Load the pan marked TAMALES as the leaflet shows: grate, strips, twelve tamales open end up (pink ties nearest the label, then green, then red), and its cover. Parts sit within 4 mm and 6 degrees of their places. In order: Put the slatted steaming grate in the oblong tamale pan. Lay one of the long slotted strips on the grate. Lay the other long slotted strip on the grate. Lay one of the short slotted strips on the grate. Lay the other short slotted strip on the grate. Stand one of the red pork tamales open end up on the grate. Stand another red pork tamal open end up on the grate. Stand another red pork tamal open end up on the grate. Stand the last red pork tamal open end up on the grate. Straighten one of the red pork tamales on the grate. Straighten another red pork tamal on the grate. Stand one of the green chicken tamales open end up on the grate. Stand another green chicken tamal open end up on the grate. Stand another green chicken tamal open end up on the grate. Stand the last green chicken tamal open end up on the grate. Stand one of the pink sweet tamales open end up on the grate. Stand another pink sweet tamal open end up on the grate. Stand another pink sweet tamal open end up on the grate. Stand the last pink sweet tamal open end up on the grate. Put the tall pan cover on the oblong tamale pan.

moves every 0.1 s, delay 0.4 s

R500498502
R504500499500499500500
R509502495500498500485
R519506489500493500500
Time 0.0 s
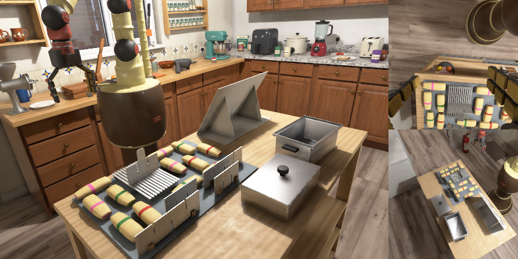C524 R382566481501600500559499580132e398440568

R529509484500486500470
R538513479500477500500
R544514473499468500465
R549516471499462499500
R554517470499460499464
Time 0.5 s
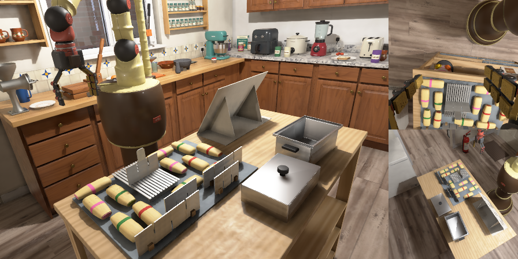C524 R387567477501600501554499584119e399441566

R556518470499459499500
R557518468499458499464
R554517469499459499500
R551517470499460499470
R545516474499465499500
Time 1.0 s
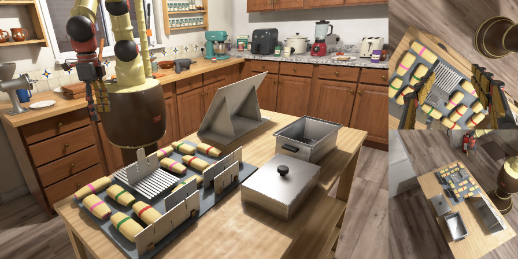C524 R411576462500600502498498600073e406448552

R539516479499472499500
R531514484499481499500
R523511488499490499500
R515509493499496499500
R508508497
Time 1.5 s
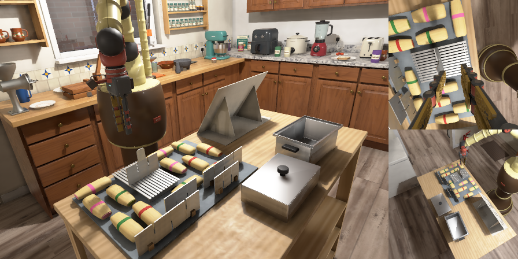C524 R437586446499600502436498577030e418460536

R503506499499500499500
hold
hold
hold
R500498502
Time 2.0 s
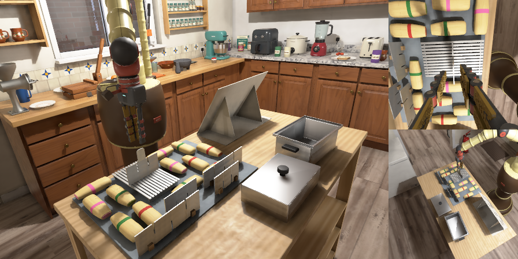C524 R446592440499600502426498568030e424467529

hold
R500497503
R500496503
hold
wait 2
R499506502
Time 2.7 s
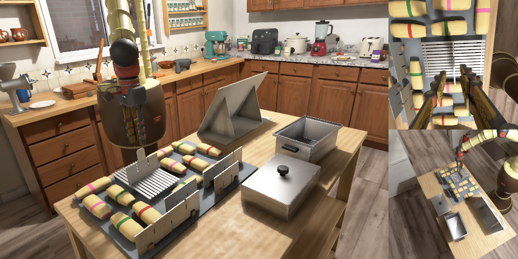C524 R446593440500600501427499568030e424467529

R499515503500500500491
R499524503
R499525501500500500486
R499523501
R499518502499500500485
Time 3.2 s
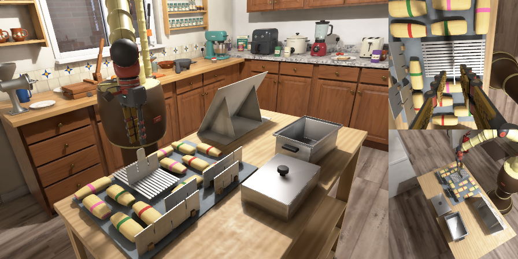C524 R446594441500600501427499568030e424467529

R500513503
R500510503
R500505502
hold
hold
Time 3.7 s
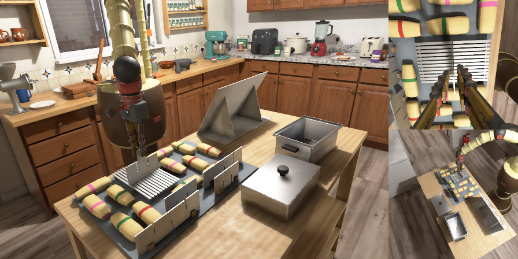C524 R446606441500600501427499568014e425473525

R500498502500500500486
R500498502
hold
hold
hold
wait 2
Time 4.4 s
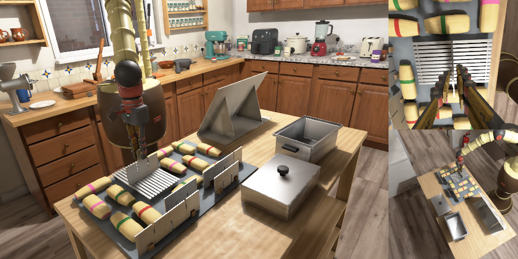C524 R446608441500600501427499568014e426475524

hold
hold
hold
hold
hold
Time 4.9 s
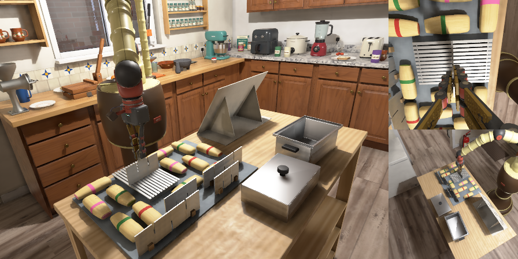C524 R446608441500600501427499568003e426475524

R499490501
R500481501
R500468501
R502462504500501500500
R512462508500505500500
R526466512499510500500
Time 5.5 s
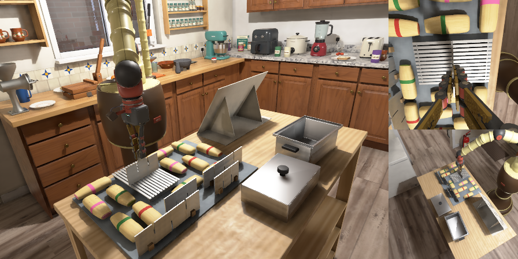C524 R446608441500600502427499568002e425475524

R542473517499518500500
R553477521499524500500
R557481524499528499500
R556482524499528498500
R549483522499526498500
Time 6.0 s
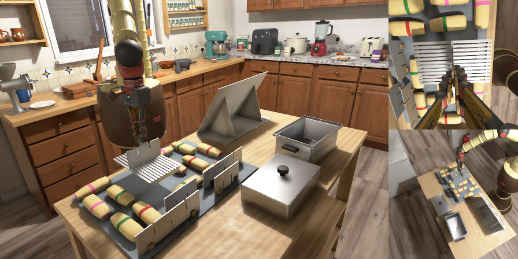C524 R451592443500600501431500573002e426466531

R542484518500522498500
R533487514500517498500
R526489510500513498500
R517491507499509499500
R511493506500506500500
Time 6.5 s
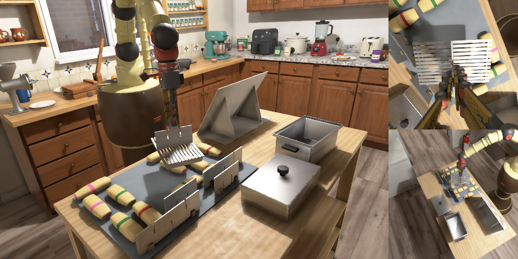C524 R478584453501600498470502595002e437462539

R505495504500503500500
hold
R500497502
hold
hold
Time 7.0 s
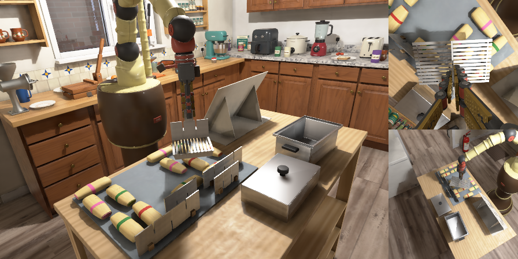C524 R490580458502600497492503600002e442461542

B501501500
B506503500
B512506500
B519509500
B525512500
B530515500
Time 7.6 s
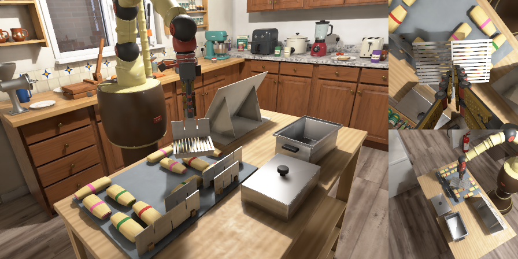C524 R491579458502600498492503600002e443461542

B534517500
B536518500
B537518500
B537517500
B535517500
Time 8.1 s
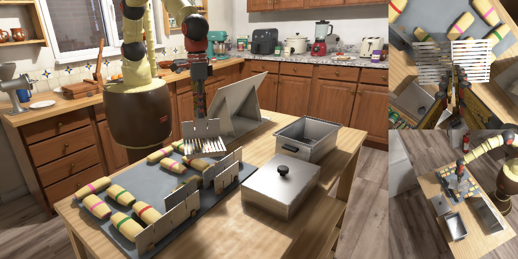C524 R502580456502600498492502600002e454461540

B532515500
R499497502 B527513500
B522510500
B515508500
B508504500
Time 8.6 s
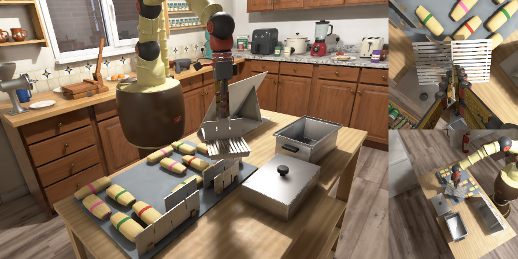C524 R521579453502600498492503600002e473461537

hold
hold
hold
hold
hold
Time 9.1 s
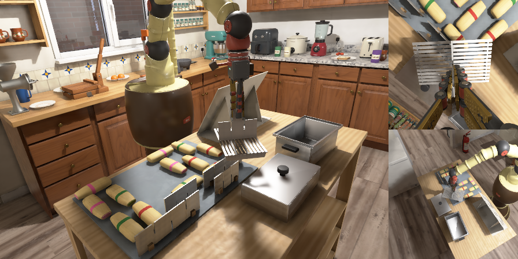C524 R532579451502600498492502600002e484460535

hold
hold
hold
R506495505500504500500
R515493508500508499500
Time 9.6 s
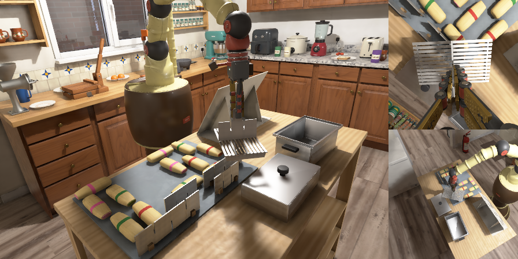C524 R532580451502600498492502600002e484461535

R527489512499513499500
R535486515499517499500
R546484519499523498500
R553486522500527497500
R558490525500530496500
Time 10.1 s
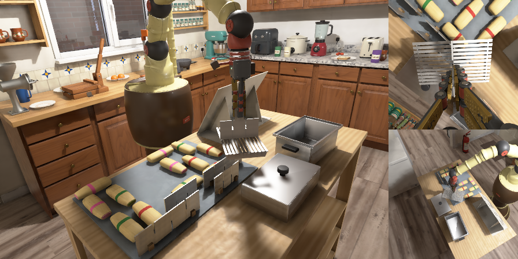C524 R535579452502600498498502600002e485461535

R560494526500530496500
R562497525500530496500
R560499523501528496500
R552503521501523497500
R543505517500516497500
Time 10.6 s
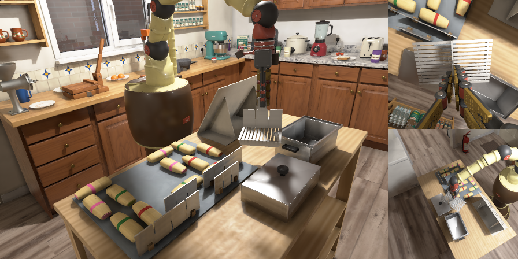C524 R558573461504600495538503593002e495462540

R532504514500509498500
R523501511
R515500508
R510500505
R505500503
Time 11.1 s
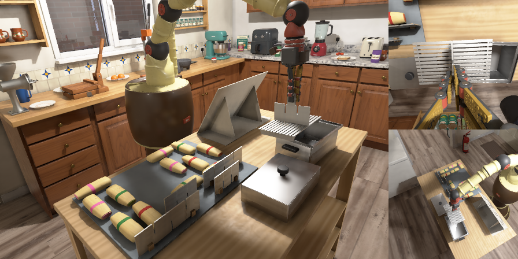C524 R586575471505600494573500568002e509470542

hold
hold
hold
hold
R498497499
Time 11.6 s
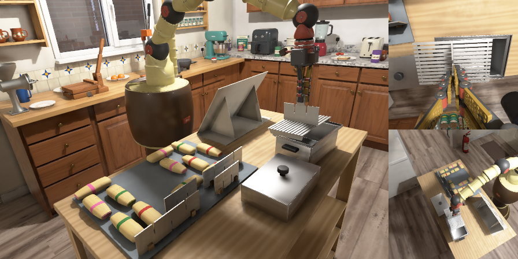C524 R595577475506600494575499566002e514473543

R497497498
hold
hold
hold
R504498505
R511498510
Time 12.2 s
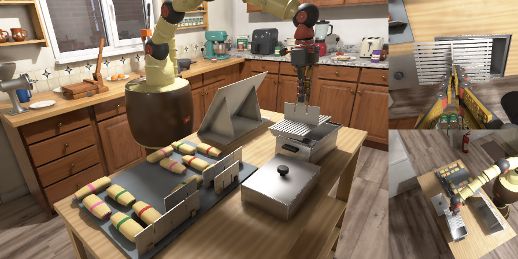C524 R595577475506600494575499566002e514473543

R518498516499501500500
R522499520
R523500521
R520501517500500499500
R513505512
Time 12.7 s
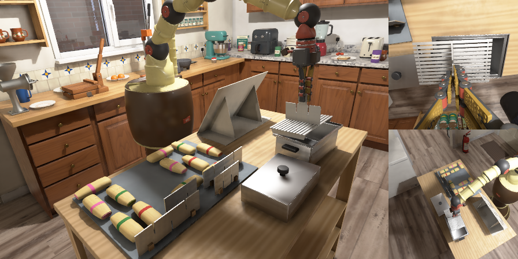C524 R598577477506600494575499566002e515474543

R507508507
R502509503
R500507501
R498503500
hold
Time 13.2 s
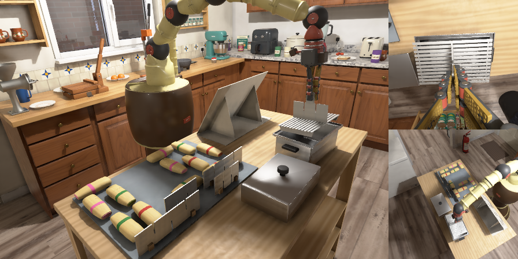C524 R608579485506600493576500565002e521477547

hold
hold
hold
hold
R497498499501500500500
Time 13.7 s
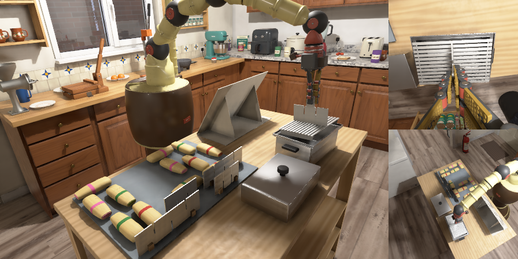C524 R609583485507600493576499565002e522479547

R497500499
R497502500
R497503501
R496503502
R497503502
R499504501500500501500
R503504498501500504500
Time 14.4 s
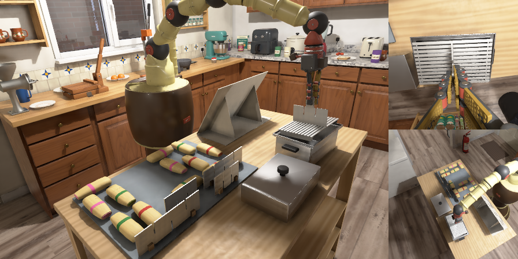C524 R608584485506600494576499565002e522480546

R506504496502500507500
R505505496502500506500
R502506499501500503500
R499504501
R499501502
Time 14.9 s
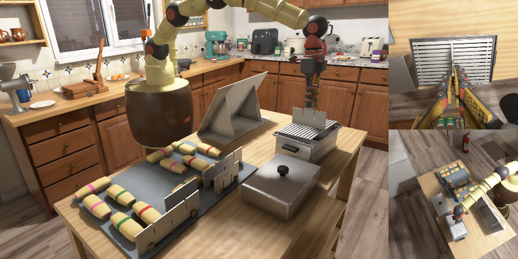C524 R608587485504600495576500565002e524482546

R499503502
R499506500501500500500
R497509498502500499500
R495511496502501498500
R495511497502501497500
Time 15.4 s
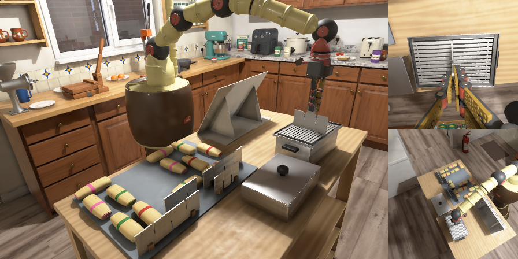C524 R611590485498600497576503565002e528490544

R496510499
R496511500501499499500
R497512501
R498512500
R499511500
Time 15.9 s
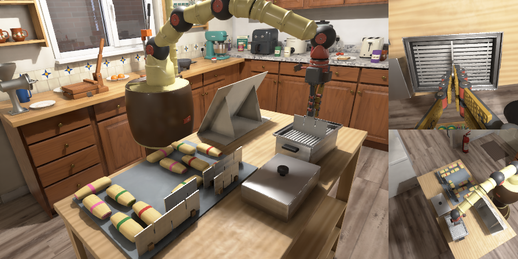C524 R610596484500600499576500564002e528492542

R498509500
R498507500
R498503500
hold
hold
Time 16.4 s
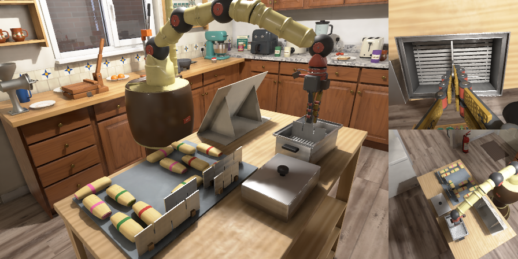C524 R610603484501600500576499565002e529495541

hold
R498502500
R499507500
R499509501
R499507501500501499514
R498502501500501499510
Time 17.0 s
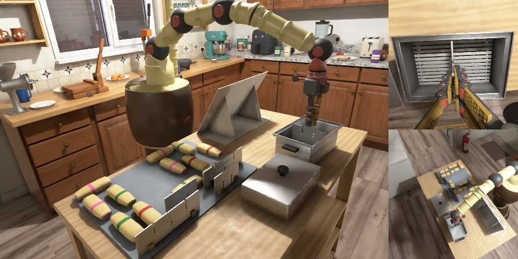C524 R610606484501600500576499565002e529497540

R497499500500500500500
hold
hold
hold
hold
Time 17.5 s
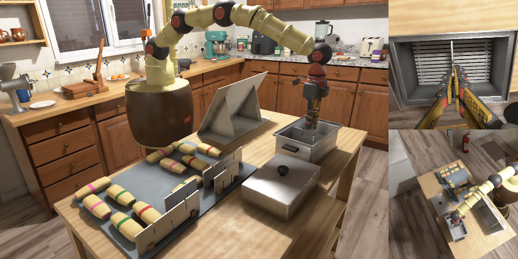C524 R610609484502600500576499564002e530499540

hold
R498491500
R498482500
R499471500
R497466500
R492468498500501500500
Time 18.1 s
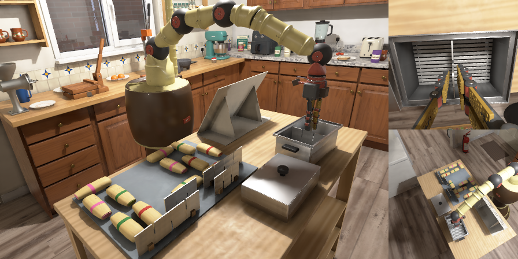C524 R610610484501600500576499565016e530499540

R483476494501503500504
R471486488502508500500
R460493481502514500500
R448501477503521500500
R440505474504526500500
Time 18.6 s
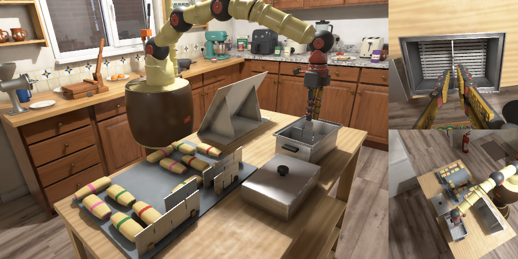C524 R609597484502600500576499565016e528492541

R437506473505529500500
R437506472505530500500
R438506472505530500500
R438505472505529500506
R439506472505529500500
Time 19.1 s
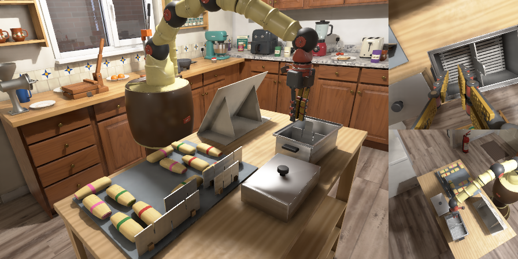C524 R589596475502600503591496541020e516482536

R439506472504530501504
R439506473504530501500
R439505475505529501500
R440505477505528501500
R442505477504527501500
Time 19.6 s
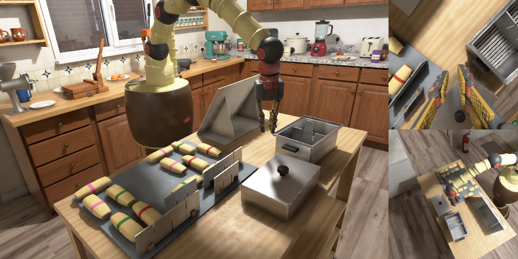C524 R558599461507599510599494490020e499478527

R450505479503522501500
R458505483502515500500
R469507487501508500500
R477507491500504501505
R486507495500501501500
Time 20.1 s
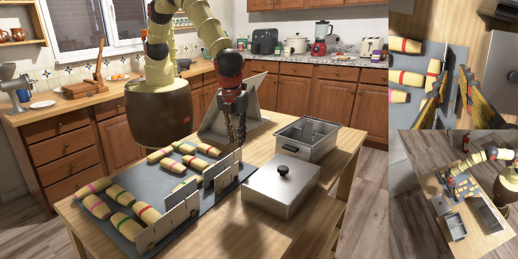C524 R528603448513598514582498443024e483477518

R492506498
R496503500
R498500501499500500497
hold
R500498502500500500500
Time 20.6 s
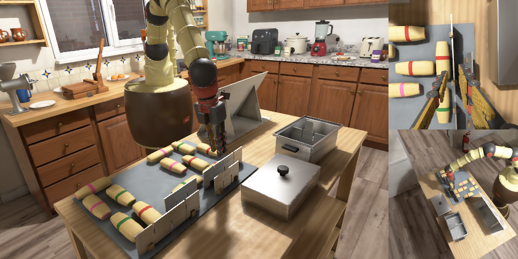C524 R513607442514598514572499430025e475480513

hold
hold
hold
hold
hold
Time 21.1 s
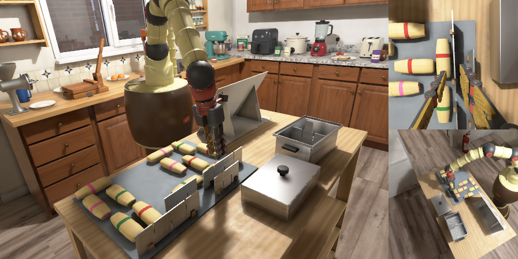C524 R512608441515598514572499431029e474480513

hold
R500498502
R501498503
hold
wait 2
R500505501
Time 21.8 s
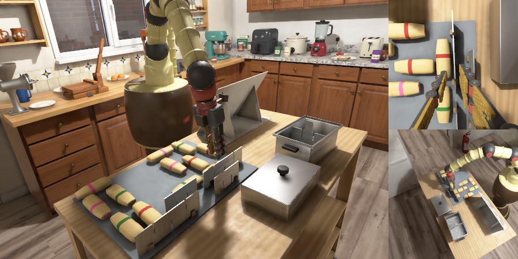C524 R512608441514598514572499431026e474481513

R501513501500500500493
R502520501
R502521501499500500489
R500520502
R499517502499500500492
R499512502
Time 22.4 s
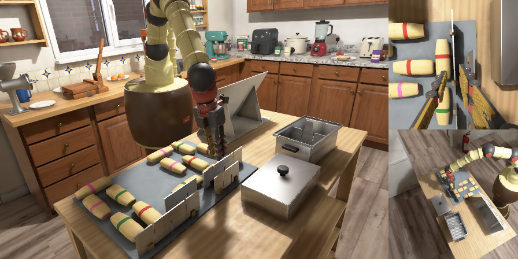C524 R513611442514598514572500431026e475482512

R499509502
R500504501
hold
hold
R500497501500500500486
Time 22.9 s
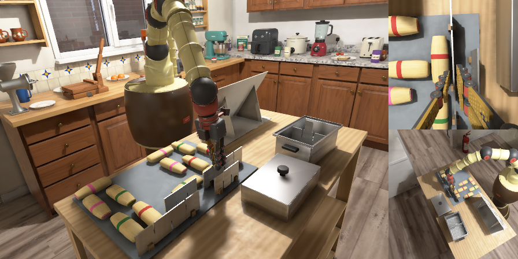C524 R513621442514598514572500431014e476488509

hold
hold
hold
hold
R499498502
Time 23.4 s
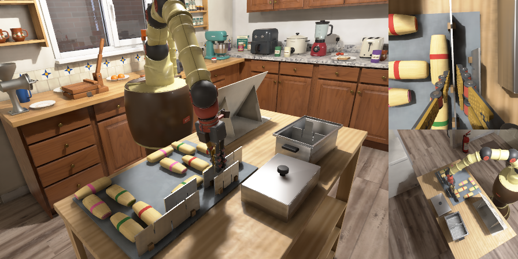C524 R513623441514598514572499431014e476489509

hold
hold
hold
hold
hold
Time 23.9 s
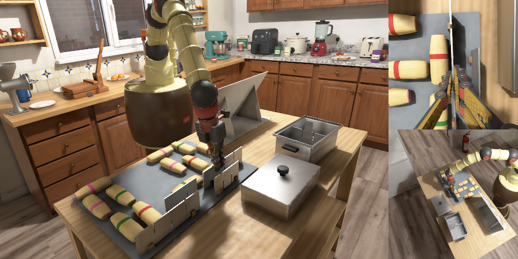C524 R513623441514598514572499431003e476489509

hold
R500490502
R500481502
R501468502
R505461503
R517454506500501499500
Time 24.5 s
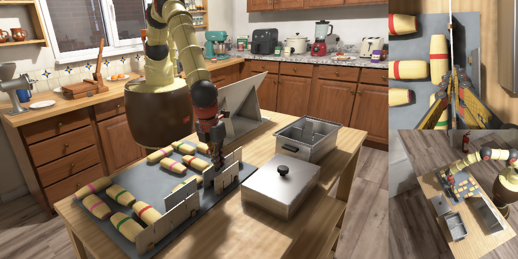C524 R513623441514598514572499431002e476489509

R530454511501501499500
R544457515501502500500
R554463519501502500500
R560468521501502499500
R561471522
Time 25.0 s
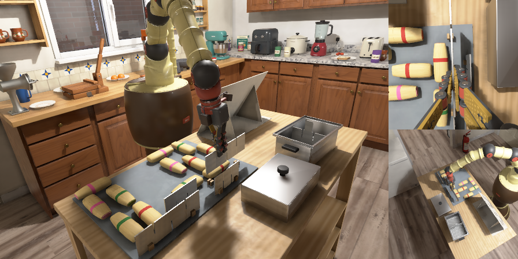C524 R517606443515598513571498430002e476480514

R561473522502502498500
R561476522
R563479522501502498500
R564482523501502499500
R565485523501502499500
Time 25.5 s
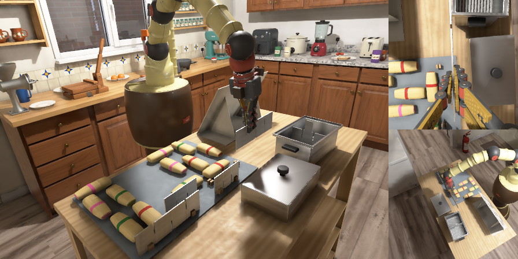C524 R545590451515598514570499428002e487473522

R564489522501502498500
R562496523501502498500
R560502523500502498500
R553508520500502498500
R545511515
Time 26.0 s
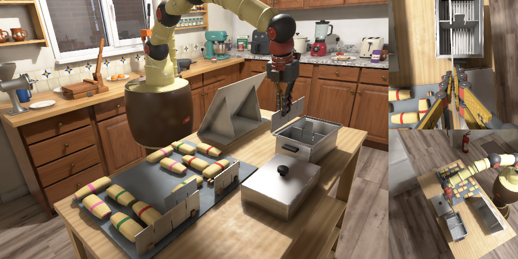C524 R578581461516597515567500426002e502477527

R531514510
R519516508
R508514505
R502510503
R499504501
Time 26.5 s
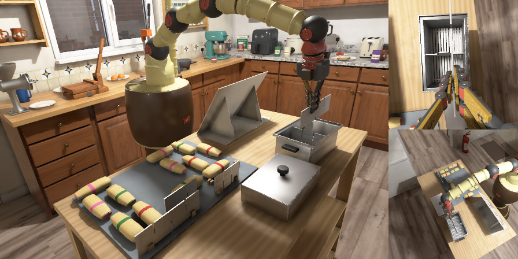C524 R606585470518597516565500424002e517489529

hold
hold
hold
hold
R497498500
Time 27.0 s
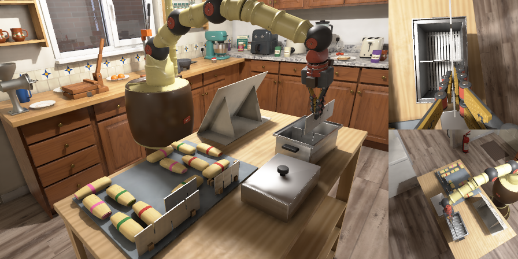C524 R610591472519597515565499424002e521495529

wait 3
R495499504
R492501508
R492506509
R494510507501500500500
R497512503
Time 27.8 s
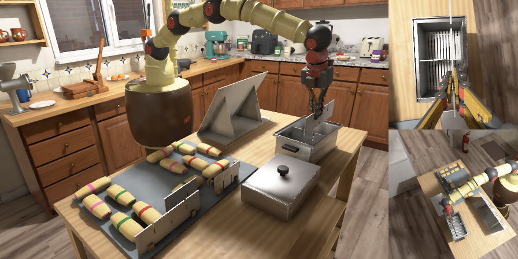C524 R609591472519597515565499424002e521495529

R499512501
R499511500
R498509501
R496507500
R496505500
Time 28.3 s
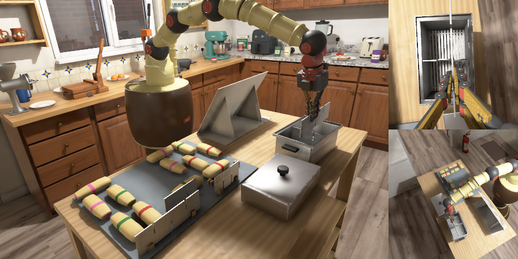C524 R607595474519597516565500424002e520493530

R497505500
R499506501
R500507501499500501500
R501508502498500502500
R501509502497500502500
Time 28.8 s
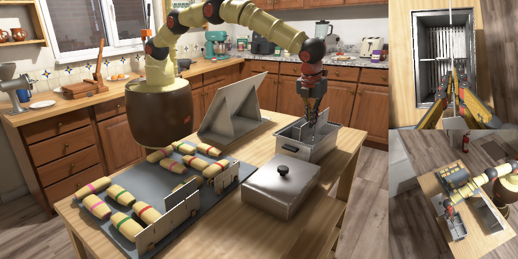C524 R607600474519597516565500424002e520496529

R501509502498500502500
R499505501
hold
hold
R498497501
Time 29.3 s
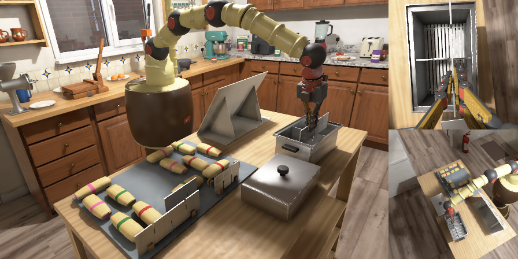C524 R607605474517598514565500424002e522498529

hold
R499499501
R499501501
R498503501
R498504501
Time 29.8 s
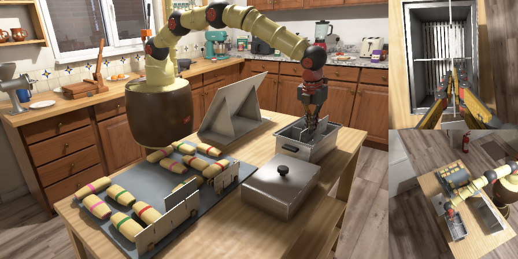C524 R607607474516598513565500424002e523499529

R498503501
R498503501
R499503501
R499504501
R499503501
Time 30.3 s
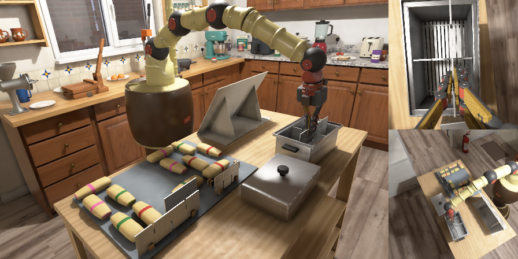C524 R607609474516598513565500424002e523500529

R498503501
R498503502
R498504502
R498503501
R498504501
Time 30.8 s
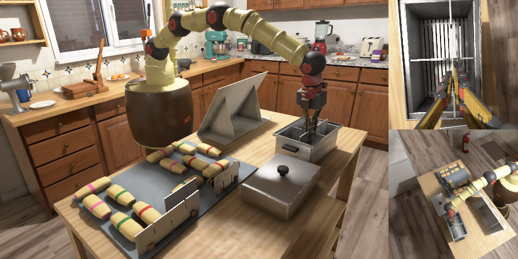C524 R607612474516598513565500424002e523502529

R499504501
R499504501
R499504501
R498504501
R498503501500500500514
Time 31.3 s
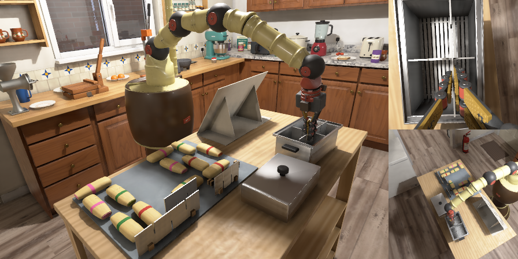C524 R607615475516598513565500424002e524503529

R498500501500500500507
hold
hold
hold
hold
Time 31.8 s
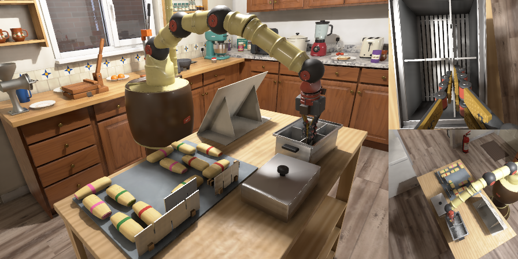C524 R607618475516598513565500424002e524505528

hold
hold
hold
hold
R499490501
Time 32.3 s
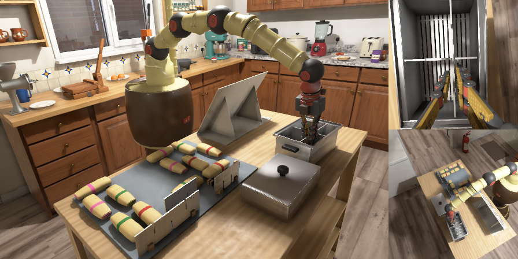C524 R607618475515598513565500424013e524505528

R499481500
R498472499
R494470498
R485473492499500500500
R474479483498500500505
R460488474497500501500
R451493468496499502503
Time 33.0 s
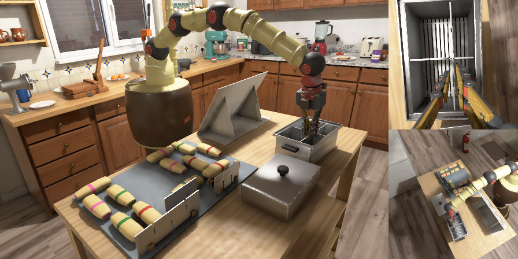C524 R607611474516598513565500424013e523502529

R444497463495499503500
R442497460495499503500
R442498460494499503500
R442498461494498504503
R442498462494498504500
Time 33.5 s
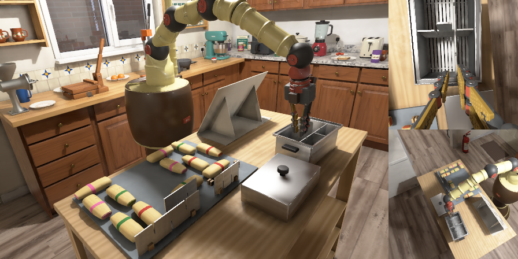C524 R590604463514599508565497424018e515492527

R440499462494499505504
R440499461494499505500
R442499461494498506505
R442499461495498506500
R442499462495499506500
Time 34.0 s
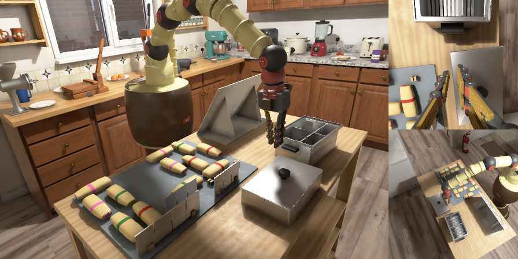C524 R561604443509600500567494426016e502486520

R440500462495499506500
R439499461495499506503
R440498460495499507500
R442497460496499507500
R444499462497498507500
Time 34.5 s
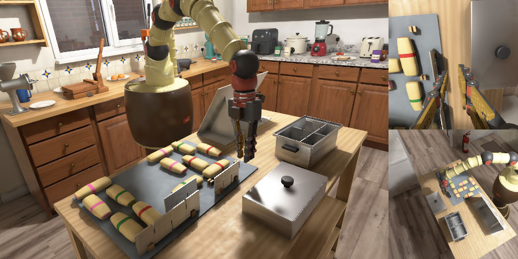C524 R531604423500600492569494428021e490486513

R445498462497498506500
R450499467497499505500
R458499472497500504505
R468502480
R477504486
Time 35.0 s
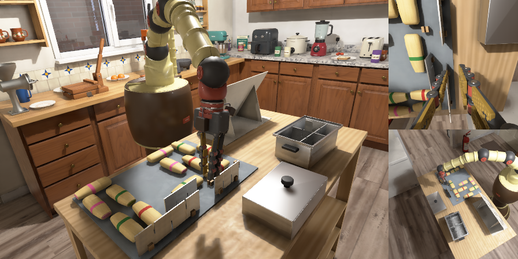C524 R501605403490599486572497431024e478492505

R486505492
R492505496500500501505
R496502499
R498500501499500500497
hold
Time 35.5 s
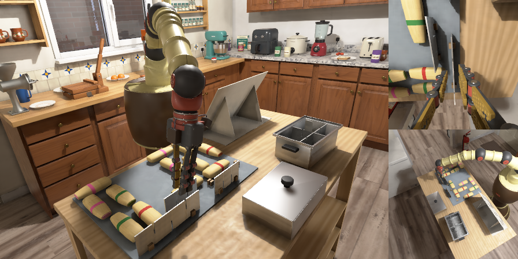C524 R483607391486598484572499431025e470500498

R500497503
hold
hold
hold
hold
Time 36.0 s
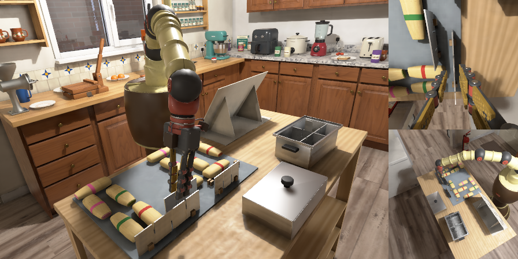C524 R481608390486598483572499431026e469502497

hold
hold
hold
R500497503
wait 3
R500506502
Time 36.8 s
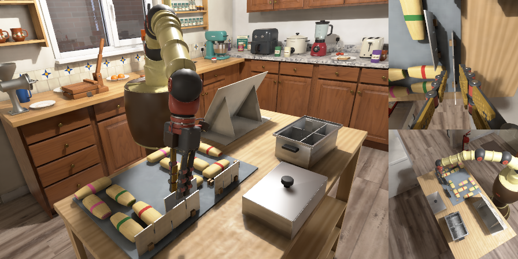C524 R482608390486598483572499431026e469502497

R500514502500500500493
R499522502
R499522501500500501489
R499520502
R499517503500500500488
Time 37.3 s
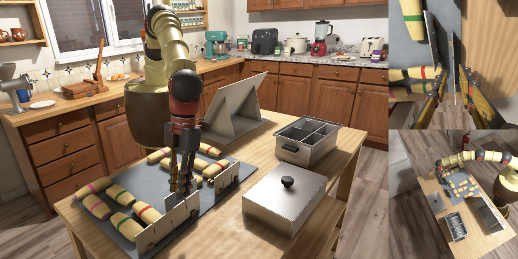C524 R482610391486598483572499431026e469502497

R499511502
R499509503
R500504502
hold
hold
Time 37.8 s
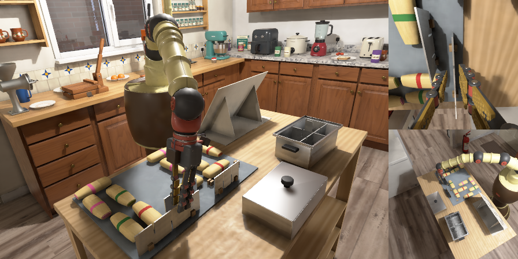C524 R482621391485598484572500431023e470509495

R500497502499500500486
hold
hold
hold
hold
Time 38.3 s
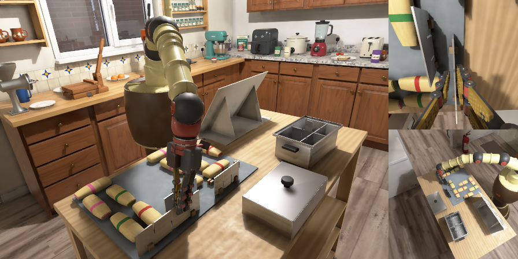C524 R482623391485598484572500431014e470511495

hold
hold
hold
hold
hold
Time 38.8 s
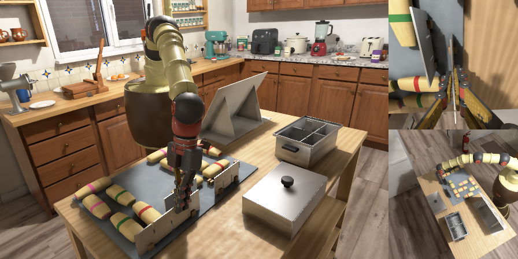C524 R482623390485598483572499431003e470511495

hold
hold
R498490502
R499481502
R500468503
R504461506
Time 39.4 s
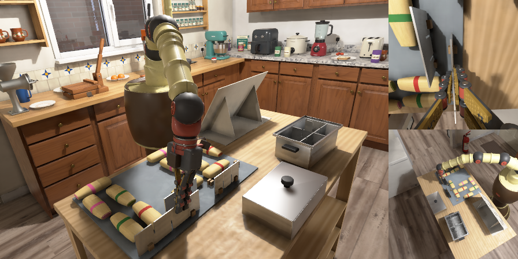C524 R482623390486597483572499431002e470510495

R513455512
R523456521
R535462532501500500500
R544468540501501500500
R549476544
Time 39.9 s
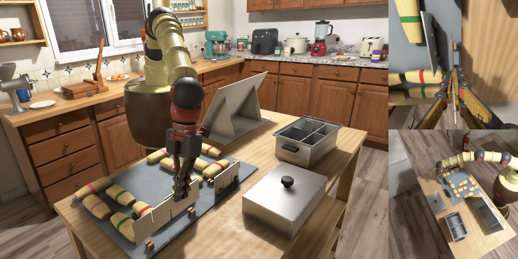C524 R483611391486598483572499431002e470504497

R550480544501502500500
R549484545
R549485545501501499500
R550487545501501499500
R551490545501502499500
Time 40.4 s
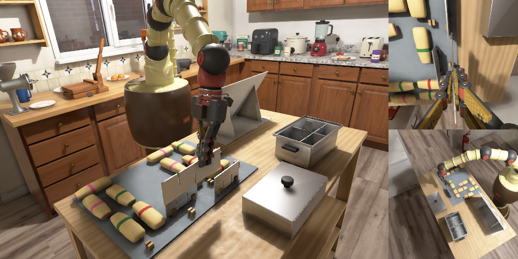C524 R503595408485597483572499430002e478486508

R552491545
R553492545501501499500
R553491545501501499500
R552491546
R551492547501501499500
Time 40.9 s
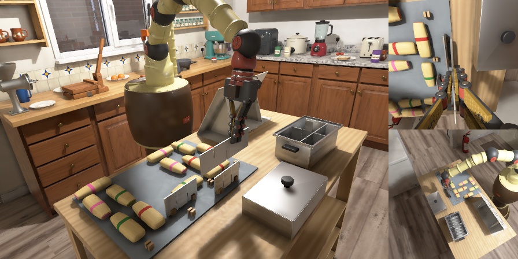C524 R528590429486598485569499428002e489476520

R551493547501502499500
R551493547
R551492547
R551493546501501499500
R551493545
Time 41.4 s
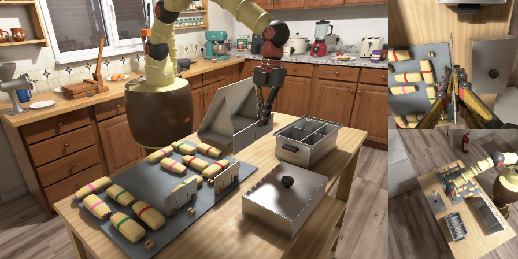C524 R555587451486598486568499427002e501472532

R552493544501501499500
R552493545500501499500
R549494544500502499500
R545496542
R538500536
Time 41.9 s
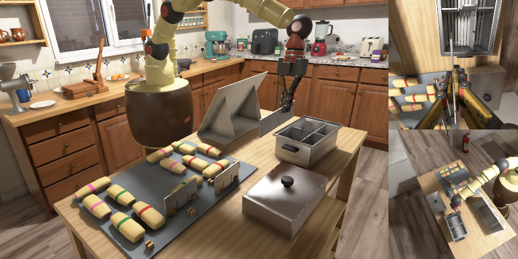C524 R581584474487598487567500425002e513474542

R531506530501500499500
R523510521
R515512514
R507512507
R502509503
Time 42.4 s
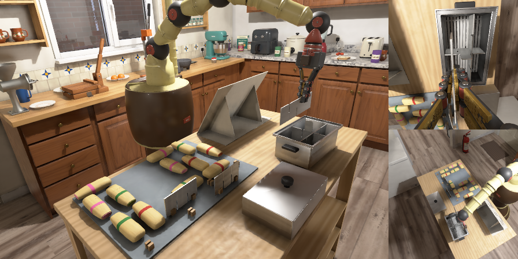C524 R605583494487598487565499424002e526479551

hold
R498500500
hold
hold
hold
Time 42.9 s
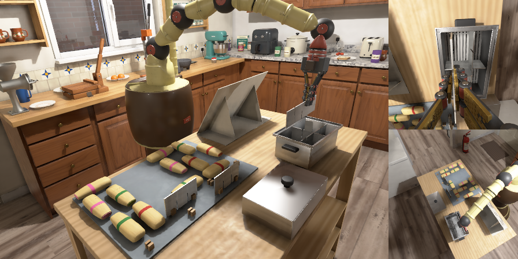C524 R612590499487599488565499424002e531485553

hold
hold
R497498498
R496498498
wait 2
R498498500
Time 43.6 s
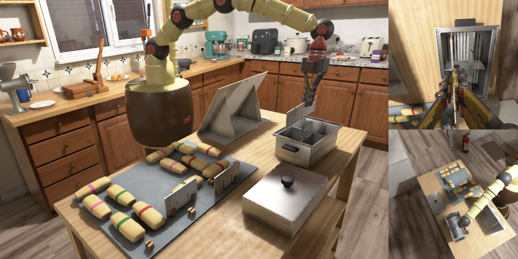C524 R612590499488599488565499424002e532486553

hold
R499498499
R501500496
R504502493
R504507493
R503511496
R500512499
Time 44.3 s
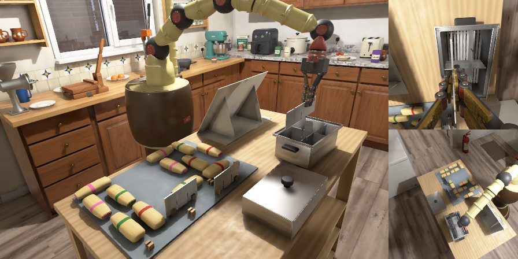C524 R612590499488599488565499424002e531486553

R499511500
R499509500
R498508499500500501500
R497507498
R496506498
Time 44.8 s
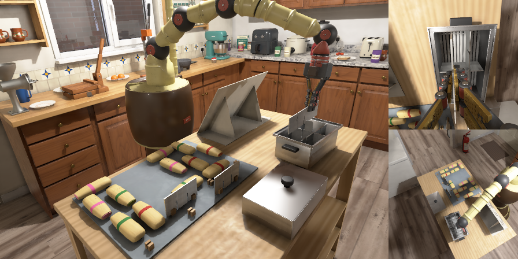C524 R614595496487599489565500424002e534491551

R496506499
R497505500
R499508501498500501500
R500511502497500502500
R501513502497500503500
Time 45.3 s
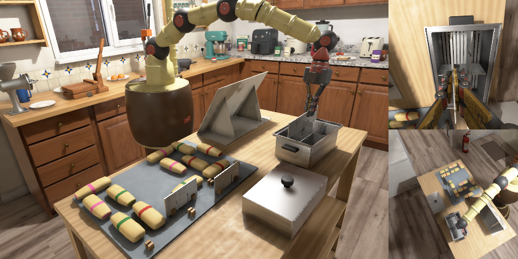C524 R614600496486598489565500424002e535495550

R500511501
R499506500
hold
hold
hold
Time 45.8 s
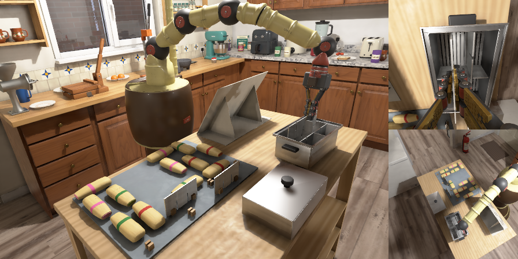C524 R614606496484598486565500424002e537498551

R498498500
R498499500
R498501500
R498503500
R497504500
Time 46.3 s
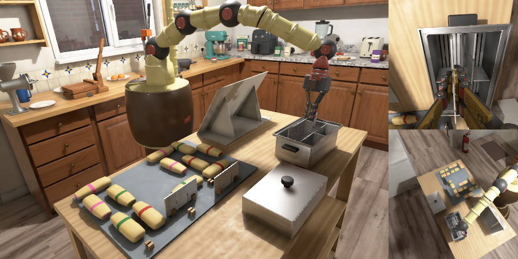C524 R614607496484598485565500424002e538500551

R497504500
R498503500
R498503500
R498504500
R498504500
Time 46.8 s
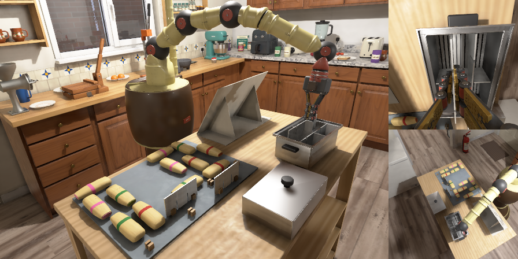C524 R614609496483598485565500424002e538501550

R498503501
R498503501
R498503501
R498503501
R498503501
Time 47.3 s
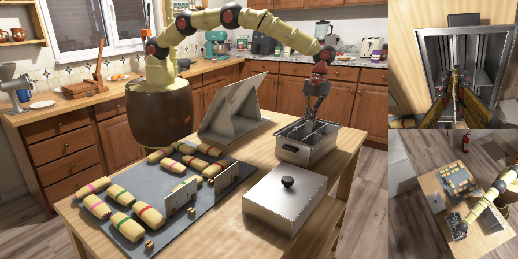C524 R614612496484598485565500424002e538503550

R498504501
R498504501
R498504501
R498503501
R498502501500500500514
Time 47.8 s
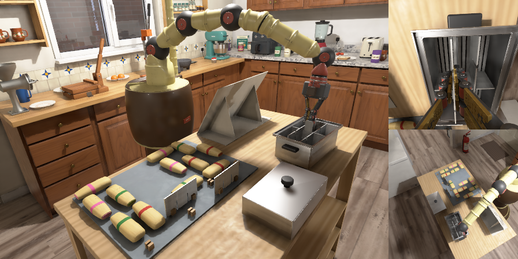C524 R614615496484598485565499424002e539504550

R498500500500500500507
hold
hold
hold
hold
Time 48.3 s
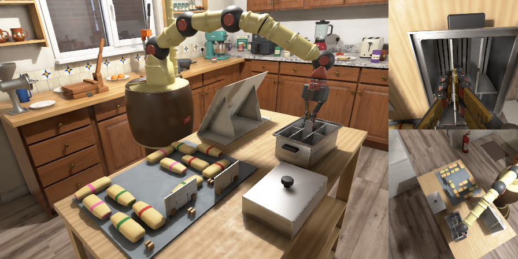C524 R614618496483597485565499424002e539505550

hold
hold
R498490501
R497481501
R497469500
R495462498500500500504
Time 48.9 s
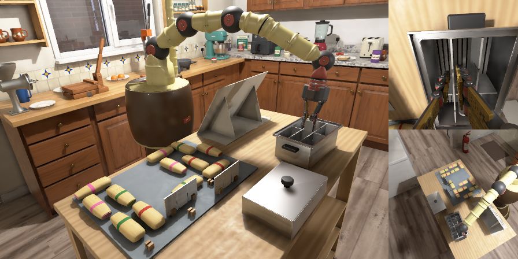C524 R614618496483597485565500424013e539506550

R488457492
R477459485
R462467475499500500500
R451474468498500501503
R444483464497500501500
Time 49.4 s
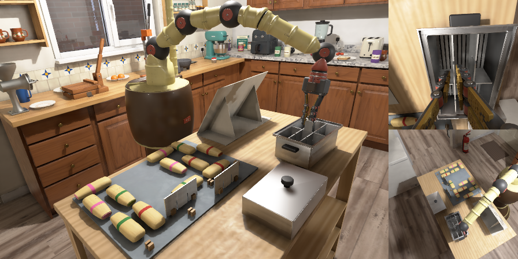C524 R614608496484597485565499424013e537499551

R443489463496499502500
R443494462496499502500
R443496461496499502500
R442499461496499503505
R441500461496498503503
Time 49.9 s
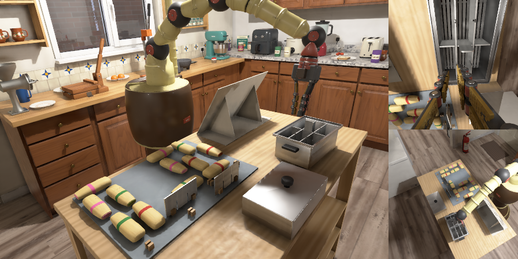C524 R595593484484597482565497424017e525482548

R442502460497498503500
R443503458497498503504
R443504460497499504500
R443504461497498504500
R442504463497498504500
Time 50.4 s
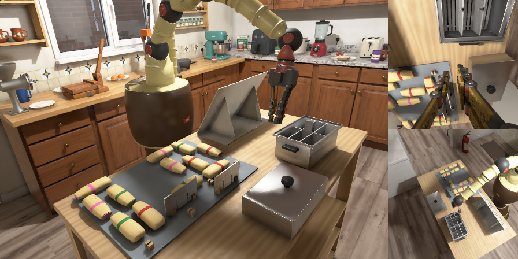C524 R566593465481595476567495426016e510473542

R442505463497498504504
R442505462497498505500
R442506461498498505500
R442506461499498504500
R442505460499498503500
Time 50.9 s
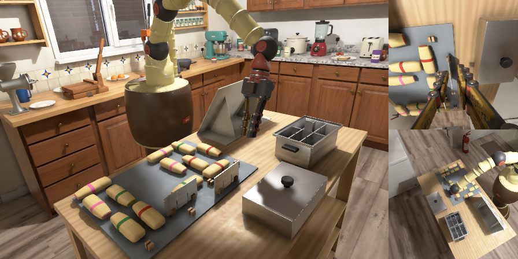C524 R537595445477593471570496429020e498472533

R443505461
R446504463499500501506
R453504469
R461504474
R470505482
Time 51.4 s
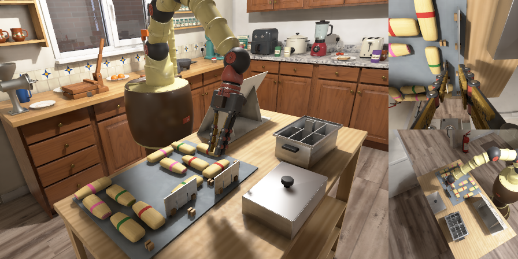C524 R508599425472591469572499431024e486475523

R478505486499499501505
R486505492499499501496
R491507497499500500500
R496503499
hold
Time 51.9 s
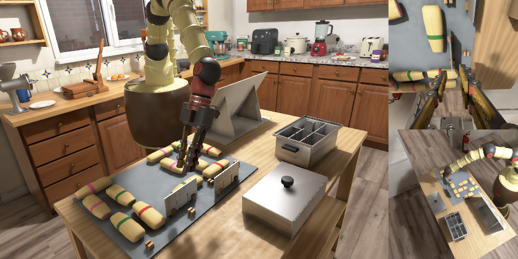C524 R485603410471591469572499431030e476480514

hold
hold
hold
hold
hold
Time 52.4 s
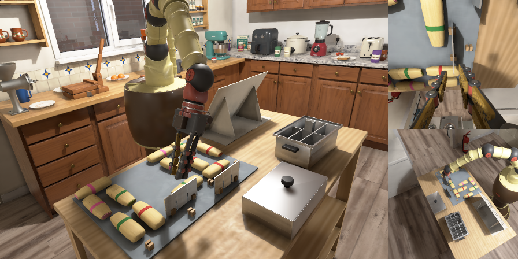C524 R481605407471590468573499431026e474482512

R500498502
hold
R501498503
R502498504
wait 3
R499505501
R499512501500500500494
R499519502
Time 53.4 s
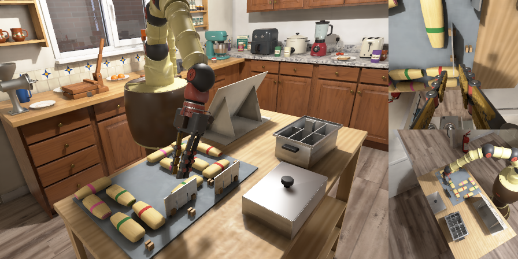C524 R482606408471590468573499431026e474482512

R500519502500500500490
R500518503
R500514502499500500493
R500511502
R500508502
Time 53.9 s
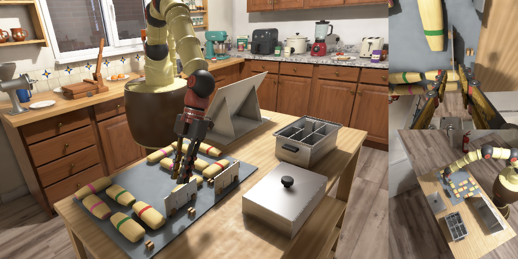C524 R481611408471590468573499431024e475485510

hold
hold
hold
R499498502500500500486
hold
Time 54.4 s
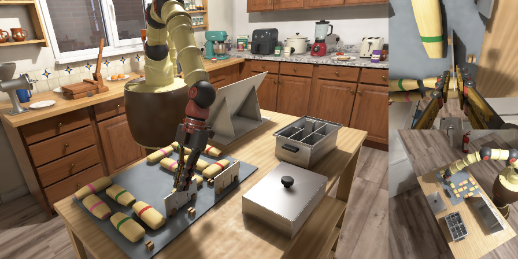C524 R482619408471590468573499431014e476490509

hold
hold
hold
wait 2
R500498502
hold
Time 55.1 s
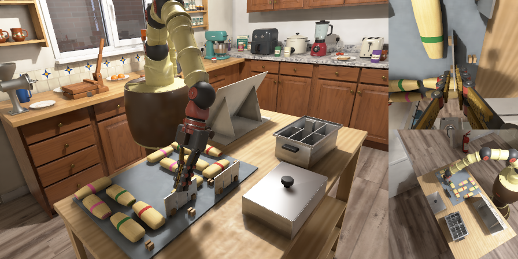C524 R481619408471590468573499431009e476490508

hold
hold
hold
R499490502
R499480502
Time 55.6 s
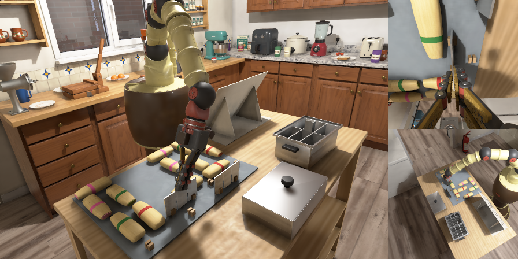C524 R481619408471590468573499431002e476490509

R501468503
R506464505500499500500
R518464513500495500500
R532468521500491501500
R545473530499485501500
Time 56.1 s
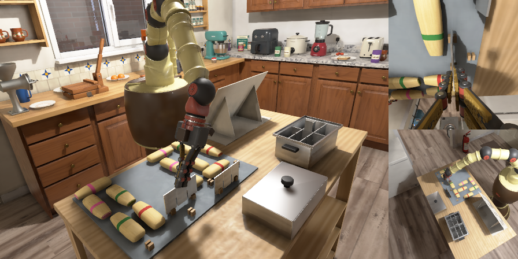C524 R482614408471590468573499431002e475488510

R554477534499480501500
R557480537499477500500
R558482537500477500500
R558484537500477500500
R560484537500476500500
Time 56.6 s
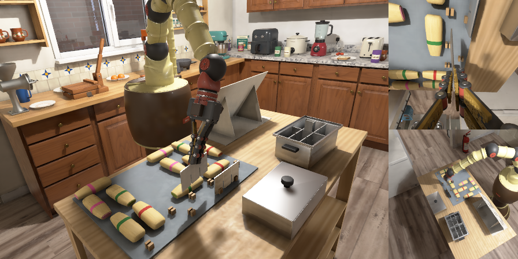C524 R496600417476589462583499444002e479476519

R560484537499476500500
R560484538499476500500
R559485537499476499500
R559485536499476499500
R559485536499476499500
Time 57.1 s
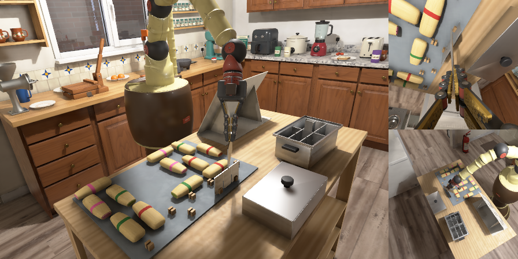C524 R526592434492589454598499481002e486465534

R559486537499476499500
R559487537500476499500
R558489536500476499500
R559490535499477499500
R557493534499478499500
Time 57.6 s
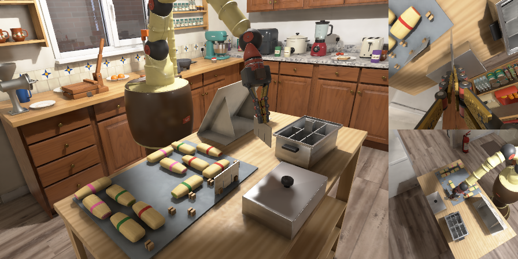C524 R556585452511587453598499522002e492459546

R552496531499483498500
R543502527500488499500
R531507520500493499500
R521511513
R510512506
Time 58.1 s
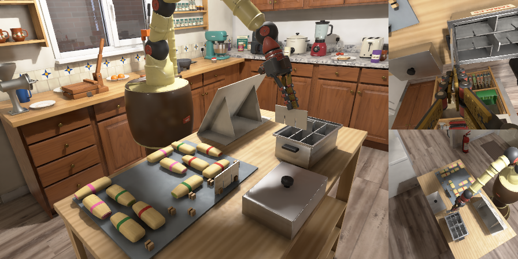C524 R585581469529587459582500557002e500458552

R503510502
R499504500
hold
hold
R499498500
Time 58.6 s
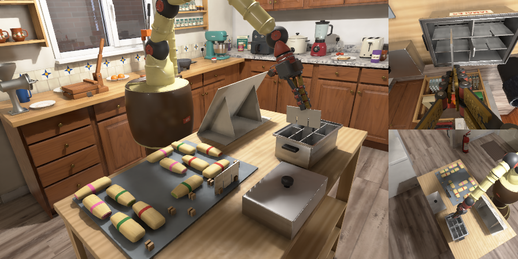C524 R598586476532586462577499564002e508462554

hold
hold
hold
R497498499
R497498498
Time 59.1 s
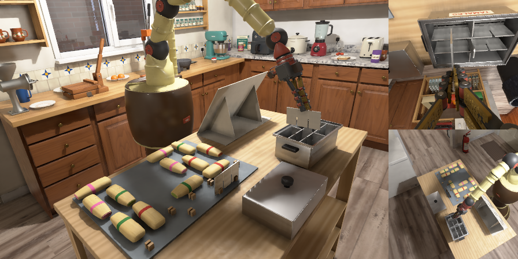C524 R598587476533586462577499564002e508463553

hold
hold
hold
R498504500500499500500
R498510499
R498515499
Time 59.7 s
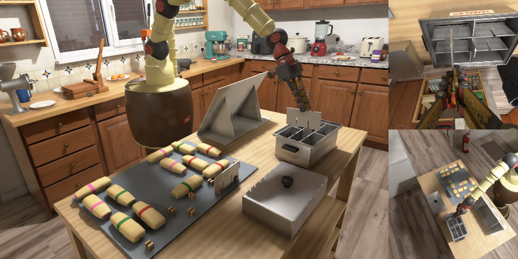C524 R598587476533586462577499564002e508463553

R499513499
R499511500
R498509500
R497507501
R496506502
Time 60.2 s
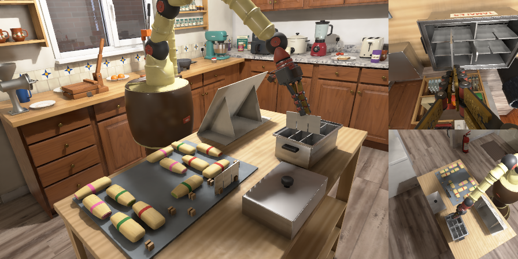C524 R598592475533586462576499564002e509465552

R497505502
R498506501
R500507498502500502500
R501509497504500504500
R501511497505500504500
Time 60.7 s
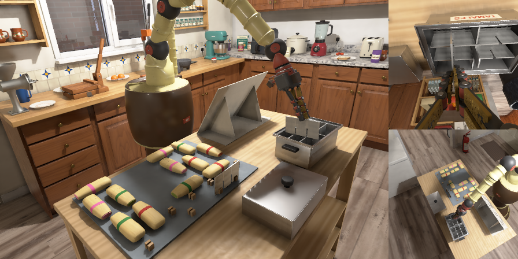C524 R598597476533586462576499565002e511468551

R500512498504500503500
R499507500
hold
R498497501
hold
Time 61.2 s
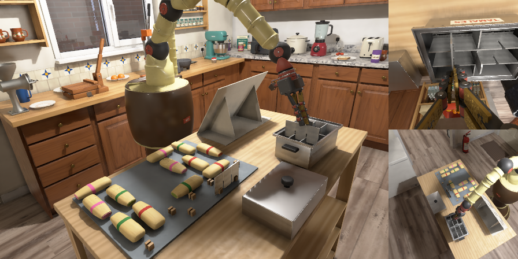C524 R598602475529590467576500564002e514471548

hold
R498500500
R499502500501499501500
R499503500
R498504500501500501500
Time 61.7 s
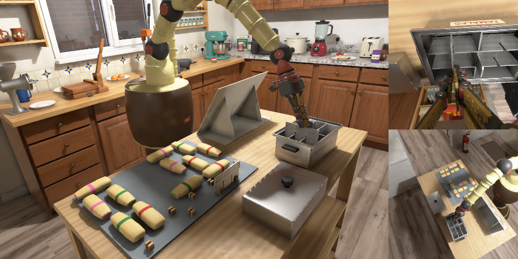C524 R598603475528590467576499564002e515473547

R498504500
R498503500
R498503501
R498504500
R498505500
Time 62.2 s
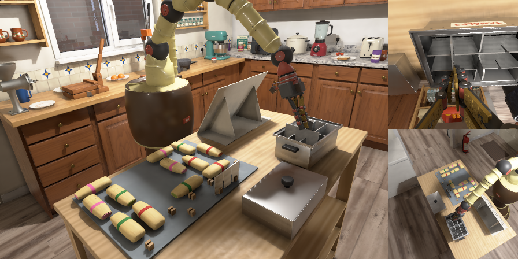C524 R599605475527591468576500565002e515474546

R498505500
R498504500
R498504500
R499504500
R499504500
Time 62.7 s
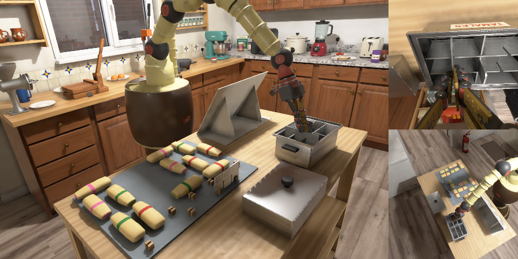C524 R599608475527591468576500565002e516476546

R499504501
R498503501
R498503501
R498503501
R498503501500500500514
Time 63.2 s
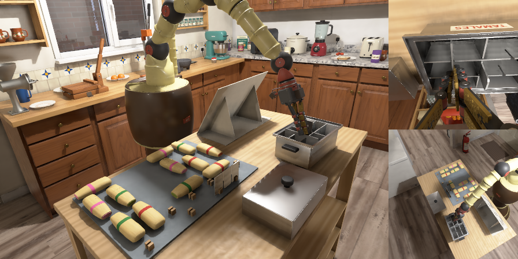C524 R599611475527591469576500565002e517478545

R498501501500500500507
hold
hold
hold
hold
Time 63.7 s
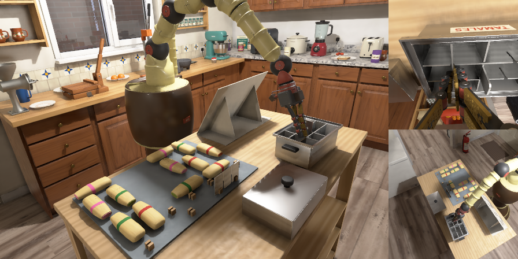C524 R599614475528591468576500565002e518479545

hold
hold
R498490500
R498483500
R495475498500501500500
R489475496500503500505
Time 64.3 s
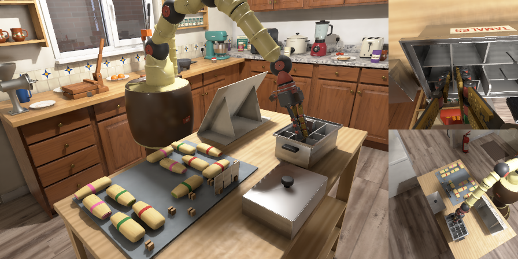C524 R599614475527591468576500565013e518479545

R477479488500509500500
R465486481500516500504
R455493473501524500500
R449494467500530500506
R443497465500534500500
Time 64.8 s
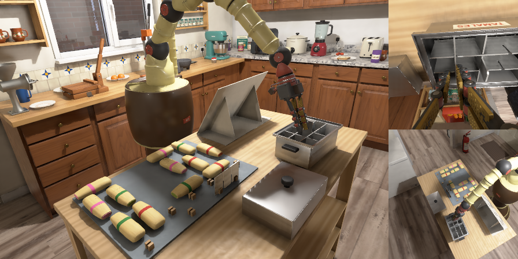C524 R596605474527591467578500563013e515474546

R440497465499536500504
R439498465499536500500
R440497465499536501505
R442498466499536501500
R444498466499536501500
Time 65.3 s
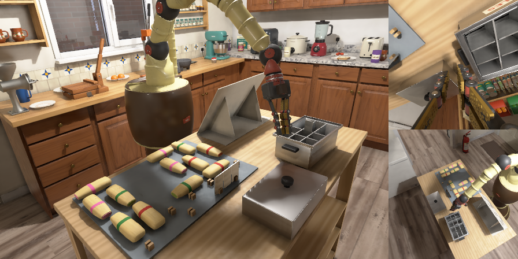C524 R572603460510591460598499521017e507471543

R445498467499534501500
R447497469499532501503
R452499474499526501500
R460500479499519500500
R468503485499511500500
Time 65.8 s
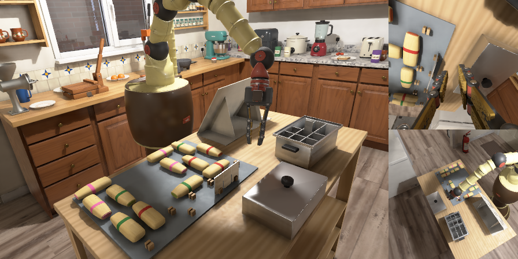C524 R543602443484591461592499460023e501474535

R477504489499505501500
R485505494
R492505497
R497503500500500500500
hold
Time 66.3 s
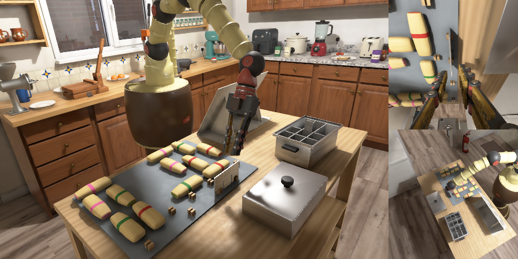C524 R522603432472590468573499432026e495479526

hold
hold
hold
R499498501
R499498502
hold
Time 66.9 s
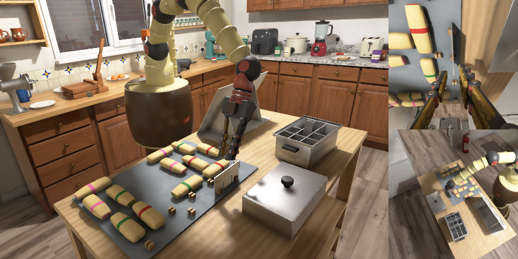C524 R520606430471590468572499431026e494481524

R500498503
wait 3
R500505501
R501512501500500500494
R500519502
R500520502499500500490
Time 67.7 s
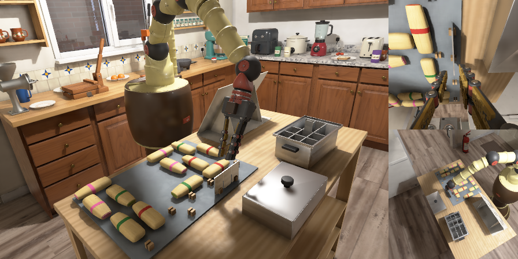C524 R520606430471590468573499431026e494480524

R500519502
R500515502500500499491
R500511501
R499508501
hold
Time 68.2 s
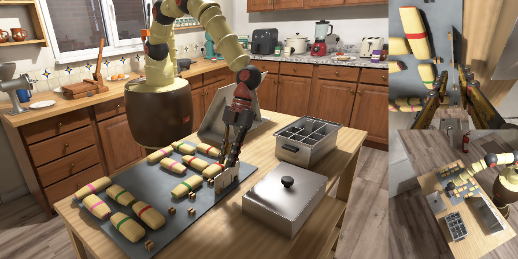C524 R520615430471590468572499431016e495486521

hold
R500498502
R500498502499500500486
hold
hold
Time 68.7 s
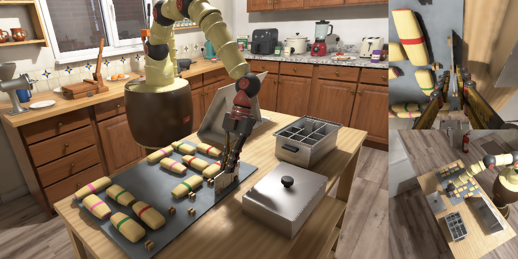C524 R520619430471590469572499431014e496489520

hold
hold
hold
hold
hold
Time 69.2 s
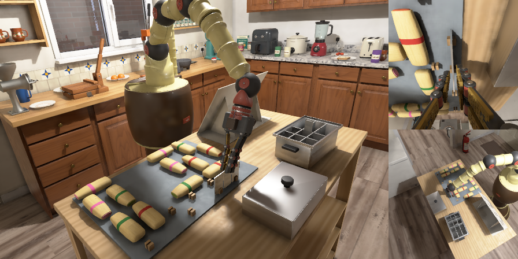C524 R520619430471590468572498431012e496488520

hold
hold
hold
hold
hold
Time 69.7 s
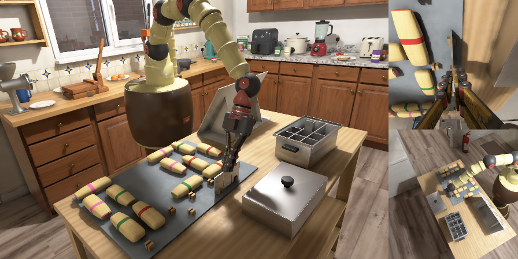C524 R520619430471590468572498431002e496488520

hold
R500498502
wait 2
R500490502
R500480502
R503468503500499500500
R507462506500498501500
R519462514500494501500
R533465523500489501500
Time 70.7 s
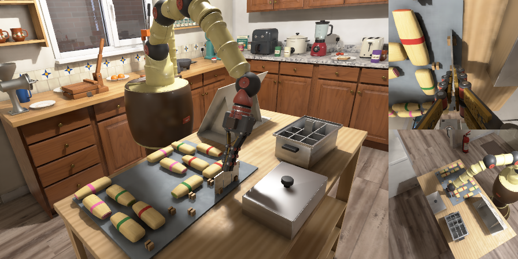C524 R520618430471590468572498431002e496488521

R545470532499482501500
R552474537499477501500
R554476539499474500500
R555476539499474500500
R554475538499474500500
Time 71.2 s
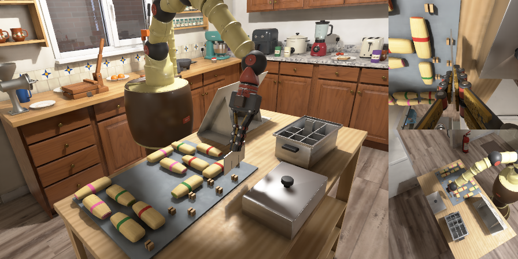C524 R530601436474590464580499440002e496477528

R553474538499474500500
R554473537500474500500
R554474538500474500500
R555477537499473500500
R554480537499473499500
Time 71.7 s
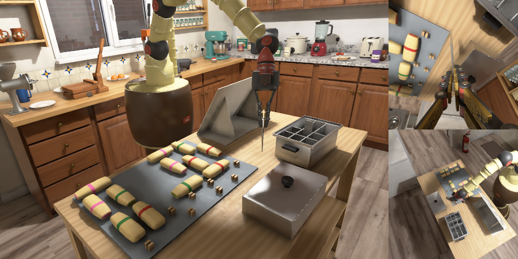C524 R557589455492588454598499480002e501467544

R556483538499473499500
R559487538499474499500
R559494538499474499500
R556502536500475498500
R548508532500480498500
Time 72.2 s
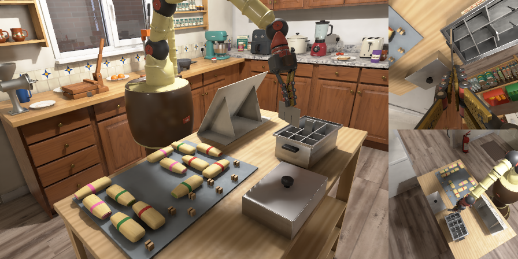C524 R585579473513588453597500525002e504460556

R539511526500486498500
R528514518500492499500
R518516512500496499500
R509514506
R502511503
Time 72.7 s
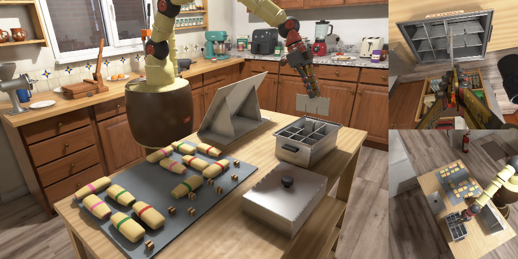C524 R613579490531587461579500561002e513463561

R499505501
hold
hold
R498498500
hold
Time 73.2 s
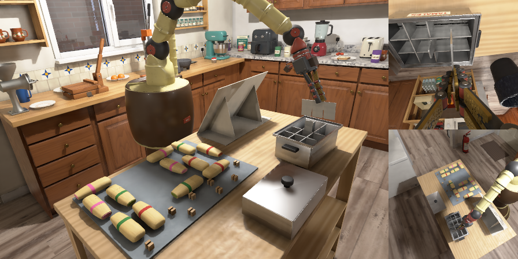C524 R621586495533586462576499565002e519468562

hold
hold
R497498499
R497498498
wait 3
R498505501
R497511501
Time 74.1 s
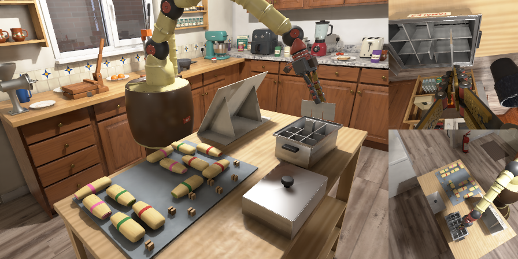C524 R620587495533586462576499565002e519469562

R497515501
R498513500500499500500
R498512500
R497511500
R497508501
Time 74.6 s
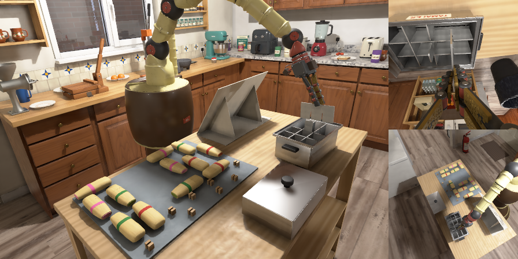C524 R620590495533586462576499565002e519470561

R496506502
R497505501
R498505500500500501500
R499508498502501503500
R501510497504500504500
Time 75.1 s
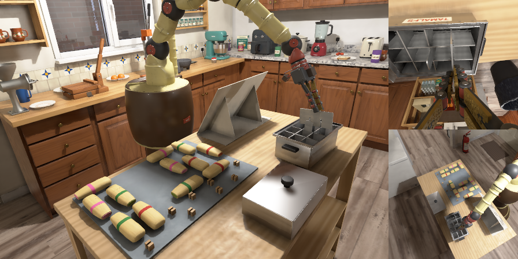C524 R620596495533587463576499566002e521473560

R501512497504500504500
R500511499503500502500
R499505500
R498500500501500500500
hold
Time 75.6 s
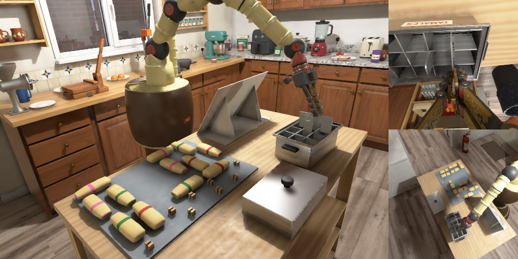C524 R620601494529589466576500565002e524476559

hold
hold
R498499500
R498501500
R498503500
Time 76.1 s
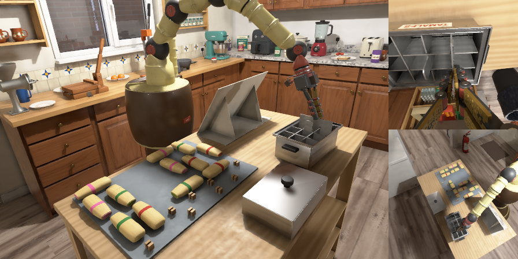C524 R621604494528590468576500565002e525479557

R498503500
R498503500
R498503500
R498504500
R498504500
R498504500
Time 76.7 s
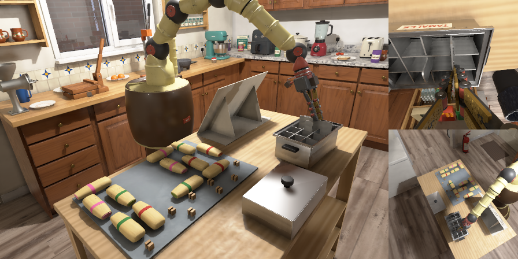C524 R621606494528590468576500565002e526480557

R498504500
R498504500
R498504500
R498503500
R497503499
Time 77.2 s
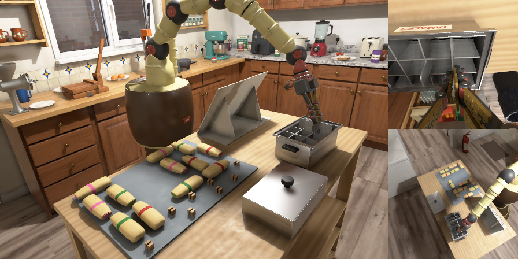C524 R621608494528590468576500565002e527481556

R497504499
R497504500
R498504500
R498504500
R498503500501500501514
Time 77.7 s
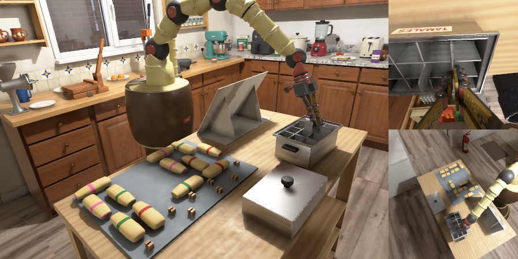C524 R621611494528590468576500565002e527483556

R498500500500500501507
hold
R498498500500500500500
R498498500
hold
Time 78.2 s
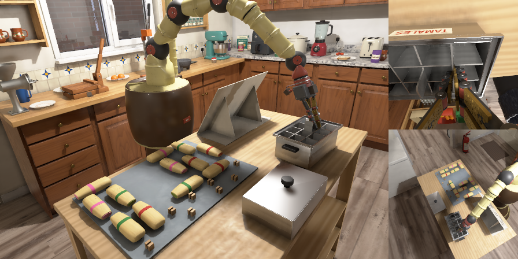C524 R621614494528591468576499565002e528485555

hold
hold
hold
hold
R498490500
R498481499500500500505
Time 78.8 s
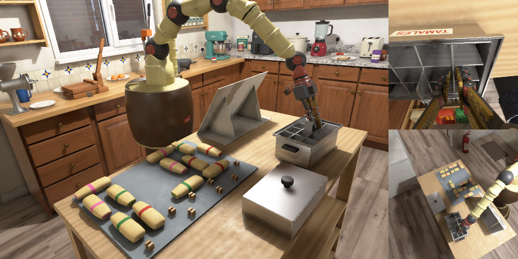C524 R620614494528591468576500565013e528485555

R495469498499498501500
R489464497499496504507
R477463493497491509500
R465468488495486515506
R452478483493480522500
R444486480493476526509
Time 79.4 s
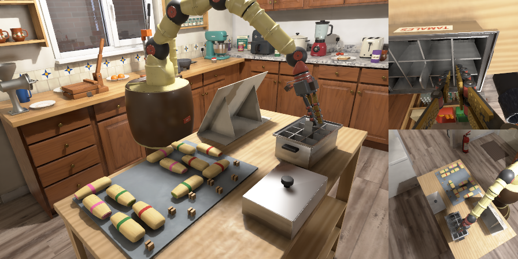C524 R620608494527591468575500566014e526481556

R437495478494474529500
R435500477495474529509
R434505478496473530500
R435510478498473531509
R435513478499474531500
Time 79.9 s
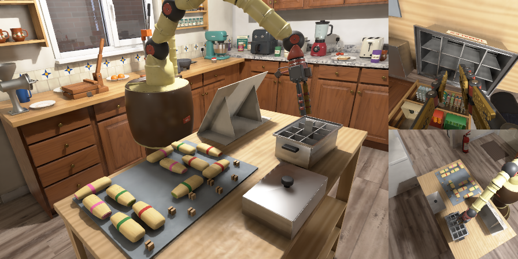C524 R602595488511593465551525582029e519471556

R435515478501475531509
R434516479502475531500
R435516479503475532508
R435516481504476532500
R439515484505478530507
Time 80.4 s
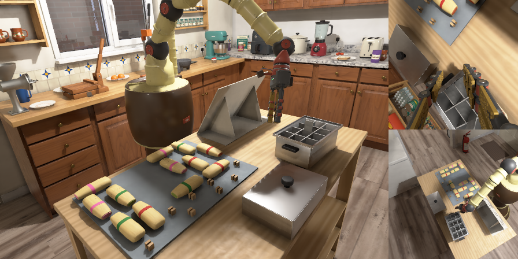C524 R570598477482590460492540591045e515470552

R447513485505482524500
R455512486504487518500
R465511488502493510500
R473511492501497505500
R483510496500499502500
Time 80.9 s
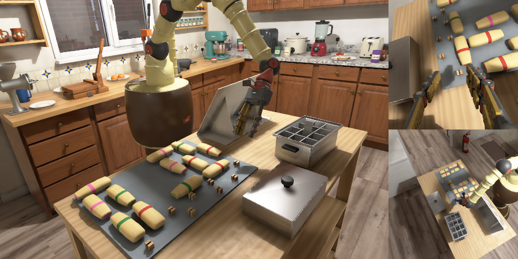C524 R539605467456576452440515579059e514474546

R490509499
hold
hold
hold
hold
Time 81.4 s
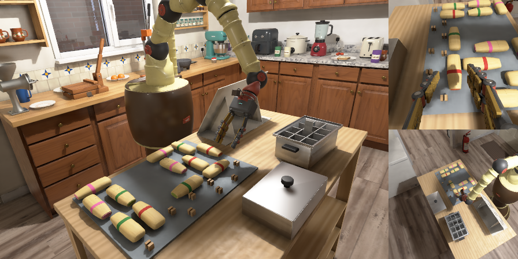C524 R523611462450571450429500571060e512478540

hold
hold
hold
R500499501
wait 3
R499505500
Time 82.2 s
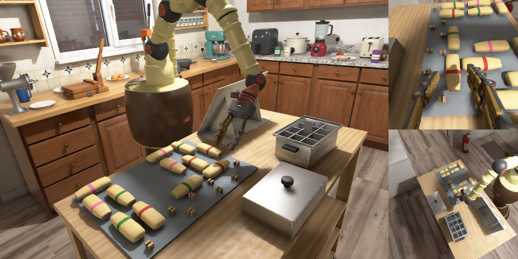C524 R522613462450570450429500571060e512479540

R498512500500500500503
R498521500
R499524500
R499523500
R499519501500499499503
R499515501500499499495
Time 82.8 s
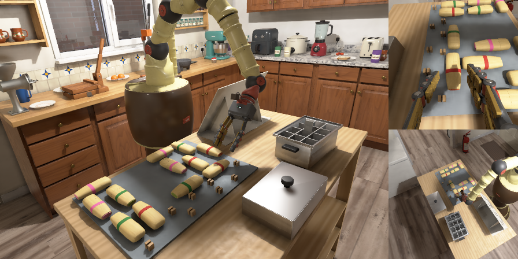C524 R522615462449570450429500571060e513481539

R498513501
R499510500
R499508500500500500505
R499504500500500500515
hold
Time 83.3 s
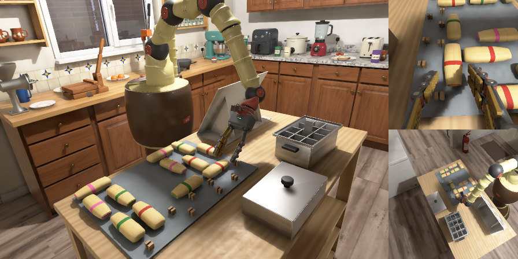C524 R522627462450570450429500570063e516489536

hold
R499498501500500500470
hold
hold
hold
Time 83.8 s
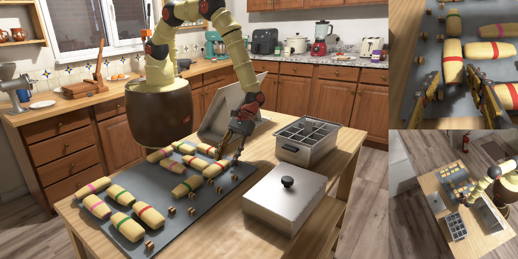C524 R522631461450570450429500570059e517492535

hold
hold
hold
hold
hold
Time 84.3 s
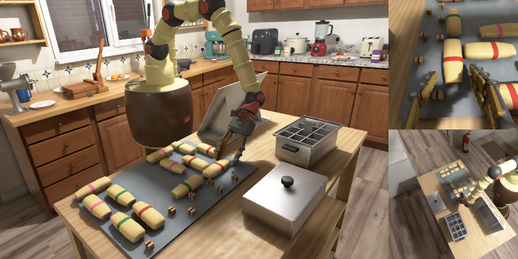C524 R522631461450570450429499570066e517492535

hold
hold
hold
hold
hold
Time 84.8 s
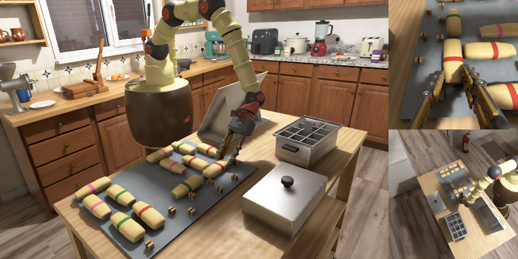C524 R522631461450570450429499570039e517492535

R499495500502500497500
R498490500505500494500
R497484498510500490500
R495479496514500488500
R492475494518500484500
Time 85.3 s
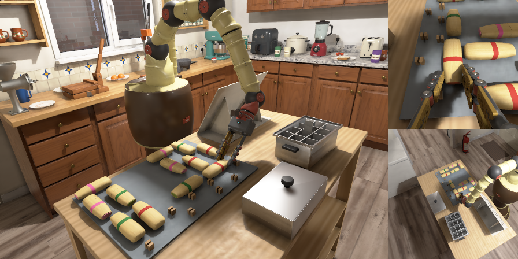C524 R522631461450570450429499570039e517492535

R490473493520500481500
R488472489522500480500
R487474487522500480500
R488479486520500481500
R490481488516501484500
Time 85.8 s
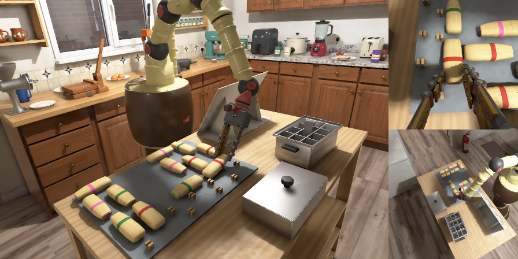C524 R521624460464586464429499570039e505478533

R494474491508502491500
R499465495501504496500
R512461502495510500500
R524463509492517500500
R541467516489524498500
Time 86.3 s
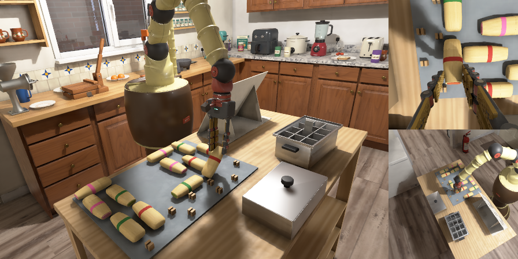C524 R515613454495600496429499570039e485467524

R551471521486529495500
R555472524486531491500
R555471524486531487500
R555468524488531483500e514486530
R556468525489531480500e513489528
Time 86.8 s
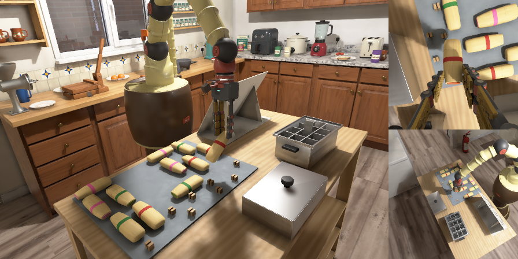C524 R523596455498599488446508584039e485458534

R558467524491530477500e511492527
R559469524494529474500e510496525
R561470524497528471500
R560476525500526470500
R560484526503524470500
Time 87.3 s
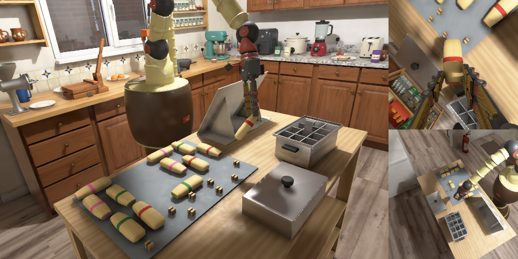C524 R551582466507593465501535594039e492449551

R560490525505521470500
R555495522506516474500
R546499518506511480500
R536499513505507488500
R527499509
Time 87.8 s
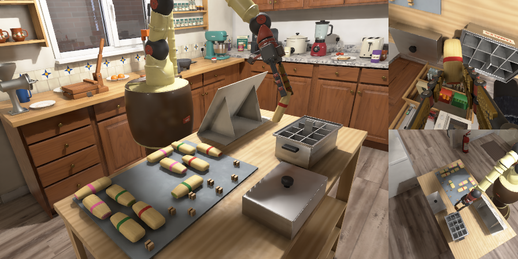C524 R582570479529583452558525577039e496449563

R519499506501501498500
R512499505
R504499503
hold
R498498500
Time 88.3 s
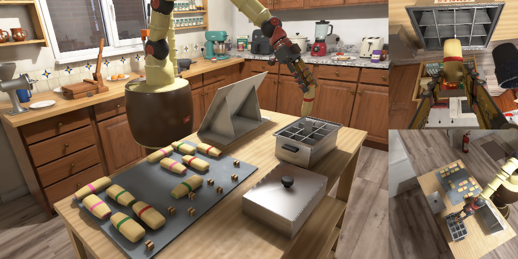C524 R606570487542576451576500566039e503455565

hold
hold
hold
hold
R497497499
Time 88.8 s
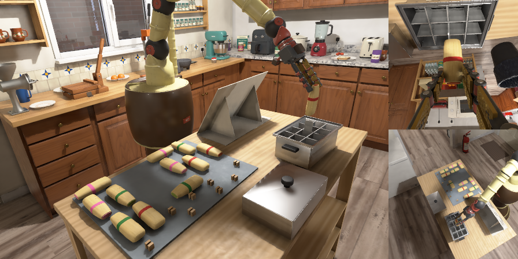C524 R609570489543576452576499566039e504456566

hold
hold
hold
R506499497
R514501493499500499500
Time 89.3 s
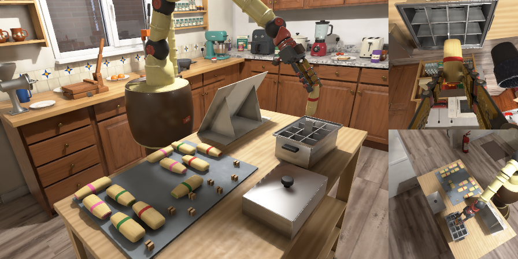C524 R609570488543576451576499566039e505456566

R523508489499500498500
R525516488498500498500
R519527491498499498500
R510535496498499497500
R501542500
R498541501
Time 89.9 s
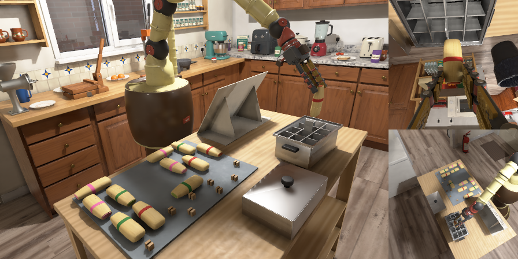C524 R615572486544575451576499566039e509460564

R497538502
R497533501
R498525500
R498518499
R498512500
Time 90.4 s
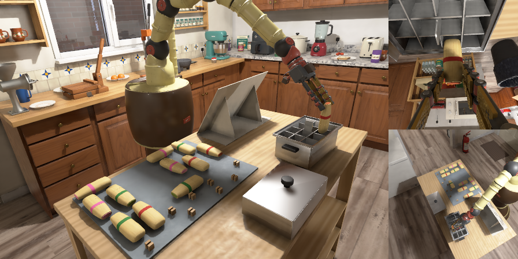C524 R621590483546573450575498566039e515475560

R497509501500500500514
R497505501500500500511
hold
hold
hold
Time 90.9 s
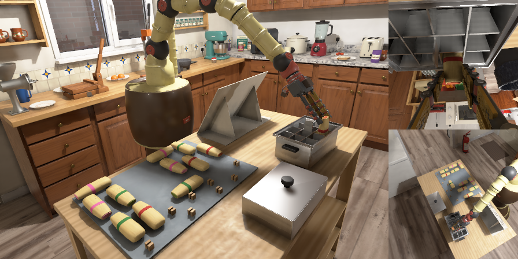C524 R621603483546573450575498566039e517486559

hold
hold
hold
hold
hold
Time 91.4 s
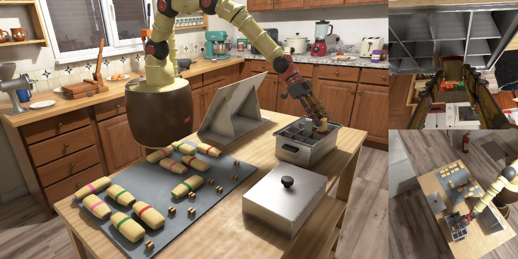C524 R620604483546573450575498566048e517486559

hold
hold
R498491501
R497483502
R495471502
R491468503499501501504
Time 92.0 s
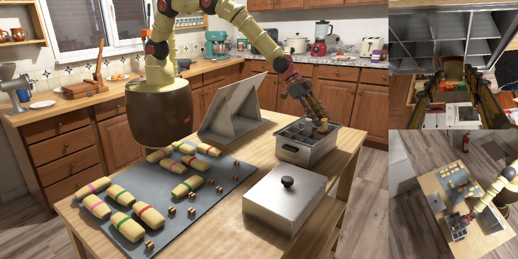C524 R620604483546573450575498566050e517486559

R482469502498503504500
R471479502497505508500
R463489500497509514500
R457497499497511519503
R453502498500513525500
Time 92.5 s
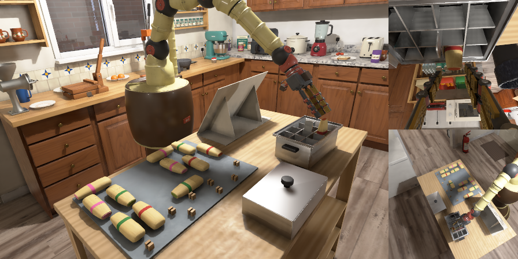C524 R618594484545573449576500566050e515479561

R448505498503513528500
R447506497508513529500
R446508497511512528500
R448509496516510526505
R448510496520509524503
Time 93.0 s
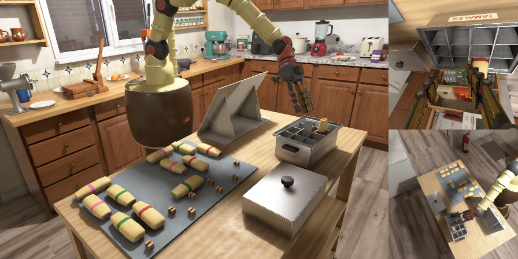C524 R599591484513580442581525553053e515471564

R448512495523507522500
R447513495526506519504
R446513495528505516500
R444512495530505513500
R444512495531504510500
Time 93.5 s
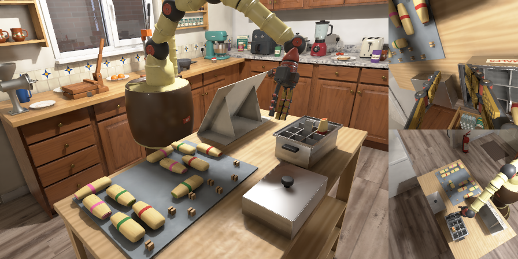C524 R573595484467588465573547549054e521476555

R444512494532504506500
R446513494532503503500
R447515495531503500503
R452515497525503499500
R456514497519502498500
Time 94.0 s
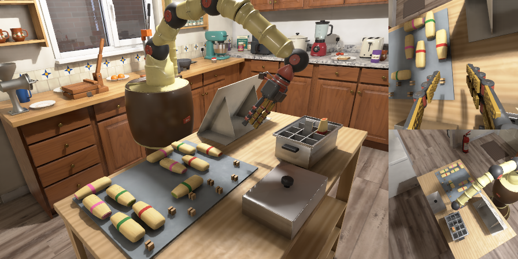C524 R547601482447584512567533566057e519487536

R465511499511501499500
R473510500505500499500
R483509502501500500500
R490508501
hold
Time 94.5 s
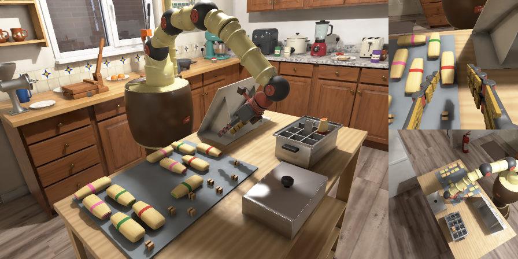C524 R523609480450571548570502571060e508500518

hold
hold
R499498502
hold
hold
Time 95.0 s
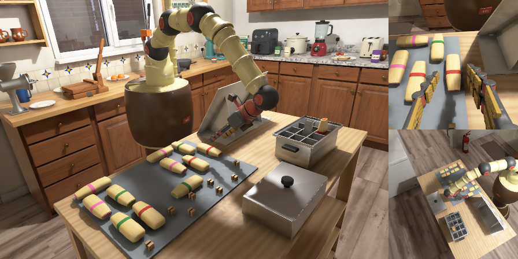C524 R517613479450570550571500571060e505502514

hold
R501498503
hold
hold
hold
R499505501
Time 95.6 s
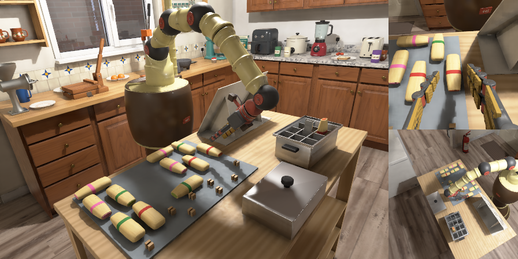C524 R517613479450570550571500571060e505502515

R499512500500500500503
R499520500
R500523500
R499523501
R498519502500500500503
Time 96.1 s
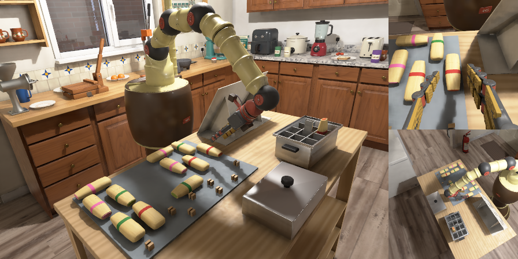C524 R517614480450570550571500571060e505502515

R498515502500500500503
R498512502499500500503
R499510502499499500503
R500507501499499499497
R501504501500500499500
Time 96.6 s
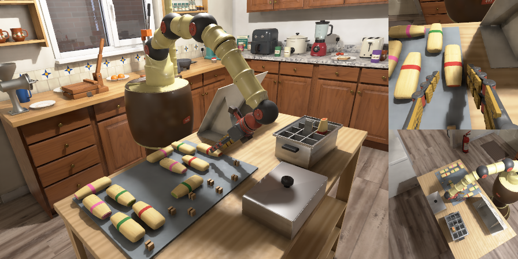C524 R517625479449570551571500571060e506511512

hold
hold
R499498502500500500469
hold
hold
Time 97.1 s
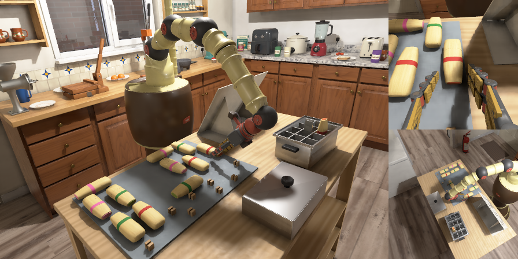C524 R517630479450570550570500571062e507515512

hold
hold
hold
hold
hold
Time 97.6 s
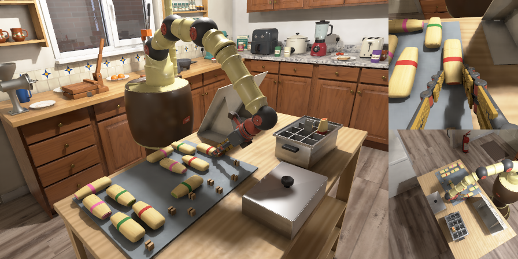C524 R517630480450570551571500571040e507515512

hold
hold
R500495502497500498500
R499490502494500494500
R498484503490500490500
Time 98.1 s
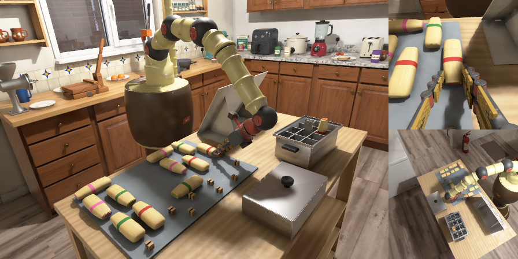C524 R517630480450570551571499571039e507515511

R495479504488500487500
R494476507485500484500
R492474509483500481500
R489473512481500480500
R487473513480500479500
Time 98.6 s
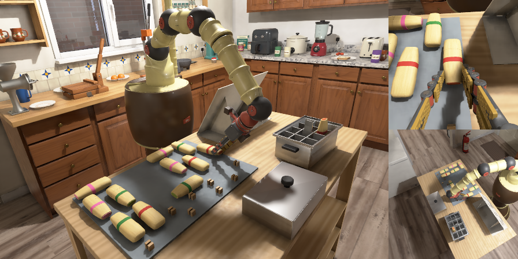C524 R516627480457579543570500571039e504505514

R487477513482500481500
R488479512486500484500
R491476510491500491500
R497469508495500496500
R508465508496500500500
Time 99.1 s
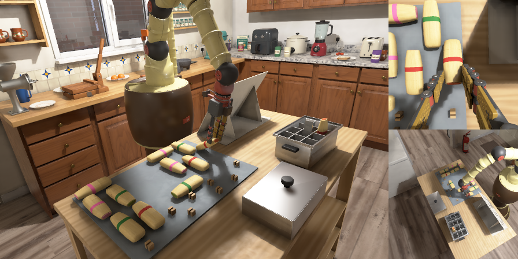C524 R511616485487598513570500571038e488470532

R520465509494501500500
R538467509491501500500
R552470510488501499500
R561472509487501497500
R563473508487501495500
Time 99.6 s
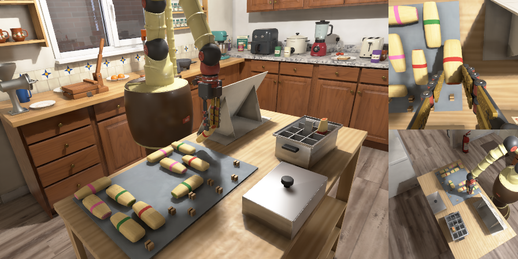C524 R511603489499600499570502571038e477455547

R562473507487501493500
R562473506488501491500
R561471507489501490500
R562469508489500489500
R563471507490500488500
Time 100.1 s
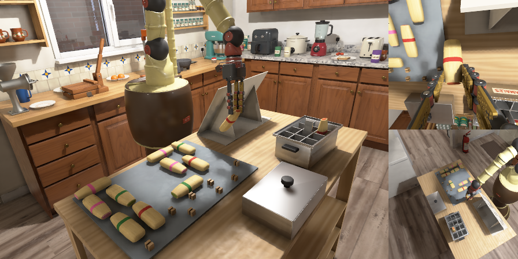C524 R541588493503597475572515567038e484449563

R564474507491499487500
R566479506493499486500
R567484506494499485500
R565489505495498485500
R562492504496498486500
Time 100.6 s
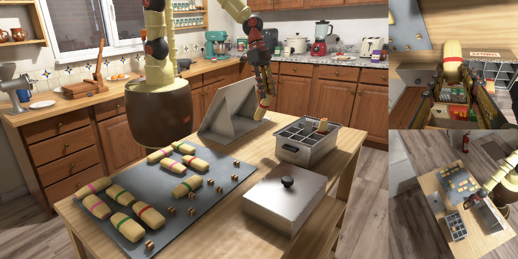C524 R570576495517590459576514564038e488449570

R554495505497498489500
R546498506499498492500
R535499505499498495500
R525499502500499497500
R516499500
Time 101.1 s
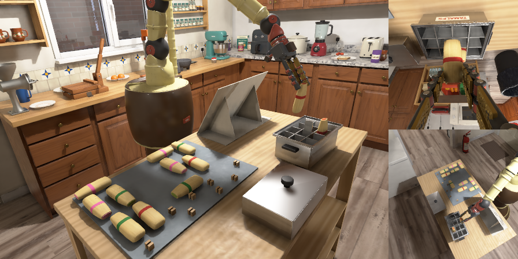C524 R604570498538579452577503564038e498456572

R510498499500500499500
hold
R500498500
hold
hold
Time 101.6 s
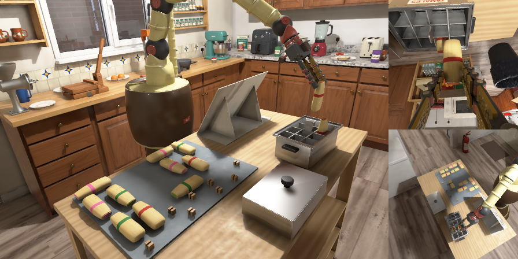C524 R620570499543576452576499565038e507463571

hold
hold
hold
R496498498
hold
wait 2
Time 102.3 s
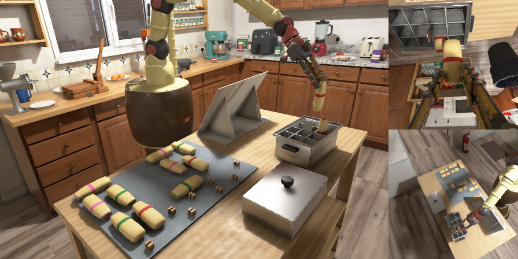C524 R621570499543576452576499566038e508463571

hold
R506499496
R514501492499500499500
R523507487
R525514486498499498500
R518525489498499497500
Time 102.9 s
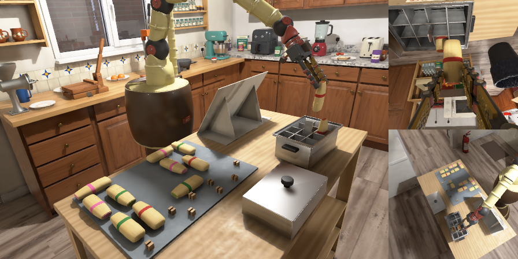C524 R620570499543576452576499566038e508463571

R508535495498499496500
R500541499498499497500
R498542501
R498539501
R498534502
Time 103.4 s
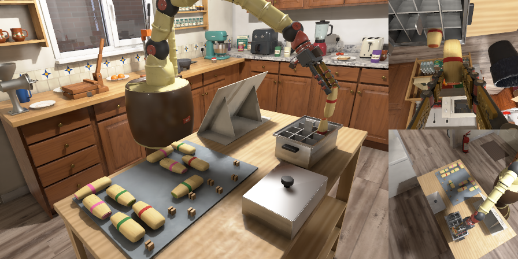C524 R631577493544575451575499566038e517472567

R498524501
R498517501
R498511500
R497509500500500500515
R498504500500500500510
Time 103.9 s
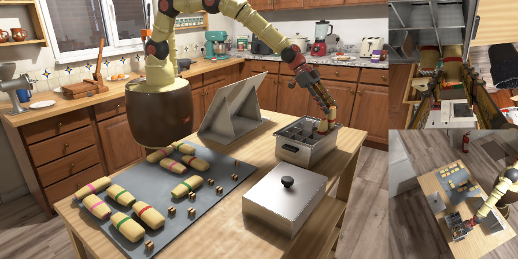C524 R632597493546573450575498566038e520487565

hold
hold
hold
hold
hold
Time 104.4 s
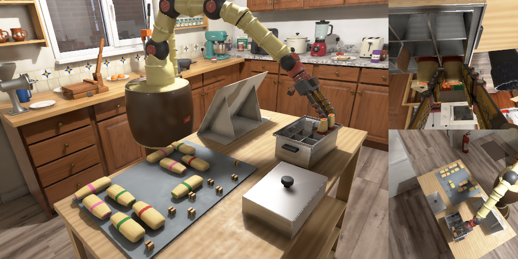C524 R632604493546573450575499566038e521492565

hold
hold
hold
R497491501
R496482501
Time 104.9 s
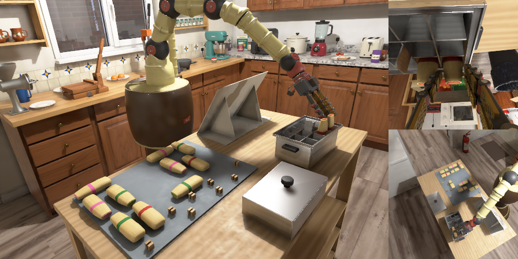C524 R632604493546573450575499567049e521492565

R495471502
R491467501
R482469495500501501500
R470476487501501503504
R457487478502502506500
R448495472503504510500
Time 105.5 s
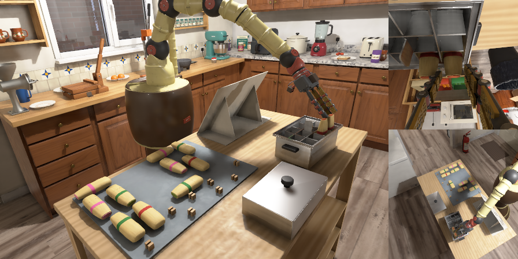C524 R631599494546573450575499567049e520487565

R440502468505504514500
R437502467507504516503
R434503466510503516500
R434504467512502515503
R435504466515500512500
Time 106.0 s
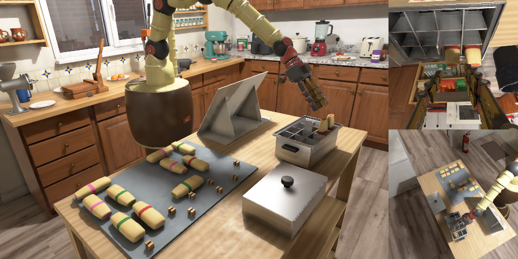C524 R615590487539577450576503565049e512475563

R435505466517499508500
R436506466518498503500
R437506468517497499500
R438506470515495494504
R439506470512495490500
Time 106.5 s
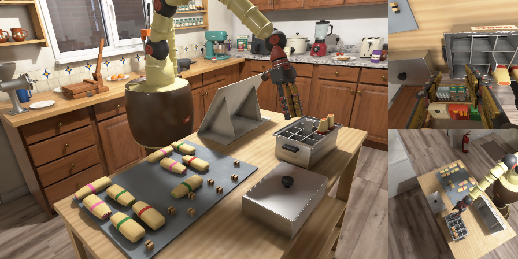C524 R583592471518592464577510563052e505466551

R438507470508496486500
R437507469504497484500
R436507470499497483500
R437506470495498483500
R437507472492500484500
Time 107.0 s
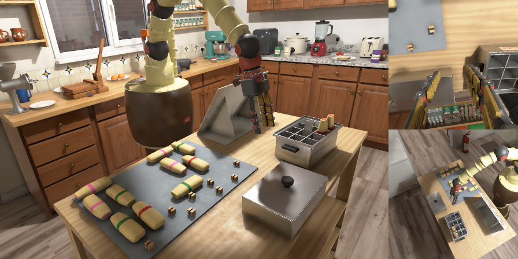C524 R552595455524597491572489569057e489466534

R437507472489501486500
R437509472486502488500
R437509470485503490504
R436509471484505492500
R436508471483506494500
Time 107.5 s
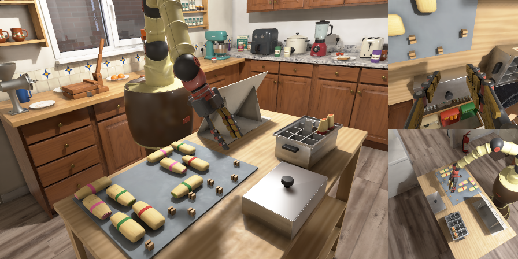C524 R520600440551586491563470572057e466470524

R437507472482506496500
R438507471482507497500
R439507471483507499500
R440508471485507501500
R447507473489506501500
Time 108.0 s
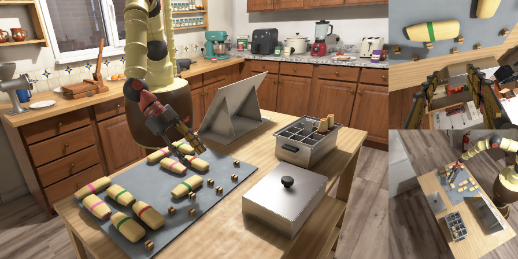C524 R488605425563571467563478575060e446480522

R457507477493504501503
R468507483497502501503
R477507489498501501503
R486507494499501501503
R492507498499501501496
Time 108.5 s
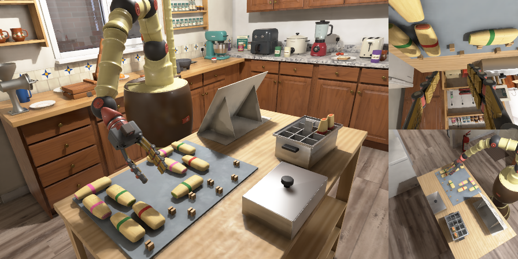C524 R458609410560558444570496571061e431492522

R496503500
R499501501500500500500
R500498501500500500506
hold
hold
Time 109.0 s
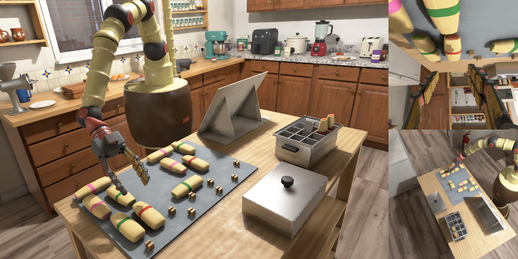C524 R447613404558556441572499570064e426499518

hold
hold
hold
hold
hold
hold
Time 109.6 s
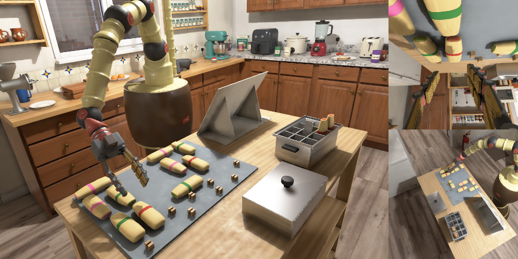C524 R446614404558557441572499570060e426499518

R501497503
hold
R501497503
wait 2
R499504501
R499511502500500500503
R499519503
R500522504
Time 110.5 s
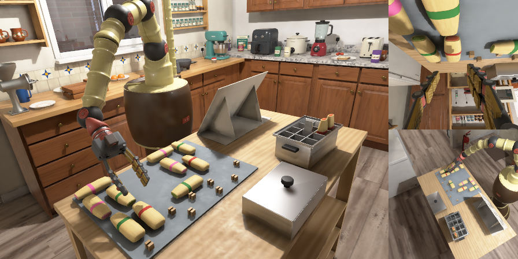C524 R447614404558557441572499570060e426499518

R500522503
R500519503500500500503
R500514501500500500497
R500513502
R500510502
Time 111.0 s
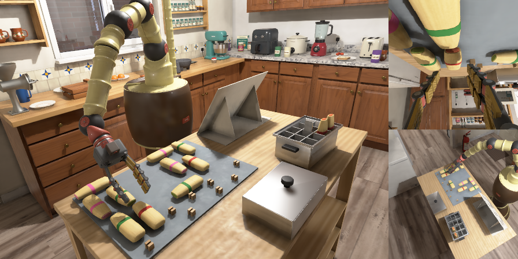C524 R447622405558557442572499570060e425504517

R499508502
R499503501500501500505
hold
hold
R500498502499500500490
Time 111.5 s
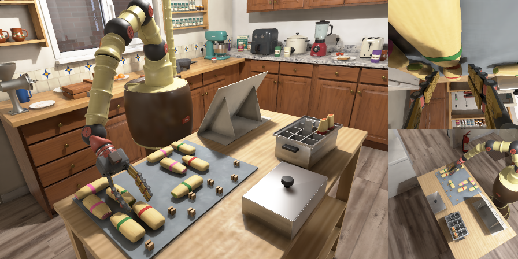C524 R447630405558557442571499570063e425511515

R500498502499500500470
hold
hold
hold
hold
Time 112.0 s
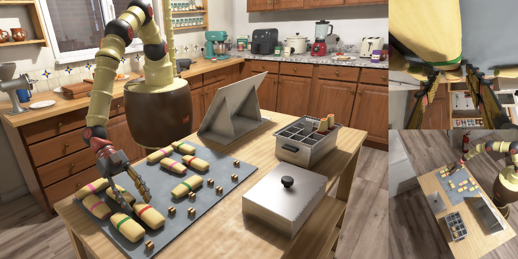C524 R446631405558556441572499569051e425512514

hold
hold
hold
hold
R501494501503500503500
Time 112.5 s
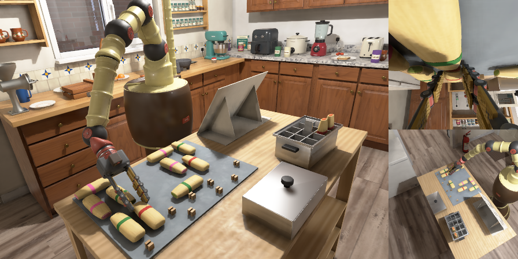C524 R446631405558556441572499569039e425512515

R502490500506500506500
R504484499510500510500
R504480498513500513500
R506475495516499515500
R507474493517499517500
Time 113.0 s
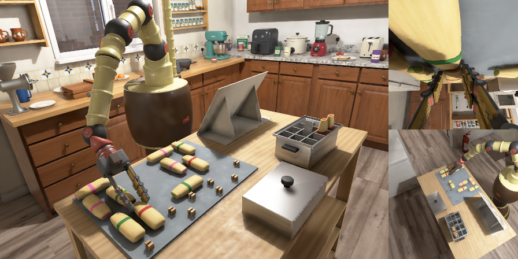C524 R447630405556559442572499569039e425511514

R509474491518500518500
R511476491518500518500
R511478491517501517500
R509482491515501516500
R508482491512502513500
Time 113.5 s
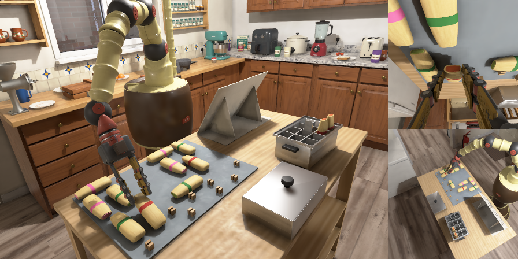C524 R449621402540583461571499570039e433494510

R507478492508505507500
R509473494504511501500
R515471497501519497500
R522474501501528495500
R529477502501535493500
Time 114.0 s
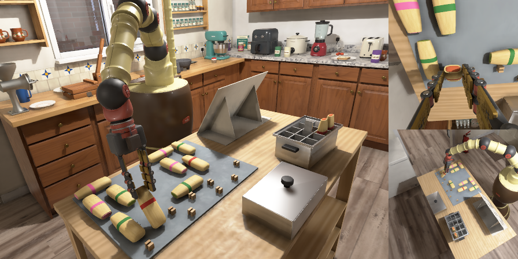C524 R454612397516598485573499568039e445491501

R532480502502539490500
R534482502503541489500
R534484503504541488500
R535483504504541488500
R534482504503541487500
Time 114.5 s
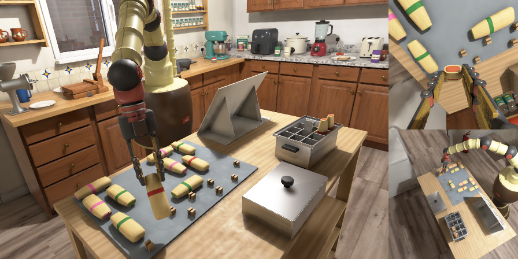C524 R464600396515597481595491530039e450486503

R535482505504541486500
R535483505505541485500
R534483504506541485500
R534483503506541485500
R534483503506540484500
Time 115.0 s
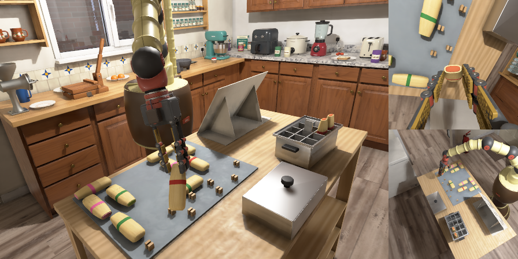C524 R482593396519595474587472460039e457480507

R534484504506539483500
R534482505507539483500
R534481505508539482500
R534481504508538482500
R533484504509538482500
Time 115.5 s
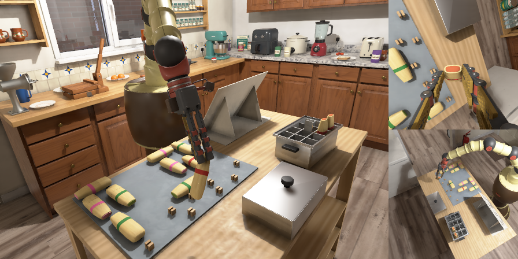C524 R501586397523592468531462413039e464475511

R532484504509537481500
R531484505509534482500
R530484505508529484500
R529485504507522488500
R528487504504514492500
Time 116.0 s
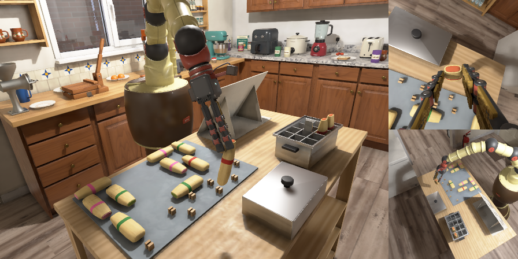C524 R518578398528589464459477412039e470471515

R524489503502507496500
R518490503500503498500
R510493503
R504495502
hold
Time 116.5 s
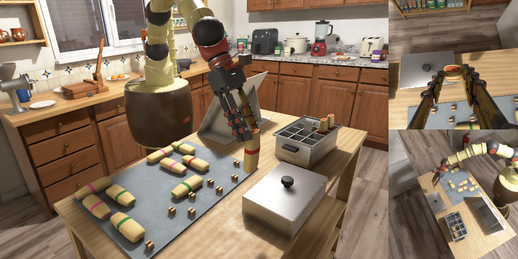C524 R533571399532587462425499434039e475470517

hold
hold
B500501500
B501507500
R500497503500500500500 B502517500
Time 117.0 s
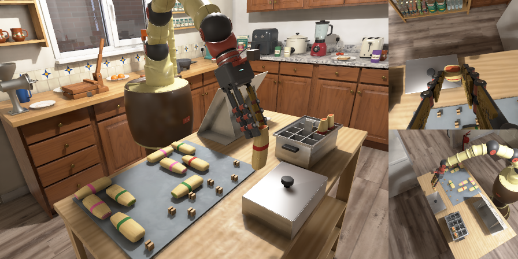C524 R537570399532586461424500435039e477470518

R501497504 B503527500
B504537500
B506546500
B507555500
B507561501
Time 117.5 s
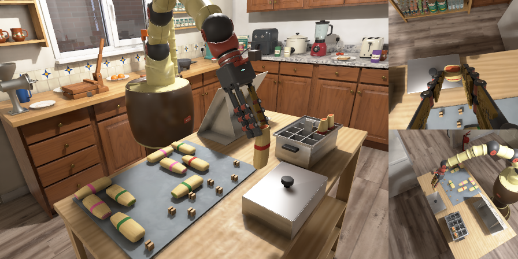C524 R540570401533586462424500435039e479470520

B507567501
B508571500
B509573500
B509574501
B509574501
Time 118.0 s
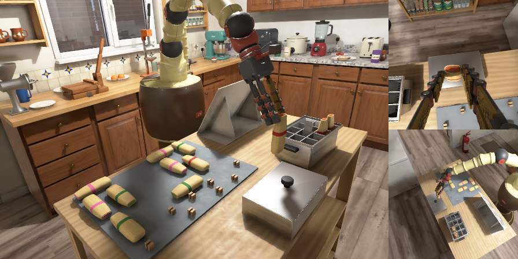C524 R558570421532587462424500435039e496470538

B508572500
B508567500
B507562500
B506555501
B505548501
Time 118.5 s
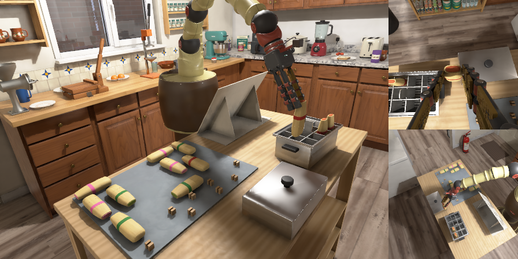C524 R583570448532586462424500435039e521470564

B505539500
B504529500
B502518500
B501508500
hold
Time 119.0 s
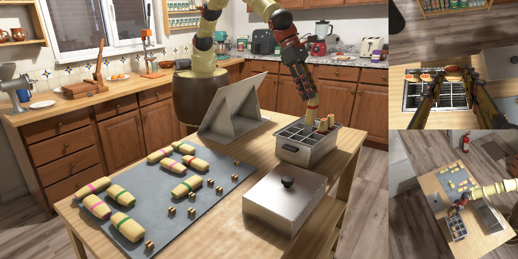C524 R603570470532586461424499435039e541470586

hold
hold
hold
hold
hold
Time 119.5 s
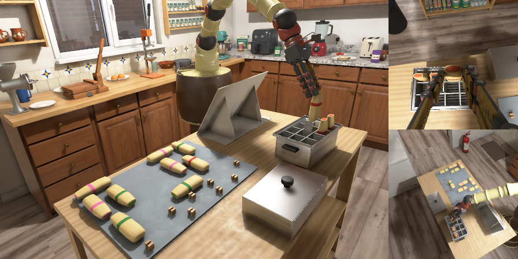C524 R607570474532586462424500435039e547470593

hold
hold
R505502501
R510507501499500499500
R510518501498500499500
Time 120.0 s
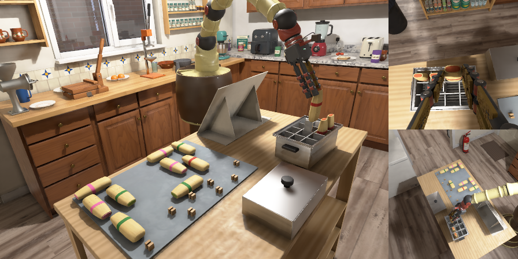C524 R607570474532586461424500435039e547470593

R506528501497500498500
R501537502497500498500
R499539501
R499538501
R500535501
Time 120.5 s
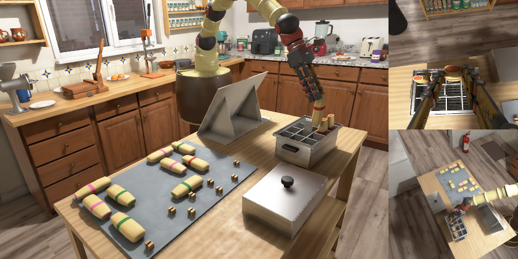C524 R610575474533586460424499435039e548472592

R500530502
R499523503
R499515503
R499511503
R499508501
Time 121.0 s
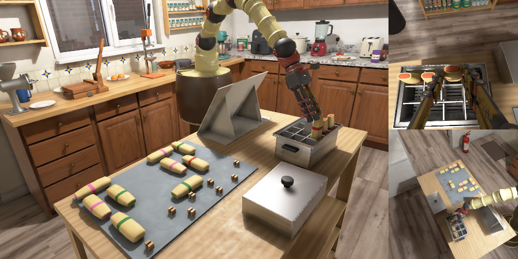C524 R611595473534585459424499435039e550481587

R499507501500500500514
R500504501500500500511
R500500502
hold
hold
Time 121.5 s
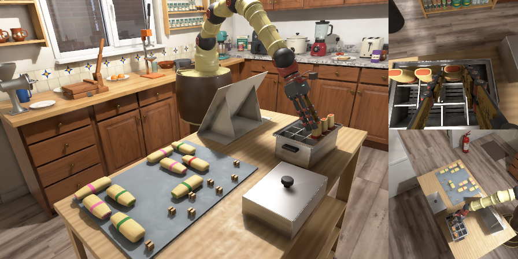C524 R611603473534584459424499435039e551486585

hold
hold
hold
hold
R499490503
R498482504
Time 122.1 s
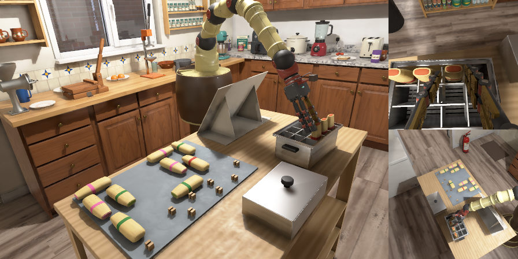C524 R611604473534584459424499435050e552487584

R497473504
R494471505
R484473503499500499500
R472482502499500499504
R458494501499499499500
R449502500499499499503
R440507500498499498500
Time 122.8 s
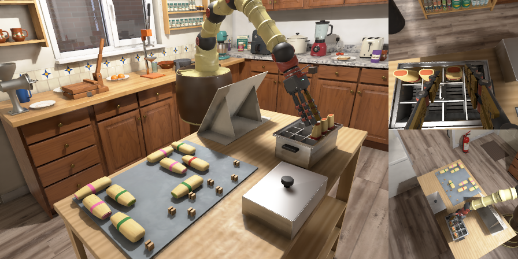C524 R610596474534584458424499435050e550481587

R435507500498499497503
R432506501497499497500
R433507501497499498500
R433508501497499498500
R433510501498499498503
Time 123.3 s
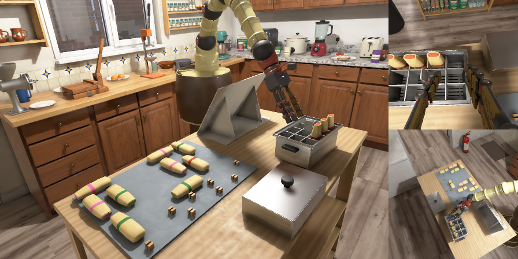C524 R589594474537582457425499434054e538477589

R432509500498499498500
R433507499497499498500
R432507499497499497500
R432509501497499497500
R431509501497499498500
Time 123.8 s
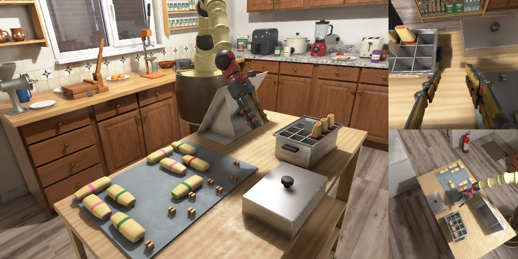C524 R555598474541578454426500433056e520479590

R432508501497499498503
R433508501498499498500
R437508501498499498504
R444508500498500498500
R454508500
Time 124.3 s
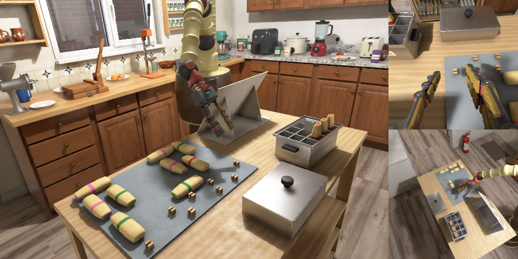C524 R521603474546574451427500431056e501485589

R465508501
R474507501499500500500
R483507502
R491508503
R496503502
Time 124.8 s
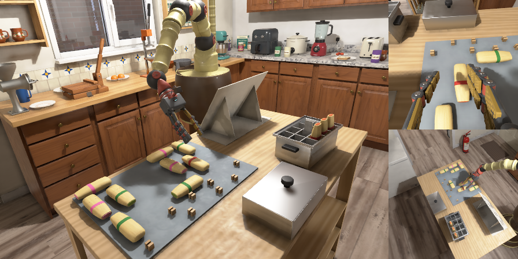C524 R491608474550571449428501430060e483494587

hold
hold
hold
R500505502
R501512502500500500503
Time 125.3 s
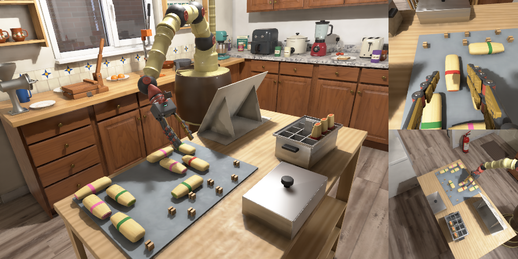C524 R483612474550570449428500430060e479499587

R502521503500500500503
R502524503500500500503
R502524503500500500503
R501520502500500500495
R500515501
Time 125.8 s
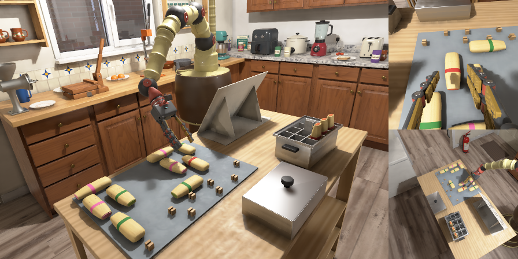C524 R483616474550570449428500430060e478501586

R500513502
R499510502499500500505
R500507502
R499503501
R500500501
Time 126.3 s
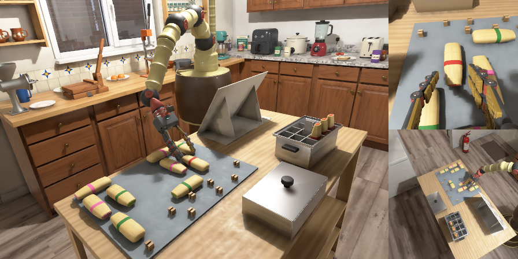C524 R484627475550571450428501430063e478509584

hold
R500498502500500500470
hold
hold
hold
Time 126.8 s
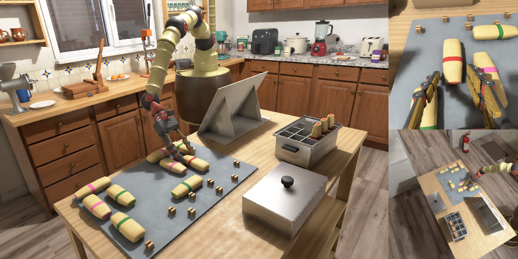C524 R483630475550570449429500430058e477512583

hold
hold
hold
hold
hold
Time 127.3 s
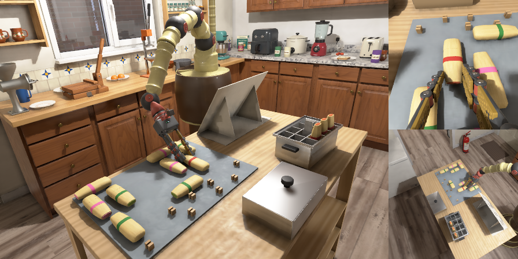C524 R483630475550570449429500430039e477512583

hold
R501494501503500503500
R502489501506500506500e508492497
R503482499509500510500e514485496
R505478498512500513500
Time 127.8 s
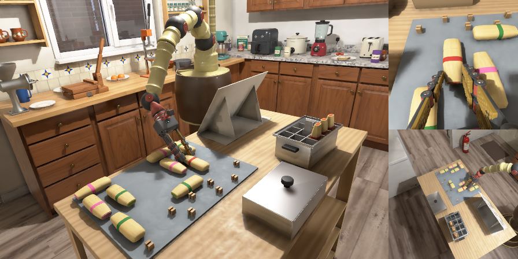C524 R483630475550570449429500430038e477512583

R507472494516499517500
R509471492520499520500
R511471489521500522500
R511473488520500522500
R511478489517500519500
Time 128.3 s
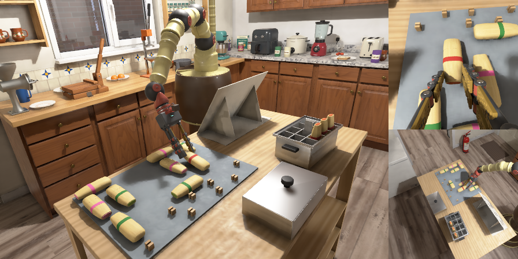C524 R485624474539583460428500430038e482505582

R510480490514500516500
R510476493508497510500
R513470495502493504500
R519467497497484499500
R527471500494475497500
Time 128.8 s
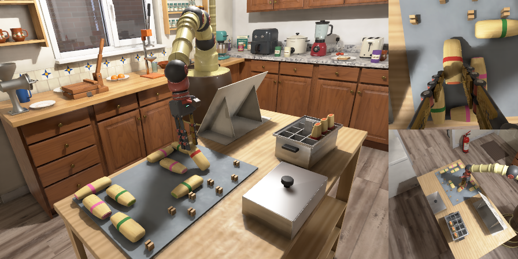C524 R490614468508599492429500430038e497503572

R534478502492467496500
R539482503490462496500
R541484503489460497500
R540484504488459498500
R539483504487459499500
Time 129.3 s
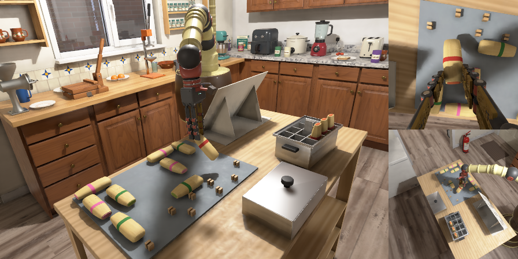C524 R500601466505600493450496414038e504501570

R540483504486460500500
R541482504484460501500
R541483505484461502500
R541483506483461503500
R541483506483461504500
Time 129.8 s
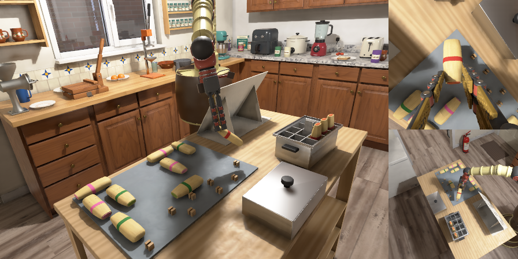C524 R520594466517596480517477404038e510488577

R541482505481461506500
R541482504481462507500
R542483504480463508500
R542483505479464508500
R541484505478464509500
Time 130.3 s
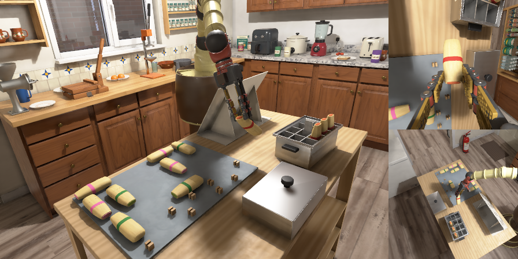C524 R540587468529590469573458446038e517479584

R539484505478465511500
R538484505478466512500
R537484504478469513500
R537484504481473511500
R536484503484479510500
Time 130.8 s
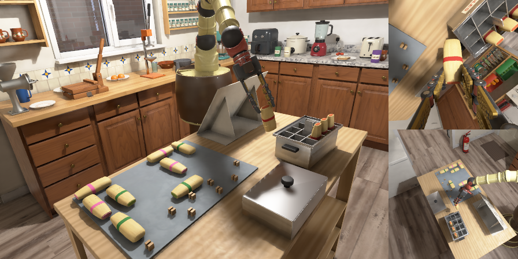C524 R561580469538583459592465515038e524475591

R532486503490487506500
R528487504495493503500
R520490503498497501500
R513492502
R506495502
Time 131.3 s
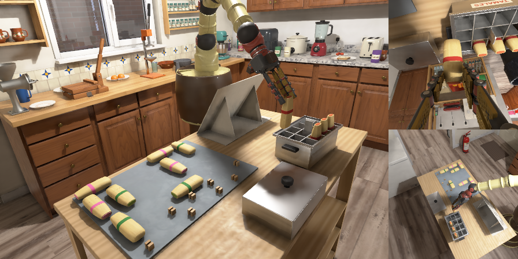C524 R579573469543577452578496562038e531474596

hold
hold
hold
hold
hold
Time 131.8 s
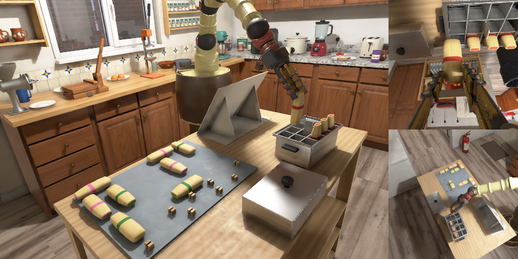C524 R587570469543576451575499566038e535474597

R507499498
R515501494499500499500
R524507490
R527514489498499498500
R521526493498499498500
R511535497498499498500
R502541501498500498500
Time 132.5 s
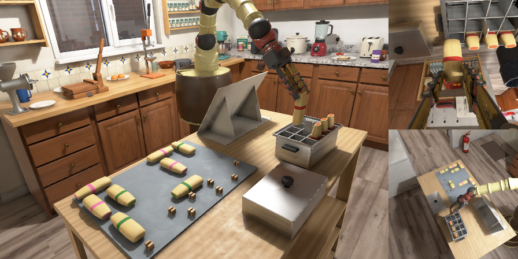C524 R590570468543576452575499566038e536475596

R499542503
R498540503
R498534502
R498525502
R498518503
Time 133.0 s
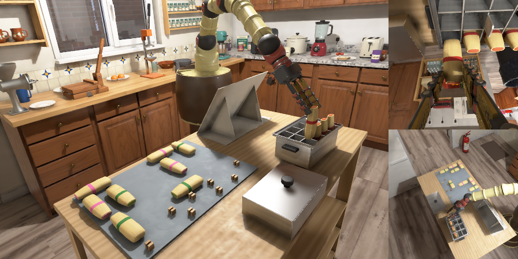C524 R599585463546574451575498567038e540486590

R499511502
R499508502500500500515
R500504502500500500509
hold
hold
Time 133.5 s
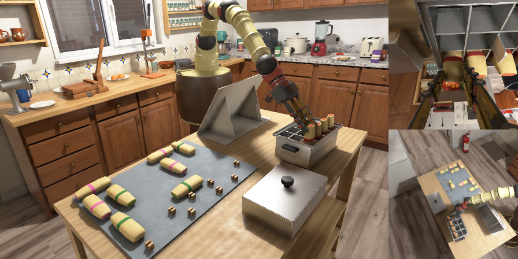C524 R598602464546573450575498566038e541497587

hold
hold
hold
hold
hold
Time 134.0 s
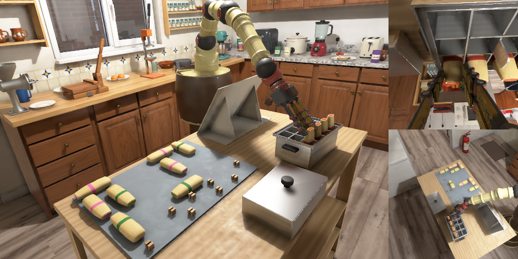C524 R598604464546573450575498566041e541499587

hold
R499498502
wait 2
R498490503
R497482503
R497474503505501497500
R498474504511503494503
R503475506519507492503
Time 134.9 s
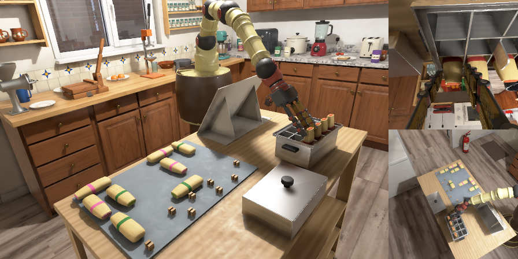C524 R598605464546573450575498566047e541499587

R510480510526511492497
R517485514530516495500
R522491517531520500495
R525495520529524506500
R525497521525527510491
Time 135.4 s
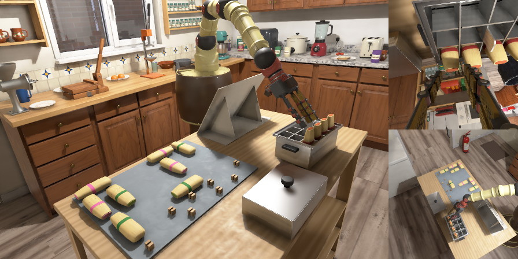C524 R598595465549576458577484562047e540492585

R525498521520530512500
R526497521516533514500
R526498521511535515500
R527499521507535516497
R526500521503535515500
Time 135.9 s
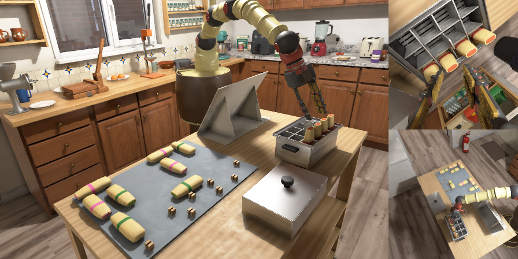C524 R609591473537591483592465517041e549494579

R524500520500534514500
R520499519497530512500
R518500518496525510500
R517500519496517507500
R515503520497511504503
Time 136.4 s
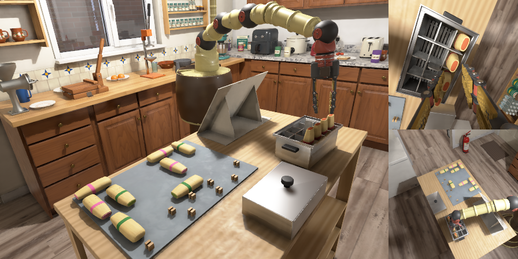C524 R623591483502599488587492451038e571508581

R512502518498505502503
R507501514499502501503
R501501510500500500503
R497501507500500500497
hold
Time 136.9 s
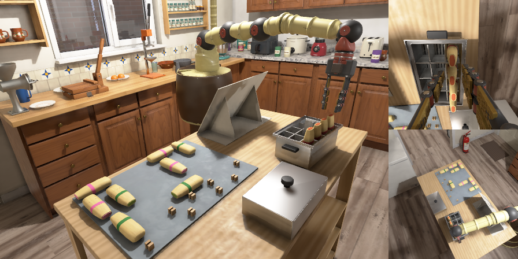C524 R633592489485598485567499426038e580520584

hold
hold
hold
hold
hold
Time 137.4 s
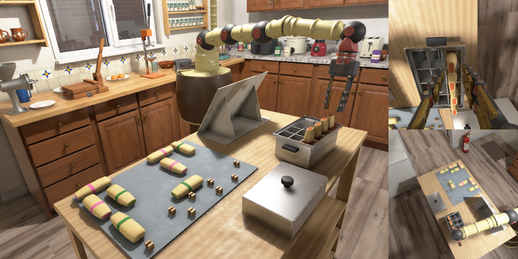C524 R636593491484598485565499424037e583524584

R496505507
R496511508
R496517508500499500500
R497516506
R497516506
R497513505
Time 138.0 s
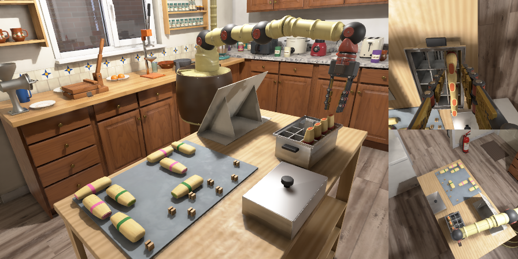C524 R636594491484598485565499424036e583524584

R497509505
R497507505
hold
R497499505
hold
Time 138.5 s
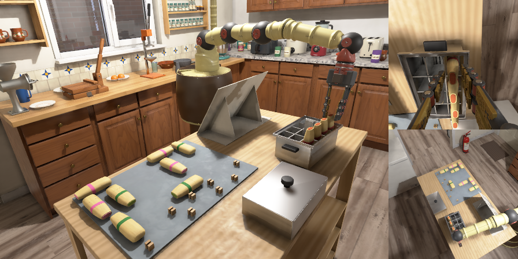C524 R636603492484598485566500425036e583524585

R496498505500500500483
hold
R497498505
hold
hold
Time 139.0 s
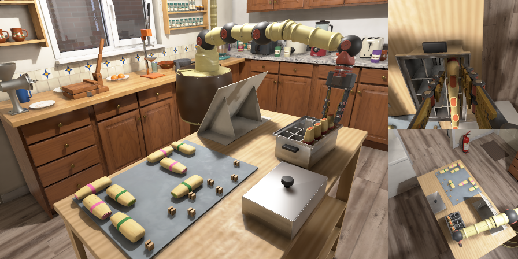C524 R636605492484598485566500425036e583524585

hold
hold
hold
R497498505499500500492
hold
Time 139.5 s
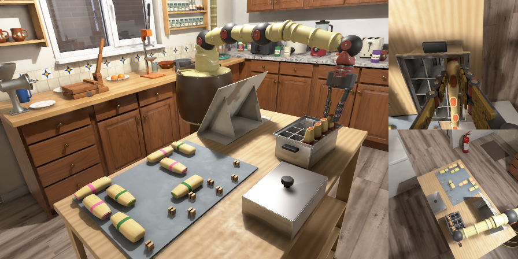C524 R636605492484598485566500425025e583525585

hold
hold
hold
R497498505500500500504
hold
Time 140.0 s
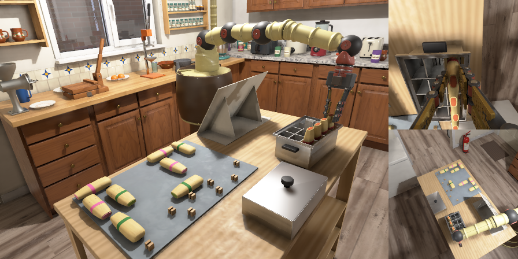C524 R636605492484597485566499425024e583524585

hold
R497495505
R497493504
R498493502
R498496502500501499500
R497502503
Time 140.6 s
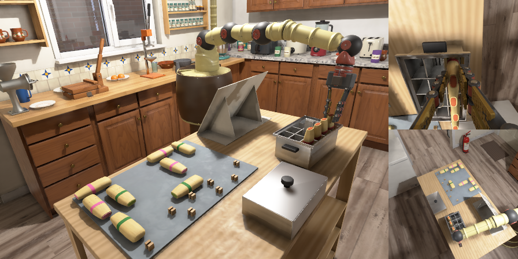C524 R636605492484597485566499425024e583524585

R496504505499500500515e501514500
R495503507499500500511e502504500
Re502501500
R495499507
hold
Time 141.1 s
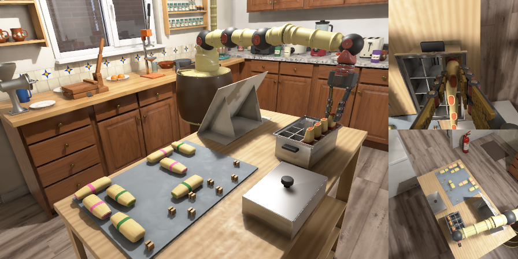C524 R636604491484598485565499424024e583532584

R496497506500500500500
hold
hold
hold
hold
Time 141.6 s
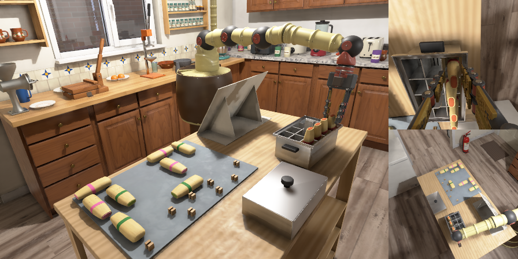C524 R636605491484598485565499424035e583529584

R495497507500500500484
Re501504500
Re500501500
Re500499500
Re500500500
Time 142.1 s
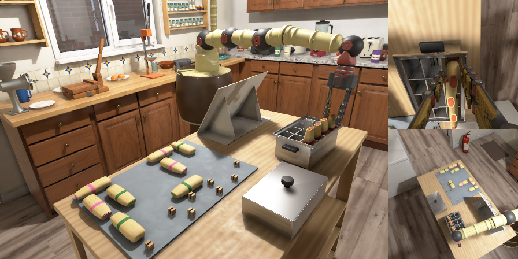C524 R636605491484598485565499424035e583532584

Re500500500
Re500500500
Re500500500
R495498507500500500492
Re501501500
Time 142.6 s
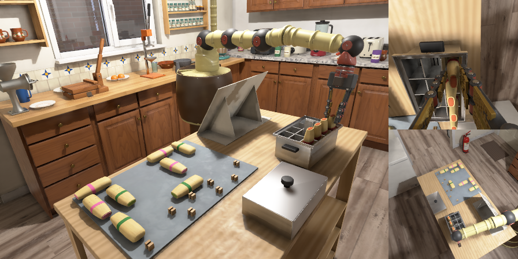C524 R636605491484598485565499424025e583533584

Re501499501
Re501496501
Re501496501
Re501496501
Re501496501
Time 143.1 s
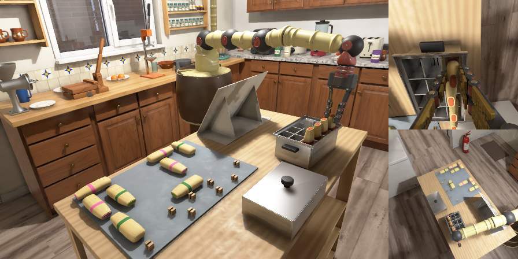C524 R636605491484598486565500424025e583534584

Re501496501
Re501496501
Re501496501
Re501496501
Re501496501
Re501496501
Re501496501
Re501495501
Re501495501
Re501495501
R495496507
R495494507
R495493507
R495493508
R494496509e501489501
R494499509e502489501
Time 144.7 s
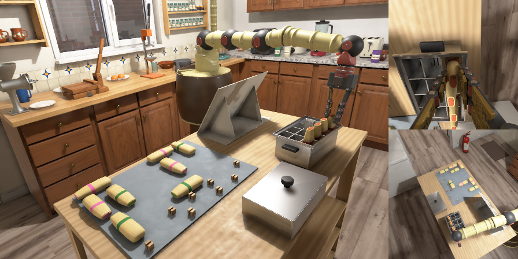C524 R636605491484598486565500424024e583534584

R494500508e502497500
R495502507
R496502506499500500514
R497500506500500500511
hold
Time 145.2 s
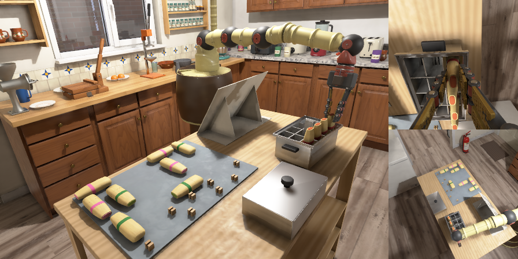C524 R636604491484598486565500424024e583528584

hold
hold
hold
hold
hold
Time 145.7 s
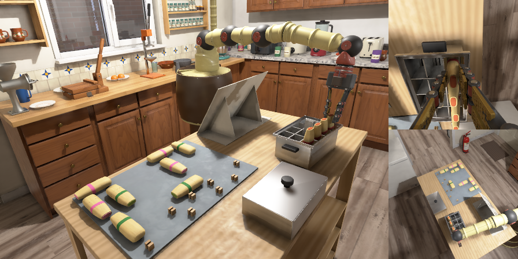C524 R635605492484598486565500424025e583528584

hold
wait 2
R496492506
R497485506
R497475507499500500500
R495471507
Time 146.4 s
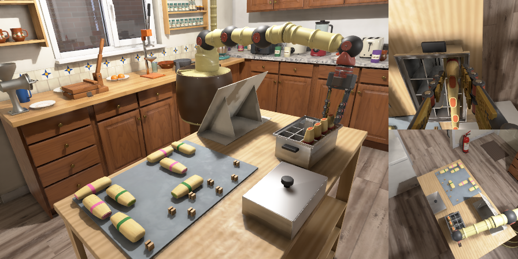C524 R636605492484598486565500424036e583528584

R491470504
R486476500
R480486494
R475493489
R475500490e490514492
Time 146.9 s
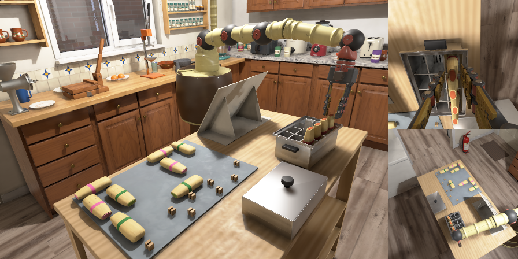C524 R636596491483597485565500424035e582522584

R478502494e491504494
R484501499e495507497
R489502503e497518497
R493502505500501500500e499520499
R495499505e500513500
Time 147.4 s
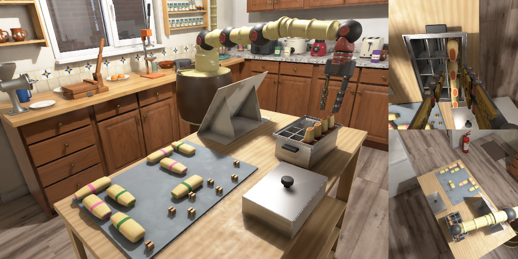C524 R628592485484598486565500424036e579525581

Re501509501
hold
hold
hold
hold
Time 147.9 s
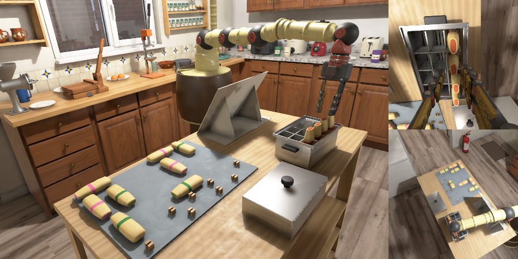C524 R624593483484598486564500424035e577527580

R496504507499499500500e501521500
R496510507e502499501
R496519507e501496502
R497512506e501494501
R497515507e502525498
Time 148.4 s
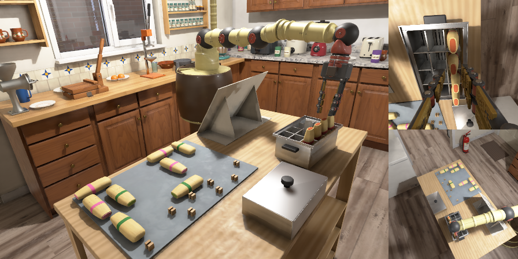C524 R624593483484598486564500424035e577528580

R497515506
R497510505
R496506506
R495503508e501502501
R495500508e500500500
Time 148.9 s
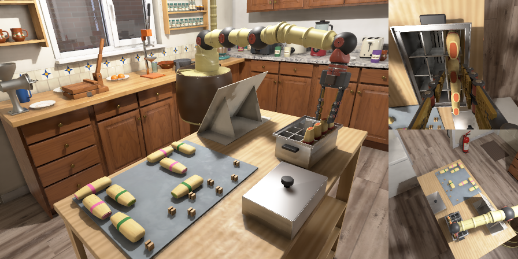C524 R624601483483598485565499424035e577529580

Re500502500
R496497507500500500484
Re501511499
Re501508500
Re501501500
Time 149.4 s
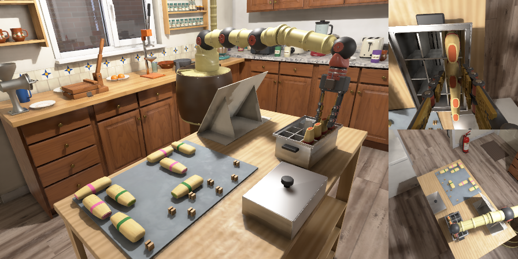C524 R624604483484597485565499424035e577530580

Re501500500
Re501500500
Re501500500
Re501500500
R496498507500500500492
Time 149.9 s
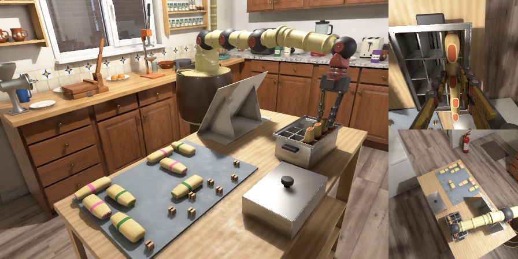C524 R624605482483598485565500424025e577533580

Re501500500
Re501498500
Re501493501
Re501493501
Re501493501
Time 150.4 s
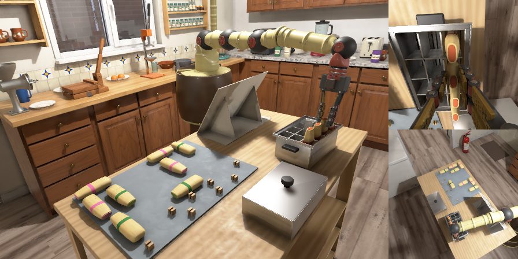C524 R625605482484598485565500424024e577533580

Re501493501
Re501493501
Re501493501
Re501493501
Re501493501
Re501493501
Re501493501
Re501493501
Re501493501
R496496508
R495493508
R496492506499500499500
R496494505
R496499506
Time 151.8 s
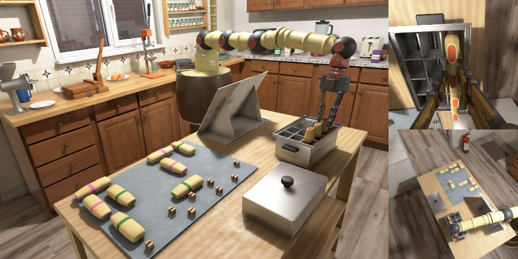C524 R625605482484598485565500424024e577534579

R496503507
R497503507499500499514
R497500507499500499510e501493501
Re501494500
R495499508500500500500
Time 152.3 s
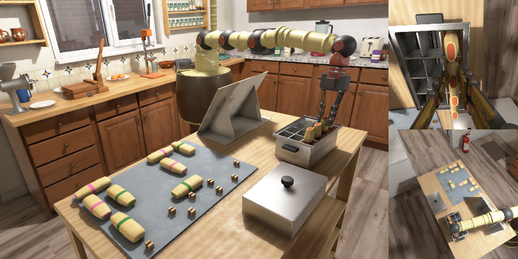C524 R625604482484598485565499424024e577534579

Re501511500
Re501510500
hold
hold
hold
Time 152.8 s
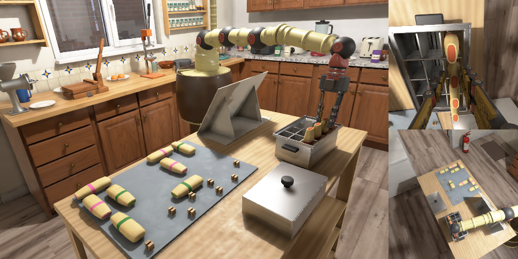C524 R625605482485598485565498424036e577530580

hold
R497497506
hold
hold
hold
hold
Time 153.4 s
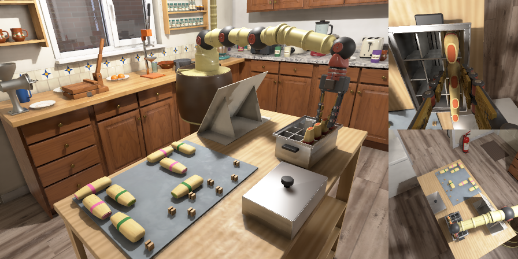C524 R625605482485598485565498424034e577529580

hold
R495490507
R495481507
R494469507
R493466507500500500505
R489472507
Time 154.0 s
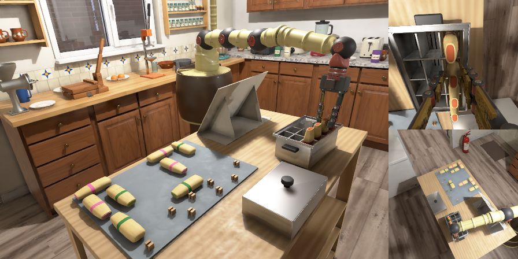C524 R625605482485598485565498424034e577531580

R484484508
R479489509
R477488507499500498504
R469492507500500496500
R461496507501501494500
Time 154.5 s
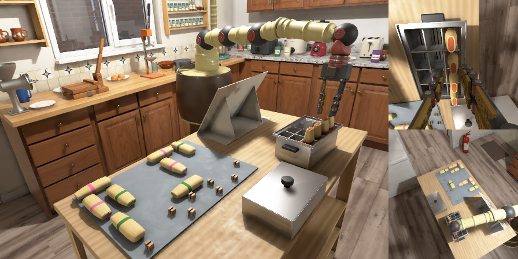C524 R624593482485598485565498424034e576523580

R452499508501503490500
R445500509501506485500
R438499511501509481504
R433500512501513480500
R432501511501515480506
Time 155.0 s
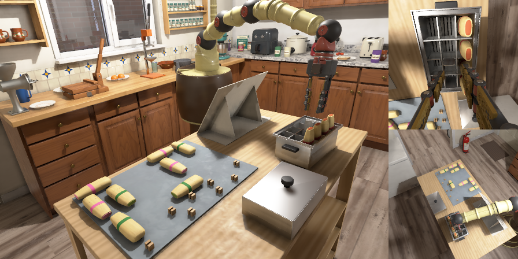C524 R610590484489598485565496424038e566496583

R431502508501518481500
R431502506501519483509
R431502507501520484500
R432503509502521486500
R432504510502522487500
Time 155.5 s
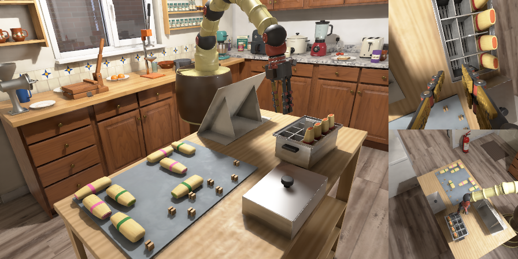C524 R580591489516597484546478414038e541474589

R432505511503523487504
R432506512504523487500
R432508512504522487504
R431511511504522487500
R431513511504522486500
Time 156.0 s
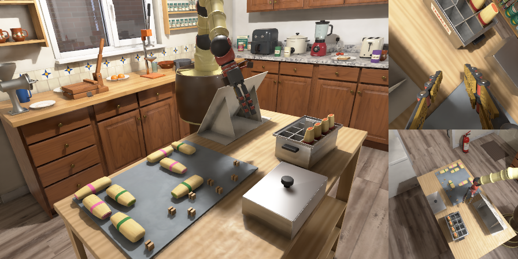C524 R546593493536590476506472404047e517467593

R433514512504521486500
R436516514503521486504
R437516516502520485500
R439515516501518486500
R445514514500513490500
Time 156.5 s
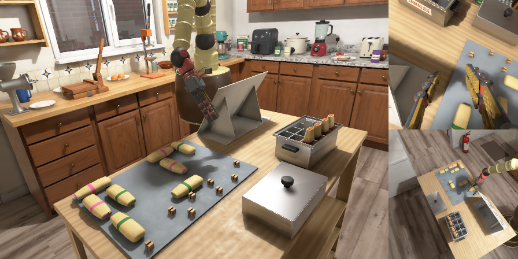C524 R512598498545582466463482409054e496469596

R455514512500509493500
R467512509
R477512507500502499504
R486510504
R492508503
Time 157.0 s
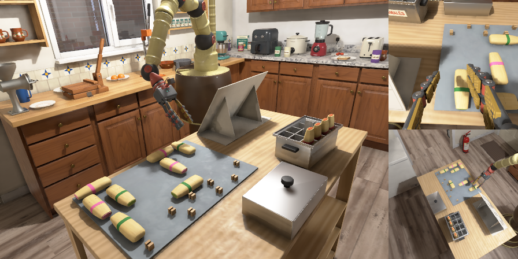C524 R481607505551572453434498425059e476478599

hold
R499500502500500500504
R500498502
hold
Re494492488
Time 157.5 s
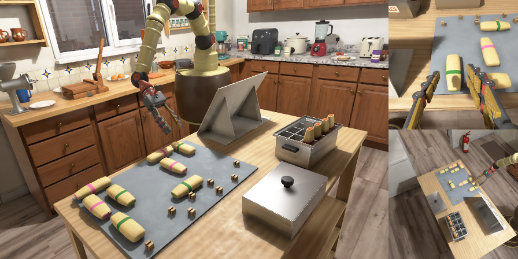C524 R469613507552570451431500428059e468484599

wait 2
R500498501500500500503
R500498501500500500494
R500503501
R500509502500500500488
R500517502
R500521502
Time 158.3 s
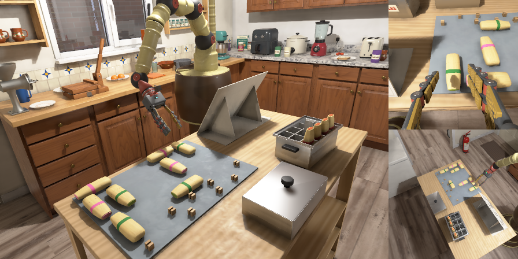C524 R469613507552570451431500428062e468484599

R500523502
R500520502
R500516503
R500513503
R499510502
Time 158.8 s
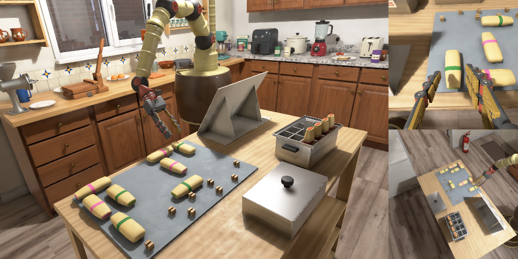C524 R469620507552570451431500427050e466489597

R500508501
R500504500
R500501501
hold
R500498502500500501478
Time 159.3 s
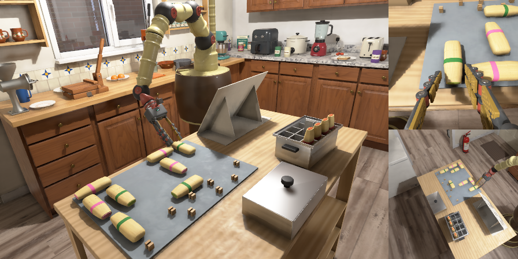C524 R469629508552570451431500428051e465496595

hold
hold
hold
hold
hold
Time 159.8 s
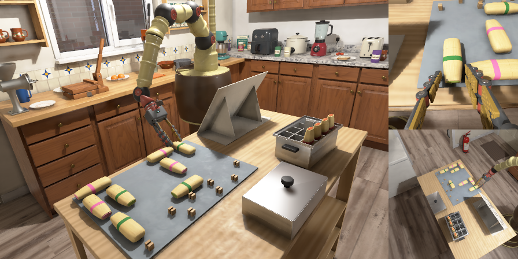C524 R469630508551570451431500428050e465497594

hold
hold
hold
hold
hold
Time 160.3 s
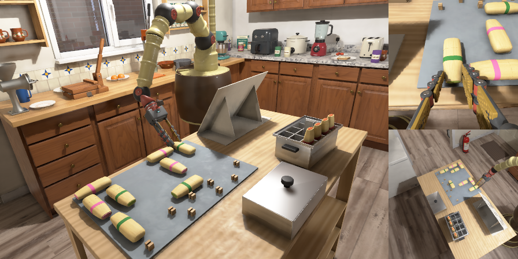C524 R469630508551571451431500428039e465497594

hold
R501494501502500502500
R502490500505500505500
R503484499509500510500
R504479498512500514500
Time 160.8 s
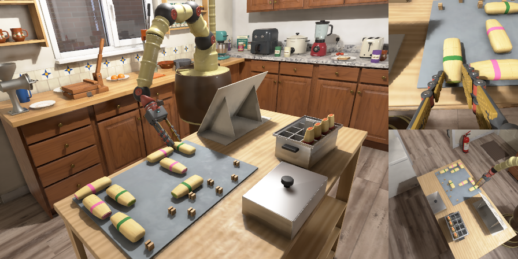C524 R469630508551571451431500428038e465497594

R507474496516499518500
R509470493519499521500
R512470489520500522500
R513473487520500522500
R512479488517500520500
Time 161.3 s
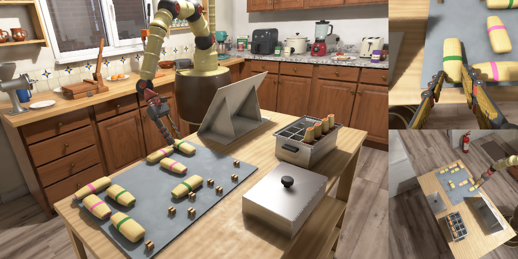C524 R470626507542581459431500428038e471488593

R510480490514500517500
R508475493507498510500
R508466496502494503500
R514458499496484498500
R524455501493474496500
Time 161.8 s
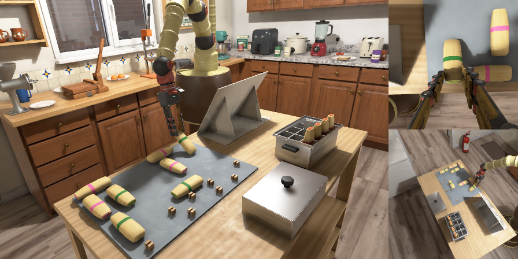C524 R476614502510599490431500427038e490477586

R536460502491465496500
R544467504490461496500
R548473505488460497500
R547474506486460497500
R548475507485460498500
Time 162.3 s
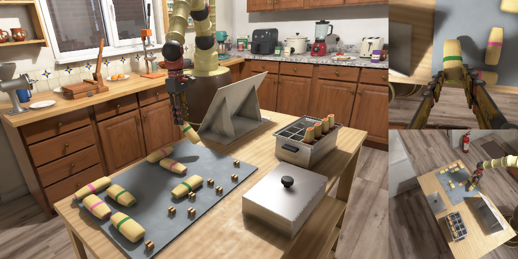C524 R483598499505600492448496415038e497469590

R548475507484460500500
R550477507484461501500
R551479507483461502500
R551481507482461504500
R551482507480462505500
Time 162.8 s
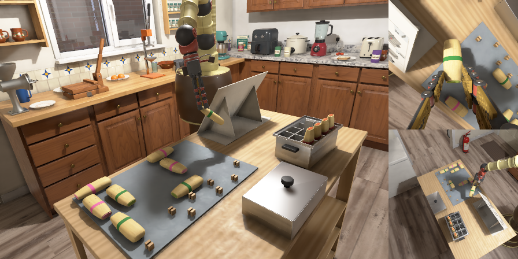C524 R506584501518596479512476404038e504457601

R552482507480463506500
R553484507479463507500
R554487505478463509500
R554491506478464510500
R554492506478465512500
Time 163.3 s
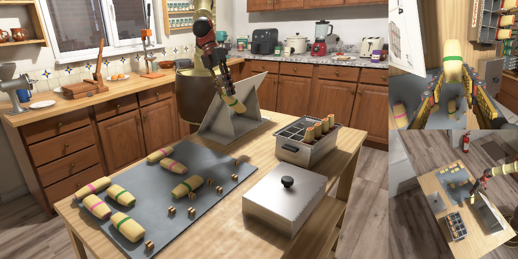C524 R531575504530589467569455443038e513450611

R554492506478466513500
R554493506478467514500
R553495505478469514500
R551498505482474512500
R548499505486481509500
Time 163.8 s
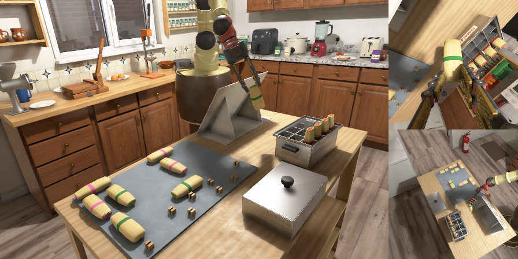C524 R557570505539582457592462512037e521450618

R540499504492488505500
R531499504496494502500
R520498503
R513498503
R506498502
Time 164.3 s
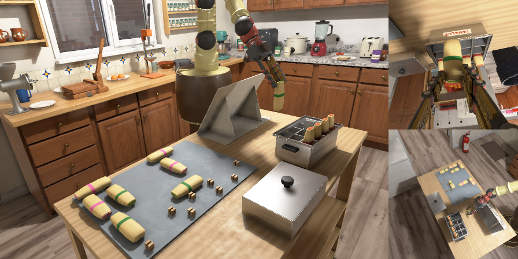C524 R583569506543576452579495562037e530454622

R502499502
hold
hold
hold
R507499498
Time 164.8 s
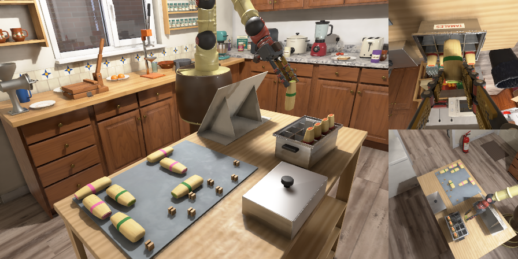C524 R594569507544576451575499566037e534455622

R515501494
R524507489
R527515488
R521525492499499499500
R511534497
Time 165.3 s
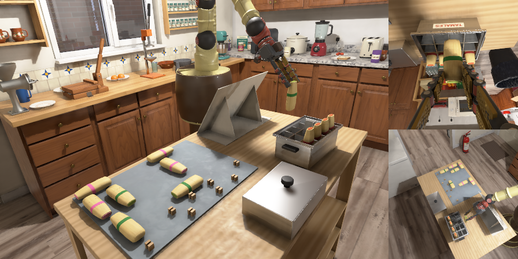C524 R595569506544575451575499566037e535455621

R502541502
R500542503
R499539503
R500533501
R500524501
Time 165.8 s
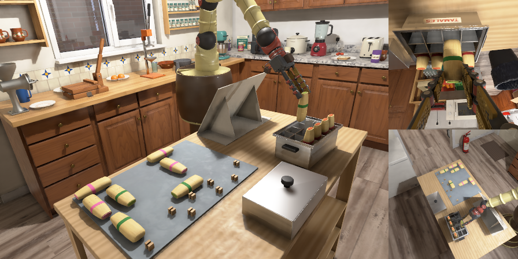C524 R605582501545575452575498566037e541464613

R499518501
R499512502
R499509502500500499515
R499504502500500499511
hold
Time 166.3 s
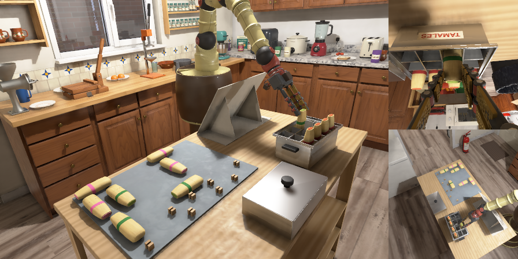C524 R605600501545575451575498566037e543479610

R499499502
hold
hold
hold
hold
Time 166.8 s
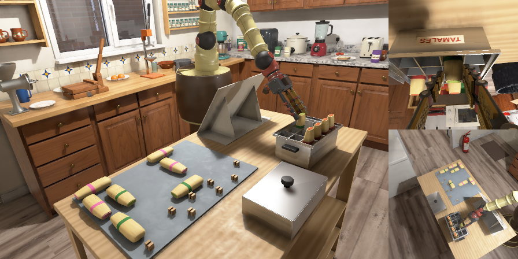C524 R605604501545575452575498567046e543483610

R499491502
R498484503
R498483502505503497500
R498489503511505493500
R499493500518509490500
R499494500523512490500
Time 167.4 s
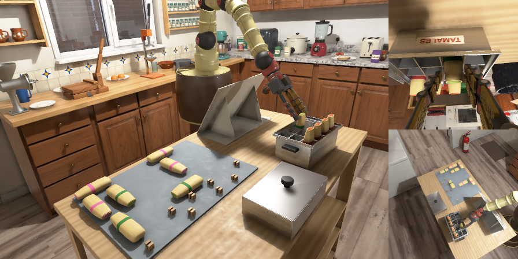C524 R605603501545575452575498566049e543483610

R500492500527515493500
R499492501528518497503
R499492501527521501503
R500492502525523505503
R500492503522525509496
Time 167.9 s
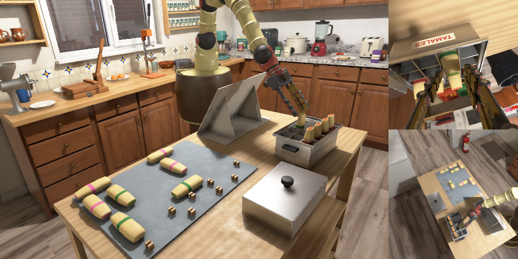C524 R605598501550578463580475554049e542475603

R501491502518527512500
R501491501515530514491
R502491501511532516500
R502491501507533517491
R502492501502533517500
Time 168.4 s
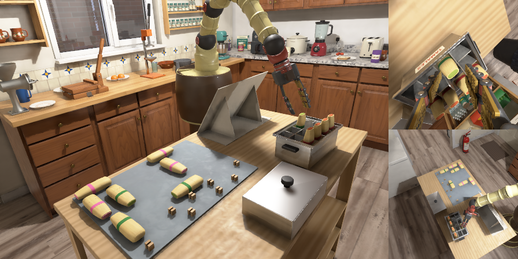C524 R605595502538591484592462507052e547472594

R502492501498531516500
R502494502496527513500
R502494502496521511496
R504497501496515508500
R506499500497510505500
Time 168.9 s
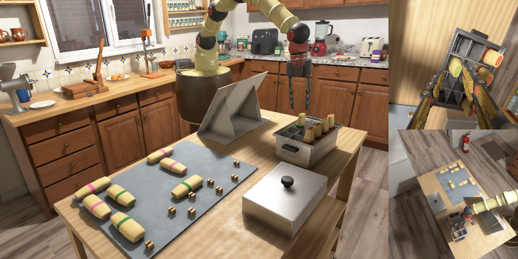C524 R605592502506599489587489451041e557476592

R505503499498505502500
R504504499
R502503501
hold
hold
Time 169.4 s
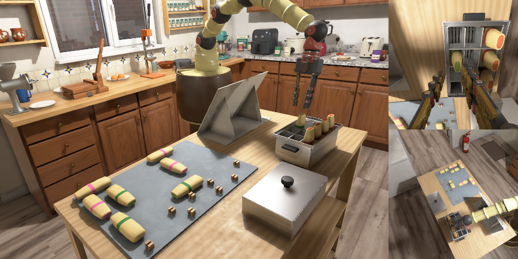C524 R607591501485598485566499425037e566481593

hold
R500504501
R501511499
R501518500
R500519500
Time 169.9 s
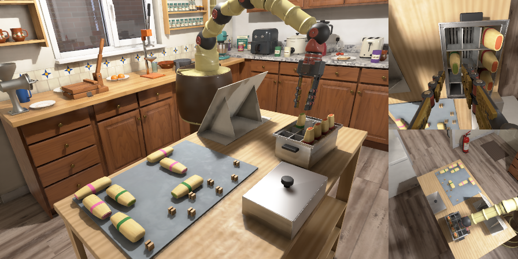C524 R608593501484598485565499424037e567482592

R499516502
R499512501
R500509502
R500508502
hold
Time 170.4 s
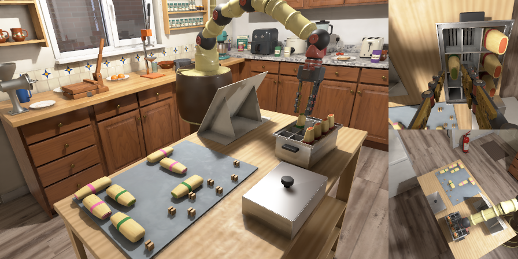C524 R609599500484598485565499424037e568487590

hold
hold
R499498502500500500483
hold
hold
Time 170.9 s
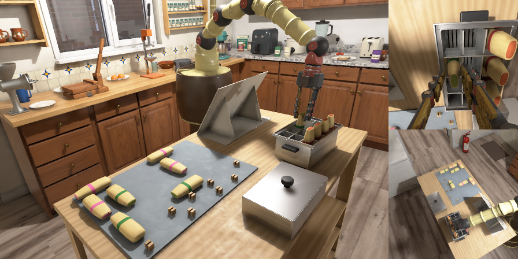C524 R609605500484598485565499424037e568489589

hold
hold
hold
hold
hold
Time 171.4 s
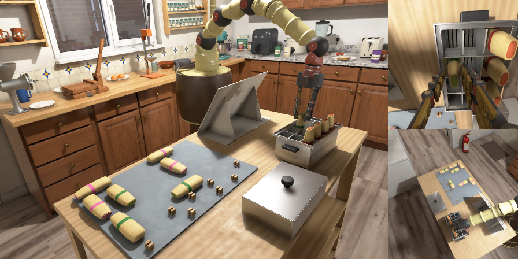C524 R609605500484598485565499424036e568490589

hold
R500497502500499500492
hold
hold
R499498501
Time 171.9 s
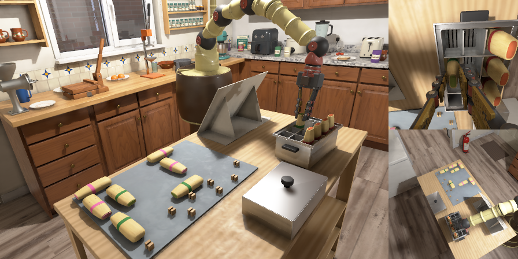C524 R609605500484598485565499424025e568489589

hold
hold
hold
hold
R500489502
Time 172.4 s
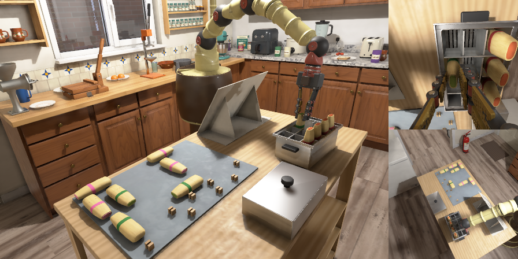C524 R609605500484598485566499425024e568489589

R500479502
R500465502
R499458503500501501500
R500455501
R502460499
R509472492501500500500
R516483484
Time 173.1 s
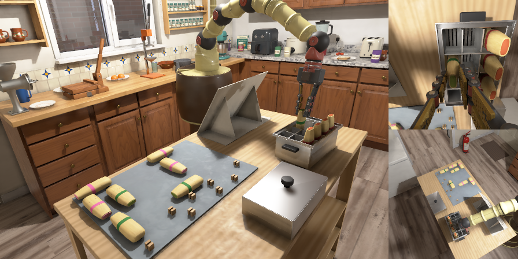C524 R609598500484598485566499425024e567486591

R520499479
R518511480
R510525489
R502532497499500500500
R498535502
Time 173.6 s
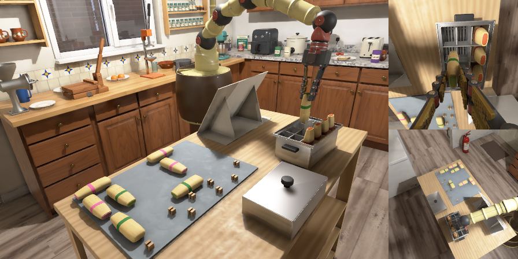C524 R612582497484598486565500424024e568485591

R498531503
R499524503
R500518503
R500512502
R499509503500500500514
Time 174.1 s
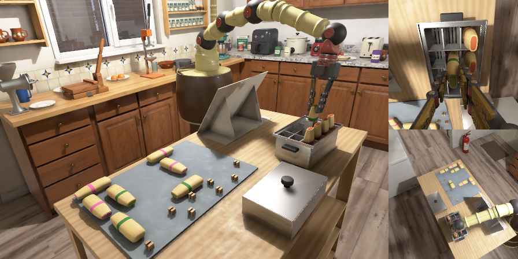C524 R617594490483598486565501424024e572500585

R499504502500500500511
hold
hold
hold
hold
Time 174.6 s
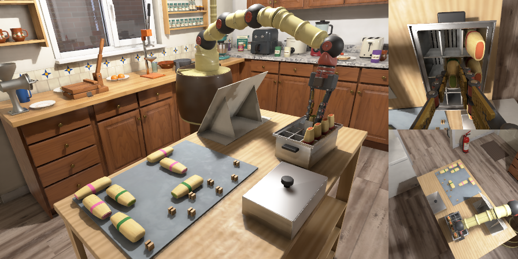C524 R617604491483598486565501424024e573505584

hold
hold
R498491502
R498484502
R498475502
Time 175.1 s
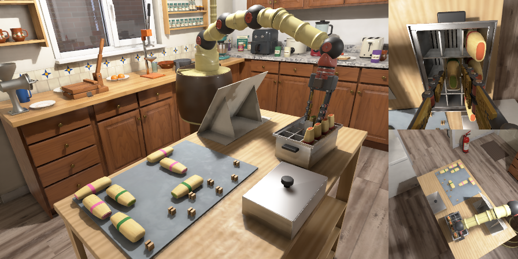C524 R617605490483598486565501424035e573505584

R497473503500500500504
R493474504501502499500
R487480506502504497503
R478489509504510494500
R470496510506515492506
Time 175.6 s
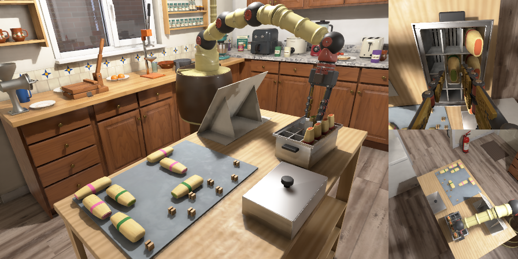C524 R616599491483598486565501424035e573502584

R464502511508520489500
R464506511508522486505
R467506510506521486500
R472505509505519488506
R478503508503515490500
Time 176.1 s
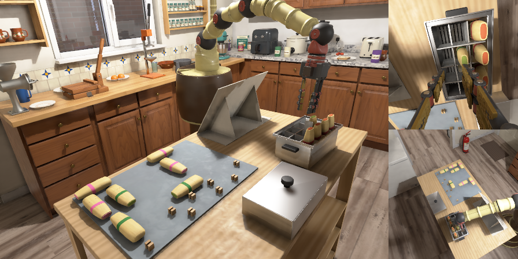C524 R607593494490599494553500415038e565492585

R482502507502511493500
R487501506501508495500
R491500504501505496500
R495499503501503498500
hold
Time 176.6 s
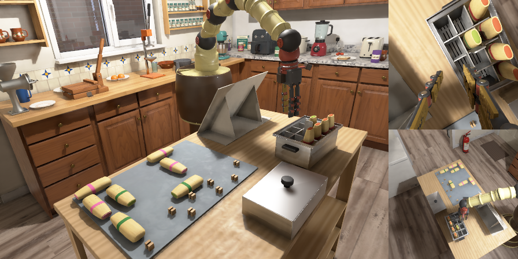C524 R593597498512599502523500403045e551483584

hold
hold
B500498500
B499493500
B498488500
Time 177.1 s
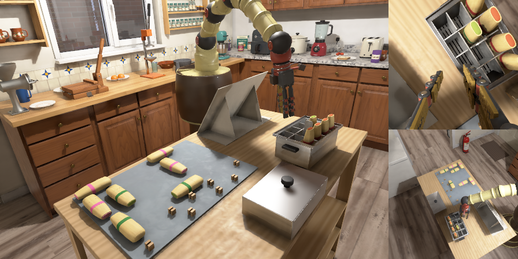C524 R590597498516599503516500401045e546481585

B498483500
B497478500
B497473500
B496468500
B496464500
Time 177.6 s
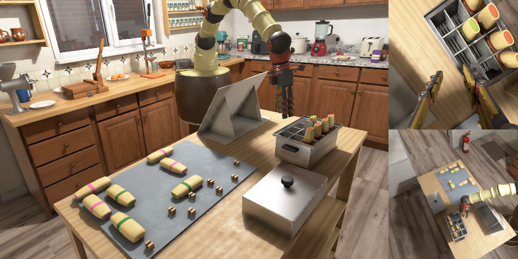C524 R588597496516599503516500401045e545481583

B495459500
B494455500
B493451500
B493448500
B493445500
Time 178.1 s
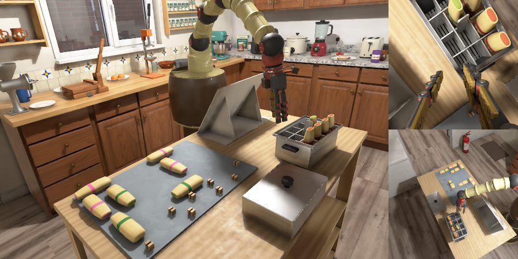C524 R578597485516599503516500401045e535481572

B493443500
B493440500
B492438500
B492436501
B492436501
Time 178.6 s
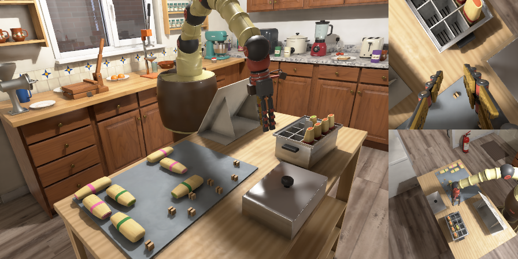C524 R560597466516599503516500401045e518481554

B492435500
B491434500
B491434500
B492435500
B492436500
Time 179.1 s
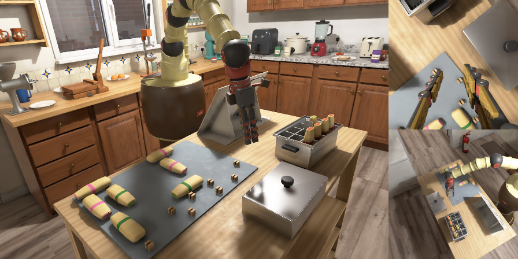C524 R539597443516599503517500401045e497481531

B492437500
B492439500
B493442500
B493444500
B493447500
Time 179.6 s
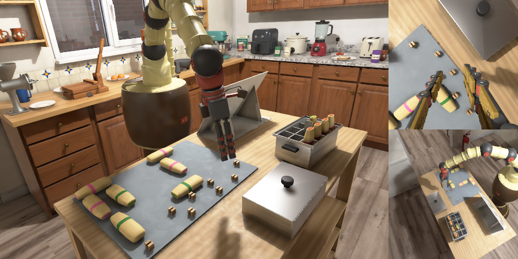C524 R516597419516599503517500401045e474481507

B493450500
B494454500
B495457500
B495462500
B496466500
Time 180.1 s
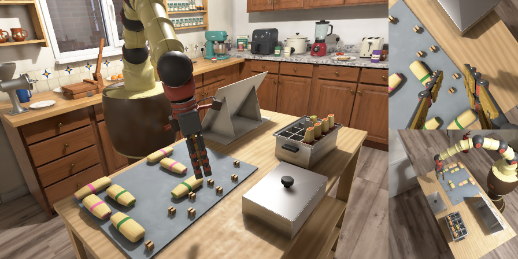C524 R497597398516599503517500401045e455481486

B496471500
B497476501
B498481501
B499486500
B499491500
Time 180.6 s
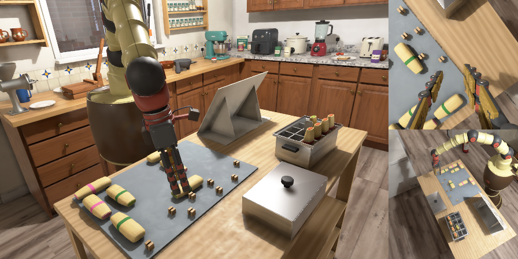C524 R483597384516599503517500401045e440481471

hold
hold
hold
hold
hold
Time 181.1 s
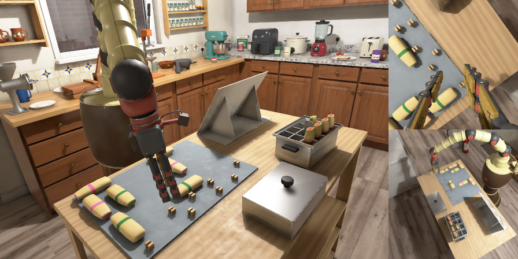C524 R478597378516599503517501401045e434481464

R494500503500504498504
R488501506500508495500
R479503510501513491500
R472503512500517488507
R465506514500521484500
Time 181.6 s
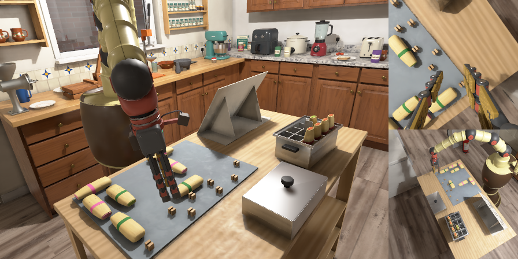C524 R478597378516599503517500401045e434481464

R460507515498525482508
R456510516496528481500
R455510518495529481503
R457510518493528482500
R460509516492526484500
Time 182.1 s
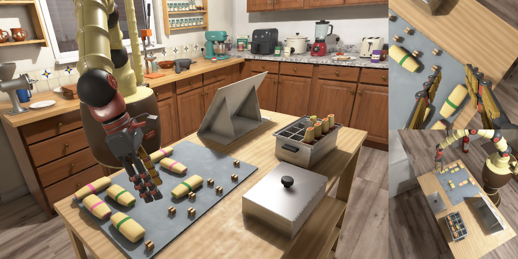C524 R466600383535594496489500401053e423474468

R464510514492523487500
R467510511493519490500
R472511510495513493500
R477511509497508497505
R485510506
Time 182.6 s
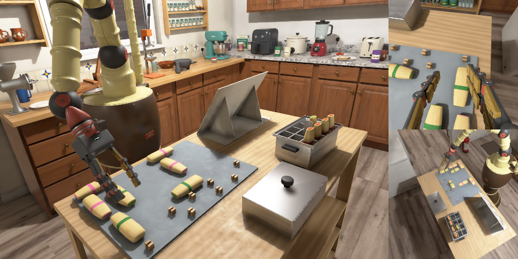C524 R445605390553577465444500417058e406469479

R491508504499501500500
R496504503
R499501503500500500500
R500498502500500500497
hold
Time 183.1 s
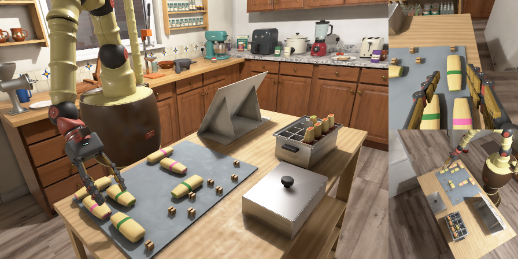C524 R434611394552570451431500427060e399474485

hold
hold
hold
hold
hold
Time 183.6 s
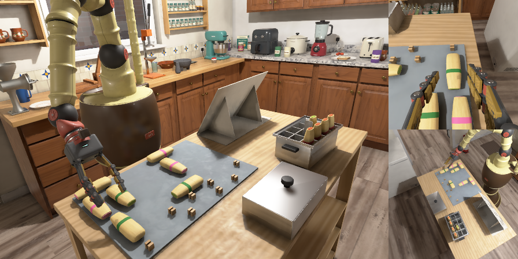C524 R433612395552570451431500427060e398475484

R500499501
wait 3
R500504501
R501511500500500500503
R502519500500500500503
R502522499500500500503
R501523501500500500503
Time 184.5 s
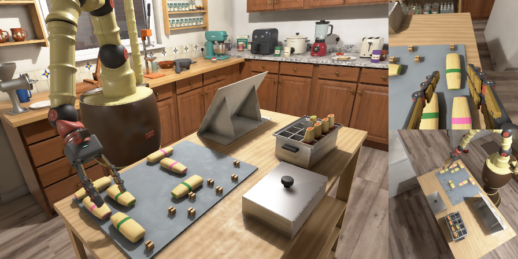C524 R433613394552570451431500427060e398476484

R500519501500500500503
R500516502500500500495
R499512502
R499511502
R499507501499500500505
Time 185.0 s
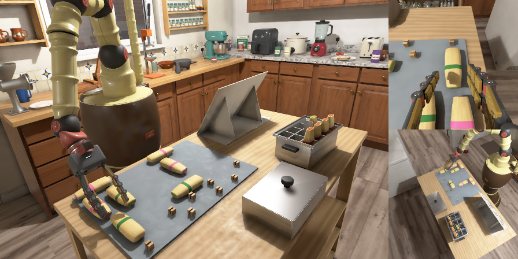C524 R434622393552570452432500427063e399483480

hold
R500500502
hold
R500498501500500500470
R499498501
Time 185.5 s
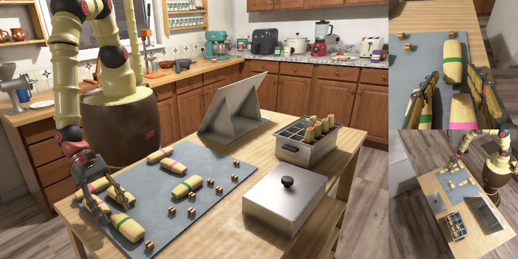C524 R434630394552570452432500427061e398489477

hold
hold
hold
hold
hold
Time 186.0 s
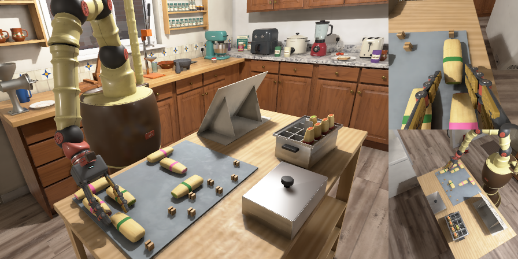C524 R434630394552570451432500427048e398489477

hold
hold
hold
R501494501503500503500
R502490500506500506500
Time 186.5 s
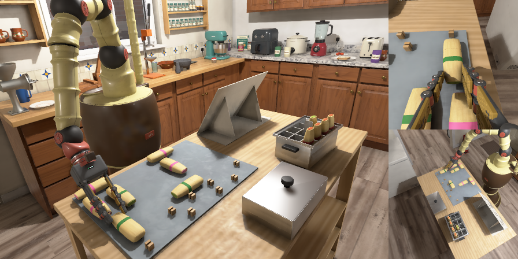C524 R433630394552570451432500427038e398489477

R504484499509500511500
R504481498511500513500
R505479496512500514500
R505482496511500512500
R505484496510499511500
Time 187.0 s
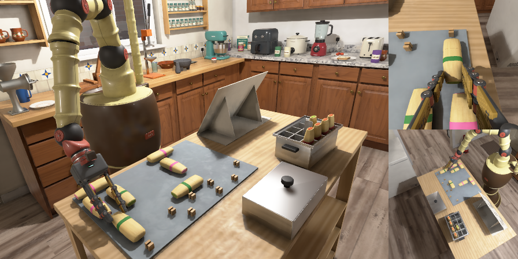C524 R434629393549574454432500427038e400486477

R506484496510499511500
R506483495510500512500
R506485495510500512500
R506486495510500512500
R506485495510500512500
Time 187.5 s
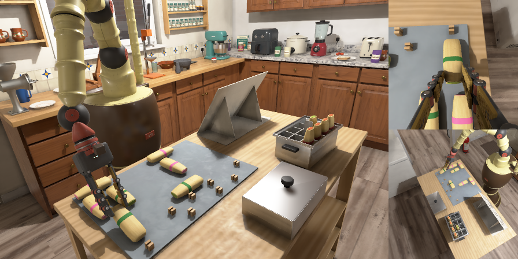C524 R436622392532590470432500427038e408472471

R508484493511500513500
R510481492511500513500
R511473493507499509500
R515465499502497505500
R524463511498493502500
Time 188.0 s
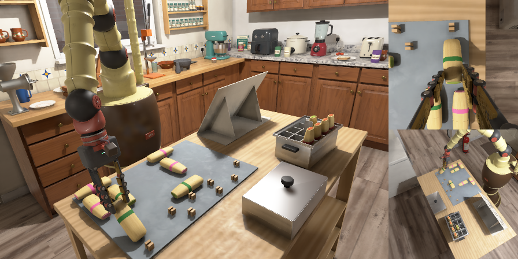C524 R440615389513598488432500427038e417468467

R536467523498488502500
R547474533497480503500
R553480538496474505500
R555484541496471505500
R554483541496470505500
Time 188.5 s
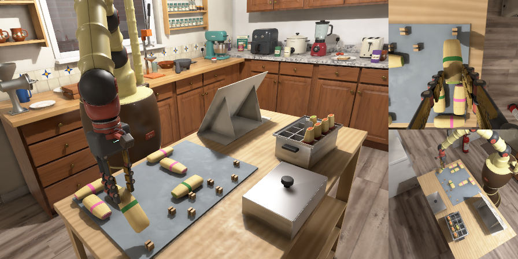C524 R447603387500600497435498424038e424466469

R553481541495469505500
R553480541495469505500
R553481542495469505500
R554482541495469505500
R555483542495469505500
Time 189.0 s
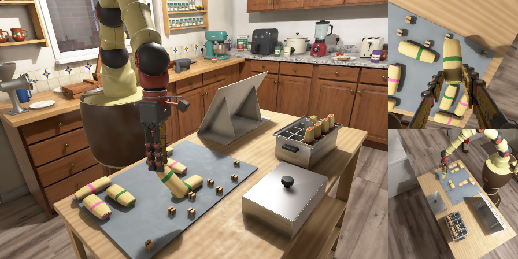C524 R473593405495599489474488404038e438456484

R555483542494470505500
R553484543494470505500
R552484544494470505500
R553483544494469505500
R555483543493469506500
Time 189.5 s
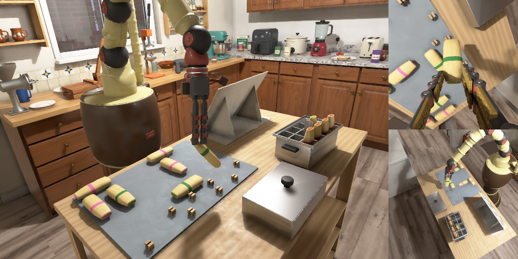C524 R500585425494597476529479407038e449449501

R556483542493469505500
R555483541492470505500
R554484541492469505500
R553486542492469505500
R553487542492469504500
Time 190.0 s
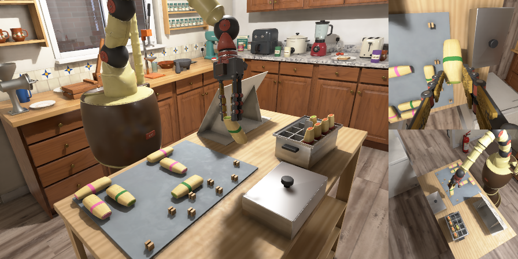C524 R528577446500593463574475438038e458447517

R553488542491470504500
R553489542490470504500
R554490542489469504500
R555491543489469504500
R556492543489470504500
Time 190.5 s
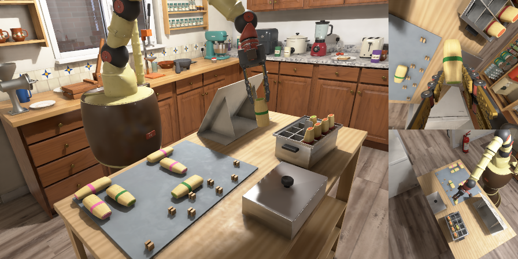C524 R556571467513588454597479488038e466448529

R556495542490472503500
R553499539491476502500
R547502534493483501500
R540503529496489500500
R530503523
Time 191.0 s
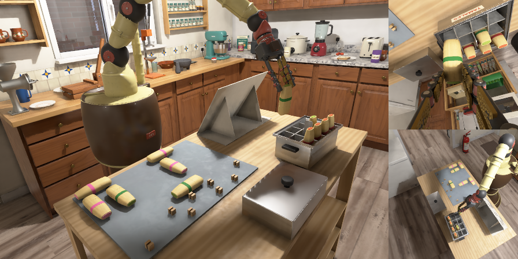C524 R587567490533580450588493546038e478455541

R521503517500498499500
R513501511
R507500507
R502499503500500499500
hold
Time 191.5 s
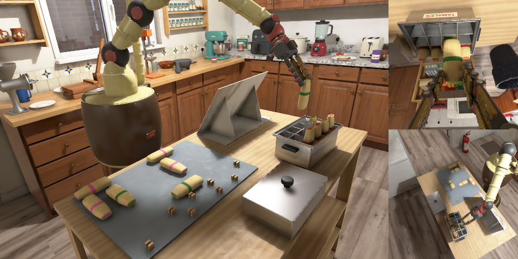C524 R608568504542577451576500565038e487463546

hold
hold
hold
R498498499
R497498498
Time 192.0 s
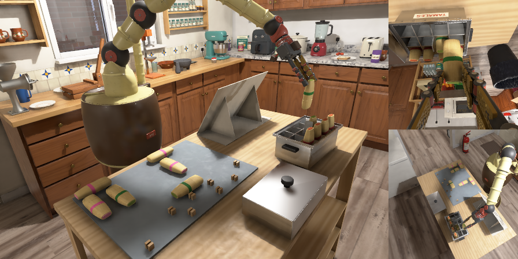C524 R613570508543576452576499565038e490466548

hold
hold
R498497499
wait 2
R505499496
R513501492499500499500
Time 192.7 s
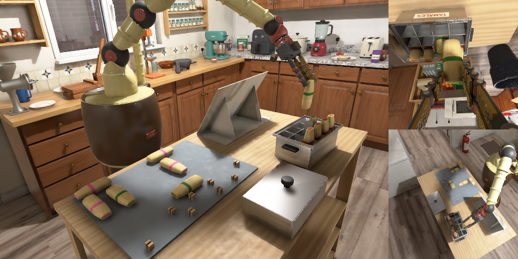C524 R612570507543576452576499565038e490466547

R522507487499499498500
R525515486499499497500
R519525489499499497500
R510533495498499497500
R501540499
R497543501499499498500
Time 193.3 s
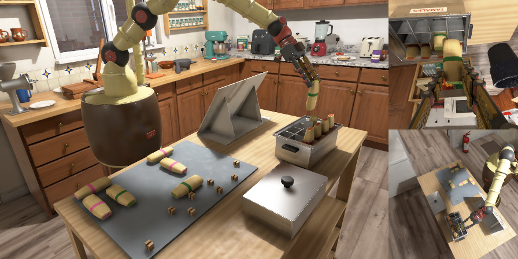C524 R619572504544576451575499566038e495474545

R497540500
R498534500
R499525500
R498519500
R498513500
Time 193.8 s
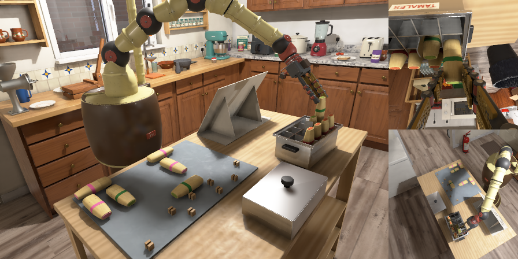C524 R624589501546573450575498566038e501483544

R497509500500500500515
R497504500500500500511
hold
hold
R498499500
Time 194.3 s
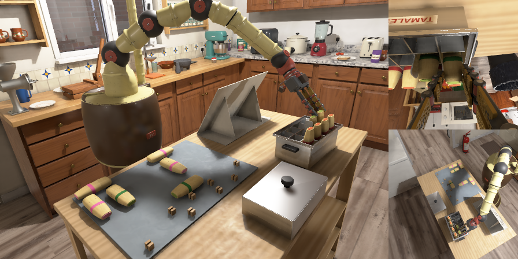C524 R624603501547573450575497567038e504491544

hold
hold
hold
hold
hold
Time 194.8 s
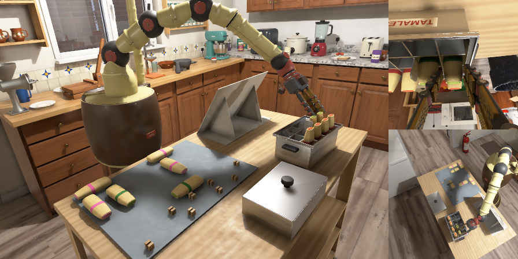C524 R624604501547573450575497567048e504493544

hold
hold
R497490501
R496482501
R494472502
R490469501
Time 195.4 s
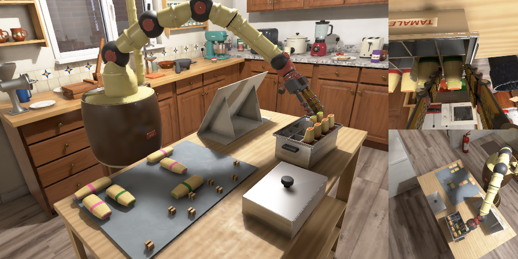C524 R624604501547573450575497567049e504493544

R481473496500501501500
R470482488499502503504
R457493479497503506500
R448499473495505509500
R439504469495507515500
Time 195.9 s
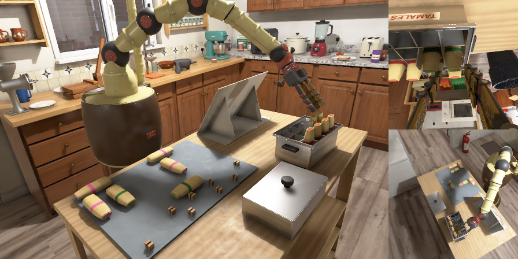C524 R621594502547573450574497567049e501486544

R436505468495509519503
R434505467496509522500
R433506466498509523500
R434505465501509524500
R435506466503509524500
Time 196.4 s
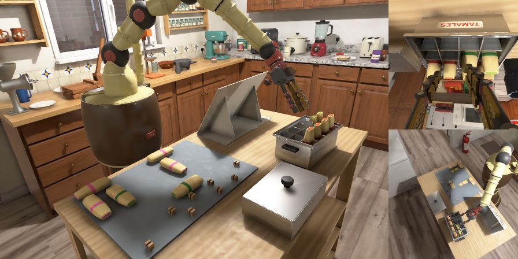C524 R597593490531576443578513561053e494475542

R436506466505508523504
R436506466508507522500
R436505467510507521500
R436506468512507520503
R437506467514506518500
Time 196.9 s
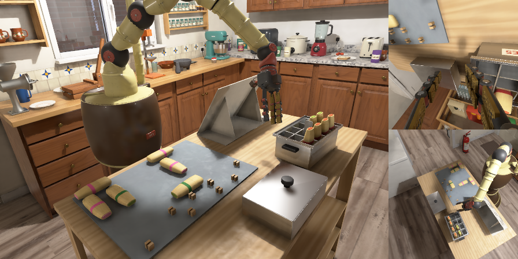C524 R565596474493581442575543551052e491473534

R437505466516506517500
R436505466517506515500
R436506467518505513500
R436506467520505511500
R437505467520505509500
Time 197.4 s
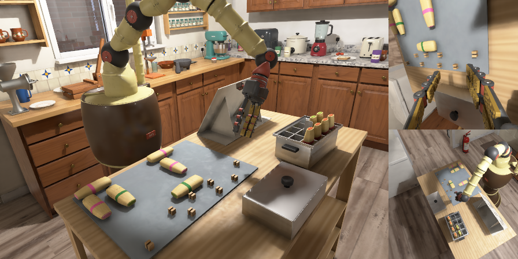C524 R534599459461583461564555554056e488474519

R438504466521505507500
R437505466521504506503
R437504465521504504500
R436504466521504502500
R438503466521504500500
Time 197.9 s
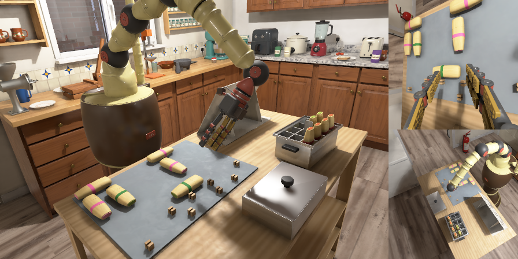C524 R502603443443582493559547566055e480478498

R439504467521504498500
R439505468519504497500
R440507471516503497500
R446507475511502498500
R455507481507501498504
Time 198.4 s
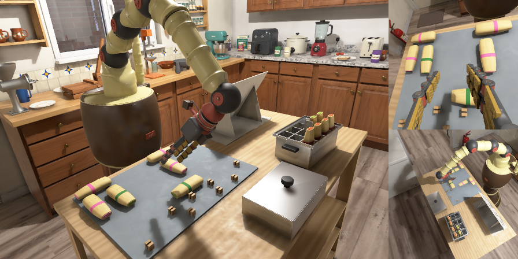C524 R471605426441576528562521575058e465487475

R466506486503500499500
R474507489
R483507494
R491507497499500501504
R497504500499500500497
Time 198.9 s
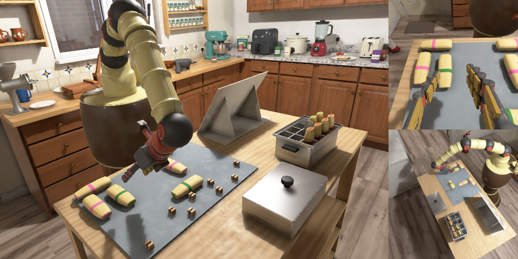C524 R444609413447570548567500574058e448498458

hold
hold
R499497501500500500507
R499498501500500500515
hold
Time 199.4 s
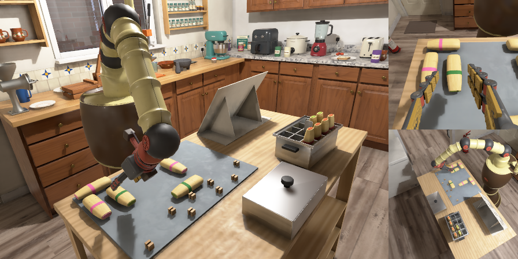C524 R438613410447570548567500574063e444502455

R500498502
hold
R500498502500500500495
hold
hold
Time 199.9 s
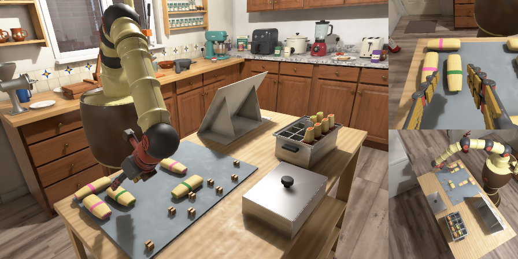C524 R438613410447570547567500574062e444502455

hold
hold
hold
R500498503
R501498504
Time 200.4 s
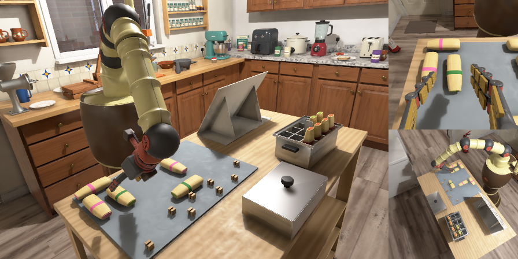C524 R438613410447570548567500574074e444502455

hold
hold
hold
R500504501
R500511501500500500503
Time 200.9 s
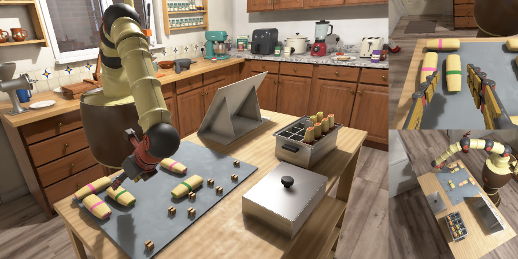C524 R438613410447570548567500574060e444501455

R499519501
R499522500
R499522501
R500518501499500500495
R500514501
R500512502
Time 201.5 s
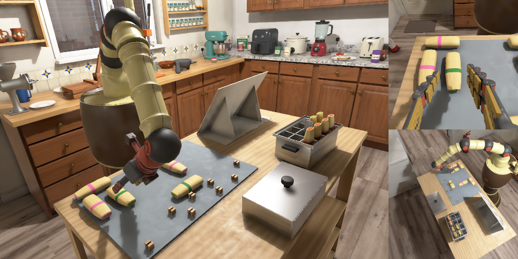C524 R439617410447570548567500574060e444505454

R499510502500500500506
R499508501
hold
hold
R500497502499500500500
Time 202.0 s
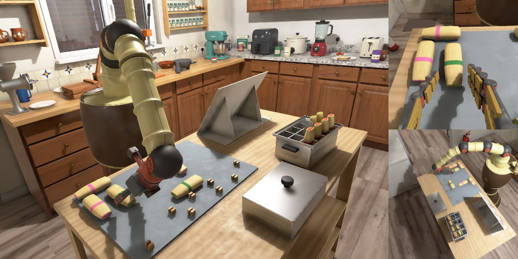C524 R439627410447570548567500574062e445513453

R500498502499500500470
hold
hold
hold
hold
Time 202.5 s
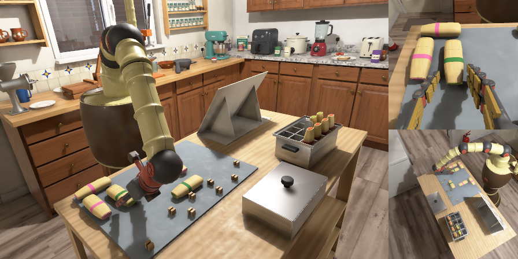C524 R438630410447570548567500574059e445515452

hold
hold
hold
hold
hold
hold
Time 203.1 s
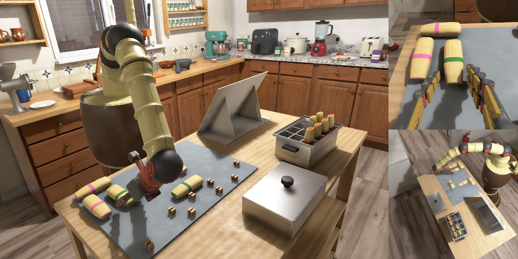C524 R439630410447570547567500574055e445515452

hold
hold
hold
hold
hold
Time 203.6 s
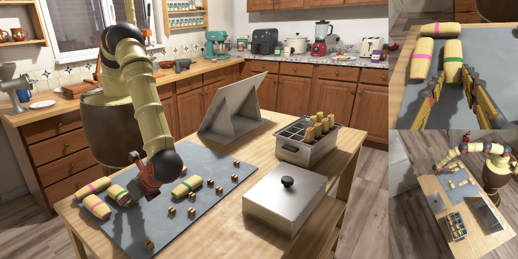C524 R439630410447570547567500574039e445515452

R499494502498500497500
R498490502495500494500
R497485504491500490500
R496481506489500487500
R494474507485500483500
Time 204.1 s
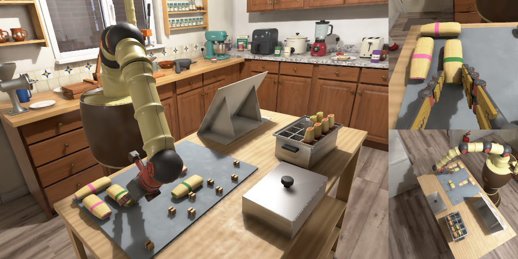C524 R439630410447570547567500574038e445515452

R492471508483500479500
R489471511481500477500
R487474514482500478500
R486477513484500480500
R488480511487500483500
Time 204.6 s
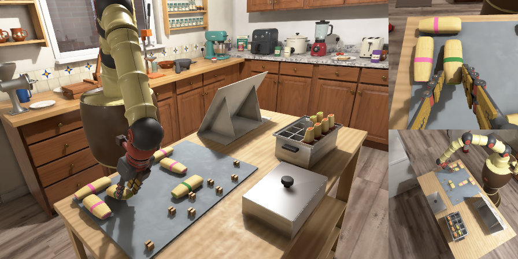C524 R437622412464588531567501575038e439491459

R491478509492500490500
R495474510496501497500
R507472513498500501500
R520475519498500502500
R536479525496501504500
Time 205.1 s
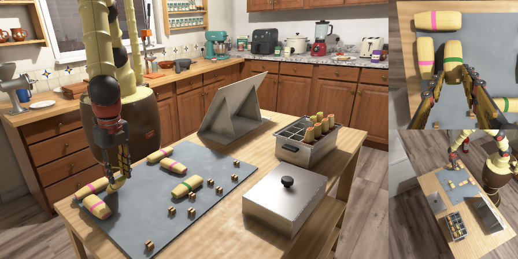C524 R431612417497600503566500575038e421461477

R547483529493502504500
R555484532491502504500
R557484534490501502500
R558485533489501500500
R558486533489501498500
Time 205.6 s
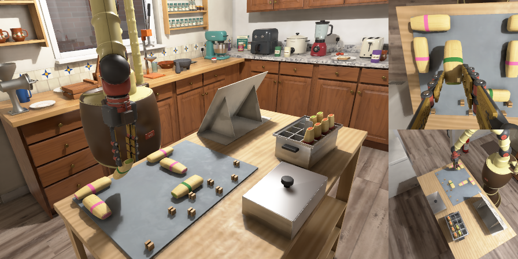C524 R440601425495600497567506574038e422450490

R559485532489501497500
R559486533489501495500
R559486533490501494500
R558486532491501492500
R559486531491500491500
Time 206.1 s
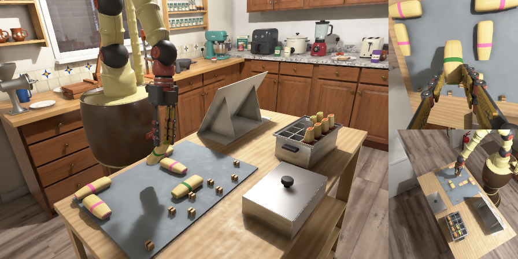C524 R472593442492597476569523569038e437444511

R559487531492500490500
R560487532493500490500
R561486531494499489500
R560486532495499488500
R559486532496498487500
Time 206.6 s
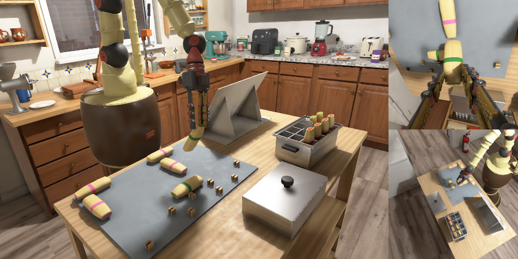C524 R500588456502592460572527564038e443444523

R559485531497498487500
R560484530498498487500
R559484530499498487500
R558484530499498487500
R556485530500497488500
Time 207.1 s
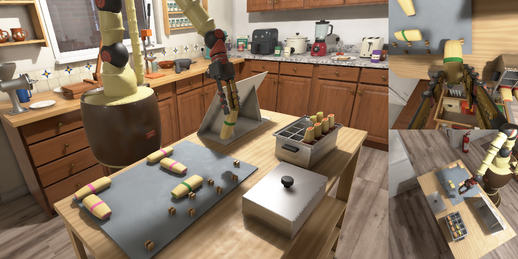C524 R531582472519585451576519562038e450447533

R555485530500497489500
R548486526501498491500
R540487521501499494500
R531489515
R524492512500499498500
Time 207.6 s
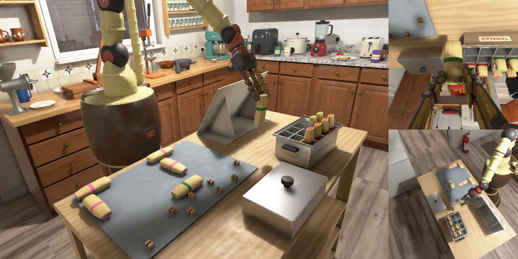C524 R561575487537578450576505565038e457452540

R516494508
R510495506
hold
hold
R498498499
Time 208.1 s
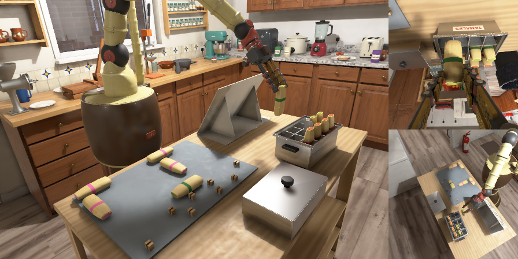C524 R580571497543576451576499566038e465456543

hold
hold
hold
hold
R497498498
hold
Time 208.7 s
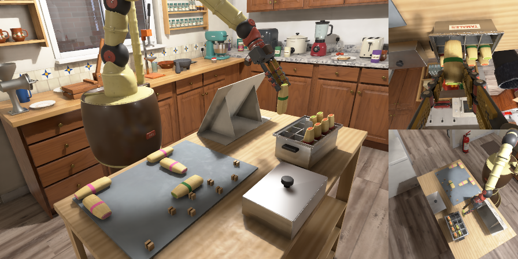C524 R582570498544576451575499566038e466457544

hold
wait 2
R505498496
R512500492
R521504487499500500500
R525509486
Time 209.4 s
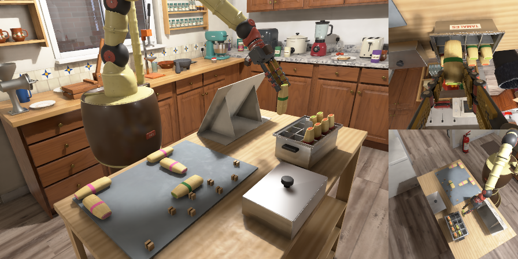C524 R582570497544576451575499566038e466457544

R523516488498500499500
R515523492498500498500
R505532497
R499536499498499499500
R496538500499499499500
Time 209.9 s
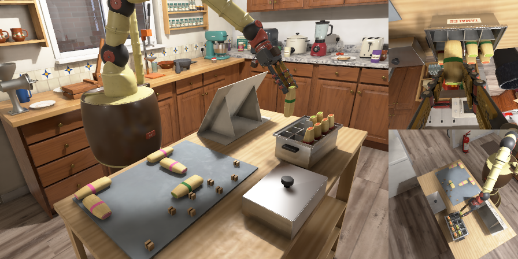C524 R589573493543576451575500566038e473461542

R496537500
R497532501
R497525501
R498518501
R497513501
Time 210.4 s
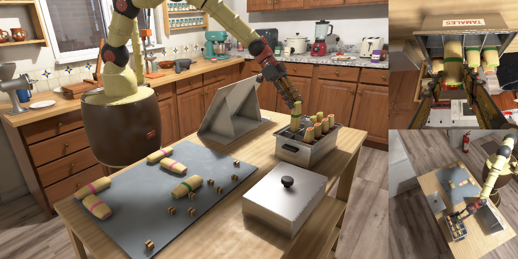C524 R594589490544574449575501566038e481473540

R499509500
R499507500500500500515
R499505500500500500511
hold
hold
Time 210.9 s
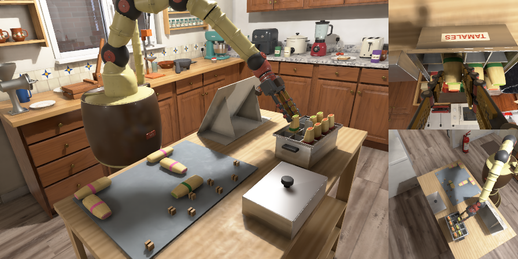C524 R594602491544574449575500566038e484481540

hold
hold
hold
hold
hold
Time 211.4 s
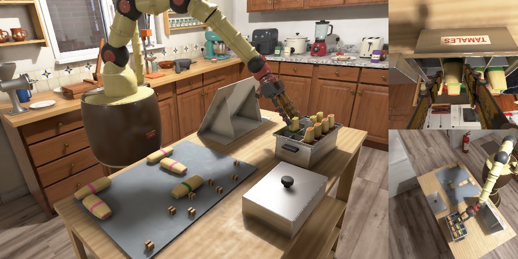C524 R594605491544574449575501566049e485484540

hold
R498491501
R497485501499500501500
R498483501497497506500
R497489501495494512500
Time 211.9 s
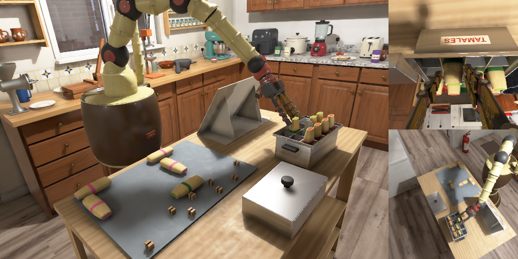C524 R594605491544574449575500566049e485483540

R499491500494490519500
R500493500495486524500
R500491499498482527500
R498491499501479528497
R498490499505476526507
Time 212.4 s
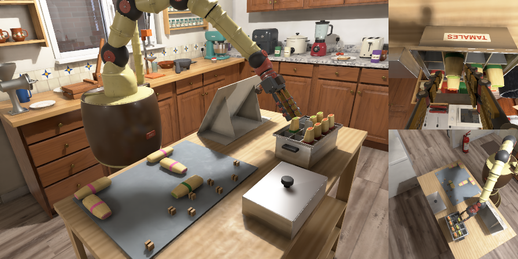C524 R593600491540575448572509569049e486480540

R498491500509473524505
R499490499512470520500
R499491498514469516504
R498491497515468511500
R498491497516467508505
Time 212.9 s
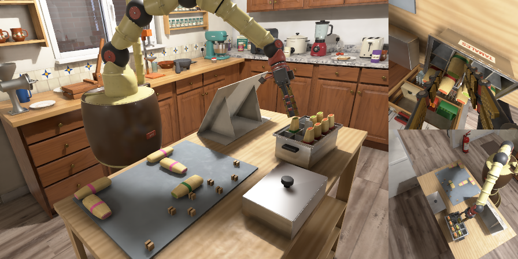C524 R594597491519588456536535586049e493478537

R498491497516467503500
R498492497515469500500
R498494497513473497500
R499493497511478496496
R500496495508484496500
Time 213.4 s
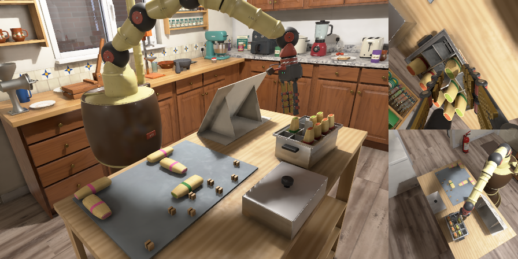C524 R594593490511598486477516596040e494480528

R501498494505489496500
R501502493503494498500
R501504495
R500503496
hold
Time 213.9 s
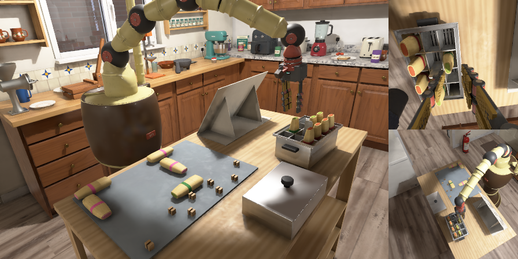C524 R595591489515598512439500579036e493482518

hold
hold
R498498500
R499501500
R500507499500499499500
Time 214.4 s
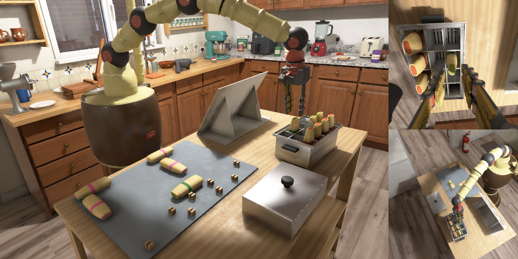C524 R596593487515598515435498576036e494485516

R500513499
R499517499
R498516499
R498514500
R498510500
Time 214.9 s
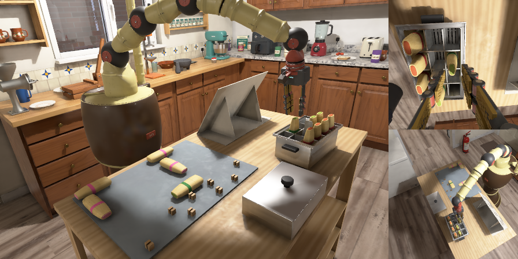C524 R596594487516598515434499575036e494486515

R498508500
R499505500
hold
hold
R498497499500500500483
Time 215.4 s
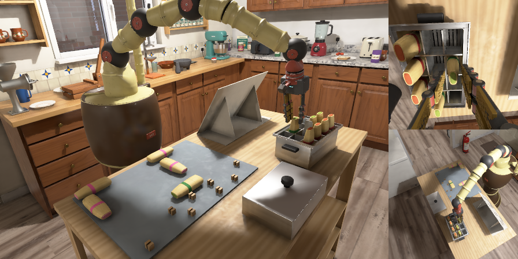C524 R596603487516598515434499575036e496490515

hold
hold
hold
hold
hold
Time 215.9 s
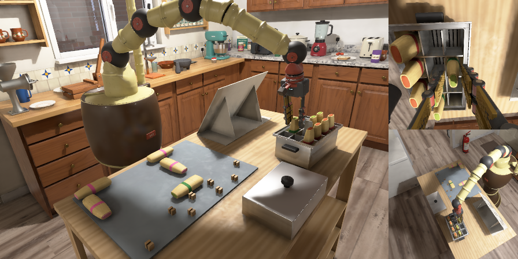C524 R597604487516598515434499575036e496491515

hold
hold
R498498500500500499492
hold
R498498500500500500504
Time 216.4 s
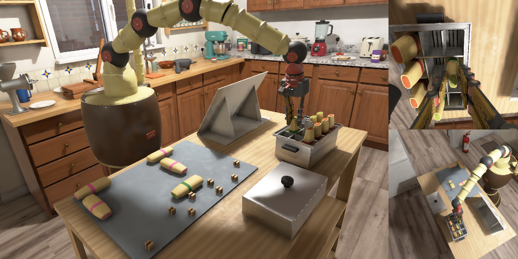C524 R597604486516598515434499575025e496491514

hold
hold
hold
hold
hold
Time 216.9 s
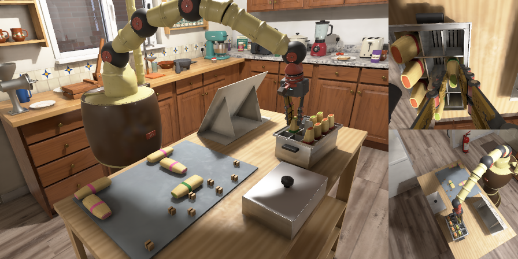C524 R597604486516598515434499575024e496491514

hold
R498490500
R498480500
R498465499
R497457499
R498456499
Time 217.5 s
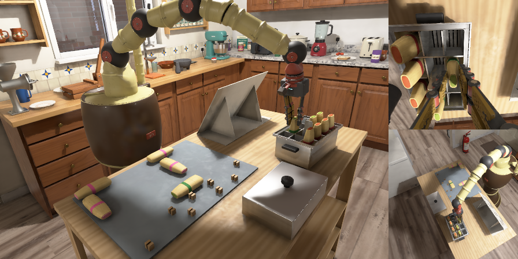C524 R597604486516598515434499575024e496491514

R501461497
R508473490
R514483483500501501500
R516499481
R515510483
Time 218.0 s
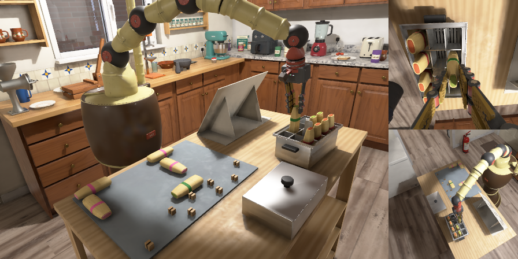C524 R596589486516598515434500575024e493484516

R508524490
R501532497
R496534501
R496530501499500499500
R497523500
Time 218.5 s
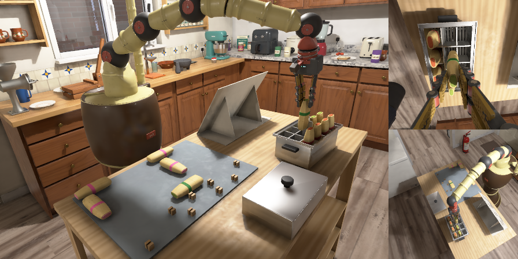C524 R603584479514598515435498576024e498494512

R498518499
R499511499
R498508500500500500514
R498504501500500500511
hold
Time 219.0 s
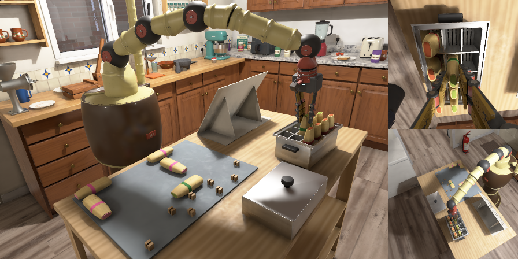C524 R604600478515598514435499576024e500501511

hold
hold
hold
hold
R497497500
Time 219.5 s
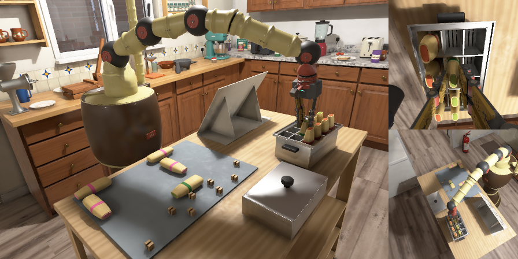C524 R604604478515598514435499576024e501504510

hold
hold
hold
hold
hold
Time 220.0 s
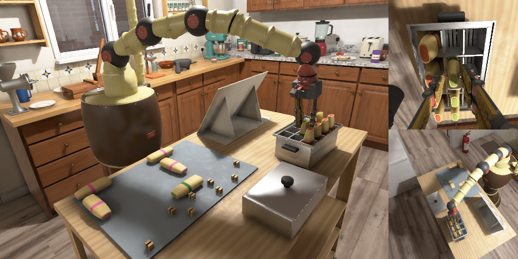C524 R604605478515598514435499576035e501504510

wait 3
R497490501
R497481501
R497471501
R494469499500500499504
R487473494
R476481488501500499503
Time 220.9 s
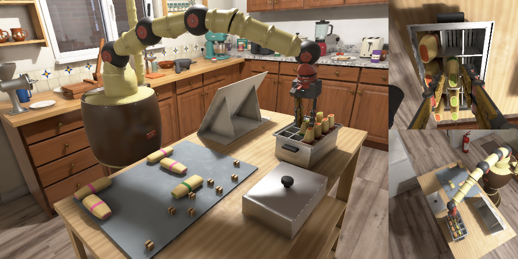C524 R604603478515598514435499576035e500504510

R463493480503499498500
R453500474504499497505
R444506470505499495500
R440507470506499494505
R437507470507499494500
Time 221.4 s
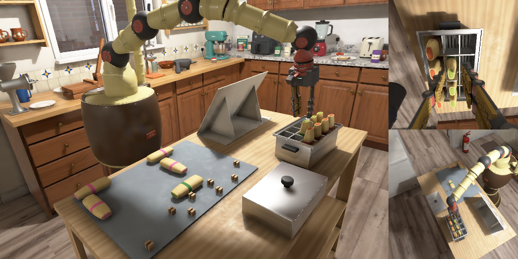C524 R598592475517598515435500576037e496492510

R437506470507499494507
R437507470507498494500
R438508471506498494500
R438509471507498494500
R438509471507499494505
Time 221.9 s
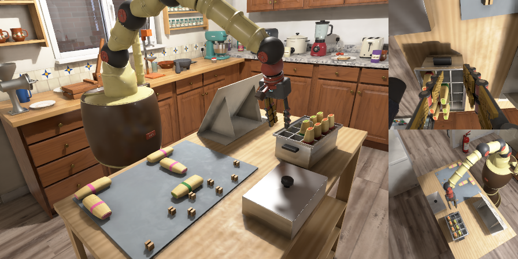C524 R570595461526593524433499574044e479478501

R438509470507499494500
R438509471506499494504
R439508470506498494500
R439508471507498494503
R439508470507499494500
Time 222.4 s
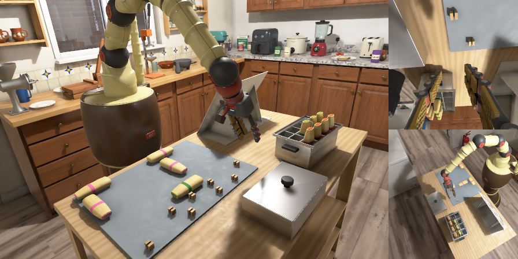C524 R539600447536586535431499573051e461474488

R439509472507499494500
R441506472506499494500
R443505473506498494504
R449506476504499496500
R456508481503499498500
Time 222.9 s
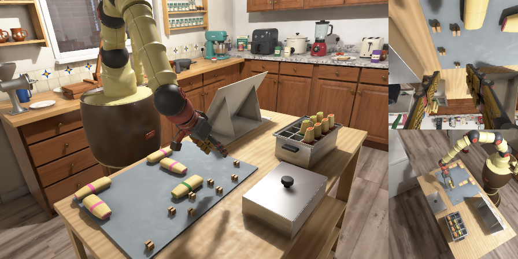C524 R508605432545577546430499571056e444479473

R467508485501500499500
R475509490
R485508493500500500500
R491507498
R496503500
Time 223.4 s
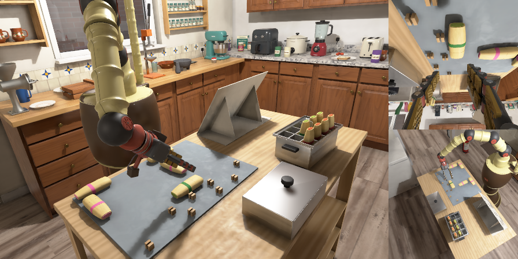C524 R481610418550569553428499570060e426490460

hold
hold
hold
Re504502493
R500499501
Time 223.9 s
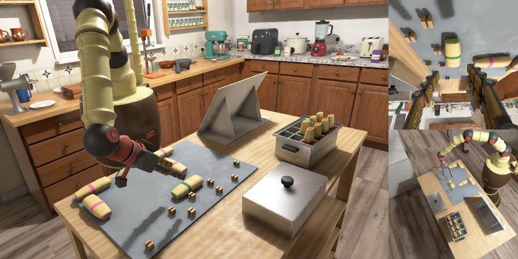C524 R476613416550568553428499570060e424493458

hold
R500499502500500500503
R500503502
R499511501
R498520501
R498525500499500500503
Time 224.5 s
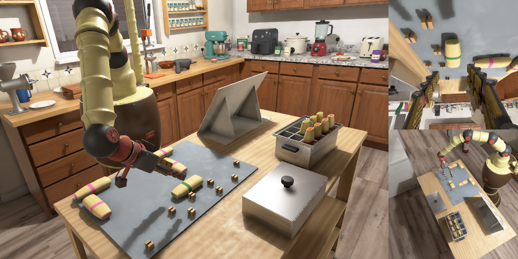C524 R476613416550569553428499570060e424493457

R498524501499500500496
R499520502
R499515503
R500512502
R500510501
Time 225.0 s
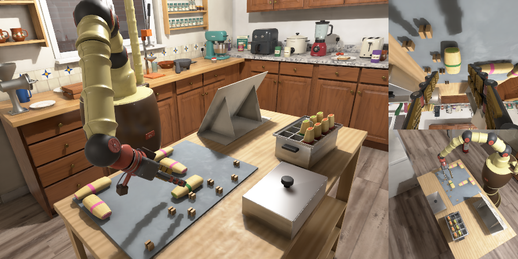C524 R476621416550569553428499570063e424498455

R500508501
R500505501
hold
hold
R500497502500500500470
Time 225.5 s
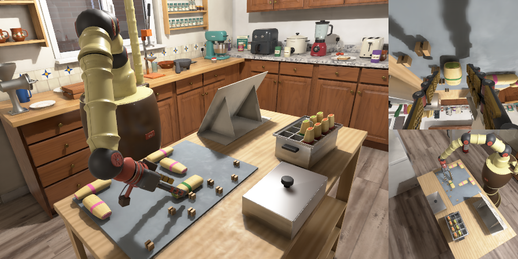C524 R476629416550569553428499570058e425505453

hold
hold
hold
hold
hold
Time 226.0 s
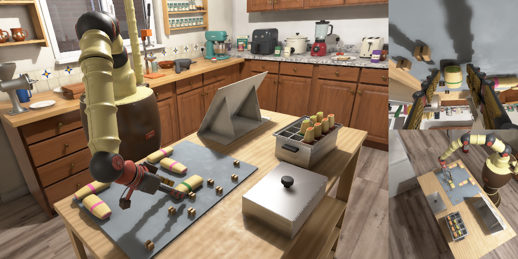C524 R476631416550569553428499570058e425506453

hold
hold
hold
hold
hold
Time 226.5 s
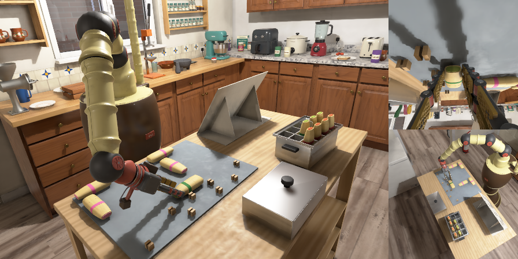C524 R476631416550569553428499570039e425506453

hold
hold
hold
R501498502
hold
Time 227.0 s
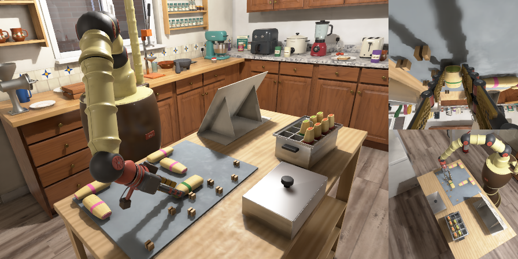C524 R476631416550569553428499570038e425506453

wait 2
R501495503497500502500
R501490504494500505500
R503484505490500510500
R504479506487500513500
R506475507483500517500
R508473510480500519500
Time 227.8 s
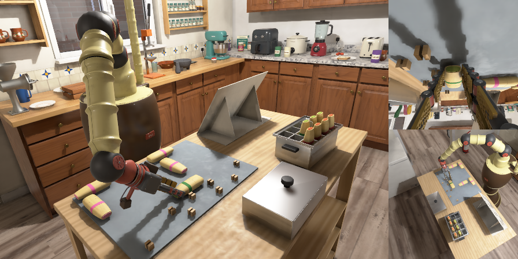C524 R476631416550570552428499570038e425505453

R511473512479500521500
R513473513479500521500
R513477513481500519500
R513479512485499515500
R513475512491498510500
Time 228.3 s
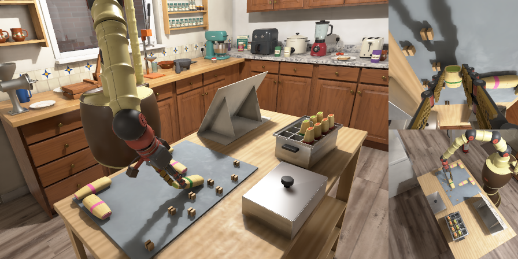C524 R478622419531590532429499571038e433482467

R516467512495495505500
R527466517495489504500
R540470524493482505500
R552475528491477507500
R558477529489474506500
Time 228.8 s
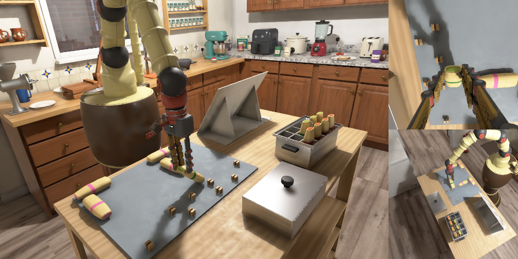C524 R485610424503600504428499570038e444465486

R560479530488472505500
R560478531487472504500
R559477532487472502500
R558478532487472501500
R557479532486471499500
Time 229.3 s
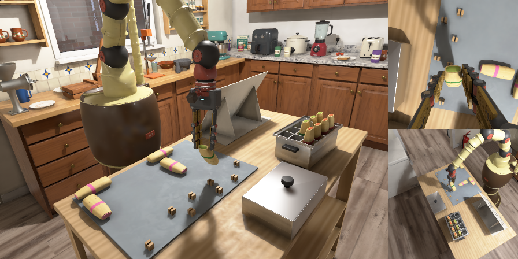C524 R506597435494599490410499544038e454459501

R558479531486471498500
R558478531487470496500
R558478530487470495500
R557478528487471494500
R555478527488472493500
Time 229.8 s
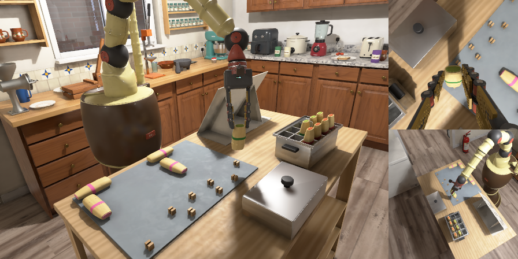C524 R537586450500593464400499497038e463456518

R548480524491477493500
R540483521495484494500
R532486516497491496500
R524489512499495498500
R517492508
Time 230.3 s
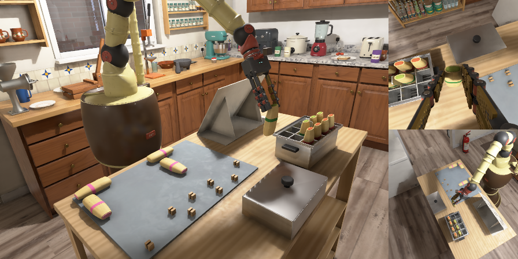C524 R567576465528582450414499449038e466456529

R510493505
R504495502
hold
hold
hold
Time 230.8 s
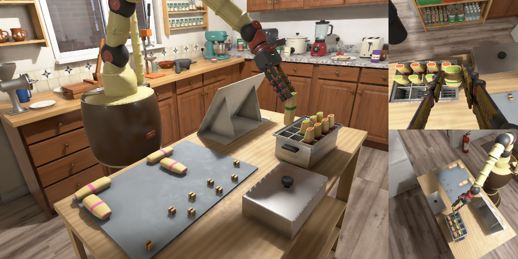C524 R584570473541578452424499435038e470457533

hold
hold
R498498499
R497498498
hold
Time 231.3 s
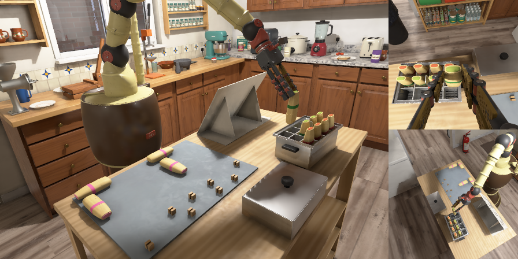C524 R585570474541578452424500435038e470457533

R497498499
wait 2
R505499499499500500500
R512503499499500499500
R516513500498500499500
R514525500497500498500e523524498
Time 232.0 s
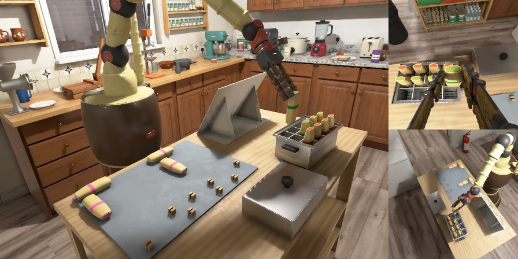C524 R585570473541578452424500435038e470457533

R507534500496500498500e523527498
R501539500497500498500
R497540500
R497537500
R498531500
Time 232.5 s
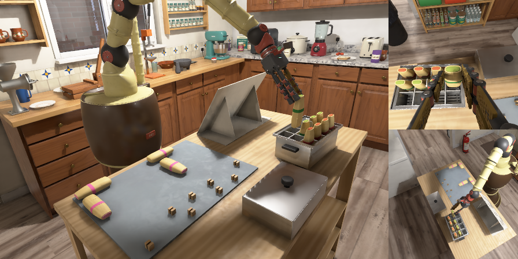C524 R591575473541576450424499435038e476463532

R498526500
R498519500
R498515500
R498510500
R498508500500500500515
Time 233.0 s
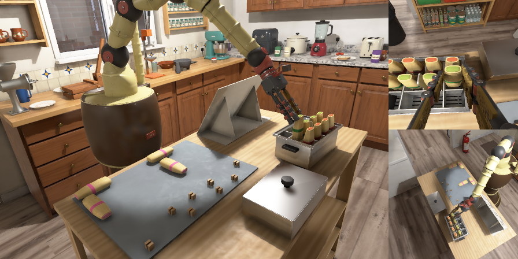C524 R592595473542574448424498435038e483475531

R498504500500500499511
hold
R498500501500500500500
R498500500
hold
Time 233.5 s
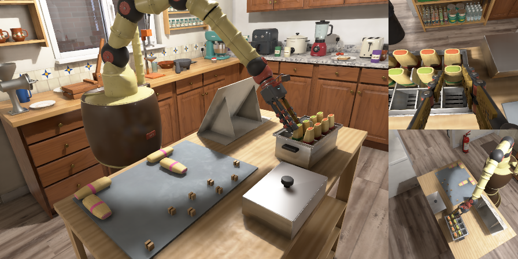C524 R592603473542574448424498435038e485481530

hold
hold
hold
hold
R498490501
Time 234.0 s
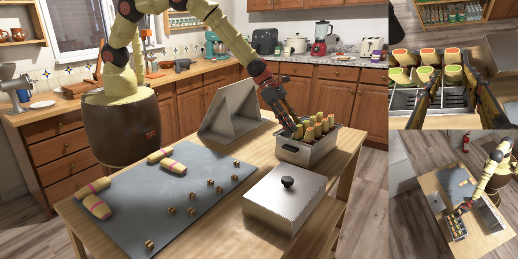C524 R592604473542574448424498436049e485481530

R497481502
R495469503
R490465503500501500504
R480466504500503500500
R467473505500507500500
R452484508500513500500
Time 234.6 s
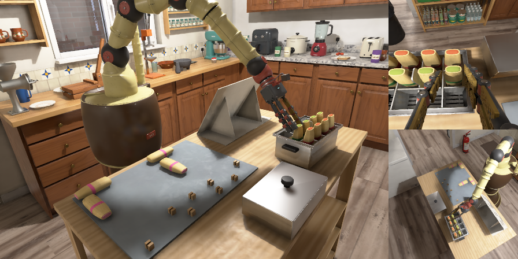C524 R592601473542574448424498435049e484479531

R440492511500519500500
R432499513499522500500
R429499513499524500500
R427499512499526500500
R427496511499526500500
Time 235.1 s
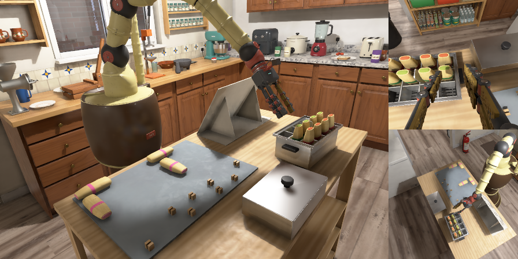C524 R580587476538574444418499443050e474466535

R428495511499526500500
R429492510499526501503
R428493511500527501500
R428495511500527501504
R428501511499527501500
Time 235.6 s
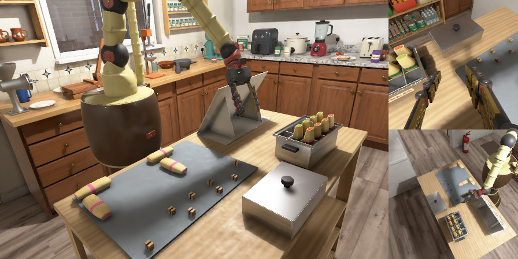C524 R545586482514572433402500479053e463459542

R430507509499526501500
R433517509499526501500
R436524509499526501503
R439533508499526502500
R444537507500524501500
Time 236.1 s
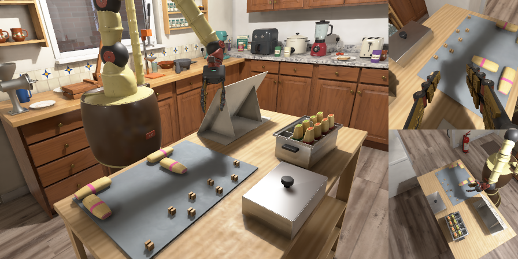C524 R510584488485572432403501522057e454453546

R453537505500518501500
R462532505500512501500
R471526504500507500500
R478520503
R485515501500501500500
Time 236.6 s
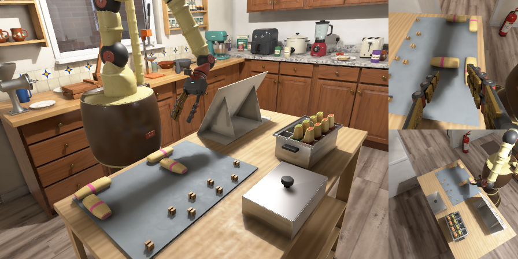C524 R477600493455571445423500563060e459460542

R492511501
R496506500
hold
hold
hold
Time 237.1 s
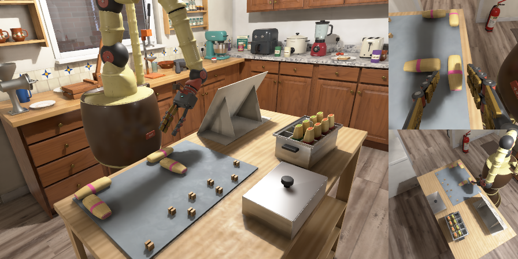C524 R466611495450570449428500570060e462466540

R499504500
R499511500500500500503
R498520500
R499524500
R498523500
R498519499500500499503
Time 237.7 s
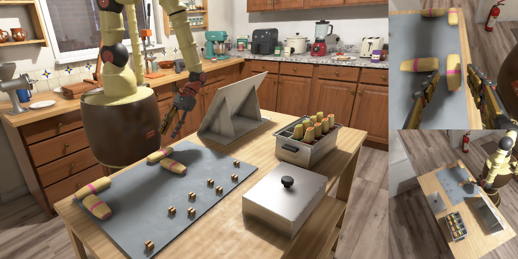C524 R465613495450570449428500570060e463467540

R498515499501499499497
R497513499
R498511500
R499509500
R499504500500500499505
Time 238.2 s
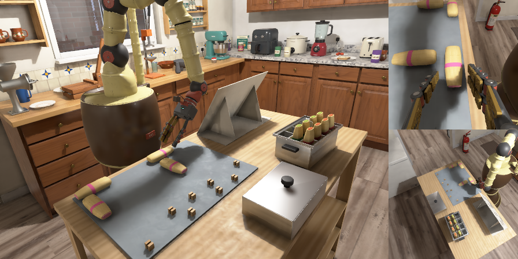C524 R465624494450570449429500570063e470476538

Re496505500
hold
R498499500500500500470
R499499500
hold
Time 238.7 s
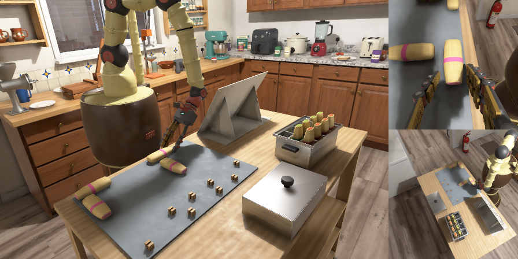C524 R465630494450570449428500570058e472481538

hold
hold
hold
hold
hold
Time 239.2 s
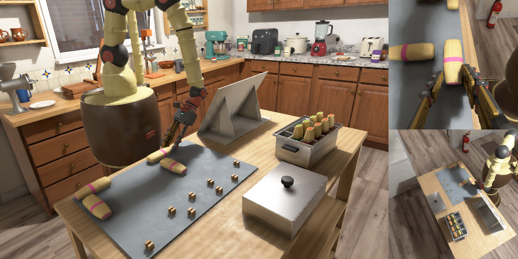C524 R465630494450570449428500570039e471481538

hold
hold
R498495499503500497500
R497491499506500494500
R496485497510500491500
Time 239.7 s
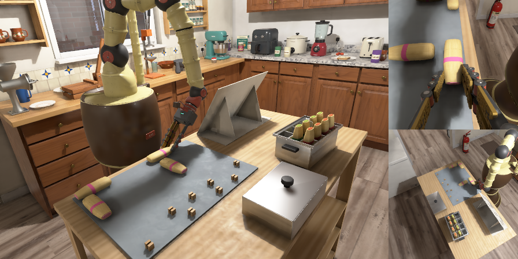C524 R465630494450570449428500570038e471481538

R494480495513501489500
R493475493517501485500
R491474491519501483500
R489475490520500482500
R488477489519500483500
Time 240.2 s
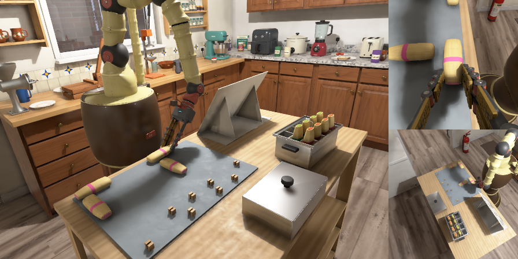C524 R464628494456577454428500569038e465474536

R490481489516500485500
R491486489513500488500
R492489490511500491500
R493483491507501494500
R494474492503502497500
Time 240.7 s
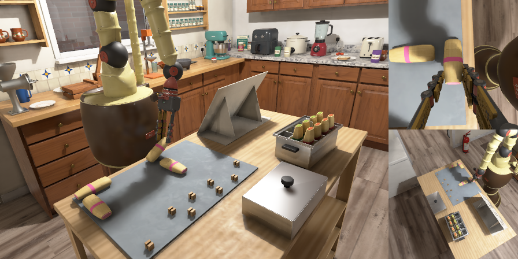C524 R460616490483597483428499569038e440452526

R504469495499506500500
R519470499498511501500
R538474501495518502500
R553477501493524501500
R562479501490529499500
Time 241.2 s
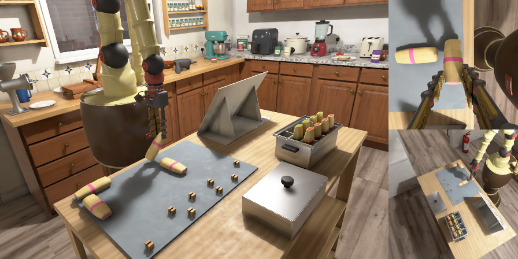C524 R457608485498600499429499571038e432442519

R564478502488531495500
R564478504486531491500
R563479506486530488500
R564481505487530484500
R565482503488529481500
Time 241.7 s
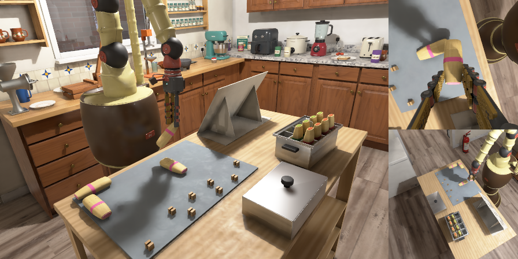C524 R476596484494599490457507590038e435439528

R566481502490527478500
R565481503492525475500
R565480503494524472500
R566479503496523471500
R566477502500521470500
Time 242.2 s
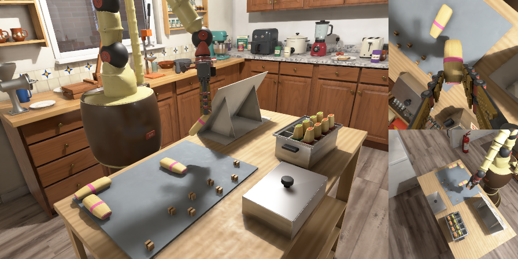C524 R509586486503595468511532594038e444442536

R564478500503518469500
R557481498504514474500
R548484499504509481500
R538487500503505488500
R529491500501502493500
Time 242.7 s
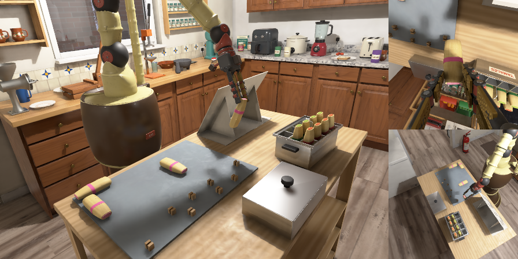C524 R543577488527584453561523576038e449449541

R520493499
R513495499
R507496499
hold
hold
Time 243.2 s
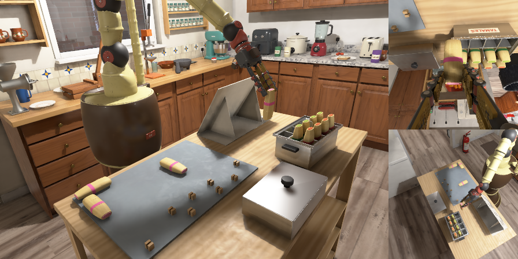C524 R567571488543576451576500566038e455455541

hold
R505499496
R514501491
R522507487499500499500
R525514486497500498500
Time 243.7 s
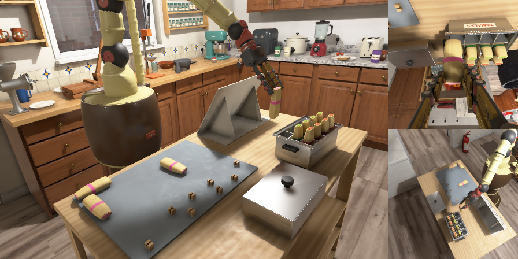C524 R572570487543576451575499566038e458456541

R518525489497499498500
R509534494497499498500
R501542498
R498544501
R498541501499500499500
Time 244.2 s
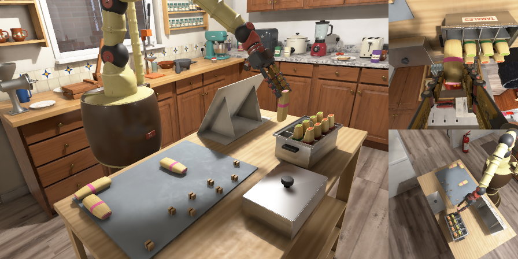C524 R580574483544575450576500566038e465461538

R498535501e515527498
R498526500
R498518500
R498512499
R498509499500500500514
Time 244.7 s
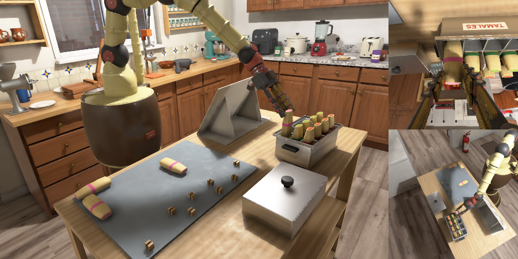C524 R583594481545573448575501566038e472476537

R498504499500500500511
R498501500
hold
hold
hold
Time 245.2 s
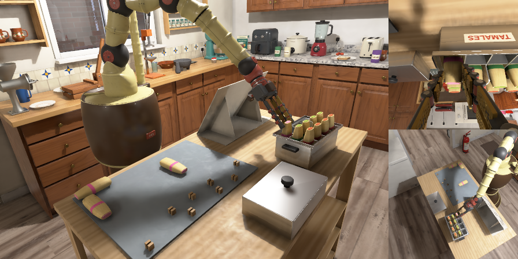C524 R583604481545573448575501566038e475483536

hold
hold
R497490501
R496481502
R495471502
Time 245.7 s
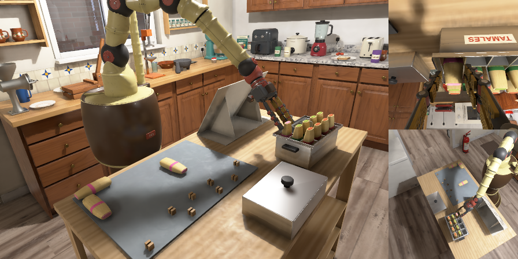C524 R583605481545573448575501566049e476483536

R491470501
R480475495499501501500
R468484486498502503504
R455494476495505508500
R447500470492508513500
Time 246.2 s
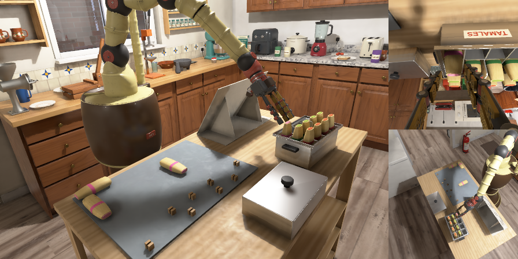C524 R582598482545572448575501566049e473479537

R441505467491512519500
R437507466492514524503
R436508465495514527500
R436507464499513528500
R435505462504513528500
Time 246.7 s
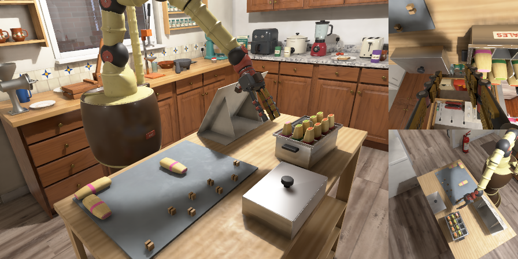C524 R562593472532573439579515560050e466471536

R435504462507513527500
R435505463511512526500
R436507464515511524503
R436506463518510521500
R436505463520510518504
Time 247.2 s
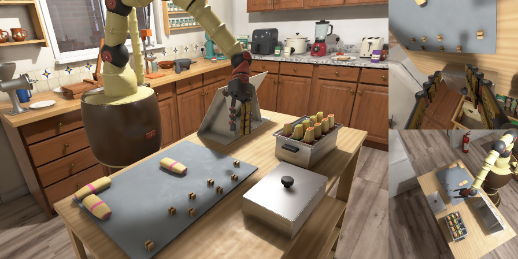C524 R531596455484576436574552543052e471471528

R435505464522509516500
R434507465524508513500
R435508464525507510500
R436508464526507507500
R438508465526507504500
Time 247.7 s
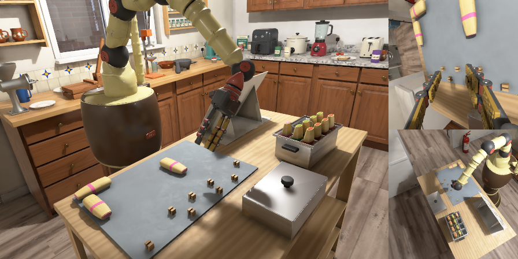C524 R499599438447578465561563549053e471476509

R438508466526506501500
R438507465526505498500
R438506465525505495503
R439506466523505493500
R442505469521504493504
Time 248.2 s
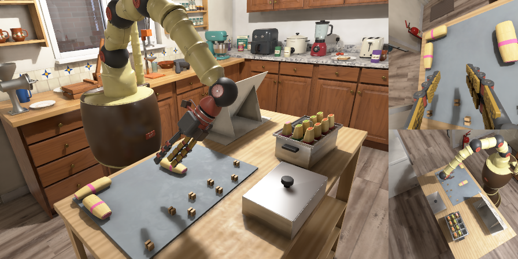C524 R467603420436576508561544567056e462486483

R449505475516503494500
R457505479510501496500
R467506485504500498500
R475507490
R484508494
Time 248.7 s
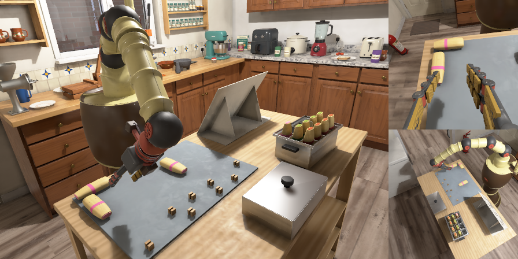C524 R437607403447572545569507572060e443503459

R490508497
hold
R499500500500500500500
hold
hold
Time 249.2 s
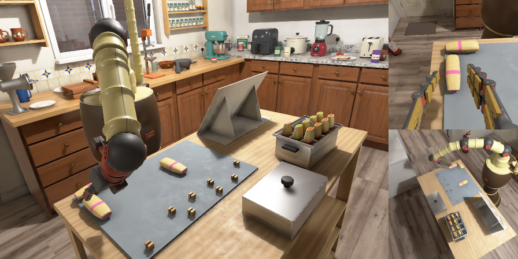C524 R423612396449570550570500571060e433513451

hold
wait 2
R500498504
R501498504
hold
hold
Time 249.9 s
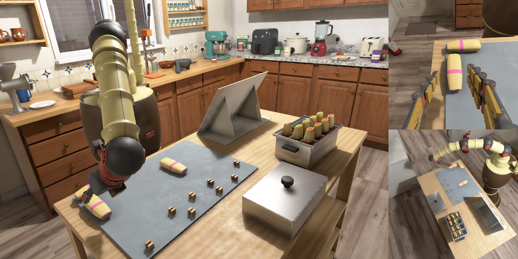C524 R422613396449570550570500571060e433514450

hold
R499504503499500500503
R499511504
R499519504500499500500
R500524502
R500524501500499500503
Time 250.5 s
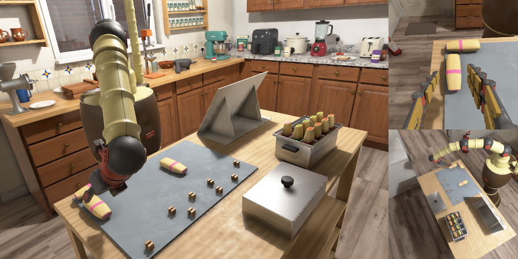C524 R423613396449570550570500571060e433514451

R499520501499500500495
R499515502499500500500
R499513503
R500510503500500500505
R500507502
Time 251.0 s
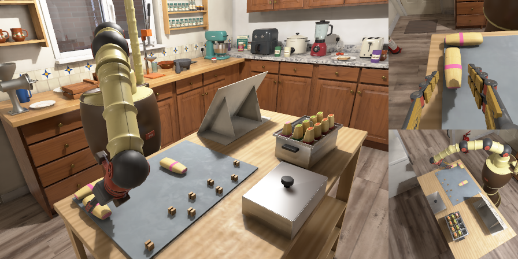C524 R423623397449570550569500572063e434521450

R499504502
hold
hold
R500497502499500500470
hold
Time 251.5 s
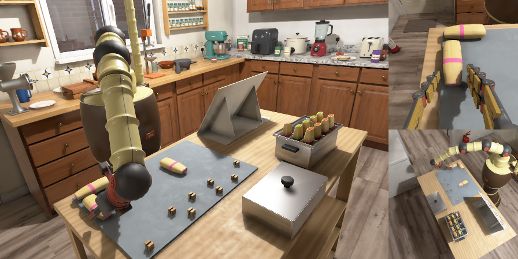C524 R423630397449570550570500572058e434526449

hold
hold
hold
hold
hold
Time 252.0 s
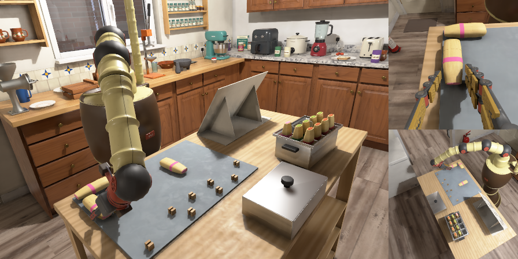C524 R423630397449570549570501572048e434526449

hold
hold
hold
R499494502498499497500
R498489503495499494500
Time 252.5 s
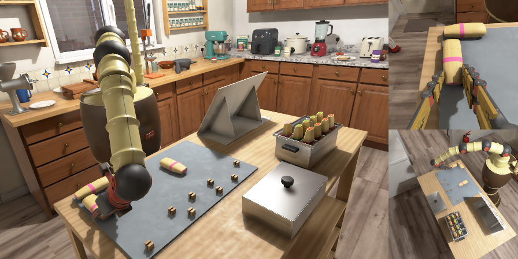C524 R423630397449570549570501572039e434526449

R497482504490500490500
R496478506487501487500
R494474507485500483500
R491473508484500481500
R489472510482500479500
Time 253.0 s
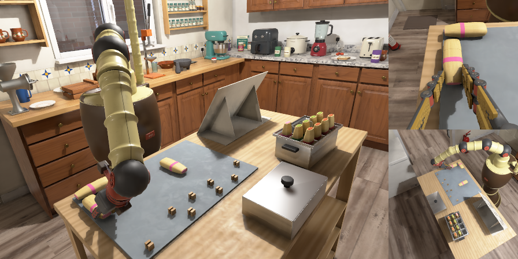C524 R422629397451574547569500572039e433520450

R488473512482501479500
R488475513483500481500
R489478512485500484500
R491478511490500489500
R494474511
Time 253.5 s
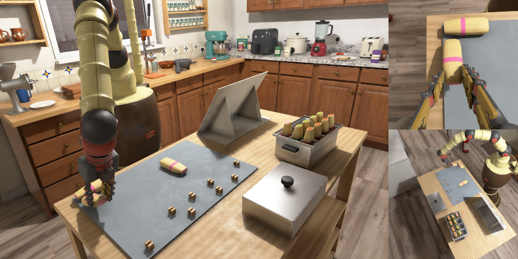C524 R419619400475594523569500572039e421485464

R507472514499500500500
R522474519499500502500
R539478525497501504500
R549481529495501505500
R556483532493501505500
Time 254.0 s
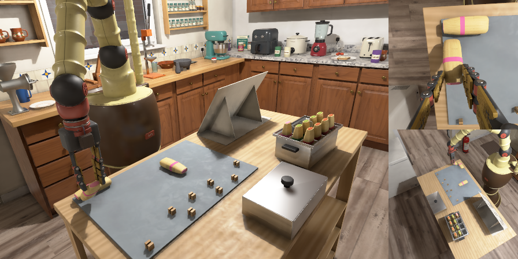C524 R414608406499600501569500572039e410465481

R558484534491501504500
R558484536490502502500
R557484537489502501500
R557484536489501499500
R558485536489500497500
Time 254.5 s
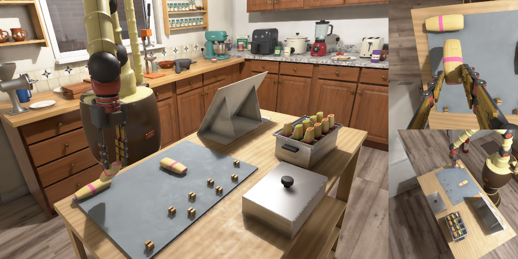C524 R434598417492599493570511571039e420456495

R559486535490500495500
R560485534491500494500
R560485533491500493500
R561485533492500492500
R561485533492499491500
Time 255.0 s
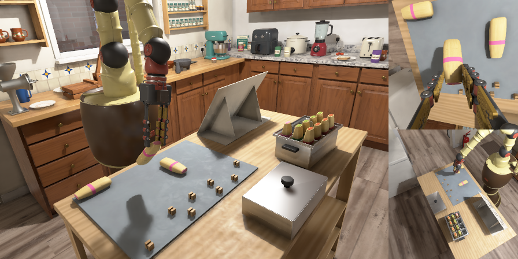C524 R463591434489596474571526566039e430450514

R560484533493499491500
R560483533494499490500
R560483533495498489500
R560485532496498488500
R558487532497498488500
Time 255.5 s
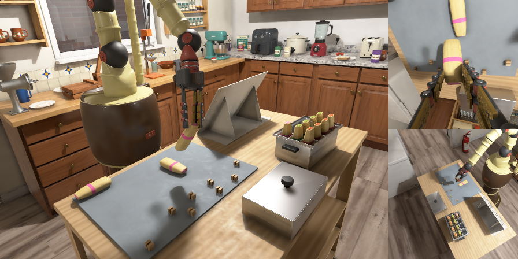C524 R494584450500591458574528561039e435450527

R558487531497498488500
R558486531498497488500
R560486531499497487500
R561487532500496487500
R560490532501497488500
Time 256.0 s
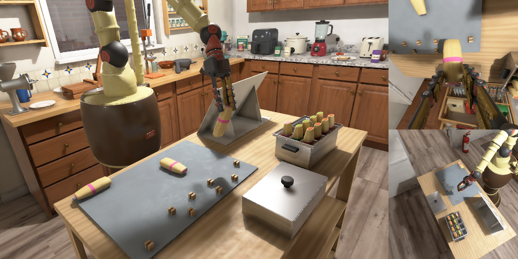C524 R525577467516585450577521560039e441452536

R558491532501497489500
R552493528501497491500
R545494525501497494500
R535495520
R528495516500499498500
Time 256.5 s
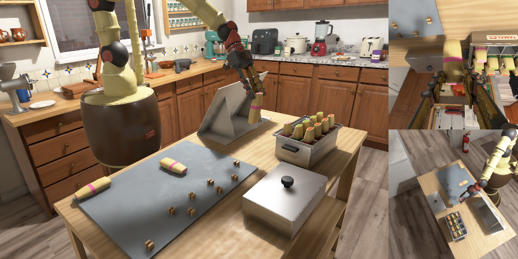C524 R556572483535579449577507563039e449457541

R519496511
R513497507500500499500
R506497504
hold
hold
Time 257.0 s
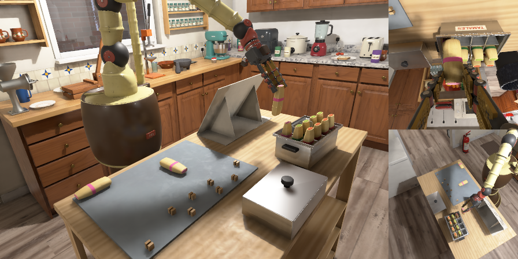C524 R579570495543576451575500566039e460463544

R498498499
hold
hold
hold
R498498499
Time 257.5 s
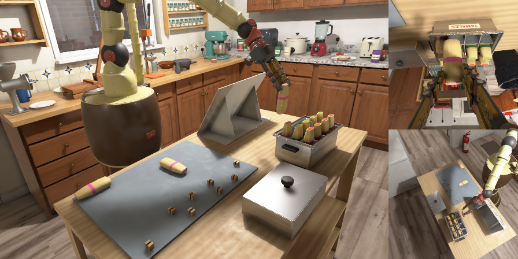C524 R583570497543576451575499566039e462464545

R497498498
hold
hold
hold
R504498496500500499500
R512499493
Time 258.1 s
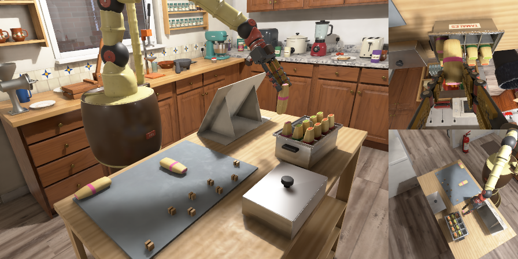C524 R583570497543576451575499566039e463464544

R520504488499500498500
R524509487
R521517489499499497500
R515522493499499497500
R504532496498499497500
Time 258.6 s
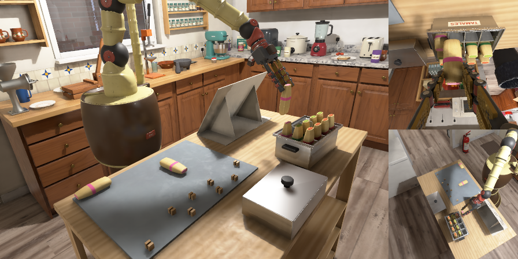C524 R586571495544576451576499565039e464465543

R498536498498499497500
R495540499
R497538499
R498533499
R498527499
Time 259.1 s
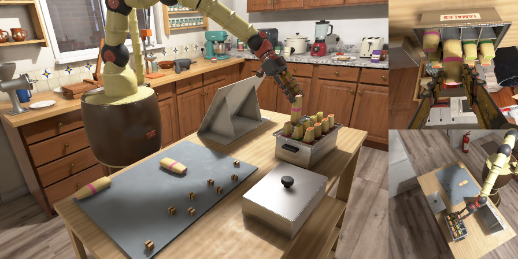C524 R594583490546573450575498566039e473475541

R499518500
R498513501
R498509501
R498507500500500500515
R498504500500500500510
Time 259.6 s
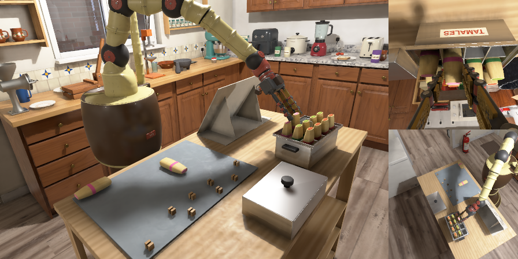C524 R594601490547572450575497566039e477488540

hold
R498501500
hold
hold
hold
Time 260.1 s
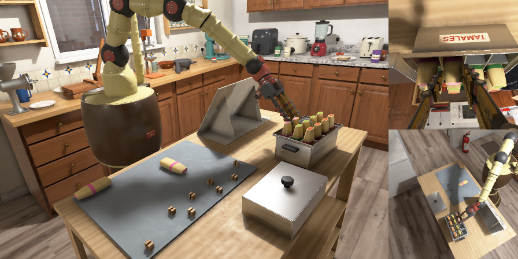C524 R594605490547572450575497566043e478491540

hold
hold
hold
R498490501
R496482502
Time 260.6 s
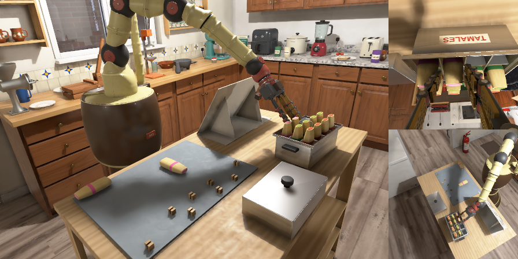C524 R594605490547572450575497566049e478491540

R495472502
R491471502501500500500
R483475497502500502500
R472484491505500504505
R457494483510500509500
R446501478514499514503
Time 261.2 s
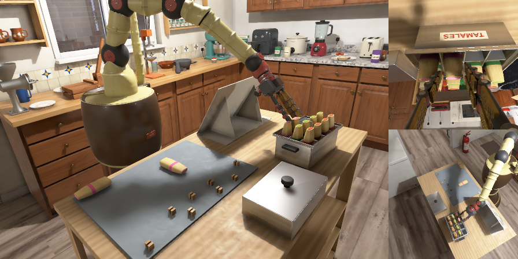C524 R593600491547572450575497566049e476487541

R440505475517498517500
R441506476519498519505
R440507476520498520500
R437509477521498521500
R433511477522498522503
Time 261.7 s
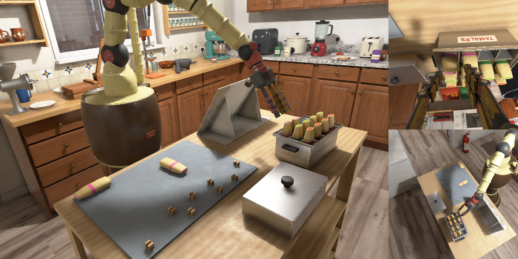C524 R577594486540582459574497567049e469472536

R432510477522498523504
R432509475522498523500
R433509473522498523500
R432511474521498523500
R432514476521497523503
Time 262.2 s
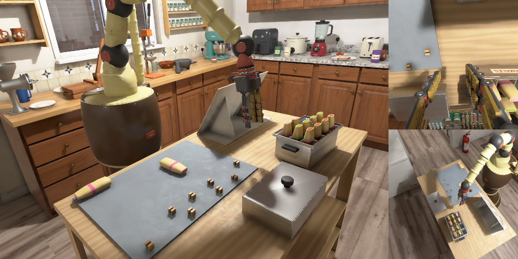C524 R547598475510599491572498569055e467464519

R432514477520497523500
R433512477520498523500
R438511479516498519500
R446511482512498515500
R458510486507498509500
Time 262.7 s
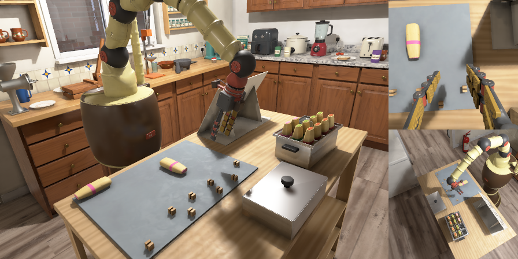C524 R513603463473592528570499572059e469475498

R468510491503499505500
R479509495
R487508498
R494505499
R498502500500500501500
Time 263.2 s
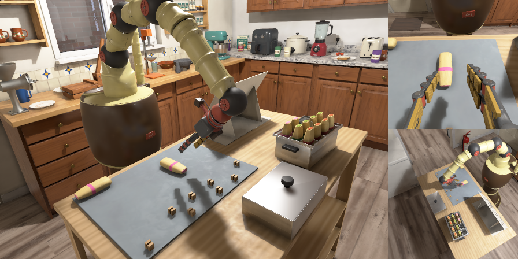C524 R486609453449572548568499573059e468492481

hold
hold
hold
hold
hold
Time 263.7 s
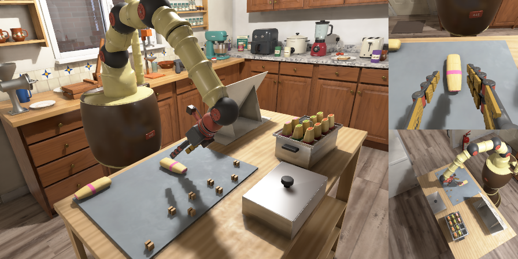C524 R479613452448570548568500573059e466495478

R500498503
hold
hold
hold
R499505501
R499512501500500500503
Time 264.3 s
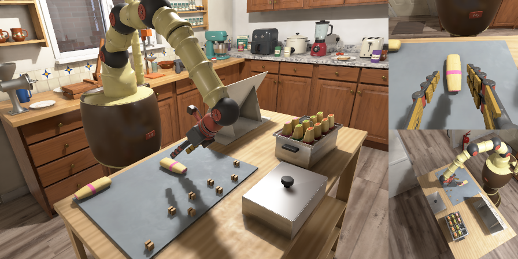C524 R480613452448570548568500573059e466495479

R499520501
R500523500
R500523500
R499520501499500500496
R499516501
R499513501
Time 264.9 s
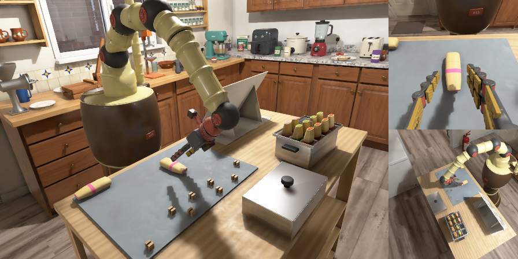C524 R480618452448570549568500573059e467498478

R499510500500500499506
R499508501
hold
hold
hold
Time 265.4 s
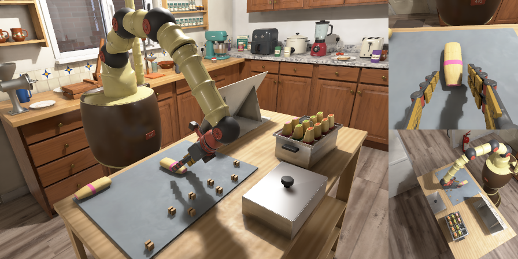C524 R480628452447570548568501573062e469506476

R499498501500500500470
hold
hold
hold
hold
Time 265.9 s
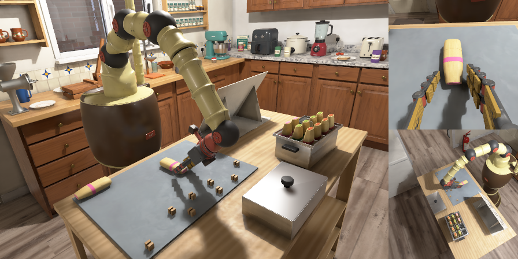C524 R480630452448570548568500573058e469507475

hold
hold
hold
hold
hold
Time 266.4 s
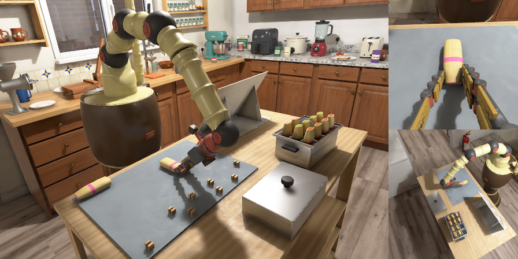C524 R480630452448570549568500573039e469508475

R499495501497500497500
R499491502494500494500
R497484503491500490500
R494479505489500487500
R492474507485500483500
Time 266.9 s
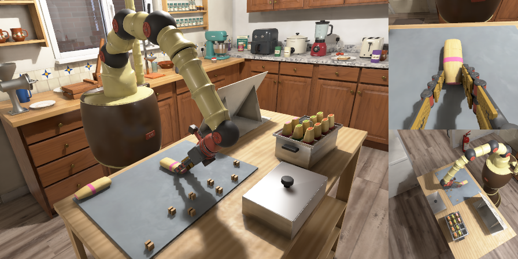C524 R480630452448570549568500573038e469508475

R491471510482500480500
R489471512481500478500
R487474512481500478500
R487479512483500481500
R489481511486500484500
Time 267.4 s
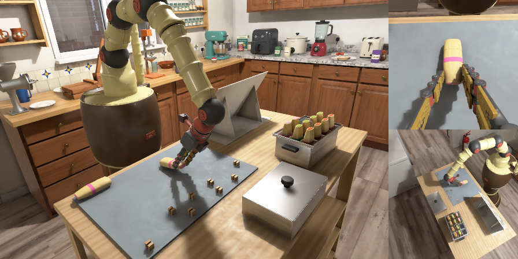C524 R478624453462586535568500573038e460486483

R492477509492500491500
R496472508496500497500
R509470510497500500500
R523472516496500501500
R539475521493500501500
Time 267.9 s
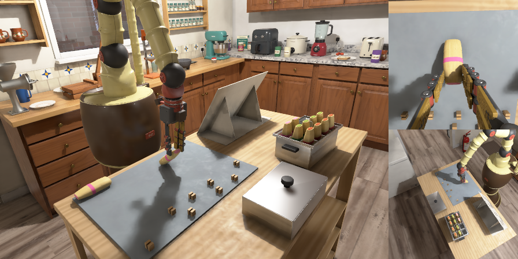C524 R472613459496600504568500574038e440458505

R550478524490500500500
R558478523488500498500
R561478522488501496500
R562478523488501494500
R562479524489501493500
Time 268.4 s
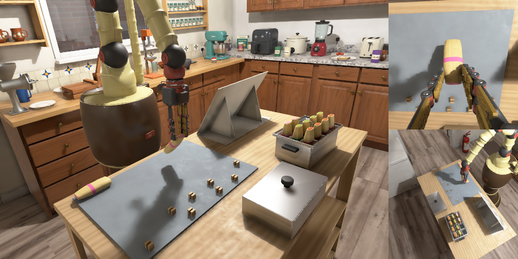C524 R480600465498600495568505573038e437450517

R562479525490501491500
R561480525491501490500
R561480525491501489500
R561480525492500488500
R561480525493500487500
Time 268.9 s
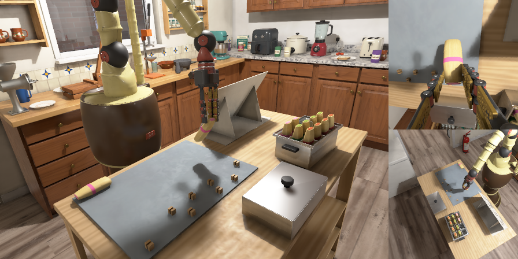C524 R511590476503596473569517570038e444449530

R561480525494500487500
R561481525495500486500
R561483524496500486500
R559485523497500486500
R558485522497499487500
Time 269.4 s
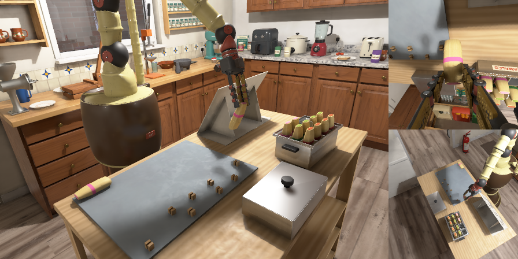C524 R543581488519589459573515566038e452453539

R551487519498499489500
R544490515499499492500
R533492511
R525494508
R516494505
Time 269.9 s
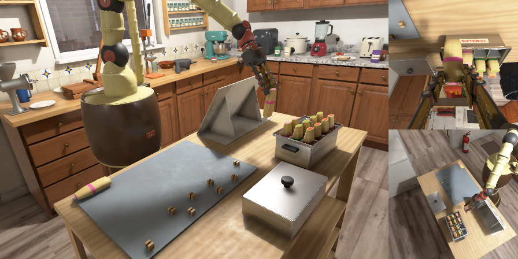C524 R575574501537579452576504565038e462460545

R510496503500500499500
R504496501
hold
hold
hold
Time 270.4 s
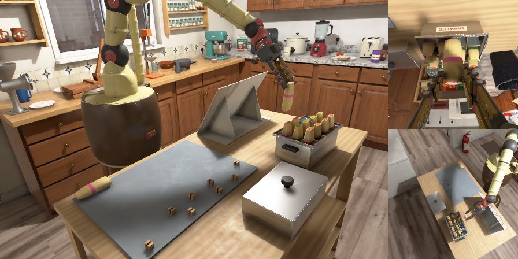C524 R592571507543576452575499566038e471465548

hold
hold
hold
R497498498
hold
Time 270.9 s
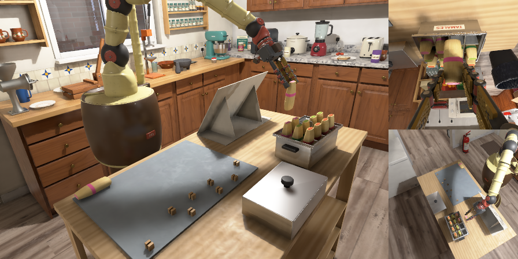C524 R593570507543576452575499566038e471466548

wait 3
R505498497
R512499493
R520503489499499499500
R525508487498499498500
R522517488498499497500
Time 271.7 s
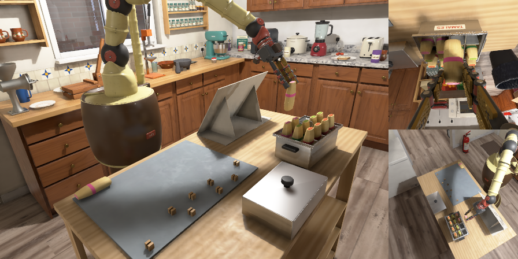C524 R593570506543576452575499566038e471466548

R515524491498499497500
R507531495498498498500
R501535499498499498500
R498538500
R497537500
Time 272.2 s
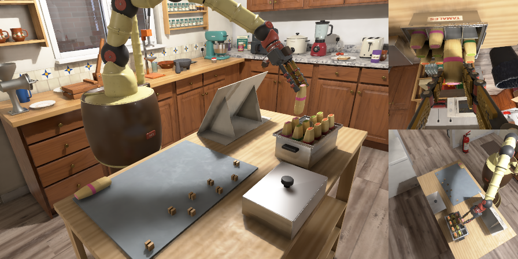C524 R603575501544575451575499566038e480473545

R497531500
R497525500500499500500
R497517500
R497513500
R498509501
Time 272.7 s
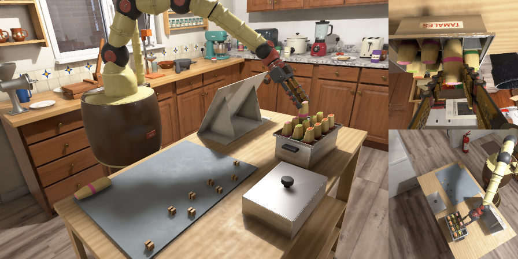C524 R606593500546573449574499567038e485485545

R498508501500500500514
R498505500500500500511
hold
hold
hold
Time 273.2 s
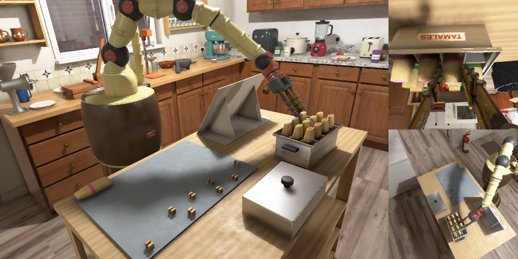C524 R605603500546573450574499567038e487491544

hold
hold
hold
hold
hold
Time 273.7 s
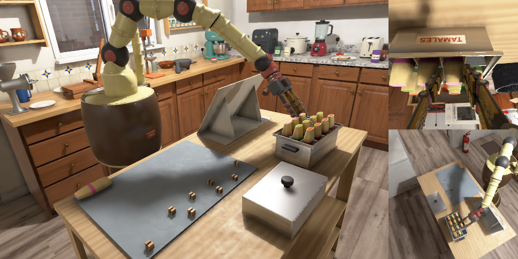C524 R605605500546573450574500567049e488492544

hold
R498496500
R498490501
R497482502
R495474502
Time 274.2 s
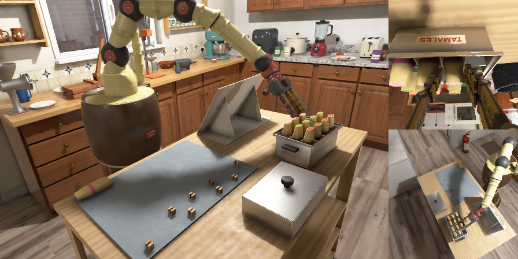C524 R605605500546573450574499567050e488492544

R492471501
R483473497500501500500
R471482492501502501504
R457492484503504503500
R448497479506507505500
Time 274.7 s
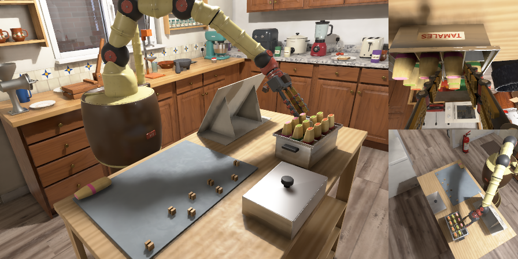C524 R605600501546573450574500567050e486488545

R440502475509511507500
R436504473511514508500
R434505473513515509500
R433504473514516509500
R433503473514516509500
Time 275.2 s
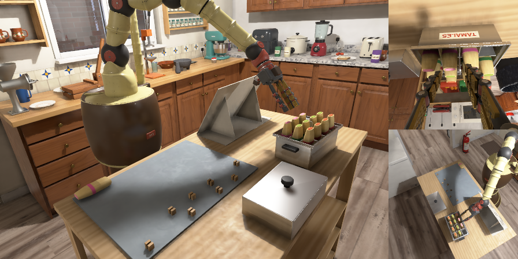C524 R589592496542576450577499564053e476477543

R433503474515516508500
R433504474515516507500
R433504472515516506500
R433505472515515506500
R434504473516515505504
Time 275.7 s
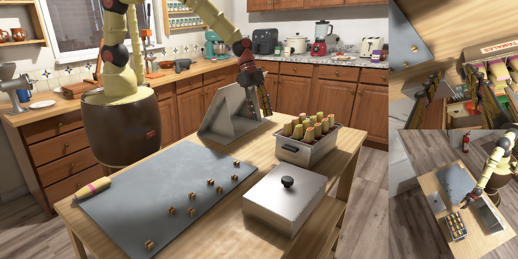C524 R557595484520590461590498543054e465465534

R435504474516515503500
R435505474516516503500
R434506475515515502500
R434505475515515501500
R433504474515515500500
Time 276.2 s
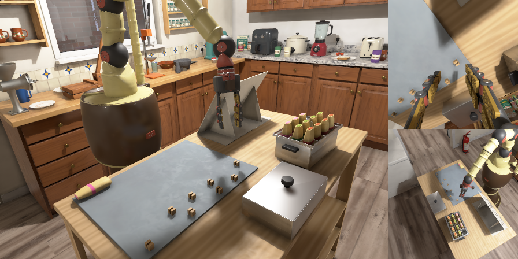C524 R524597471504598483598499518054e454458523

R433503474515515500500
R434505473515515499500
R435506473515514498500
R436506474515514497500
R437505475514514497500
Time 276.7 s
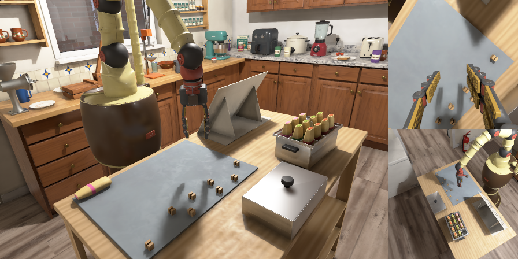C524 R492600460503600509600498491058e441457509

R437505476513514497500
R437505476513514496500
R436506476513514495500
R435506475513514494504
R436506477513514493500
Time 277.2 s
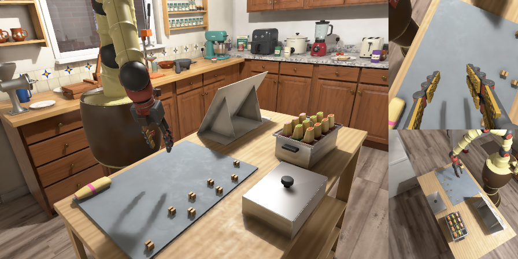C524 R460603447513593533594498466058e426462491

R438504478512514493500
R440504481510512494500
R443505481508510494500
R449506483506507496500
R456506484503505498500
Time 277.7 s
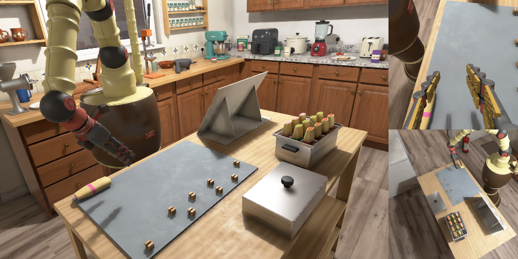C524 R428606434533581548583499444058e404475473

R466506487501502500500
R475507491
R485508495500500500503
R492507498500500500503
R496504500500500501503
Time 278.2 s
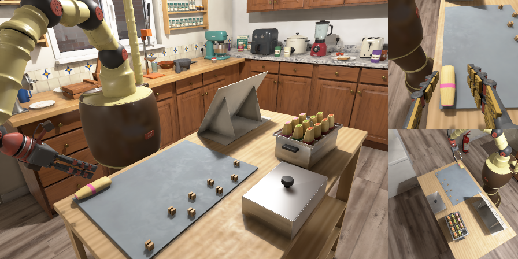C524 R400609425549570551572500431062e383489463

R498500501499499501503
R500498501499500500503
R501498502500500500495
hold
hold
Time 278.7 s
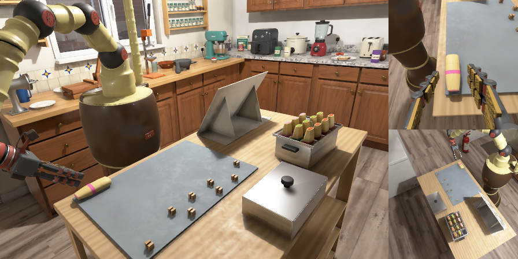C524 R392613421550570552572500430063e378495461

R500498501499500500505
hold
hold
hold
hold
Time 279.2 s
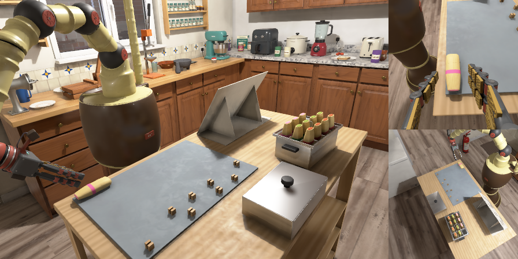C524 R392613422549570552572500431064e378495460

hold
hold
R500499503
R501499503
R501498503
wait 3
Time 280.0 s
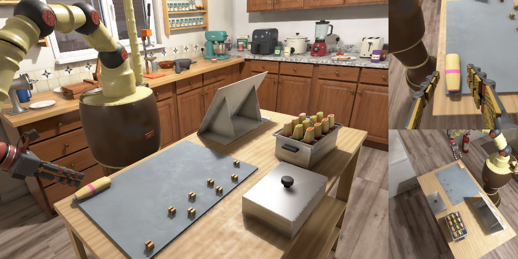C524 R392613422549570551572500431060e378495461

R499505502
R499512502500500500503
R500520503
R500522502
R500522502
R499519502500500500497
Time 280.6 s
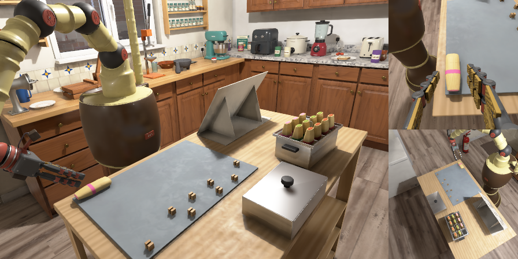C524 R392614422549570551572500431060e378495461

R499516502
R500513502
R500510502
R500508502
hold
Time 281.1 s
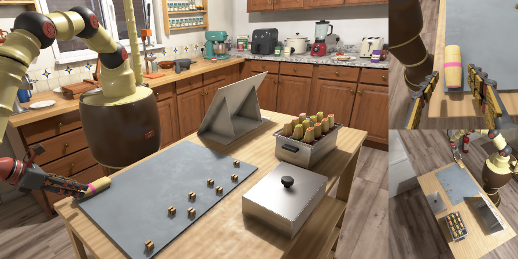C524 R392625422550570552572500431063e377503458

hold
hold
R500499502500500500470
hold
hold
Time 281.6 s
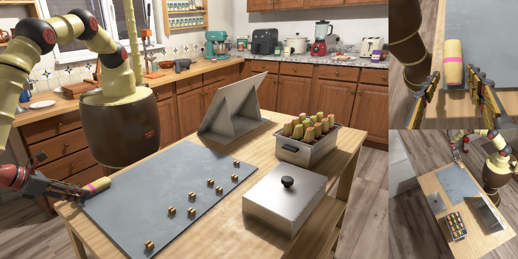C524 R392630422550570552572500431058e377507456

hold
hold
hold
hold
hold
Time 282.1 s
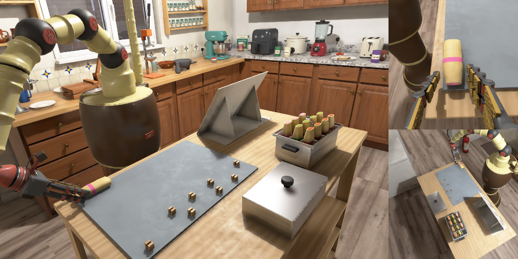C524 R392630423550570552572500431056e377507456

hold
hold
hold
hold
hold
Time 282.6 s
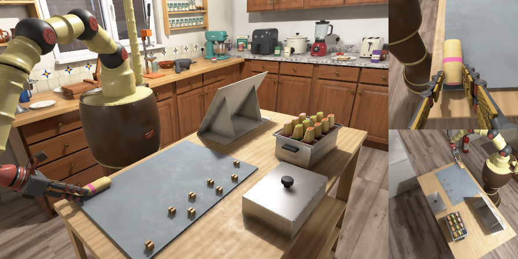C524 R392630423549570552572500431040e377507456

hold
R500494502497500503500
R500490502494500506500
R502484503489500509500
R503479505487500512500
R505474508483500515500
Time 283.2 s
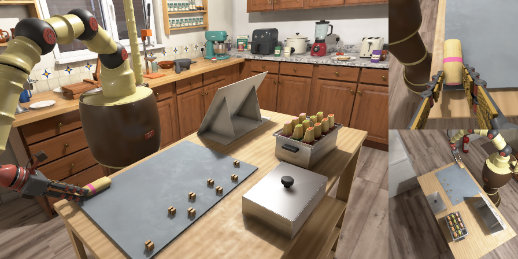C524 R392630423549570552572500431039e377507456

R507472510480500518500
R510472513479499520500
R512473514479499520500
R512478514482500518500
R511481512485500514500
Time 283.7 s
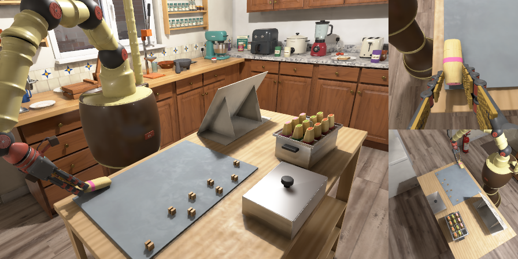C524 R394624424536586537572500430039e384487467

R511476511491499508500
R513468510496498504500
R524466515499497502500
R538470522499495501500
R552477527497492502500
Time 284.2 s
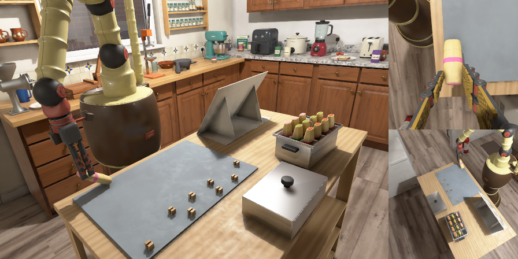C524 R399613430505600504572499431039e399462490

R560482527496489503500
R563485528496486503500
R563486528496485503500
R562487528495485502500
R562488529494486502500
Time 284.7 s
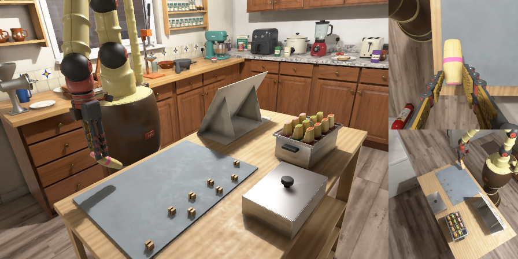C524 R414599438499600498577499436039e408450506

R562488529494486501500
R562488529494485501500
R563488528494485501500
R564489527494485501500
R564489527494485500500
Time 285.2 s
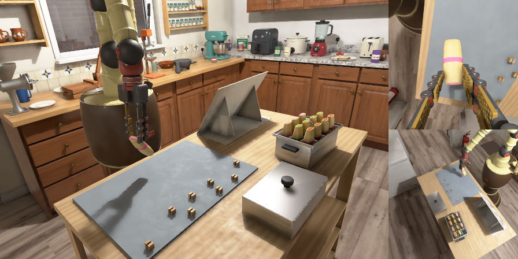C524 R446593450494599487590500457039e419446521

R564489527495485500500
R563489529494485500500
R563489529494485499500
R562491529494485499500
R562491526494485499500
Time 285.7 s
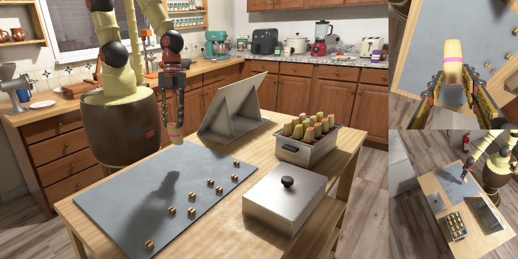C524 R477588464495596474598500481039e428445530

R562491526493485498500
R563490526493485498500
R563488527493485498500
R563487527494484497500
R563488527494484497500
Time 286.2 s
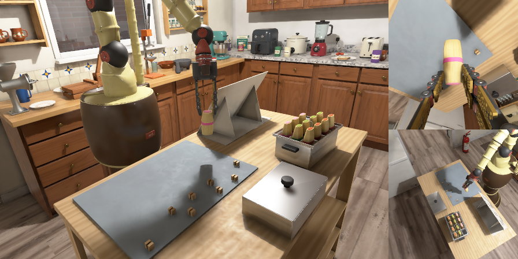C524 R509584477502593463600500506039e439448536

R563490526494484496500
R563490525493485496500
R562489525493485496500
R561488527494484496500
R561489529494484495500
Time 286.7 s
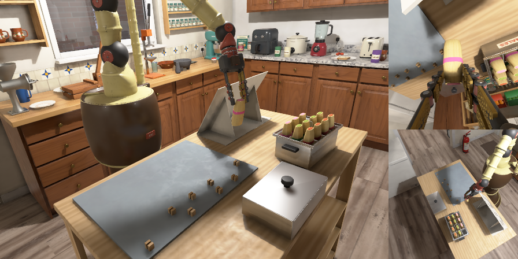C524 R542579490516587454595500532039e451453541

R560489528495486495500
R558490526496488495500
R552491522497491496500
R545492518498494497500
R534493514
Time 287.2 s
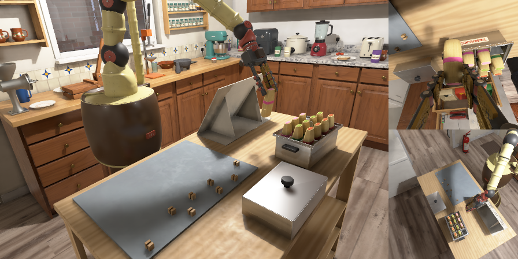C524 R574575503533581451583500555039e464460547

R526493510
R517495507
R510496504
R504497502
hold
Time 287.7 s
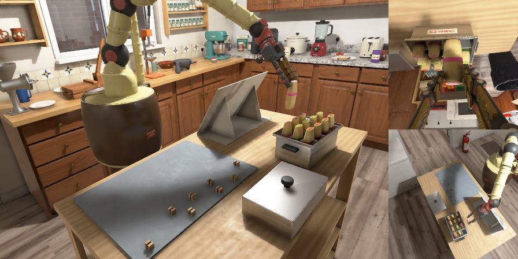C524 R599572514542577452576499565039e477468551

hold
hold
hold
R498498499
R497498498
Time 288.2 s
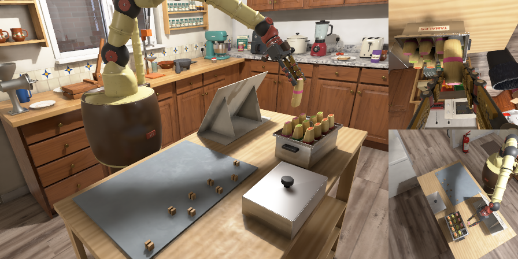C524 R605571516543576452575499566039e480470552

R497498497
hold
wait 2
R506498496
R514500492499500499500
R523506487498499498500
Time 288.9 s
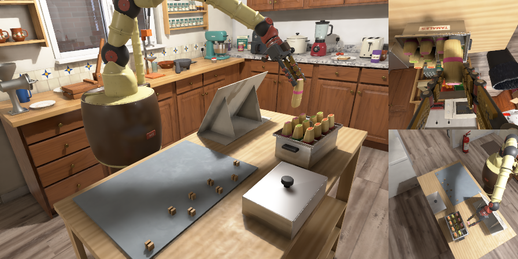C524 R605571516543576452575499566039e480470551

R526514486
R519525489498499497500
R510533494498500497500
R501541499498499497500
R500541502
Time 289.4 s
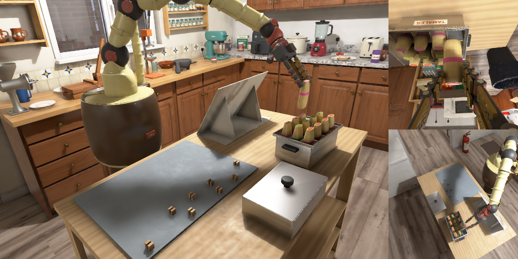C524 R612573512544575451575499566039e485474550

R498540502
R499533501
R499525500
R498518500
R497512500
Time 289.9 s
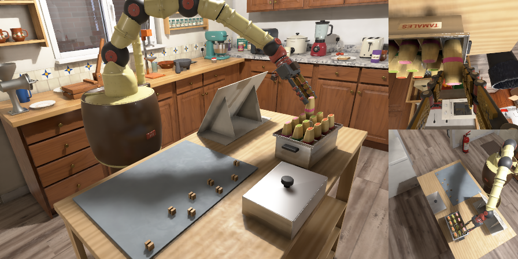C524 R617592510546573450575498567039e492487549

R497509500500500500515
R498504500500500500510
hold
hold
hold
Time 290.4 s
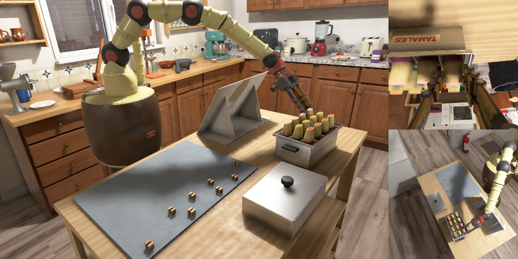C524 R617604510546573450575498567039e495496549

hold
hold
hold
hold
hold
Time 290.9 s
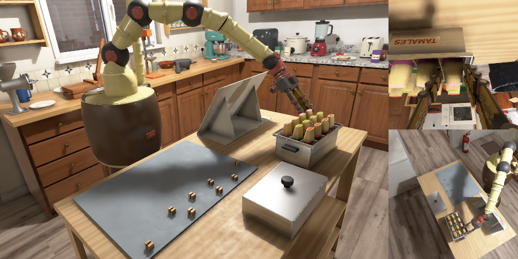C524 R617605510546573450575499567049e495497549

hold
hold
hold
R497490500
R496482501
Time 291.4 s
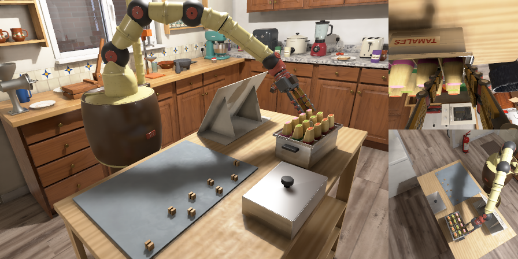C524 R617605510546573450575498567049e495497549

R495472501
R492470499
R489473489
R484480477501500501505
R478489461503500503500
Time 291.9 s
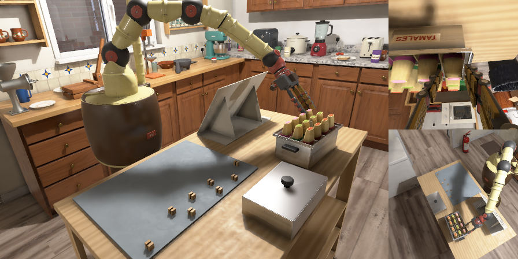C524 R616601510547573450574498567049e494495549

R473493451504500504504
R469497443505499505500
R467498440505499505505
R466497438505499505500
R466499438505499505503
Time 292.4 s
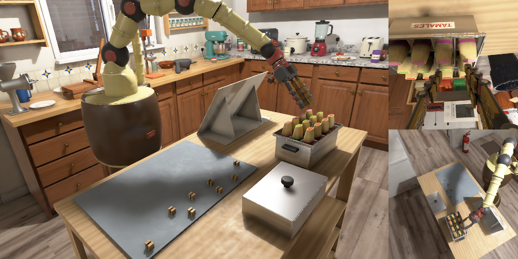C524 R609591500545575452574498567049e489485545

R467498438506499505500
R467499438506499506505
R466500437505499506500
R466500437505499506500
R467502438505499505500
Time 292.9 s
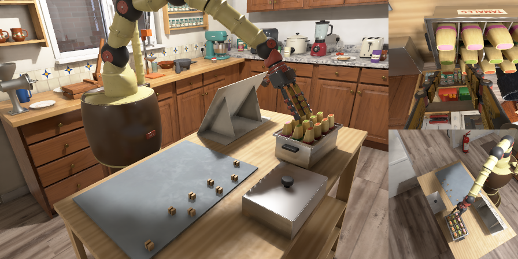C524 R593591470540582460573498568054e482476528

R468503438505499505503
R469507440504499505500
R471507443504499505500
R474509450503499504500
R477509458502499503500
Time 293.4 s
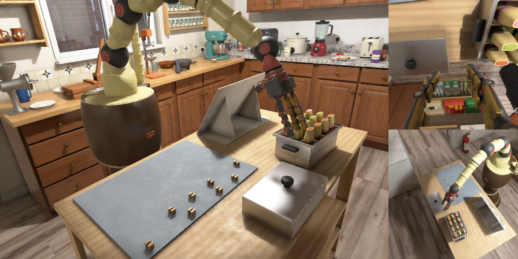C524 R577593439532590469572498570059e478475510

R481510468
R486509477500500501500
R491508486
R496507493
R498505498
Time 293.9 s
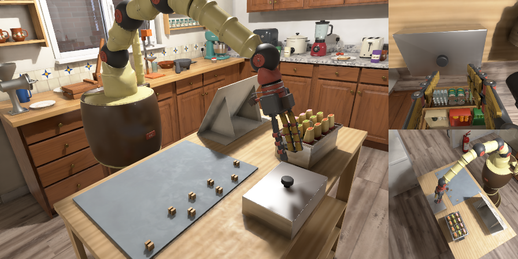C524 R564598413526593476570499571061e475483493

hold
hold
hold
hold
hold
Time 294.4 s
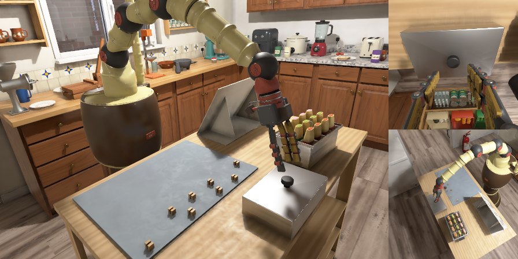C524 R561602408525594476570499571061e474488488

hold
R499498501
R499498502
hold
R499498501
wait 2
R499506500
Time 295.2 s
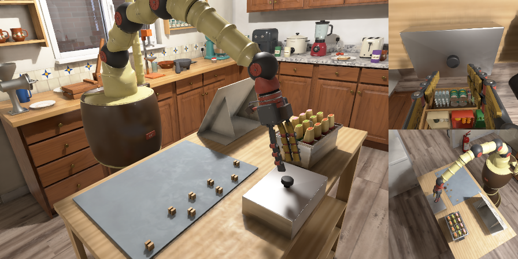C524 R561602408526594476571499571061e474488488

R499514499500499500494
R499522500
R500522499500499499490
R499520500
R499515500500500499489
R499511501
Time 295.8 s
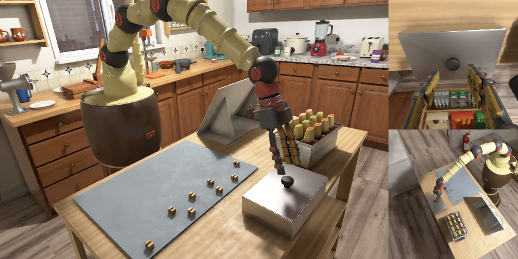C524 R561607407526594476570499571061e475491487

R498508501
hold
R499500501
hold
R499499501500500500470
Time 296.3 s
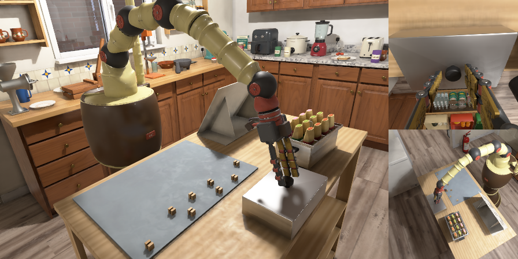C524 R561615407526594476570498572050e476495486

hold
hold
hold
hold
hold
hold
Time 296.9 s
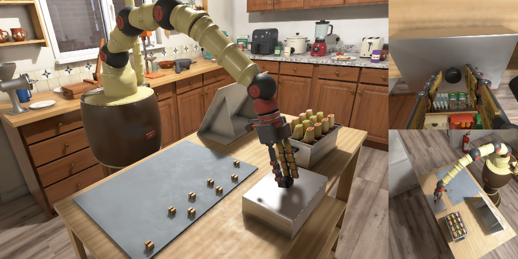C524 R561617407526594476570498572050e477496485

hold
hold
hold
hold
hold
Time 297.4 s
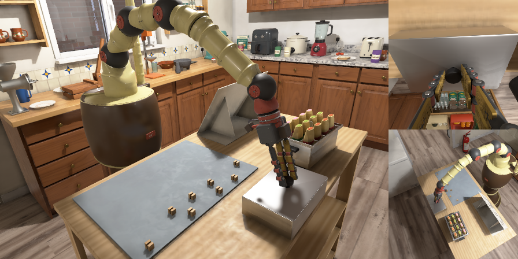C524 R561616407526594476570498572035e477496485

R499490501
R499482501
R500469501499500500500
R500459503
R503447509
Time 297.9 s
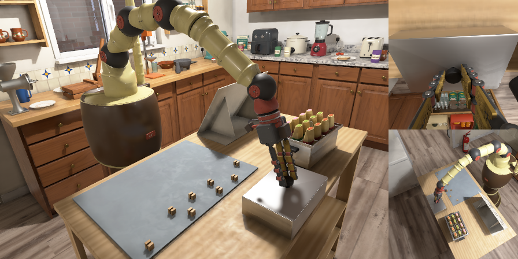C524 R561616407526594476570498572034e477496485

R508441516500501499500
R515440526500502498500
R519445535
R524451542499501498500
R528458547500501499500
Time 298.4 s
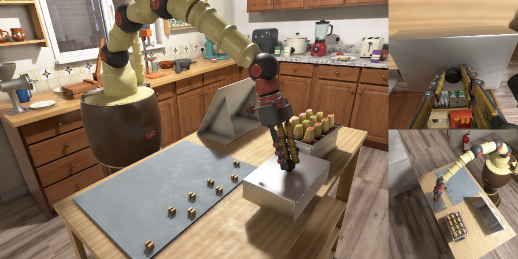C524 R562600409526593476570499572034e474487489

R530469552500502499500
R531478554500502498500
R531487556
R530492556500501498500
R531495557500501498500
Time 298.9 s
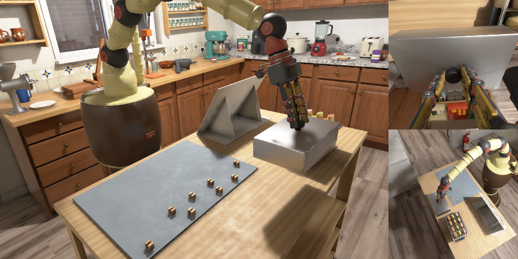C524 R574576428527593475572498569034e474473501

R531496557500501498500
R530496556500501498500
R529497552
R526497546500501498500
R521498539
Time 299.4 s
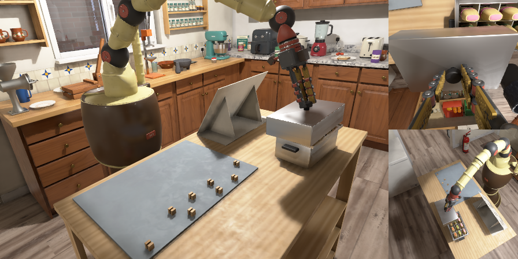C524 R591573456529592473574496567034e480471515

R514498530
R510496523
R507495516
R504496511
R501497506
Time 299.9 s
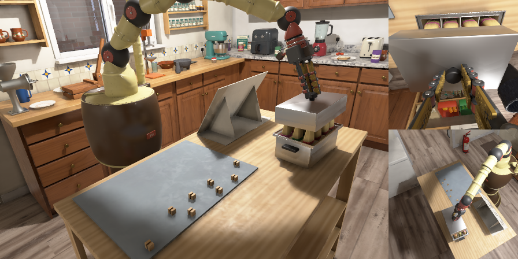C524 R605573480530591472575496566034e488474527

hold
hold
hold
hold
hold
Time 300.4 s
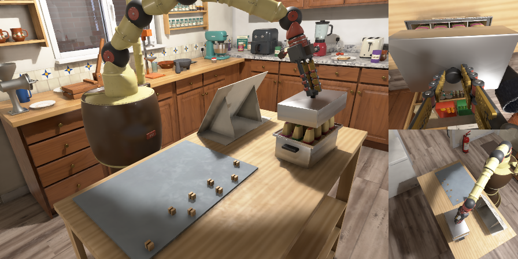C524 R609573486530591473575495566034e491476530

R497496499
hold
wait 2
R497504500
R498512500
R497520500
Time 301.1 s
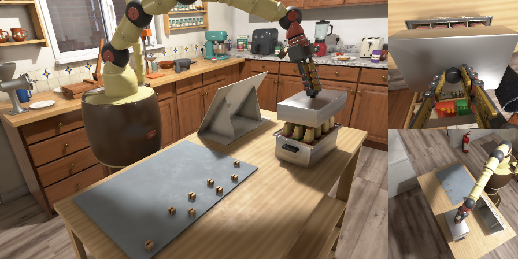C524 R608573486530591473575495566034e490476530

R498521501
R497520501
R497516501
R498510500
R498506500
R498504500
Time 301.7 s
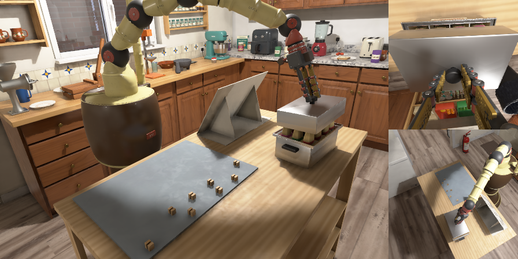C524 R608580486530591473575495566034e492479530

R497502500
R495500500
R493499500500500500500
R494499500501500501500
R498501499501500503500
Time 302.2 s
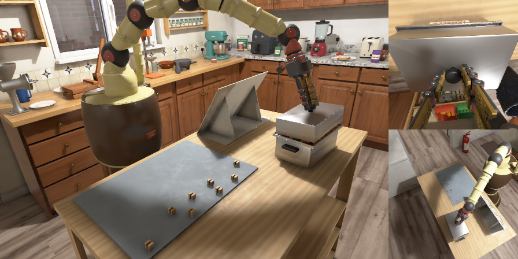C524 R608588486530591473575495566034e493482530

R501504498501500504500
R503505499501500504500
R502503499501500503500
R501501500
hold
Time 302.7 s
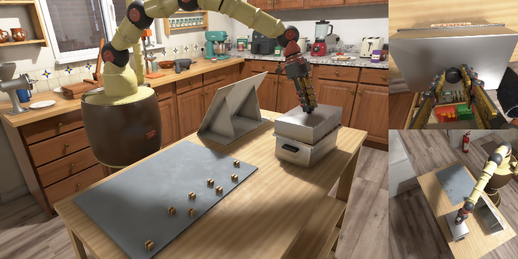C524 R607589486529592473575496566034e494482529

hold
R498497500
hold
hold
hold
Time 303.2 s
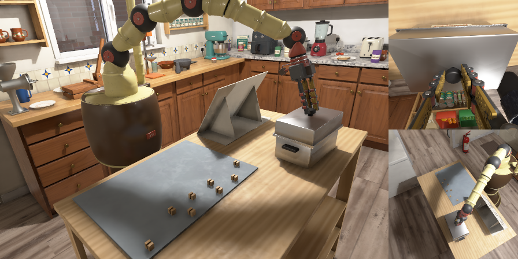C524 R609591485524594475576498565034e497487528

R497496500
hold
hold
hold
R498496500500500500516
R499498500
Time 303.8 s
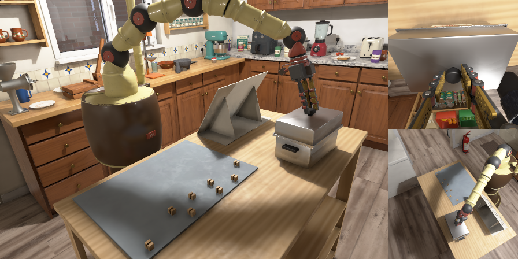C524 R608591486524594475576498565034e497487528

hold
R498498500
hold
hold
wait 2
R498497500
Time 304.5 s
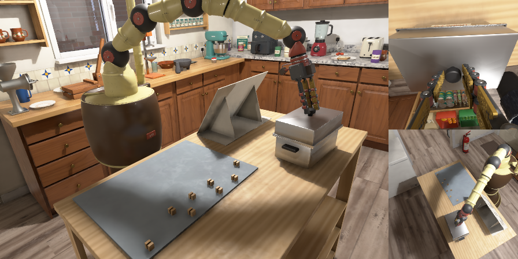C524 R609591486524594475576498565043e497487528

R498491500
R498483500500500500506
R496472501
R492466502500500500521
R481463506
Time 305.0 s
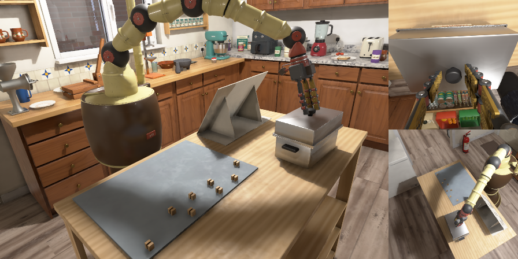C524 R608591486524594475576499565050e497487528

R470464509500500500530
R463470511
R464476510500500500522
R469484509
R476488507
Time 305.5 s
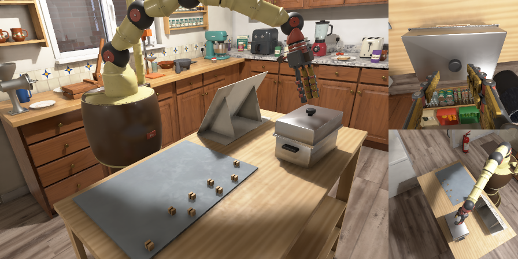C524 R604578487524594475576498566064e493479530

R483491505
R487493503
hold
R495497500
hold
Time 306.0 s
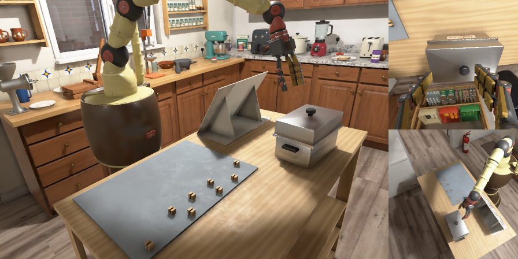C524 R589568492525593474575498566090e479463534

hold
hold
hold
hold
hold
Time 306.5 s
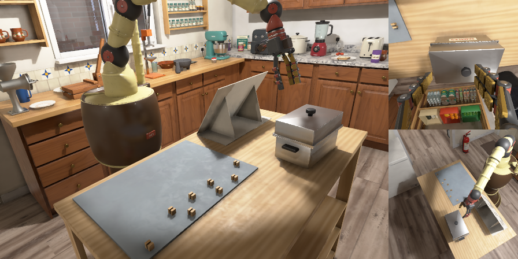C524 R587567493524594474575498566090e477460534

hold
hold
hold
hold
hold
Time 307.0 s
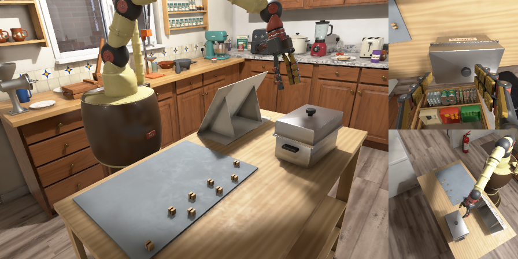C524 R587567493524594474575499566090e477460534

done
